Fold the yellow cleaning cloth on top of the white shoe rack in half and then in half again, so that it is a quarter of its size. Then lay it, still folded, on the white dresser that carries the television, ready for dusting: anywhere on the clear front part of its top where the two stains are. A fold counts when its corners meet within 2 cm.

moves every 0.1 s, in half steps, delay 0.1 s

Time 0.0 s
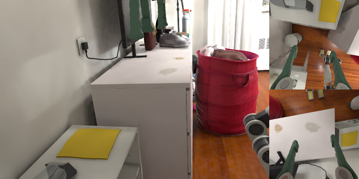C520 R532523530500600500476500403124e581436580 L503515396500600500524500597124e557430349

hold
R505496509e508490505 L489508515
R513488523e521476516 L468522540500500500488
R517482534e533466526 L453530558
R518482538497500503500e542464533 L448534566501500504484
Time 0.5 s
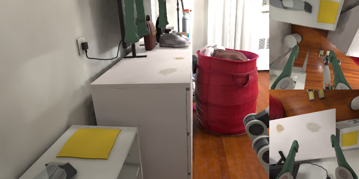C520 R534521534500600500476500403124e585432583 L498519403500600500524500597112e552430357

R520482537496500506500e547474546 L444536568501498508500
R523478538495498508500e550488558 L442536569502498512484
R524478540492498512500e553498568 L439538572504498516500
R522478541490498514500 L438540574505498519484
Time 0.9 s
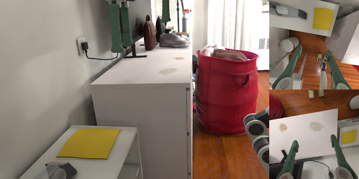C520 R539516543492600495477493403124e596428595 L484528420492600501523500597086e543434369

R522478541489498517500 L436538575506496521500
R522478541489498517500 L436538573506496521484
R522476541489498517500 L437538573504496522500e469544544
R521476539489498517500 L437538573504496522484e473542547
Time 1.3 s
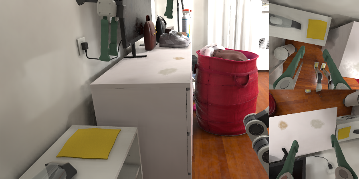C520 R544511552479597487480483403124e610431611 L470537436478597504520501598063e537442380

R520478537490498514500 L439538570505496519500
R521480539492500512500 L440534567504498518484
R518480538493500509500 L443532564503498514500
R519482533496498506500 L448532562502498510500
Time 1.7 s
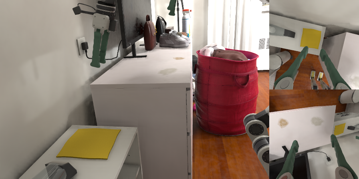C520 R548507559471594482483476405124e624436622 L460543448469595505518500598042e532450393

R518484530499500503500e542504521 L453530556
R515486529501500502500e535500515 L457526550501500504500
R511490519500500500500 L470518533
R505496509 L486508514
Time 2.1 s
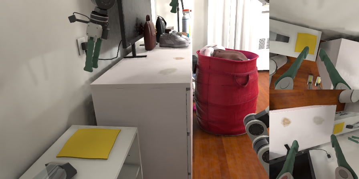C520 R551504565469593481483475405124e632438625 L451549459467594506518500598042e530456408

L496500501
hold
hold
L500500500
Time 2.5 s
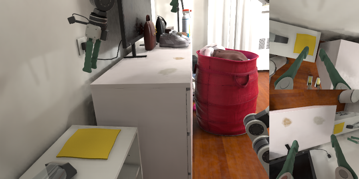C520 R551504565470593481483475405124e632437625 L451549459467594506518500598042e530457408

hold
R500506500e493520505 L500508500e496514495
R500518500e484546508 L500520500e492536490
R498530501e478562510 L500532500e489554489
R498538501e476568509 L498540501e489564487
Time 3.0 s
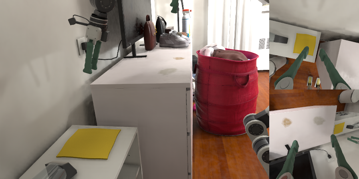C520 R551507565470593481483475405124e629446626 L451552459467594506518500598042e529463406

R498546501e478572508 L498548501e488570490
R500556500e482570509 L501558497e485574489
R500550500e489554506 L499550498e489566489
R500536500e495538504 L500536500e491550493
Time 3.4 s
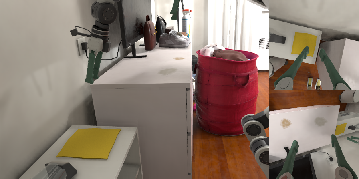C520 R551517565470593481483475405124e625460628 L451563459467594506518500598042e526478404

R500530500e496532501 L501530502e492542495
R500536500e496536501 L500536500e492548495
R500540500499500498500e495538504 L500540500e491552493
R498536501e495534504 L500538500e489546493
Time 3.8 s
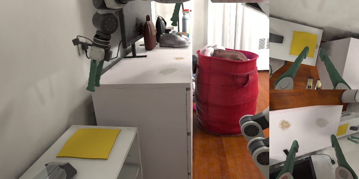C520 R551525565470593481483475405124e624467629 L451570459467594506518500598042e524488402

R500534500e497534503 L500536500e492546495
R502534499e497534503 L500532500e490544497
R500530500e497532503 L500530500e490542495
R498534501e497534503 L500534500e490546495
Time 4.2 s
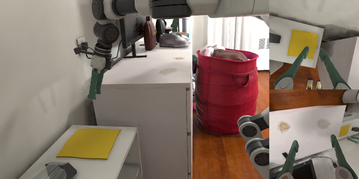C520 R551532565470593481483475405124e623474630 L451578459467594506518500598042e523498401

R498536501e497536503 L500538500e490548495
R500536500e497536503 L500536500e490548495
R500536500e497536503 L500534500e490548495
R500534500e497536503 L500534500e490548495
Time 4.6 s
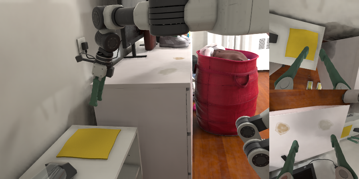C520 R551540565470594481483475405124e623482630 L451586459467594506518500598042e521508399

R500532500e495536504 L500534500e490548495
R500530500e497534503 L498532501e490546495
R500536500e497536503 L498534501e488548496
R502540499e495542504 L500538500e487554494
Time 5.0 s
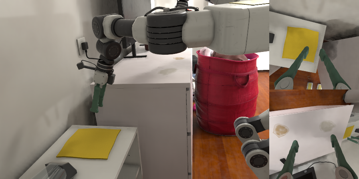C520 R551547565470593481483475405124e622490631 L450593459467594506518500598042e518519398

R500540500e495542504 L500538500e487550494
R500534500e497540503 L500534500e488538492
R502528499501500502500e497538503 L500526500e486532492
R502518499e498528501 L502518499e489522493
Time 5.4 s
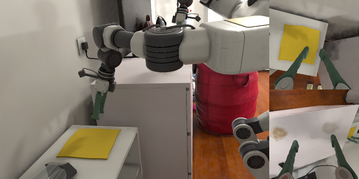C520 R551555565470593481483475405124e621499632 L450601459466594506518500598042e516528396

hold
L500498500
hold
hold
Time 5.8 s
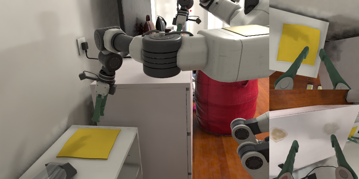C520 R551556565469593481483475405124e621500632 L451601459466594506518500598042e515528396

R500504500
hold
L497510499
L492526496e501498497
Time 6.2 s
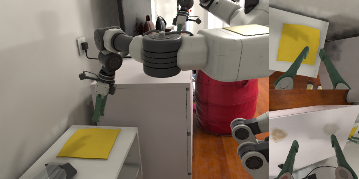C520 R551557565469593481483475405124e621500632 L451602459466594506518500598042e515529396

L490536495e501494497
L488536496e501494497
L490536497500502500500e501504497
L488534496e501512497
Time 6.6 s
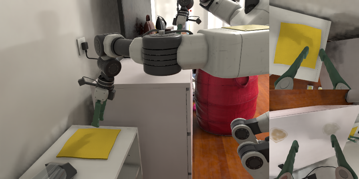C520 R551557565469593481483475405124e621500632 L448609458467594506518500598042e515528396

L492524496
hold
L500502500
hold
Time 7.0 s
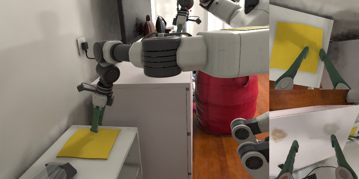C520 R551557565469593481483475405124e621500632 L447613458467594506519500598042e515530396

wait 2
L500502500
L500506500
L500510500
L500512500
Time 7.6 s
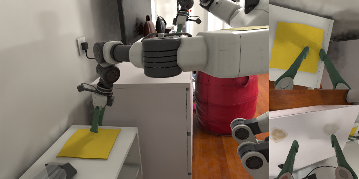C520 R551557565469593481483475405124e621500632 L447614458467594506519500598042e515531396

L500512500
L500512500
L500512500
L500512500
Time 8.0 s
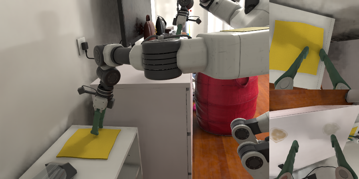C520 R551557565469593481483475405124e621500632 L447616458467594506519500598042e515532396

L500512500
L500512500
L500516500
L500500500
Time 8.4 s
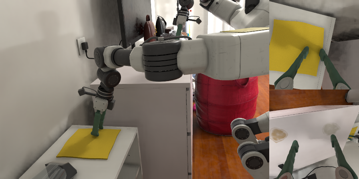C520 R551557565469593481483475405124e621500632 L447617458466594506518500598041e515533396

hold
hold
L500502500
hold
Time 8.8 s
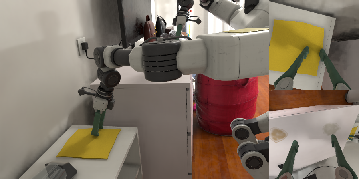C520 R551557565469593481483475405124e621500632 L447617458467594506519500598042e515533396

hold
L500504500501500502494
L500506500501500502490
L499506498500500500490
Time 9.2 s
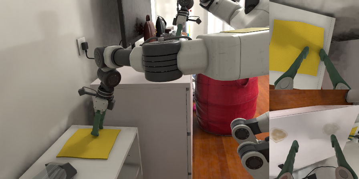C520 R551557565469593481483475405124e621500632 L447617458466594506519500598041e515533395

L497508499500500500490
L499508496
hold
hold
L499508496499500498490
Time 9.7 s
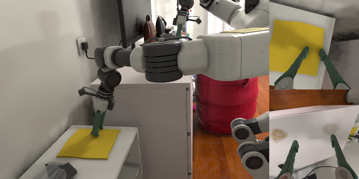C520 R551557565469593481483475405124e621500632 L447617457466594507519500598034e515533395

L499508496499500498490
L499508496500500500490
L499508496500500500490
L500508496500500500490
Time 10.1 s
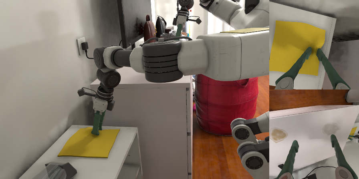C520 R551557565469593481483475405124e621500632 L447617457466594507518500598018e515533395

L500508496499500498492
L499510496499500498494
L499510496500500500495
hold
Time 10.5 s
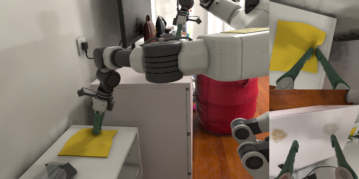C520 R551557565469593481483475405124e621500632 L446617456466594507518499598006e515533394

hold
hold
hold
L499512498497500499490
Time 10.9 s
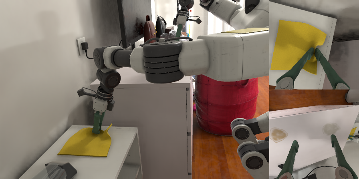C520 R551557565469593481483475405124e621500632 L447617456466594507519499598004e515533394

hold
L499510498499502498500
L498498494504502494500
L498486490508504488500
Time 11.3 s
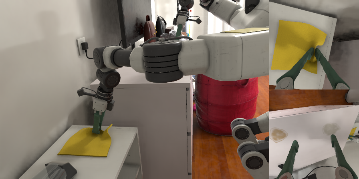C520 R551557565469593481483475405124e621500632 L447617456467594507520499598003e515533394

L497476486511504483500
L497470486511504483500
L497470486513504484500e500474496
L497472486513504484500e503468497
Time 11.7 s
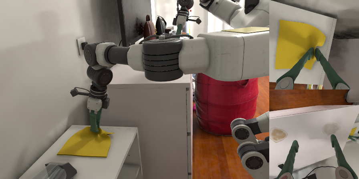C520 R551557565469593481483475405124e621500632 L446612453478596515522489597003e515529393

L496474482515504484500e501470502
L496474482517504483500e500474506
L494476479519504482500e502478510
L495476476521504482500e501482519
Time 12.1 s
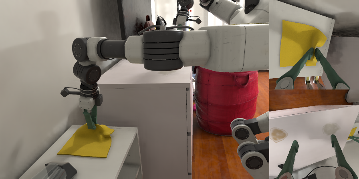C520 R551557565469593481483475405124e621500632 L445606450490596527522475594003e515523394

L495476476521502482500e499484532
L496478478522502483500e499494543
L495480481522500485500e497506544
L494482483520500486500e499510537
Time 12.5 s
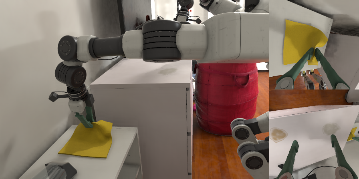C520 R551557565469593481483475405124e621500632 L444601444503591542520458589003e515522401

L496482482518502487500e499512520
L500486487512502491500
hold
hold
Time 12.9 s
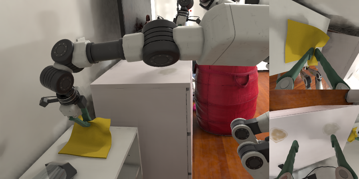C520 R551557565469593481483475405124e621500632 L443598441510585551517448584003e515523404

hold
hold
hold
hold
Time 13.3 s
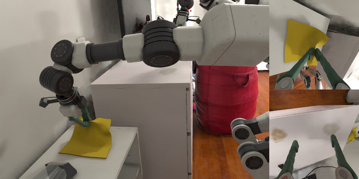C520 R551557565469593481483475405124e621500632 L443598441510585551517448584003e515523404

hold
hold
hold
hold
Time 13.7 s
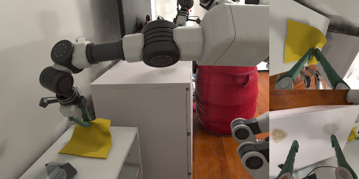C520 R551557565469593481483475405124e621500632 L443598441510585551517448584003e515523404

hold
hold
hold
hold
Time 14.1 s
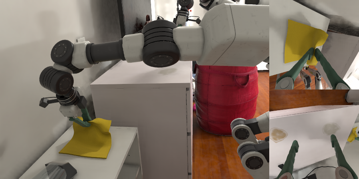C520 R551557565469593481483475405124e621500632 L443598441510585551516448584003e515523404

hold
hold
hold
hold
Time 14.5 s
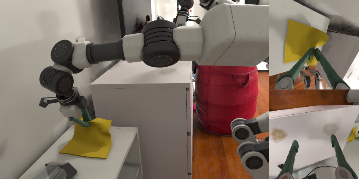C520 R551557565469593481483475405124e621500632 L443598441510585551516448584003e515523404

hold
hold
hold
hold
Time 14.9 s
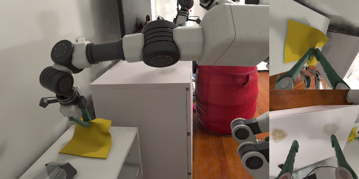C520 R551557565469593481483475405124e621500632 L443598441510585551516448584003e515523404

hold
hold
hold
hold
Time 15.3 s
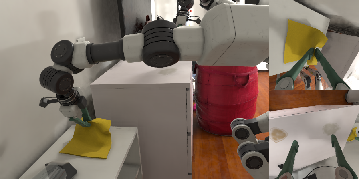C520 R551557565469593481483475405124e621500632 L443598441510585551516448584003e515523404

hold
hold
hold
hold
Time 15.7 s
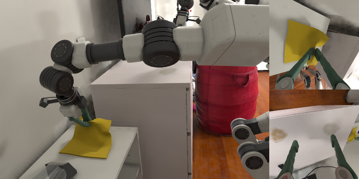C520 R551557565469593481483475405124e621500632 L443598441510585551517448584003e515523404

hold
hold
hold
hold
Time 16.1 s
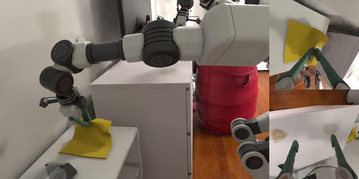C520 R551557565469593481483475405124e621500632 L443598441510585551516448584003e515523404

hold
hold
hold
hold
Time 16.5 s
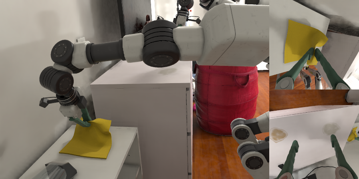C520 R551557565469593481483475405124e621500632 L443598441510585551516448584003e515523404

hold
hold
hold
L497504482512498498500
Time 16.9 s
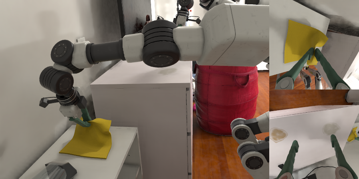C520 R551557565469593481483475405124e621500632 L443598441510585551517448584003e515523404

L496508465522494496500
L495512457526492495500
L495514463524494495500
L496514474520496497500
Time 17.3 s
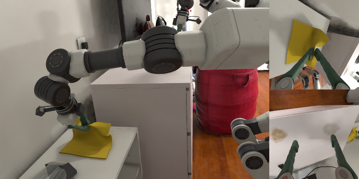C520 R551557565469593481483475405124e621500632 L443601434510576565511434575003e515530395

L497516480516496498500
L496516484513498500500
L498516490511500500500
L498518494508500499500
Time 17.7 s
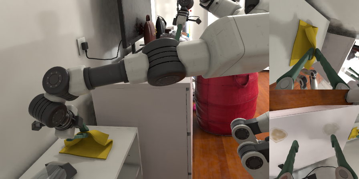C520 R551557565469593481483475405124e621500632 L442604430511569572510427568003e515536392

L497518493508498499500
L500522494506498500500
L498520494506498500500
L499522496e503520490
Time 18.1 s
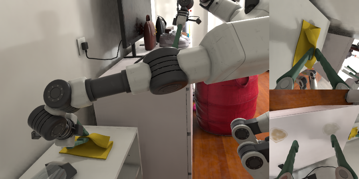C520 R551557565469593481483475405124e621500632 L442608429510565575509424565003e516541391

L499522498502500499500e502514489
L500514500e502508493
Le501504497
hold
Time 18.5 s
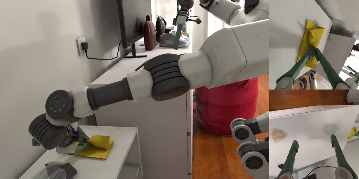C520 R551557565469593481483475405124e621500632 L442611429511564576508423564003e516543390

hold
hold
hold
hold
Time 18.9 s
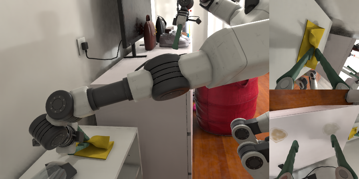C520 R551557565469593481483475405124e621500632 L442611429510564576508423564003e516543390

hold
hold
hold
hold
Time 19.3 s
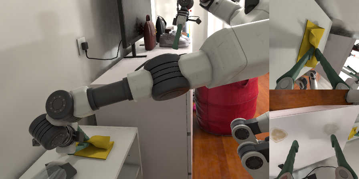C520 R551557565469593481483475405124e621500632 L442611429510564576508423564003e516543390

L500500500
hold
hold
hold
hold
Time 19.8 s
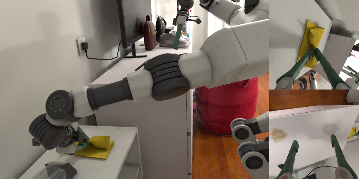C520 R551557565469593481483475405124e621500632 L442611429510564576508423564003e516543390

hold
hold
hold
hold
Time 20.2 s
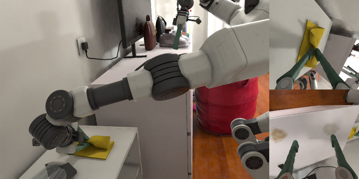C520 R551557565469593481483475405124e621500632 L442611429510564576508423564003e516543390

hold
hold
hold
hold
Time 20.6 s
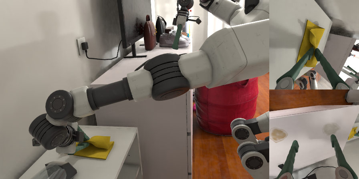C520 R551557565469593481483475405124e621500632 L442611429510564576508423564003e516543390

hold
hold
hold
hold
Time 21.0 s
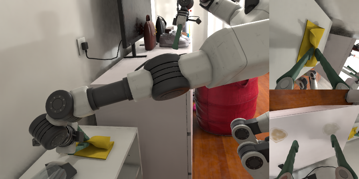C520 R551557565469593481483475405124e621500632 L442611429510564576508423564003e516543390

hold
hold
hold
hold
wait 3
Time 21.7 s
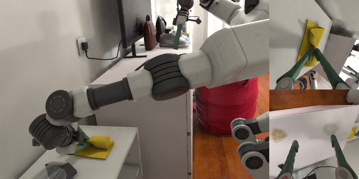C520 R551557565469593481483475405124e621500632 L442611429510564576508423564003e516543390

hold
hold
hold
hold
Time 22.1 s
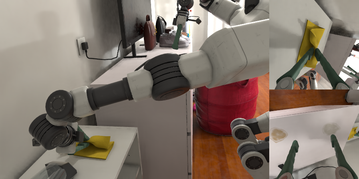C520 R551557565469593481483475405124e621500632 L442611429510564576508423564003e516543390

hold
hold
hold
hold
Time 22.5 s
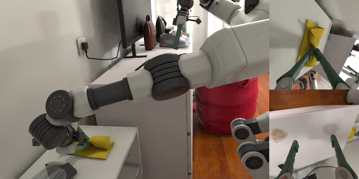C520 R551557565469593481483475405124e621500632 L442611429510564576508423564003e516543390

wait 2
L500500500500500500510
L500500500500500500505
L500500500500500500508
L500498500
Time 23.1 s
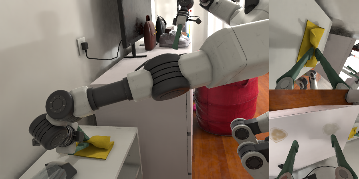C520 R551557565469593481483475405124e621500632 L442611429510564576508423564010e516543390

hold
L499498498
L499500498500500500506
hold
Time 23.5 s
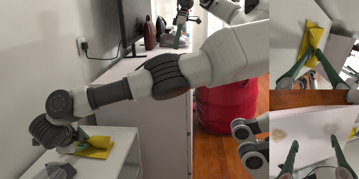C520 R551557565469593481483475405124e621500632 L442611429510564576508423564014e516543389

L500498500500500500506
hold
L499496498500500500506
L499496498
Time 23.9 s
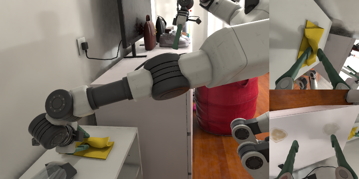C520 R551557565469593481483475405124e621500632 L442610429510564576508423564025e516543389

L499496498500500500506
L499496498
L499496498500500500503
L499496498
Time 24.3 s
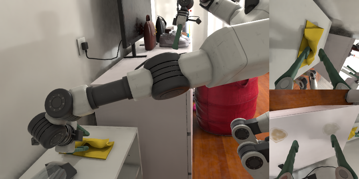C520 R551557565469593481483475405124e621500632 L442610428510564576508423564037e516542389

L499496496
L498494494
L499494492500500500503
L498494490
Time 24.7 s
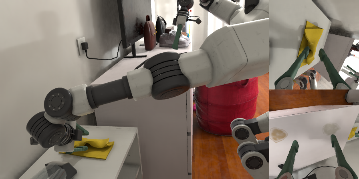C520 R551557565469593481483475405124e621500632 L441609427510564576508423564040e516542389

L498494488498500501500
L497494486494500502500
L496492484492500501500
L497494482490500502500
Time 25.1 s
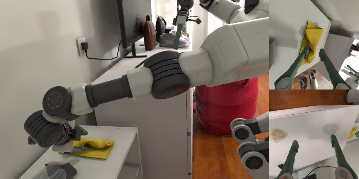C520 R551557565469593481483475405124e621500632 L441607424510567574509426566041e516540388

L497496482488500502503
L496494482486500503500
L497494482484502502500
L497494482484502502500
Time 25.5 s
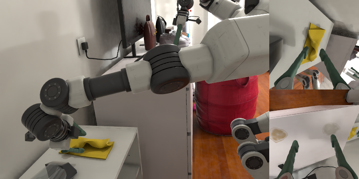C520 R551557565469593481483475405124e621500632 L440606420509574567510433573044e516535388

L496496484484500502500
L498496488486500503500
L499496492488500502500
L500496496488500502500
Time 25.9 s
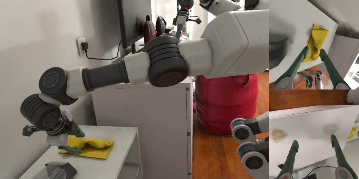C520 R551557565469593481483475405124e621500632 L439605417507580560512440579044e516531389

L501496497490502502503
L501498497491502504500
L502498499491502504500
L500496500493504503500
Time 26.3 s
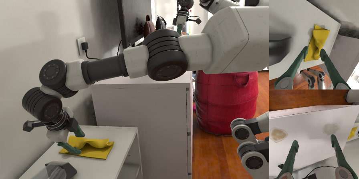C520 R551557565469593481483475405124e621500632 L439605417506584554513446583047e516527389

L500498500493506503500
L500498500491506505500
L500496500491506505500
L502496499493506505500
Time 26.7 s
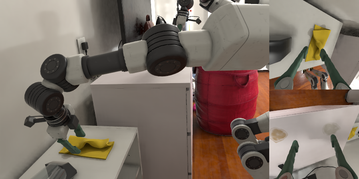C520 R551557565470593481483475405124e621500632 L440604417505587548518451585047e516524390

L502498499493508505500
L502498499494510507500
L500498500492512507500
L500498500492512507500
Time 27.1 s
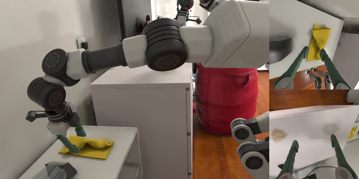C520 R551557565469593481483475405124e621500632 L440603416504590544526457586047e516521390

L501496502494512507503
L500496500495512508503
L502498499493514509503
L503498501493516509500
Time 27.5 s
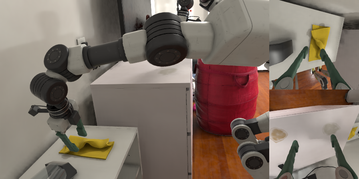C520 R551557565469593481483475405124e621500632 L440603417503592539536463585050e517517389

L501498502495516508500
L501498502495516508500
L501498502495516508500e500496504
L501496502495518508500
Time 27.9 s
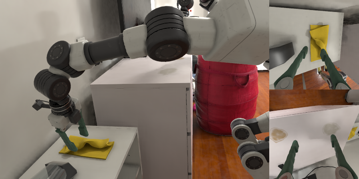C520 R551557565469593481483475405124e621500632 L440602417501594534549469582050e517515389

L501498504493520509500e499498509
L501498504493520511500
L501498504495520510500e499502498
L501498504495522510500
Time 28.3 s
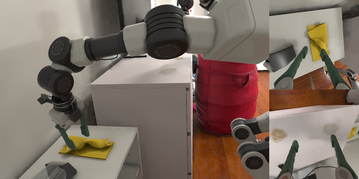C520 R551557565470593481483475405124e621500632 L440602417499595530562477575050e517514388

L502500506495522510500e500502496
L501498504495524510500
L501498504493524511500
L502500506493524511500
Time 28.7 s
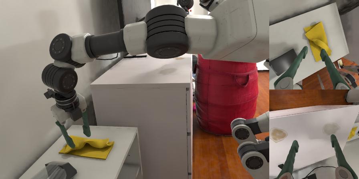C520 R551557565469593481483475405124e621500632 L441601418496596527576485564050e518514387

L501498508495526510503e504494488
L501498508496526512500e504496482
L502498506496526512500e503498480
L501496504497520510500
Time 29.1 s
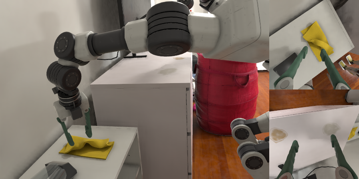C520 R551557565469593481483475405124e621500632 L441601420492597525589495546050e519512383

hold
L499500503
hold
hold
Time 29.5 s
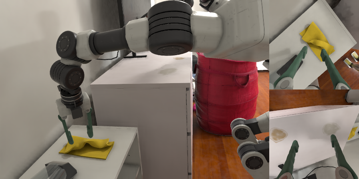C520 R551557565470593481483475405124e621500632 L441601421492597524590497543053e519512383

hold
hold
L501500504498512505500
L503500507495524510500
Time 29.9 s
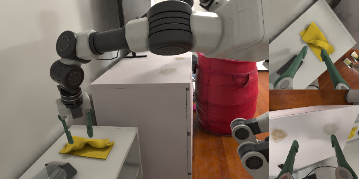C520 R551557565469593481483475405124e621500632 L441601421491597524592499540053e519512382

L504498509496530512500
L502498510496530512500e503502486
L502498510494530513500
L502500510494532513500
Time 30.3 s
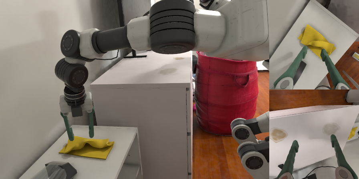C520 R551557565469593481483475405124e621500632 L442601423487597523598509518053e520511379

L502498512497532514500
L503500514497532514500
L503500514495532515500e504506482
L503500514495534515503
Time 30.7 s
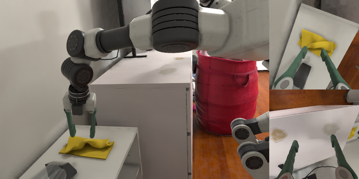C520 R551557565469593481483475405124e621500632 L442601426482596523597521491053e521511376

L504500516495534515500
L504498516496532512500
L503500507496520508500
hold
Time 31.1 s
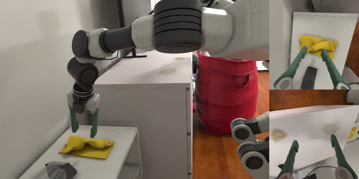C520 R551557565469593481483475405124e621500632 L443600429479595524592527472056e522510374

L500500500
hold
hold
hold
L515504524492490495491
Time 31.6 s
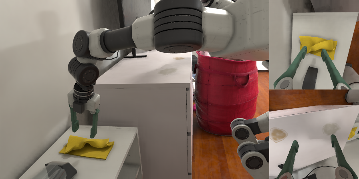C520 R551557565469593481483475405124e621500632 L443600429479595524592527472056e522510373

L528506547482480487483
L534508558479476484500
R501500502 L532510550480478486475
L528514541483482489500
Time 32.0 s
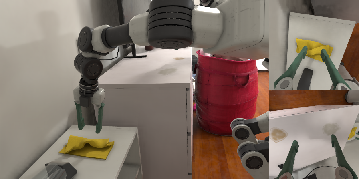C520 R551557565470593481483475405124e621500632 L449602438485598510597517483041e518509390

R500500500 L523516534488488492491
L518520530493492494500
L513524523497496497497
L513534517e496510512
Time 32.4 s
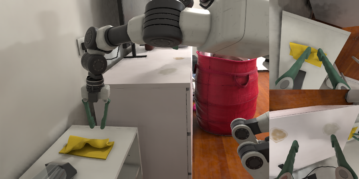C520 R551557565469593481483475405124e621500632 L453606445490599502599510490022e517511400

L509540514
L508536510
R500500500 L504528505
L502518499
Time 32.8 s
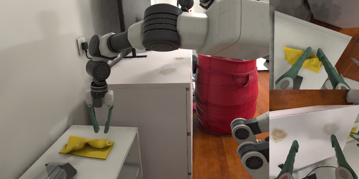C520 R551557565469593481483475405124e621500632 L455613447490599501599510490022e516514401

L502510493500500500497
L500506489
L499504485500500500497
L497502486
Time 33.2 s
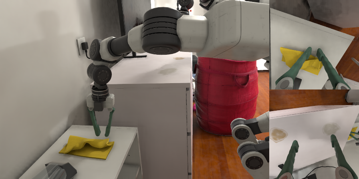C520 R551557565469593481483475405124e621500632 L455615446490599501599510490019e516515399

L497500486
L499500485
L498500484
L498500484
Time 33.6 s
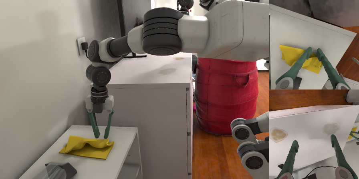C520 R551557565469593481483475405124e621500632 L455616442490599501599510490019e516515397

L498500484
L498500484
L497500482
L499500479
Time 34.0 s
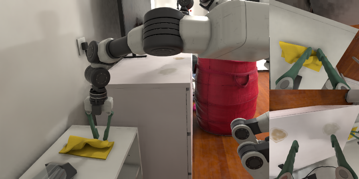C520 R551557565469593481483475405124e621500632 L454616439490599502599510490019e517515394

L498500477
L498500477
L497500480
L498500488
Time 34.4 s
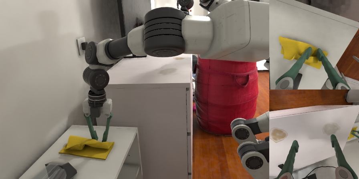C520 R551557565469593481483475405124e621500632 L454616434490599502599510490019e517515391

hold
hold
L500494494
L501488485
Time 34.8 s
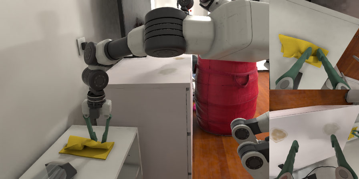C520 R551557565469593481483475405124e621500632 L454615433490599501599510490019e517515390

L499486481498502501500
L499490481
L499494481500500500500
L499494479
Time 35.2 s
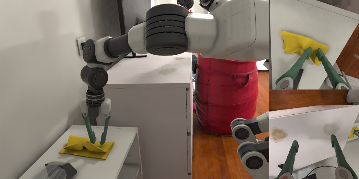C520 R551557565469593481483475405124e621500632 L453613429489599501599511490019e518513387

L499494479
L499496479
L499500479
L499500481e507490489
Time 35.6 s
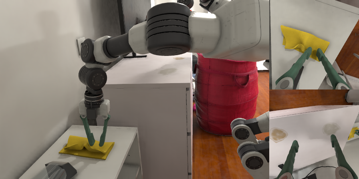C520 R551557565469593481483475405124e621500632 L453612424490599501599511490019e518513384

L497502482e504492492
L498502484
L498506484
L498506484
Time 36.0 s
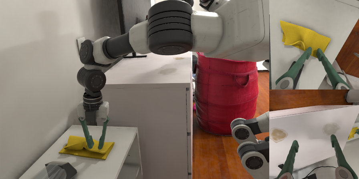C520 R551557565469593481483475405124e621500632 L453613421490599501599511490019e519512382

hold
L499502498
hold
hold
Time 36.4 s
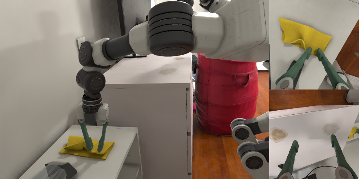C520 R551557565469593481483475405124e621500632 L453613419490599501599511490019e519513381

L499490496500500500497
L496480495
L495476498
L493478503
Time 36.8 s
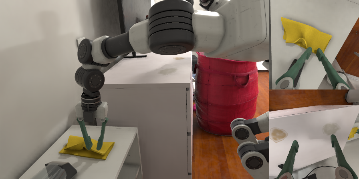C520 R551557565469593481483475405124e621500632 L452610419490599501599511490019e519511381

L487482511501504502500
L484484519500508504492
L479486529500512506500
L474488540501516508500
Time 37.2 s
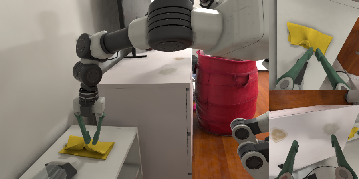C520 R551557565469593481483475405124e621500632 L448606424486599503598514483009e519510385

L474492544501516508500
L475494541500510506500
L480500537501506504500
L482504532501502502503
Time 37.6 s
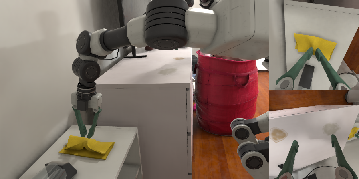C520 R551557565469593481483475405124e621500632 L443605431483598504596517476009e518510392

L483510528500500500503
L485514527500500500503
L486520526501500502503
L488522524501500502496
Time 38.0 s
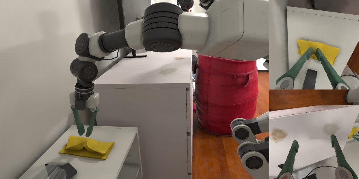C520 R551557565469593481483475405124e621500632 L440608437483598504596518476012e516514400

L492514514
hold
L498500501
L500500500
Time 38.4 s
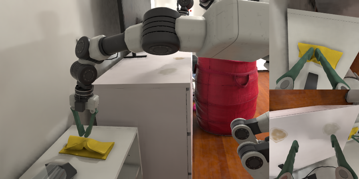C520 R551557565469593481483475405124e621500632 L439610439483598504595518476005e516515403

hold
hold
L505510496
L507518491
L508520486499498498500
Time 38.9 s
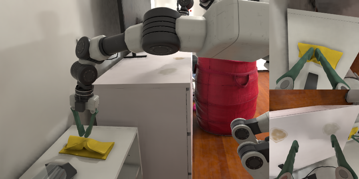C520 R551557565469593481483475405124e621500632 L440612438483598504595518476005e516516401

L504514483
L502506478
L500500472
L497498469
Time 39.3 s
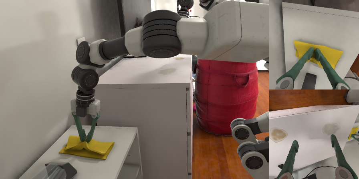C520 R551557565469593481483475405124e621500632 L441614435483599504596517477005e516517397

L494500468
L495502470
L495504470
L494506472
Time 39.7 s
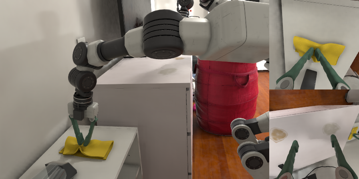C520 R551557565469593481483475405124e621500632 L439614427483599504596517477005e516517393

L495508474
L495506474
L493506475
L494504479
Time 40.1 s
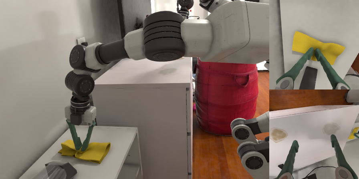C520 R551557565469593481483475405124e621500632 L438615422483599504596517477005e516518391

L496502482500500500507
L497492486
L498484490500500500511
L502478493
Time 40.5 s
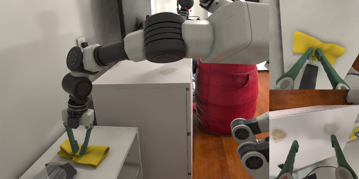C520 R551557565469593481483475405124e621500632 L437614419483599504596517477015e517517390

L502476495500500500509
L502476499500502500500
L504480505502502499510
L506484511502502499500
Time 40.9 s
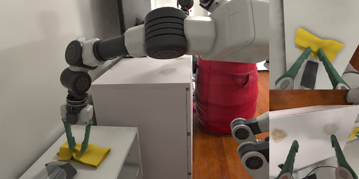C520 R551557565469593481483475405124e621500632 L438609418483598504596517476029e517514388

L506484515504502499510
L508484522506504498500
L511486528506506498510
L512488532506506498500
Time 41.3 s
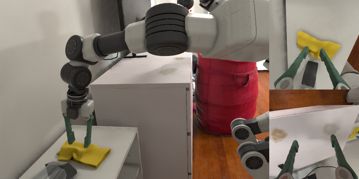C520 R551557565469593481483475405124e621500632 L440606422484598508595517474047e518513388

L511490534506506498500
L507494523504504499500
hold
hold
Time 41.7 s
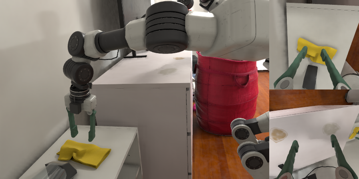C520 R551557565469593481483475405124e621500632 L441604428486598511594517472053e518512389

hold
L513508478496508495495
L524512457490516491489
L524514450488518490500
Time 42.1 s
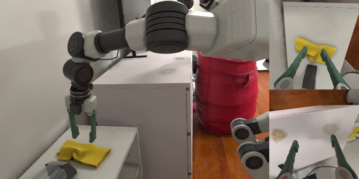C520 R551557565469593481483475405124e621500632 L444606422490599508593512464042e518512388

L523516459488516490491
L520518469490512491500
L519520476493508492500
L515522484495504493500
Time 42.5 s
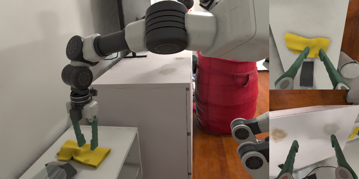C520 R551557565469593481483475405124e621500632 L448609416496600502590504457036e518513389

L512522491
L509524495499500496500
L507524495499500496500
L504516499
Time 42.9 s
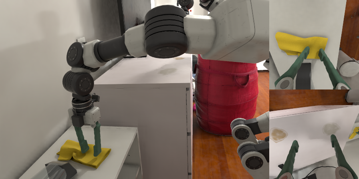C520 R551557565469593481483475405124e621500632 L450614414500600501590501456036e517515390

hold
hold
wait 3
L500502500
L500506500
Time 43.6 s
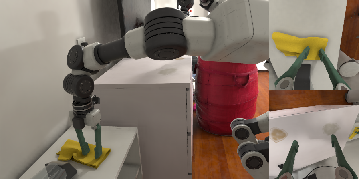C520 R551557565469593481483475405124e621500632 L450615414500600501590501456036e517516390

L500510500497500499500
L498512501
L499512503
L500514500
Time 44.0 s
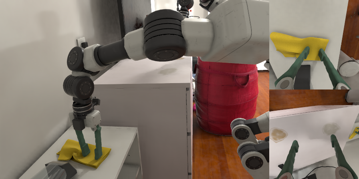C520 R551557565469593481483475405124e621500632 L450617414500600500590500456036e516517391

L500514500500498500500
L500500500500500500500
hold
hold
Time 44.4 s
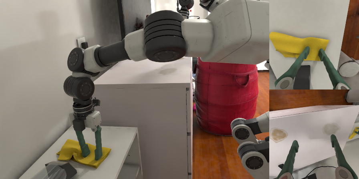C520 R551557565469593481483475405124e621500632 L450617415500600500590500456036e516517391

hold
hold
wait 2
L503504501
L506506504
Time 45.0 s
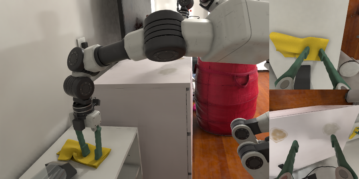C520 R551557565469593481483475405124e621500632 L450617415500600500590500456036e516517391

L512506510
L517504517
L524504525
L532506533
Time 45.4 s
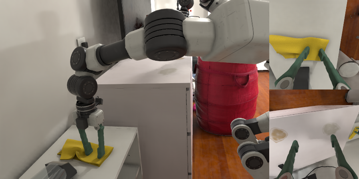C520 R551557565469593481483475405124e621500632 L454617418500600500590500456036e517516389

L537506535
L539504535
L536504533
L533506530
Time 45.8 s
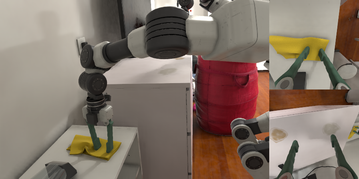C520 R551557565469593481483475405124e621500632 L461617425499600499590500456036e518515386

L524506525
L517504517
L509496507
L505486502
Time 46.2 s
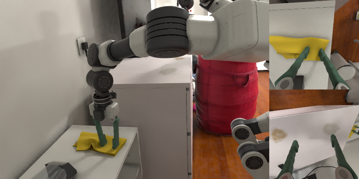C520 R551557565469593481483475405124e621500632 L465617429500600499590500456036e518515386

L502476499
L498470501500498500504
L491474499
L480480499503500501508
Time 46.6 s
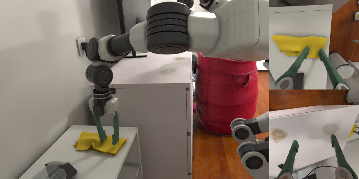C520 R551557565469593481483475405124e621500632 L464611429500600500590500457039e518512386

L463486497503500503500
L447488496502500506504e496496529
L435492497503500507500e493500539
L431492494504500509500
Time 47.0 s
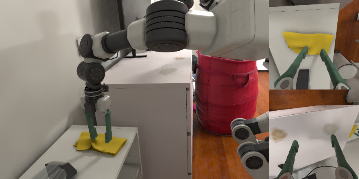C520 R551557565469593481483475405124e621500632 L454608428497600502590504457048e518511392

L456498495
L482500498
hold
hold
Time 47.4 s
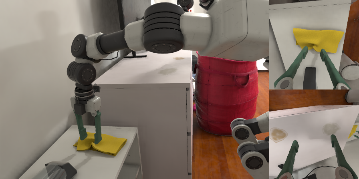C520 R551557565469593481483475405124e621500632 L448608428494600503590507457048e517513395

L498510494499490496500
L498522488497482493504
L498526490496482491500
L497520493496486495500
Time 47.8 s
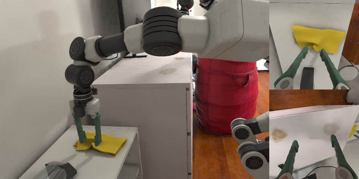C520 R551557565469593481483475405124e621500632 L447612426498600501594502466051e516517401

L499516498497492497500
L501514502
L501512508
L501510508
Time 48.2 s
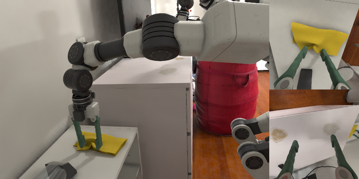C520 R551557565469593481483475405124e621500632 L447615426500600500595500469052e515520404

L503508507
L502508506
L501508504
L500506504
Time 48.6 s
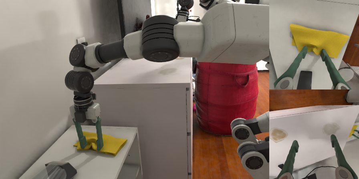C520 R551557565469593481483475405124e621500632 L448617427500600500595500469052e515521405

L501504502
L501504502500500500504
hold
L499504503500502500507
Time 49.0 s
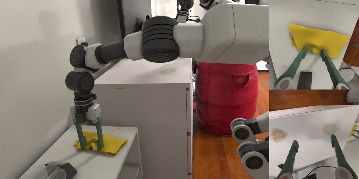C520 R551557565469593481483475405124e621500632 L448617428500600500595500469056e515521405

L497502503500504500500
L495502504500504500505
L495504504500504500500
L494504502500504500504
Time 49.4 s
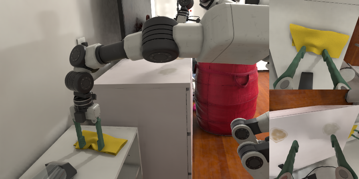C520 R551557565469593481483475405124e621500632 L447617428500600500594500466064e515521407

L494502502500504500500
L494502502500504500504
L495502504501504502500
L495504504500504500504
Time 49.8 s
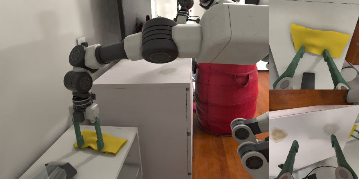C520 R551557565469593481483475405124e621500632 L446617429500600500593500464072e515522409

L494502502500504500500
L495504504500504500505
L495504504500504500500
L497504503500504500504
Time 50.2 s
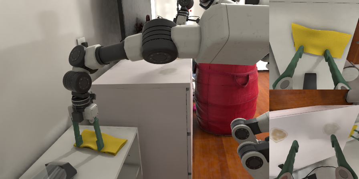C520 R551557565469593481483475405124e621500632 L445617430500600500592500461082e515523412

L497502503
L496502501500504500500
hold
L498502501
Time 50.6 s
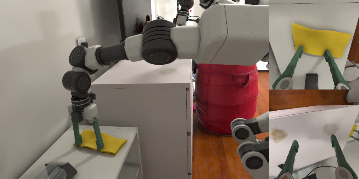C520 R551557565469593481483475405124e621500632 L445617430500600500591500459084e516524413

hold
hold
L498492501
L498482501
L498478501
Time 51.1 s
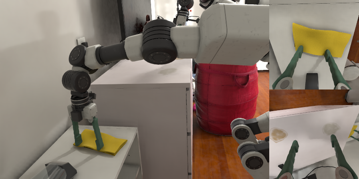C520 R551557565469593481483475405124e621500632 L444615430500600500591500459084e516523414

L502480499500500500490
L505482502
L508484505500500500479
L519488510500502500500
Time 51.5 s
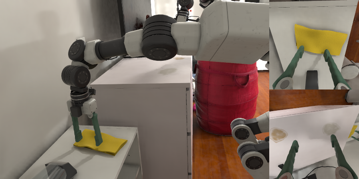C520 R551557565469593481483475405124e621500632 L446611431500600500591500459063e516519412

L527490515500502500488
L533490520500502500500
L536492521498504501500
L524496512
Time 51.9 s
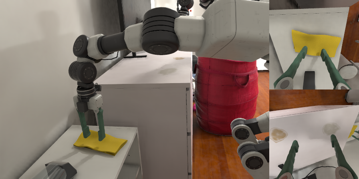C520 R551557565469593481483475405124e621500632 L452609435499600500590501457053e516514404

L508498505
hold
hold
L503514501501500497500
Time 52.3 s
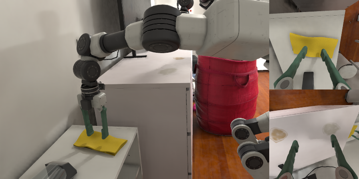C520 R551557565469593481483475405124e621500632 L453609435499600499590501456053e516514403

L503526503501502497500
L503528503
L501522502502502499500
L500518500
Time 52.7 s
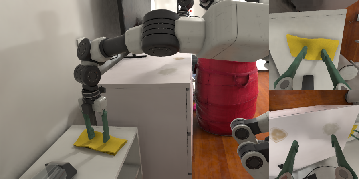C520 R551557565469593481483475405124e621500632 L454614436501600500589500455053e516517403

L500514500
L500510500
L500506500
L500504500
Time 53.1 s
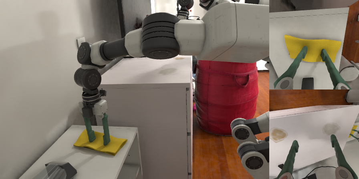C520 R551557565469593481483475405124e621500632 L453617436501600501589500455053e516519403

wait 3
L500504500500500500492
L500506500500500500490
L501506502500500500490
L503506501500500500490
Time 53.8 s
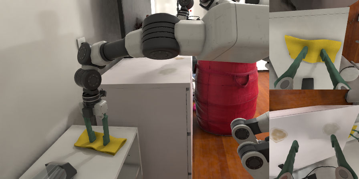C520 R551557565469593481483475405124e621500632 L454617436500600501589500455041e516519403

L502506499500500500490
L499504498500500500490
L498504501500500500490
L500506500499500498490
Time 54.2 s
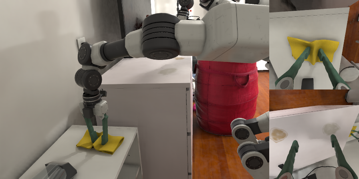C520 R551557565469593481483475405124e621500632 L454617436500600501589500455024e516519403

L500506500499500498490
L499504498500500500490
L499504498500500500494
L500504500500500500494
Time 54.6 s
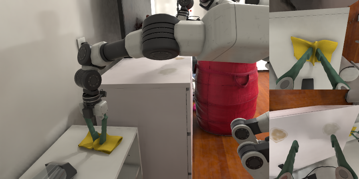C520 R551557565469593481483475405124e621500632 L454617436501600501589499455008e515519404

L500504500500500500495
L499504498
L500506500
hold
hold
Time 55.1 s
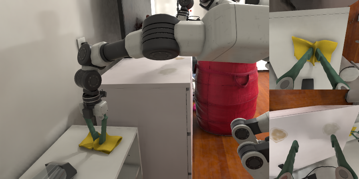C520 R551557565469593481483475405124e621500632 L454618436501600501589500455006e515519404

hold
L499504498
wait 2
L499488498501500502500
L499472498502500506500
L498462501504500509500
L499460503504500511500e509464456
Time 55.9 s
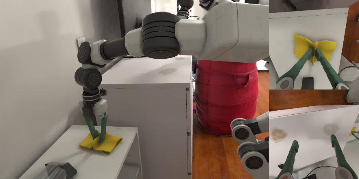C520 R551557565469593481483475405124e621500632 L453613436497600502589503455006e516516398

L498464501505500513500
L496468501507500514500
L496472500510500515500
L496474501509500518500
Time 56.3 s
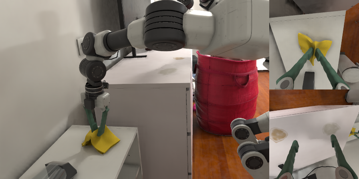C520 R551557565469593481483475405124e621500632 L453606436488599506588513455006e518510387

L493474503510498522500
L489474506514500525500
L487476505517500528500
L487476505518500532500
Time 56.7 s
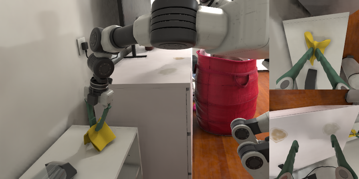C520 R551557565469593481483475405124e621500632 L451600437469594515584534458006e522510373

L488478507517500534500
L488484507517500534500
L488490509518502532500e525522441
L489494506518502532500
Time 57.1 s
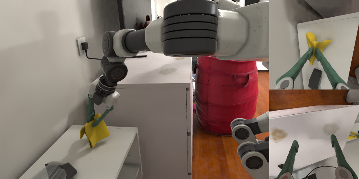C520 R551557565469593481483475405124e621500632 L449597438450583524574556463006e527513359

L489494506516500532500
L491498504516500532500
L491500505516500530500
L493500503518502532500
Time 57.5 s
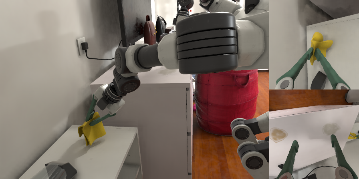C520 R551557565469593481483475405124e621500632 L446596440431564534558576471006e532521349

L493500503516502532500
L493502503516500532500e519546470
L491504505516500532500e513552482
L491506505519502533500e512570487
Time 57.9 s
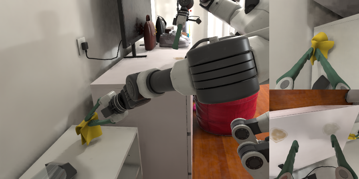C520 R551557565469593481483475405124e621500632 L445596441421546540542589480005e536531343

L493506503520500535500e511582494
L494510500517500534500e509586501
L496506500510500522500e504558505
hold
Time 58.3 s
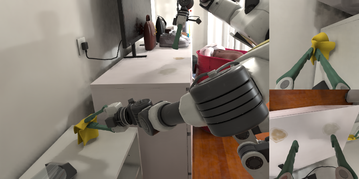C520 R551557565470593481483475405124e621500632 L443598441413522544520598491005e538546342

hold
hold
hold
L500502500499500503500
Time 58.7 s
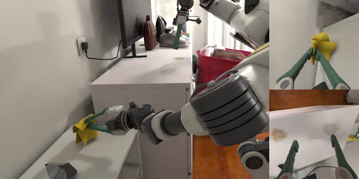C520 R551557565469593481483475405124e621500632 L443598441413521544519598491005e537546342

hold
hold
hold
hold
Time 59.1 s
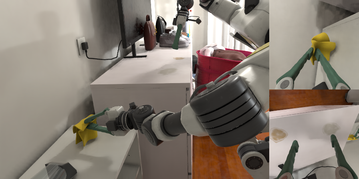C520 R551557565469593481483475405124e621500632 L443598441412521544518598491005e537547343

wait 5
L502500499
L507506497501500502500
L517512494501500504500
L521516492502500506500
L520516490
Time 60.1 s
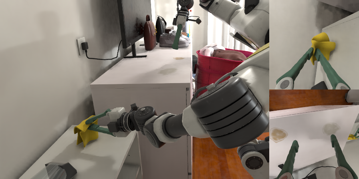C520 R551557565469593481483475405124e621500632 L446600440412519544517598492005e538549342

L519516489501500504500
L521514488
L524516489
L524516491
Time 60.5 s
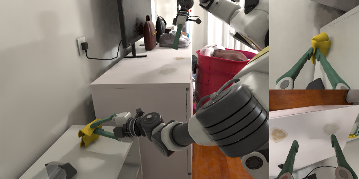C520 R551557565469593481483475405124e621500632 L450603438412517544515599492005e541552340

L524516489
L523516487498500501500
L523514487499500498500e509498490
L524514489499500498500
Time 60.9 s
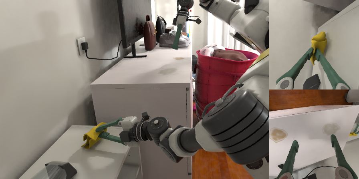C520 R551557565469593481483475405124e621500632 L455606435412518544516598491005e543553338

L520512490499500498500
L518514491499500496500
L516512492498500494500
L518512491495500493500
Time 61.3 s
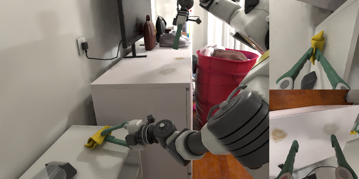C520 R551557565469593481483475405124e621500632 L460609433412520544518598491005e545553336

L516512492495502493500
L514510493495502491500
L512512493494500489500
L511510496496500489500
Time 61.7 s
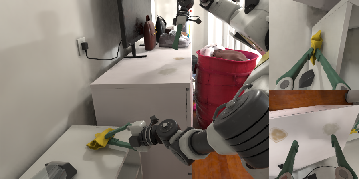C520 R551557565469593481483475405124e621500632 L463611431414527543523596487005e547551334

L507506497
hold
hold
L500500500
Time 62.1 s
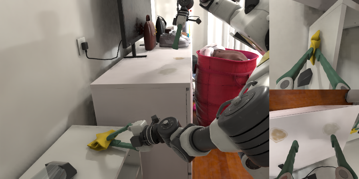C520 R551557565469593481483475405124e621500632 L464613431415530543527595486005e548550333

L498498501497500499500
L491490505495500493500
L485482510493500486500
L483478511490500480500e486448503
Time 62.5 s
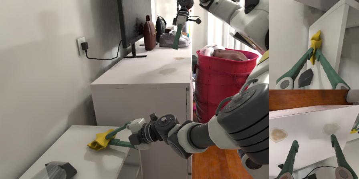C520 R551557565469593481483475405124e621500632 L462610432416535542531594484005e547547333

L484478508489500476500
L484478508489500476500
L486480507486500475500
L486480507486500475500
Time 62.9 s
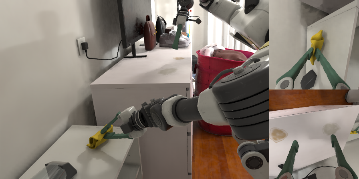C520 R551557565469593481483475405124e621500632 L459606434423550539545586477005e543536335

L487480505486498473500
L487482505485498471500
L489484504484500470500
L489484504484500470500
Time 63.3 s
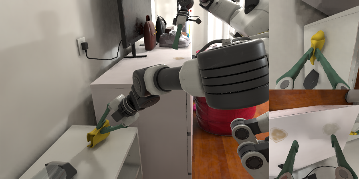C520 R551557565469593481483475405124e621500632 L456601435434568533560574469005e536526342

L489486504482500468500e459444567
L491486505481500467500
L493484505481498467500
L493486505480498465500
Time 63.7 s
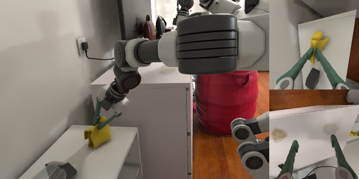C520 R551557565469593481483475405124e621500632 L454598436452584524575554462005e529516356

L495486504483500466500
L497492503490500478500
hold
L500502500497500499500
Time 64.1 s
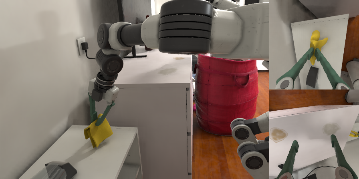C520 R551557565469593481483475405124e621500632 L453596436466593517583538458005e524511367

L500500500
hold
hold
hold
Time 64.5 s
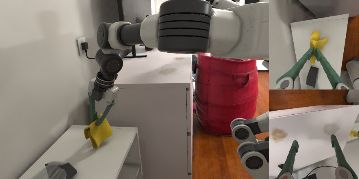C520 R551557565469593481483475405124e621500632 L453596436466593516583537458005e524511368

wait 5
L500508500507500512500
L498514501513500523500
L498514501515502529500e525530435
L498512501514502525500e525526441
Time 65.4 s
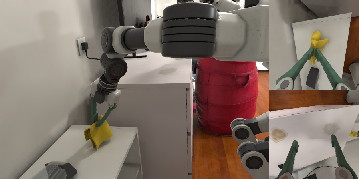C520 R551557565469593481483475405124e621501632 L453598436457588521578548460004e527515359

L498512501511500519500e520524456
L496510501510500515500
L494512502507500512500
L489510506505500509500
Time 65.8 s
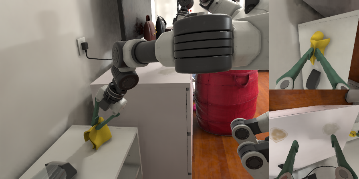C520 R551557565469593481483475405124e621500632 L452601437445579528570562464004e530520352

L480510510505500507500
L476508511502500506500
L479508512501500504500
L485508510
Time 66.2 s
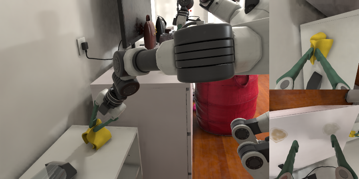C520 R551557565469593481483475405124e621500632 L448603439442576529568565466004e529522354

L491508505
L498508501499500498500
L502510499498500494500
L504512499494500489500
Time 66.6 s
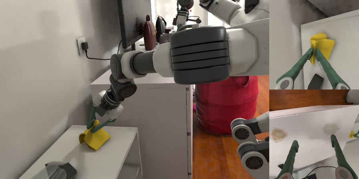C520 R551557565469593481483475405124e621500632 L447604440443577529569564465004e528523356

L503512497493500486500
L505512496491500482500
L507512495488500479500
L509510496488500479500
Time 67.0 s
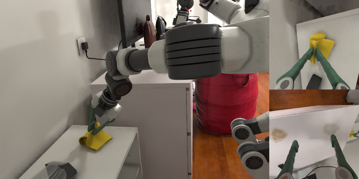C520 R551557565469593481483475405124e621500632 L448607439452584525575554462004e525521362

L507506497493500486500
hold
L500502500499500498500
Le498490507
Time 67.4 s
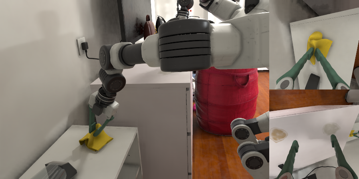C520 R551557565469593481483475405124e621500632 L449608438459589521579546460004e523520365

hold
hold
hold
L501500497
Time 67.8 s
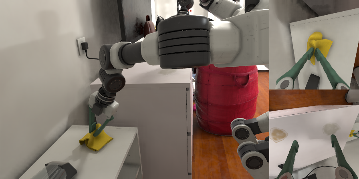C520 R551557565469593481483475405124e621500632 L449608439459589521579546460004e523518366

L509498496501500502500
L515498494501498504500
L519498493501498504500
L519500493501500504500
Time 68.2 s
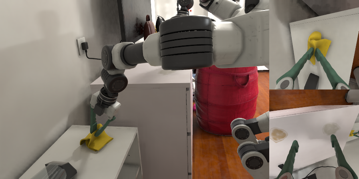C520 R551557565469593481483475405124e621500632 L451608438457588521579548461004e525519362

L519500493501500504500
L519500493
L519500495
L518500496
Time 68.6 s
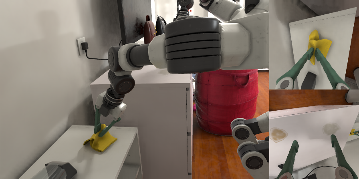C520 R551557565469593481483475405124e621500632 L455608436455587522577550461004e527519358

L518502496
L519502495
L520504497
L518504497
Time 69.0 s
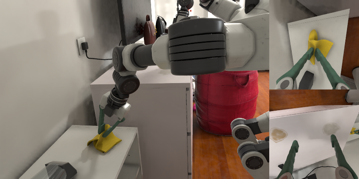C520 R551557565469593481483475405124e621500632 L459608435455587522578550461004e528520356

L519504499
L517502500
L511502500
hold
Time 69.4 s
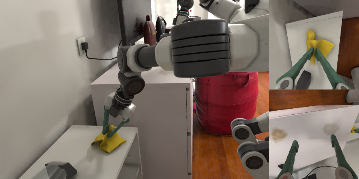C520 R551557565469593481483475405124e621500632 L463609435455587522578550461004e529520355

L500500500
hold
L498496501499500498500
L493484503496500491500
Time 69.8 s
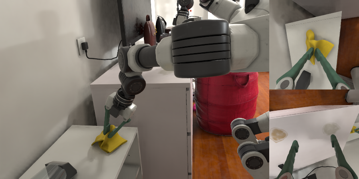C520 R551557565469593481483475405124e621500632 L463609435457587521578548461004e528520355

L487470505492502484500
L487464505491502482500
L491466505491500482500e484460549
L496472506492496484500e484468549
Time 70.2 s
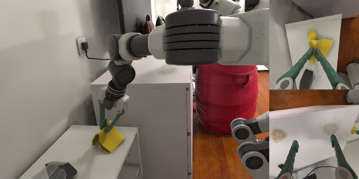C520 R551557565469593481483475405124e621500632 L461602436467593517583537458004e525513363

L497474510494492483500e484476549
Re502498499 L500476511496486484500e487480545
L500478511495480487500
L500478513496474489500
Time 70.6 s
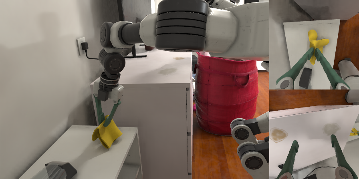C520 R551556565469593481483475405124e621500632 L460597438476596512590527465004e522509373

L505484513495470487500
L501486515495468487500e490478559
L502488512496466489500e496468557
L504492511496468491500e498472552
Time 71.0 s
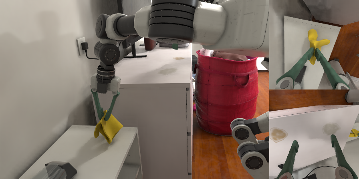C520 R551557565470593481483475405124e621500632 L461594441483598504598517487004e521504384

L504496509496470491500e497482550
L501500508498470490500e497490544
L503500507498472490500e498490541
L505500509500472489500e499490537
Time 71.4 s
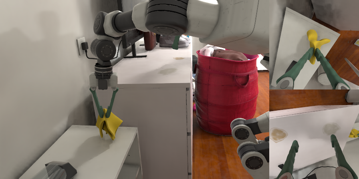C520 R551557565470593481483475405124e621500632 L462593443490599499599510508004e520501394

L505498509500472489500e497494533
L504500509502472489500e497500531
L504500509503472490500e499498526
L505500509503470490500e497500520
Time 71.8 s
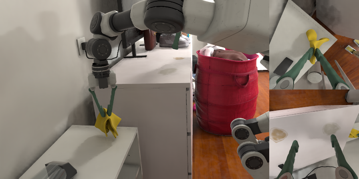C520 R551557565469593481483475405124e621500632 L462593445498600499596502529004e520500401

L505500507505470492500e498506511
L505500509507470491500e500506506
L505500509507470491500e503498507
L507504508507470491500
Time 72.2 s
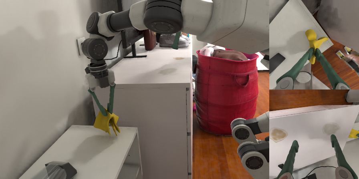C520 R551557565470593481483475405124e621500632 L464594446504600503587495549004e520501403

L504498509507470491500
L505502507507468491500
L505500507510468492500
L505500507510468492500e499502475
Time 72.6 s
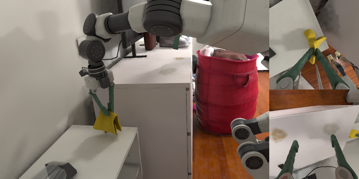C520 R551557565469593481483475405124e621500632 L465593448509599511573486567004e519504401

L507500506510468492500e500500472
L507500506510468492500
L507498506512466493500
L507502506512466493500
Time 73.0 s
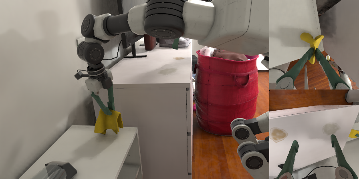C520 R551557565469593481483475405124e621500632 L466593450510597522550476583004e519505394

L507502506512466493500
L507502506512466493500
L506500504512466493500
L506500504512464493500
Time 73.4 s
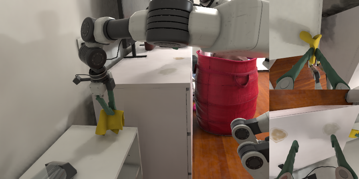C520 R551557565469593481483475405124e621500632 L467594451508595531530468590004e519510383

L508500504511466494500
L505500502507480497500
hold
hold
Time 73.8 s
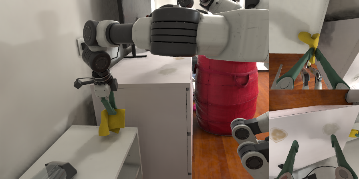C520 R551557565469593481483475405124e621500632 L468594451505593537515463592004e520514376

L500500500499500498500
hold
hold
hold
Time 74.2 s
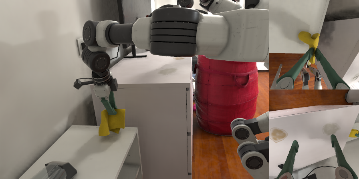C520 R551557565469593481483475405124e621500632 L468594451506593537515463592004e520514376

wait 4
L501502502515498499500
L501504502528500496500e513528448
L499504498536500493500
L499502503536500493500
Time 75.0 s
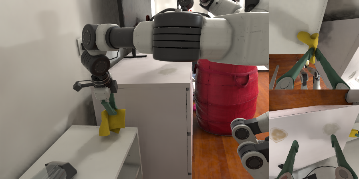C520 R551557565469593481483475405124e621500632 L468594452508587548514452586004e522518369

L501502502537500495500
L501502502537500495500
L500502500537500495500
L500502500536500493500
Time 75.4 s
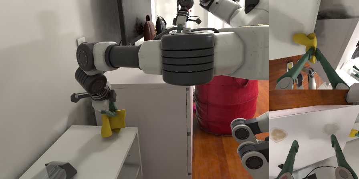C520 R551557565469593481483475405124e621500632 L468595452511572569511431571004e525529359

L501502502536500493500
L500502500535498496500
L500500500535498496500
L500500500534500494500
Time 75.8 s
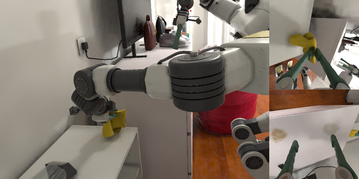C520 R551557565469593481483475405124e621500632 L469595452513552584508415552004e529540354

L500500500522500496500
hold
hold
hold
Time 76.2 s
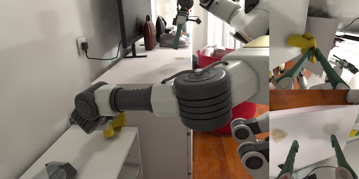C520 R551557565469593481483475405124e621500632 L469595452514541590506409540004e530544353

hold
hold
hold
L476500511503500501500
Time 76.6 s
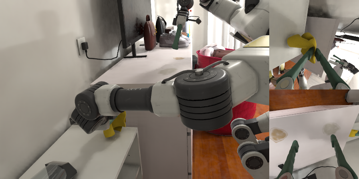C520 R551557565469593481483475405124e621500632 L469595452514541590506409541004e530544353

L455502521504500500500
L450504525
L458502518503500501500
L472504511503500501500
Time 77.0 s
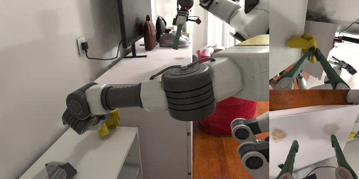C520 R551557565470593481483475405124e621500632 L459595456515539591506408538004e523543365

L481506505504498500500e491506516
L490512502e499510503
L500518496e501512497
L505522490504500499500e505514496
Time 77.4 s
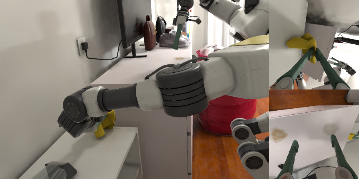C520 R551557565469593481483475405124e621500632 L457598457514537592506407537004e522544368

L505522485e504514494
L507518485
L507514485
L507508480
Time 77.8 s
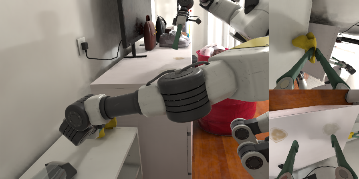C520 R551557565469593481483475405124e621500632 L458602454515536592505407535004e523547366

L509508479
L511508477
L510508475
L511506472
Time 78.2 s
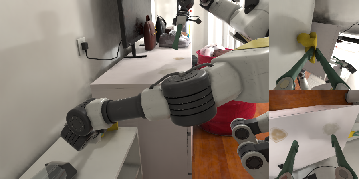C520 R551557565469593481483475405124e621500632 L460603448514536592505407535004e525547362

L513504472
L513502467
L511502468
L507502480
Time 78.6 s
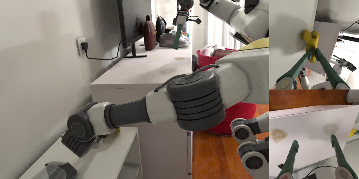C520 R551557565469593481483475405124e621500632 L463604442514536592505407535004e528547357

hold
hold
hold
hold
hold
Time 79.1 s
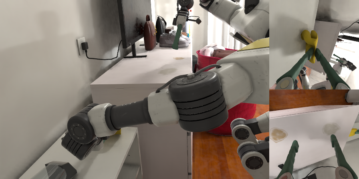C520 R551557565469593481483475405124e621500632 L463604441515536592505407535004e528547357

hold
L497484497488500502500
L495468493476500505500
L494462489470500505500
L493468488470500505500
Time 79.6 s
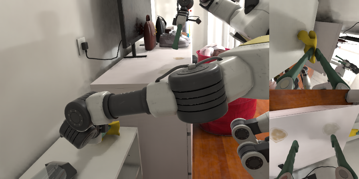C520 R551557565469593481483475405124e621500632 L462599440513548587508412547004e527538356

L491474488470502505500
L493480488470502505500
L493484486467500504500
L494488483465500504500
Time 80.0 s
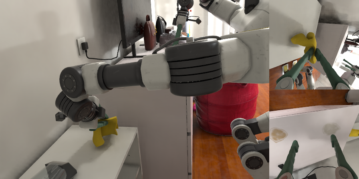C520 R551557565470593481483475405124e621500632 L461594437511566574511425565004e526526359

L492492479462500506500
L492494478460500507500e489436538
L491492476460500507500
L491492476462502506500
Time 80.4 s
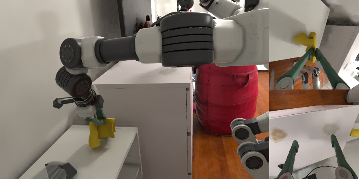C520 R551557565469593481483475405124e621500632 L459593432508584553513446583004e524514366

L491494476462500506500
L491496476463500505500
L493496477467500504500
L496496482472500504500
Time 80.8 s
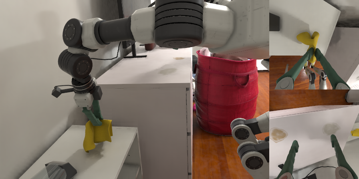C520 R551557565470593481483475405124e621500632 L457592427505595530515469594004e522506377

L496498489476500505500
L497502493482500503500
L499508498487500500500
L501516504492500501500
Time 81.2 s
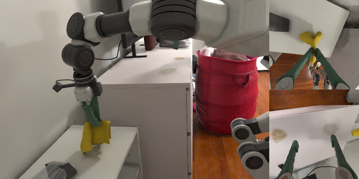C520 R551557565469593481483475405124e621500632 L457592425503599517515483597004e521503383

L504524509494500502500
L507526512496500501500
L507524514e499504503
L506518515
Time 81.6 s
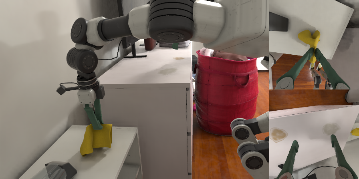C520 R551557565469593481483475405124e621500632 L458597427502599514515486598004e520505384

L506514515
L507514514
L507514514
L506512517
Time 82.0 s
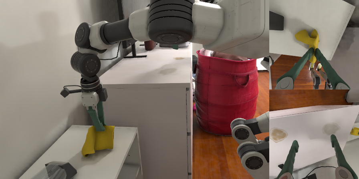C520 R551557565469593481483475405124e621500632 L459600431502599514516486598004e520506384

L505510519
L508510521
L508508521
L507506519
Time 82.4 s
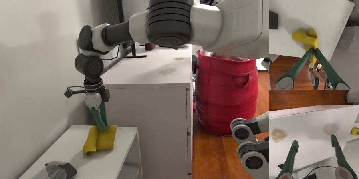C520 R551557565469593481483475405124e621500632 L461602435502599514516486598004e519507385

L504502511
hold
hold
L500500500
L500496500
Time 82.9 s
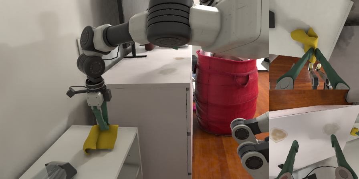C520 R551557565469593481483475405124e621500632 L461602436502599514516486598004e519508386

L499480498496500500500
L499462498494500500500
L501454497494500500500
L503452497494500500500
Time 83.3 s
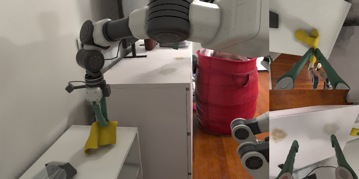C520 R551557565469593481483475405124e621500632 L461596436502599511516489598004e520504388

L502452495492500501500
L503452497492500501500e508466522
L504452499494500500500e510464522
L504450499494500500500
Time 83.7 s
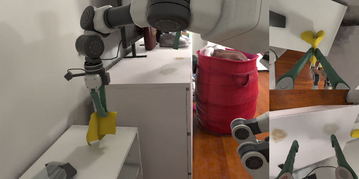C520 R551557565469593481483475405124e621500632 L462585435501600506516493599004e522497392

L507452497492500501500
L508450499492500501500
L508448499494500500500e517462522
L508452499494500500500e520456525
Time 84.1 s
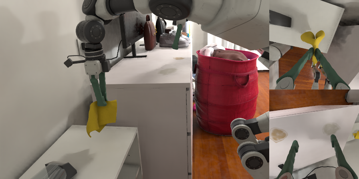C520 R551557565470593481483475405124e621500632 L463573435500600501516499599004e525490396

L506470498
hold
L499502498
hold
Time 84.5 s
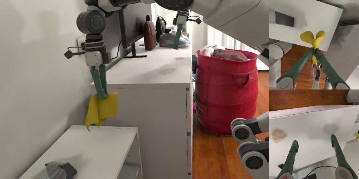C520 R551557565470593481483475405124e621500632 L464571435500600500516500599004e526486398

hold
hold
hold
hold
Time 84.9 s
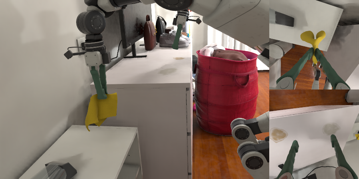C520 R551557565469593481483475405124e621500632 L464571435500600500516500599004e526486398

hold
hold
L500500500
hold
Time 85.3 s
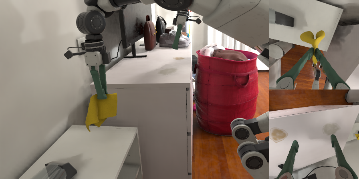C520 R551557565469593481483475405124e621500632 L464571435500600500516500599004e526486398

hold
hold
hold
hold
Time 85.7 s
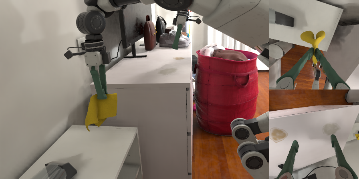C520 R551557565469593481483475405124e621500632 L464571435500600500516500599004e526486398

hold
hold
hold
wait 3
L499502498502500499500
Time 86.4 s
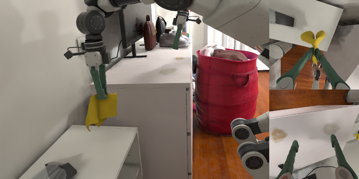C520 R551557565469593481483475405124e621500632 L464571435500600500516500599004e526486398

L495512487516500498500
L488524474530500495500
L485532465538498494500
R499500498 L486532469538498494500
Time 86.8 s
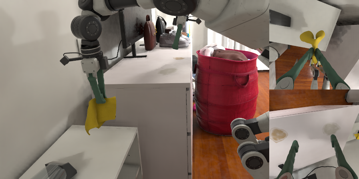C520 R551557565469593481483475405124e621500632 L462575430503598517515482597004e525492384

L490530474538500494500
L489528476537500495500
R500500500 L489526476537500495500
L490526480535500496500
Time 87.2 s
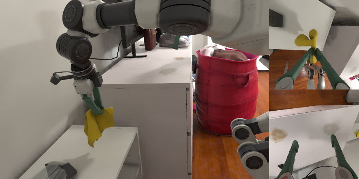C520 R551557565469593481483475405124e621500632 L460581425507590543514456589004e526503369

L492528484533500496500
L494528485533498496500
L495526487533498496500
L495526491534500494500e504546475
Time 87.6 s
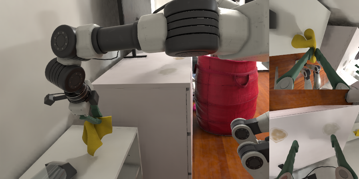C520 R551557565469593481483475405124e621500632 L458587422509577563512436576004e526514361

L495526493534500494500e500550483
L497526493533500496500e500558483
L497524493531498497490e501560487
L499526496526500496500e498552494
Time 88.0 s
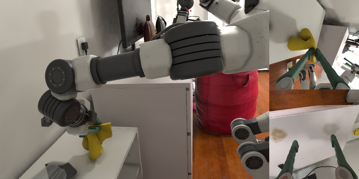C520 R551557565469593481483475405124e621500632 L457593420512558581509418557004e526525358

L498526501516500498500
L500526504508500499500
L502524512
L505526519
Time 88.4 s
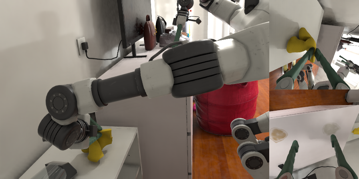C520 R551557565469593481483475405124e621500632 L457598421513553584508415552004e526531358

L507522525
L505512526
L507506525
L508504527498498501500
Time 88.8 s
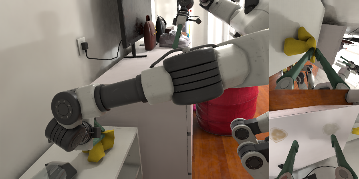C520 R551557565469593481483475405124e621500632 L459601427513553584508415552004e526534358

L506504528
L506504528496500500500
L505504526
L507502523494500502500
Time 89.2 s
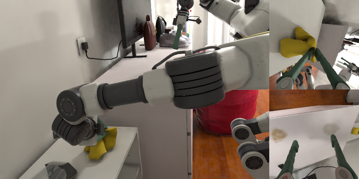C520 R551557565469593481483475405124e621500632 L460602433513555582508417555004e526535357

L505504519493500503500
L504506516490500502500
L503506514487500500500
L503508514484500502500
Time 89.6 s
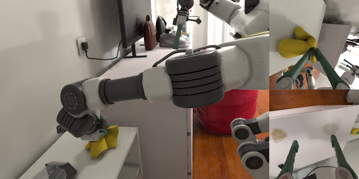C520 R551557565469593481483475405124e621500632 L461603436512561579509421560004e526534358

L504508509482500503500
L503508507482500503500
L500504504488500502500
L501502502
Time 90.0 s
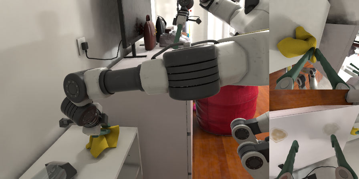C520 R551557565469593481483475405124e621500632 L462605438511569571510428569004e525531360

hold
hold
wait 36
L499482498498500501500
L501464497496502500500
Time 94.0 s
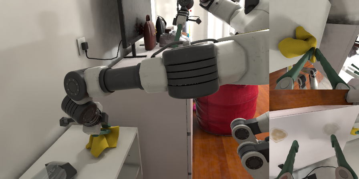C520 R551557565469593481483475405124e621500632 L462605438511570571510428569004e525530359

L501454497494502500500
L502454499494500500500e501462502
L502452499494500500500e501458502
L502450499494500500500
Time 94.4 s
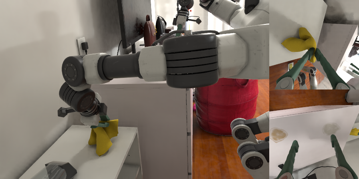C520 R551557565469593481483475405124e621500632 L462595437511572568511431572004e525522360

L505448502492502501500
L506444504490502502500
L510440509490500502500
L512438515490500502500
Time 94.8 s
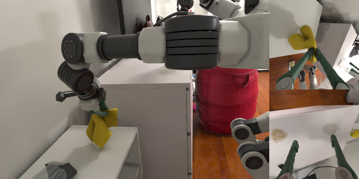C520 R551557565469593481483475405124e621500632 L463581438510577563512436576004e526514361

L513436517487500500500
L513438518487500500500
L509460514492500501500
L504486505
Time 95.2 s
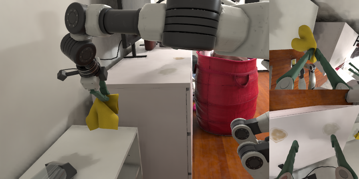C520 R551557565469593481483475405124e621500632 L466570442509581557513442580004e526506365

hold
hold
hold
hold
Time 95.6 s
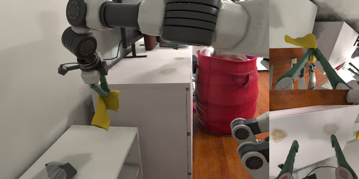C520 R551557565470593481483475405124e621500632 L466570442509582557513442581004e526506365

hold
hold
hold
hold
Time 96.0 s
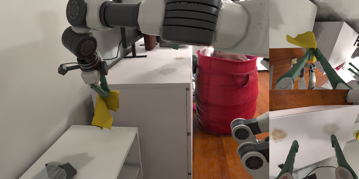C520 R551557565469593481483475405124e621500632 L466570442509582557513442581004e526506365

hold
hold
hold
hold
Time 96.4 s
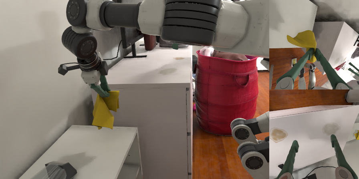C520 R551557565469593481483475405124e621500632 L466570442509582557513442581004e526506365

hold
hold
hold
hold
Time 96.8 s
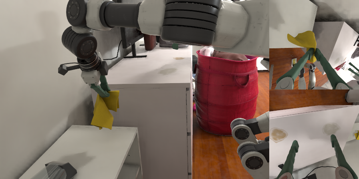C520 R551557565469593481483475405124e621500632 L466570442509582557513442581004e526506365

hold
hold
hold
hold
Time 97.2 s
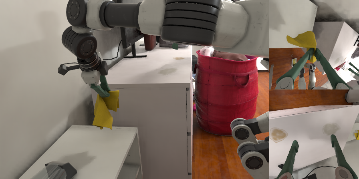C520 R551557565469593481483475405124e621500632 L466570442509582557513442581004e526506365

hold
hold
hold
hold
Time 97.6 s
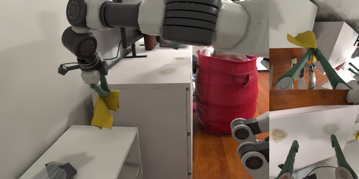C520 R551557565469593481483475405124e621500632 L466570442509582557513442581004e526506365

hold
hold
hold
hold
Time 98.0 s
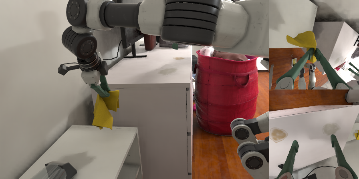C520 R551557565469593481483475405124e621500632 L466570442509582557513442581004e526506365

hold
hold
hold
hold
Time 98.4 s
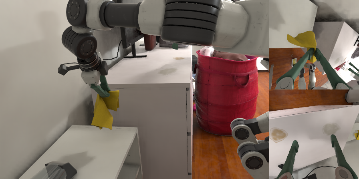C520 R551557565469593481483475405124e621500632 L466570442509582557513442581004e526506365

hold
hold
hold
hold
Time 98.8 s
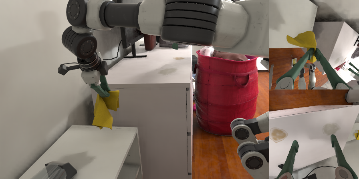C520 R551557565469593481483475405124e621500632 L466570442509582557513442581004e526506365

hold
hold
hold
hold
hold
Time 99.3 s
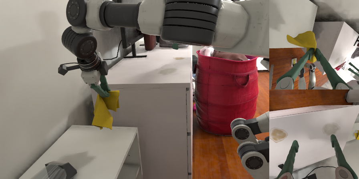C520 R551557565469593481483475405124e621500632 L466570442509582557513442581004e526506365

hold
hold
hold
hold
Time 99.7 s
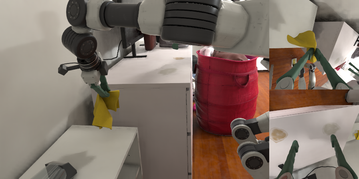C520 R551557565469593481483475405124e621500632 L466570442509582557513442581004e526506365

hold
hold
hold
hold
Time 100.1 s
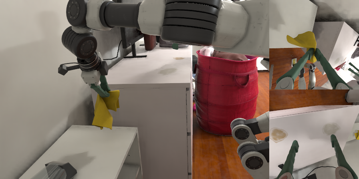C520 R551557565469593481483475405124e621500632 L466570442509582557513442581004e526506365

hold
hold
hold
hold
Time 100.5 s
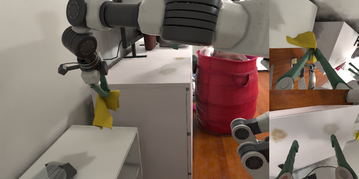C520 R551557565469593481483475405124e621500632 L466570442509582557513442581004e526506365

hold
hold
hold
hold
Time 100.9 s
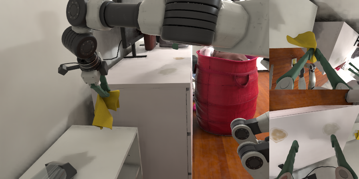C520 R551557565469593481483475405124e621500632 L466570442509582557513442581004e526506365

hold
hold
hold
hold
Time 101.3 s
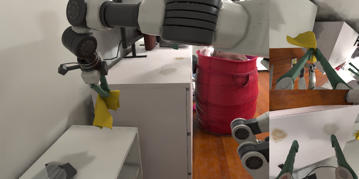C520 R551557565469593481483475405124e621500632 L466570442509582557513442581004e526506365

hold
hold
hold
hold
hold
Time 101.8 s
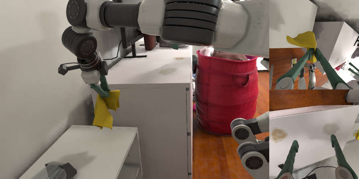C520 R551557565469593481483475405124e621500632 L466570442509582557513442581004e526506365

hold
hold
hold
hold
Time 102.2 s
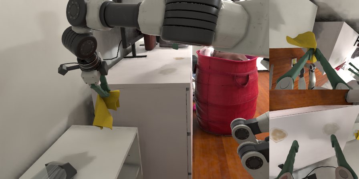C520 R551557565469593481483475405124e621500632 L466570442509582557513442581004e526506365

hold
hold
hold
hold
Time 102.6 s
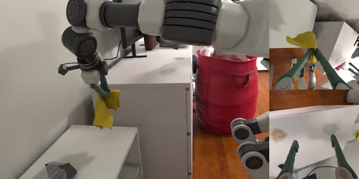C520 R551557565469593481483475405124e621500632 L466570442509582557513442581004e526506365

hold
hold
hold
hold
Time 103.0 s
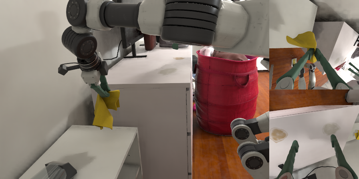C520 R551557565469593481483475405124e621500632 L466570442509582557513442581004e526506365

hold
hold
hold
hold
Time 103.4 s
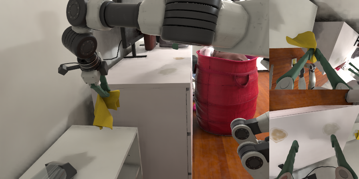C520 R551557565469593481483475405124e621500632 L466570442509582557513442581004e526506365

hold
hold
hold
hold
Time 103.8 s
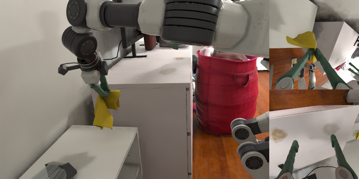C520 R551557565469593481483475405124e621500632 L466570442509582557513442581004e526506365

hold
hold
hold
hold
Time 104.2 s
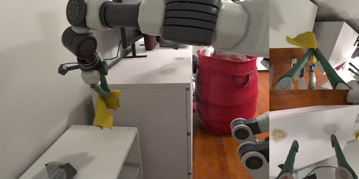C520 R551557565469593481483475405124e621500632 L466570442509582557513442581004e526506365

hold
hold
hold
hold
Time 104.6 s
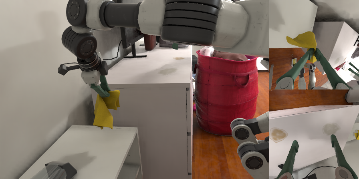C520 R551557565469593481483475405124e621500632 L466570442509582557513442581004e526506365

hold
hold
hold
hold
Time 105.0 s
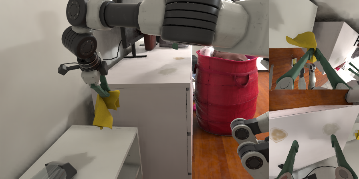C520 R551557565469593481483475405124e621500632 L466570442509582557513442581004e526506365

hold
hold
hold
hold
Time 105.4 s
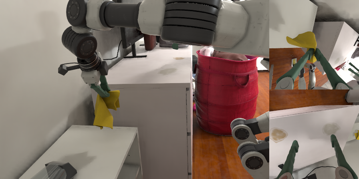C520 R551557565469593481483475405124e621500632 L466570442509582557513442581004e526506365

hold
hold
hold
hold
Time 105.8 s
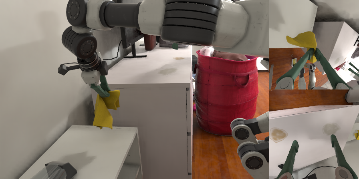C520 R551557565469593481483475405124e621500632 L466570442509582557513442581004e526506365

hold
hold
hold
hold
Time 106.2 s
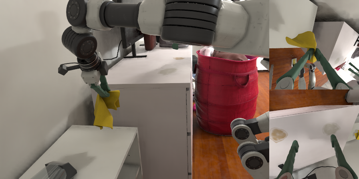C520 R551557565469593481483475405124e621500632 L466570442509582557513442581004e526506365

hold
hold
hold
hold
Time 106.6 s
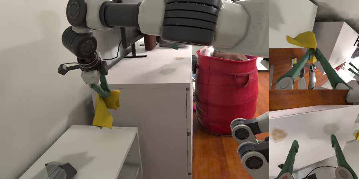C520 R551557565469593481483475405124e621500632 L466570442509582557513442581004e526506365

hold
hold
hold
hold
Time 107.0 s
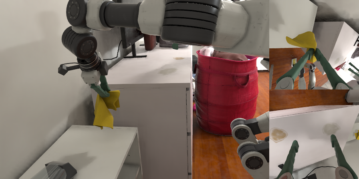C520 R551557565469593481483475405124e621500632 L466570442509582557513442581004e526506365

hold
hold
hold
hold
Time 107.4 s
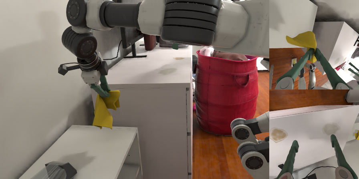C520 R551557565469593481483475405124e621500632 L466570442509582557513442581004e526506365

hold
hold
hold
hold
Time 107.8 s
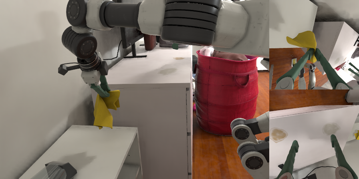C520 R551557565469593481483475405124e621500632 L466570442509582557513442581004e526506365

hold
hold
hold
hold
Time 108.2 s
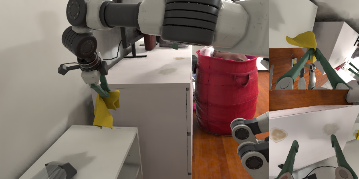C520 R551557565469593481483475405124e621500632 L466570442509582557513442581004e526506365

hold
hold
hold
hold
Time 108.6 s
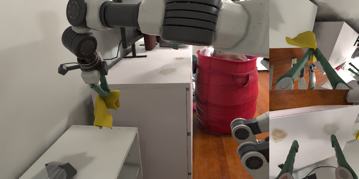C520 R551557565469593481483475405124e621500632 L466570442509582557513442581004e526506365

hold
hold
hold
hold
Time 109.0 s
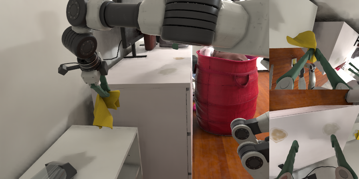C520 R551557565469593481483475405124e621500632 L466570442509582557513442581004e526506365

hold
hold
hold
hold
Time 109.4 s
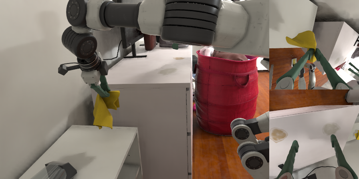C520 R551557565469593481483475405124e621500632 L466570442509582557513442581004e526506365

hold
hold
hold
hold
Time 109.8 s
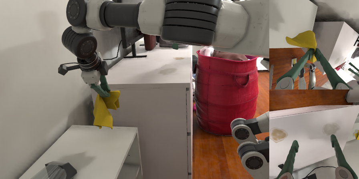C520 R551557565469593481483475405124e621500632 L466570442509582557513442581004e526506365

hold
hold
hold
hold
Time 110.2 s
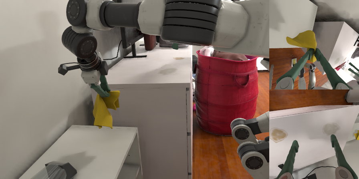C520 R551557565469593481483475405124e621500632 L466570442509582557513442581004e526506365

hold
hold
hold
hold
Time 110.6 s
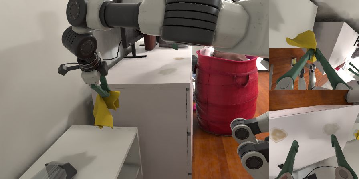C520 R551557565469593481483475405124e621500632 L466570442509582557513442581004e526506365

hold
hold
hold
hold
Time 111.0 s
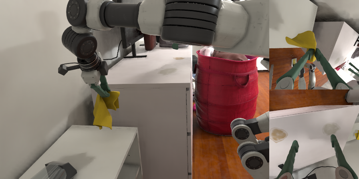C520 R551557565469593481483475405124e621500632 L466570442509582557513442581004e526506365

R466498478499488509494 L499490503500498500500
R434496454499476520489 L498482505500496500500
R421496442500472523500 L496480508500496500500
R425492443501472525493 L496480508500496500500e504484505
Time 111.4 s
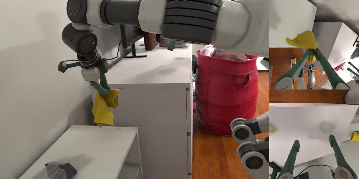C520 R538556556462589475502474403111e614501630 L465566443508582557511442581004e526505365

R429490441501474525500 L496478508500496500500
R431490442501478525494e461500482 L496476508500494500500
R435492441501484525500e456506480 L496480508
R439492440501488525493e449516478 L496480506500496500500
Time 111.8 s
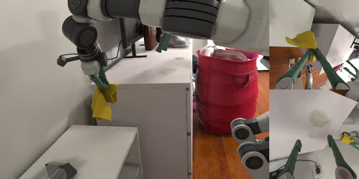C520 R524554543451582470520478405099e605501626 L465562444506582557508442581004e527502366

R443490438503490525500e447514477 L496476508500496500500
R447488439503494525493 L498478507500494500500
R449484438505496526500 L496478508
R451482437508498527492 L496480506500496500500
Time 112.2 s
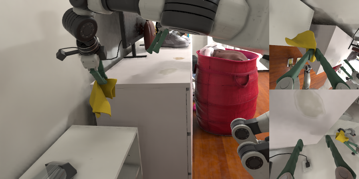C520 R514552532440575470528484405088e593502619 L464557446504582557505443582004e527500368

R453482437510498526500 L496478508500496500500
R456484435509498524492e447480445 L498478507500494500500
R460486438507500523500e454478445 L498478507500494500500
R464486439507500523494 L496478508500496500500
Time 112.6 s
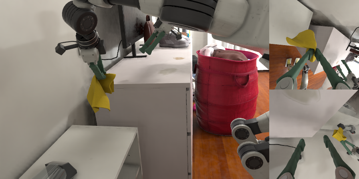C520 R504548518428565474530495405073e582498608 L463553447502582557502443582004e528498369

R469490441503500520500 L496478508500496500500
R474496441501498519494 L496480508500496500500
R478498442499498520500 L496480508500496500500
R480498441496498518495e455534459 L496478508500496500500
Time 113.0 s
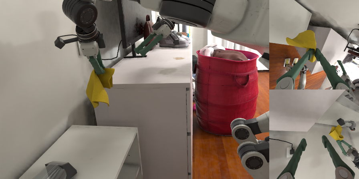C520 R498547506420554474532501405061e573498597 L463548449500582557500443582004e528496371

R481498443494498517500e457542465 L496478506500494500500
R482502445494498517494e468532465 L496478508501494502500
R482500445494498517500 L498478507501496502500
R484500446493498515495 L498478507500496500500
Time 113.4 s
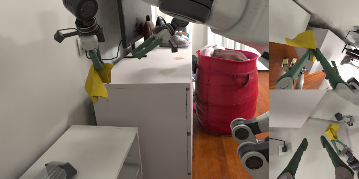C520 R494547493415543471533501405050e565505589 L462543450498582557497443582004e528493372

R486502450493498515500 L498488505
R485502454492500514495
R484500457493500511500e484516468
R486500458495500510500
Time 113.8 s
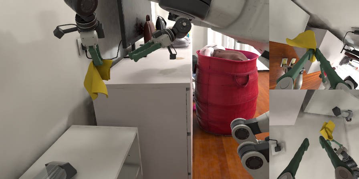C520 R491547483411534469533500406041e560510582 L462542451497582557496443582004e528493373

R486502463499502509500
R487506466498502507500
R487506466498502507500
R487506466498502505497e487508466
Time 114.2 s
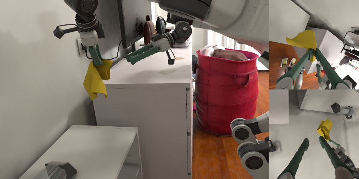C520 R488548475409528470531500405041e556512574 L462542451497582557496443582004e528493373

R486508469500504504500e486506463
R487510471500504506500e487508464
R489512470498502505500e491510469
R488512474498504505500e488510468
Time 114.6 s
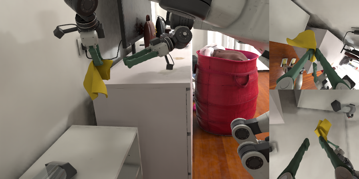C520 R485550468407524472529500404038e554514566 L462542451497582557496443582004e528493373

R487512477
R489514476499504503500
R490514478499504503500
R490516480499504503497e493524475
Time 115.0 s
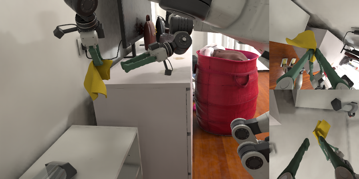C520 R483553464406522475526500403038e552517560 L462542451497582557496443582004e528493373

R490516485499506503500e493530475
R491516486499506503500
R495510491
hold
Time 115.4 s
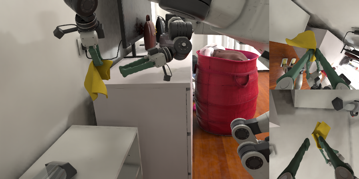C520 R481556461405521478523500403035e551521555 L462542451497582557496443582004e528493373

hold
hold
hold
hold
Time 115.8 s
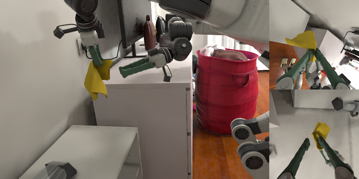C520 R481556461405521478523500403035e551521555 L462542451497582557496443582004e528493373

hold
hold
hold
hold
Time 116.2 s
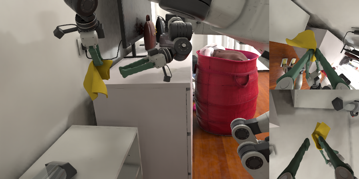C520 R481556461405521478523500403035e551521555 L462542451497582557496443582004e528493373

hold
hold
hold
hold
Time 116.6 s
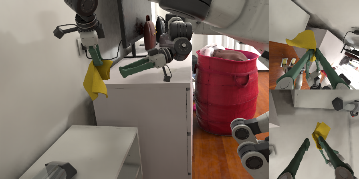C520 R481556461405521478523500403035e551521555 L462542451497582557496443582004e528493373

hold
hold
hold
hold
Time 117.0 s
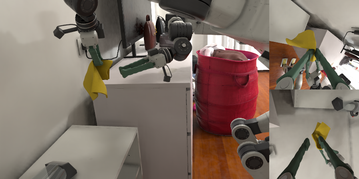C520 R481556461405521478523500403035e551521555 L462542451497582557496443582004e528493373

hold
hold
hold
hold
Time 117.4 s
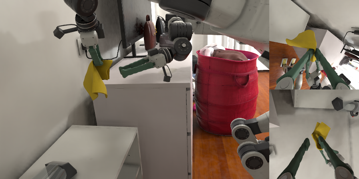C520 R481556461405521478523500403035e551521555 L462542451497582557496443582004e528493373

hold
hold
hold
hold
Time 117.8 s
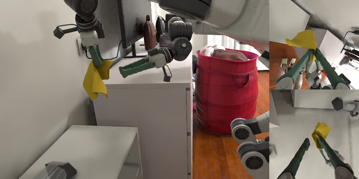C520 R481556461405521478523500403035e551521555 L462542451497582557496443582004e528493373

hold
hold
hold
hold
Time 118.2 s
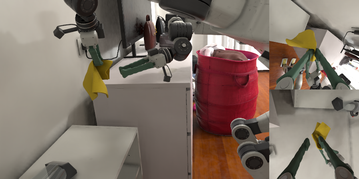C520 R481556461405521478523500403035e551521555 L462542451497582557496443582004e528493373

hold
hold
hold
hold
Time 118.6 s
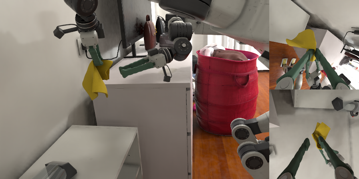C520 R481556461405521478523500403035e551521555 L462542451497582557496443582004e528493373

hold
hold
hold
hold
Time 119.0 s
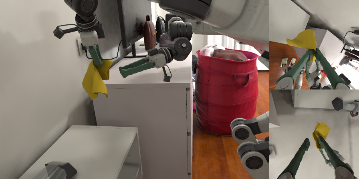C520 R481556461405521478523500403035e551521555 L462542451497582557496443582004e528493373

hold
hold
hold
hold
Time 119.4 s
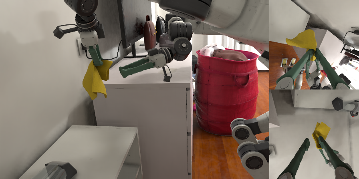C520 R481556461405521478523500403035e551521555 L462542451497582557496443582004e528493373

hold
hold
hold
hold
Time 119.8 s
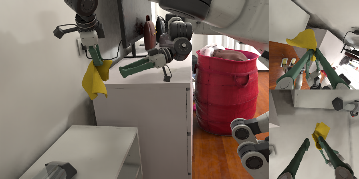C520 R481556461405521478523500403035e551521555 L462542451497582557496443582004e528493373

hold
hold
hold
hold
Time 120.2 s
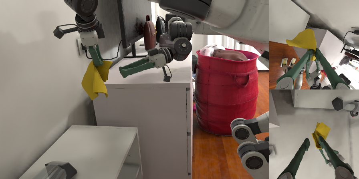C520 R481556461405521478523500403035e551521555 L462542451497582557496443582004e528493373

hold
hold
hold
hold
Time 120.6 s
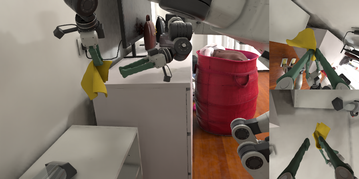C520 R481556461405521478523500403035e551521555 L462542451497582557496443582004e528493373

hold
hold
R489496493500500500511
R476494488500500500521
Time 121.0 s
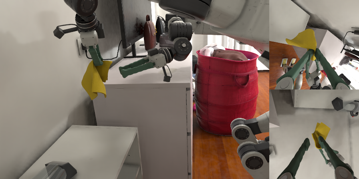C520 R479555460405521478523500403035e551521555 L462542451497582557496443582004e528493373

R470494483
R471496485
R472498487e503480484
R471500490e501480487
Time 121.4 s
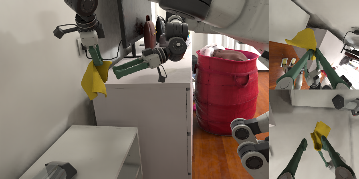C520 R473555457405521478522500403056e551517551 L462542451497582557496443582004e528493373

R471502490e501486487
R469506492e503492486
R467506493e501490487
R469506497e502492489
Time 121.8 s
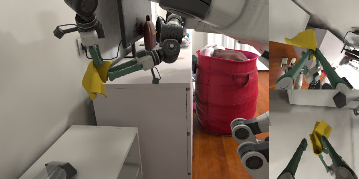C520 R467556456405521478522500403056e551515548 L462542451497582557496443582003e528493373

R482504498
hold
hold
hold
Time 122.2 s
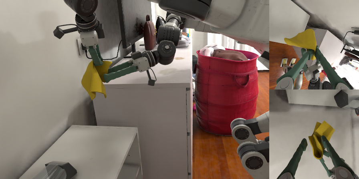C520 R464556455405521478523500403056e551514547 L462542451497582557496443582003e528493373

hold
hold
hold
hold
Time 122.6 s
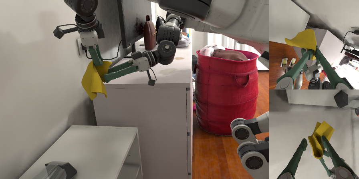C520 R464556455405521478523500403056e551514547 L462542451497582557496443582003e528493373

hold
R497500499500500500489
R497500499500500500478
R498502501
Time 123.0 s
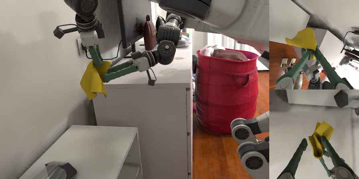C520 R464556455405521478523500403046e551514547 L462542451497582557496443582003e528493373

R496502501500500500477
hold
R496500501500500500490
R496500501500500500490
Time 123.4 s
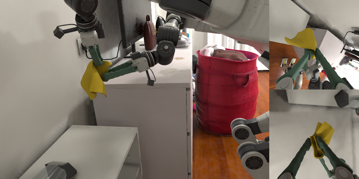C520 R463557455405521478523500403016e551514547 L462542451497582557496443582003e528493373

R496500501500500500492
R496502501
R496502501
R496502501
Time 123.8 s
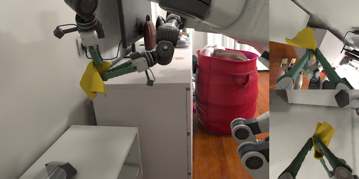C520 R463557456405521478523500403006e551514547 L462542451497582557496443582003e528493373

hold
R498500501
hold
hold
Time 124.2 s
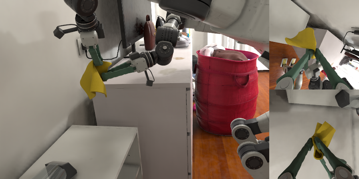C520 R462557456405521478523500403006e551514547 L462542451497582557496443582003e528493373

hold
hold
hold
hold
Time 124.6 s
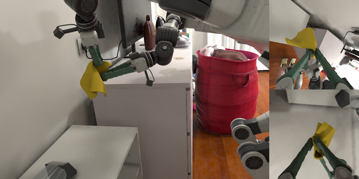C520 R462557456405521478523500403006e551514547 L462542451497582557496443582003e528493373

hold
hold
hold
hold
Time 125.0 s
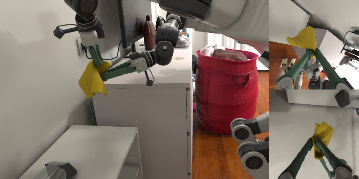C520 R462557456405521478523500403006e551514547 L462542451497582557496443582003e528493373

hold
hold
hold
hold
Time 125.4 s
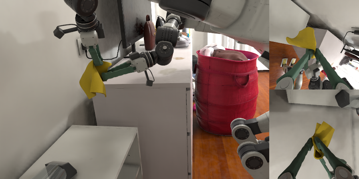C520 R462557456405521478523500403006e551514547 L462542451497582557496443582003e528493373

hold
hold
hold
hold
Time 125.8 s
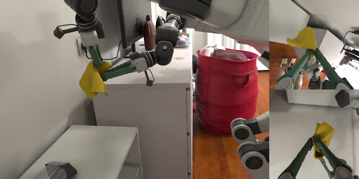C520 R462557456405521478523500403006e551514547 L462542451497582557496443582003e528493373

hold
hold
hold
hold
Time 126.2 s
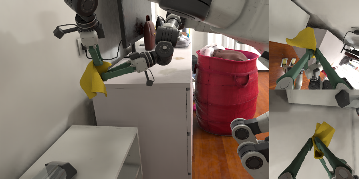C520 R462557456405521478523500403006e551514547 L462542451497582557496443582003e528493373

hold
hold
hold
hold
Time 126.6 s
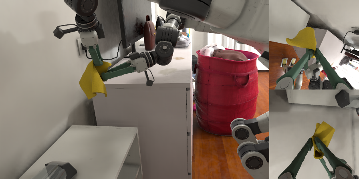C520 R462557456405521478523500403006e551514547 L462542451497582557496443582003e528493373

hold
hold
hold
hold
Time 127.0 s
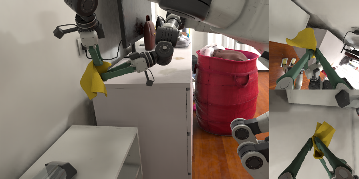C520 R462557456405521478523500403006e551514547 L462542451497582557496443582004e528493373

hold
hold
hold
hold
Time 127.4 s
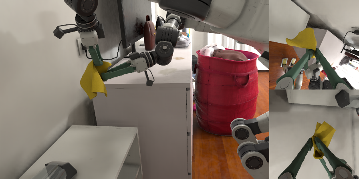C520 R462557456405521478523500403006e551514547 L462542451497582557496443582004e528493373

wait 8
R500500500500500500497
hold
hold
hold
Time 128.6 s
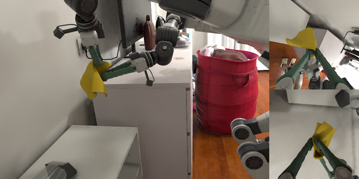C520 R462557456405521478523501403005e551514547 L462542451497582557496443582004e528493373

hold
hold
R500500500499500498508 L500500500500500500510
L499498498500500500506
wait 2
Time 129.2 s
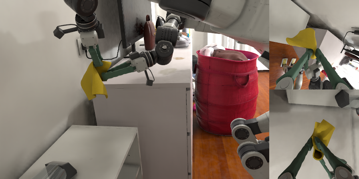C520 R462557456405521478523500403006e551514547 L462542451497582557496443582014e528493373

hold
hold
hold
hold
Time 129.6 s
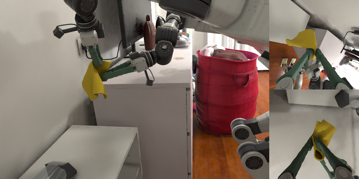C520 R462557456405521478523500403006e551514547 L462542451497582557496443582009e528493373

hold
hold
hold
hold
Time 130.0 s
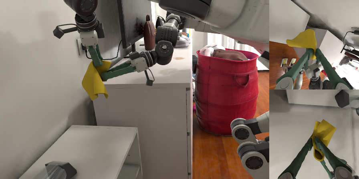C520 R462557456405521478523500403006e551514547 L462542451497582557496443582009e528493373

hold
hold
hold
hold
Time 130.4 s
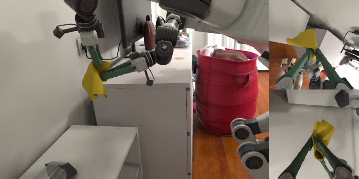C520 R462557456405521478523500403006e551514547 L462542451497582557496443582009e528493373

hold
hold
hold
hold
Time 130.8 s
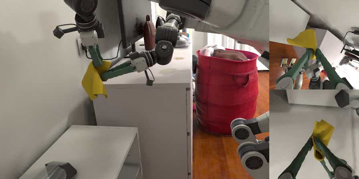C520 R462557456405521478523500403006e551514547 L462542451497582557496443582009e528493373

hold
hold
hold
hold
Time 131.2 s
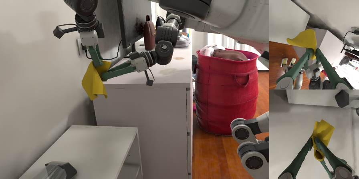C520 R462557456405521478523500403006e551514547 L462542451497582557496443582009e528493373

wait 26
L500500500500500500510
L501498497
L501496497500500500520
L500494496
L500490487504500500506
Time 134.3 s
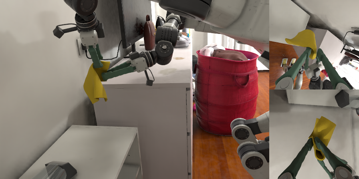C520 R462557456405521478523500403006e551514547 L462541450497582557496443582030e528492373

L496482472513502500500
R500500500 L494476455520506501505
L490476444524508502500e515510454
L489484442526508501500
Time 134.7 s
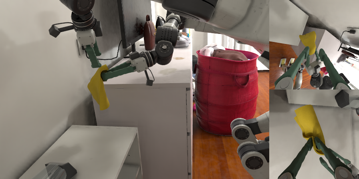C520 R462557456405521478523500403006e551514547 L460537442499574567499433574040e531494365

R500500500501500502500 L489494448523508500500
R500502500503500501500 L487510454519508499500
R500500500507498502500 L486518456516508498500
R500498500513496500500 L486522458516508498500e497510493
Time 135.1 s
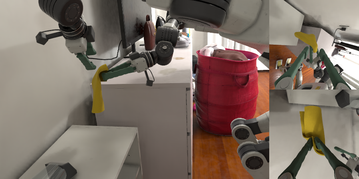C520 R462557456405521478523503403006e551513547 L458538431503563578503422563040e531497362

R501500502517494500500e501498508 L488526462515508499500e495512493
R501500502522492500500 L491528465513506500500e495518498
R501500502526492501500e502484499 L491528469513504500500
R502498499530490501500 L494526472513504500500
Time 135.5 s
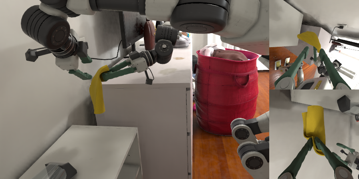C520 R462557456406524476528515405006e552511547 L456542425507555583505417555040e530501361

R502500499532490501500 L495524474510504498500
R501500502534488500500e501490504 L494522479508504499500
R503500503535488502500 L495522481508504499500
R503502503535488502500 L495522481508504499500
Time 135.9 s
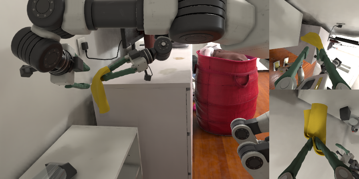C520 R463557457408529475536541416006e553508547 L455548419511548587506412548040e528505362

R503500501537488501500e501488497 L495522481508502499500
R501500502537488501500 L496522482506502500500
R501500502533486503500 L496524484506502500500
R503500501531486503500e506484500 L498522488506502500500
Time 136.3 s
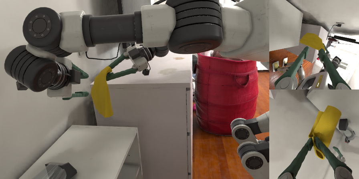C520 R463557457410534475542561433006e554504547 L454553415513544589506410543040e526510362

R503500501530488501500e501498502 L498522488
R501500502528488500500 L496522491504500499500
R501500502526488501500e501496502 L498524494504500499500
R501500502526488501500e500504504 L499520498
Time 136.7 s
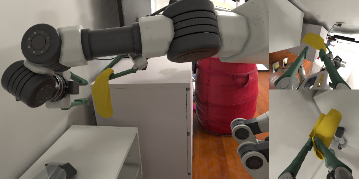C520 R463557457411538474546573449006e554503547 L453557413514541590506409541040e525514363

R501500502526488501500 L499508498
R501498502524488502500
R503498501524486502500e501490502
R503500501526486501500e498504505
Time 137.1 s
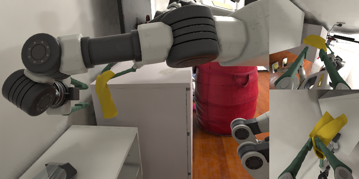C520 R464557457413542474549581468006e554502547 L453559413514541590506409540040e525515362

R501502502526486501500
R501502502524486502500e499500503
R503498501524486502500e495506504
R503500503524486502500
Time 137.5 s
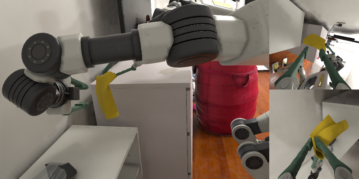C520 R464557458416546473551586490006e554503548 L453559413514541590506409540040e525515362

R501500502524486502500 L500500500
R501498502526484501500e501492497
R503498501525484499500e501502502
R501500504523486500500
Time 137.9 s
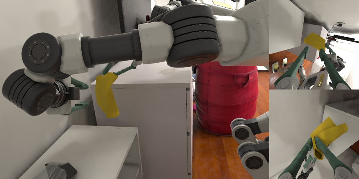C520 R465557458418551473550586511006e555502548 L453559413514541590506409540040e525515362

R501500502523486500500
R503500501524484502500e500494496
R503500501524484502500e497506499
R501502502523484500500
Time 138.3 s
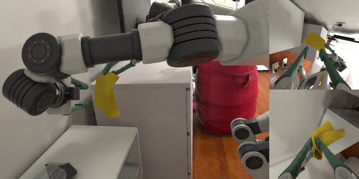C520 R465557459421555473547582532006e555501547 L453559413514541590506409540040e525515362

R501500502523484500500
R501498502524484502500e502494493
R503498501525484499500e502504493
R501502502519486499500
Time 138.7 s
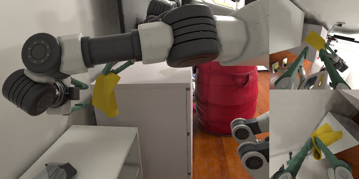C520 R465557459424560474541575551006e555500545 L453559413514541590506409540040e525515362

hold
hold
hold
R500500500
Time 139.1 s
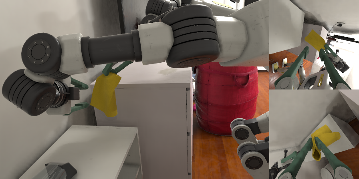C520 R465557459425561474539572558006e555500545 L453559413514541590506409540040e525515362

hold
hold
hold
hold
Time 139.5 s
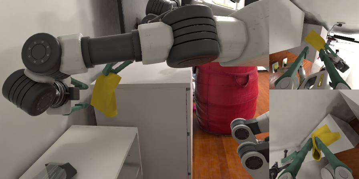C520 R465557459425561474539572558006e555500545 L453559413514541590506409540040e525515362

hold
hold
hold
hold
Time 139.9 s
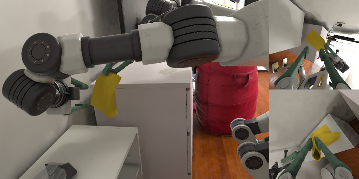C520 R465557459425561474539572557006e555500545 L453559413514541590506409540040e525515362

R503498501508488504500
R508496504515474507500
R508494505519468510500
R508494504519468510500
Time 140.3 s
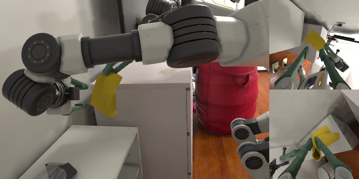C520 R466556460427561469527567569006e556498550 L453559413514541590506409540040e525515362

R507496502518468508500
R508496504518468508500e503504535
R508496504516468509500e499514537
R508496504516470509500
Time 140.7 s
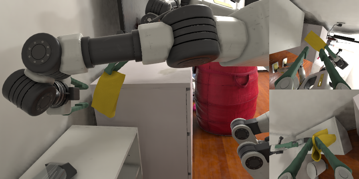C520 R468555460431561460505558581006e556499557 L453559413514541590506409540040e525515362

R508496504518470508500e501510525
R508494504519468510500e498514524
R507498506518468508500
R507496506516470509500
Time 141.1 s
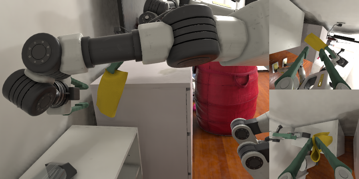C520 R469555461436562454484548586006e557500562 L453559413514541590506409540040e525515362

R510494503516470509500
R510494503518468508500
R506496504518468508500
R506498504519470510500
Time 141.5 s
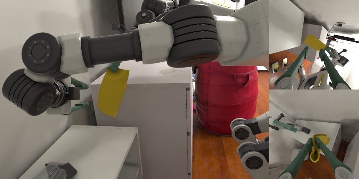C520 R471554462443564449462535586006e558498564 L453559413514541590506409540040e525515362

R510496503517470511500
R510494505518470508500
R508496505518468508500
R508496504518468508500e502492495
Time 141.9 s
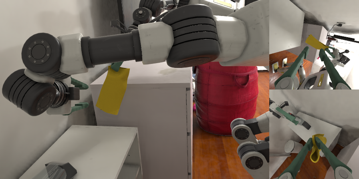C520 R473553463452568445439519577006e559494563 L453559413514541590506409540040e525515362

R508498505518470508500
R508498505518470508500e500494489
R508496505519470510500
R508496505516472509500
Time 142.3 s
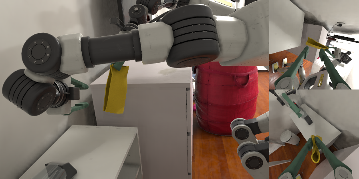C520 R475552464459572444424506564006e560493561 L453559413514541590506409540040e525515362

R503498503510482505500
hold
R500500500
hold
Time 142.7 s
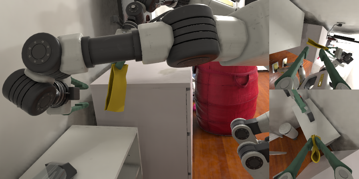C520 R475552464463574445417500556006e560491560 L453559413514541590506409540040e525515362

hold
hold
hold
hold
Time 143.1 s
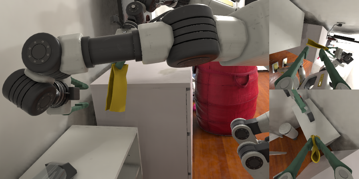C520 R475552464462574445417500556006e560491560 L453559413514541590506409540040e525515362

hold
hold
hold
hold
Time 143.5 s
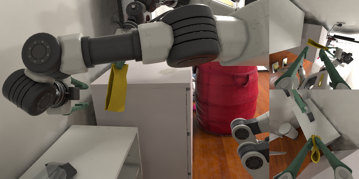C520 R475552464462574445417500556006e560491560 L453559413514541590506409540040e525515362

hold
hold
hold
hold
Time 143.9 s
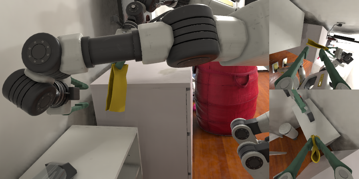C520 R475552464462574445417500556006e560491560 L453559413514541590506409540040e525515362

hold
hold
hold
hold
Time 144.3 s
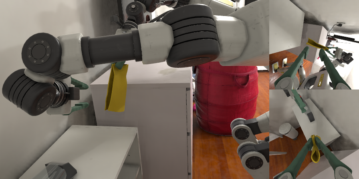C520 R475552464462574445417500556006e560491560 L453559413514541590506409540040e525515362

hold
hold
hold
hold
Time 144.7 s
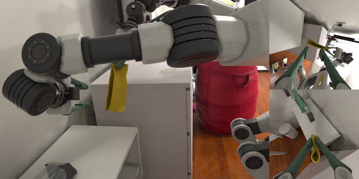C520 R475552464462574445417500556006e560491560 L453559413514541590506409540040e525515362

hold
hold
hold
hold
hold
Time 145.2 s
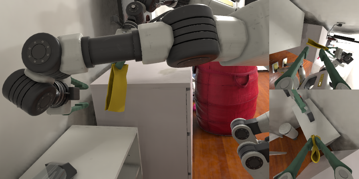C520 R475552464462574445417500556006e560491560 L453559413514541590506409540040e525515362

hold
hold
R502498499501498502500 L505500502507506512500
R504494499 L512500504514510525503
R506492498500498500500 L515500505516512530500
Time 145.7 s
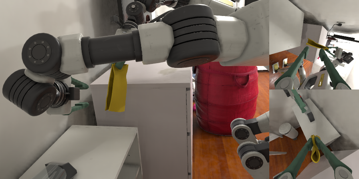C520 R476551464462574444417499556006e560491560 L454559413514539591513408537040e527516359

R508490499 L515500505516512530504
R508488499500496500500e500502504 L515500507516512530500
R510484498 L515500507518512530500
R514482497500494500500 L514502508518512530500
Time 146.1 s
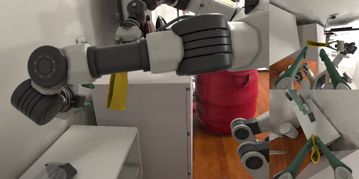C520 R478549464463574444416499554006e560491561 L458559415515530594539411522044e530520352

R516478498500494500500e504494505 L514502510516512530503
R518474497500494500500e500502506 L514502510516510530500
R518474497500494500500e499504503 L514502510515510529500
R518474497499494498500e502498506 L514504510517512528500
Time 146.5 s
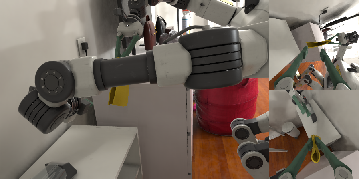C520 R481544464465574442414499551006e561490563 L460559416516523596557419510047e532525348

R518474497499492498500e505490502 L515504511518512530503
R518474497500492500500e505490502 L515504511516510530500
R518478496e503496501 L515504511515510529500
R514482497500496500500 L513504512515512529500
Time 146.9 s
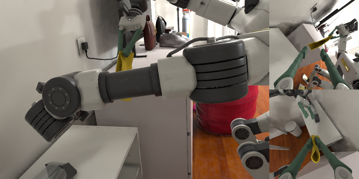C520 R485539463468574441412500547006e562489563 L463560419520516597574433495050e533530346

R510484498e500500500 L512506515515512529500
R508488499500496500500e500500500 L513506517517512528500
R506492500 L515510516517510528500
R504494500 L515510518515510529500
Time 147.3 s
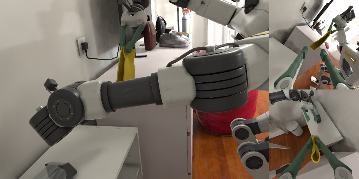C520 R487536463470574440410499544006e562488564 L466562422526510596585451481050e533534347

R504494499500498500500 L515512518515512529500
R504494499 L514512520515512529500
L514514520515510529500
L514514520515510529500
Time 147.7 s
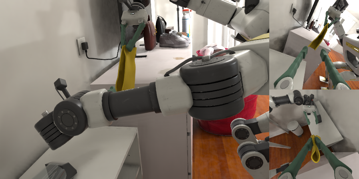C520 R488534463470574440410499544006e562488564 L469564426533505594592473470050e532538349

L515516522514510527500
R501500502 L513516523514512527500
L512516521514510525500
L507510514510506515500
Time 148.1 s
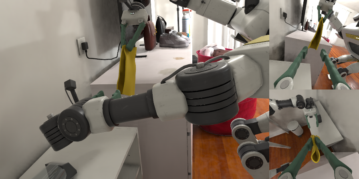C520 R488534463470574440410499544006e562488564 L473568431540503592592499460050e530541352

hold
hold
hold
hold
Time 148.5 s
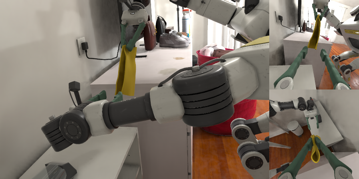C520 R488534463470574440410499544006e562488564 L473568432541502591591502459050e529542353

hold
hold
R502500499500498500500 L510504498500500494505
R504500500500496500500 L518510497499502485511
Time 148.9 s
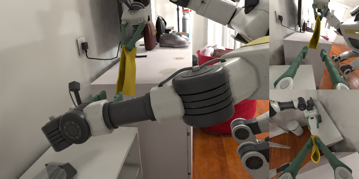C520 R488534463470574440410499544006e562488564 L473568432541502591591501459050e530543352

R504500500500496500500 L520512497499502481500
R507500502500494500500 L520510501500502483508
R510500503500492500500 L520510501500502483500
R511498502500490500500 L520508501500502483506
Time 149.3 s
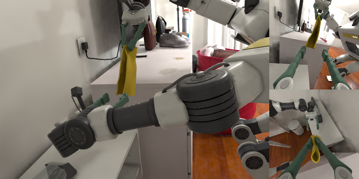C520 R489534463473574438408499539006e563488565 L478571432542496591590488458067e532546350

R516500503499486498500 L518510504501502485500
R518500504499484498500 L518508504501502485506
R521500505500482500500 L517508506500502487500
R523500504502480499500 L517506506500500487506
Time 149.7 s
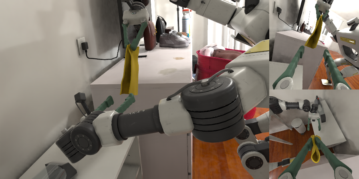C520 R493534464479574436405500531006e563488566 L482572432543491590588479457079e533549348

R522500502502480499500 L517504506500500489500
R520500501499482498500 L515506507500500489506
R518500502499486498500 L514504510501502491500
R514500503500488500500 L514502510500502494500
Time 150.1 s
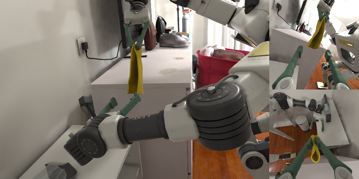C520 R497534464488574434402500518006e563488566 L485574434542488590585472456090e536552347

R511498502500490500500 L514498510500502494500
R509498501500494500500 L514498510500500494500
R505502502500496500500 L513500512500500494500
R503502501500496500500 L512500515500500496500
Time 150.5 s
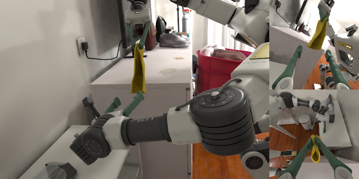C520 R499534465492574434401500512006e563487567 L488573436542486590584468456090e537554345

R503500501 L513500517500500496500
L513500517500500496500
L511500519
L511498519499500498500
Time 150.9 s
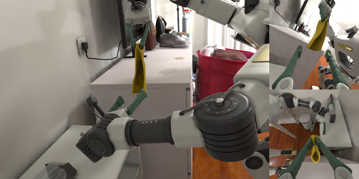C520 R500534465493574433401500510006e563487567 L491573440542485590583465456090e538557345

L507500512
hold
hold
hold
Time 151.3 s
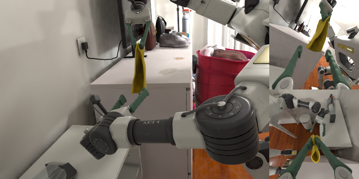C520 R500534465493574433401500510006e563487567 L492573442541485590582464456090e539557345

L510496520502504499500
L518494538504506499500
L519494544502506499500
L516494537503504501500
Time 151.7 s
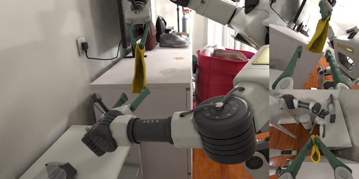C520 R500534465493574433401500510006e563487567 L495573447544483588581465453090e537559347

R500500500 L513494529
L512498526500502500497
L509496518
L507498514500500500496
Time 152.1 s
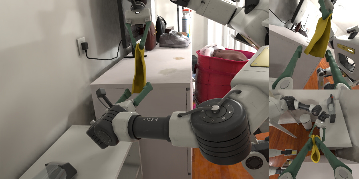C520 R500534465493574433401500510006e563487567 L497571454546483587580465451087e537561349

L504498509
L502498506
L501500504
hold
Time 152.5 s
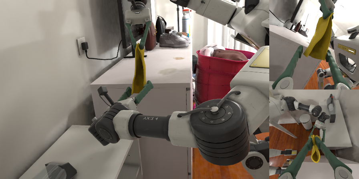C520 R500534465493574433401500510006e563487567 L498571455546483587580465451086e537562349

L500500500
L499500498500500500486
hold
L500500500
hold
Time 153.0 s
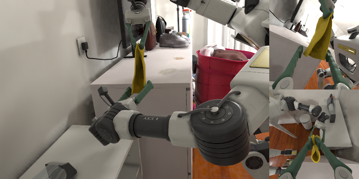C520 R500534465493574433401500510006e563487567 L498571455546483587580465451078e537562349

hold
hold
L500500500500500500487
hold
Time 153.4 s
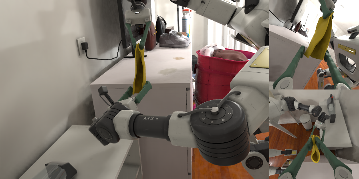C520 R500534465493574433401500510006e563487567 L498571455546483587580465451064e537562349

hold
hold
hold
hold
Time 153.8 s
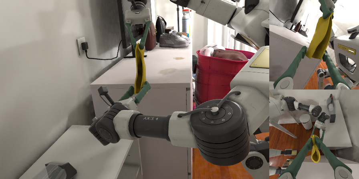C520 R500534465493574433401500510006e563487567 L498571455546483587580465451059e537562349

hold
hold
hold
hold
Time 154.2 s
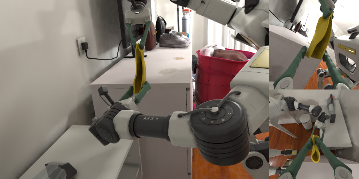C520 R500534465493574433401500510006e563487567 L498571455546483587580465451059e537562349

hold
hold
hold
hold
hold
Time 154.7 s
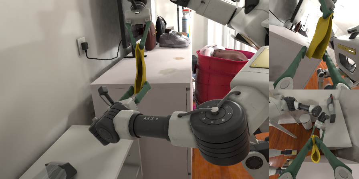C520 R500534465493574433401500510006e563487567 L498571455546483587580465451059e537562349

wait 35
L500500500500500500490
L500500500500500500490
L500500500500500500490
L500500500500500500490
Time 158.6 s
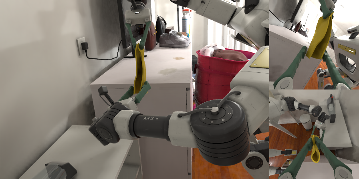C520 R500534465493574433401500510006e563487567 L498571455546483587580465451049e537562349

hold
hold
hold
hold
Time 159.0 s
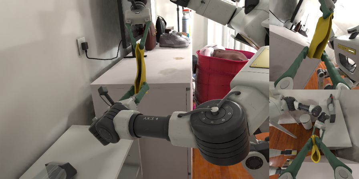C520 R500534465493574433401500510006e563487567 L498571455546483587580465451045e537562349

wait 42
L500500500500500500490
hold
hold
hold
hold
hold
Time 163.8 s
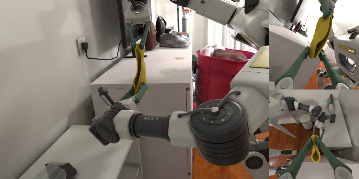C520 R500534465493574433401500510006e563487567 L498571455546483587580465451035e537562349

hold
hold
hold
hold
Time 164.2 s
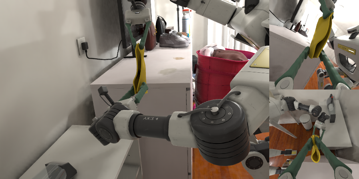C520 R500534465493574433401500510006e563487567 L498571455546483587580465451035e537562349

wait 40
L500500500500500500490
hold
hold
L500500500500500500497
hold
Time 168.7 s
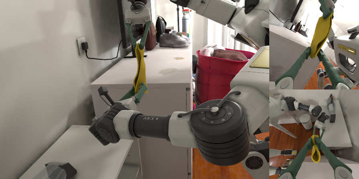C520 R500534465493574433401500510006e563487567 L498571455546483587580465451022e537562349

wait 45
L500500500500500500490
hold
hold
hold
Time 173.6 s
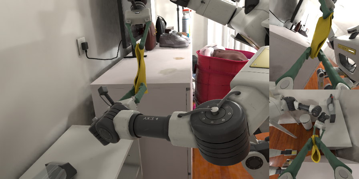C520 R500534465493574433401500510006e563487567 L498571455546483587580465451014e537562349

hold
hold
hold
hold
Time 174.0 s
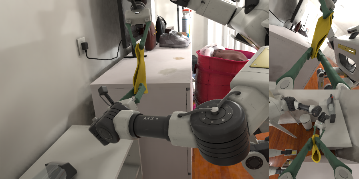C520 R500534465493574433401500510006e563487567 L498571455546483587580465451012e537562349

hold
hold
hold
hold
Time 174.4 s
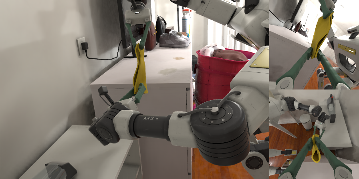C520 R500534465493574433401500510006e563487567 L498571455546483587580465451012e537562349

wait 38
L500500500500500500494
hold
hold
hold
hold
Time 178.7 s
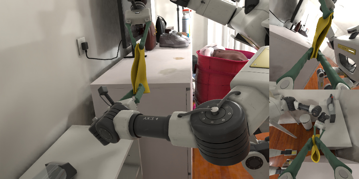C520 R500534465493574433401500510006e563487567 L498571455546483587580465451005e537562349

hold
hold
hold
hold
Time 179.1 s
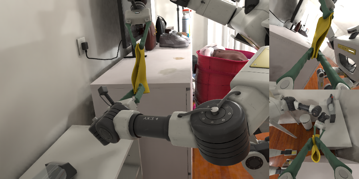C520 R500534465493574433401500510006e563487567 L498571455546483587580465451005e537562349

hold
hold
hold
hold
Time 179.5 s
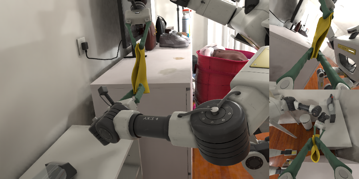C520 R500534465493574433401500510006e563487567 L498571455546483587580465451005e537562349

hold
hold
hold
hold
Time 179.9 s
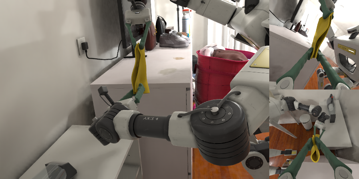C520 R500534465493574433401500510006e563487567 L498571455546483587580465451005e537562349

hold
hold
hold
hold
hold
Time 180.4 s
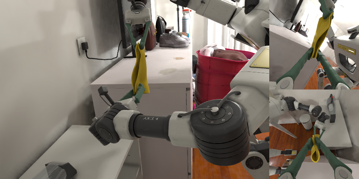C520 R500534465493574433401500510006e563487567 L498571455546483587580465451005e537562349

hold
hold
hold
hold
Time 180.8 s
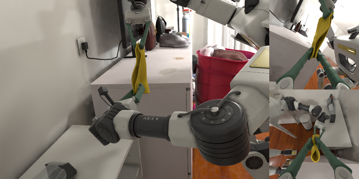C520 R500534465493574433401500510006e563487567 L498571455546483587580465451005e537562349

hold
hold
hold
hold
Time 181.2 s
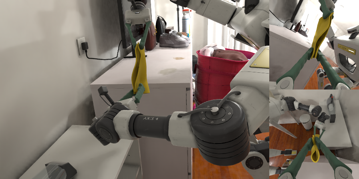C520 R500534465493574433401500510006e563487567 L498571455546483587580465451005e537562349

hold
hold
hold
hold
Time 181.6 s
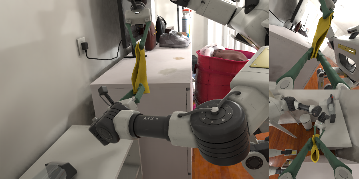C520 R500534465493574433401500510006e563487567 L498571455546483587580465451005e537562349

hold
hold
hold
hold
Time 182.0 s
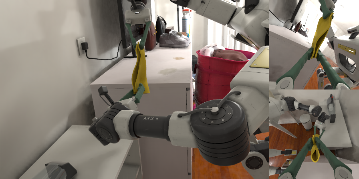C520 R500534465493574433401500510006e563487567 L498571455546483587580465451005e537562349

hold
hold
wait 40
Re494510496
Re487522494
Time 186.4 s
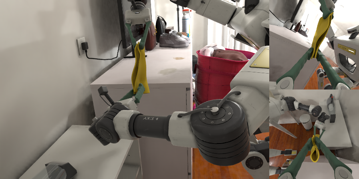C520 R500534465493574433401500510006e563488567 L498571455546483587580465451005e537562349

Re485528493
Re485526489
Re487524488
Re487526488
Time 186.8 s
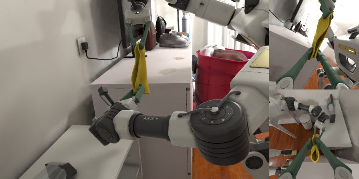C520 R500534465493574433401500510006e560494565 L498571455546483587580465451005e537561349

Re489524487 L500502500
R498502501 L496502501503498507500
R497506499501500502500 L496502501506496515500
R497510499502498506500 L492504501508492522500
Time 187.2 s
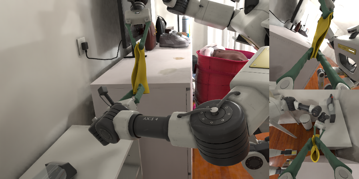C520 R500535465493574433401500510006e558497564 L498571456546483587582471452005e537561349

R496512500502498506500 L487506500509488529500
R495512498500500506500 L487506500509488531500
R497512497500500506500 L488504502512488532500
R497512499500498506500 L486504503512488532500
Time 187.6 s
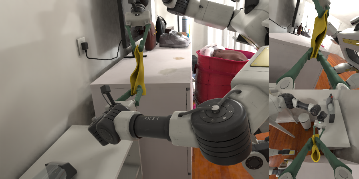C520 R499537464490575434401496510006e558499565 L495573456542486590589490456005e537560348

R495514498500498506500 L484506502510488533500
R495514498501498508500 L483504500510488533500
R495514498501498508500 L484502502510488533500
R497514497501498508500 L483502500510490533500
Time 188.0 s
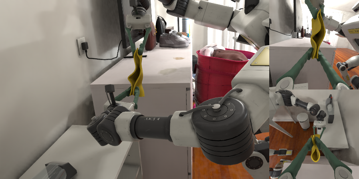C520 R498540464487574434401490508006e557501567 L492573456537488592592515464005e538559347

R497514497503498507500 L481502501508492533500
R497514497503496507500 L478502500509494535500
R498514494503494507500 L476502498509496535500
R496514495504496509500 L474500499507496536500
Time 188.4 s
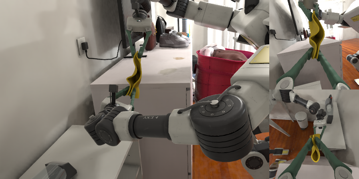C520 R497544463485575435401484505006e557502567 L487574456535491593585544472005e536557348

R496512495504496509500 L474500499504496535500
R498512494504494509500 L473500497505496537500
R498514494504492509500 L473502495505498537500
R495516493504492509500 L473502495505498537500
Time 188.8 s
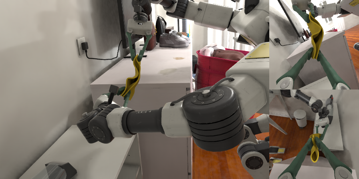C520 R496546462482575437403477500006e557503566 L481574455535497594571566476005e532552351

R495516493504494509500 L474502495503498535500
R495516493504494511500 L474500495501498536500
R496516495504492511500 L474500495501498536500
R496518495504492509500 L476502494499498537500
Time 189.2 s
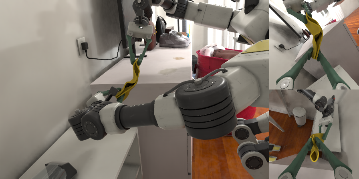C520 R496550461480576438405471495006e556503566 L476574454534504594554581477005e530546353

R495520493504492509500 L476504492499498537500
R493522494504492509500 L478504491499498537500
R493524494504492509500 L478504491496496536500
R491524493504492511500 L476506488496496536500
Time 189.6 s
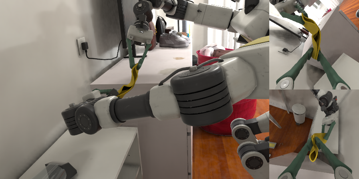C520 R494554459479576439407465488006e556505565 L471575453530513594531592477005e529540354

R491526493504492511500 L476506488496496536500
R491528493504492509500 L476508488494496536500
R491528493504492509500 L478506487494496536500
R489528493506492511500 L479506484492496535500
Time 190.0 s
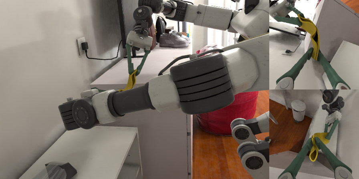C520 R492560458477576439411458482006e555507564 L466577450522523595506597475005e529534353

R489530493506492511500 L481506484492496535500
R489530493504492509500 L482506485492496535500e507458491
R489532493504492509500 L484508485492496535500
R488532492505490509500 L484508485492496537500
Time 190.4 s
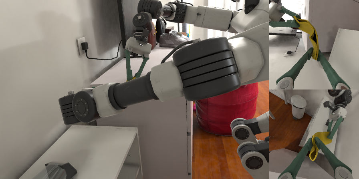C520 R490566456475577441415453475006e554510562 L462578447512533594482593469005e531525350

R488532490506490511500 L485508482490496536500e515474482
R488532490506490511500 L487508482490498536500e519476478
R486534492506490511500 L487510482487498535500e518478480
R486536490505490509500 L487510482487496535500e518484478
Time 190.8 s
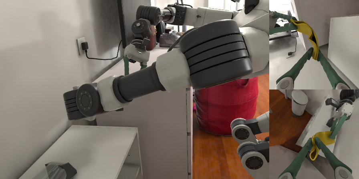C520 R487574454474577442422448465006e553512558 L459580443499542591456581462005e534521346

R486538490504490509500 L489512481485496535500e521488475
R485538489504490511500 L489512481485496533500e519488478
R484540491506490511500 L489512481485496533500e521492477
R483540489506490511500 L490514480484496532500e519496478
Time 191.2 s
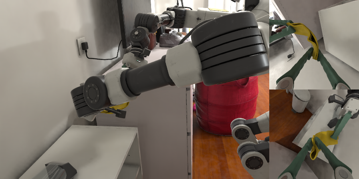C520 R484581452473578443428444458006e552515554 L456582439486548586441566454005e538518341

R485544489506490511500 L492518479482494532500e521500475
R484546485504488511500 L492518479481494530500e521506475
R482548487507488512500 L494522479481494530500e521514475
R482552485507488512500 L496530478481494529500e523518476
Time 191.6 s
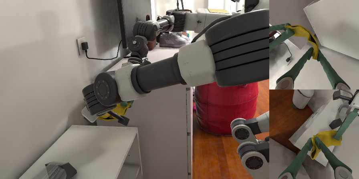C520 R480591449472578444437441450006e550520549 L455586435471554579430544444005e543520336

R482550485504490511500e495540476 L497528480481494529500e519520476
R488542490504492509500e493548481 L498524484485496523500e515518482
R490530495503494507500e496540489 L498516488489496515500e510514486
R494514496 L500508494495498508500e506506493
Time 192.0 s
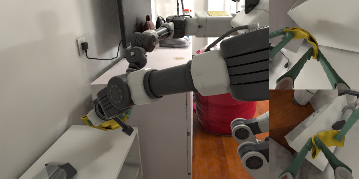C520 R477601447470578445445439443006e550528545 L454592431458556571426523437005e546524332

R499504498 Le503502497
hold
hold
hold
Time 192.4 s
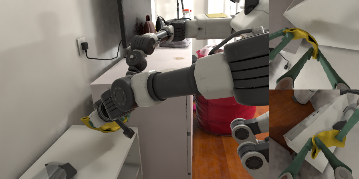C520 R477602446470578444446438443006e549529545 L454592430456556570426520437005e547524332

hold
hold
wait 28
R501508497 L504502500498502501500
R503516497e500518496 L510504503497504503500
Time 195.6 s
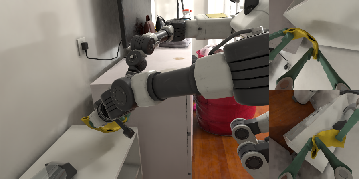C520 R477602446470578444446438443006e549529545 L454592430456556570425521437005e547524332

R507524495e500530496 L515504505496506508500
R506528493499500498500e500534496 L517504506497506510500e508512493
R508532493e500530496 L518506508495508510500e509520490
R509530495e499520496 L517508506495508508500e508516488
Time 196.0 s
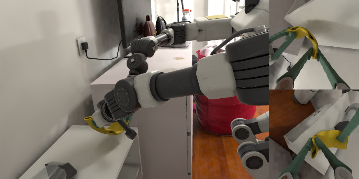C520 R478608445471578444446439443006e550536544 L458593431456556570422515439005e548526330

R509520496e500512500 L517504506495508508500
R511518496e500512500 L519504506496508508500
R509514496e498510501 L517504506497508510500
R510514498 L517508506496506508500
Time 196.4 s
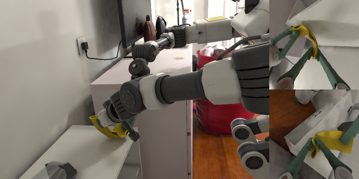C520 R480612444471578444446439443006e550538544 L461594433457556571418508444005e549527329

R513512500 L517506506496506508500
R513508500e500496504 L517502506495506508500
R515508499e496490501 L517504504496506508500
R513506500e497490503 L515504505496506508500
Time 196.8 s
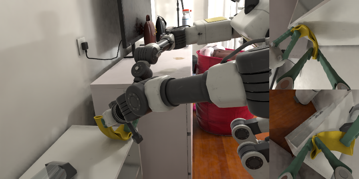C520 R483614444471578444446439443006e550538545 L465596434456555571415501447005e551527328

R511506500e497496503 L510504505498506505500
R507500502e500498506 L506502504498504505500
R504500500e501502504 L504502500
L502500499
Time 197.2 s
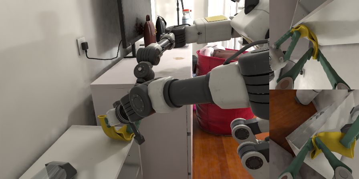C520 R485615444471578444446439443006e550538547 L467596435456555571413496450005e551528328

hold
hold
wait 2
R499498498502500499510
R497498497502500499509
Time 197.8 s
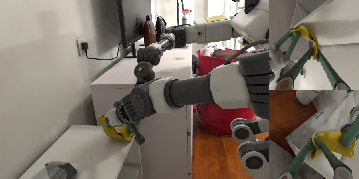C520 R485615444471578444446439443006e550538546 L467596435456555571414496450005e551528328

R497496497500500500500
R497496497500500500514e502510499
hold
R497498497500500500511
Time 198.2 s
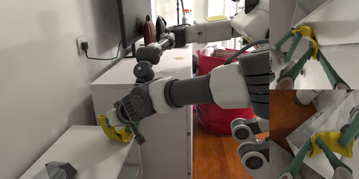C520 R484614443471578445445439442015e550539545 L467596435456555571414496450005e551528328

R497496497
R499494496500500500505
hold
R497496499500500500504
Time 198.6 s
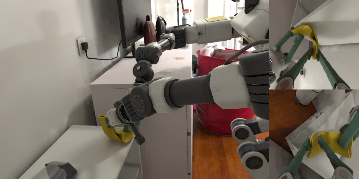C520 R484613442471578445446439442031e550538544 L467596435456555571414496450005e551528328

hold
R500498500
R504498505500502500500
R506498511e499488513
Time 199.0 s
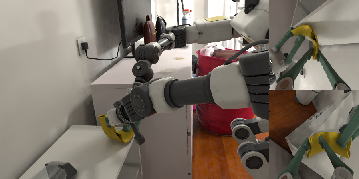C520 R484613442471578445445439442035e550538545 L467596435456555571414496450005e551528328

R507498514502504499500e499482515
R510500515502506499500e499484515
R512500515502506499500
R510498515502506499500
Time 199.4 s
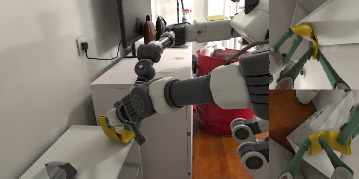C520 R485613445469579447443440444035e550535548 L467596435456555571414496450005e551528327

R510496515504508499500
R510494515503512497500
R512492515502512495500
R510490515500514496497
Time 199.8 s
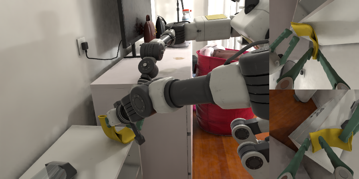C520 R488612449467580450438442447035e550533551 L467596435456555572414497450005e551528328

R506488517500516496500
R504486518500518494494
R500486522496524491500
R498484524494528489496
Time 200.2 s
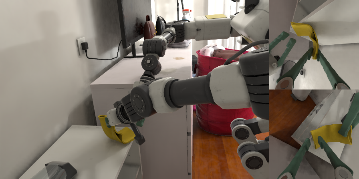C520 R489609452464581454430444456029e550532553 L467596435456555571414496450005e551528328

R497482527493532486500
R495480526490532485496
R491482522490534485500
R491484521491534486497
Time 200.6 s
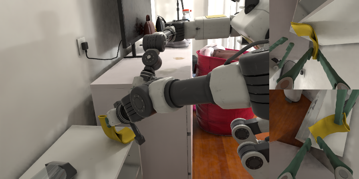C520 R488605458462582458416450477021e550532556 L467596435456555571414496450005e551528327

R492486514491530486500
R491488510491526488500
R492490507492524490500
R491492505493522492500
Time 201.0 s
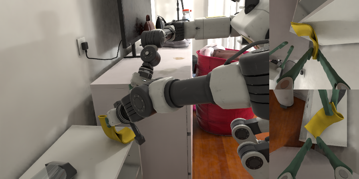C520 R486602461461583461409458502018e550532556 L467596435456555571414496450005e551528328

R491492505493522492500
R493494503493520492497
R493494503493518492500
R493494503493518494496
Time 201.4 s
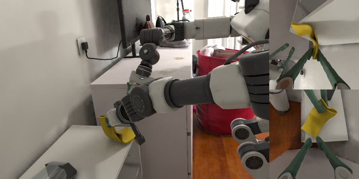C520 R484600462460583462408464518017e550533556 L467596435456555571414496450005e551528328

R491494504493516494500
R493496503494514496500
R494498502
hold
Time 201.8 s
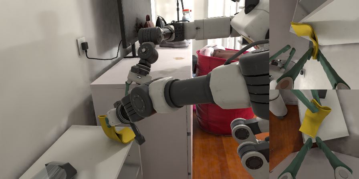C520 R483600462459583463409468528014e550533555 L467596435456555571414496450005e551528327

R500500500500500500500
hold
R500500500
R495496504497506497500 L503502501499502503500
R491492505494512496500 L506502504496504506500
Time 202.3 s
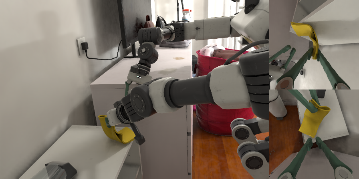C520 R482599463459583462410469530014e550533555 L467596435456555572413496450005e551528327

R488488507493518492500 L511502507495504508500
R484486508492522490500 L514504510493506511500
R484484508489524489500 L514506510492506514500
R486486509489524489500 L515506511493506515500
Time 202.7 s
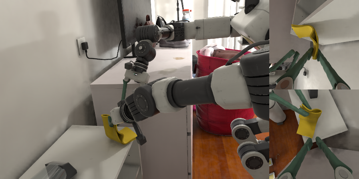C520 R479596464459584463414478545014e550533554 L470597437455555571412487454005e552528327

R488488507490524491500 L513508512493506515500
R489490506493522492500 L512508510493506515500
R491492505493520492500 L513508512491506516500
R491490504493516492500 L511508513492506518500
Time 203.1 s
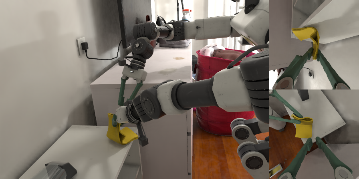C520 R477594466459584465421487560014e550532553 L473599439451553569413474459005e552529327

R491492505495514493500 L511512513490506519500
R491494505496512495500 L511514513490504519500
R493494505496512495500 L509512514491504521500
R494496502496512495500 L509512514493506520500
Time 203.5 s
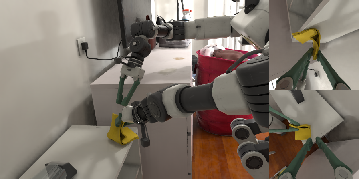C520 R475593467459585465427493568014e550532551 L475601442447551567416459465005e551531328

R496496501497510497500 L508512510493504515500
R498498501497506497500 L505508507495502510500
L502504506
R500500500500502500500 L501502502499502503500
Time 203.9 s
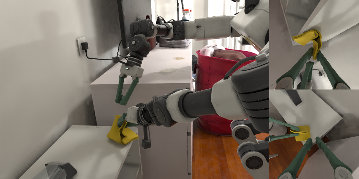C520 R475592467460585466430496572014e550532551 L476603444444549567419451468005e550533329

hold
L500500500500500500500
hold
hold
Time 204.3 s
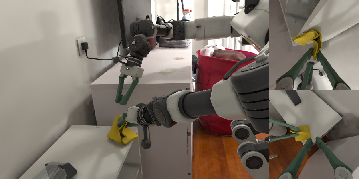C520 R475592467459585466431495572014e550532551 L476603444444549567419451468005e550533329

L506502504496498506500
L510502509492494512500e490500508
L513504512490492514500e485502512
L511504513490494514500
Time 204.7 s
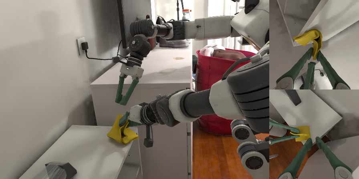C520 R475592467459585466431495572014e550532551 L478604445439548563423444468005e548533330

L513506512490494514500
L513506512490494512500
L513508512490494512500
L513510512490494512500
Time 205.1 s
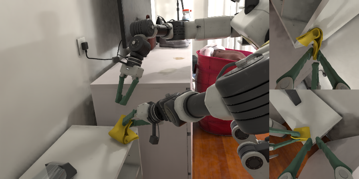C520 R475592467459585466431495572014e550532551 L481606448431546556431434470005e544536333

L512512510491494510500
L513512512491494510500
L511514513489494511500
L511516511491494510500
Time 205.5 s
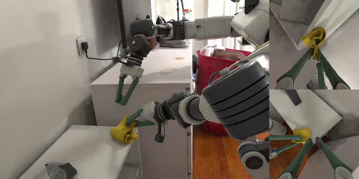C520 R475592467459585466431495572014e550532551 L484608451426545549437427473005e540540338

L507510506
hold
L502498499498500501500
hold
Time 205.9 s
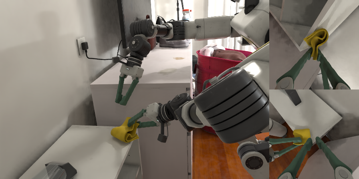C520 R475592467459585466431495572014e550532551 L484609451424545548439426473005e539543340

L500500500
hold
L494496496502500499500
L487490488504500499500
L480488482506500498500
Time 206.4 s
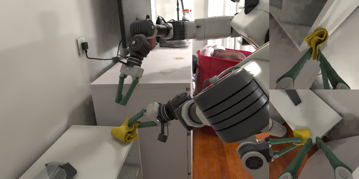C520 R475592467459585466431495572014e550532551 L484609451425545548439426473005e540542339

L480490480506500498500
L482494481504498499500
L483496483504498499500e507486491
L484498485
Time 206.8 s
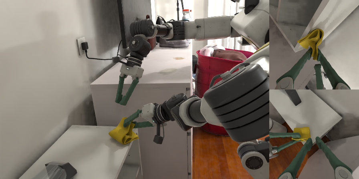C520 R475592467459585466431495572014e550532551 L480607447425544549438428470005e542539336

L485500484502498499500
L485500484502498499500
L486500486502498499500
L492500490
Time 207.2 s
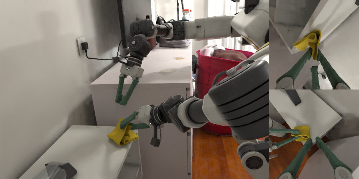C520 R475592467459585466431495572014e550532551 L476607443425544549438429468005e544538334

L496500495
hold
hold
hold
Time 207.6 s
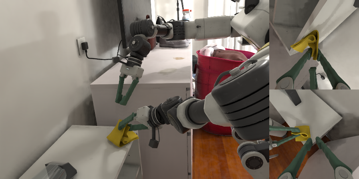C520 R475592467459585466431495572014e550532551 L475607442425544549438429467005e544538334

L497492499505500496500
L495488498510502488500
L493486494511504483500
L493488494513506482500
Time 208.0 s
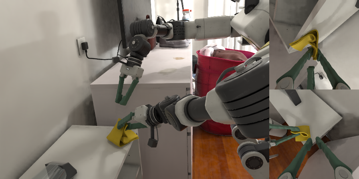C520 R475592467459585466431495572014e550532551 L475605442428546552433435464005e546535332

L491490493512504481500
L491490493512504481500
L490492491511504479500
L492494490511506479500
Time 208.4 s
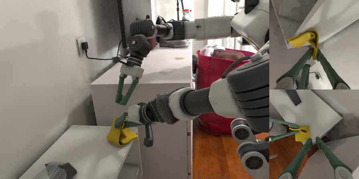C520 R475592467459585466431495572014e550532551 L472602440438551560422451461005e549532329

L490496491511506479500
L489498493513506478500
L488500490514506474500
L484502487514506469500
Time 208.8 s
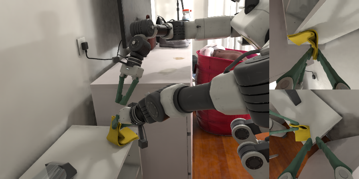C520 R475592467459585466431495572014e550532551 L470602438448554566414467461005e550531328

L484500485513508467500e487484511
L484500487513508465500
L486502486512506470500
L487502488510506475500
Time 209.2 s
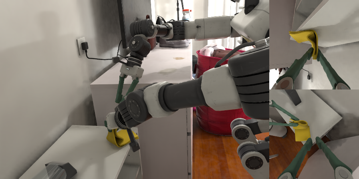C520 R475592467459585466431495572014e550532551 L467602435466558574407492463005e548528330

L491504493507506485500
L493504498504504494500
L497508497501502502500
L497512497500502504500
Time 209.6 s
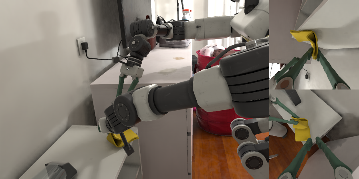C520 R475592467459585466431495572014e550532551 L465603434472557577406499466005e546529332

L497516499498502505500
L497520499496504508500
L497520499495504515500
L497520499494502517500
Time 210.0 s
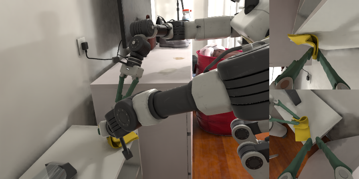C520 R475592467459585466431495572014e550532551 L465607434470557576405492469005e545530333

L500512500496500512500
L500504500
hold
hold
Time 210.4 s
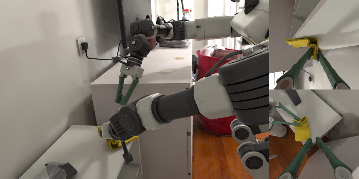C520 R475592467459585466431495572014e550532551 L465609434467557575406486469005e546531332

L504502505494498513500
L511504511488498526500
L514504514488496530500
L513504512490496529500
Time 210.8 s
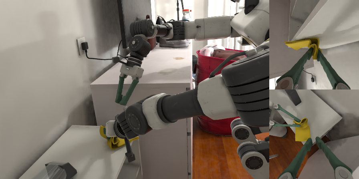C520 R475592467459585466431495572014e550532551 L466609435457556571410471469005e547532331

L512506510489496528500
L512506510487494528500
L515504511486494526500e500506500
L515502511488494526500e497506503
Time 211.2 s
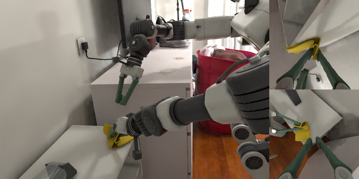C520 R475592467459585466431495572014e550532551 L469610438444552564419450469005e548534330

L514502510489492523500
L514504510489492523500
L514502510489492521500
L514502510488492519500
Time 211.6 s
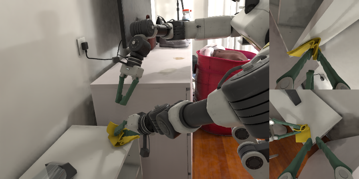C520 R475592467459585466431495572014e550532551 L473611440431546556431434470005e547537331

L515502511491492516500
L515502511493494515500
L514502510492494514500
L514502510493494511500
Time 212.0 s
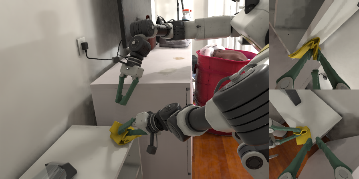C520 R475592467459585466431495572014e550532551 L476611442425543550439426471005e544541334

L514502510493494511500
L514502510495494508500
L508502505
hold
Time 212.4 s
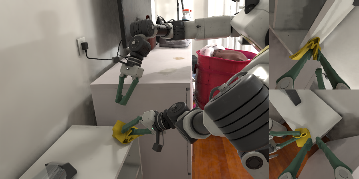C520 R475592467459585466431495572014e550532551 L478612444421540546444422472005e542546337

hold
hold
L498492501501500497500
L496486501504500494500
L498482501506502493500
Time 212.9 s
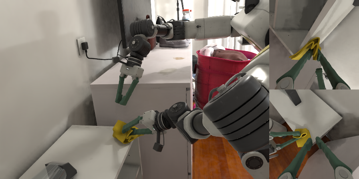C520 R475592467459585466431495572014e550532551 L478611444421541546443423471005e543544336

L500484500506502493500
L498484501505502492500
L498486501505502492500e504472492
L501486502507502491500
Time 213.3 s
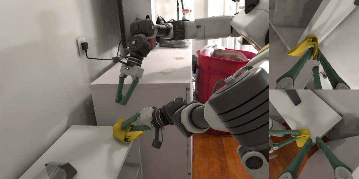C520 R475592467459585466431495572014e550532551 L478607444424543549438428468005e544540334

L503486503507502489500
L503486507507502489500
L504488509508500488500
L506490511508500486500
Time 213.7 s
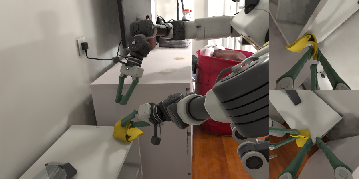C520 R475592467459585466431495572014e550532551 L478604445428545552433434466005e545536333

L505492509508502486500
L505494507
hold
hold
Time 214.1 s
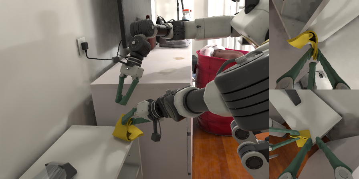C520 R475592467459585466431495572014e550532551 L479603447431548555429440463005e545534333

hold
L505502507499500503500
L511504513498498505500
L513506517496498506500
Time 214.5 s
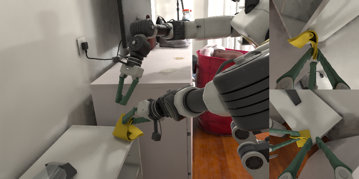C520 R475592467459585466431495572014e550532551 L480603448430547554430438464005e544535334

L512508515496498506500
L511508513496498506500
L512508508496498506500
L509510507496498506500
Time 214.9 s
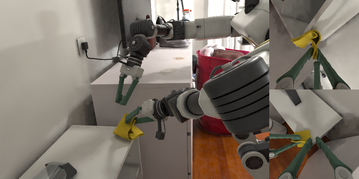C520 R475592467459585466431495572014e550532551 L483605451427546551434434465005e541538337

L509512507496496506500
L507512506496496508500
L507512506496496508500
L506514504496496508500
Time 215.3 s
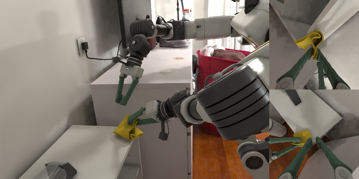C520 R475592467459585466431495572014e550532551 L485607452424544548437430466005e539543340

L505514502495496508500
L504516500495496508500e487530522
L503516501496496506500e489530521
L502512499e495524515
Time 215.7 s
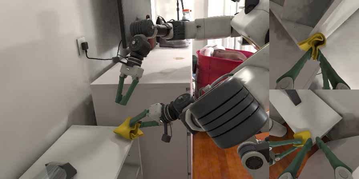C520 R475592467459585466431495572014e550532551 L486611452421543544441426467005e537549344

L500504500499498503500
hold
hold
L500500500501492497500
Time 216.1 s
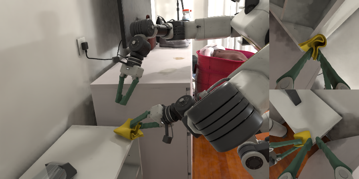C520 R475592467459585466431495572014e550532551 L486611452420542544442425466005e537551345

L500500500502486495500
L500498500502482493500
L500500500500482494500e476510539
L501500504500482496500e457490563
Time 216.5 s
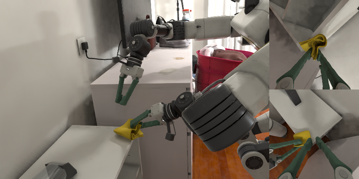C520 R475592467459585466431495572014e550532551 L486611452418545535443428459005e533553350

L499500503499482496500e439462593
L499500503497484499500e428436617
L495500498497486499500e439420617
L492498495496486500500e462420581
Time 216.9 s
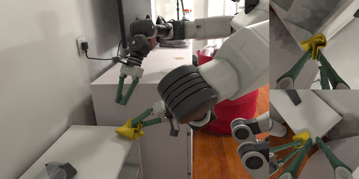C520 R475592467459585466431495572014e550532551 L487612453416547527446429454005e521541370

L494498496496484500500e482446543
L499498498494484500500e493488522
L504500499493484498500e496518508
L503502497493488498500e500524504
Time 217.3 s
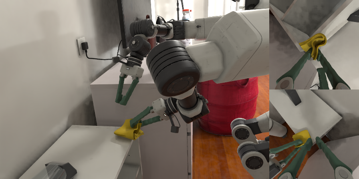C520 R475592467459585466431495572014e550532551 L486611452413548515452427451005e518536377

L500500500492494501500e497510510
L500500500487498505500e494496519
L498500501482502509500e492482529
L498500501477504513500e491478533
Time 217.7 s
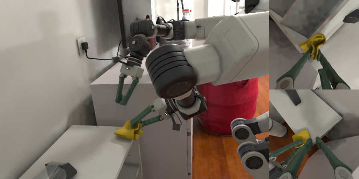C520 R475592467459585466431495572014e550532551 L486611452411545508456421457005e517535381

L500502500475506514500e492482535
L500502500473508514500e492484537
L501504497475508514500e496492534
L499500498478508515500e496488534
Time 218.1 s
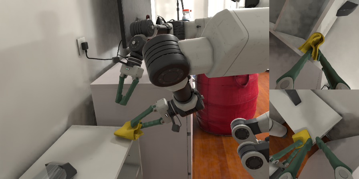C520 R475592467459585466431495572014e550532551 L486612452407535506465409477005e515530390

L499502498480508514500e498496529
L500502500480508514500e498502522
L500504500480510514500e499510513
L500504500484512515500e499510509
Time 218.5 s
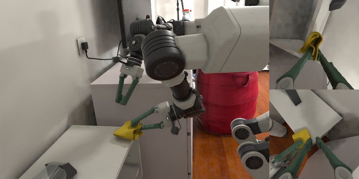C520 R475592467459585466431495572014e550532551 L486612452404525509474404493005e515530396

L499502498488512513500e499506509
L499502498492512512500e499506509
L499502498493514511500e500508506
L500502500493516509500e500510506
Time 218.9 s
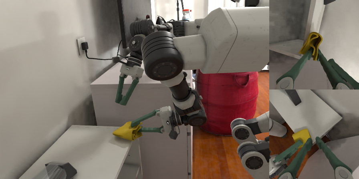C520 R475592467459585466431495572014e550532551 L485613452403518517482402500005e515531399

L499502498493516509500e500514504
L499502496495516510500e500520504
L497502499496514508500e501518502
hold
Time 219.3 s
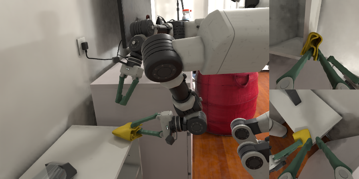C520 R475592467459585466431495572014e550532551 L485613451405513528488401506005e515533400

hold
hold
L499498498
L496496495e499502492
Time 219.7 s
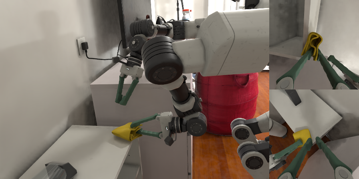C520 R475592467459585466431495572014e550532551 L485613451405513528489401506005e515534400

L493498494e501506485
L493500494e500506489
L493498494e500506489
L493498494e499508492
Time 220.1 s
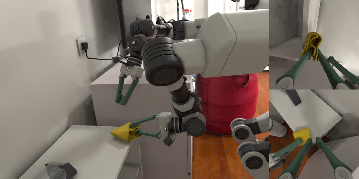C520 R475592467459585466431495572014e550532551 L484612450405513529489401506005e515535397

L493500492e501504491
L490500491e500504494
L489500489e501502491
L489500489e501502491
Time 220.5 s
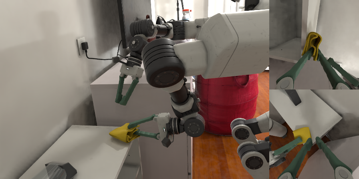C520 R475592467459585466431495572014e550532551 L482612448405513529489401506005e515535395

L489500489e500502494
L488500490e500502496
L493500492
hold
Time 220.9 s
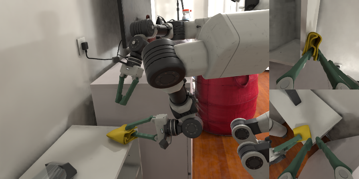C520 R475592467459585466431495572014e550532551 L480612446405513529489401506005e515535395

L500500500
hold
R499500498500498500503
R498502490498496501503 L502500499
R496506478497492503495 Le500512489
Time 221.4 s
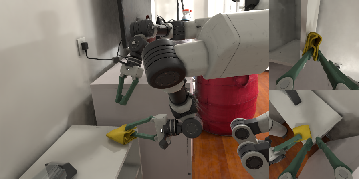C520 R475592467459585466430495571014e550532551 L480612446405513528489401506005e515535394

R494510466495486504500 L504502500
R491512459495482504490 L506502500e503520484
R490514457494482507500 L506500500e503518484
R493518458494482507495 L504500500e503516486
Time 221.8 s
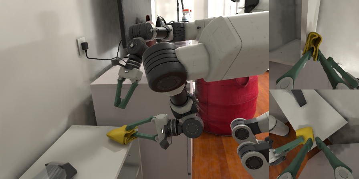C520 R473594459461582459423496564003e550534547 L481612446405513528488401506005e516539391

R494524462495486504500 L504502500
R492524467497490503500 L504500499
R494526468497492503500 L504500499
R494528472497492503500 L504500500
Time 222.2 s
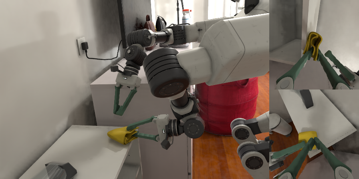C520 R472599451463580453417495556000e550537541 L482613446405513528489401506005e516540389

R496526478
R497520486498496501500 L502500499
L502500499
R499502498
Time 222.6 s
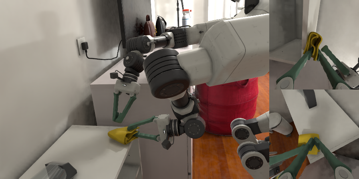C520 R471604447465579450415495552000e550540538 L482613446405513528489401506005e516540389

hold
hold
R500502500
R500506500
R500510500
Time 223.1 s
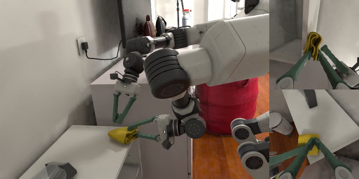C520 R471605447464579450415495553000e550540538 L482613446405513528489401506005e516541389

R500512500
R500512500
R500512500
R500512500
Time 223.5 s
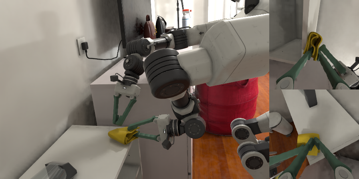C520 R471607447465579450415495553000e550541538 L482613446405513528489401506005e516541389

R500512500
R500512500501502502500
R500510500
R502510499
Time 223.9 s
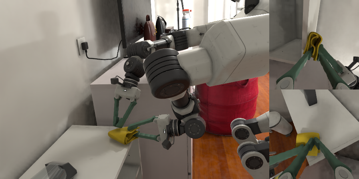C520 R471610447463579450416494553000e550543538 L482613446405513528489401506005e516541389

R500512500
R500514500
R500512500
R500512500
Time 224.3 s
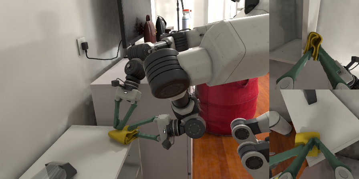C520 R471612447464579450415494553000e551545538 L482613446405513528489401506005e516541389

R500508500
hold
hold
hold
R499494503
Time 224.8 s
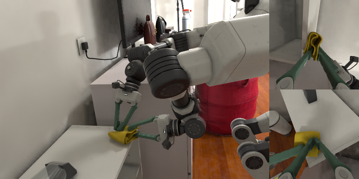C520 R471613447464579450416494553000e551545538 L482613446405513528489401506005e516540389

R500486504498500501510
R500476506498500501507 L500498500
R501470508500500500509 L500494500
R499464509 L500488500
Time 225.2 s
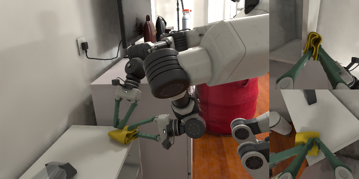C520 R471609448463578450416494553006e550543541 L482612446405513528489401506005e516540389

R501464508500500500504 L497484499
R501466508 L496480500
R501472508 L494480500
R500482504 L492486496
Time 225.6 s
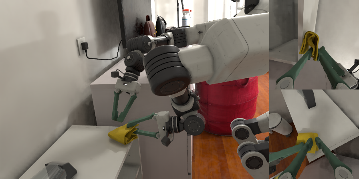C520 R471601450463578450416494553010e550539543 L481608446405513528488401506005e516537387

R499490503 L490492495
R499494503 L489498493
R501496502500500500503 L487500494
R500496500 L486500490
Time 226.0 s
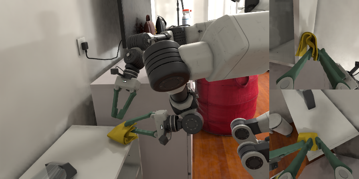C520 R471600450463578450416494553010e550538543 L479607445405513529489401506005e516535388

R500498500 L483498489
L486498490
L489500493
hold
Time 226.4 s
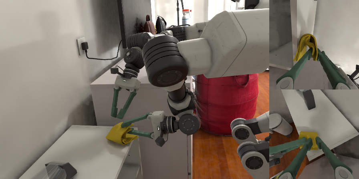C520 R471600450463578450416494553013e550538543 L476607443405513529489401506005e516532390

hold
hold
R500500500500498500500 L500504500
R499502498500498500497 L503506501
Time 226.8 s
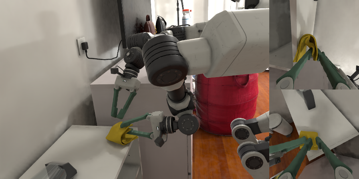C520 R471600450463578450415494553013e550538543 L476607443405513528489401506005e515532390

L503510501
R499504496498498501495 L504512500
R497506497 L505512502
R497508499498498501500 L503510501
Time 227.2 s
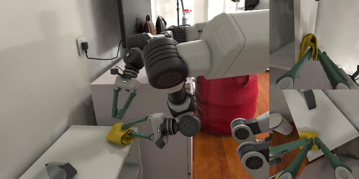C520 R471601450464578449415494552006e550539543 L477610443405513528489401506005e515535390

R499508496498498501500 L503508501
R497510497498498501495 L503508501
R497512497 L503508501
R499512496498498501500 L503508501
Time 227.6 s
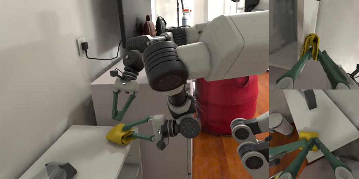C520 R470603449464577448414495551000e550540542 L478612443405513528489401506005e515536391

R499512496 L503506501
R499510498500498500500 L502504499
hold
L500502500
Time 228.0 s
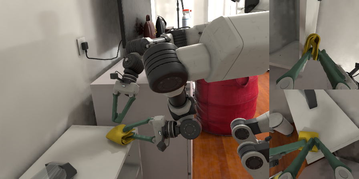C520 R470605449465577447413495550000e550541542 L478612443405513528489401506005e516537391

hold
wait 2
R500502500
R498508501
R498512501
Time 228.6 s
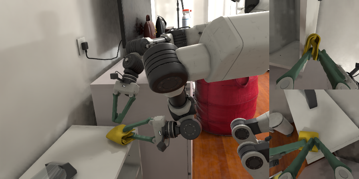C520 R470605449465577447413495550000e550541542 L478612443405513528489401506005e516537391

R499512498
R502510499
R500512500499500503500
R498512501
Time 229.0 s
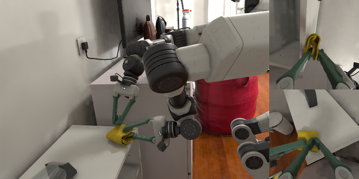C520 R470608449464577447413494550000e550543542 L478612443405513528489401506005e516537391

R500512500
R500512500
R500512500
R500510500
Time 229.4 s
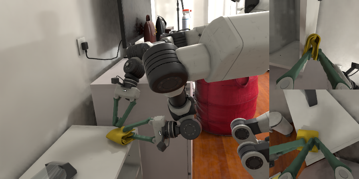C520 R470610449464576446413494550000e551545542 L478612443405513528489401506005e516537391

R500510500
R498512501
R498512501
R500512500
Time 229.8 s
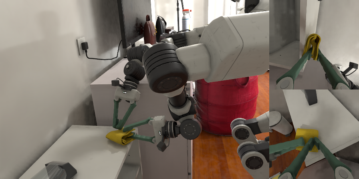C520 R470612449464576446413494550000e551546542 L478612443405513528489401506005e516537391

R502512499
R500510500
hold
R500504500
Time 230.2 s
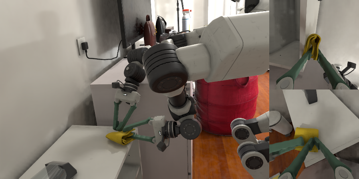C520 R470614449464576446413494550000e551547542 L478612443405513528489401506005e516537391

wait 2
L502498499
L502496499500500500510
L501496497501500502508
L501496497501500502511
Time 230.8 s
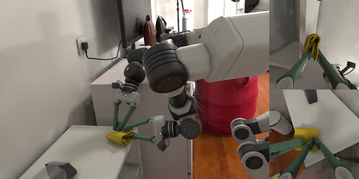C520 R470614449464576446413494550000e551547542 L478612443405513529489401506006e516537391

L504496499
L504494499500500500505
L504496499
L504498499
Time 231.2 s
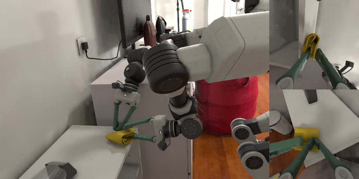C520 R470614449464576446413494550000e551547542 L479611443405512528489401506019e516537389

L506500500
L508500499
L511500496
L513500495
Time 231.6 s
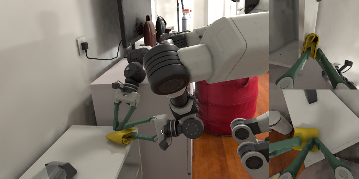C520 R470614449464576446413494550000e551547542 L480611443405512529489401506019e516538388

L513500495
L516500496
L518502496
L517502494
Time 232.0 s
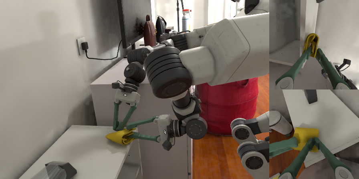C520 R470614449464576446413494550000e551547542 L483611442405512528489401506019e517540385

L515500494
L518500496499500498500
L519502495499500496500
L519502493499500496503
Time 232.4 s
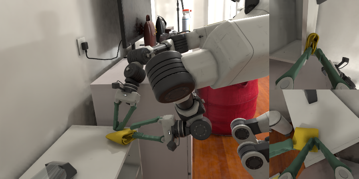C520 R470614449464576446413494550000e551547542 L487611441405513528488401507019e518541381

L519502495499500496500e507512478
L519502495500500494500e509516473
L521502494500500494500e510516471
L521502494498502494500e510514475
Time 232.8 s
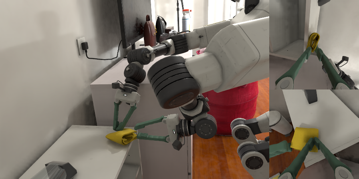C520 R470614449464576446413494550000e551547542 L491611439406517528484401507022e519544376

L513500495e505508485
hold
hold
hold
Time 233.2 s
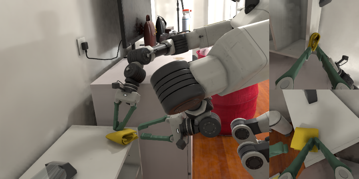C520 R470614449464576446413494550000e551547542 L494611438406519529483402508022e520545374

L496500500500500496503
L492500501502498493506
L488498502502498493500
L488498502502500495500
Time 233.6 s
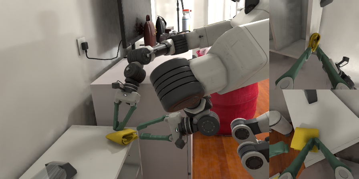C520 R470614449464576446413494550000e551547542 L492611439407523528479403507028e520543374

L488500502
L487500505
L486502507
L485502506
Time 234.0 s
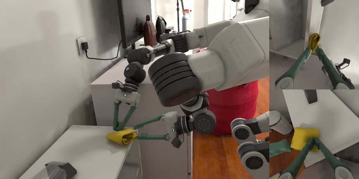C520 R470614449464576446413494550000e551547542 L489611440407523529478403507028e519540376

L487502505
L489504504
L491504504
L491504504
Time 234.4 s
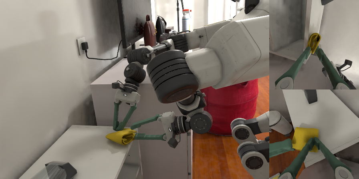C520 R470614449464576446413494550000e551547542 L487612441407523529478403507028e518540379

L493502503
L493500503
L492500501
L494500502
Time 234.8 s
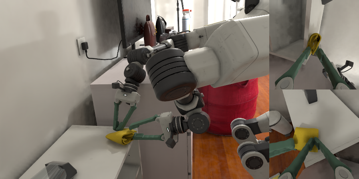C520 R470614449464576446413494550000e551547542 L485612441407523529478403507028e518539381

L496500501
hold
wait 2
L500498500
L498494501
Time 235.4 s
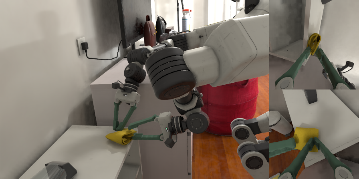C520 R470614449464576446413494550000e551547542 L485612441407523529478403507028e517538381

L498492501498502501500
L496494501
L496498501
L494498500500500500497
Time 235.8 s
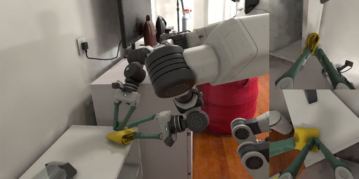C520 R470614449464576446413494550000e551547542 L484610442407523529478403508028e517537382

L494498500e499486509
L496500501500500500494e497484514
L498502501e498490511
L500504500500498500495
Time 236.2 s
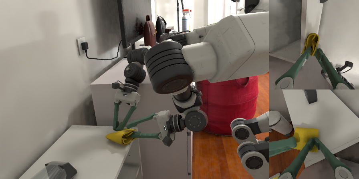C520 R470614449464576446413494550000e551547542 L484610442407523529478403508022e517535384

L500506500
L502508499499500498496
L503508501
L502508499500500500496
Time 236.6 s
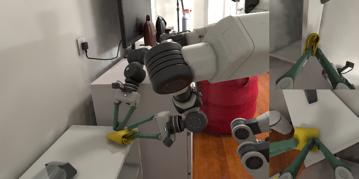C520 R470614449464576446413494550000e551547542 L484612442407524529478403508013e517535384

L502508499
L502506499500500500497
L500502500
L500498500
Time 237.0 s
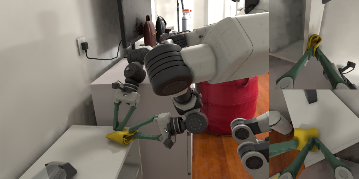C520 R470614449464576446413494550000e551547542 L484613442407523529478403508005e517537384

hold
L499498498
L500498500500500500507
L500498500
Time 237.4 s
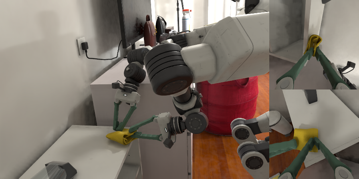C520 R470614449464576446413494550000e551547542 L484612441407523529478403508005e517536384

L500498500
hold
hold
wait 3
L501500504
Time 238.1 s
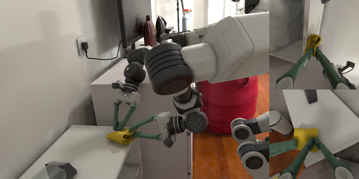C520 R470614449464576446413494550000e551547542 L484612442407523529478403508005e517536384

L504502505
L507502506
L507500506
L505500509
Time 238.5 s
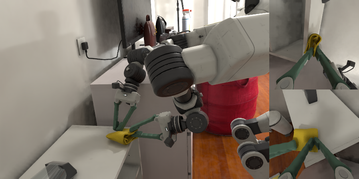C520 R470614449464576446413494550000e551547542 L485612443407523529478403508005e517538383

L505502509
L505502507
L507502506
L507500506
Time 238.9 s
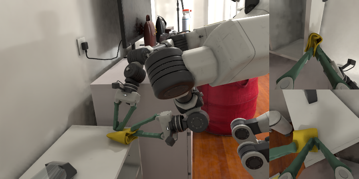C520 R470614449464576446413494550000e551547542 L486613445407523529478403508005e517539383

L505500507
L505500507
L507502508
hold
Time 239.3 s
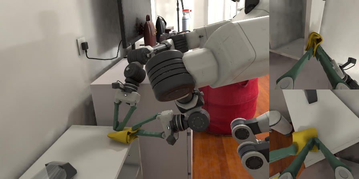C520 R470614449464576446413494550000e551547542 L487613446407523528478403508005e517541382

hold
hold
L496498495
L491500488
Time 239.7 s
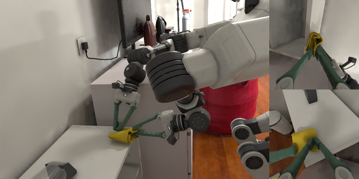C520 R470614449464576446413494550000e551547542 L487613446407523529478403508005e517541382

L489500487
L489500489
L491500488
L494500489
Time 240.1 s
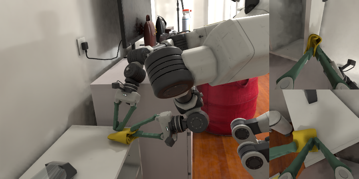C520 R470614449464576446413494550000e551547542 L485612443407523529478403508005e517538383

L495500491
L494500496
L497500497
L497500497500500500510
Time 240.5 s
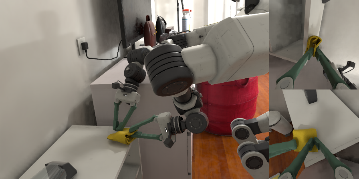C520 R470614449464576446413494550000e551547542 L484612442407523529478403508005e517537384

L499500496500500500504
L500498500500500500508
L502498499
L502496499500500500508
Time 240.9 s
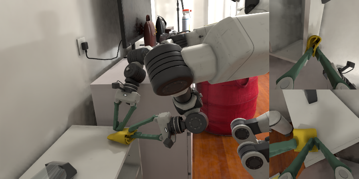C520 R470614449464576446413494550000e551547542 L484612441407523529478403508015e517537383

L502496499
L502496499500500500503
L502496499
L504496499
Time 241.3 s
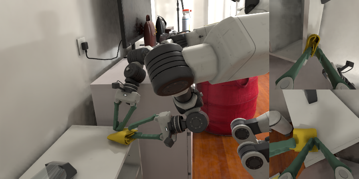C520 R470614449464576446413494550000e551547542 L485611441407523529478403508020e517536382

L506498498
L509500496
L515500494
L519500495500500500503
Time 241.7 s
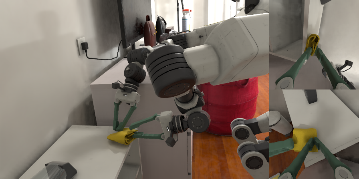C520 R470614449464576446413494550000e551547542 L487611440407523529478403508020e518537380

L523500493
L527502492500500500504e506510483
L531502491e506512483
L531500491
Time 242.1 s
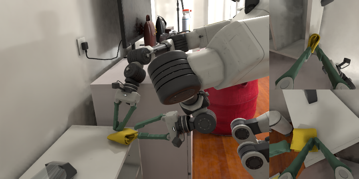C520 R470614449464576446413494550000e551547542 L492611439407523528478403508024e519540375

L519500495
L506500498
hold
L500500500
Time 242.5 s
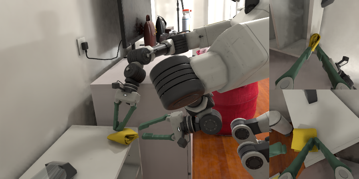C520 R470614449464576446413494550000e551547542 L495611438407523529478403508024e520542373

hold
L500500500521496494500
L500500500556486483500
L500500500580480474503
L500500500588478473500e498494505
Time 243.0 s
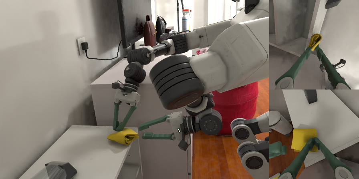C520 R470614449464576446413494550000e551547542 L495611438407523529471406480024e520542373

L500500500588478473500
L498500501588478473500
L500502500590478473500e500492504
L500502500590476473500
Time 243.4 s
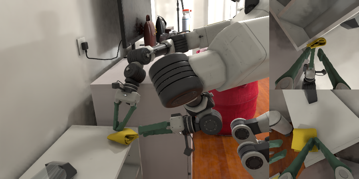C520 R470614449464576446413494550000e551547542 L495611438407523529463446424027e519540375

L500500500589476471500
L500500500588478471500e498492505
L500500500588478473500
L498500501590476473503
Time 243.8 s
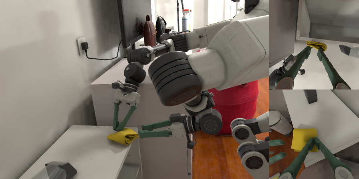C520 R470614449464576446413494550000e551547542 L495611438407523529476521405027e519539376

L499500498590476473500e498492505
L500500500588478473500
L500500500588478473500
L500500500589478471500
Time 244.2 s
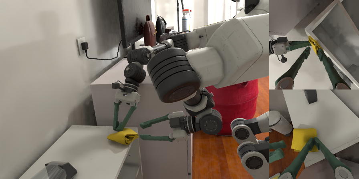C520 R470614449464576446413494550000e551547542 L495611438407523528497573431030e518538377

L496498495575482478500
L490494485541490491500e503498490
L484490474517498500500e507504478
L482488470508500505500e507504478
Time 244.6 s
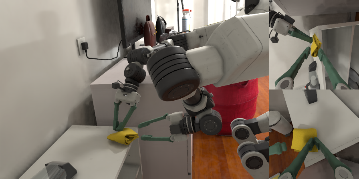C520 R470614449464576446413494550000e551547542 L494610436407522529513594469030e519537375

L483488472507500506500e503498486
L481488473507500506500e503490490
L485490478506498504500e502490493
L493494488
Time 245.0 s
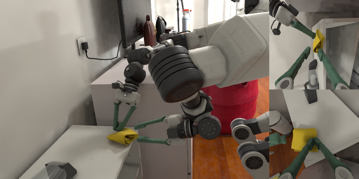C520 R470614449464576446413494550000e551547542 L490607430406517530509596475030e519536373

hold
hold
hold
L500500500500500500517
L500498500500500500534
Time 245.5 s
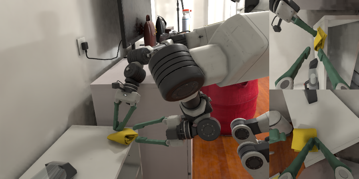C520 R470614449464576446413494550000e551547542 L490607429406516530509597475030e520536373

hold
L500496500500500500540
L500496500500500500533
L500496500
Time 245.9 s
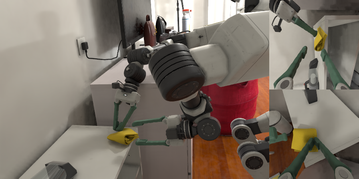C520 R470614449464576446413494550000e551547542 L490606429406516530509597475068e520535372

hold
hold
hold
L508512510505498492486
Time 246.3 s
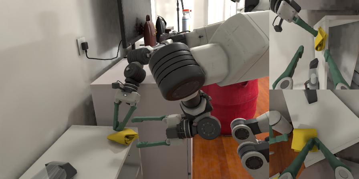C520 R470614449464576446413494550000e551547542 L490606429406516530509597475080e520535372

L517524517509496484472
L518528521508496482500
L516528520506498483468
L514526520507498485500
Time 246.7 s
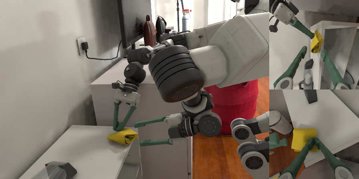C520 R470614449464576446413494550000e551547542 L493611433408525528521596482043e519537374

L513522518508498486482
L511520517506498487500
L508518516505498490490
L505516513504498492500
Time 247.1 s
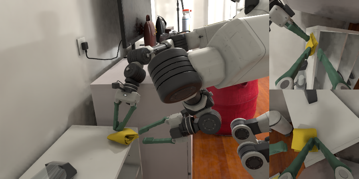C520 R470614449464576446413494550000e551547542 L495616437410532528529595486021e519539375

L502514512502500493496
L502512512502500495500
L500510513502500495496
L500510511502500495500
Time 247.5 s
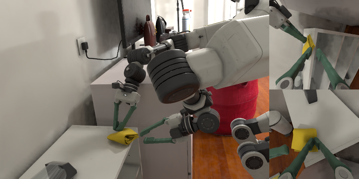C520 R470614449464576446413494550000e551547542 L496618439411536528534593488013e518539378

L497508510501500497496
L496508508501498497500
L494506507
hold
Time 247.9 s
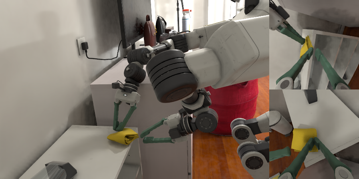C520 R470614449464576446413494550000e551547542 L495620441411537528535593490008e518540380

hold
L500500500
hold
L498500501
L494500502
L490500502497502499500
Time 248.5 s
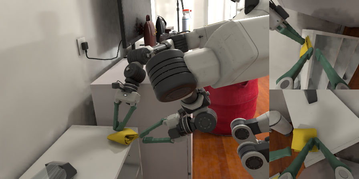C520 R470614449464576446413494550000e551547542 L494620441411537528535593490008e517539381

L490500502
L493500503
L493498503
L492496501
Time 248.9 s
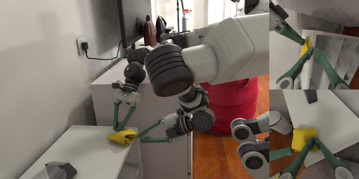C520 R470614449464576446413494550000e551547542 L493620442412538528536593488008e517537384

L494494500
L496494501
L496494501
L496492501
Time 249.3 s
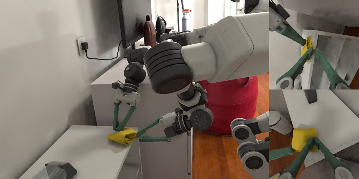C520 R470614449464576446413494550000e551547542 L492618442412538528536593488008e517535384

L496490501
L497490499
L498490501
L498490501
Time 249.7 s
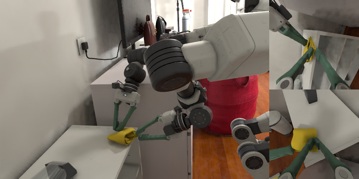C520 R470614449464576446413494550000e551547542 L491617442412538528536593488008e517533383

L498492501
L497492499
hold
hold
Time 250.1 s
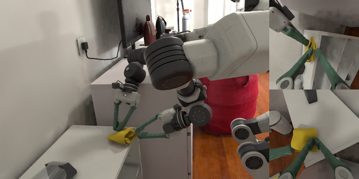C520 R470614449464576446413494550000e551547542 L491615442412538528536593488008e517532382

hold
L501496502
L501494502
L500492500
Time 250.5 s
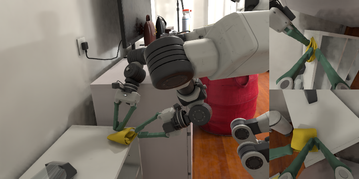C520 R470614449464576446413494550000e551547542 L491614442412538528536593488008e517532381

L501492502
L501492502502498499500
L503494501
L502496499
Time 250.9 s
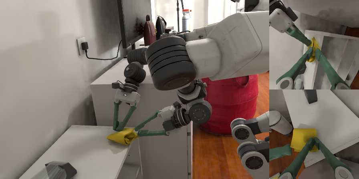C520 R470614449464576446413494550000e551547542 L491612443411538527536593489008e518532378

hold
hold
hold
L497496499
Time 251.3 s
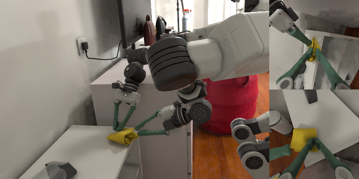C520 R470614449464576446413494550000e551547542 L491612443412538527536593489008e518532378

L494494500
L492492501498502501500
L491492499e496480518
L491494499501500502500e497482516
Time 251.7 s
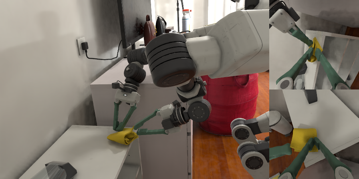C520 R470614449464576446413494550000e551547542 L490610443412538528536593488008e517529381

L490496497e497488514
L489498498
L489498498
L489498500503498501500
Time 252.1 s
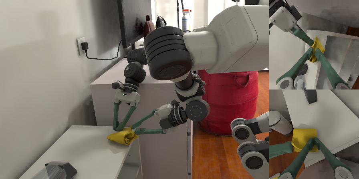C520 R470614449464576446413494550000e551547542 L488610442411537528535593489008e517526385

L489498498503496503500
L489500498506496504500
L489498498506498504500
L489498500506498504500
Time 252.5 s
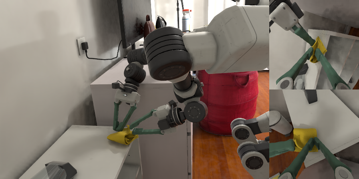C520 R470614449464576446413494550000e551547542 L485609442410533528533594493008e516527385

L489498498506496504500
L492500496
L497500499501500502500
L500500500
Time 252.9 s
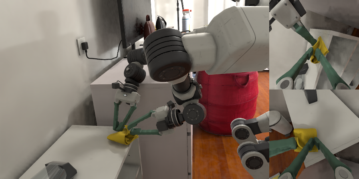C520 R470614449464576446413494550000e551547542 L484609442409531527531595496008e517528385

hold
hold
L496504501
L494508500502498499500
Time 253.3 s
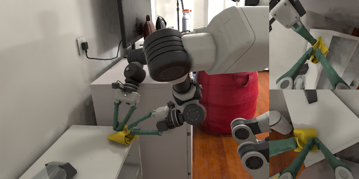C520 R470614449464576446413494550000e551547542 L483610442409531527531595496008e516528386

L494510500
L496510500
L498508501
L498508501
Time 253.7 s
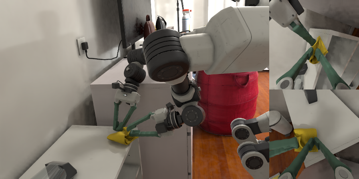C520 R470614449464576446413494550000e551547542 L483612442409531527531595497008e516528388

L500510500
L501508502
L501506502
hold
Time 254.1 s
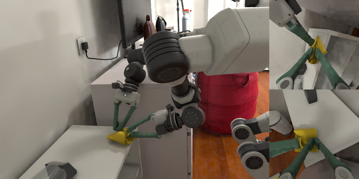C520 R470614449464576446413494550000e551547542 L483613442409530527531595497008e516530388

hold
hold
L502500506
L504500509
L504502509
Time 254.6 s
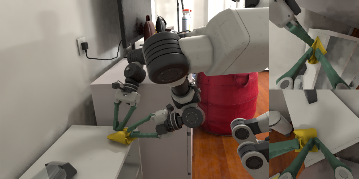C520 R470614449464576446413494550000e551547542 L483613443409531527531595497008e516531388

L502500510
L502500510
L504500509
L504500511499502498500
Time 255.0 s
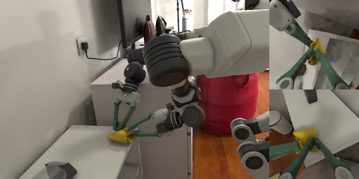C520 R470614449464576446413494550000e551547542 L483613445409531526531595497008e516532387

L504502511
L504500511
L504502509
L502502506500500500500
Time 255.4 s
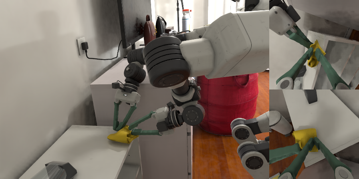C520 R470614449464576446413494550000e551547542 L484613447409531527532595496008e516533386

L501500502
hold
hold
R500502504502500499500 L500500506
R500502511 L502500510
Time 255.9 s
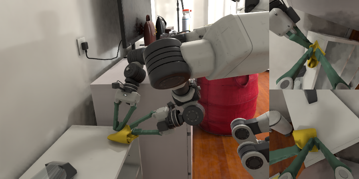C520 R470614449464577447413494550000e551547542 L485613448409531527532595496008e516534386

R502502516505500496500 L501502515503498501500
R503502520507500495500 L503502518504498500500
R503502518509500495500 L503502518504498500500
R503502518509500495500 L504500518504500500500
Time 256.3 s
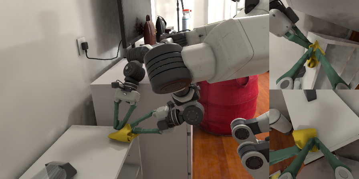C520 R470615453466580450413494549000e551545541 L485613451408530526531595499008e517538384

R501500515507500495500 L503500514504500500500
R500502513505500496500 L503500514
R501502508505500496500 L502500510503498501500
R501500504e500502489 L500502506
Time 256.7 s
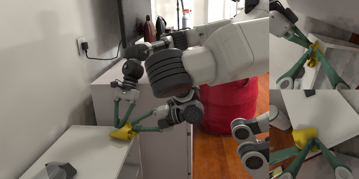C520 R471615455469583453413495549000e550542539 L486613454408529526531595501008e517541384

R500496500500502500500e499512498 L499502503502500499500
R500490500497502499500e501510504 L501500502
R499480498496502501500e500502511
R498474494494504502500
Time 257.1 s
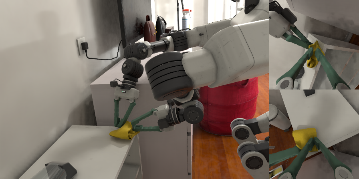C520 R471612455468582453414496550000e550544540 L486613454408529526531595502008e517541384

R500476494493504503500
R499478492492504501500
R500484487492504501500
R498486484492504501500
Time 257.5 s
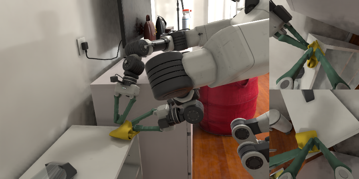C520 R471608453466579450415497553000e550544543 L486613454408529526531595502008e517541384

R498490477492504501500
R496490472494504500500
R496494467493504498500
R497494465493506498500
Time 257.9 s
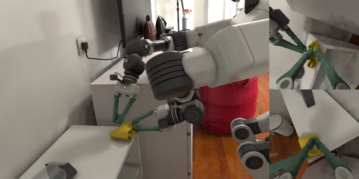C520 R470606448464577446417501556000e551545541 L486613454408529526531595502008e517541384

R499498468494504500500
R498498477496504501500
R498500488498502501500
hold
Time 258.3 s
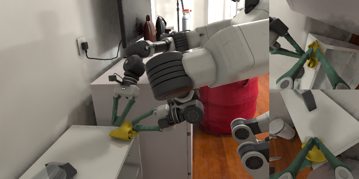C520 R470605443463575445419502558000e551546537 L486613454408529526531595502008e517541384

hold
hold
hold
R500508500
R500516500501498502500
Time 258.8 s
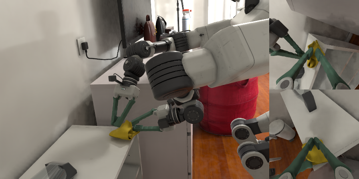C520 R470606443463575445419502558000e551546537 L486613454408529526531595502008e517541384

R500520500
R500518500
R500516500501498502500
R500518500
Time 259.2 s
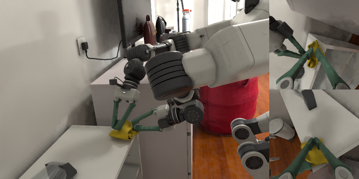C520 R470610443463575445418501557000e551548537 L486613454408529526531595502008e517541384

R500518500
R500518500500498500500
R500512500
hold
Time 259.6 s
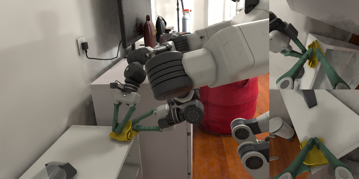C520 R470613443463575445417501556000e552550537 L486613454408529526531595502008e517541384

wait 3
R499504498
R499506498
R500506500503500501500
R500506500
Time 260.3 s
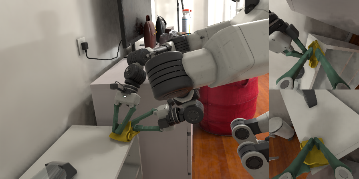C520 R470614443463575445417500556000e552550537 L486613454408529526531595502008e517541384

R500506500
R500508500
R500510500
R500510500
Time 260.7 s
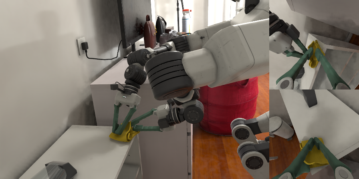C520 R470614443463575445417499556000e552550536 L486613454408529526531595502008e517541384

R500512500
hold
R500500500
hold
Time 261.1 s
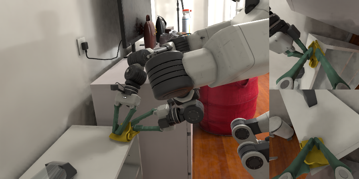C520 R470614443463575445417499556000e552550536 L486613454408529526531595502008e517541384

hold
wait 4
R500506500
L499502503
hold
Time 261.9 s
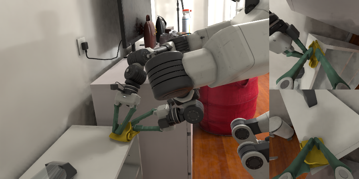C520 R470614443463575445417499556000e552550536 L486613454408529526531595502008e517541384

R500506500 L500502504
L500502504
L500502506
L501502508
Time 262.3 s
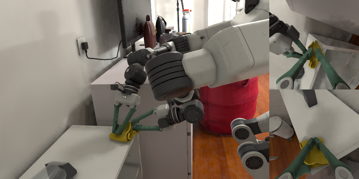C520 R470614443463575445417499556000e552550536 L486613455408529526531595502008e517542385

L502502510
L502502510
L502500512
L502500512
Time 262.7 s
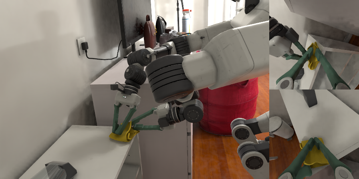C520 R470614443463575445417499556000e552550536 L486613458408529526531595502008e517544385

L502500510
L503500507
L502500506
hold
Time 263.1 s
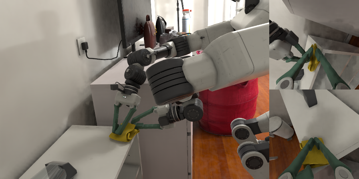C520 R470614443463575445417499556000e552550536 L487613459408529526531595502008e517545385

hold
hold
hold
R500500500
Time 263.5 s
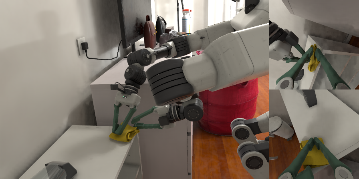C520 R470614443463575445417499556000e552550536 L487613459408529526531595502008e517545385

R500494500
R500490500
R500488500
R500486500
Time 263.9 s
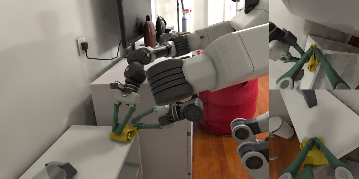C520 R470612443463575445417499556000e551549537 L487613459408529526531595502008e517545385

R500484500
R501484502
R501484504499500498500
R500484506
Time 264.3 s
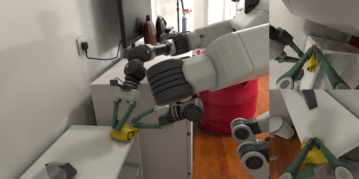C520 R470609443463575445417500556000e551547537 L487613459408529526531595502008e517545385

R500484506
R501490502
R502496499
hold
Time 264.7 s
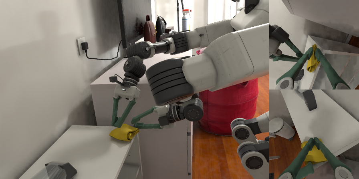C520 R470606444463575445417500556000e551546538 L487613459408529526531595502008e517545385

hold
R501498497500498500500 L500498500
R502496495499498503500 L503496501
R505494492500498504500 L504492500
R507496491501496504500 L506492500
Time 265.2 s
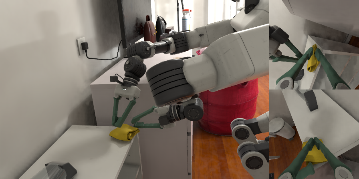C520 R471606443463574444416499555000e551546539 L487612460408529526531595502008e518546384

R507496491501496504500 L512494498501500502500
R509498490 L519498493500500504504
R510500492499498503500 L528502489496500506500
R508502493 L535504485496498506507
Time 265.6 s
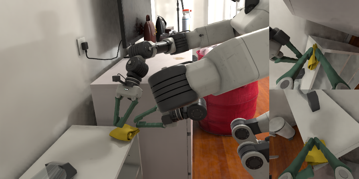C520 R473605441462574444415497553000e551547540 L491611458407528526529596501008e519550380

R507502495 L532506482496498508500
R505502496 L526504484495500508509
R504504499 L517506487495502508500
R502508499 L508508488498500505510
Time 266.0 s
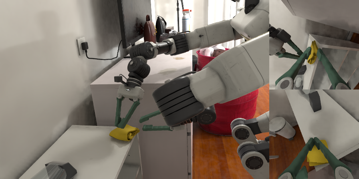C520 R474606440462574444415497553000e551548540 L497613454406523525523597497026e521556378

R500512500 L502510489498500505500
R500514500 L501512487497500503510
R501518502 L501514487
R501520502 L500516487499498503505
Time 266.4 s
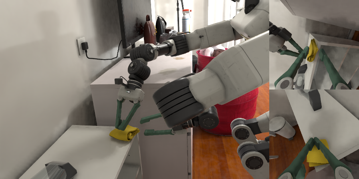C520 R474609440462574444415497553000e551549540 L497615452406522524522598496041e521557379

R501516502 L498514490
R500512500 L499510492
L500504494
hold
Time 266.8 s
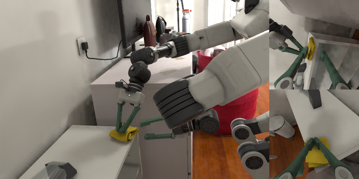C520 R474611440462574444415497553000e552551540 L497617450405521524520598496045e521558379

hold
hold
R501500504
R502500506502500499500
R505500507
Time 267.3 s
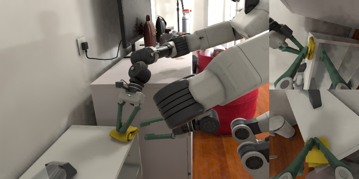C520 R474611441462574444415497553000e552551540 L497617450405521523520598496045e522558379

R504500505502498499500
R503500507
R503500507502500499500
R503500507
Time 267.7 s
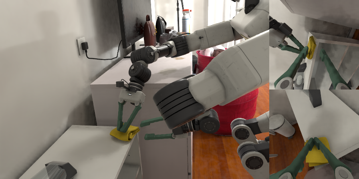C520 R475611442463575445415496552000e551550542 L497617450405521523520598496045e522558379

R504498505502500499500
R501500504
R501500502
hold
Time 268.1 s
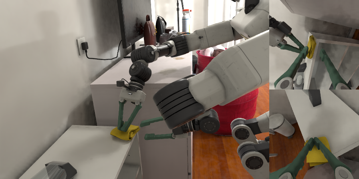C520 R475611443463575445415496552000e551550542 L497617450405521523520598496045e522558379

hold
L503498503501502502496
L507494508501502502489
R502500499 L511488513501504502500
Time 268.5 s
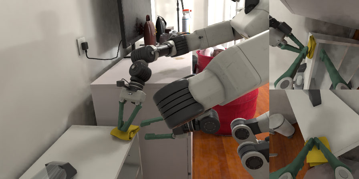C520 R475611443463575445415496552000e551550542 L498617451405520524520598496039e521558379

R504500499501500497500 L513486517503506501487
R504502500 L511486517503506503500
R504500499 L507486519503506503492
R506502498 L503486520505506502500
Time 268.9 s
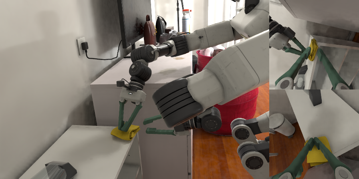C520 R476611443464576446415497552000e551550542 L500613455406518529518598497019e521558381

R507500497498502501500 L498486522505506502494
R508500499 L491488521503506503500
R506500500 L487492516503506503500
R504500499 L485496510
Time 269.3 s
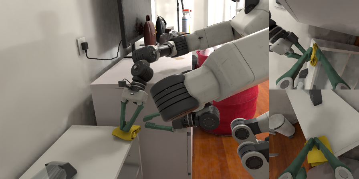C520 R478611443463575445415497553000e552551543 L498611459407515534516599499013e519555385

R504500499 L485500506500500500496
R504500499 L482502504
R504500499 L482504504
L486506503
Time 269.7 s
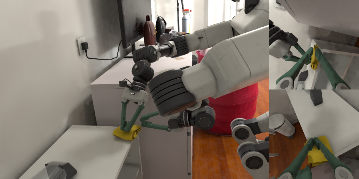C520 R478611442463575445415497553000e552551544 L494612460407515534516599499008e518553387

L491506504
hold
hold
hold
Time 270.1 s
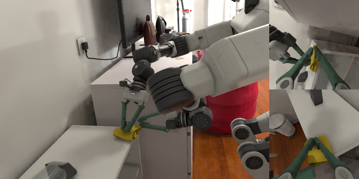C520 R478611442463575445415497553000e552551544 L493612460407515534516599499008e518552389

R500506500
R500512500498500501500
R498512501497500499500
R498510501497502499500
R498508501
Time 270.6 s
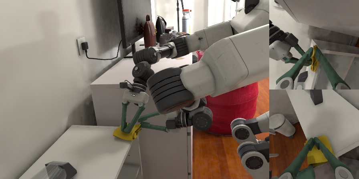C520 R478613442464575445415498553000e552553544 L493612460407515534516599499008e518552388

R498508501500502500500
R498504501500504500500
R498504501500506500500 L499500498
R498504501498508501500
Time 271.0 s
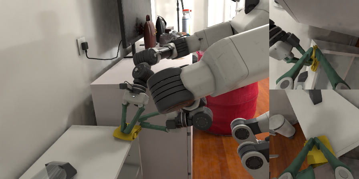C520 R478614442462575445417498555000e552554544 L494612460407515534516599499008e518552388

R497504499498510501500
R497502499500514500500
R497502499500516500500
R497504499500516500500
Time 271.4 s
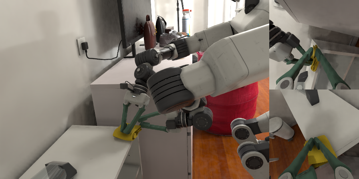C520 R478614442458574448421499562000e553555544 L493612460407515534516599499008e518552388

R498504501500518500500
R498504501500520500500
R497504499499520503500
hold
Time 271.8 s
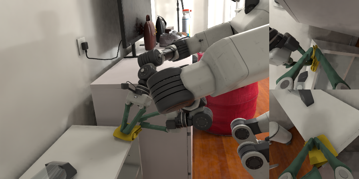C520 R477614442451574453430499572000e553557543 L493612460407515534516599499008e518552388

R500504500500504500500
hold
hold
L491502505502502499500
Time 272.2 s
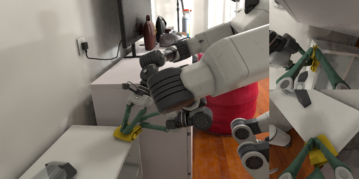C520 R477614442449573455433499574000e553557543 L493612460407515534516599499008e518552388

L483502511504506500500
L481500511e490472531
L486502507502502499503
L493504505
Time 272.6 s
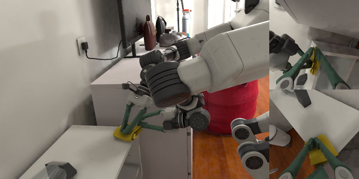C520 R477614442449573455433499574000e553557543 L490612462408514537516599501008e516548394

L496504501500500500506
L497506499
L499508498500500500505
L501506497
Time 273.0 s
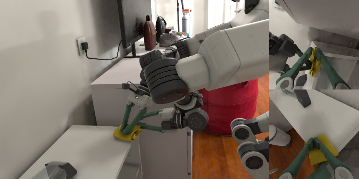C520 R477614442449573455433499574000e553557543 L490613462408514537515599501016e516548395

L504508494499500498506
L504510494
L504512494499500498505
R498504501 L500512496
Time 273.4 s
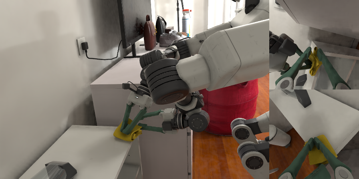C520 R477614442449573455433499574000e553557543 L491613462408514537515599501025e517548394

L499512496499500498505
L497510497
hold
hold
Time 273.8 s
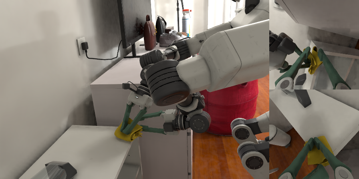C520 R477614442449573455433499574000e553557543 L492614461408515537516599501030e517549394

hold
L499504498
L504504494501498502500
L506504493
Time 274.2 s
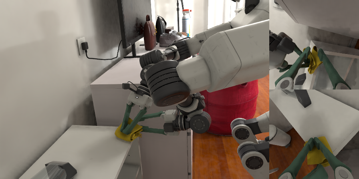C520 R477614442449573455433499574000e553557543 L492615460408514537516599501030e517550393

L504502494
L501500491
L498502488
L497502486
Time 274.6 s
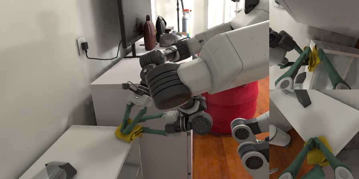C520 R477614442449573455433499574000e553557543 L492615458408514537515599501030e517550392

L495500487
L496500484
L497502486500500500497
L496502489
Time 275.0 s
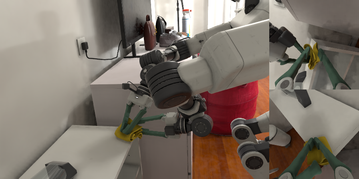C520 R477614442449573455433499574000e553557543 L492615455408514537515599501030e517549391

L495502491500500500495
L495502493
L496502495
hold
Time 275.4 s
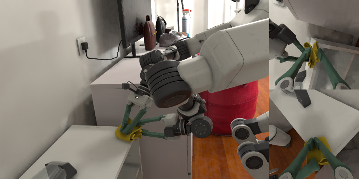C520 R477614442449573455433499574000e553557543 L491615454408514537515599501025e517548391

hold
hold
L498500501494500502494
L498498501490502502490
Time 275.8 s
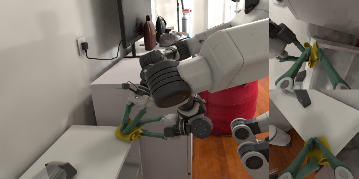C520 R477614442449573455433499574000e553557543 L491615454408514537515599500025e517548390

L500498500490502502500
L500498500494500500500
L500500500496500500500
L500500500498500501497
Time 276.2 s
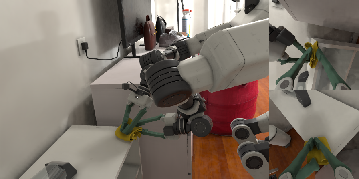C520 R477614442449573455433499574000e553557543 L491615454408516537514599494015e517547390

hold
L498500501500500500497
hold
hold
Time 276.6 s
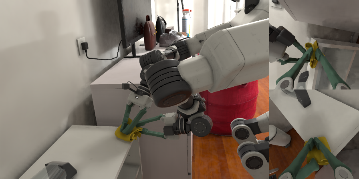C520 R477614442449573455433499574000e553557543 L491615454408515537514599494010e517547390

L499500498
L499500498500500500497
L499500498500500500505
hold
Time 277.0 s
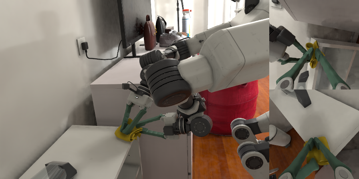C520 R477614442449573455433499574000e553557543 L491615454408515537514599494006e517547390

hold
L498500501
L498498501
L500498500500500500507
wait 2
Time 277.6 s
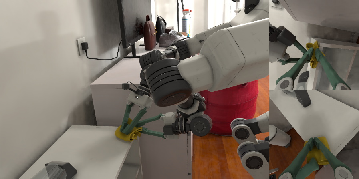C520 R477614442449573455433499574000e553557543 L491614454408515537514599494006e517547389

hold
L500500500500500500506
hold
L500498500
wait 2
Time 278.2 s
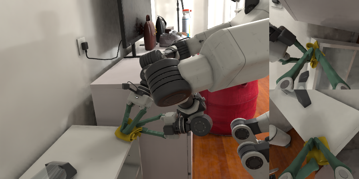C520 R477614442449573455433499574000e553557543 L491614454408516537514599494005e517547389

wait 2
R498500501 L500498500
R498496501502498499500 L501494502
R496492501 L503492501
R494488502500498500500 L503492501
R494484502500496500500 L503492503
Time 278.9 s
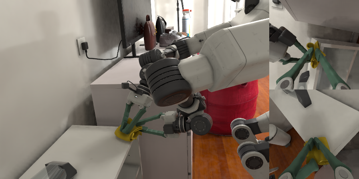C520 R477612442450574455432499573000e553556543 L491613454408516537514599494005e517546388

R493482503502494499500 L501492504
R493482503501492497500 L501492502
R491480504501488497500 L501492502
R489478506502486499500 L501492504
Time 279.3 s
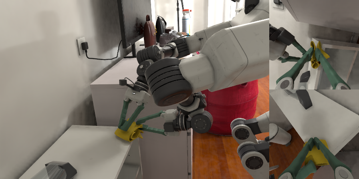C520 R475609443453575453428499570000e552552542 L491611455408516537514599494005e517546387

R488474509502486499500 L502492506
R486474509501488497500 L504494505
R488476507499490498500 L501494504
R491484505500492500500
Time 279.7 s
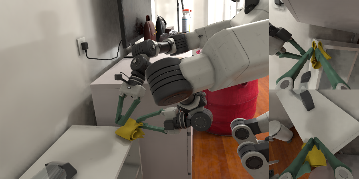C520 R473603445458575449422499563000e551546542 L492610456408516536514599494005e517545387

R495492504
hold
hold
hold
hold
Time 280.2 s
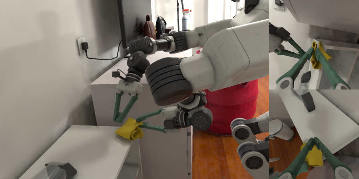C520 R472602445459575448420499560000e551545542 L492609456408516537514599494005e517545387

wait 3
L498500501500496500500
L494500502500494500500
L492502501500494500500
L492500501500494500500
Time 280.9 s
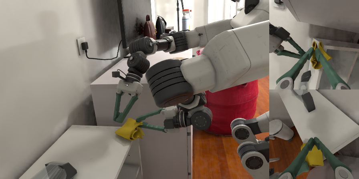C520 R472602445459575448420499560000e551545542 L491610456407516533515599494005e517547386

L494500500499492498500
L494502500501492497500
L494502500502494499500
L493500503500494500500
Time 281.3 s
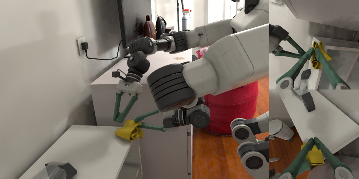C520 R472602445459575448420499560000e551545542 L489610456406517528516599496005e518550384

L493500503500492500500
L492502501500492500500
L494502500500494500500
L494502500499494498500
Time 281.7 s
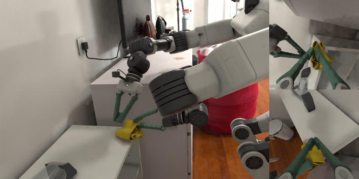C520 R472602445459575448420499560000e551545542 L488610456404517523516599496005e519553383

hold
hold
hold
hold
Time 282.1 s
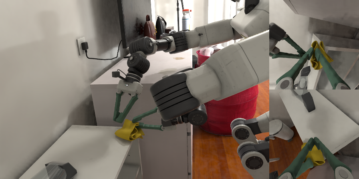C520 R472602445459575448420499560000e551545542 L487610456404518521517598496005e520554382

R501502504502500499500 L503500501
R503504507 L504500500501502502500
R504508509501500497500 L506500498501506502500
R503512514503500497500 L507502497500508500500
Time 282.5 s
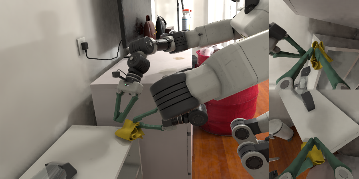C520 R472603446460576449420499560000e551546542 L488610456404517523516599496005e519553383

R503514514 L508502499499508498500
R504514509503500497500 L506504500500506500500
R502518506 L504502499500504500500
R501518504 L502502499500504500500
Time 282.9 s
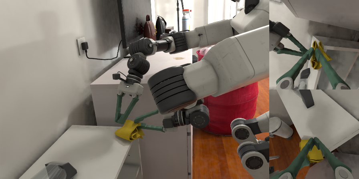C520 R473606448462578450420499560000e551546543 L489611456405517528516599495005e518550384

R501522502502500499500 L502504499
R501524502
R500524500 L502502499
R500522500 L502502499
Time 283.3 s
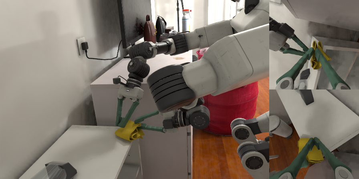C520 R473612449462579451420499560000e551548542 L490611456406517529517599495005e518550385

R500518500
R500514500 L500502500
R496506501 L498502501500498500500
R494502500 L496500500
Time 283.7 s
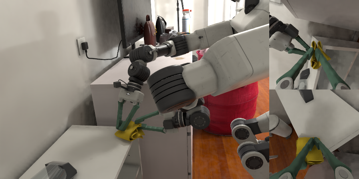C520 R473614449462578451420499560000e551550542 L490611456406517528516599495005e518550385

R489500498 L493500498
R486500497 L490500497
R484500497498500501500 L487500499
R480502499 L486500497
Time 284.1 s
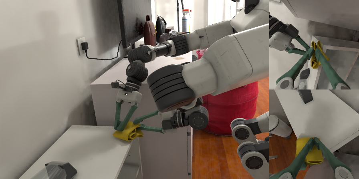C520 R470614448462578451420499560000e551549539 L488611456406517528516599495005e518549386

R482502498 L488500496
R486500497501500502500 L490500497
R491500499499500503500 L493500498
R494498500 L496500500
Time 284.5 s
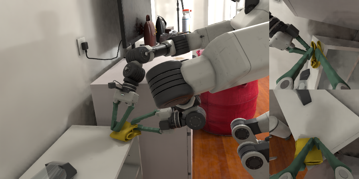C520 R467614448461578450420499560000e551548537 L485611455406517528517599495005e517547386

R496490501 L498498501
R497478499 L501496502
R500466500 L503496501
R500460500 L503496501
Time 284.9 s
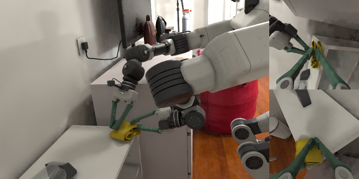C520 R467609448461577450420499560000e551546537 L485611455406517528517598495005e517547386

R501466502 L503496501
R502476499498500501500 L503496501
R500486500
hold
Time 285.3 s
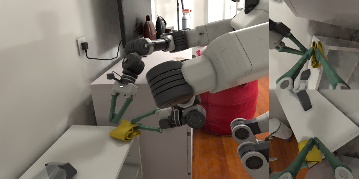C520 R467604448461577449420499561000e550543539 L486610455406517528517599495005e517547385

hold
hold
L501500502
L504500505
L506502504
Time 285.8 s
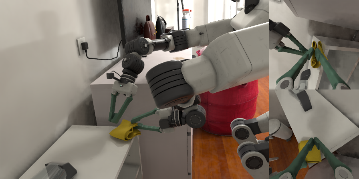C520 R467604448461577449420499560000e550543539 L486610456406517528516599495005e518547386

L506502504500498500500
L506500504
L506500504
L507502506500500500500
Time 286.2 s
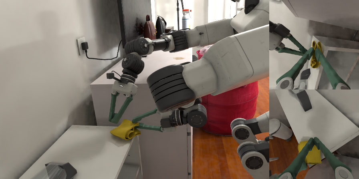C520 R467604448461577449420499560000e550543539 L487610457405517527517599495005e518550385

L507502506500498500500
L506500504
L506500504
hold
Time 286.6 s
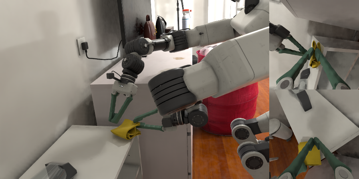C520 R467604448461577449420499560000e550543539 L489611458405517526517598495005e519552384

hold
hold
L500502500501498502500
L499506498
L499508498501498502500
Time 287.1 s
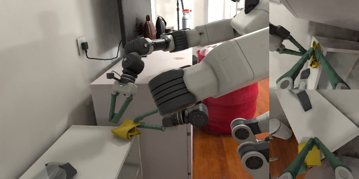C520 R467604448461577449420499560000e550543539 L489611458405517525516599496005e519553385

L499506498501500502500
L499506498
L499506498
L499508498
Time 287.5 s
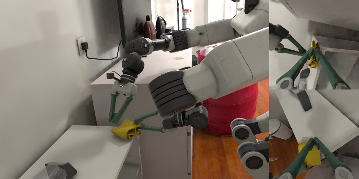C520 R467604448461577449420499560000e550543539 L489612458405516525515599496005e519554386

L499506498500500500510
L501502497500500500503
L502498499500500500505
hold
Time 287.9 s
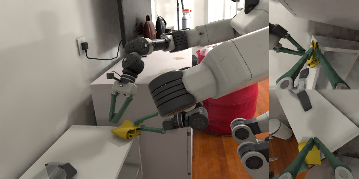C520 R467604448461577449420499560000e550543539 L489613457405516525515599496010e519554386

L500498500
L501496497500500500507
L501494497500500500510
L502494499
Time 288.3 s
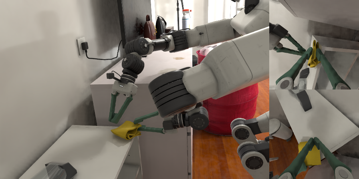C520 R467604448461577449420499560000e550543539 L489613457405516525515599496018e519554385

L502496499
hold
L499498498
hold
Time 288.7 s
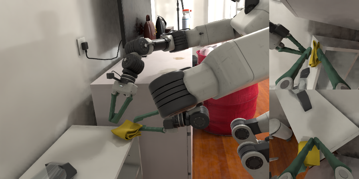C520 R467604448461577449420499560000e550543539 L489612457405516525515599496020e519553385

L500500500
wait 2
L501500497
L501500491
L502500489
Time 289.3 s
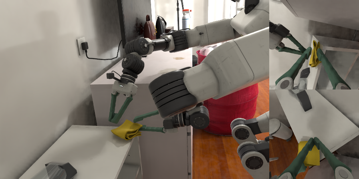C520 R467604448461577449420499560000e550543539 L489612456405516525515599496020e519553384

L502500489
L505500490
L508500488
L512502487
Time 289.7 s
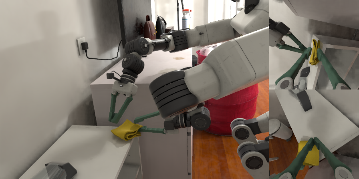C520 R467604448461577449420499560000e550543539 L490612454405516525515599496020e519553382

L515502488
L518502491
L521502492e504510494
L521504494e505510496
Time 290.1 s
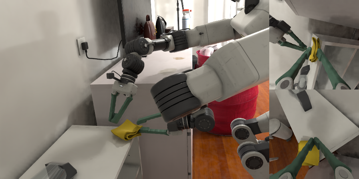C520 R467604448461577449420499560000e550543539 L494612452405516525515599496020e520555380

L521504494498500501507e505512496
L518506496e496498508
L512506498500500500514e486476526
L509508501e481462541
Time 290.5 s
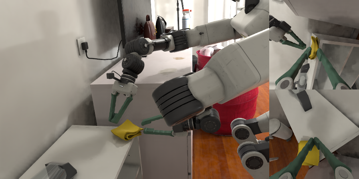C520 R467604448461577449420499560000e550543539 L498613450405516525515599496031e520554382

L508510499500500500508e483460547
L506512498e486468544
L502512499e490478536
Le495490521
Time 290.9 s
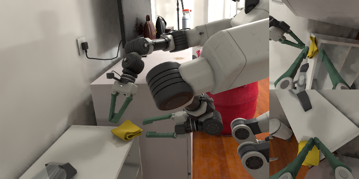C520 R467604448461577449420499560000e550543538 L499615450404515525515599496042e517547391

L500502500
hold
hold
R503502497 L501500504500502500500
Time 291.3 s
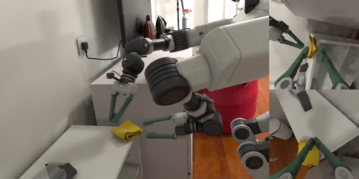C520 R467604448461577449420499560000e551543539 L499616450404516525515599496042e517547392

R504502494 L504498509500504500495
R507500489498500501500 L505496513500506500500
R508502486 L506496515501506502492
R508504488499500503500 L504496518501508502500e499500509
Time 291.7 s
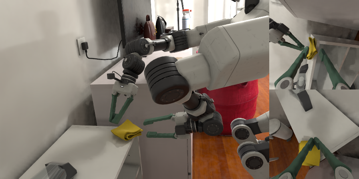C520 R468604447461576449420499560000e551544538 L500616452405515528515599495035e516546394

R507506491 L503494518500510500496e500502504
R506512493 L501492519500510500500e500498504
R507516491 L499492520501508502496e499496509
R506520493 L494494517501508502500e498494511
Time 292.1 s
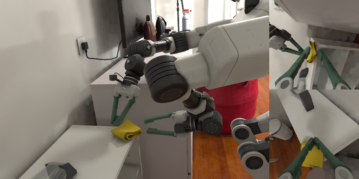C520 R469606445460576449420499561000e551546539 L501614456407515535514599495028e516546395

R503522497 L489494515500508500500e498492507
R502520499 L486496509e498494501
R502518499 L489498506500502500500e499500498
R500520500 L491500504e502506493
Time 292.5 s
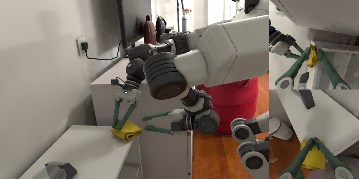C520 R470610444460576449420499560000e551549539 L498613459409514539513599494026e516544396

R498518501 L490498502e503508490
R500514500 L492498501500498500500e503510490
R500508500 L494500502e502510493
R500504500 Le500506496
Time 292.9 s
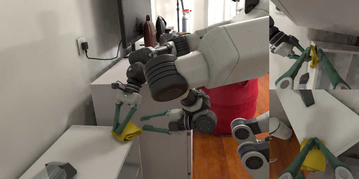C520 R470614444460576449420499560000e552550538 L497613460409514538513599494026e516546394

hold
hold
hold
L497500497
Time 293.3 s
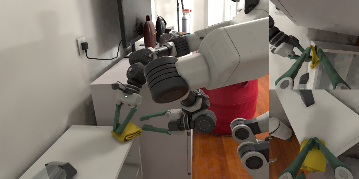C520 R470614444460576449420499560000e552551538 L496613460409514538513599494026e516546394

L495500493
L494498489
L494498489
L493498492501500502500
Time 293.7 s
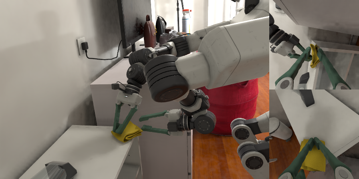C520 R470614444460576449420499560000e552551538 L495613458409514539513599494026e516545394

L493500492
L493498492
L493498492
L493498492
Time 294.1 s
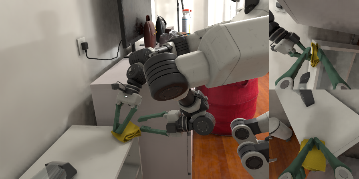C520 R470614444460576449420499560000e552551538 L494612456409513539512599495026e516544393

L493498492
L493498492
L491498493
L494498496
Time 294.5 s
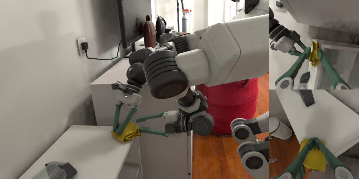C520 R470614444460576449420499560000e552551538 L492612454409513539512599495026e516542393

hold
hold
L501502504
L503502507
L505502509499500498500
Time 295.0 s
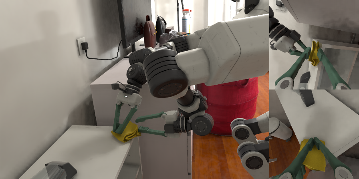C520 R470614444460576449420499560000e552551538 L492612455409513539512599495026e516542393

L507502508
L507502508
L507502506
L508502505
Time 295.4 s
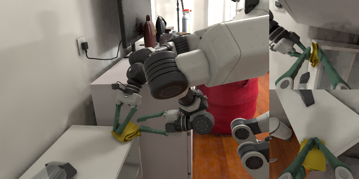C520 R470614444460576449420499560000e552551538 L494612457409514538513599494026e516543393

L510502503
L511502502
L511502502
L513502501
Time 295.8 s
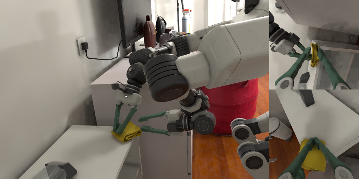C520 R470614444460576449420499560000e552551538 L496613457409514538513599494026e516546393

L515502499
L518502496
L518502496
hold
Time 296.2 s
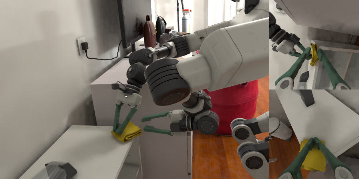C520 R470614444460576449420499560000e552551538 L499613457409514538513599494026e517548391

L503500501
hold
L500500500
R500500500
R500492500 L501502497
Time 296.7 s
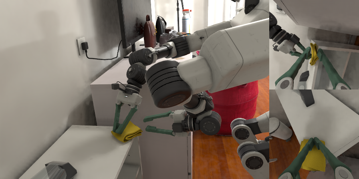C520 R470614444460576449420499560000e552551538 L500613457409514539513599494026e517548391

R500482500 L501504497e499496509
R500474500498500501500 L501508497502500499500e496488518
R502468499 L502508499502500499497e495484526
R503472501 L502508499e496486523
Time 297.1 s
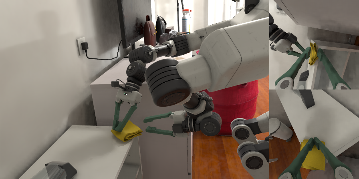C520 R470609444459575448420499561000e551548539 L500615456409514539513599495026e516547394

R503478501 L499508496e496490518
R508488504499498498500 L499508496e499494513
R515498505 L497508499
R523502504502496499500 L496508501
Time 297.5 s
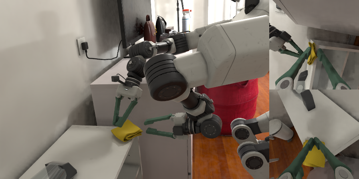C520 R471606445460575448420499560000e551547541 L500616456409514539513599495023e516545397

R529506504 L496508500e500512496
R525504504502496499500 L494506500e502512489
R518506504501496497500 L494504500e502510489
R511506502 L492500501e503508490
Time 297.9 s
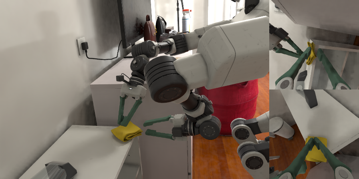C520 R477607445462576448418499558000e551549545 L499617456409514539513599495023e516547396

R505510502 L492500501e503508490
R500512500 L490500502e502506493
R500514500 L491500504e500506496
R501516502 L491500504
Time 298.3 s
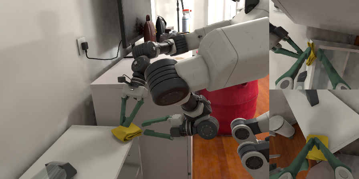C520 R478609446463576447418499557000e551550545 L497617456409514539513599495023e517549395

R501516502 L488500502
R500514500 L490500502
R500510500 L493500503
R500506500
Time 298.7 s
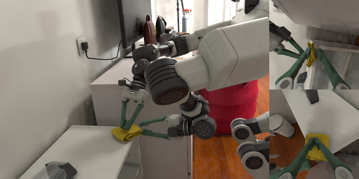C520 R478612446463576447418499557000e552552545 L495617457409514539513599495023e516548396

hold
hold
hold
L500492500
L499486498498500501497
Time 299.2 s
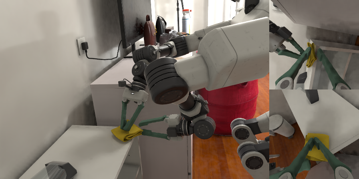C520 R478612446463576447418499557000e552552545 L495616457409514539513599495023e516547395

L497486499
L497490499500500500495
L497492497
L499494496
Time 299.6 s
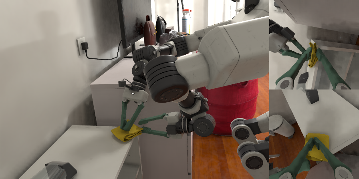C520 R478612446463576447418499557000e552552545 L494614456409514539513599495018e516545394

L499496496
L496496495
hold
L499500498500500500497
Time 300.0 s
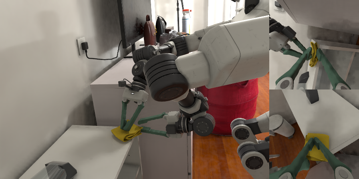C520 R478612446463576447418499557000e552552545 L494614456409514539513599495018e516544393

hold
hold
hold
hold
L501498504
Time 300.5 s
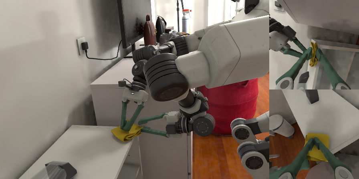C520 R478612446463576447418499557000e552552545 L494614456409514539513599495015e516544393

L502496506
L503496503498500501497
L502496499
hold
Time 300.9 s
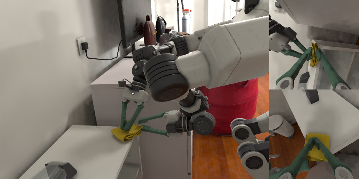C520 R478612446463576447418499557000e552552545 L494613456409514538513599494014e516544393

hold
hold
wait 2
L501500504503500501500
L504498505
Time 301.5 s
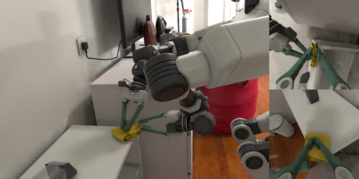C520 R478612446463576447418499557000e552552545 L494613456409514539512599495012e516545393

hold
hold
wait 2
L497502497499500498500
L493506494
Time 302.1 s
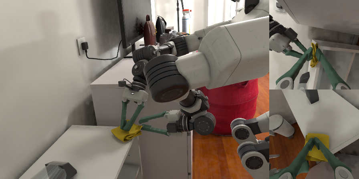C520 R478612446463576447418499557000e552552545 L494613456409514539513599495012e516545393

L490506491
L490504491
hold
hold
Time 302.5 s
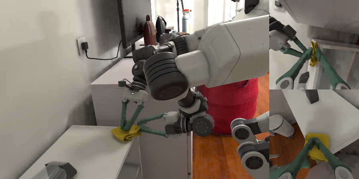C520 R478612446463576447418499557000e552552545 L493613455409514539513599495012e516543393

hold
R500492500502502499500 L499500498
R501484497502504499500
R500480496502504499500
R498484494502506499500
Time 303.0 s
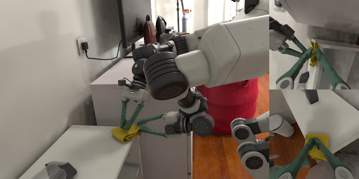C520 R478610445462577449419499559000e551550544 L493613455409514539513599495012e516543393

R496484489504508499500
R496486482504510499500
R495488481502510499500
R494492483502510499500
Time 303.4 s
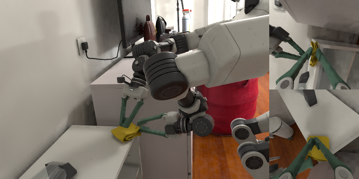C520 R477607443460578453423499564000e551547539 L493613455409514538513599495012e516543393

R495496491
hold
hold
hold
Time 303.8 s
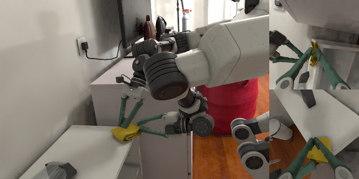C520 R476606441458579455425499566000e551546537 L493613455409514538513599495012e516543393

R493504488495506504500
R485508476490510508500
R486510475490508508500
R489510483492506507500
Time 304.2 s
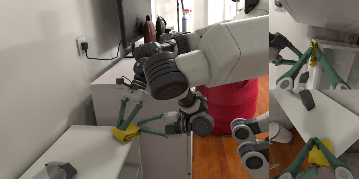C520 R474608437453575453428499570000e552550536 L493613455409514539513599495012e516543393

R494510489
R499510496
R499512498
R500512500
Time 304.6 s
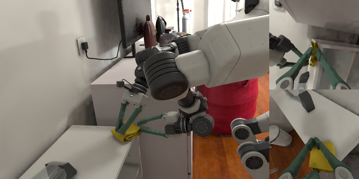C520 R473610436451573452429499571000e552552536 L493613455409514539513599495012e516543393

R500512500
R500510500
R500512500
R500512500
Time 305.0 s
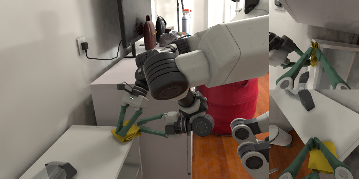C520 R473612436451573452429499571000e552553536 L493613455409514538513599495012e516543393

hold
hold
hold
L505502507500500500503
L509502512500500500504
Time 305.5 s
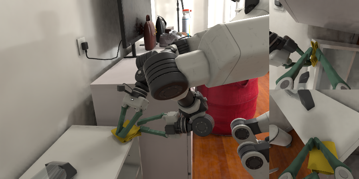C520 R473613436451573452429499571000e553554536 L493613455409514538513599495012e516544393

L511502511
L514502508500500500508
L518502504500496500500
L521500499500490500505e507532480
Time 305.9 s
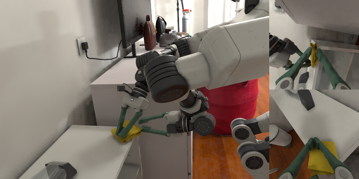C520 R473613436451573452429499571000e553554536 L496614457408514537513599495021e517547392

L522502496500486500500e504514499
L521504494500488500506e495488527
L516510492500494500500e488464554
L506514483500498500507e489456562
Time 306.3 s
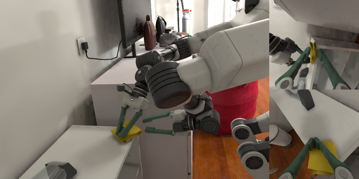C520 R473613436451573452429499571000e553554536 L500615456406514529514599496032e516546396

L497514475e494470536
L494514472e500494500
L494514472e501506480
R499502498 L493510475499498498500e502506476
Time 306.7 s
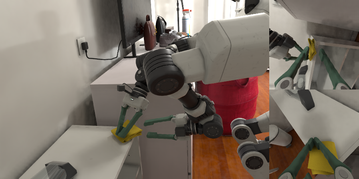C520 R473613436451573452429499571000e553554536 L500618451405514529513599496039e516543399

L491506476e501504474
L489502476e501502474
R500498500 L494500485e502502482
L498500494
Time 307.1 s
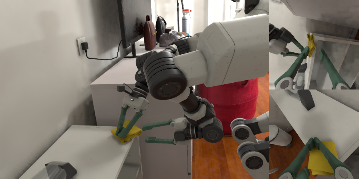C520 R473613436451573452429499571000e553554535 L498619446405515529514599496039e516544395

hold
R500502500
hold
hold
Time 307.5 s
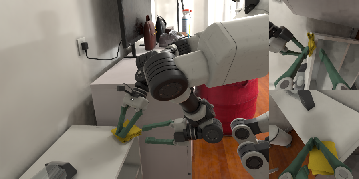C520 R473613436451573452429499571000e553554535 L498619445405515529514599496039e516544395

L504498516500500500497e499498515
L507498529500500500493e498498529
L508498533501502502500e497498533
L506498528e499500526
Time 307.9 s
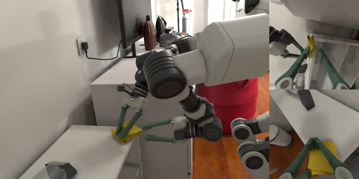C520 R473613436451573452429499571000e553554535 L499619450405514529514599496032e516544399

L500494523e499500515
L494494524501502502500e500500506
L488496519501504502500e500496504
L482496515500506500497e498488507
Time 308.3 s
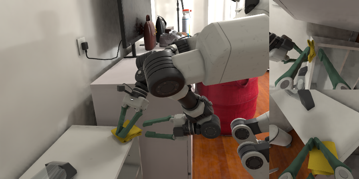C520 R473613436451573452429499571000e553554535 L498618455406513531512599496032e516544401

L482496509500508500500e498484505
L484498504500508500500e498484507
L488498496500510500500e500488504
L488500492500510500500e499492498
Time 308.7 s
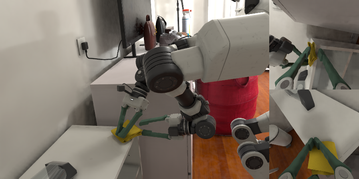C520 R473613436451573452429499571000e553554535 L495617456408513537512599495029e515541403

hold
L497500499
hold
hold
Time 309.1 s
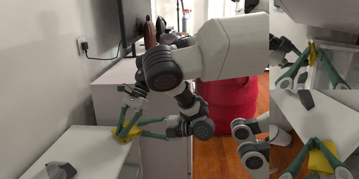C520 R473613436451573452429499571000e553554535 L494617455409513539512599495029e515540403

L494498507499500498500
L489498511e500498496
L489496506e501504487
L492500496e501508485
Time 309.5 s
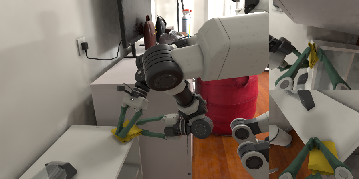C520 R473613436451573452429499571000e553554535 L492616456409514539513599495029e515540402

L493498494e501504487
L493500494e502504489
L493498494e502504489
L495500493e501506487
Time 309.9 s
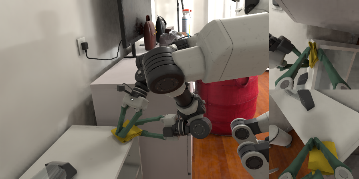C520 R473613436451573452429499571000e553554535 L490616455409514539513599495029e515541399

L495498493e501506487
L495498493e501504487
L496498495
hold
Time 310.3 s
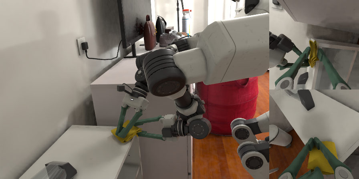C520 R473613436451573452429499571000e553554535 L490616454409514539513599495029e515542397

hold
hold
L501496502
L501492502500498500500
L500490500
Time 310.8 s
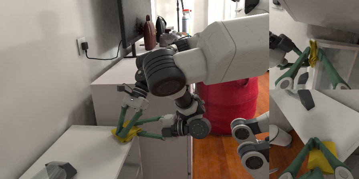C520 R473613436451573452429499571000e553554535 L489615454409514538513599495029e515542396

L499490498498500501497
L497490497498500501508
L496490495500500500506
L493492494
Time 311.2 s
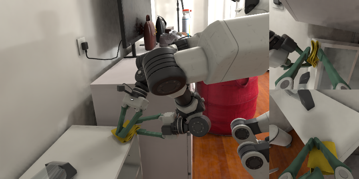C520 R473613436451573452429499571000e553554535 L489613454409514538513599494026e515540395

L493494494
hold
hold
hold
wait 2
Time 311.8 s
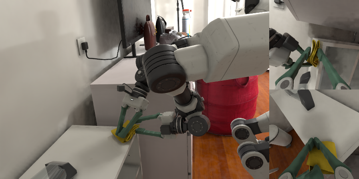C520 R473613436451573452429499571000e553554535 L488612453409514538513599494025e515539395

L503506501500500500491
L505512502500500500490
L505514502500500500490
L503510503500500500492
L503508501
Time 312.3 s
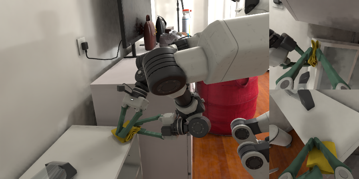C520 R473613436451573452429499571000e553554535 L489614453409514538513599494011e515541396

L503506501
hold
hold
L500500500500500500497
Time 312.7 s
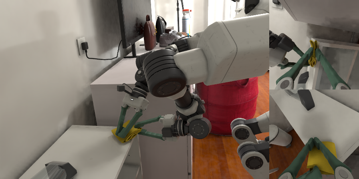C520 R473613436451573452429499571000e553554535 L489615453409514538513599494008e516542396

L500500500500500500504
hold
hold
hold
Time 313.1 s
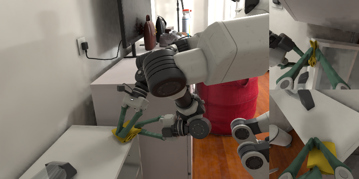C520 R473613436451573452429499571000e553554535 L489615453409514538513599495008e515542396

hold
R501488502
R501478502499502503500 L500502500
R501472502
R501474502
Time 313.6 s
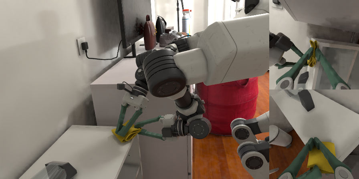C520 R474610436450572452430499571000e552553537 L490616453409514538513599495008e516542396

R499482503
R500494500
hold
hold
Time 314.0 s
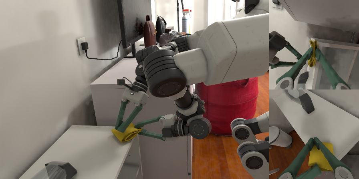C520 R473607436450572452430499571000e552551537 L490616453409514538513599495008e516542396

L503498503
L504496505
L507496506
L507498506500502500500
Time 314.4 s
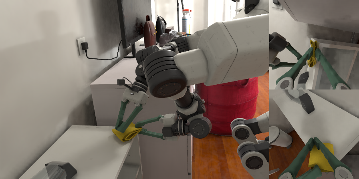C520 R473607436450572452430499571000e552551537 L490615454409514538513599495008e516543396

L507498506
L507496506
L506496504
L504498505
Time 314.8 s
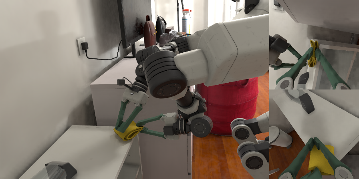C520 R473607436450572452430499571000e552551537 L492614455409514539513599495008e516543395

L503500503
hold
L500500500
hold
L500500500502500499500
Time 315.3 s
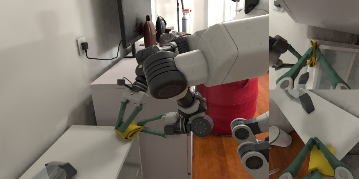C520 R473607436450572452430499571000e552551537 L492614456409514539513599495008e516543395

L499496498513498495500
L497490497524496489500e500496489
L497488497527496488500e502500482
L497488497529496487500e501498485
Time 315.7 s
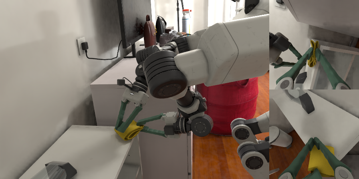C520 R473607436450572452430499571000e552551537 L492613455409514539519598509008e516543394

L497488497532494488500e500492494
L494488496532494488500e499484498
L497488497529496487500e499486496
L497490497527496488500e499488496
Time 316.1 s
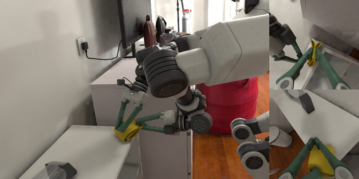C520 R473607436450572452430499571000e552551537 L491610455409514539526592529007e516540392

L497492499519496493500
hold
hold
hold
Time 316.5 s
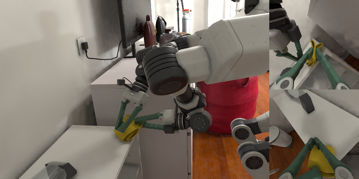C520 R473607436450572452430499571000e552551537 L490609454409514538530587539007e516539392

L502506499491502504500
L503510501481504507500
L503512503480504510500
L503510503480502510500
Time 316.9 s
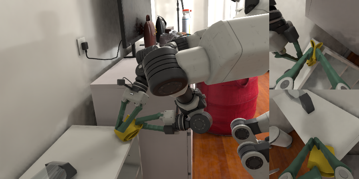C520 R473607436450572452430499571000e552551537 L491611455409514539527592529007e516541393

L503510503478502510500
L503510503478504508500
L504510505478504508500
L503512503478504508500
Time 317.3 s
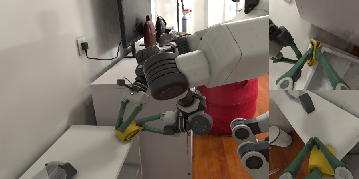C520 R473607436450572452430499571000e552551537 L492613456409514539520597511007e516544393

L503508501488502507500
hold
hold
hold
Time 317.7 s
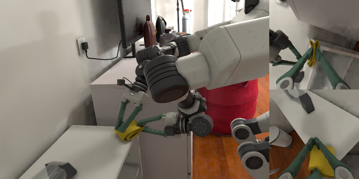C520 R473607436450572452430499571000e552551537 L492614456409514539518598508007e516545393

R502498510500494500500
R503496520501488497500
R504498526501484497500 L500500500498500501500
R504500526503484497500
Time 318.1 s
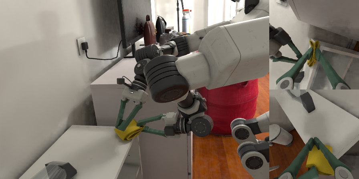C520 R474607440454573449425499566000e552551541 L492614456409514539518598507007e516545393

R502504529504482494500
R504506526506482493500
R503510518
R501514508
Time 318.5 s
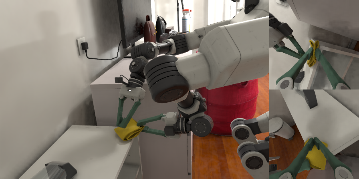C520 R475608445462576447418499558000e551548543 L492614456409514539518598507007e516545393

R500516504
R501518502
R501520502
R500518500
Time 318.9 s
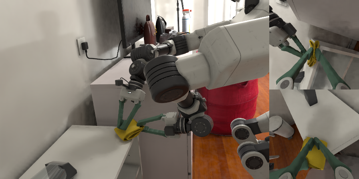C520 R475612446462576447418499558000e551550543 L492614456409514539518598507007e516545393

R500510500
R500504500
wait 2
L500498500500500500510
L500496500500500500508
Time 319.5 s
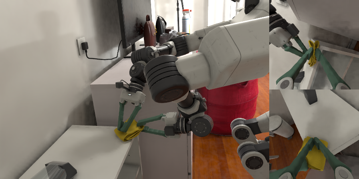C520 R475613446462576447418499558000e552551543 L492614456409514539518598507007e516545393

L500496500
L500496500499500498514
L501494504
L504494505500500500500
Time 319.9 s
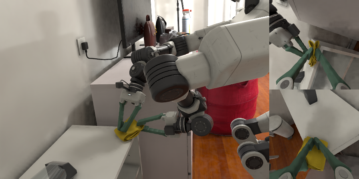C520 R475613446462576447418499558000e552551543 L492613456409515539519598507010e516544392

L506496504
L506500504
L507500506
L507500508
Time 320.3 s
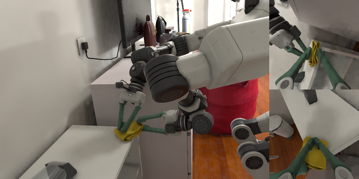C520 R475613446462576447418499558000e552551543 L493612457409514539519598507021e516545392

hold
hold
hold
hold
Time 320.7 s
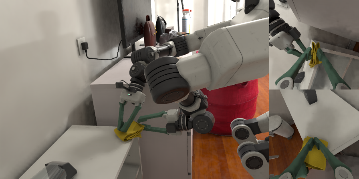C520 R475613446462576447418499558000e552551543 L494612458409514539519598507021e516546392

hold
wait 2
L499506498500500500493
L497510497501500502488
L497510497
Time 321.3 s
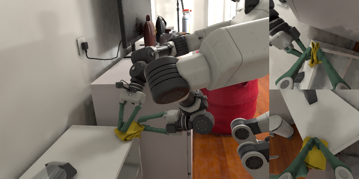C520 R475613446462576447418499558000e552551543 L493614457409513539518598508014e516547393

L497508499500500500489
hold
L500504500500500500497
hold
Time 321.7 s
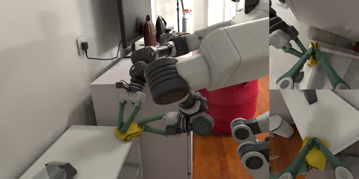C520 R475613446462576447418499558000e552551543 L493615457409514539518598508005e516547393

hold
L499500498
hold
L500500500500500500507
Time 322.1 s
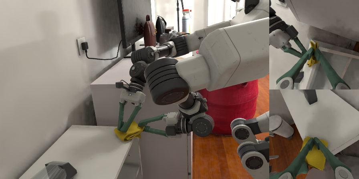C520 R475613446462576447418499558000e552551543 L493615457409513539518598508005e516547393

hold
hold
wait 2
R499490498
R499478498
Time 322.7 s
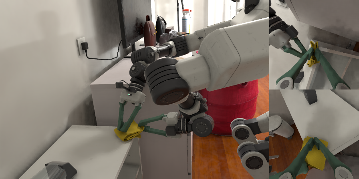C520 R475613446462576447418499558000e551551543 L493615457409513539518598508005e516547393

R499474496
R499478492499504503500
R500484477497514503500
R499486464495522504500
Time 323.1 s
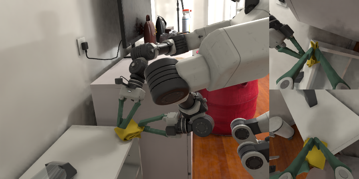C520 R474608444460575448420499560000e551549542 L493615457409513539518598508005e516547393

R499492462496520506500e505518474
R498498471495514504500
R499506479497508503500
R499512485499506503500
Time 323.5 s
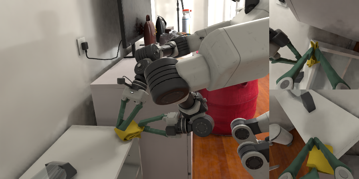C520 R474607437452572451428499570000e552552538 L493615457409513539518598508005e516547394

hold
hold
L500500500
hold
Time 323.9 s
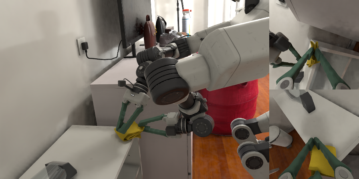C520 R474608436450572452429498571000e552553537 L493615457409513539518598508005e516547394

R497500499
R491502499498500501500
R482504498497500503500
R483506500
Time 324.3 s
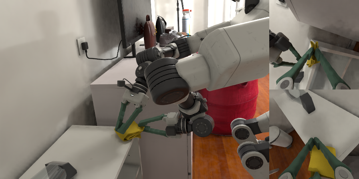C520 R472609436449571451429499571000e552553536 L493615457409513539518598508005e516547394

R487506499498500501500
R493506498
R498510501
R502510499
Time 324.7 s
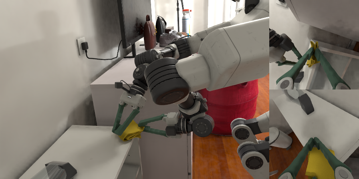C520 R470610435449570450429499571000e553554536 L493615457409513539518598508005e516547394

R500510500
R500510500
R500512500
R500512500
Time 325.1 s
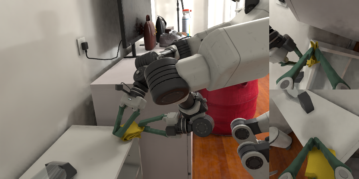C520 R471613435449570450429499571000e553555536 L493615457409513539518598508005e516547394

R500512500
R500508500
hold
hold
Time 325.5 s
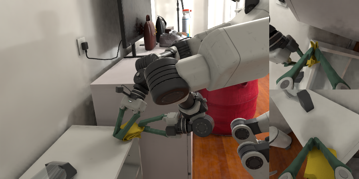C520 R470614435449570450429499571000e553556535 L493615457409513539518598508005e516547394

R506492504
R510486509
R508486510
R507490506
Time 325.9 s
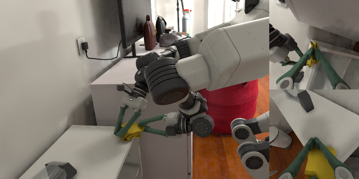C520 R472612437449570450429499571000e553556538 L493615457409513539518598508005e516547394

hold
R500500500
R500504500
R500508500
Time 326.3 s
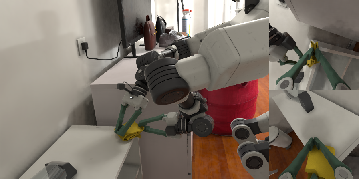C520 R472612437449570450429499571000e553555539 L493615457409513539518598508005e516547394

R500512500
R500514500
R500510500
hold
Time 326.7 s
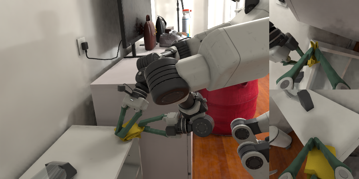C520 R472614437449570450429499571000e553557538 L493615457409513539518598508005e516547394

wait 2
R500502500
R500504500
R500506500
R500506500502500499500
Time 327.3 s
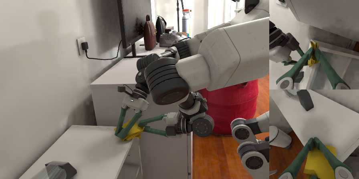C520 R472615437449570450429499571000e553557538 L493615457409513539518598508005e516547394

hold
hold
hold
L503500501
L503500503
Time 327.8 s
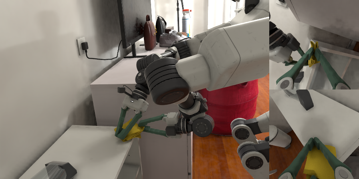C520 R472615437449571451429499571000e553557538 L493615457409513539518598508005e517547393

L504500505
L504498505
L504498505
L504498505
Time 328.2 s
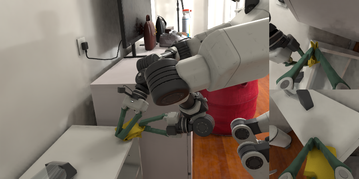C520 R472615437449571451429499571000e553557538 L494615458409513539518598507005e517548393

L504500505
L504500505
L504500505
L504500505
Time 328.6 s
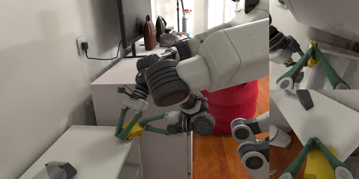C520 R472615437449571451429499571000e553557538 L495614459409513539518598508005e517549393

hold
hold
hold
R500486500498500501500
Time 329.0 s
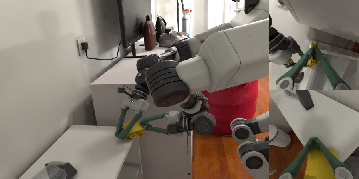C520 R472615437449571451429499571000e553557538 L495615459409513539518598508005e517549394

R498472501497502503500
R495468504
R493470503
R490472502
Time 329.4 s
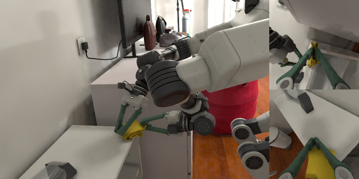C520 R472609437448570450430499571000e553555539 L495615459409513539518598508005e517549394

R490474502
R488476502
R485478501
R491488499
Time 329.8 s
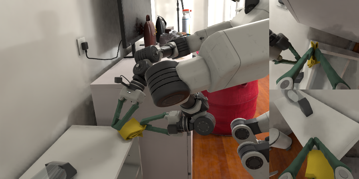C520 R469604438448570450430499571000e552551538 L495615459409513539518598508005e517549394

R497496499
hold
hold
L500490500
L499482498
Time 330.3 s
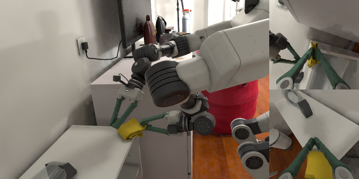C520 R469604438448570450430499571000e552550538 L495614459409513539518598508005e517549393

L499480496
L495482498
L492482496
L490482495
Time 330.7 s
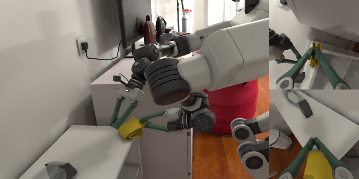C520 R469604438448570450430499571000e552550538 L495610459409513539518598508005e516545391

L488484496
L484488497
L484496497
L486504497
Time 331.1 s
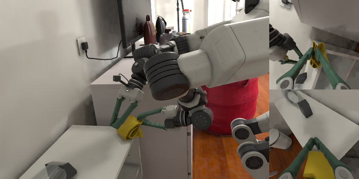C520 R469604438448570450430499571000e552550538 L492607458409513539518598508005e516542391

L488510496
L490514497
L493510498
hold
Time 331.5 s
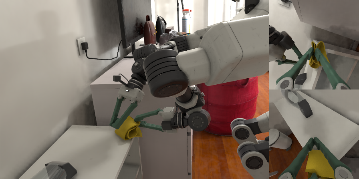C520 R469604438448570450430499571000e552550538 L489610457409513539517598508005e516542393

hold
hold
L510502503
L517506504
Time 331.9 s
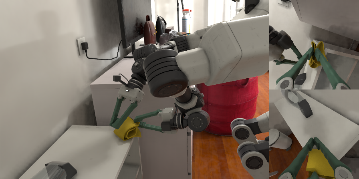C520 R469604438448570450430499571000e552550538 L490610458409514539518598508005e516542393

L518508504
L516510503
L511510502
L510512503
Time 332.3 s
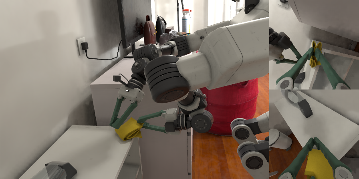C520 R469604438448570450430499571000e552550538 L493612458409513539518598508005e516546392

L508514504
L507514502
L504508500
hold
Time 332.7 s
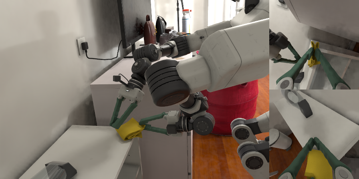C520 R469604438448570450430499571000e552550538 L495614459409513539518598508005e517549393

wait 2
R507508502
R512514504501498497500
R517516504
R517514504501500497500
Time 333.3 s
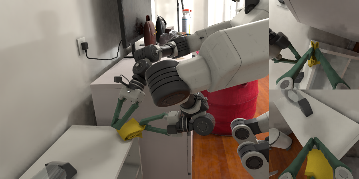C520 R471606438449570450429499571000e552552539 L495614459409513539518598508005e517549393

R517516506
R515514505501500497500
hold
R502502499502498499500
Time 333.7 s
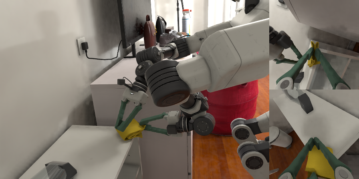C520 R474609439450571451430499571000e552554541 L495614459409513539518598508005e517549393

hold
R500500500
hold
L501500502
L502500506
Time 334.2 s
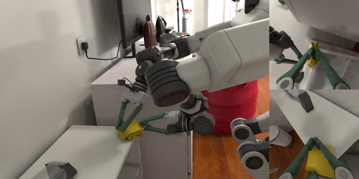C520 R474609439450572451429499570000e552553540 L495614459409513539518598508005e517549393

L502498506
L502498506
L504498505
L504498505
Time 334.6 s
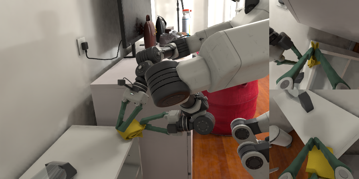C520 R474609439450572451429499570000e552553540 L495614460409513539518598508005e517549393

hold
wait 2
R502506499
R503512501500502500500
R501516502
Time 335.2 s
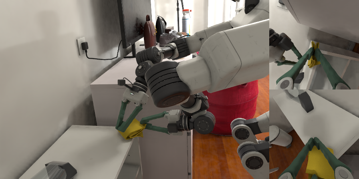C520 R474609439450572451429499571000e552554541 L496614460409513539518598508005e517549393

R501516502
R503516501
R503514503
hold
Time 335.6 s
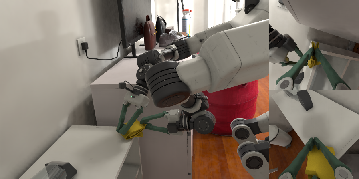C520 R474613440450572452430499571000e553556541 L496614460409513539518598508005e517549393

hold
hold
hold
R498502501
R497506499
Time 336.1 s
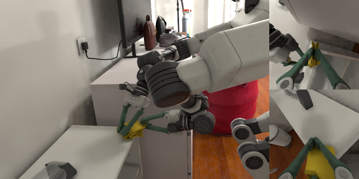C520 R474614440450572452430499571000e553556541 L496614460409513539518598508005e517549393

R499506498
R502506499
R500506500
R500506500
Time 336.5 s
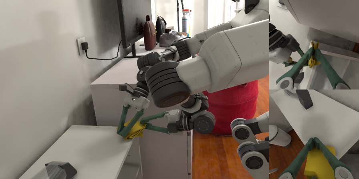C520 R474615440450572452430499571000e553557541 L496614460409513539518598508005e517549393

R500506500
R500508500
R500508500
R500506500
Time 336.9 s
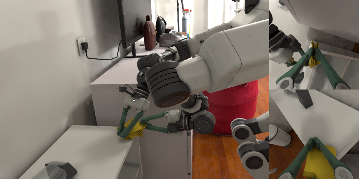C520 R474616440450572452430499571000e553557541 L496614460409513539518598508005e517549393

hold
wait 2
R499494503502500499500
R500484504
R500482504501500497500
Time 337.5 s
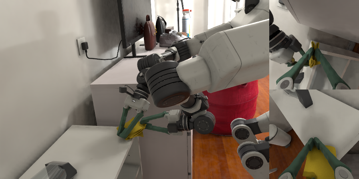C520 R474615440450572452430499571000e553556541 L496614460409513539518598508005e517549393

R502484506503500497500
R505486507503498497500
R507488508502496499500
R507492508502494499500
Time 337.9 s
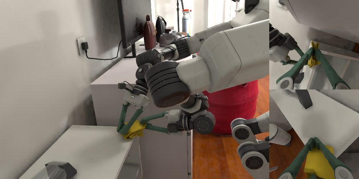C520 R475612441452574453429499570000e552554542 L496614460409513539518598508005e517549393

R507496506501494497500
R503504503
R501512502
R500512500
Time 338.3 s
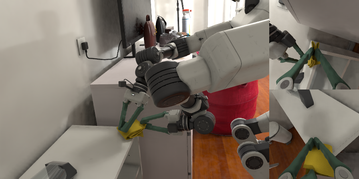C520 R476612442454575452427499568000e552554542 L496614460409513539518598508005e517549393

hold
hold
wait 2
R500502500
R500504500
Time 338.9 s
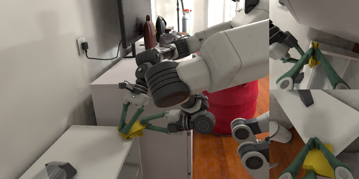C520 R476613442454575452427499568000e552554542 L496614460409513539518598508005e517549393

R500506500
R502506499
R502506499501500502500
R500506500
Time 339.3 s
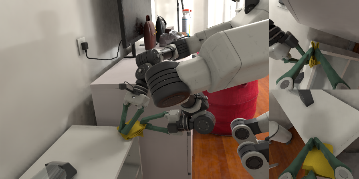C520 R476614442454574452427499568000e553555542 L496614460409513539518598508005e517549393

R500506500
hold
hold
hold
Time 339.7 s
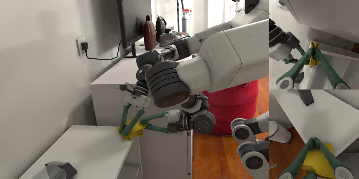C520 R476615442453574452427498568000e553555542 L496614460409513539518598508005e517549393

R497504499 L497500499
R492504496 L492500496
R492504495 L492500495
R492502495 L492500495
R492502495 L490500495
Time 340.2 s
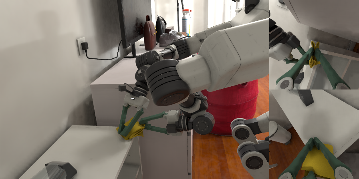C520 R475615442453574452427498568000e553555541 L494614459409513539518598508005e517548393

R489500493 L490500495
R489500493 L489502493
R489500493 L489502493
R489500493 L489500493
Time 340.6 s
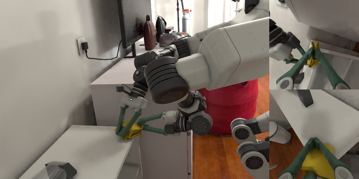C520 R472616440453574452427498568000e553554538 L492614458409513539518598508005e516546394

R489500493 L489500493
R494500496
R497500499 L497500499
hold
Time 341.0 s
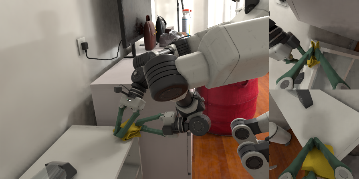C520 R471615439453574452427498568000e553553536 L490614457409513539518598508005e516545394

hold
R497492497498500501500
R496482495496500501500
R492474496497500503500
R490472497497500503500
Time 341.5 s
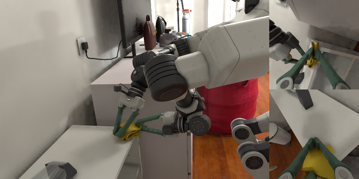C520 R470612439453573451427499568000e552552536 L490614457409513539518598508005e516545394

R487468500497500503500
R486464503495500504500
R482460504
R481460505497500503500
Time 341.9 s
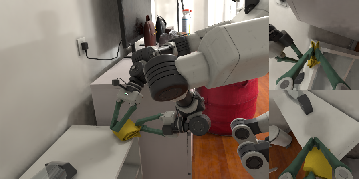C520 R467605439451570449427499568000e552549537 L490614457409513539518598508005e516545394

R485472501
hold
R500500500
hold
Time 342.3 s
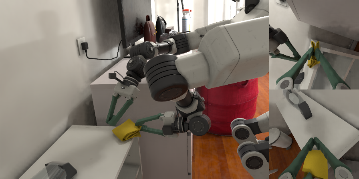C520 R465601439450570448427498568000e551547537 L490614457409513539518598508005e516545394

L500498500501500497500
L500496500511498494500
L499494498522496490500
L499496498527496488500
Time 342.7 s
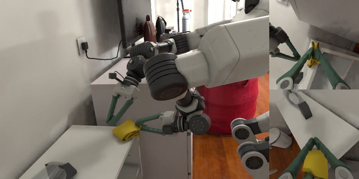C520 R465601439450570448427498568000e551547537 L490613457409514539521596516005e516544394

L499496498529496487500
L499494498529496487500
L499494498529494487500e497486503
L499494498529494487500
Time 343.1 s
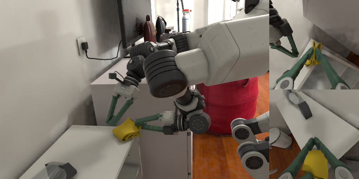C520 R465601439450570448427498568000e551548537 L490612457409514539529588537005e516541395

L499496498529496487500
L499496496530496489500
L499494498528496489500
L499496498529496487500
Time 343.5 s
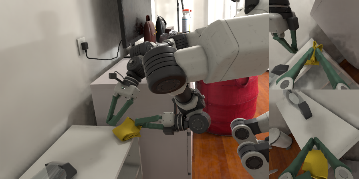C520 R465601439450570448427498568000e551548537 L490611456409514539535575556005e515539395

L499496496529496487500
L499496496529494487500
L496496495529494487500
L496496495530496489500
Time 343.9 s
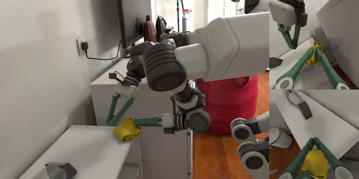C520 R465601439450570448427498568000e551548537 L490610455409515538539557572005e515537395

L497496497528496489500
L499498498519496493500
L499500498
hold
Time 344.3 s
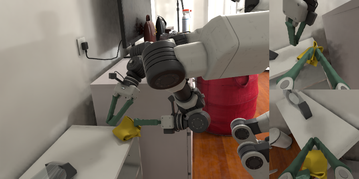C520 R465601439450570448427498568000e551548537 L489610455409514538540545580005e515536395

hold
L501500502489502504500
L501498502479504508500
L501498502476504509500
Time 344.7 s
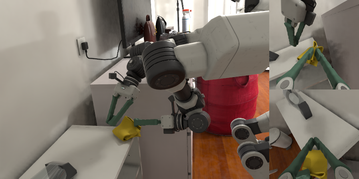C520 R465601439450570448427498568000e551548537 L489610455409514539540552576005e515536395

L501498502476504511500
L501500502474504512500
L501500502473504512500
L501498502472504511500
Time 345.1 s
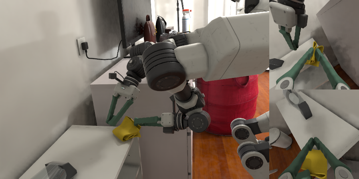C520 R465601439450570448427498568000e551548537 L489609455409514539537568563005e515538394

L501498502472506511500
L501500502471506513500
L501500502471504513500
L501500502471504513500
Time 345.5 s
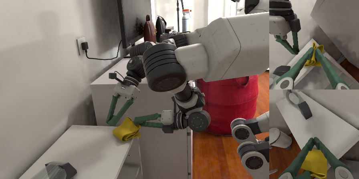C520 R465601439450570448427498568000e551548537 L489609456409514539532583545005e515538394

L501500502468504512500
L501500502467504514500
L498502501467506514500
L499502503467506514500
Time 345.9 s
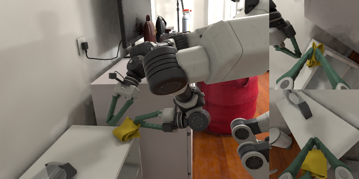C520 R465601439450570448427498568000e551548537 L489609456409514539524594523005e516540393

L499500503467506514500
L501500502467504514500
L501500502467504514500
L500500500479502508500
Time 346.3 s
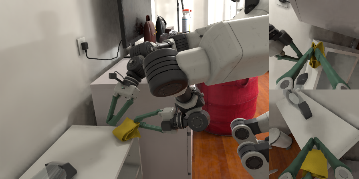C520 R465601439450570448427498568000e551548537 L489609457409514538514599496005e516542392

L500500500493502503500
L500500500
hold
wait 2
L500506500
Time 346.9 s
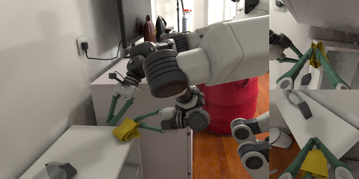C520 R465601439450570448427498568000e551548537 L489609457409514539513599494005e516541392

L500514500
L500516500
L500516500
L502516499
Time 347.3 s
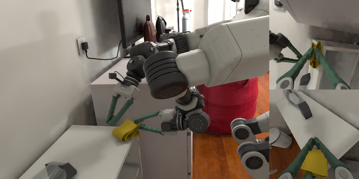C520 R465601439450570448427498568000e551548537 L489612457409514539513599494005e516543393

L502514499
L500510500
hold
hold
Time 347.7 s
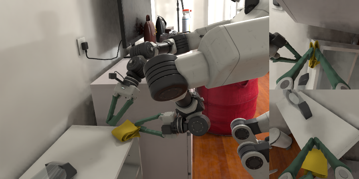C520 R465601439450570448427498568000e551548537 L490615457409514539513599494005e516545394

hold
L501500502500500500510
L501500502501500502511
L501502502
L500502500
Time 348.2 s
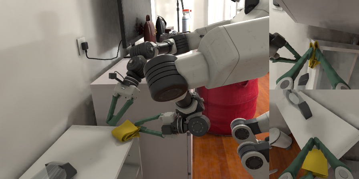C520 R465601439450570448427498568000e551548537 L490615457409513539512599495015e516546395

L500502500
hold
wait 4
L500500500501500497494
L500500500501500497492
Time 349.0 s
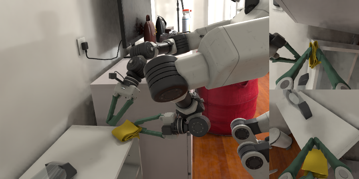C520 R465601439450570448427498568000e551548537 L490615457409514539513599495016e516546395

L500500500
hold
hold
L500500500500500500497
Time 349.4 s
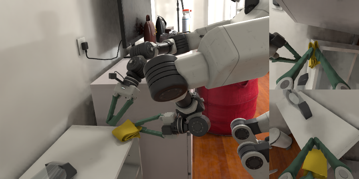C520 R465601439450570448427498568000e551548537 L490615457409514539513599495006e516545395

hold
L503502501
hold
hold
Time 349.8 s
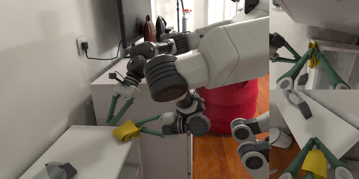C520 R465601439450570448427498568000e551548537 L490615457409514539513599495004e516546395

L500500500500500500508
hold
hold
hold
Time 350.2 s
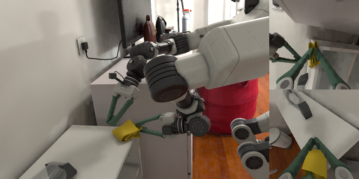C520 R465601439450570448427498568000e551548537 L490615457409514539513599495005e516546395

hold
L500498500509498496500
L503496501519496493500
L503494503524496491500e500490504
L503494503524498489500
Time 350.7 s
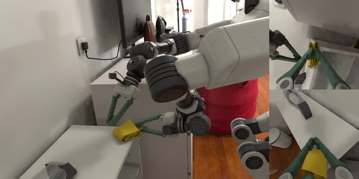C520 R465601439450570448427498568000e551548537 L491615457409514538518598507005e516545395

L503494503522498490500
L503494503522496490500
L503496501524496491500
L503496503522496492500
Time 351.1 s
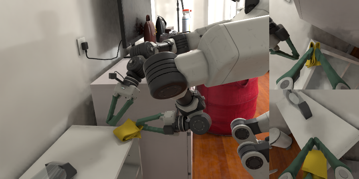C520 R465601439450570448427498568000e551547537 L491613458409514538525593526005e516544395

L503496503513498495500
hold
hold
hold
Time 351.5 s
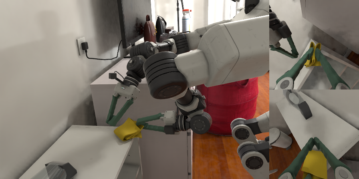C520 R465601439450570448427498568000e551547537 L492613458409514538526592529005e516543395

L500502500491502504500
L500506500481504507500
L501506502476504511500
L501506502476504511500
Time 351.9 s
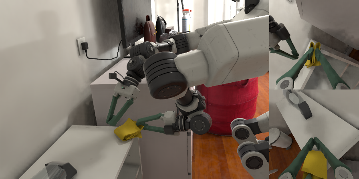C520 R465601439450570448427498568000e551547537 L492614458409514539522596518005e516544395

L501506502476504509500
L501504502478504508500
L501502502486502507500
hold
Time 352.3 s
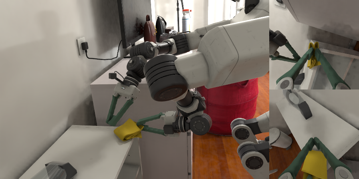C520 R465601439450570448427498568000e551547537 L492615459409514539516599503005e516546395

hold
hold
R514512497501508497500
R528524494501514497500
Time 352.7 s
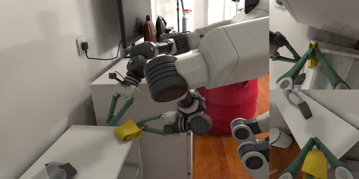C520 R466602439450570450429499570000e551548537 L492615459409514539516599503005e516546395

R529528491503512497500
R520526497503508497500
R515522499501504497500
R510522503501502497500
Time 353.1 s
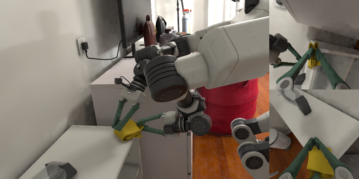C520 R471608438448572454433499575000e552552537 L492615459409514539516599503005e516546395

R506516504
R508512504
R507510506502500499500
R506510504
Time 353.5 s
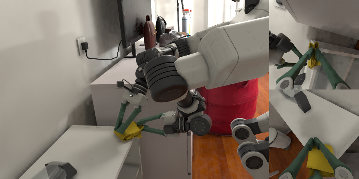C520 R472611439448573455434499575000e552554538 L492615459409514539516599503005e516546395

R505508502
R508506504501500497500
R507504506
R506504504
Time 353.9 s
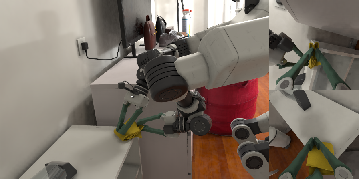C520 R474612440449574455433499575000e552554539 L492615459409514539516599503005e516546395

hold
hold
hold
R497490499
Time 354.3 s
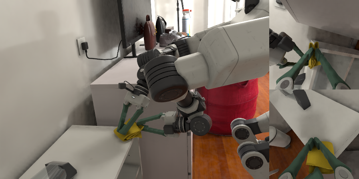C520 R474612441449574455434499575000e553555539 L492615459409514539516599503005e516546395

R494482496
R491486493499500503500
R491498493
R492508496
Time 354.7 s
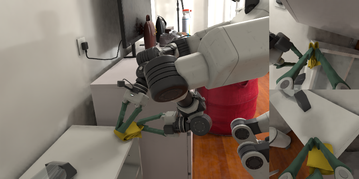C520 R473610439448573455434499575000e552553538 L492615459409514539516599503005e516546395

R497510497
R500512500
R500514500
R500512500
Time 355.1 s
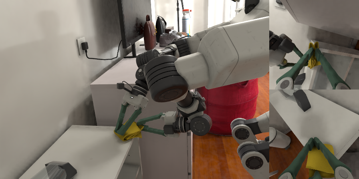C520 R472613439448573455434499575000e553554537 L492615459409514539516599503005e516546395

hold
hold
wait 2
R500502500
R500504500
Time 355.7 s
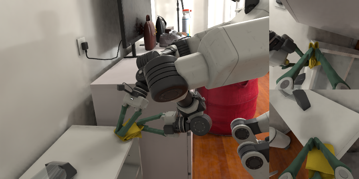C520 R472614439448573455434499575000e553555537 L492615459409514539516599503005e516546395

R499506503
R498506501
R500506500498500501500
R502504499
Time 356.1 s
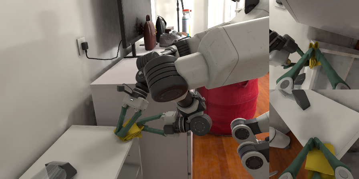C520 R472615439448572455434499575000e553556538 L492615459409514539516599503005e516546395

R501504502
R500504500
hold
hold
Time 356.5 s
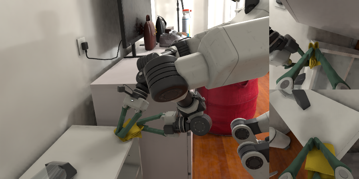C520 R472615439448572454434499575000e553556538 L492615459409514539516599503005e516546395

hold
L503500501
L503500503
L505500502
L505500502
L505498502
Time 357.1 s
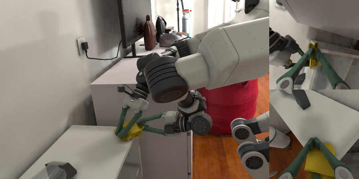C520 R472615439448572454433499575000e553556538 L493614459409514539516599503005e516547395

L503498503
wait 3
R500502500
hold
R500504500
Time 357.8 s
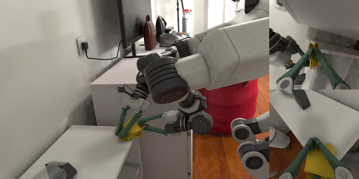C520 R472616439448572454433499575000e553556538 L493614459409514539516599503005e516547395

R500506500
R500506500
R500506500
R500508500503498501500
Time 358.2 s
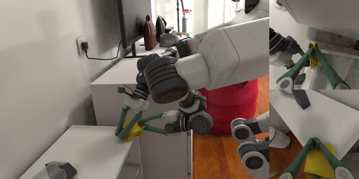C520 R472616439448572454433499575000e553557538 L493614459409514539516599503005e516547395

R500508500
R500508500
R500500500
hold
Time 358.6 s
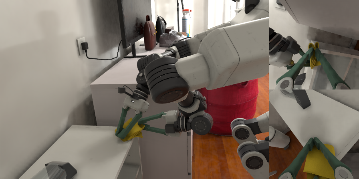C520 R472616439448572455433498574000e553556538 L493614459409514539516599503005e516547395

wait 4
R498504501
hold
R500504500
R500504500 L501500502
L503500503
L505500502
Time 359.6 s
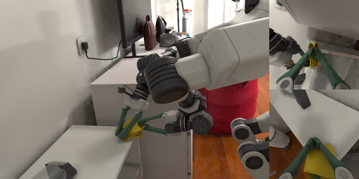C520 R472616439448572455433498574000e553556538 L493614460409514539516599503005e516547395

L505500502
L503500503
L503500503
hold
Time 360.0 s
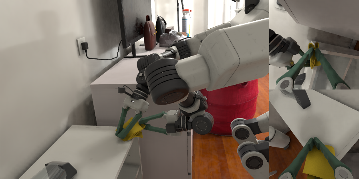C520 R472616439448572455433498574000e553556538 L494614460409514539516599503005e516548395

hold
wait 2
L501500502500500500510
L501502502500500500509
L500502500
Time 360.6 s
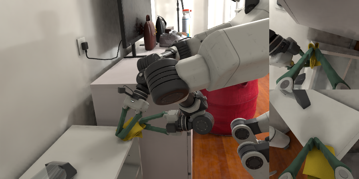C520 R472616439448572455433498574000e553556538 L494614461409514539516599503005e517548395

hold
hold
hold
hold
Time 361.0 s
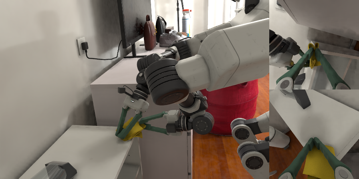C520 R472616439448572455433498574000e553556538 L494614460409514539516599503013e516548395

L500500500
L500500500500500500512
hold
hold
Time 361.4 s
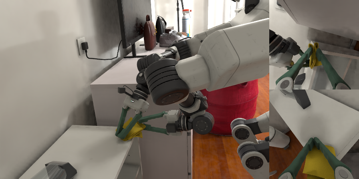C520 R472616439448572455433498574000e553556538 L495614460409514539516599503025e516548395

hold
L504500499498500501500
L507500495496500501500
L514500493494500502500
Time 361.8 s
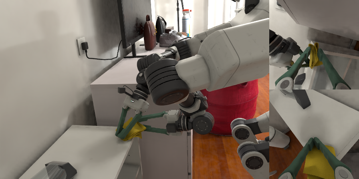C520 R472616439448572455433498574000e553556538 L495614460409514539516599502026e517549394

L520500490491502504500
L522500490491502504500e502504493
L519500489493500503500e496484512
L515500488e493470526
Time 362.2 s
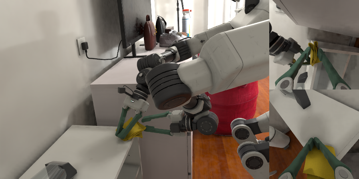C520 R472616439448572455433498574000e553556538 L500614458409514538513599496026e517549393

L508502486498500501500e490464531
L503502484e492466531
L500502483e494468524
L497500480e497476510
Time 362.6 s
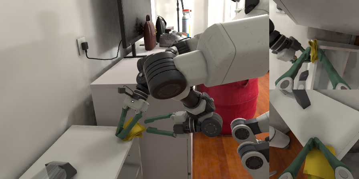C520 R472616439448572455433498574000e553556538 L501614455409514538513599495026e515542399

L493500477e499488492
L493500481499500498500e501496485
L496502491
hold
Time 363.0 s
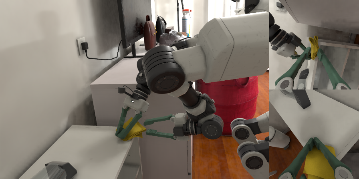C520 R472616439448572455433498574000e553556538 L500614451409515539514599494026e515540397

hold
hold
hold
L493498494500500500497
L489496487500500500494e501498487
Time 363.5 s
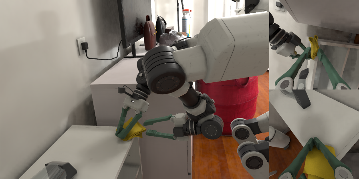C520 R472616439448572455433498574000e553556538 L499614450409515539514599494026e515540397

L488496485e502502482
L489498489501500502497e501502487
L491498493
L492500495
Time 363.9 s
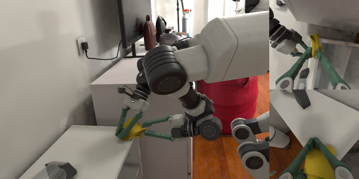C520 R472616439448572455433498574000e553556538 L497614448409514539513599495018e515539395

L493500498
L492500501501500502500
L493500503e502508493
L493502503e501512487
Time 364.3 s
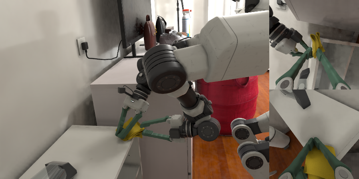C520 R472616439448572455433498574000e553556538 L495613448409513539512599495018e515540395

L493500503e501508487
L491498504e501506491
L493496503e502504489
L496496501e502506489
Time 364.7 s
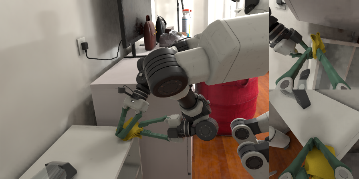C520 R472616439448572455433498574000e553556538 L494613449409513539512599495018e516541392

L496494501e503506486
L496494501e503506486
L496496501
L494498502
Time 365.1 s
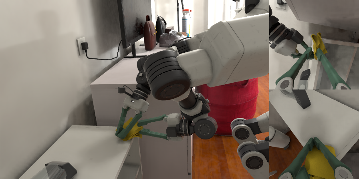C520 R472616439448572455433498574000e553556538 L493612449409513539512599495018e516542390

L494498502
L494498502
hold
hold
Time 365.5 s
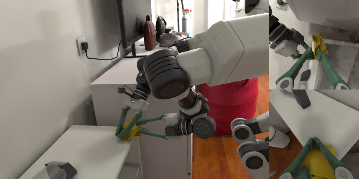C520 R472616439448572455433498574000e553556538 L492611449409513539512599495018e516541390

hold
L501502497
L505500496
L505500496499500498500
L504500499
L502500499
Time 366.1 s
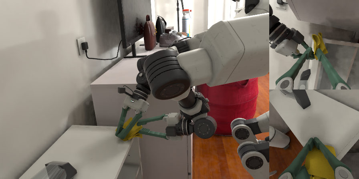C520 R472616439448572455433498574000e553556538 L493611449409514539513599495018e516541389

hold
hold
L500500500
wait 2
L506500498
L513500495e505516479
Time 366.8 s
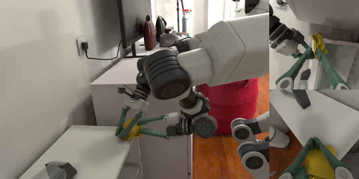C520 R472616439448572455433498574000e553556538 L493611449409514539513599495018e516541389

L515502494e504514482
L513502495500498500503e500500500
L512504498e495482526
L510502498500500500505e492470537
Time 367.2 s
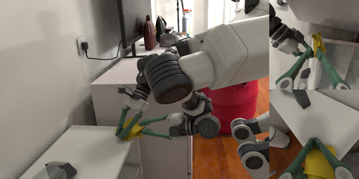C520 R472616439448572455433498574000e553556538 L496612448408514538513599495019e516542389

L507504497e494476530
L505504496499500498503e497488516
L505506496e500498504
L504508499499500498504
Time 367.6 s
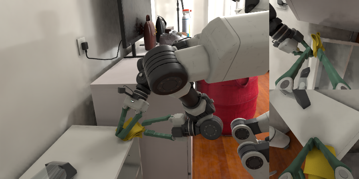C520 R472616439448572455433498574000e553556538 L498613447409514538513599494026e516539393

L502510499
L498510501499500498503
L496510501
L494510502
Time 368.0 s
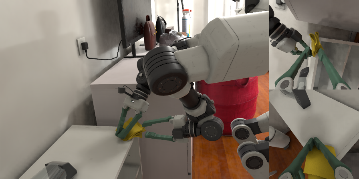C520 R472616439448572455433498574000e553556538 L498614447409516538514599494033e516540394

hold
hold
hold
hold
L497502503491500505500
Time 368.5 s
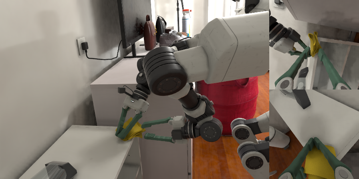C520 R472616439448572455433498574000e553556538 L498615447409516538514599494033e516540395

L496504506489502506500
L496504506491502505500e500508500
L493502505491502505500
L491502504e502510493
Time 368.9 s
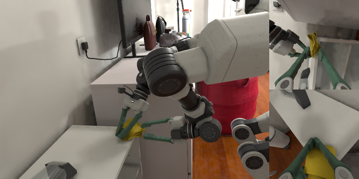C520 R472616439448572455433498574000e553556538 L497616448409514538510599487033e516542395

L489500506e503508490
L491500505e502508493
L489500504e500506496
L487500505e500506496
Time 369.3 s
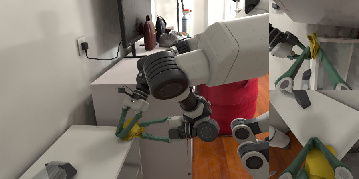C520 R472616439448572455433498574000e553556538 L495616449409514538509599486033e516543393

L487500505e500504496
L489500504e500502500
L491500504
L493500503
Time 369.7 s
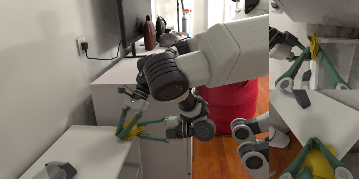C520 R472616439448572455433498574000e553556538 L492616450409514538509599486033e516543393

L493500503
L493498503
L494498502500500500497
L496498500
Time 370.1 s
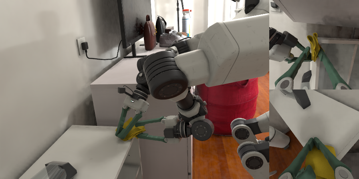C520 R472616439448572455433498574000e553556538 L491616451409514538509599486033e516543394

L496496500
L496496501
L496496501
L498498501
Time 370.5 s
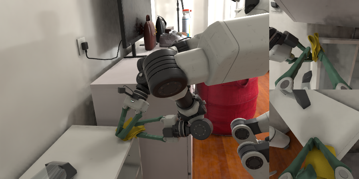C520 R472616439448572455433498574000e553556538 L490615451409514538509599486030e516541394

hold
L500500500500500500497
hold
hold
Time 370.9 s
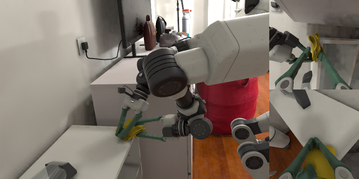C520 R472616439448572455433498574000e553556538 L490614451409514538509599486027e516541394

hold
hold
L500502500504500499494
L498502501507498497487
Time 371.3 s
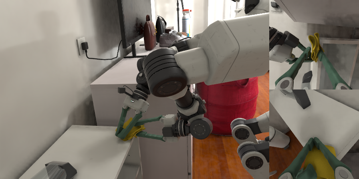C520 R472616439448572455433498574000e553556538 L490615451409514538510599487021e516541394

L498500501509498496500
L498500501509500496494
L498500501507500497500
R498502501 L498500501506500498500
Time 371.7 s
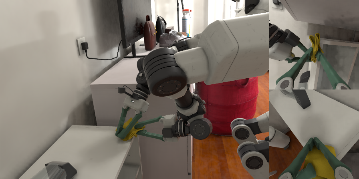C520 R472616439448572455433498574000e553556538 L489615451409514538512599494009e515541395

R496494501
R494484502 L500500500
R491474504
R489464506
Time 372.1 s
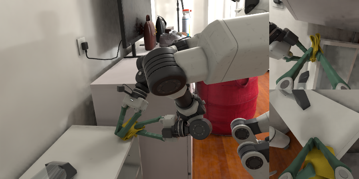C520 R471613440448573455433498574000e553554538 L489615451409514539513599494009e515541395

R490462508
R490462512
R487462518
R488462524
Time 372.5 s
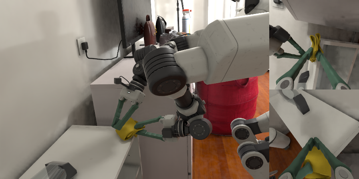C520 R469605442448572455433498574000e551550539 L489615451409514539513599494009e515541395

R487458533
R486456537
R486454542
R487454545
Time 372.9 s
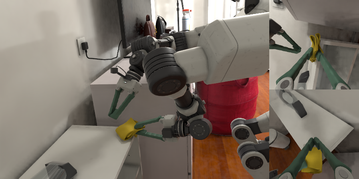C520 R466596450448572455433498574000e550544545 L489615451409514539513599494009e515541395

R485452551
R484452549
R490470531
hold
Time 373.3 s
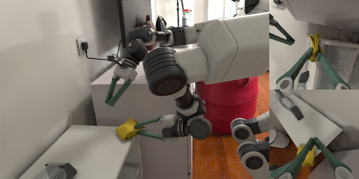C520 R463587460448572455433498574000e550539551 L489615451409514539513599494009e515541395

hold
hold
L499492498512496493500
L497486497522492485500e502490476
L494484496526490484500e503494469
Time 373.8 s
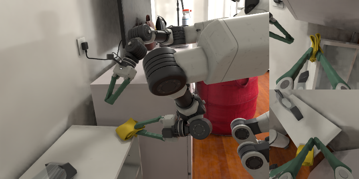C520 R463587460448572455433498574000e550539551 L489614451409515538516599500009e516540393

L492484495528490483500e503490473
L492484495528490483500e501482480
L492484495526488484500e502478482
L493486494526488484500e502480482
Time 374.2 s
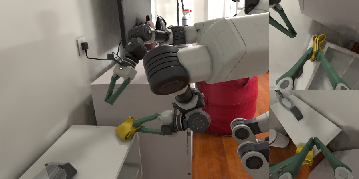C520 R463587460448573455433498574000e550539551 L488610450408519534527594521009e516537388

L492486495529490485500
L492486495529490485500
L489488493526488484500
L488488492527488486500
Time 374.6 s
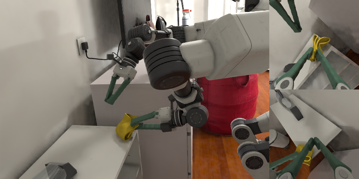C520 R463587460448573455433498574000e550539551 L486607449408523531535584542009e516532385

L488488492527488486500
L488488492527488486500
L488490492527486486500
L488492490527486486500
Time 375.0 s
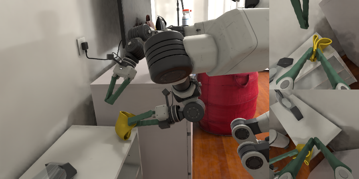C520 R463587459448572455433498574000e550539551 L483605447408527527538570561009e517528382

L486492490527486488500
L486492492527486488500
L486494490529486487500
L485494489527486488500
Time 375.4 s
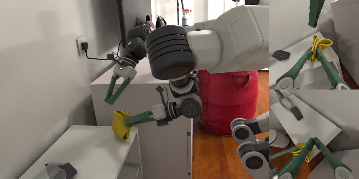C520 R463587459448573455433498574000e550539551 L480603444408531523536549579009e518523380

L486496492527486488500
L486498490527484488500
L485498489527484488500e505466496
L484498487527484488500e506458500
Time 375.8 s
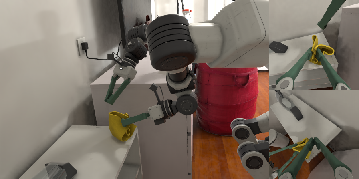C520 R463587460448572455433498574000e550539551 L477603443408535520531531590008e519518379

L486496492524486489500e507464495
L492500495514492493500e505482492
Le501490497
L503500501502500499500e500498500
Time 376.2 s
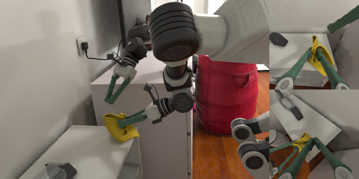C520 R463587459448573455433498574000e550540551 L475602441409538518525516595008e520513378

Le499498498
hold
hold
hold
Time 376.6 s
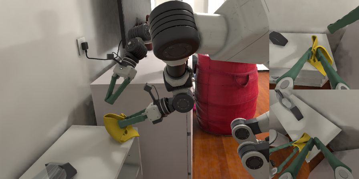C520 R463587459448572455433498574000e550539551 L475602441409538518525516596008e520513378

hold
L500500500
L503500501496502501500
L506502504489506504500
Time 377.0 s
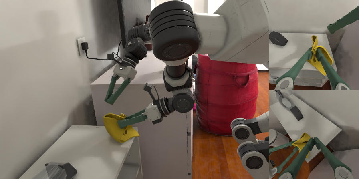C520 R463587459448572455433498574000e550539551 L475602441409538518525516595008e520513378

L508502505483510506500
L512502508480512510500
L512500508478512510500
L510504505480512510500
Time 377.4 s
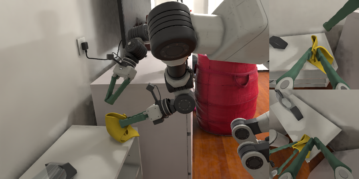C520 R463587460448572455433498574000e550539551 L477602443409535520531530590008e519516380

L511502507480512510500e495516508
L511500511478512510500e499530496
L510504505480510510500e498528494
L511504507480510510500
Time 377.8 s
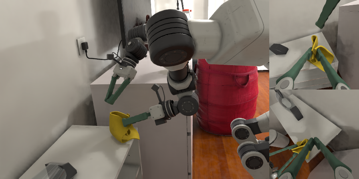C520 R463587459448572455433498574000e550539551 L480603444408532523536547581008e518519382

L512506508480510510500e498528501
L509506507480510510500e497532499
L509506507480510510500
R500500500 L511506507480510510500
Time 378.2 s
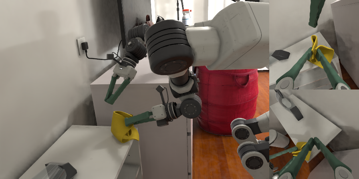C520 R463587459448573455433498574000e550539551 L482604446408529525538559571008e517525382

L512506508479510512500e498532501
L509506507479510512500e499538498
L508508504478510510500e498530501
L508508505477512513500
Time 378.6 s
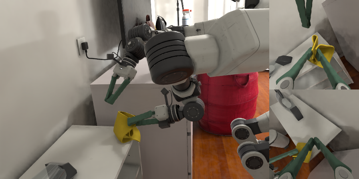C520 R463587459448572455433498574000e550539551 L484605447407526527538572558008e517531382

L507508506474512516500
L506510504474510516500
L506510504474510516500
L506510504472512517500
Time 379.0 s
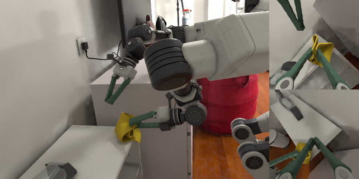C520 R463587459448573455433498574000e550539551 L485607448407522531533585540009e517535385

L506512504470512518500e497514520
L504512505469512520500e498508524
L503510503474510516500
L503506501486504509500
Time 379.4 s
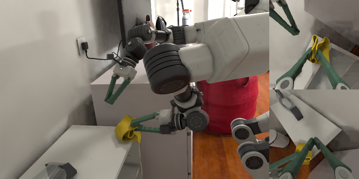C520 R463587459448573455433498574000e550539551 L486610449408516535523596516009e516538389

hold
hold
hold
L502502495494502502500
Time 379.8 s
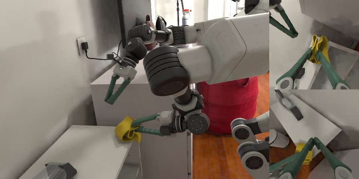C520 R463587459448572455433498574000e550539551 L487610449408515535521597514009e516539389

L505504492489504506500
L505506492488506507500
L502506495488504507500
L501506497488504507500
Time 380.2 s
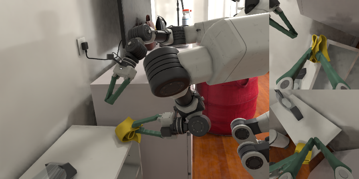C520 R463587459448572455433498574000e550539551 L487611448408514537517598505009e516540389

L501508497489504504500
L500508500491504504500
L500510500491502504500
L500512500491502504500
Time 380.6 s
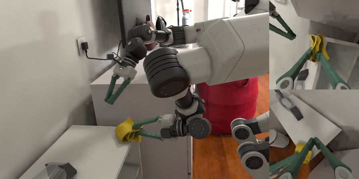C520 R463587459448572455433498574000e550539551 L488613448409514538515599499009e516541390

L500510500493502503500
L500506500
hold
hold
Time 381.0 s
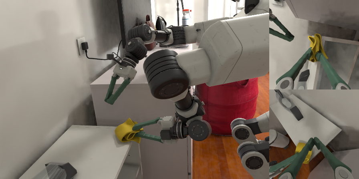C520 R463587459448572455433498574000e550539551 L488614447409514539513599494009e516542391

L500498500500500500504
L500494500500500500510
L500494500
L500496500500500500506
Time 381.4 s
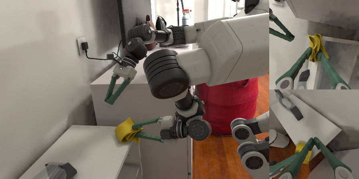C520 R463587459448572455433498574000e550539551 L488613447409514539513599494019e516541391

L500496500
L500498500500500500503
hold
L502502499500500500503
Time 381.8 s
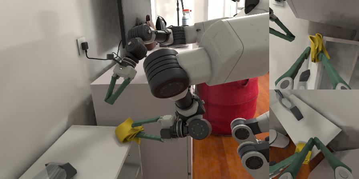C520 R463587459448572455433498574000e550539551 L488613447409514539513599494027e516541390

L504504499
L505506496500500500504
L507506495
L507506497500498500503
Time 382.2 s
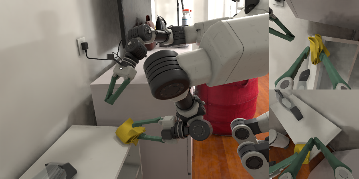C520 R463587459448572455433498574000e550539551 L489614447409514539513599494036e516542390

L510506498499496498500
L512506498499496496503
L513506495498494494500
L515504494498492494500
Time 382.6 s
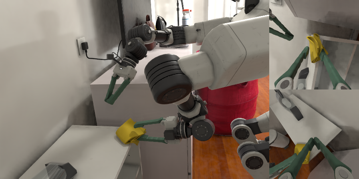C520 R463587459448572455433498574000e550539551 L491615446408517535516599494040e517544387

L515504494498494494500
L516502496499496496504
L516502496499496496500
L518502496499496496500
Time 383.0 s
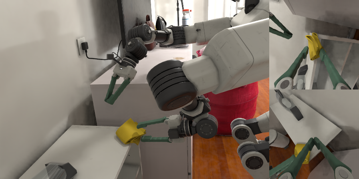C520 R463587459448572455433498574000e550539551 L494616445407520531519598493044e518547381

L518500496500496496500
L516500496501496497500
L510502498499498498500
L504500500500500500503
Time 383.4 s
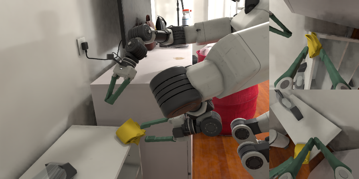C520 R463587459448572455433498574000e550539551 L498616444407523528522597494044e520550378

L500500500500500500503
L500500500500500500503
hold
L500500500
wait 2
L501504502
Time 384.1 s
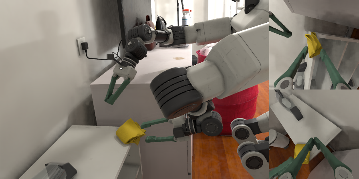C520 R463587459448572455433498574000e550539551 L498616444407523528522597494047e520550378

L500508504500502500500
L498510505
L497506503
L494504502
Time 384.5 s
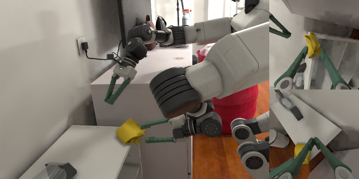C520 R463587459448573455433498574000e550539551 L497618445407523529522597494047e519550380

L493502503501502502500
L489500504
L487498505499502503500
L484498504501502502500
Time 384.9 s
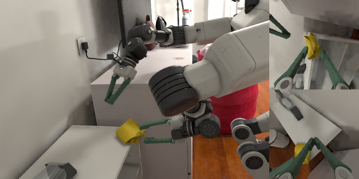C520 R463587459448573455433498574000e550539551 L495618446407521530520598493047e519549382

L484500504501502502500
L484500504501502502500
L487500505501502502500
L489500504
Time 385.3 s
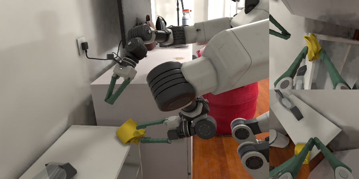C520 R463587459448573455433498574000e550539551 L492618447407520532519598494047e518547386

L492500501501500502496
L496500500
L496498501500500500492
hold
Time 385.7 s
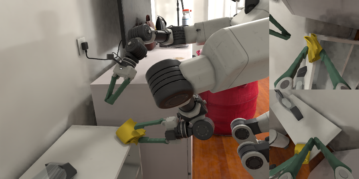C520 R463587459448573455433498574000e550539551 L491618447407519532518598494040e517546387

L498496501500500500497
L498494501
L498494501500500500496
L498494501
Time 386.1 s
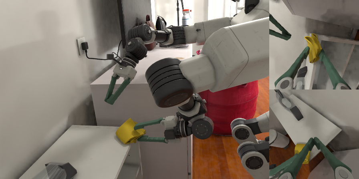C520 R463587459448572455433498574000e550539551 L490617447407519532518598494034e517546386

L500494500
L500494500
hold
hold
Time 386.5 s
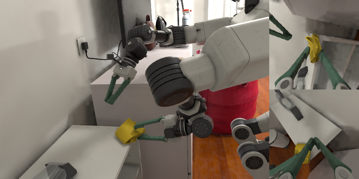C520 R463587459448572455433498574000e550539551 L490616447407519532518598494032e517545386

hold
L500500500500500500491
L498500501
hold
hold
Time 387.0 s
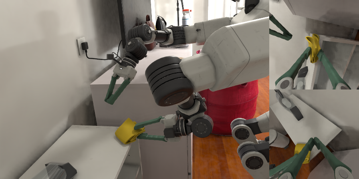C520 R463587459448572455433498574000e550539551 L490616447407519532518598494023e517545386

hold
L500500500500500500492
hold
hold
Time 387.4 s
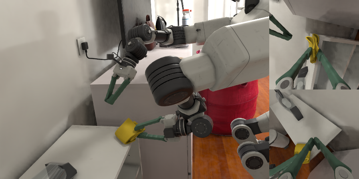C520 R463587459448572455433498574000e550539551 L490616447407519532518598494015e517545386

hold
L500500500500500500492
hold
hold
hold
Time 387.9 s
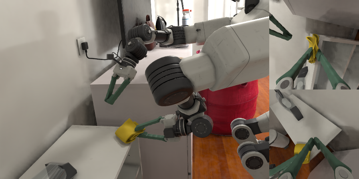C520 R463587459448572455433498574000e550539551 L490616447407519532518598494009e517545386

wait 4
L501492497
L503486497499498498500
L503482497
L503482497499496498500
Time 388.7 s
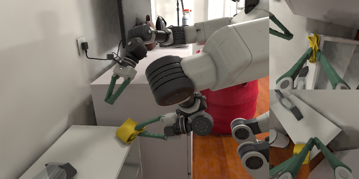C520 R463587459448572455433498574000e550539551 L490613447407520531519598494009e518543383

L500484496499496498500
L498484494499498496500
L496482495499498496500
L495482493499498496500
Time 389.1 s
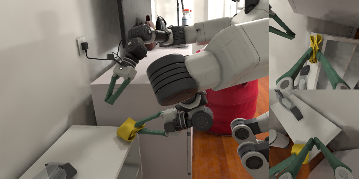C520 R463587459448572455433498574000e550539551 L490609446407523529522597493009e518541378

L493484492499496496500
L492484495499496496500
L496490495
hold
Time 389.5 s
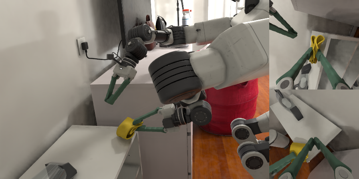C520 R463587459448572455433498574000e550539551 L489606445407526526524597492009e519539374

hold
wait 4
R504510492 L503506501
R508520486499500498500 L504512500503502501500
R511526483 L504516500e494504519
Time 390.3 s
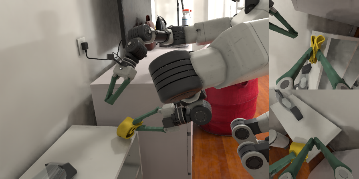C520 R464589458448573455433499574000e550540550 L489608444407525527524597493009e519539375

R509524484501502497500 L503516503501502502500e494506519
R511524483 L503514503501500504500e496510517
R510524481 L503516501e497510516
R509524484 L501516502501502502500e496510518
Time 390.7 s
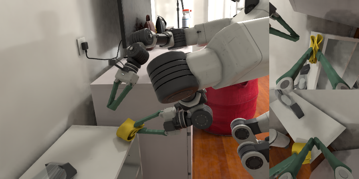C520 R466593455449574456433499575000e550543547 L490610445407523528522597494009e518541379

R509524484502500499500 L499516503501504504500e496510523
R511524483 L499516503501504504500e496510523
R510524481501500497500 L500516504501504504500e496510523
R509526484 L499512503e497508516
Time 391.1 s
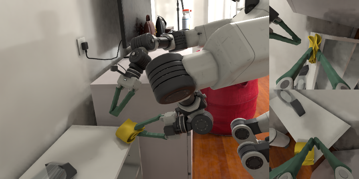C520 R468599451449574456433499575000e551545545 L490614445407521531520598494009e517543384

R509526484 L499508503501502502500e498508511
R509524484
R509522484502500499500 L500502500
R505512490
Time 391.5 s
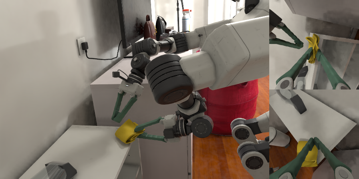C520 R470604448450575456433499575000e551548542 L490615446407520532519598494009e517543386

R502504495
hold
hold
R502512499
R502524499499500498500
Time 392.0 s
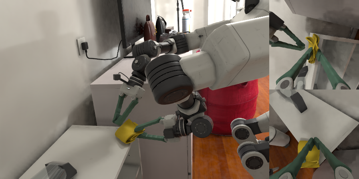C520 R470605447450575457433499575000e551549541 L490615446407520532519598494009e517543386

R500528500
R500524500
R502520499
R500516500
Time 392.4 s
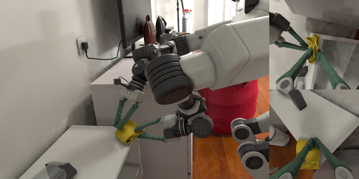C520 R471611446451576457433499575000e552552541 L490615446407520532519598494009e517543386

R500514500
R500512500
R500510500
R500508500
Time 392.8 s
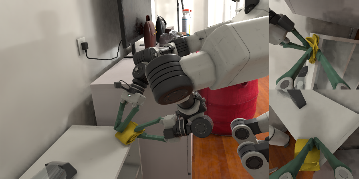C520 R471614446451576457433500575000e552553541 L490615446407520532519598494009e517543386

R500508500
hold
hold
hold
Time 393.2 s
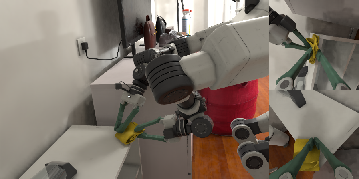C520 R471614446451576457433500575000e552553541 L490615446407520532519598494009e517543386

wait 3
L500498500501500502506
L498494501501500502514
L498494501
L500494500500500500511
L502498499
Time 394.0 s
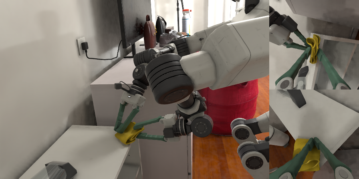C520 R471614446451576457433500575000e552553541 L489614446407519532518598494025e517543385

L504500499
L507500497
L509500496
L509500496
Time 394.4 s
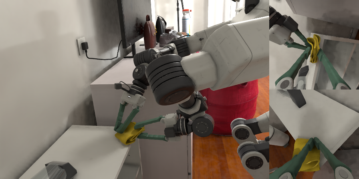C520 R471614446451576457433500575000e552553541 L491614446407519532518598494025e517544384

L506500500500500500503
hold
L500502500
hold
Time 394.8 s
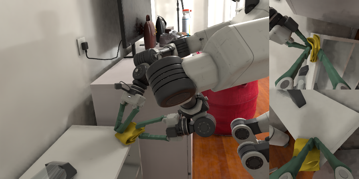C520 R471614446451576457433500575000e552553541 L492614445407519532518598494028e518544383

L500500500
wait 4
L506504498500500500503
L509506496498500501505
L511506496
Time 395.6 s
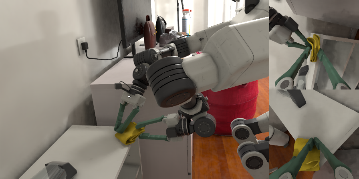C520 R471614446451576457433500575000e552553541 L493615445407519532518598494033e518545382

L512504498
L514504497
L511502496499498498500
L511500496499496496500
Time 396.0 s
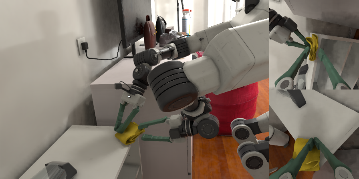C520 R471614446451576457433500575000e552553541 L495615444407519531518598493033e519548380

L511500496500496496503
L509502495
L507502495499498498496
L506500498
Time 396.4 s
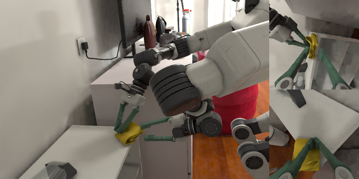C520 R471614446451576457433500575000e552553541 L497615443407522529521598493036e520549378

L505496496499500498489
L503494497
L501492497500500500491e505504485
L500490496
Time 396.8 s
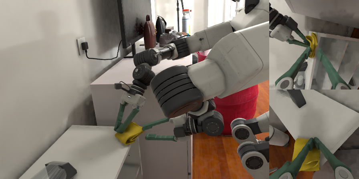C520 R471614446451576457433500575000e552553541 L498614443407523528522597493020e520549375

L500490494
hold
hold
hold
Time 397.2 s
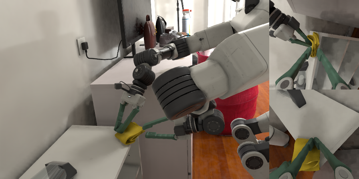C520 R471614446451576457433500575000e552553541 L498613442407523528521597493020e521549374

L497496499501500502500
L497494497501500502497
L494494496501500502500
L494494496
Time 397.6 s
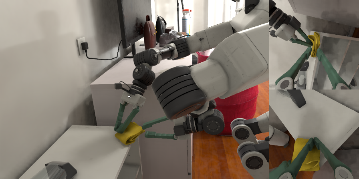C520 R471614446451576457433500575000e552553541 L498612442407521529520598494017e521548374

L493496498
L494498500
L492498501
L490498502
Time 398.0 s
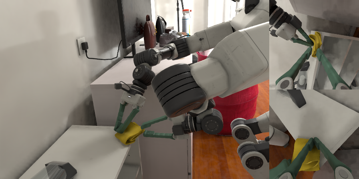C520 R471614446451576457433500575000e552553541 L496611441407521529520598494017e521547374

L488500502
L486500503
L488500502
L493500503
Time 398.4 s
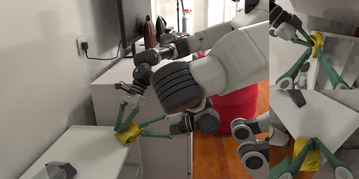C520 R471614446451576457433500575000e552553541 L494611442407521529520598494017e520545375

L494498502
L496494501
L498492501
L498492501
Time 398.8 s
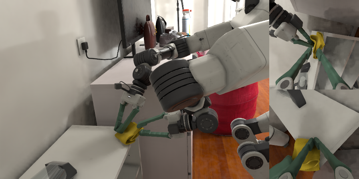C520 R471614446451576457433500575000e552553541 L493610442407521529520598494017e520544375

hold
L496498501
L494500502
L493500503501500502500
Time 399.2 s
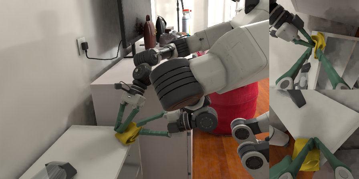C520 R471614446451576457433500575000e552553541 L492609443407521529520598494017e520543375

L493500503
L494500500
L496500500
hold
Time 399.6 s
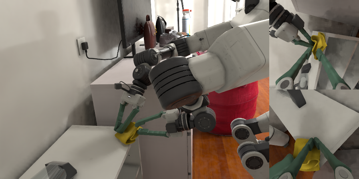C520 R471614446451576457433500575000e552553541 L491609443406520529519598494017e519543376

hold
L497500503
L495500504
L495500504
hold
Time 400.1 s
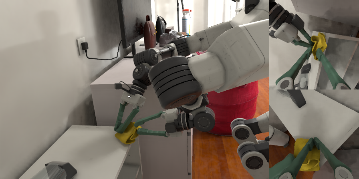C520 R471614446451576457433500575000e552553541 L490609443406520529519598494017e519543376

hold
L500500500500500500494
hold
hold
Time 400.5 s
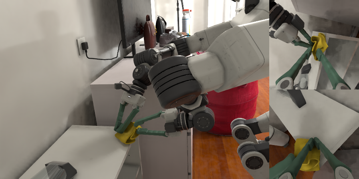C520 R471614446451576457433500575000e552553541 L490609444406520529519598494011e519543376

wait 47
L500500500500500500497
L500500500500500500497
L500500500500500500504
hold
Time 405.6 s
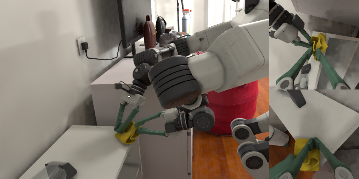C520 R471614446451576457433500575000e552553541 L490609444406520529519598494005e519543376

L498502501500500500495
hold
L500500500
hold
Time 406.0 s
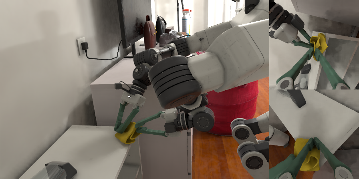C520 R471614446451576457433500575000e552553541 L490609444406520529519598494002e519543376

L500500500
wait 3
L504502499
L509502496
L509502496
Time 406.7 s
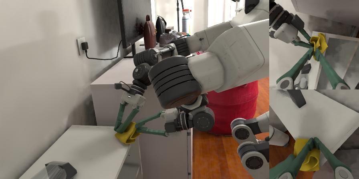C520 R471614446451576457433500575000e552553541 L491609443406520529519598494002e519543376

L507502497
L506504500
L504504500
L504504500
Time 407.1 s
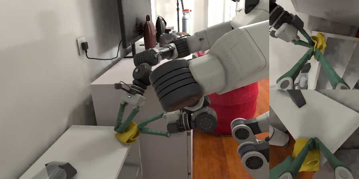C520 R471614446451576457433500575000e552553541 L492610443406520529519598494002e520545375

L505504502
L503504503
hold
L500502500
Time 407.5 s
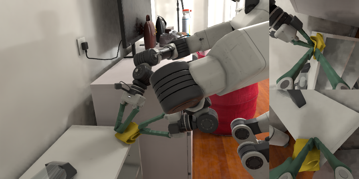C520 R471614446451576457433500575000e552553541 L493610443406520529519598494002e520546375

hold
hold
L500500500
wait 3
L500496500
L500492500
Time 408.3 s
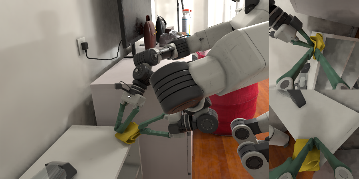C520 R471614446451576457433500575000e552553541 L493610443406520529519598494002e520546375

L499490503
L500494504
L501498504
L502500506
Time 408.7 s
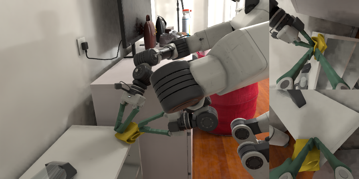C520 R471614446451576457433500575000e552553541 L493609444406520529519598494002e520545375

L503500507
L502500510
L501500508
L502500506
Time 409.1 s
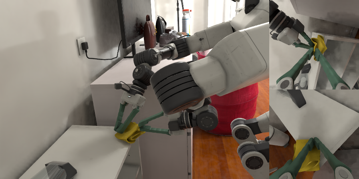C520 R471614446451576457433500575000e552553541 L494609446406520528519598494002e520546375

hold
hold
hold
R500490500 L500504500
R499478498 L501508502
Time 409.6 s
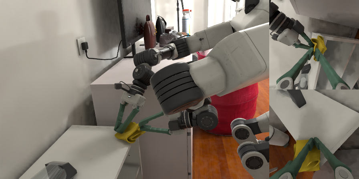C520 R471614446451576457433500575000e552553541 L494609446406520529519598494002e520546375

R499474498 L501510502
R499476498 L500508500
R499478498 L500508500
R500482496 L500508500
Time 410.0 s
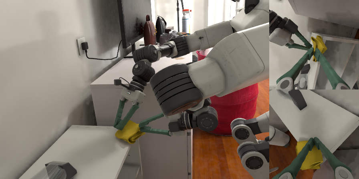C520 R471609446451576457433499575000e552550541 L494610446406520529519598494002e520548377

R505486490499498503500 L500508500
R510490481 L500506500
R517492472497496503500 L500506500
R522492466496496506500 L500506500
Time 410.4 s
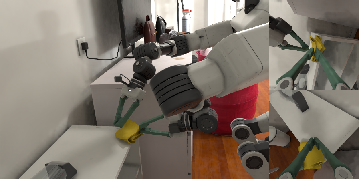C520 R473606442450574455432499573000e551550540 L494612446406520529519598494002e520548377

R519496471498496505500
R515498477497498503500 L501502502
R508504488
R501512497
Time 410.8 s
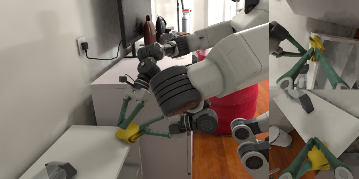C520 R476605437449572453431499572000e552552540 L494613446406520529519598494002e520549378

R498520501
R500524500
R500524500
R500522500
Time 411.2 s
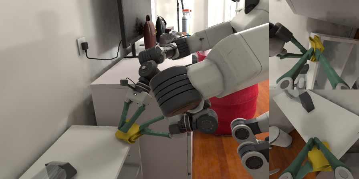C520 R476610437449572453431499572000e552554539 L494613447406520529519598494002e520549378

R500520500
R500516500
R500512500
R500510500
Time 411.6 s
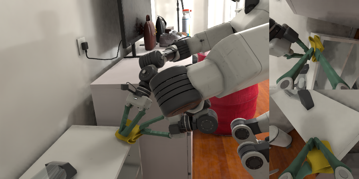C520 R476613437449572453431499572000e553556539 L494613447406520529519598494002e520549378

R501508502
R501506502
R500504500
hold
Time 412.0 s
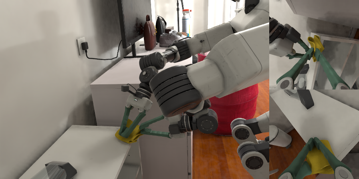C520 R476615437449572453431499572000e553556540 L494613447406520529519598494002e520549378

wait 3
L498496501501500497510
L498492501500500496514
L498492501499500496500
L500496500
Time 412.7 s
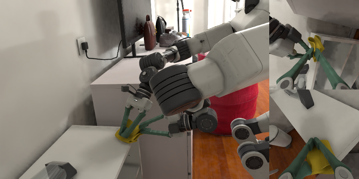C520 R476615437449572453431499572000e553556540 L494612447407522529521598494007e520547377

L499498498499500498500
L503498497e499494498
L507500497e501498497
L510500498e502506495
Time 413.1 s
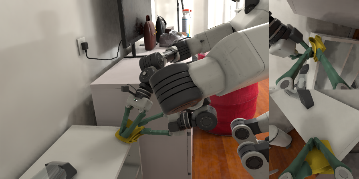C520 R476615437449572453431499572000e553556540 L494611446407523529522597493016e520546376

L509500496e504508492
L511500496500500500504e504508492
L514500497e502508495
L516502496500500500504e504510494
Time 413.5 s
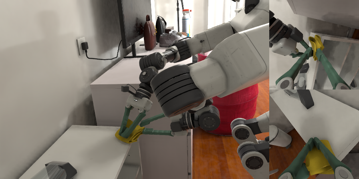C520 R476615437449572453431499572000e553556540 L497611446407523528522597494020e521548374

L513502495e504510494
L511502496500500500506e503508497
L508504499e500506500
L503506501500500500506
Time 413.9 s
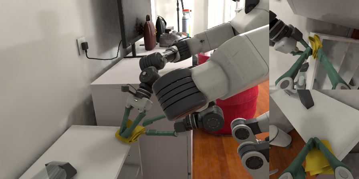C520 R476615437449572453431499572000e553556539 L500611445407523528522597493028e521550374

L499510503
L501512502500500500506
L501516504
L501516504
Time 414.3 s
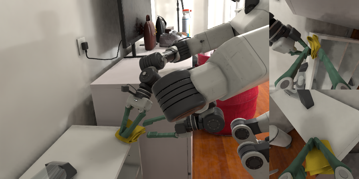C520 R476615437449572453431499572000e553556540 L500614445407523528522597493040e521552375

L500510504
hold
L500502500
hold
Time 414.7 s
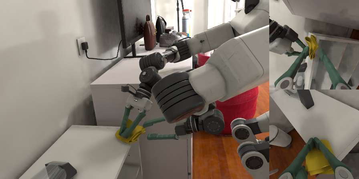C520 R476615437449572453431499572000e553556540 L500615446407523528522597493040e521552376

L501500502
L500502513
L502504523500500500503
L500504523
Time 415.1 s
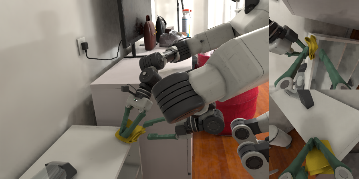C520 R476615437449572453431499572000e553556540 L500616448407523528522597493040e521554378

L496500518501500502500
L492500512
L488500509501500502500
L483500506501498504500
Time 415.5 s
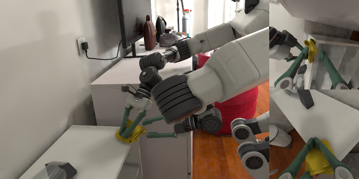C520 R476615437449572453431499572000e553556539 L499616451407522528521598494043e520555380

L481500507501498504500
L481500507501498504500
L482500504501498504500
L486500503501500504500
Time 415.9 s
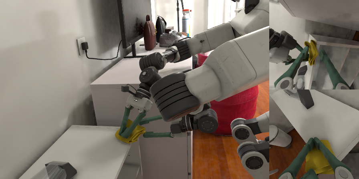C520 R476615437449572453431499573000e553556539 L495616453406519527518598495043e520554383

L492500501501500502493
L496496501
L498494501500500500487
L500492500
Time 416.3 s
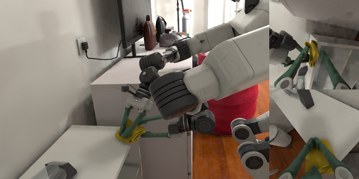C520 R476615437449572453431499572000e553556540 L494615453405518527517598496043e519554383

L500492500500500500481
L500492500
L500494500
L501496497
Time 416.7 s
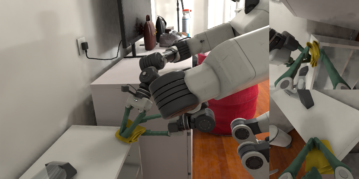C520 R476615437449572453431499572000e553556540 L494614453405518527517598496024e519553382

hold
L499500496
L498500494
L497500493
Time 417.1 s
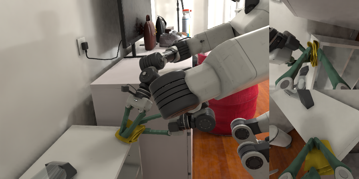C520 R476615437449572453431499572000e553556540 L494613452405518527517598496024e519553382

L499502492
L498502490
L496500491
hold
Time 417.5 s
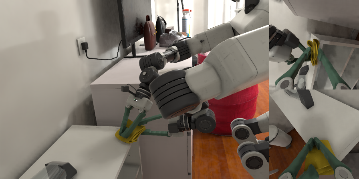C520 R476615437449572453431499572000e553556540 L493613450405518527517598496024e519552381

L499500498
hold
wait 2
L498500501512498498500
L498500501523496493500
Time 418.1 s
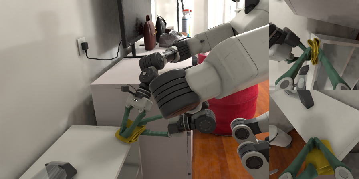C520 R476615437449572453431499572000e553556540 L493613450405518527517598497024e519552381

L498500501527494492500e496494508
L498502501527494492500
L498502501528494494500
L499502498527494492497
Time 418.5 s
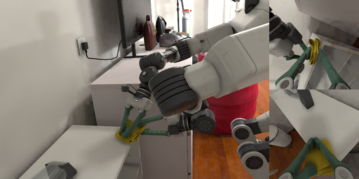C520 R476615437449572453431499572000e553556539 L493614450405517527522596517024e519551382

L499502498529494491500
L498500501531496491500
L498500501533494492500
L499500498535494491500
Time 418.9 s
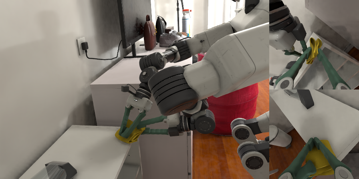C520 R476615437449572453431499572000e553556539 L492614450405517527527588539021e519550383

L499502498533494490500
L497500499529496491497
L498500501519496495500
L500502500509498496500
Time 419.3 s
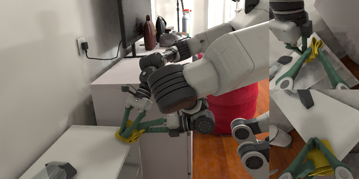C520 R476615437449572453431499572000e553556539 L492614450405517527530575559018e518549383

hold
hold
L500500500
L500500500500500500496
hold
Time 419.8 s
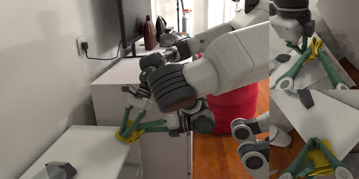C520 R476615437449572453431499572000e553556539 L492614450405517527530573561018e518549383

hold
hold
L500500500500500500496
hold
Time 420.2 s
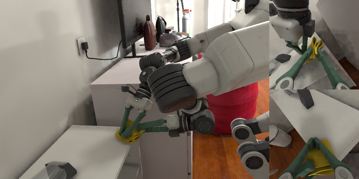C520 R476615437449572453431499572000e553556539 L492614450405517527530573561011e518549383

hold
L500502500
L500502500500500500497
L500502500500500500497
hold
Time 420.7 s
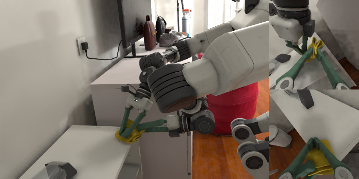C520 R476615437449572453431499572000e553556540 L492614450405517527530574561010e518549383

hold
L500500500500500500497
L500500500500500500507
hold
hold
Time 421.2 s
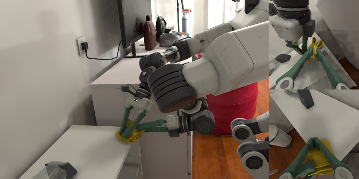C520 R476615437449572453431499572000e553556540 L492614450405517527530574561009e518549383

hold
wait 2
R498496501
R496490501
R494482502
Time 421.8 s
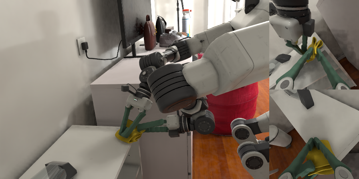C520 R476614438449572453431499572000e553556540 L492614450405517527530574561009e518549383

R494478502
R493474503
R489472506
R484464519 L500498500494502500500
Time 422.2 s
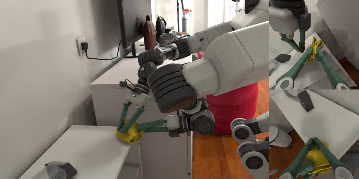C520 R474609438449572453431499572000e552553540 L492614450405517527530574561009e518549383

R477454534 L499496498486504503500
R467444555 L497494497476506505500
R459438569502502499500 L496494495470506505500
R457438578 L495492493470504505500
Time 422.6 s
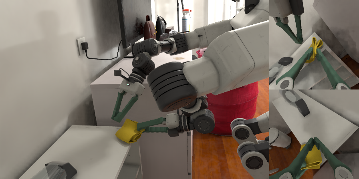C520 R468597449449572453432498573000e551545546 L492613449406519527530583547009e518547382

R459442573502502499500 L495490493474504504500
R467456559 L493488494477502500500
R477470541 L492486495481500501500
R490486519 L490486491484500497500
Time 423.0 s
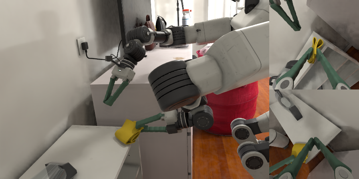C520 R461587462448572454432498573000e550538552 L490610448406523525530590531009e519545377

R496496506 L488484492484500497500
L486482490486498497500e508482469
L484480491488498496500e510484469
L484482491489498493500e509484467
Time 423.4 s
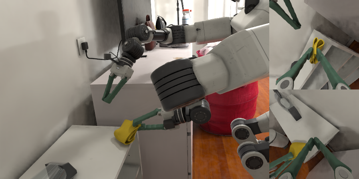C520 R460587463449573454432498574000e550538552 L487607446406527521532592522009e521542371

L483484494493498494500e510486471
L481486494497498493500e509488473
L479486495497500493500e511488477
L479486495497498493500e510488475
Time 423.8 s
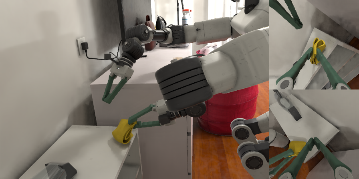C520 R460587463448573454432498574000e550538552 L483603444408534519537591519009e523540365

L478488498497498493500e510492475
L471490498499498492500e514498474
L472490500499500492500e515512473
L468490501499498492500e523536466
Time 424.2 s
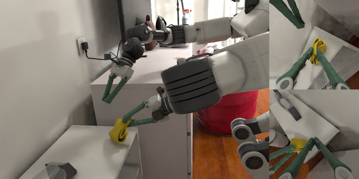C520 R460587463448573454432498574000e550538552 L477601444409539517542589518009e526541359

R500498500 L472490500499498492500e525548469
L484490502e516530485
Le505508496
L501498502
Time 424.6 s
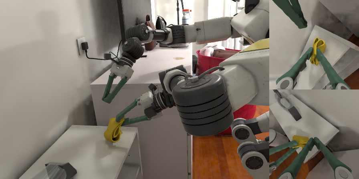C520 R460587463448573454432498574000e550538552 L473600444411542516545587518009e530548354

hold
hold
hold
L512504504497502503500e490478512
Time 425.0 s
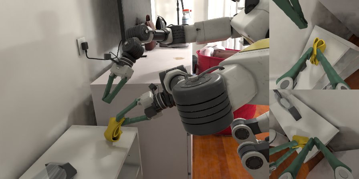C520 R460587463448573454432498574000e550538552 L473600444411542516545588519009e529547354

L522506502495504508500e480454527
L526504501492504512500e476452533
L523510498491504510500e481468530
L524512495491504510500
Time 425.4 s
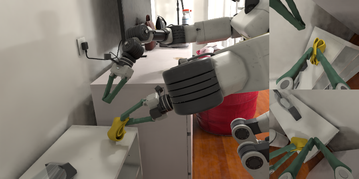C520 R460587463448573454432498574000e550538552 L479601444408536517539591513009e525538361

L525510499489506511500
L527512503489506511500
L529514502487508511500
L529514502487510511500
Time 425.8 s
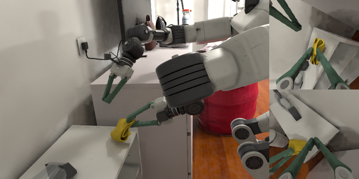C520 R460587463448573454432498574000e550538552 L485604444407530520531595502009e522538367

L527514503487508511500
L525516504491506510500
L522518502495506508500e490514529
L518516502496506508500
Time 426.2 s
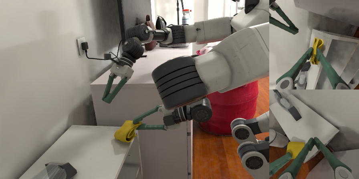C520 R460587463448573455432498574000e550538552 L490607445406525523525597495009e520541372

L515516501498504505500
L515516501501504504500
L513516501501504504500e500522511
L510510503e501522504
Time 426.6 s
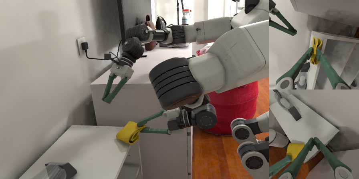C520 R460587463448573454432498574000e550538552 L494610445406522526521598494009e519544376

L506508500501500502500e501514502
Le500504504
hold
hold
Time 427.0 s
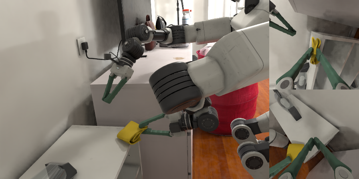C520 R460587463448573454432498574000e550538552 L494611445406521526520598495009e520546377

hold
hold
R506508487 L498504501
R513518472 L498508501499502503500
R517522466 L498510501
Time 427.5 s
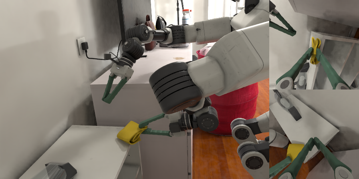C520 R461588461448573454432498573000e550539550 L494611446406521526520598495009e519547378

R515522467 L496508501501500502500
R514522469 L496506501501500502500
R513522467 L496506501
R515520467498498501500 L494506502
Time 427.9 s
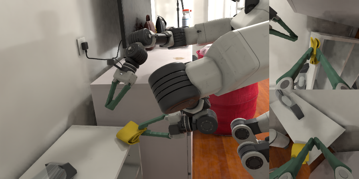C520 R464593454448573455432498574000e550542546 L493613446406519527518598495009e519547380

R515520467 L494504502
R514522469 L494504502
R513520467 L494504502
R515520467 L493502505
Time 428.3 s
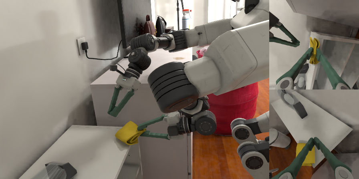C520 R467597447449572454432498573000e551545542 L492614446406519527518598495009e519547381

R515522467500498500500 L493502505
R515522467 L491502505
R513520472 L491502504
R508512482 L494500502
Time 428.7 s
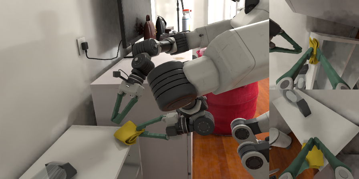C520 R470602440449572453431498572000e551547538 L490615447406519527518598495009e518547383

hold
hold
hold
L500494496499498498500
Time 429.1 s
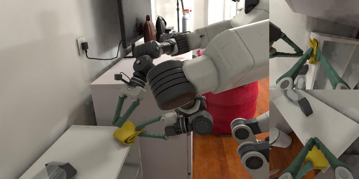C520 R471603438449572453431498572000e551548537 L490615447406519527518598495009e518546383

L499486492499494496500
L498484490498494494500
L498488490
L498494488
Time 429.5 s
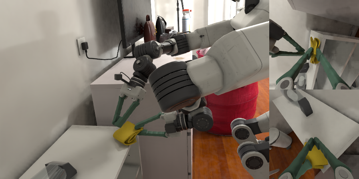C520 R471603438449572453431498572000e551548537 L490612445406522524522597494009e519545377

L495498487
L496498484500498500500
L496498482
L497500486
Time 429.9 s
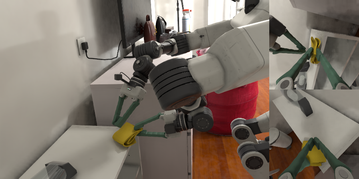C520 R471603438449572453431498572000e551548537 L489611442405522523522597494009e519544376

L496500491
hold
hold
hold
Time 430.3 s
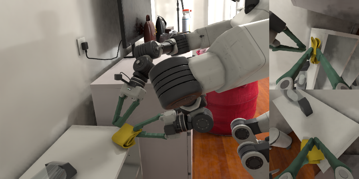C520 R471603438449572453431498572000e551548537 L489611441405522523522597494009e519543375

hold
L501500502
R502502499 L503500514501502502500
R506504498 L507500525501504504500
R506504500 L507500529501504504500
R506504500 L505502526501504504500
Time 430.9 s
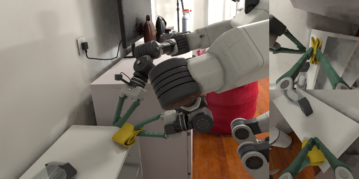C520 R472603438449572453431498572000e551548538 L490612445405520525520598495009e519545378

R506504500 L506502521501504502500
R506504498 L506502515
R506502498498500501500 L504502509500502500500
R506502498 L502506506
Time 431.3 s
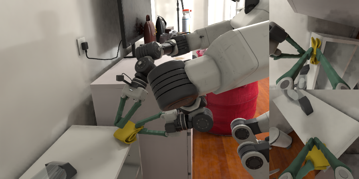C520 R473604438449572453431499572000e552549538 L491612448406520527519598495009e518546381

R504504500 L500508504
R506504500 L499508503
R506504500 L499510503
R506502500 L501510502
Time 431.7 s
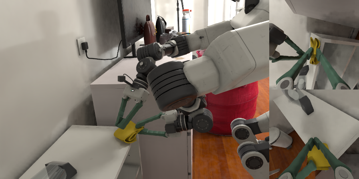C520 R474605438449572452431499572000e552550539 L491614449406519527519598495009e518547383

hold
L500502500
L500502500
hold
hold
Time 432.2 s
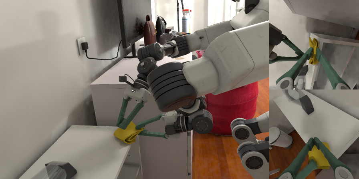C520 R475605438449572452431499572000e552551540 L491615449406520527519598495009e518548383

hold
R499512498
R499524498
R500528500
R498524501500498500500
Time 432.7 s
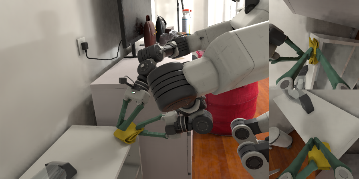C520 R475608437449572452431499572000e552553539 L491615449406520527519598495009e518548383

R498518501
R500516500
R500514500
R500514500
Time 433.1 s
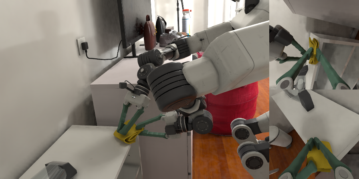C520 R475612437449572452430499572000e553554539 L491615449406520527519598495009e518548383

R500512500
R500510500
R500508500
R500506500
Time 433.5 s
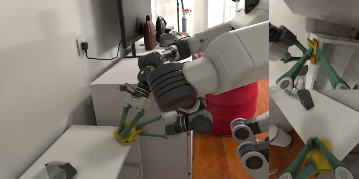C520 R475614437449572452430499572000e553555539 L491615449406520527519598495009e518548383

hold
R500504500
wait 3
L500498500501500502510
hold
hold
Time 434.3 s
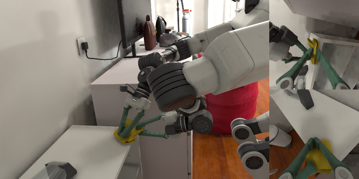C520 R475614438449572452430499572000e553555539 L491615449406519527518598495009e518548383

L501498502500500500510
L503498501
L504500499
L506502498
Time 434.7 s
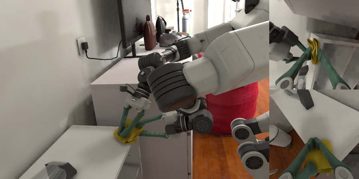C520 R475614438449572452430499572000e553556539 L491614450406519527518598495021e518548383

L506502500
L506502500
L504500499500500500503
L502500499
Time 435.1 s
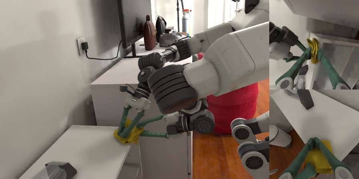C520 R475614438449572452430499572000e553556539 L492615449406519527518598495020e519549382

hold
hold
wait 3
L496500500
L494500500498498501497
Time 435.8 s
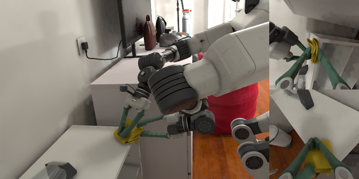C520 R475614438449572452430499572000e553556539 L492615449406519527518598495024e519549382

L494498500498498501497
L494500500500500500500
L494500502
hold
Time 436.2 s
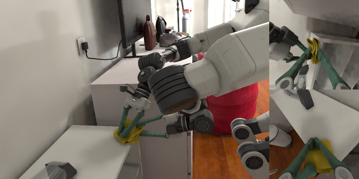C520 R475614438449572452430499572000e553556539 L491614450405519527518598495021e518549383

hold
L499500498500500500496
hold
L498500501500500500494
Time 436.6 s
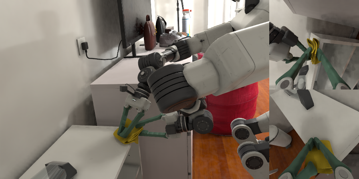C520 R475614438449572452430499572000e553556539 L491614449405519527518598495017e518549383

L498502501
hold
L500502500
L500502500500500500497
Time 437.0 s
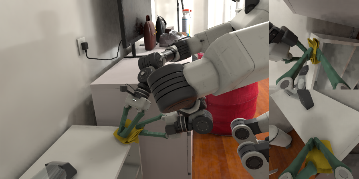C520 R475614438449572452430499572000e553556539 L491615450405519527518598495011e518549383

hold
L500502500
hold
hold
hold
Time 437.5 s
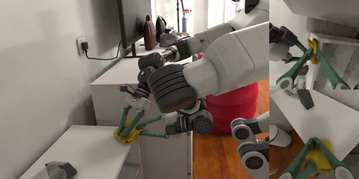C520 R475614438449572452430499572000e553556539 L491615450405519527518598494009e518549383

R500494500
R500486500
R498480501
R497480499
R496480500 L500498500
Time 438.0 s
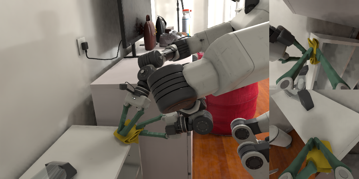C520 R475611438449572452430499572000e552553539 L491615450405519527518598494009e518549383

R496482500
R494482500 L500496500499498498500
R494484500 L501492497
R489486500 L501490497
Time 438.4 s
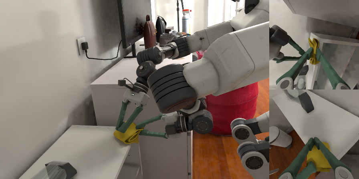C520 R473607438449572452430499572000e552551539 L491614449405519526519598494009e519549381

R484488497 L502488499501500497500
R482488496498502501500 L500488500
R484488497 L501488497499498498500
R489492500 L501492497
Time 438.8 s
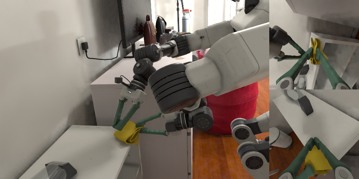C520 R470605437449571452431499572000e552549536 L491612449406521526520598495009e519548379

hold
hold
hold
hold
L495500491502500499500
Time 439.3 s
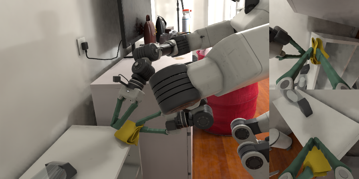C520 R469604437449571452431499572000e552549536 L491611449405521525520598494009e519548378

L491498482501500497500
L490498480
L491498482499498498500
L492500484
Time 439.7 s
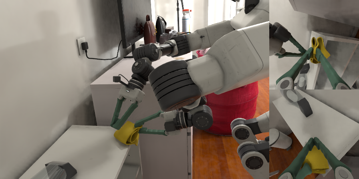C520 R469604437449571452431499572000e552549536 L489611446406522525521598495009e519544377

L493500488
L495500491
L496500495500498500500
L499500498
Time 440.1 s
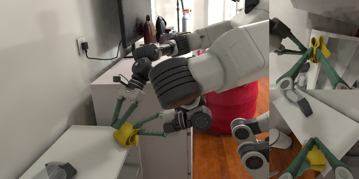C520 R469604437449571452431499572000e552549536 L488610443406522524522597495009e519543376

hold
hold
hold
L500500496
L501500491
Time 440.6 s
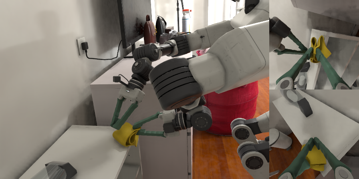C520 R469604437449571452431499572000e552549536 L488611443405522524522597495009e519543376

L500500489
L500500489
L500500489
L500500489
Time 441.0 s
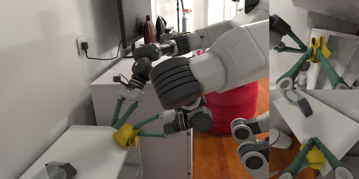C520 R469604437449571452431499572000e552549536 L488611441405522524522597495009e520542375

L503500490
L503500490
hold
hold
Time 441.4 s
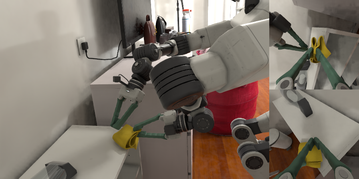C520 R469604437449571452431499572000e552549536 L489610439405522524522597495009e520542374

hold
R490478512
R482456526 L499500498
R480448537
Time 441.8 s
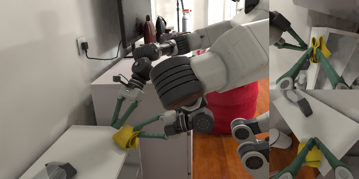C520 R468601439449571452431499572000e551546538 L489611439405522524522597495009e520542374

R481456539 L500500500
R481464541
R481468548
R485472551502502499500
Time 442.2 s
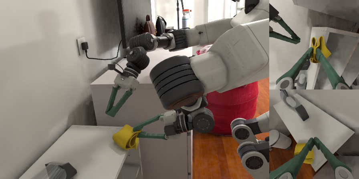C520 R463591449449571452431499572000e550541544 L489611439405522524522597495009e520542374

R484476555
R488478558502502499500
R488486560504504499500
R492492537
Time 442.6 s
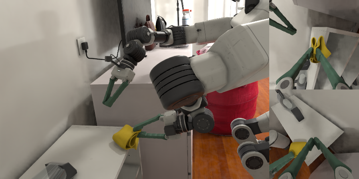C520 R461587461448572454433498574000e550538551 L489610439405522524522597495009e520542374

hold
R500500500
hold
Le498490505
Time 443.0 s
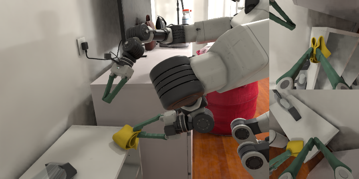C520 R460586463448573455433498574000e550537552 L489610439405522524522597495009e520542374

R500500500 L496496500
L490490497
L490488495499500498500
L490488495
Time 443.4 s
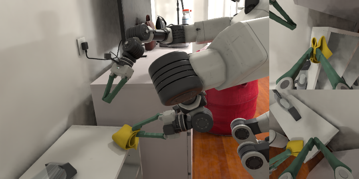C520 R460586463448573455433498574000e550537552 L487609438406523524522597495009e519539374

L489488498
L489488498
L490488497
L490488495
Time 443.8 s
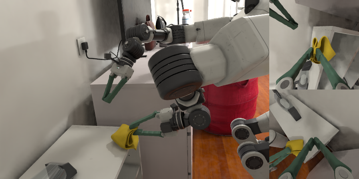C520 R460586463448573455433498574000e550537552 L485606438406523524522597495009e519535374

L490490495
L490490497
L493492498
hold
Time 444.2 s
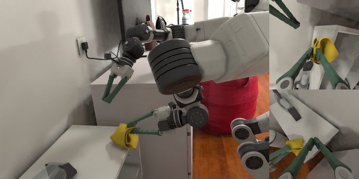C520 R460586463448573455433498574000e550537552 L483604437406523524522597494009e519532374

hold
hold
L502500493496500501500
L503500484491502504500
L504502482489502504500
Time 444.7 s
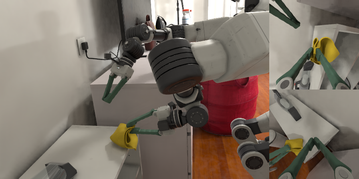C520 R460586463448573455433498574000e550537552 L483604435405523523521597490009e519532373

L504502483491502504500
L503502484491502504500
L501502487491502504500
L503502490493502503500
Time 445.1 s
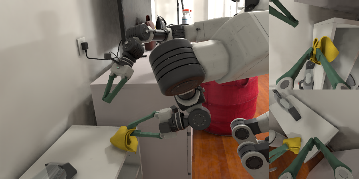C520 R460586463448573455433498574000e550537552 L484605432405522523519597484009e520532372

L503504490494500500500
L504506492496500500500
L502506495496502501500
L502510495496502501500
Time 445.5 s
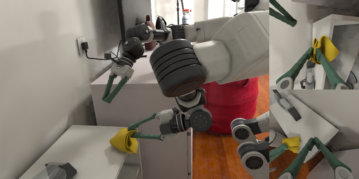C520 R460586463448573455433498574000e550537552 L485606430405522523518596480009e520533371

L500512496496500501500
L501514497
L501512497498500501500
L499508498
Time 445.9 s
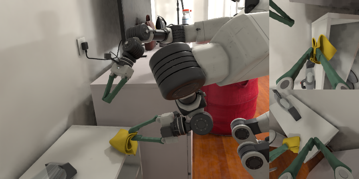C520 R460586463448573455433498574000e550537552 L485608430405522523517596478009e520535372

L500504500
hold
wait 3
R500500500501498502510
R502500495507488508508
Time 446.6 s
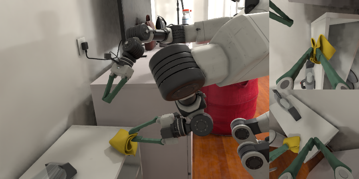C520 R460586463448572455433498574000e550537552 L485609430405522523517596478009e520535372

R507500489513480512513
R508500486516476515500
R508502486517476517510
R507502489517476517500
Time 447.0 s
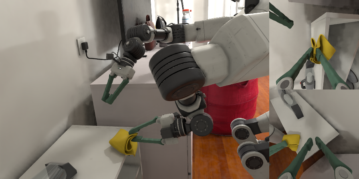C520 R461587461448572454424484563010e550536552 L485609430405522523517596478009e520535372

R508502488517474517517
R510500486517474517500
R510502486516476515517
R509502484518476515500e502496493
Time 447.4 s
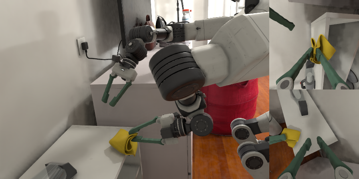C520 R463587458447571454417467545030e550533552 L485609430405522523517596478009e520535372

R509502484519476516507e499496492
R509502484517476517500e499490496
R511504483517476517507
R511504483517478517500
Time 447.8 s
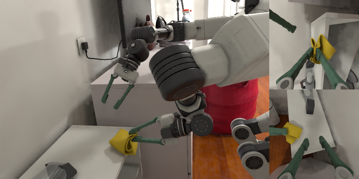C520 R465587455447571454416452524043e550532551 L485609430405522523517596478009e520535372

R513506482517478517507
R511508483519476516500
R511510483519476516507
R513512482519478516500
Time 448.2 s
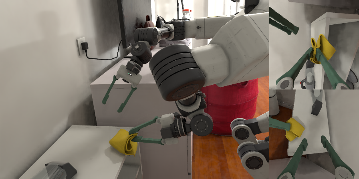C520 R468589450446570454421439499060e550529549 L485609430405522523517596478009e520535372

R513512482517478517507
R512514481517478517500
R514518480519478516506
R513518478519478516500
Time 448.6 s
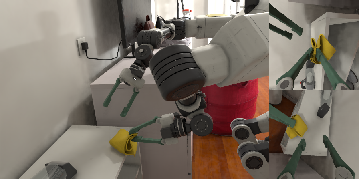C520 R470592447444569454430431481070e550528546 L485609430405522523517596478009e520535372

R512516481516480515500
R508510488510488509500e500510496
Re501524502
Re500530504
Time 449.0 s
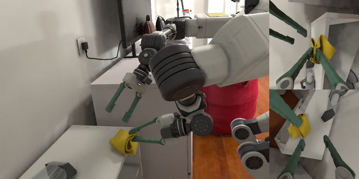C520 R473595443443569455439428466073e550530545 L485609430405522523517596478009e520535372

R501504497503496503507e500524500
R509514490510488509500e500512494
R509512484513484512500e501500491
R508510488507490508500
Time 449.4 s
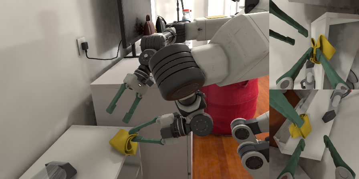C520 R474596442443569455444427460080e550532544 L485609430405522523517596478009e520535372

hold
hold
hold
R500500500
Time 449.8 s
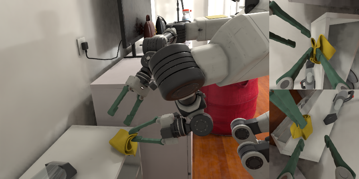C520 R474597441443568454447427457080e550533544 L485609430405522523517596478009e520535372

hold
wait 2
Re500514500
Re501526502
Re501530502
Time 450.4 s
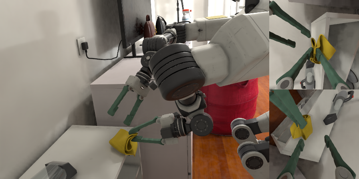C520 R474597441443568454447427457080e550535544 L485609430405522523517596478009e520535372

R500506496501500502500
R500514489
R501518485
R501520487
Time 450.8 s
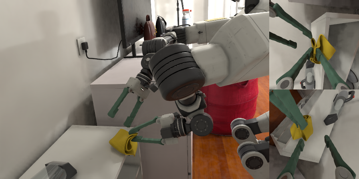C520 R474600439442568455448427457080e550539543 L485609430405522523517596478009e520535372

R500518489e501520487
R501516491502500499500e503526486
R500516496e504526492 L500502500
R499514498e503524497 L500504500
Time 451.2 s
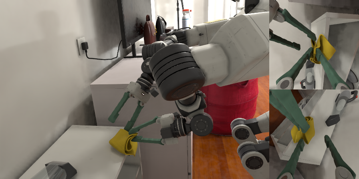C520 R474603437443569455447427456080e551543540 L485609430405522523517596478009e520535372

R499514498 L502506499
R499514498 L502504499502500499500
R499512498 L502506499
R500512500 L500506500502500499500
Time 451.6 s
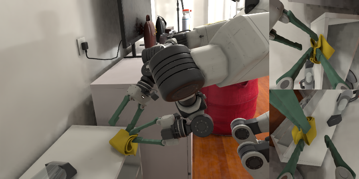C520 R474606437443569455447427456080e551546540 L485610429405522523518596479009e520536373

R500510500 L500508500502500499500
R500510500 L502508499502500499500
L502506499502500499500
R500504500
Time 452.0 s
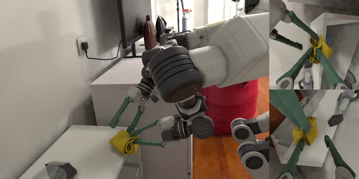C520 R474608437443569455447427456080e551547540 L485612429405522524518596481009e519537374

hold
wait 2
R500502500
R500504500
R499506498498502501500
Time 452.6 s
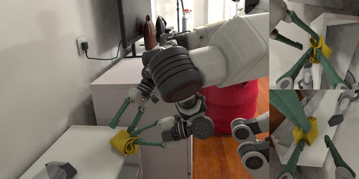C520 R474608437443569455447427456080e551548540 L485612429406522524518596481009e519537374

R499506498
R500506500
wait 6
L502502499
L504502499
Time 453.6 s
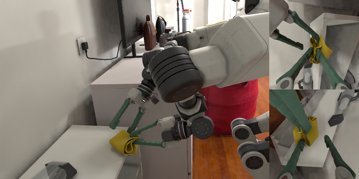C520 R474609437442568455447427457079e551548540 L486612429405522524518596481009e519537374

L506502498
L506500498
L506500498
L506502498
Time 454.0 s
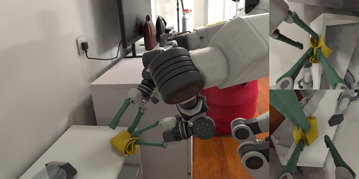C520 R474609437442568455447427457079e551548540 L487612429405522524518596481009e520538372

L506502498
L506502498
L506500498502498499500
L506500498
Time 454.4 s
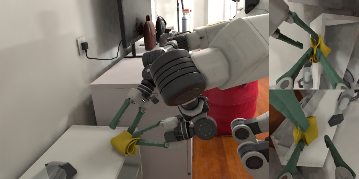C520 R474609437442568455447427457079e551548540 L488612429405523524518596481009e520539371

hold
hold
hold
R496506500
R493506498e502514495
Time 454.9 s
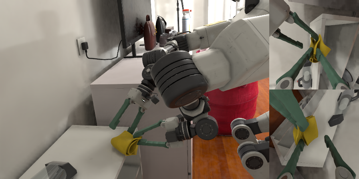C520 R474609437442568455447427457079e551548539 L489612428405523523519597482009e521539371

R493506498e502514495
R493506498501498502500e501508497
hold
hold
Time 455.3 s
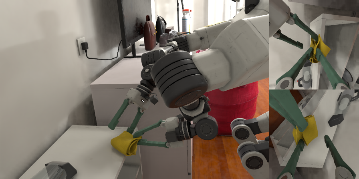C520 R473609436442568455447427457080e551550539 L489612428405523523519597482009e521539371

hold
hold
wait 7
L503502501
L503502503502502499500
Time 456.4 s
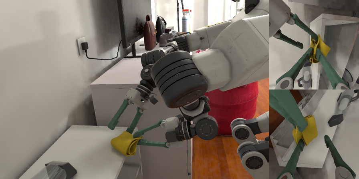C520 R473609436442568455448427457080e551550539 L489612429405523523519597482009e521539371

L503502503504502499500
L503502503506502498500
L506502504
L506500504504500499500
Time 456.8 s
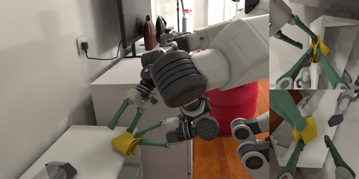C520 R473609436442568455448427457080e551550539 L490612429406523525519597484009e520539372

L505502502504500499500
L503502503504502499500
L503502503504502499500
L503500503504502499500
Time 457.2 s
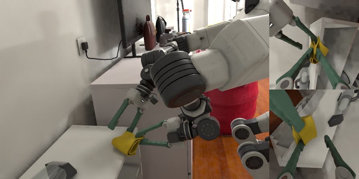C520 R473609436442568455448427457080e551550539 L491613430406523526520597487009e520540372

L504500500504500499500
L503500501
hold
hold
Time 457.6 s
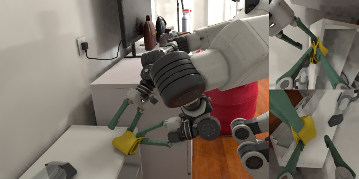C520 R473609436442568455448427457080e551550539 L491613430406523527521597489009e520540372

R495506504500502500500 L496500500
R489506506500504500500 L490500502
R486506509501506502500 L488500502500502500500
R488506509501506502500 L488502502
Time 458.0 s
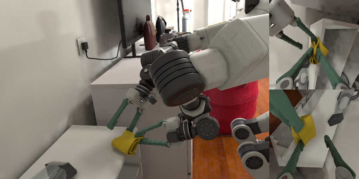C520 R472609437441568456446427458079e551550538 L489612431407523527520597488009e519539374

R490508508499506503500 L490502502
R488508509 L490502502500500500500
R490506508501504502500 L490502502
R488508507501504502500 L490502502
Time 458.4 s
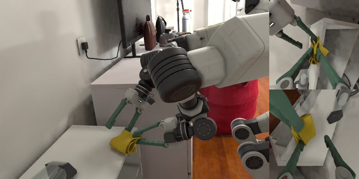C520 R470609438440567457445426461079e552550538 L487613431407523528520597488009e519538376

R489508506501504502500e503512497 L492500501
R491508505501504502500e504516499 L492500501
R492508507501504502500e502512499 L493500503
R491508505501504502500 L493502503
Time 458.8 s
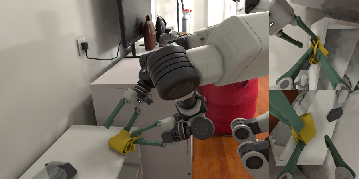C520 R468609439438567459444426463079e552552538 L486613431407523528520597488009e518537378

R491508505 L494502500e495490515
R493508505501502502500 L496502500500502500500e493484522
R493508505 L494500500e495482521
R493508505501502502500 L494500502500500500500e496488517
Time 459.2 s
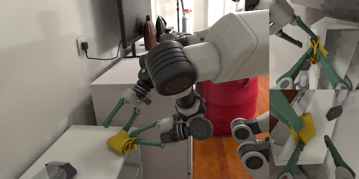C520 R467609440438567460444426464079e552552538 L485613432407522529520597488009e517534381

Le497492510
R497508503 L498502501
hold
hold
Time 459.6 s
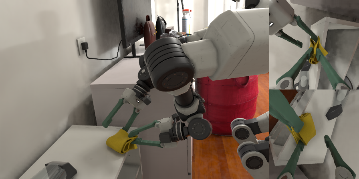C520 R467609440437567460444426464079e552552538 L484613432407522529520597488009e517533383

R497508503
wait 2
R499508509502502499500 L500502506
R499508515e499492509 L502502512
R501510519504500499500e496486512 L504504516502500499500
R503508520504500499500e496484512 L504502516
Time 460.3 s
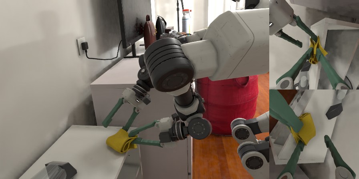C520 R467609442437567461443426465079e552550539 L484613434407522528520597488009e517534383

R503510518503500497500e498488511 L506502515
R503510518e497486510 L503500514
R502510516504500499500e497484510 L503504514
R502508516504500499500e496484508 L502504512502500499500
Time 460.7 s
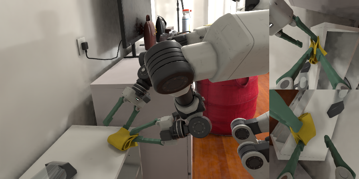C520 R468609445438569462441428464079e551546541 L485613437407522528520597489009e517536383

R501510515e498486507 L504502511
R501510515504500499500e498488507 L504502511
R501508515e498492507 L502502510
R501510515e498496507 L501502508
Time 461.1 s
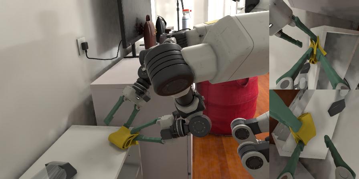C520 R468609447439570463440429463079e550544542 L486614439407522528520597490009e517537384

R500510513502500499500e500494506 L501500508
R500510513e499492503 L504502509
R500510511504500499500 L503502507
R502510510 L500502506
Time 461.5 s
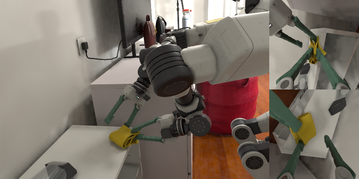C520 R469609449440571463439430463079e550542543 L487614441407522529520597490009e517538384

R501510508502500499500 L501502504
R501510508e499492503 L501502504502500499500
R501510508502500499500 L501502504
hold
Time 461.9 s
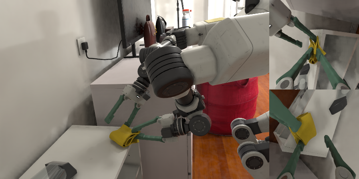C520 R469609450440571464439430463079e550540544 L487614442407522529520597491009e517538384

L499500503
R500508504
hold
L500502500
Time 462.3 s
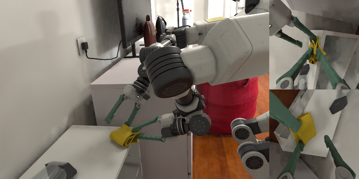C520 R469609451440572464439430463079e550540544 L487614442407522529520597491009e517538384

hold
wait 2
R507502508
R515496511
R517492511
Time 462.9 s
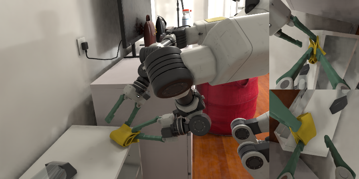C520 R470609452440572464439430463080e550540546 L487614442407522529520597491009e517539384

R514488508
R513486506
R513486506
R509488507
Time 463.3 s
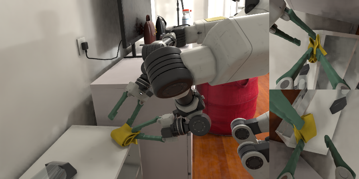C520 R473607453440572464439430463080e550538549 L487614442407522529520597491009e517538384

R504488505500500500495
R501486504499500498500
R501486502497502497489
R497486503494508496500
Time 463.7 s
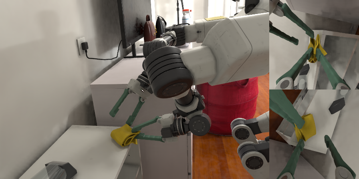C520 R474604455440572464438430463076e550536551 L487614442407522529520597491009e517538384

R494486502489512493493
R492484501486514490500
R493486503482518487493
R493486503480520486500
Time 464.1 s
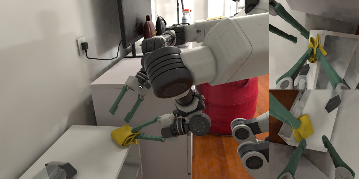C520 R473600455442572463430432478057e550537551 L487614442407522529520597491009e517539384

R491486504477522485494
R491488504475524484500
R493490503475524484493
R493492503477524483500
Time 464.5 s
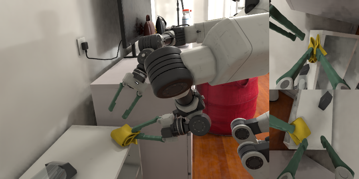C520 R471598456443572460422438499048e550540552 L487614442407522529520597491009e517539384

R494492500477524485494
R497496499480522486500
R498498501480520486493
R499502496480520486500
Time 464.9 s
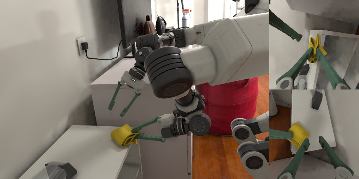C520 R470596456445572458417451525031e551543552 L487614442407522529520597491009e517538384

R499504492482520485494
R499504485482518487500
R498506484482518487493
R497508482482520485500
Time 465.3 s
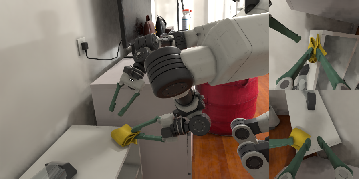C520 R470597454446572456417462540023e551547550 L487614442407522529520597491009e517539384

R499510479482520485494
R501512474482518485500
R498514473482518485495
R500514470482520485500
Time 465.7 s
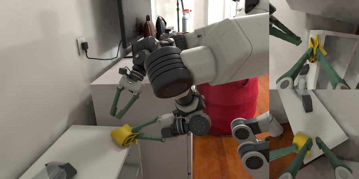C520 R469599449448571454420478556010e552551545 L487614442407522529520597490009e517539384

R500518470484520485494
R501518468484518485500
R501520468484518487500
R501512480489512493500
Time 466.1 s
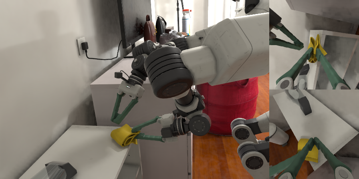C520 R469603442449572452428495569000e553555539 L487614442407522529520597491009e517539384

R500504494
hold
hold
R501506497501498497500
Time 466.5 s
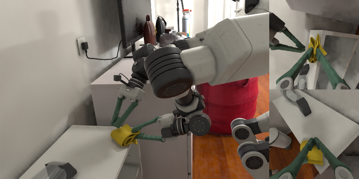C520 R469604441449571452430498572000e553556538 L487614442407522529520597491009e517539384

R500510496503498497500
R500510494503500497500
R500510496503500497500
R499506498
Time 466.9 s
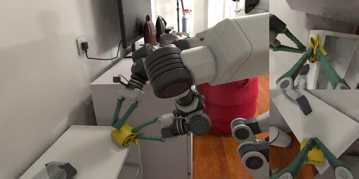C520 R469606440451573452430499571000e553555535 L487614442407522529520597491009e517539384

Re496486501
Re494478507
R500500500e493478505
R501506497e496484501
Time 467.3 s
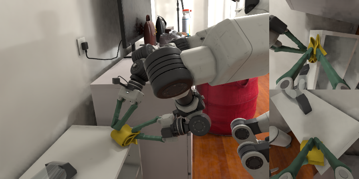C520 R469607439451573453430499571000e552552536 L487614442407522529520597491009e517539384

R499510498e497488499
R500512500e497492499
R500512500
R500512500
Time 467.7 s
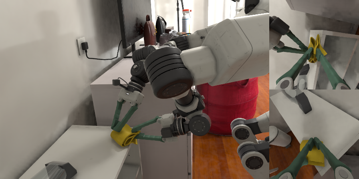C520 R469609439451573453430499571000e552550536 L487614442407522529520597491009e517539384

R500514500
R500514500
R500512500
R500512500
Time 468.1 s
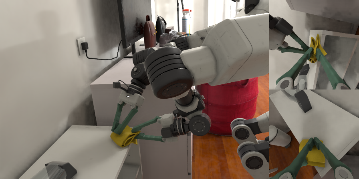C520 R469612439451573453430499571000e552551536 L487614442407522529520597491009e517539384

R500510500
R500506500
R500504500
hold
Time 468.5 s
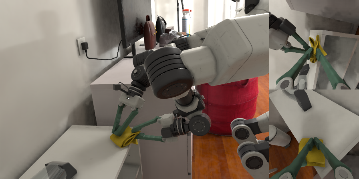C520 R469613439451573453430499571000e552552536 L487614442407522529520597491009e517539384

hold
hold
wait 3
Re501506497
Re504516494
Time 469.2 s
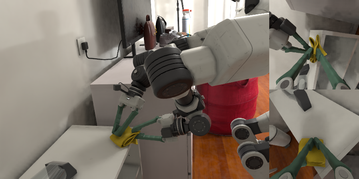C520 R469613439451573453430499571000e552553536 L487614442407522529520597491009e517539384

Re504522494
hold
R500506500502500499500
R498506501
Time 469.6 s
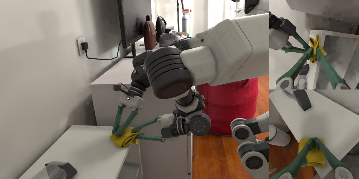C520 R469614439451574453430499571000e553555535 L487614442407522529520597491009e517539384

R500506500
R498506501
hold
R500504500
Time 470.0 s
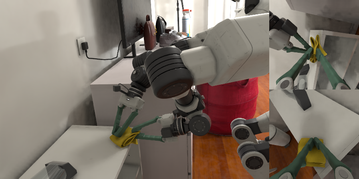C520 R469614439451574453430498571000e553555534 L487614442407522529520597491009e517539384

hold
R500504500499498498500
hold
R500504500500500500500
hold
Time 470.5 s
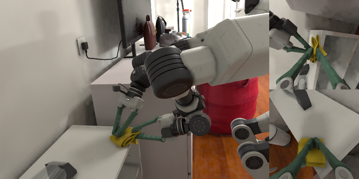C520 R469614439452574453429499570000e553555534 L487614442407522529520597491009e517539384

hold
L500500500500500500503
hold
L500500500500500500509
hold
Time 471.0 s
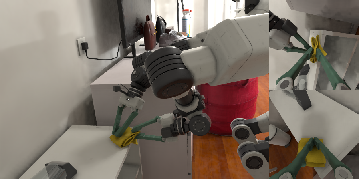C520 R469614439452574453429499571000e553555534 L487614442407522529520597490015e517539384

L500498500500500500505
hold
hold
hold
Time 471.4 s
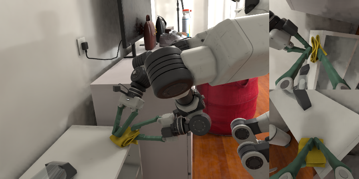C520 R469614439452574453429499571000e553555534 L487614442407522529520597490023e517539384

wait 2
L504502499502498499500
L509502496504496499503
L511502496
L511500496502498499500
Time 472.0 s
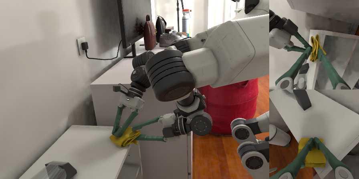C520 R469614439452574453429499571000e553555534 L489614442406522527521598492026e518541381

L512500498501498497500
L514502497501498497503e507520480
Re502506495 L512502498e508522482
L511504496501500502503e505516490
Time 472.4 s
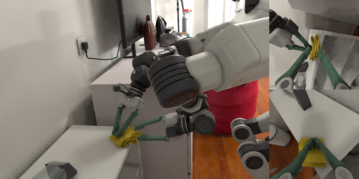C520 R469614439452574453429499571000e553556534 L491614441406523526522597494029e519544377

L512502498
L514504497500500500500
L514504497
L512504498
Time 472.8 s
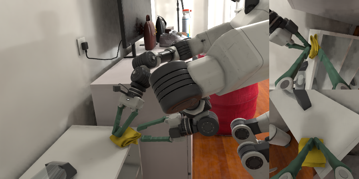C520 R469614439452574453429499571000e553556534 L494615441406523526522597494032e520546376

L506502500
L502500499500500500503
L500500500
hold
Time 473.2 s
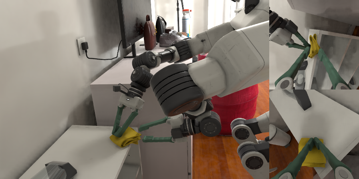C520 R469614439452574453429499571000e553556534 L495615440406523526522597494035e520547375

hold
hold
L497510499501500504506
L497518499502502506512
L497522499503502507500
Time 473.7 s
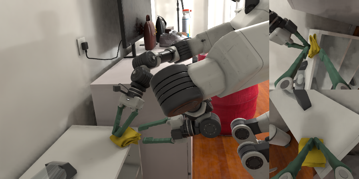C520 R469614439452574453429499571000e553556534 L495617440406520527519598494047e520549378

L497518499502500506507
L497516499501500504500e496506523
L497512499501500504507e492494529
L498508501501500504500e493490526
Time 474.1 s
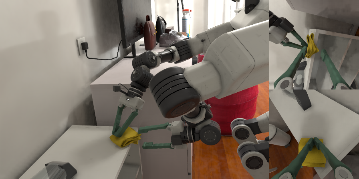C520 R469614439452574453429499571000e553556534 L494620440405516527515599496060e519550383

L497504499e494490519
Le497492510
hold
hold
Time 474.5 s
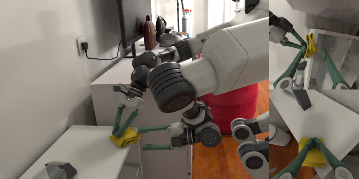C520 R469614439452574453429499571000e553556534 L494621440405516527515599496060e518549385

hold
L486502503e500502500
L474502505e500502500
L471502507e500498504
L475500507
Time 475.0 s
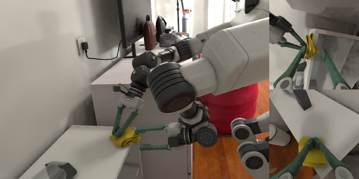C520 R469614439452574453429499571000e553556534 L490621441405516527515599496060e518549386

L479500506
L482500504
L486500503
L492500501
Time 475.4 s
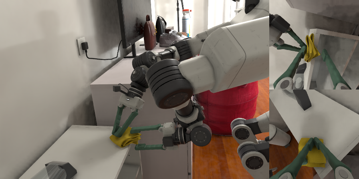C520 R469614439452574453429499571000e553556534 L486621442405516527515599496060e517547388

hold
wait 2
L500500500498500501497
L500498500498498501495
hold
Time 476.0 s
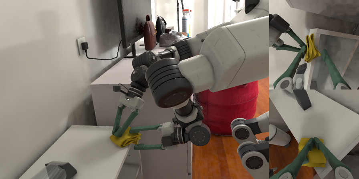C520 R469614439452574453429499571000e553556534 L486620442405516527515599495060e517547388

L500498500
L502496499
L504496499
L506496498500500500493
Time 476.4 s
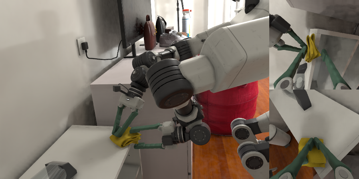C520 R469614439452574453429499571000e553556534 L486620442405516526515599495053e517547387

L508496499500500500490
L508496499
L506496500500502500496
L504496499
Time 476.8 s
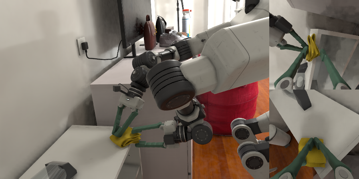C520 R469614439452574453429499571000e553556534 L488619442405516527515599495041e518547385

L504496499500500500497
L504496499
L504496499500500500496
L502496499
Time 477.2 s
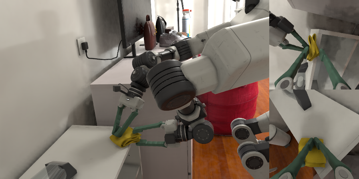C520 R469614439452574453429499571000e553556534 L489618442405516527515599495034e518547384

L501496502500500500496
L501496502
hold
hold
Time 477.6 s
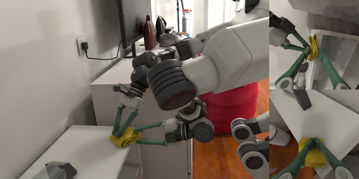C520 R469614439452574453429499571000e553556534 L489617442405516527515599495030e518547383

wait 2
L498500501
L496500501502500499500
L494498502
L494498502500500500497
L496500500500500500500
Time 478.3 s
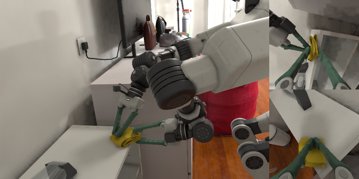C520 R469614439452574453429499571000e553556534 L488617442405516527515599496030e518546384

L496500500
L494500502
L493500503500500500497
L493500503
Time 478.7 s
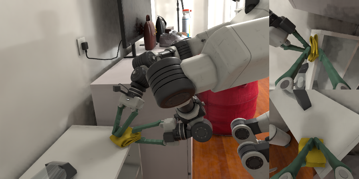C520 R469614439452574453429499571000e553556534 L487617442405516527515599496025e517545385

L493500503
L495500504
L496500501
L498500501
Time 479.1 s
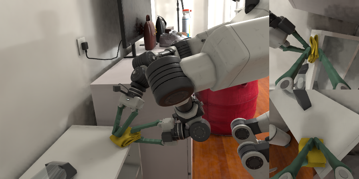C520 R469614439452574453429499571000e553556534 L486616443405516527515599496024e517545386

L498500501
hold
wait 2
L500502500500500500496
hold
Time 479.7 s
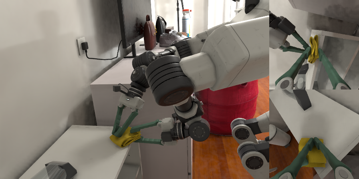C520 R469614439452574453429499571000e553556534 L486617443405516527515599496022e517545386

hold
hold
L500502500500500500496
hold
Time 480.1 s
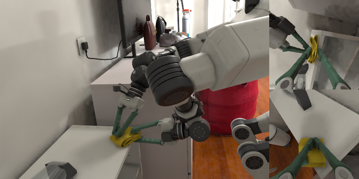C520 R469614439452574453429499571000e553556534 L486617443405516527515599496017e517545386

hold
hold
L500500500500500500496
hold
hold
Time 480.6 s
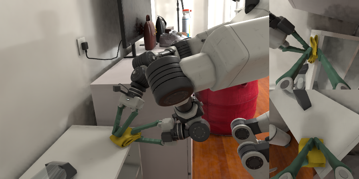C520 R469614439452574453429499571000e553556534 L486617443405516527515599496014e517545386

hold
L500502500500500500495
hold
hold
hold
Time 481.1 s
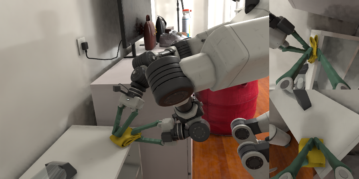C520 R469614439452574453429499571000e553556534 L486617443405516527515599496011e517545386

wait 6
R498500501
R498496501498500501500
R498492501497502503500
R499486503497502503500
R499480503
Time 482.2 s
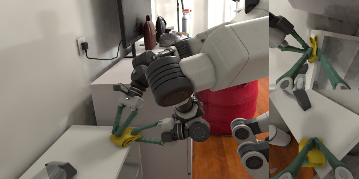C520 R469612439450572452430499571000e553557536 L486617443405516527515599496011e517545386

R500474504499502503500
R500472504
R496470508500502500500
R492460518
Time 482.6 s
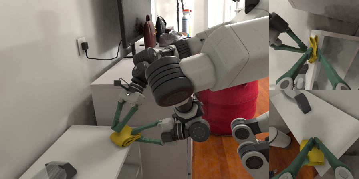C520 R469607440449572452431498572000e553554538 L486617443405516527515599496011e517545386

R488452530502504499500
R482446543
R478448549502504499500
R480456548
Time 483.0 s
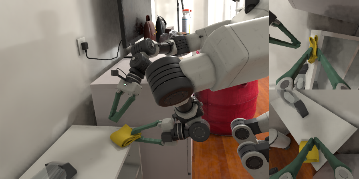C520 R466597448448572454432498574000e551548542 L486617443405516527515599496011e517545386

R484464542
R484470542
R485474540
R487482539
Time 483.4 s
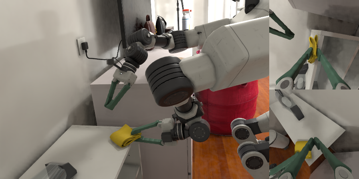C520 R462589457448572455433498574000e551544548 L486617443405516527515599496011e517545386

R487486535
R491492521
hold
hold
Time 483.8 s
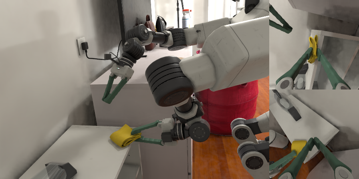C520 R460587463448572455433498574000e551542551 L486617443405516527515599496011e517545386

R500500500 L497488499499496496500
L496474500499494492500
L496468501498494490500
L496470501498494490500
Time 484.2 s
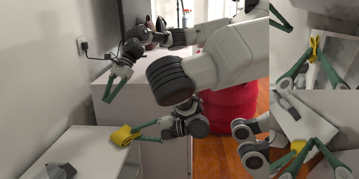C520 R460587463448572455433498574000e551542551 L485613443405519524519598496011e518542381

L494470500498494488500
L494468500498496488500
L494468502496498491500
L494470502498498490500
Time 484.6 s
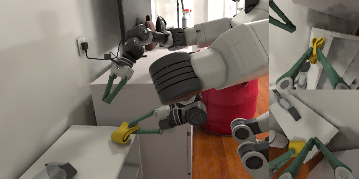C520 R460587463448572455433498574000e551542551 L484607443406528519527596495011e521539370

L494472502498500488500
L494472502498500488500
L495476504498500490500
L497482503499500492500
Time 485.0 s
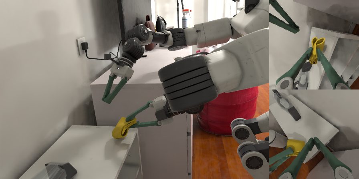C520 R460587463448572455433498574000e551542551 L482601444409537517537593493011e527543357

L501484508500502494500
L500482506500502494500
L502482510500502496500e545564462
L504484509501502497500e540560476
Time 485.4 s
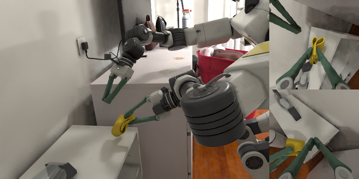C520 R460587463448572455433498574000e550542551 L481598444411542517541591492011e538558346

L501480504499502498500e539562483
L499480503499502498500e538566494
L498482505e534566506
L496482501501500497500e533566513
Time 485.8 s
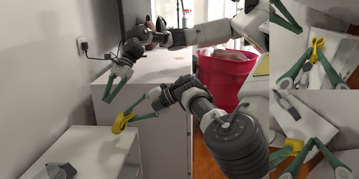C520 R460587463448572455433498574000e550542551 L482596445412544517543590491011e547574345

L495482498499500496500e540580526
L498480494497498493500e547600544
L498480494499498492500e543594559
L495476498499498492500e530578568
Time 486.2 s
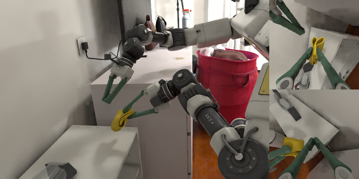C520 R460587463448572455433498574000e551542551 L481592444414548517547588491011e557595355

L495474498499498492500e515560574
L497470499498498490500
L500470500496498489500
L500478500496500491500
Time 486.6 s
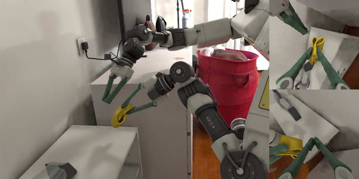C520 R460587463448572455433498574000e550542551 L481586444418556516555583490011e559606370

hold
hold
hold
L501500502500498500500
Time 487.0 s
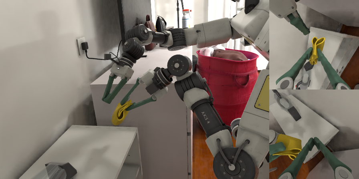C520 R460587463448572455433498574000e550542551 L481585444419557516556582489011e558606373

hold
L500500500
hold
R500496500 L500496500
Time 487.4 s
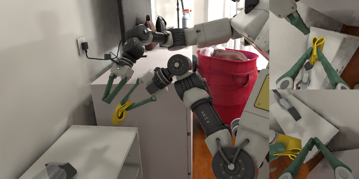C520 R460587463448572455433498574000e550542551 L481585444419557515556582490011e557605372

R502488499e503484497 L500488500e512500515
R502476499e507468495 L503476501e520494520
R502462499e510454492 L503464501e525480521
R500456500e512444491 L502456499e522470519
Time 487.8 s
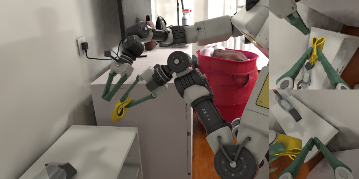C520 R460582463448572455433498574000e552536550 L481579444419557516556582490011e560604376

R500448500e512436491 L499450498e521464522
R501442502e511434489 L500444500e516462526
R501448502e511440489 L500448500e515460518
R500458500e511446489 L500456500500500500500e517460511
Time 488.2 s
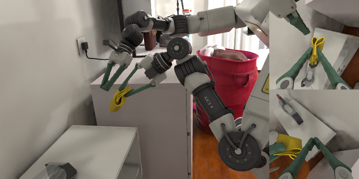C520 R460570463448572455433498574000e554523548 L481568444419557516556582490011e564595381

R500460500e511448489 L500460500e518462508
R500456500e511448489 L500458500e517462511
R500460500e511450489 L500458500e516460509
R500460500e511450489 L500458500e514460510
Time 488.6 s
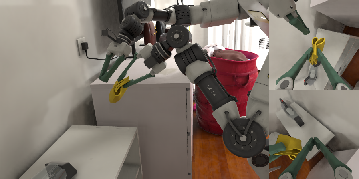C520 R460561463448572455433498574000e557511545 L481559444419557516556582490011e567587383

R500458500e511448489 L500460500e515462511
R500458500e509448490 L500458500e513462512
R500458500e509450490 L500456500e511460513
R500460500e508452488 L500458500e511460511
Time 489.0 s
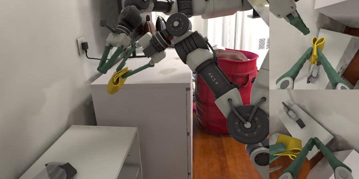C520 R460552463448572455433498574000e559500543 L481550444419557516556582490011e570578386

R500460500e508452488 L498462501e512462510
R500460500e508452488 L500460500e511462511
R498460501e508452488 L500458500e509462512
R500462500e508454488 L500462500e511462511
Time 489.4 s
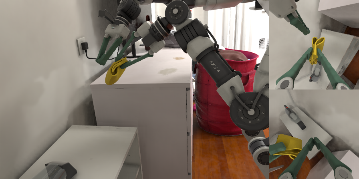C520 R460543463448572455433498574000e561490541 L481541444419557516556582490011e572570388

R499460503e507452491 L500462500e511462513
R500460500e507452491 L500462500e511462513
R500468500e507456489 L500468500e512464508
R500482500e505468490 L500480500e511474507
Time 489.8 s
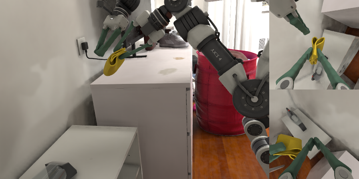C520 R460535463448572455433498574000e562480539 L481533444419557516556582490011e575562390

Re502484495 L500490500499500498500e508488510
R500500500 L500498500e504498509
R500498500500500500500 Le500502504
hold
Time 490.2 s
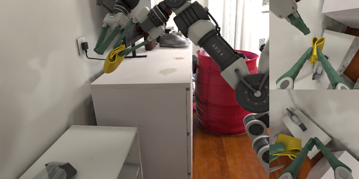C520 R460535463448573455433498574000e563478538 L481533444420557515556582489011e576560391

hold
hold
hold
hold
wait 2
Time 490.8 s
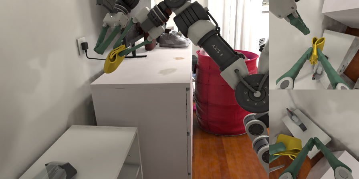C520 R460534463448573455433498574000e563478538 L481532444420557516556582489011e576560391

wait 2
R507494531501504497500
R517488562502506495500
R523484579504508494500
R524488576504508494500 L501500504
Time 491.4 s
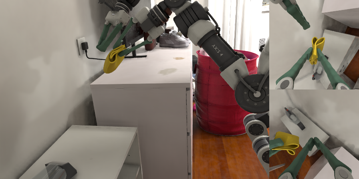C520 R463533473448575458436498577000e563477549 L481532444420557516556582489011e576560391

R525490572504506494500 L504500511500502500500
R525492572504506494500 L509500524499506498500
R525494574504508492500 L515500546499512498500
R526496576504508492500 L522500564499516498500
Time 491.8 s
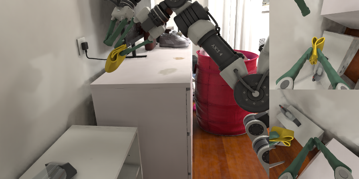C520 R469531489449578463440499580000e565477563 L483532449421558519556582487011e577561395

R527496573504508494500 L528502579499520496500
R527498573504508494500 L530502587499522496500
R530500574504508492500 L534502596499524496500
R531502578504510492500 L535502598499524496500
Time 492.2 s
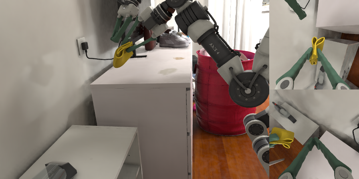C520 R475530505450581469445499584000e569476575 L489533468426560531555580477011e579562409

R535506581504510492500 L534502596499522496500
R539512586503510490500 L532504591499520498500
R543516591503512490500e532494563 L530506587499516498500
R546518594505512490500e536484563 L530508587499516498500
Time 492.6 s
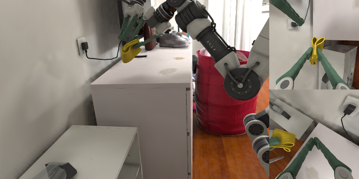C520 R483532523452584475453500588000e575476588 L496534488432562540553579469011e580561419

R548520595505512490500e538486561 L530510591499516498500
R550522594505512490500e542482561 L533514599499516498500
R550526594505512490500e546482560 L533518601499514498500
R550524592505512490500e546474553 L531518599499514498500
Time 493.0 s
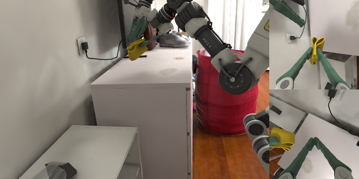C520 R493537544456588482461500592000e584473602 L503537508438563546550578462011e578559425

R547522587503512490500e541482547 L529518596499514498500
R547524581503512490500e542496544 L529518589499514498500
R543524576503510490500 L527516577499512498500
R538520567504508492500e535494532 L522514564499510498500
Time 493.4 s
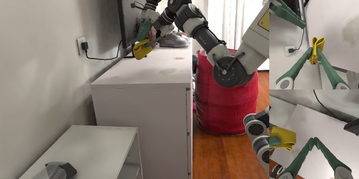C520 R503542561460591487469500595000e593471612 L509541527443564551548577457011e577555432

R531518555504508492500e527482522 L515512546500508500500
R524512542502506495500 L508506527
R518508530500504496500 L505504513
R511508519501504497500
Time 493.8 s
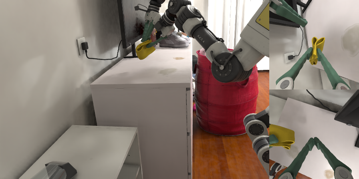C520 R509545571464593490473500596000e599470616 L511542534444564553546577456011e577554435

R504504509
hold
hold
hold
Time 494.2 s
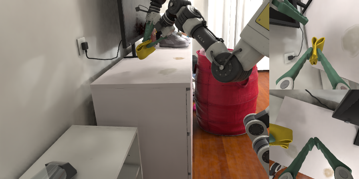C520 R510546572464593491474499597000e599470616 L511542534445564553546577456011e578554435

hold
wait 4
L503514497
L506528493
L507534491
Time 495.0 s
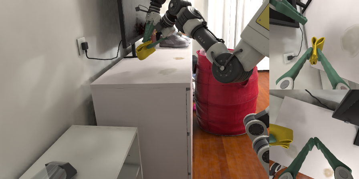C520 R510546572464593491474499597000e599470616 L512545534445564553546577456011e578555433

L506532493500502500500
L508532493
L509532490
L509528490
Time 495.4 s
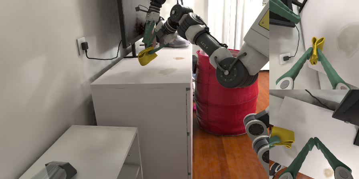C520 R510546572464593491474499597000e599470616 L513553531445564553546577455011e580558428

L511528489501500502500
L511528489
L512526487503502503500
L513524489504502505500
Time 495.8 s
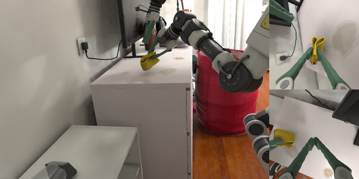C520 R510546572464593491474499597000e599470616 L515558529444563554545578456011e580560421

L515524488504500505500e498510460
L512524487504500505500e496508461
L514524486503500503500
R500498500 L514520486503500503500
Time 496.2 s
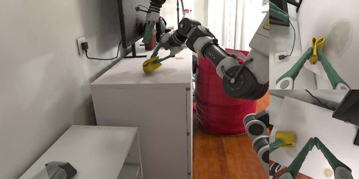C520 R510546572464593491474499597000e599470616 L519564526442559556542581459011e579562412

L514520486504500505500
L514520486504500505500
L514518486504502505500
L515516488504502505500
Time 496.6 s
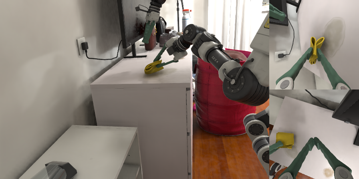C520 R510546572464593491474499597000e599470616 L522567524440555558540583461011e577561404

L513516489504500505500
L511514489506500504500
L510516488506500504500
L513514489505500507500
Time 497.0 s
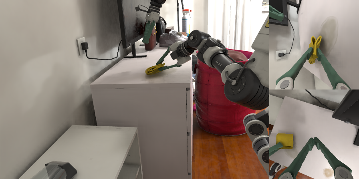C520 R510546572464593491474499597000e599470616 L525571521438551560537586465011e576561398

L511512489505500507500
L508510493504500505500
L504508494503500503500
L503504497
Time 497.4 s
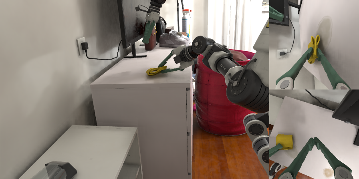C520 R510546572464593491474499597000e599470616 L526573519437547561534588467011e576561395

hold
hold
hold
R496506474499500498500
R494510449501502497500 L500502500
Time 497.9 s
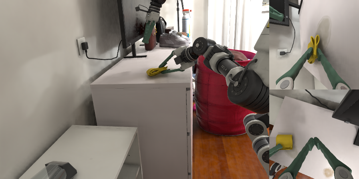C520 R509546570464593491474500597000e598470615 L526573519437547562534588467011e576561394

R491514437501504497500 L500504500501500502500
R492514439500504496500e463496465 L500504500
R495516442e465482464 L500502500
R496516444e468480465 L500502500503500501500
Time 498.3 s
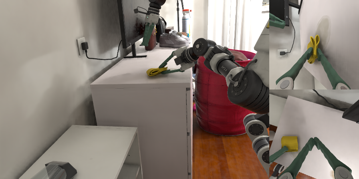C520 R508549557466594492477500597000e590469608 L526574519436546562533589468011e576561394

R498518443 L500504500
R498518443499502498500
R499522441 L500504500501500502500
R502526437500500500500
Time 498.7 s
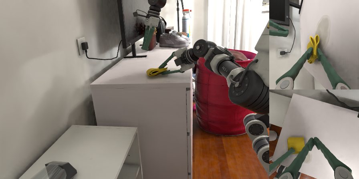C520 R507552547467594492478500597000e584469601 L526574519436545562533589469011e577561394

R505530434 L502504499
R507530433
R508530437
R507528444
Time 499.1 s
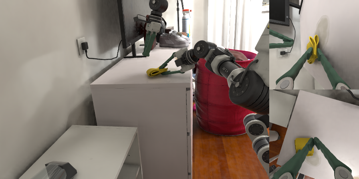C520 R508559532467594492477500597000e578473593 L526575519436545562532590469011e577561394

R507520457
R505514473
R503506486500500500500
hold
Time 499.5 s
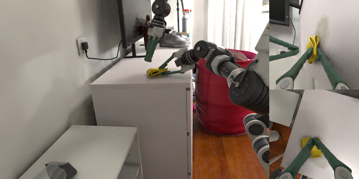C520 R510563524467594492477500597000e575475588 L526575519436545562532590469011e577561394

R500500500
hold
hold
R499506496500506500500
R499512492500510500500
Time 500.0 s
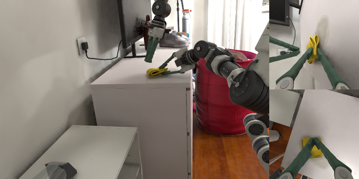C520 R510563524467594493479500598000e575476588 L526575519436545562532590469011e577561394

R498516490500512500500
R499514492500512500500
R500514494500508500500
R499514496501506502500 L500498500
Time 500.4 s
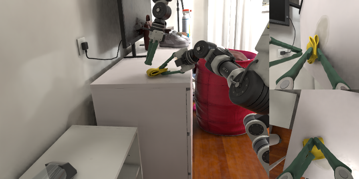C520 R509567522466594496487500599000e573478585 L526575519436545562532590469011e577561394

R499514498
R500514500
R500514500
R500514500
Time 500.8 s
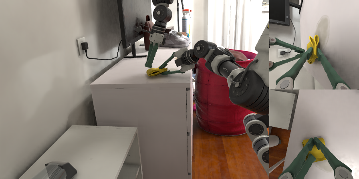C520 R509570522466594496488499599000e573480584 L526574519436545562532590469011e577561394

R500516500e499500498
R500516500e499500498
R500512500e499504498
R502510499e499508498
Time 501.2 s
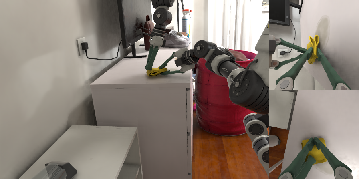C520 R509573522466594496488499599000e573480584 L526574519436545562532590469011e577561394

R500508500
hold
hold
R500500500
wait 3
R500506500501500497500
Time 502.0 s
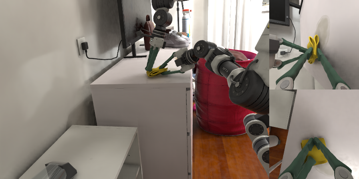C520 R509574522466594496488499599000e573481584 L526574519436545562532590469011e577561394

R502510499
R502508499
R500506500
hold
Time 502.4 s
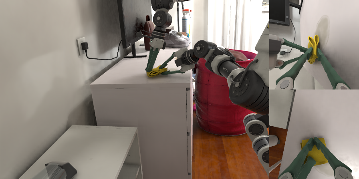C520 R510575522467594497488499599000e572482583 L526574519436545562532590469011e577561394

L500500500501500502500
hold
hold
hold
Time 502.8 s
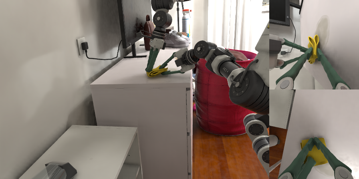C520 R510575522467594497488499599000e572482583 L526574519435544562531590469011e577561394

L499498503500500500503
L497494503500500500509
L497492503
L498492501500500500509
L498494501
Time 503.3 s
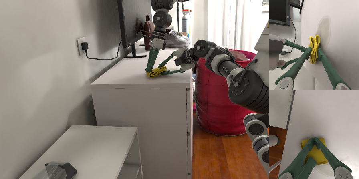C520 R510575522467594497488499599000e572482583 L526573520435544562532590469026e577561394

hold
L502498499
L505498496
L508500493
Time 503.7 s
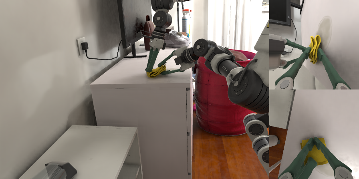C520 R510575522467594497488499599000e572482583 L526572519435544562532590469026e577561394

L511500489
L512500487
L512500487500500500503
L512500487
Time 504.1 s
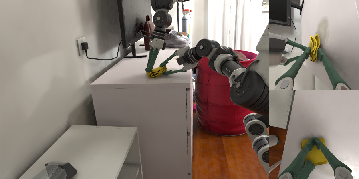C520 R510575522467594497488499599000e572482583 L529572517435544562532590469026e578561392

L514500486e499500492
L516498485e501500491
L517498483e505502492
L517500483e507502491
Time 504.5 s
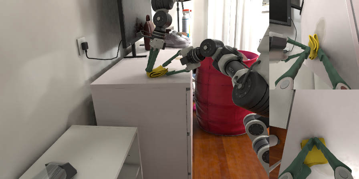C520 R510575522467594497488499599000e572482583 L532572514435544562532590469029e578561390

L513500484
L509498490
L508500493
hold
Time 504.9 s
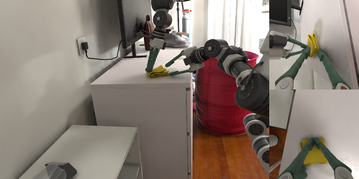C520 R510575522467594497488499599000e572482583 L535572511435544562531590469029e579562388

hold
hold
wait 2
L502496499500500500505
R500500500 L505492496500500500508
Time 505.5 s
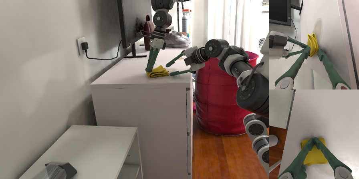C520 R510575522467594497488499599000e572482583 L535572511435544562532590469029e580562388

R500498500 L505492496
R500498500 L504492494500498500508
R500496500498500501500 L504492494
R500494500 L505492496500500500503
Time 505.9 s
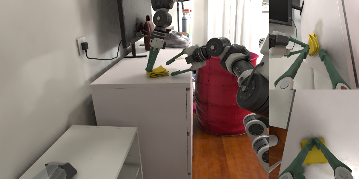C520 R510574522466594496488499599000e573482584 L536570510435544562532590470040e580562388

R500492500 L505492496
R500492500 L504490494500500500504
R500490500 L505490496
R500490500 L505492496500500500503
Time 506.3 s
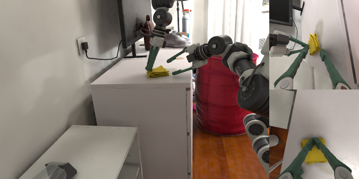C520 R510573522466594496488500599000e573481584 L537568509435544562532590470047e581562388

R500488500 L505492496
R500486500 L504492494
R500482500
R503480501
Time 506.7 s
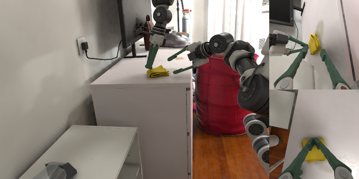C520 R510570522466594496488500599000e573479584 L538566508435544562532590470050e581563389

R503480501
R503482501
R502486499
R502490499
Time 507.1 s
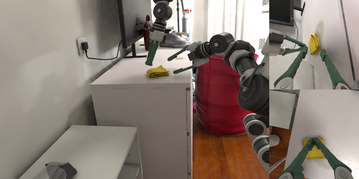C520 R510566522466594496488500599000e573477585 L538566508435544562532590470050e581563389

hold
R500498500
hold
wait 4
R504508505501500502500
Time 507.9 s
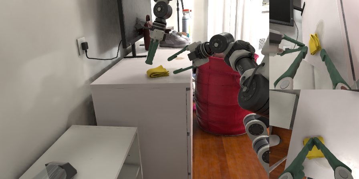C520 R510565522466594496488500599000e573476585 L538566508435544562532590470050e581563389

R508516510
R509520512
R506518511
R502516506
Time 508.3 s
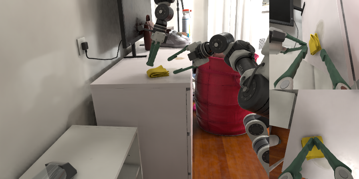C520 R512569524466594496488499599000e574479587 L538566508435544562532590470050e581563389

R501514502
R500514500
R500514500
R500512500
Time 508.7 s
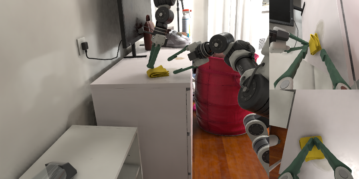C520 R512572524466594496488499599000e574481587 L538566508435544562532590470050e581563389

R500508500
hold
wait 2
R502500499
R506500500
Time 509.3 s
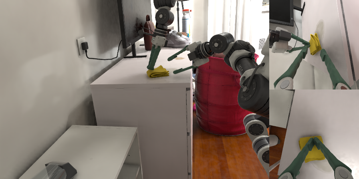C520 R512573524466594496488499599000e574481587 L538566508435544562532590470050e581563389

R508500499
R508500499
R506500498
R506500498
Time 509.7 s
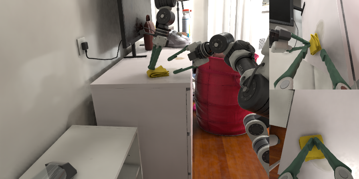C520 R514573524465594496488499599000e575481588 L538566508435544562532590470050e581563389

hold
R504500500
R504500500
hold
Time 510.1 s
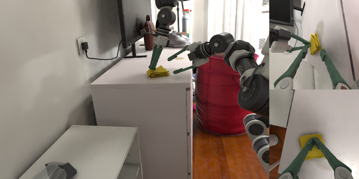C520 R514573524465594496488499599000e575481588 L538566508435544562532590470050e581563389

R502500499
hold
hold
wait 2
R499486498502498499500
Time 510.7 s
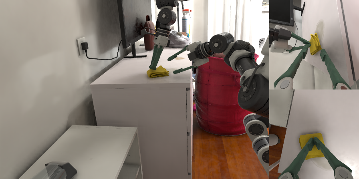C520 R515572524466594496488499599000e575481588 L538566508435544562532590470050e581563389

R499474496
R497474493
R498484490499500498500e493482488
R493492481e490474480
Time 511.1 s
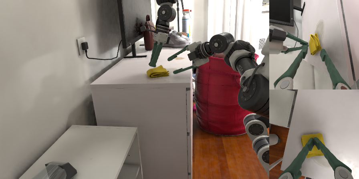C520 R514568522466594497487499599000e574478586 L538566508435544562532590470050e581563389

R487496471e483474466
R485498461e480482458
R484500457e482490458
R484498463e483498459
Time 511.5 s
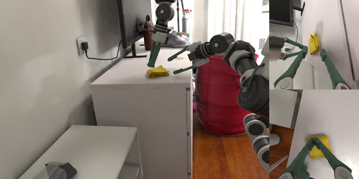C520 R511567515466594496487499599000e570474578 L538566508435544562532590470050e581562389

R489502472 Le496500501
R495508487
R497508497
R504522500
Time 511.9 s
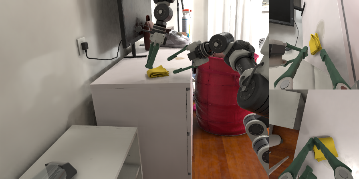C520 R510569511467594497487499599000e569474575 L538566508435544562532590470050e581562389

R504520499
R502516499
R502510499
R504510500
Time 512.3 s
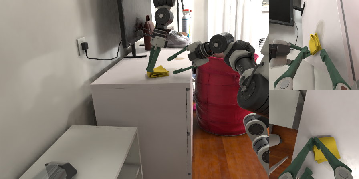C520 R511572511466594496487499599000e569477575 L538566508435544562532590470050e581562389

R504510500
R504510500
R504508500
R505506502
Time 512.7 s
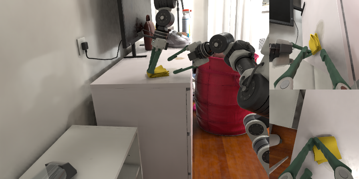C520 R511574511466594496487499599000e569478575 L538566508435544562532590470050e581562389

R504504500
R503504501
hold
R500502500
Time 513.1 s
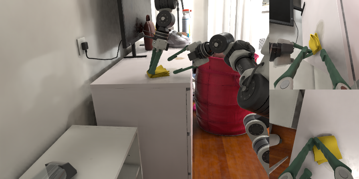C520 R512575511466594496487499599000e569479575 L538566508435544562532590470050e581562389

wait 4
R500498500500502500500
R503494501
R503490501
R500488500
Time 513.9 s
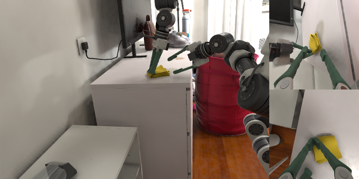C520 R512574511466594497488499599000e569478575 L538566508435544562532590470050e581562389

R498488501
R498488501
R500484504
R499480509
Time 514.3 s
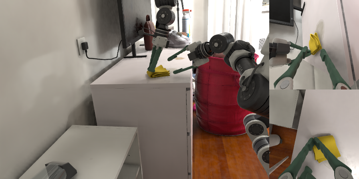C520 R512571512466594497488499599000e569476576 L538566508435544562532590470050e581562389

R498478518
R498478522
R496478523
R495480521
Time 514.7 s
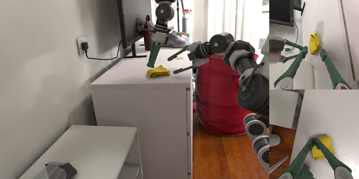C520 R512566516466594497488499599000e571473579 L538566508435544562532590470050e581562389

R496484517
R498488511
R498494507
R499498503
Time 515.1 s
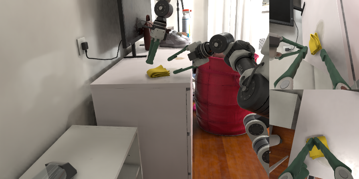C520 R511563519466594497488499599000e572472582 L538566508435544562532590470050e581562389

hold
hold
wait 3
R518502519500500489500
R534506541502500476500e505478509
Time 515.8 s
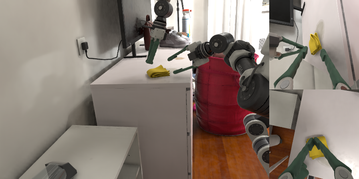C520 R512564520469595497488499599000e572472582 L538566508435544562532590470050e581562389

R539506547502500471500e507462506
R536506540503500473500e503460497
R530508534502500478500e502468495
R523510528502500482500e502474493
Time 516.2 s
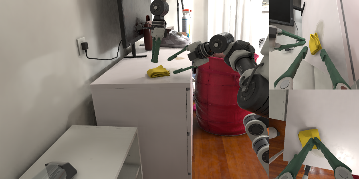C520 R520565530489599498488500599000e573464583 L538566508435544562532590470050e580563389

R518510519501500487500e501482491
R513512512503500490500e496492489
R506512504e496496491
R503514501
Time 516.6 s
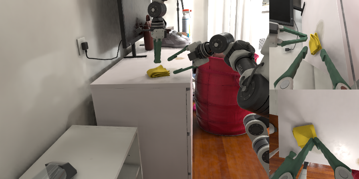C520 R523568532494600500488500599000e573462581 L538566508435544562532590470050e581562389

R502516499
R500516500
R500514500
R502512499
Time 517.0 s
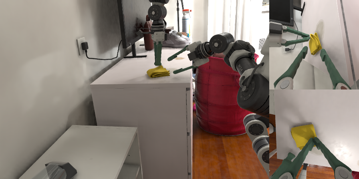C520 R523571532494600500488500599000e572464581 L538566508435544562532590470050e581563389

R503512497
R503512497
R504510499
R502508499
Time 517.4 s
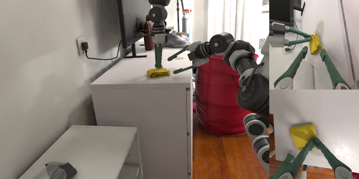C520 R523573531494600500488500599000e572465581 L538566508435544562532590470050e581563389

R501508497
R501506497
R502504499
R502504499
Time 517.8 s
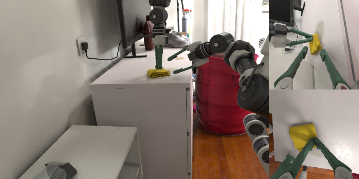C520 R524575531494600500488500599000e572466581 L538566508435544562532590470050e581563389

hold
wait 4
R500502500
R500504500499500498500
R500504500
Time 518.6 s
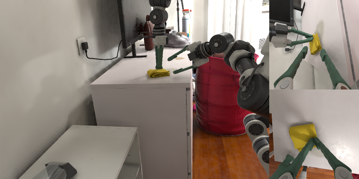C520 R524575531494600500488500599000e572466580 L538566508435544562532590470050e581563389

R500504500
hold
hold
hold
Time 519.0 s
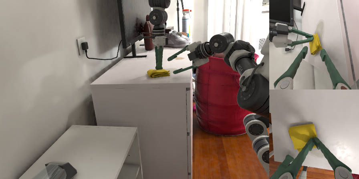C520 R524576531495600499488500599000e572467580 L538566508435544562532590470050e581563389

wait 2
R500504500
R500506500
R502506499
hold
R500504500
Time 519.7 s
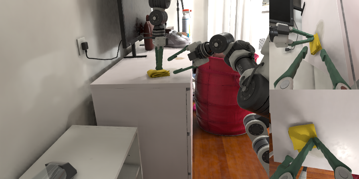C520 R524576531495600499488500599000e572467580 L538566508435544562532590470050e581563389

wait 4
R502502499 L502500499
R502500499 L503500497
R502498499 L505500496
R502496499 L505500496
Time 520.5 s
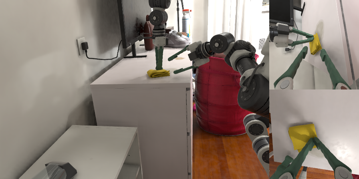C520 R524576531495600499488500599000e572467580 L539566507435544562532590469050e581563388

R500492500 L505500496
R500490500 L503500497
R500488500 L503500497
R500486500 L503500497
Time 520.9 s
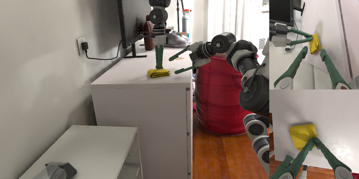C520 R524574531495600499488500599000e572466581 L540566506435544562532590469050e582563388

R497478497 L503500497
R493474494
R490472491
R489474487
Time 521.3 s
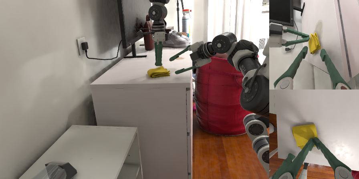C520 R523569530495600499488500599000e572463580 L540566506435544562532590469050e582563388

R483480483500500504500
R477486479498500511500
R471490474499500520500
R466490472498500524500
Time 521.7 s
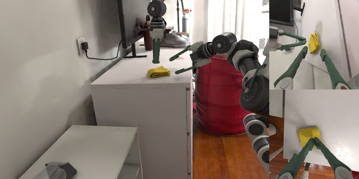C520 R518565525487599499488500599000e571461578 L540566506435544562532590470050e582563388

R467492470497498527500
R469494473495500527500
R478496481498500522500
R484496487497500516500
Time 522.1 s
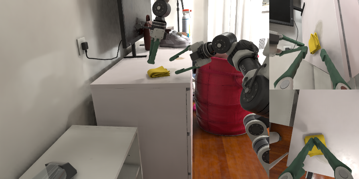C520 R512564520469595497488499599000e572462579 L540566506435544562532590470050e582563388

R490498491
hold
R500500500
hold
hold
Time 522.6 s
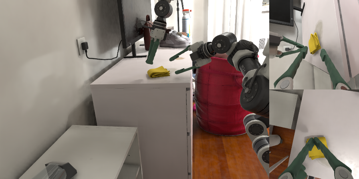C520 R511564519466594496488500599000e572463580 L540566506435544562532590470050e582563388

hold
R496514508e500500500
R493526515501500502500
R495528515
R497526510
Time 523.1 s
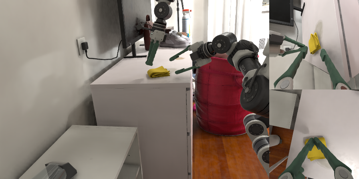C520 R510567521466594496488499599000e572464580 L540566506435544562532590470050e582563388

R498522505
R498520501
R500516500
R500516500
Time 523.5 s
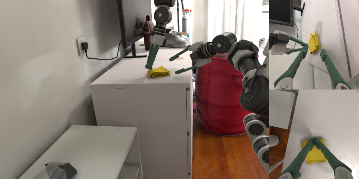C520 R510572521466594496488499599000e572467580 L540566506435544562532590470050e582563388

R500514500
R500514500
R500510500
hold
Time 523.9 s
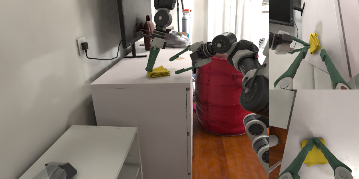C520 R510575522465594496488499599000e571469580 L540566506435544562532590470050e582563388

hold
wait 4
R499506498
R497508499
R497508499501500497500
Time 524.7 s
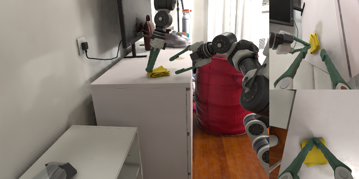C520 R510575521465594496488499599000e571469580 L540566506435544562532590470050e582563388

R500506500
hold
hold
hold
hold
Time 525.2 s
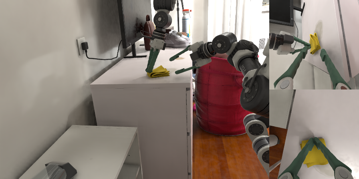C520 R510576521466594497487499599000e571469579 L540566506435544562532590470050e582563388

hold
L485508501500500500494
L474514504499500498489
L467516504
L470514505499500498493
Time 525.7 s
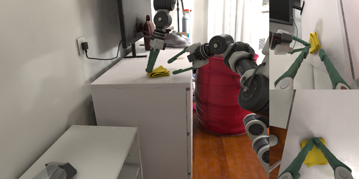C520 R510576521466594497487499599000e571469579 L536568507435545562532589469039e579561386

L474514505
L476512505498502501495
L480508503
L482506503
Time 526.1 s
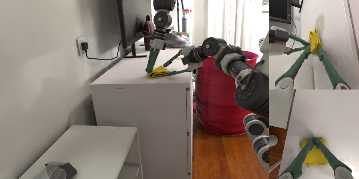C520 R510576521466594497487499599000e571469579 L530571508435545562532589468028e576560384

L487504505
L487502505
L488502507
L490502508e489494504
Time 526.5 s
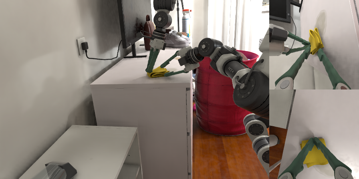C520 R510576521466594497487499599000e571469579 L528572509436545562532589468028e575559384

L493500509
L493500509
L493502509
L495502508
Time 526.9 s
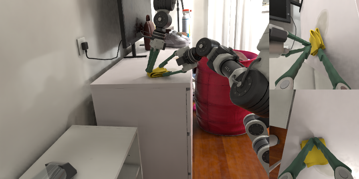C520 R510576521466594497487499599000e571469579 L526572511436545562532589468028e574558385

L496500506
hold
L499500503
hold
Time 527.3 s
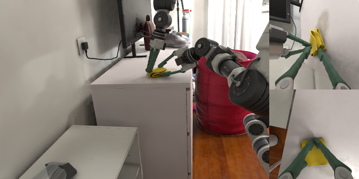C520 R510576521466594497487499599000e571469579 L526572512436545562532589468028e574558386

hold
hold
L499500498501500497497
hold
L500498500500500500496
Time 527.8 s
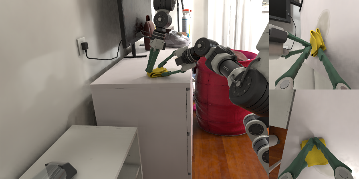C520 R510576521466594497487499599000e571469579 L525572511436546562533589469027e574558386

L500498500500500500495
L500496500
L498496501500500500497
L499496503
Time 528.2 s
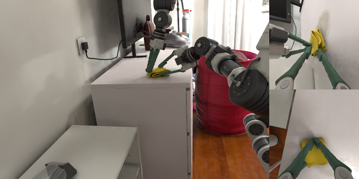C520 R510576521466594497487499599000e571469579 L526571511436545562533589469019e574558386

L497496503
hold
hold
hold
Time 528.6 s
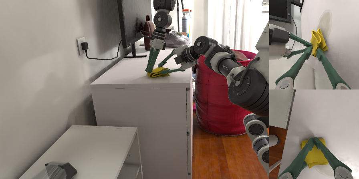C520 R510576521466594497487499599000e571469579 L525570512436545562533589469019e573558386

hold
L499500498
hold
L499498498
L499498498
L499498496
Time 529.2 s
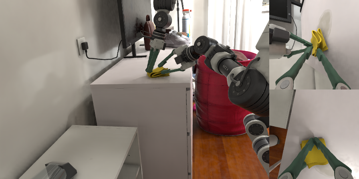C520 R510576521466594497487499599000e571469579 L525570511436545562533589469019e573558386

hold
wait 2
L499502498
L500502494
L502500493
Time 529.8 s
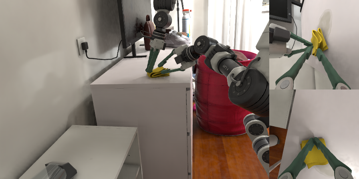C520 R510576521466594497487499599000e571469579 L525570511436545562533589469019e573558385

L502500493498500501500
hold
hold
hold
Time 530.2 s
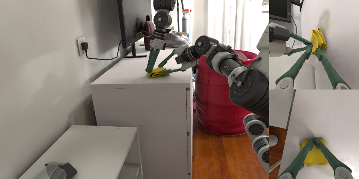C520 R510576521466594497487499599000e571469579 L525570510436546562533589468019e573558384

L501502502
L501502504
L502502506502500499500
L500500506
L498500505
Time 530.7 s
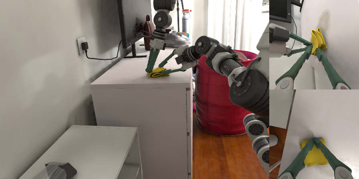C520 R510576521466594497487499599000e571469579 L526570511436545562533589469019e574558385

L498500507
L498500507
L496500508
L498500505
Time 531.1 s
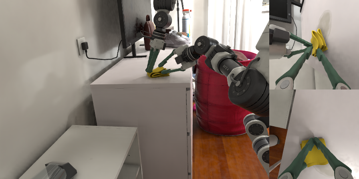C520 R510576521466594497487499599000e571469579 L525570512436545562533589469019e573558387

hold
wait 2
L499500503
L498502505500500500496
L496502506
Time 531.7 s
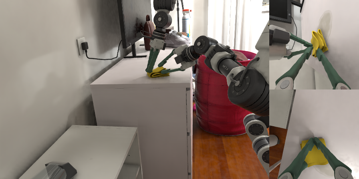C520 R510576521466594497487499599000e571469579 L525570513436545562533589469019e573558387

L496502506
L496500506
L496500506
L496500506
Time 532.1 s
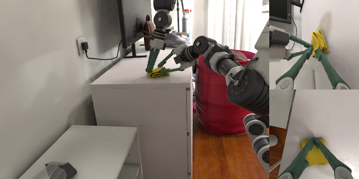C520 R510576521466594497487499599000e571469579 L525570514436545562533589469015e573558388

L496502506
hold
L498500501
hold
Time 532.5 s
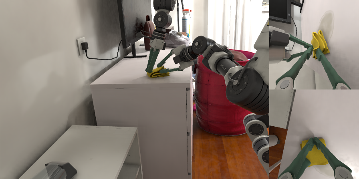C520 R510576521466594497487499599000e571469579 L524570515436545562533589469015e573558389

hold
L501500504
L505498507498500501500
L505498507
L504500505
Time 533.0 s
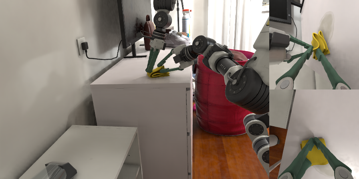C520 R510576521466594497487499599000e571469579 L525570516436546562533589468015e573558391

hold
L500500500500500500497
L497500499500500500496
L498500501500500500504
L500500500
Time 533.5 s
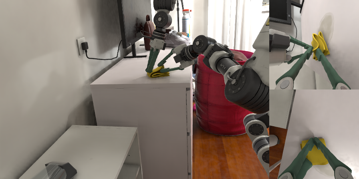C520 R510576521466594497487499599000e571469579 L525570516436546562532589468011e573558391

hold
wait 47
L500502500500500500497
hold
hold
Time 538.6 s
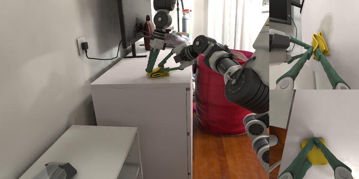C520 R510576521466594497487499599000e571469579 L525570516436546562532589468008e573558391

L500500500
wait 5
L499500498
hold
hold
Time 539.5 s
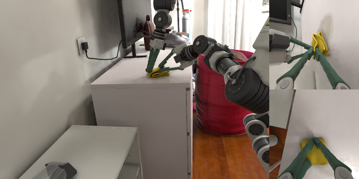C520 R510576521466594497487499599000e571469579 L525570516436546562532589468003e573558391

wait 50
R500504500498502501500 L502500495
L503502490
R500502500 L505502490502500499500
R499500498 L505502492
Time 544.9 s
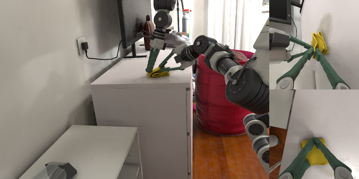C520 R510575521466594496488500599000e571470580 L526570514436545562532589468003e573558389

R499498498 L504502492
R499496498 L504502494
R499492496 L505502496
R500490496 L506502498
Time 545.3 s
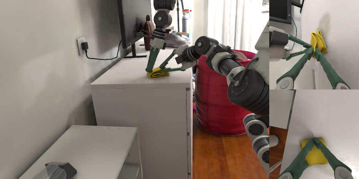C520 R510575521466594496488500599000e571469580 L527570513436545562533589469003e574559388

R502486493 L506502500
R502484493 L506502500
R501484491 L506502500
R503486490 L504502499
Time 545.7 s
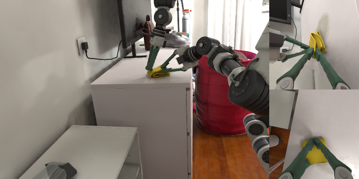C520 R510571520466594496488500599000e571467579 L528571513436545562533589469003e574559388

R502490495 L502502499
hold
hold
hold
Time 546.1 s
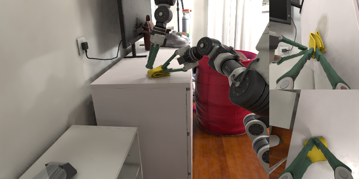C520 R510570519466594496488500599000e571466579 L528571513436545562533589469003e575559388

R507498489 L503500501
R513496478501500502500 L504500500
R516496475 L505500502500498500500
R513498478 L505500502
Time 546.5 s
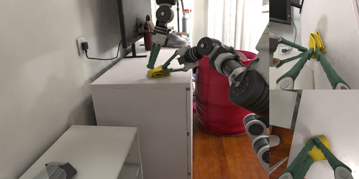C520 R513569515465594497488499599000e570466577 L529571513436545562533589469003e575559389

R509500484500498500500
R507502489 L503502501
L503502501
R502504499
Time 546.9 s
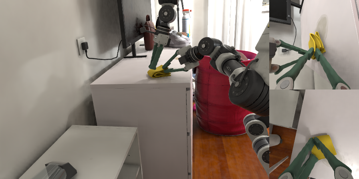C520 R514569513465594496487499599000e570466575 L530571513435545561533589469003e575560389

R500508500 L503500501
R500510500
R500512500
R500514500
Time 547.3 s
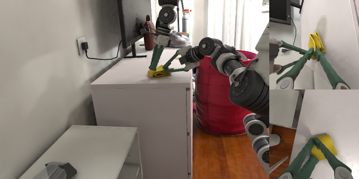C520 R514571513465594496487499599000e569467575 L530571513435545561533589469003e575560390

hold
hold
hold
hold
R501504502e499494498 L500502500
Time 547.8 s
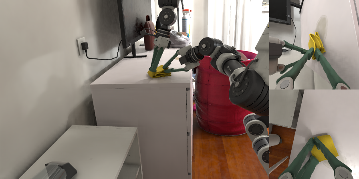C520 R514572513465594496487499599000e569468575 L530571513435545561533589469003e575560390

R501508502 L500504500500502500500e497496497
R503508501
R499506498499502498500 L501502502
R502508499
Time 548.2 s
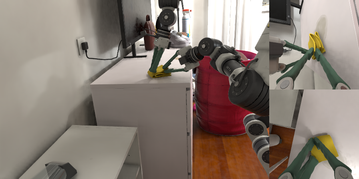C520 R514574513466594496488499599000e569468575 L530572513436545562533589469003e575559389

R500504500500500500500
L500500500
hold
R500502500
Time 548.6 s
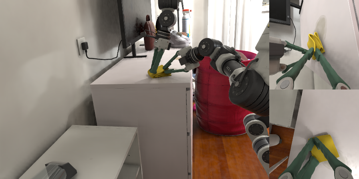C520 R514574513466594496488499599000e569468575 L530572514436545562533589469003e575559389

hold
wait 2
L500498500498500501504
L500496500498500501506
L498496501
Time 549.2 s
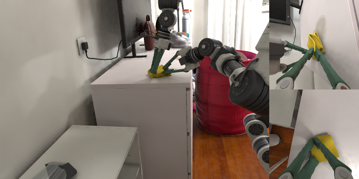C520 R514575513466594496488499599000e569468575 L530572514436545562532589468005e575559389

L498496501499500498506
hold
hold
L503500497
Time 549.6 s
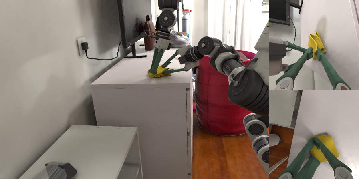C520 R514575513466594496488499599000e569468575 L530571514436546561533589468014e574559390

L505500496
L506500493
L505500492
L507502489
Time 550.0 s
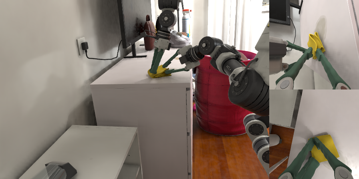C520 R514575513466594496488499599000e569468575 L531571513436546562533589468014e575559388

L509502490500500500504
L508500488
L508498488500500500506
L510498488
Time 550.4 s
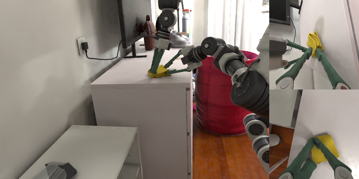C520 R514575513466594496488499599000e569468575 L533571510436546562533589468020e576560386

L511498489500500500510
L514496493
L517492494501500502512
L519488493
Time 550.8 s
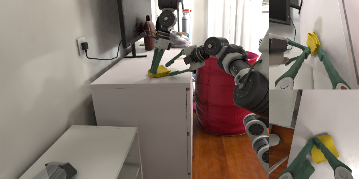C520 R514575513466594496488499599000e569468575 L535570508436546562533589468033e577560386

L521486492500500500512
L523484493
L523484493e512510521
L516490496e506506517
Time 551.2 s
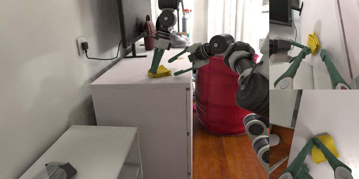C520 R514575513466594496488499599000e569468575 L541567506436546562533589468050e580562388

hold
hold
hold
R500498500
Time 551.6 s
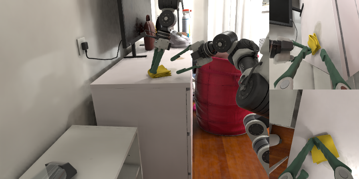C520 R514575513466594496488499599000e569468575 L542566506436546562533589468050e580562389

hold
R502496499
R502496499
R500496500
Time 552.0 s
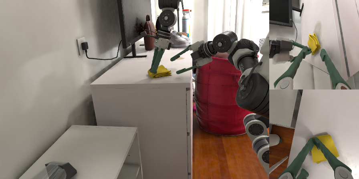C520 R514574513466594496488499599000e569468575 L541566506436546562533589468050e580562389

R501496502
R501496502
R500494500
R502494499
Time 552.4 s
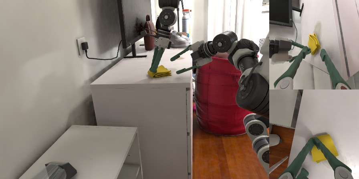C520 R514573513466594496488499599000e569467575 L542566506436546562533589468050e580562389

hold
R503496501
R501496502
R500496500
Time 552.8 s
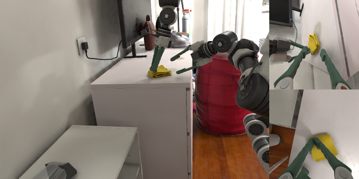C520 R515572513466594496488499599000e570466575 L542566506436546562533589468050e580562389

R500496500
R500494500
R503494501
R503496501
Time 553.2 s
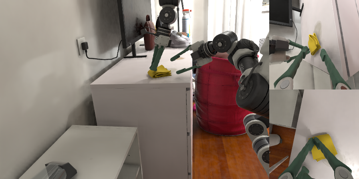C520 R515571513466594496488499599000e570466575 L541566506436546562533589468050e580562389

R501494502
R498494501
R500492500
R500490504
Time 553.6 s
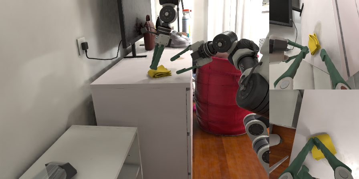C520 R515570513466594496488499599000e570465576 L541566506436546562533589468050e580562389

R497486510
R497484514
R494482517
R493482522
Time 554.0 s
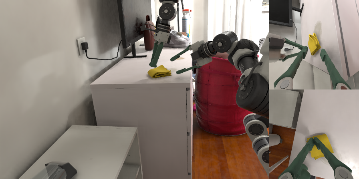C520 R514566516466594496488499599000e571463578 L542566506436546562533589468050e580562389

R493482522
R495488515
R498494505
hold
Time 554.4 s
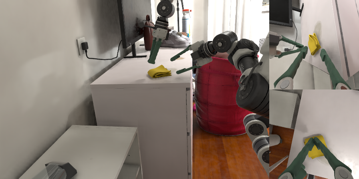C520 R513563519466594496488499599000e572461581 L542566506436546562533589468050e580562389

hold
R504482509500500500510 L502490493499500498504
R505464519500500500517 L503480486499502498508
R508454527 L502474482497504499500
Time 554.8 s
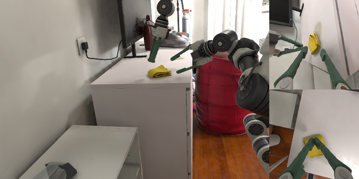C520 R514560521466594496488499599005e574459583 L542564505437546562533589467051e580562389

R509456531500500500525 L498474477497504499510
R510456537 L495472474497502497500
R508456540499500498518 L493472471497502497506
R511458541 L491474471497502497500e474480471
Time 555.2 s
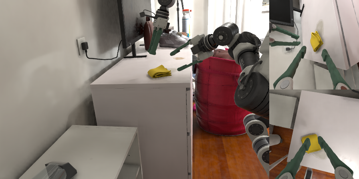C520 R516550529466594496488500599037e579454590 L541558499439549563534587465067e577560385

R514462542 L489476470499502496500e469470452
R511472534502500499500 L490480474499502496500e466464449
R504486518 L495490487e457460465
Le449458485
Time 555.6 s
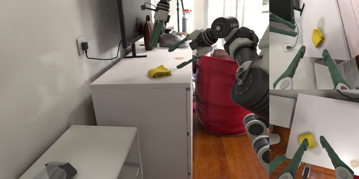C520 R518544536466594496488499599045e584450595 L539554494441551562535586463067e569553377

Le449456494
L504500500e438444495
Le444446500
Le454452502
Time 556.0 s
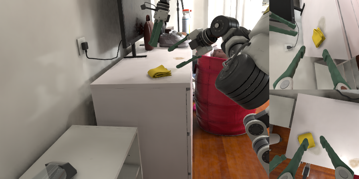C520 R518544535466594497488499599045e584450595 L539554494441551563535586463067e560545375

R502500499 Le443440507
Le424418509
L500500500500500500500e418412509
Le390376515
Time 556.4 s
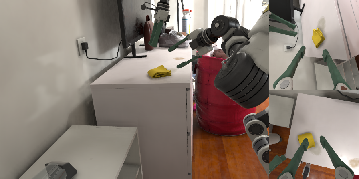C520 R518544535466594497488499599045e584450595 L539554495441550563535586464067e556541376

Le406384516
Le442418515
Le463442516
Le470450516
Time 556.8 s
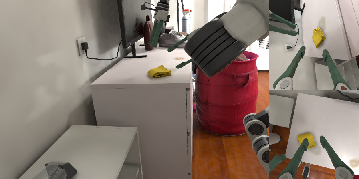C520 R518544535466594497488499599045e584450595 L539554494441550563535586464067e541522379

Le471450515
Le472448517
Le475448518
Le477450517
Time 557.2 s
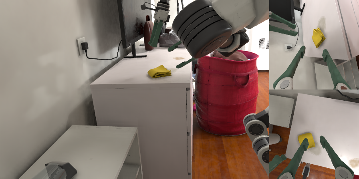C520 R518544535466594497488499599045e584450595 L539554494441550563535586464067e535511383

Le480450516
Le483452517
Le485452516
Le486456520
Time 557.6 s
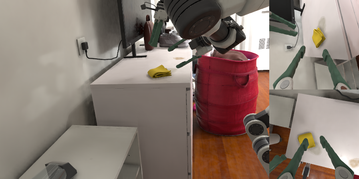C520 R518544535466594497488499599045e584450595 L539554494441550563535586464067e531500387

Le489458517
Le490458514
Le492460514
Le494464513
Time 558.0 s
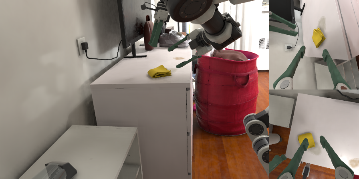C520 R518544535466594497488499599045e584450595 L539554495441550563535586463067e529491390

Le495466515
Le496468512
Le497470510
Le499472509
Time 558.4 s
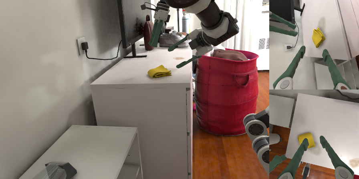C520 R518544535466594497488499599045e584450595 L539554495441550563535586464067e528483394

Le499474509
Le500474511
Le500476511
Le502478510
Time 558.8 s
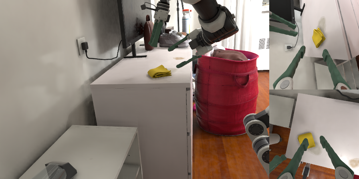C520 R518544535466594497488499599045e584450595 L539554495441551563535586463067e528476397

Le501480508
Le501482508
Le502482510
R500498500500500500515 L501502497500500500506e502486512
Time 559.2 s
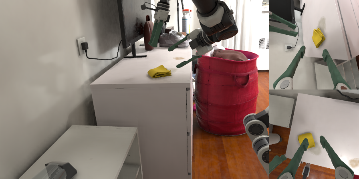C520 R518544535466594497488499599045e584450595 L539554495441550563535586464067e528471400

R503494507e508492505 L500498494499500498500e500512472
R507488519e516486515 L496494484e504552419
R507480525 L489488476497502499500e507556410
R510482526500500500500 L488488474497502499500e510530434
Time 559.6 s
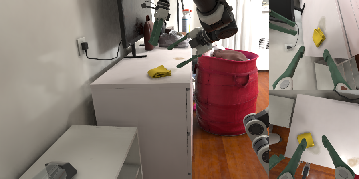C520 R519542539466594497488499599060e587448598 L538553492442552563536586462073e528478388

R511480528500500500515 L485480478497502499505e506492466
R518472547 L480478465494500496500e505460468
R525460566500500500523 L471472447493502494506e517438436
R529452579 L462464433493502494500
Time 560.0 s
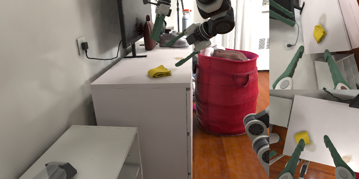C520 R522535548465594496488499599083e594445605 L534547484444555562537584460084e531472377

R535454581 L459464426492502495506
R521466556 L455456425492502495500
R509490524 L453458426493502492500
L467472446495502493500
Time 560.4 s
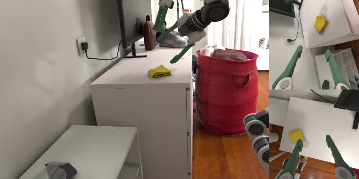C520 R528529560466594496488500599091e605444613 L525538469447560560540580455090e541461353

L485490476
L497500499498500501500
R499500503
R501500502 L501500502
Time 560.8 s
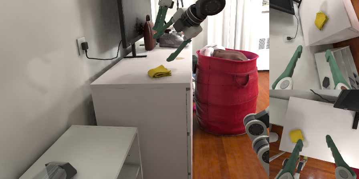C520 R527529560466594497488499599091e604444613 L523537466448562559541579453090e543460350

hold
hold
R500500500
hold
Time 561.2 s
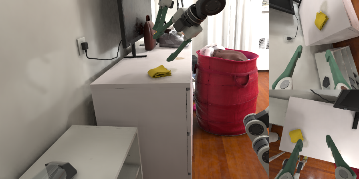C520 R527529560466594497488499599091e604444613 L523537466448562559540579454090e543460350

hold
hold
hold
hold
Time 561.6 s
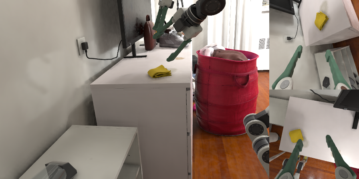C520 R527529560466594497488499599091e604444613 L523537466448562559540579454090e543460350

hold
hold
hold
hold
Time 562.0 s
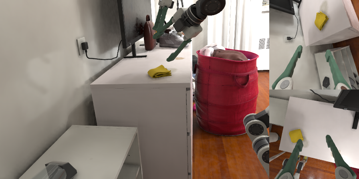C520 R527529560466594497488499599091e604444613 L523537466448562559540579454090e543460350

done
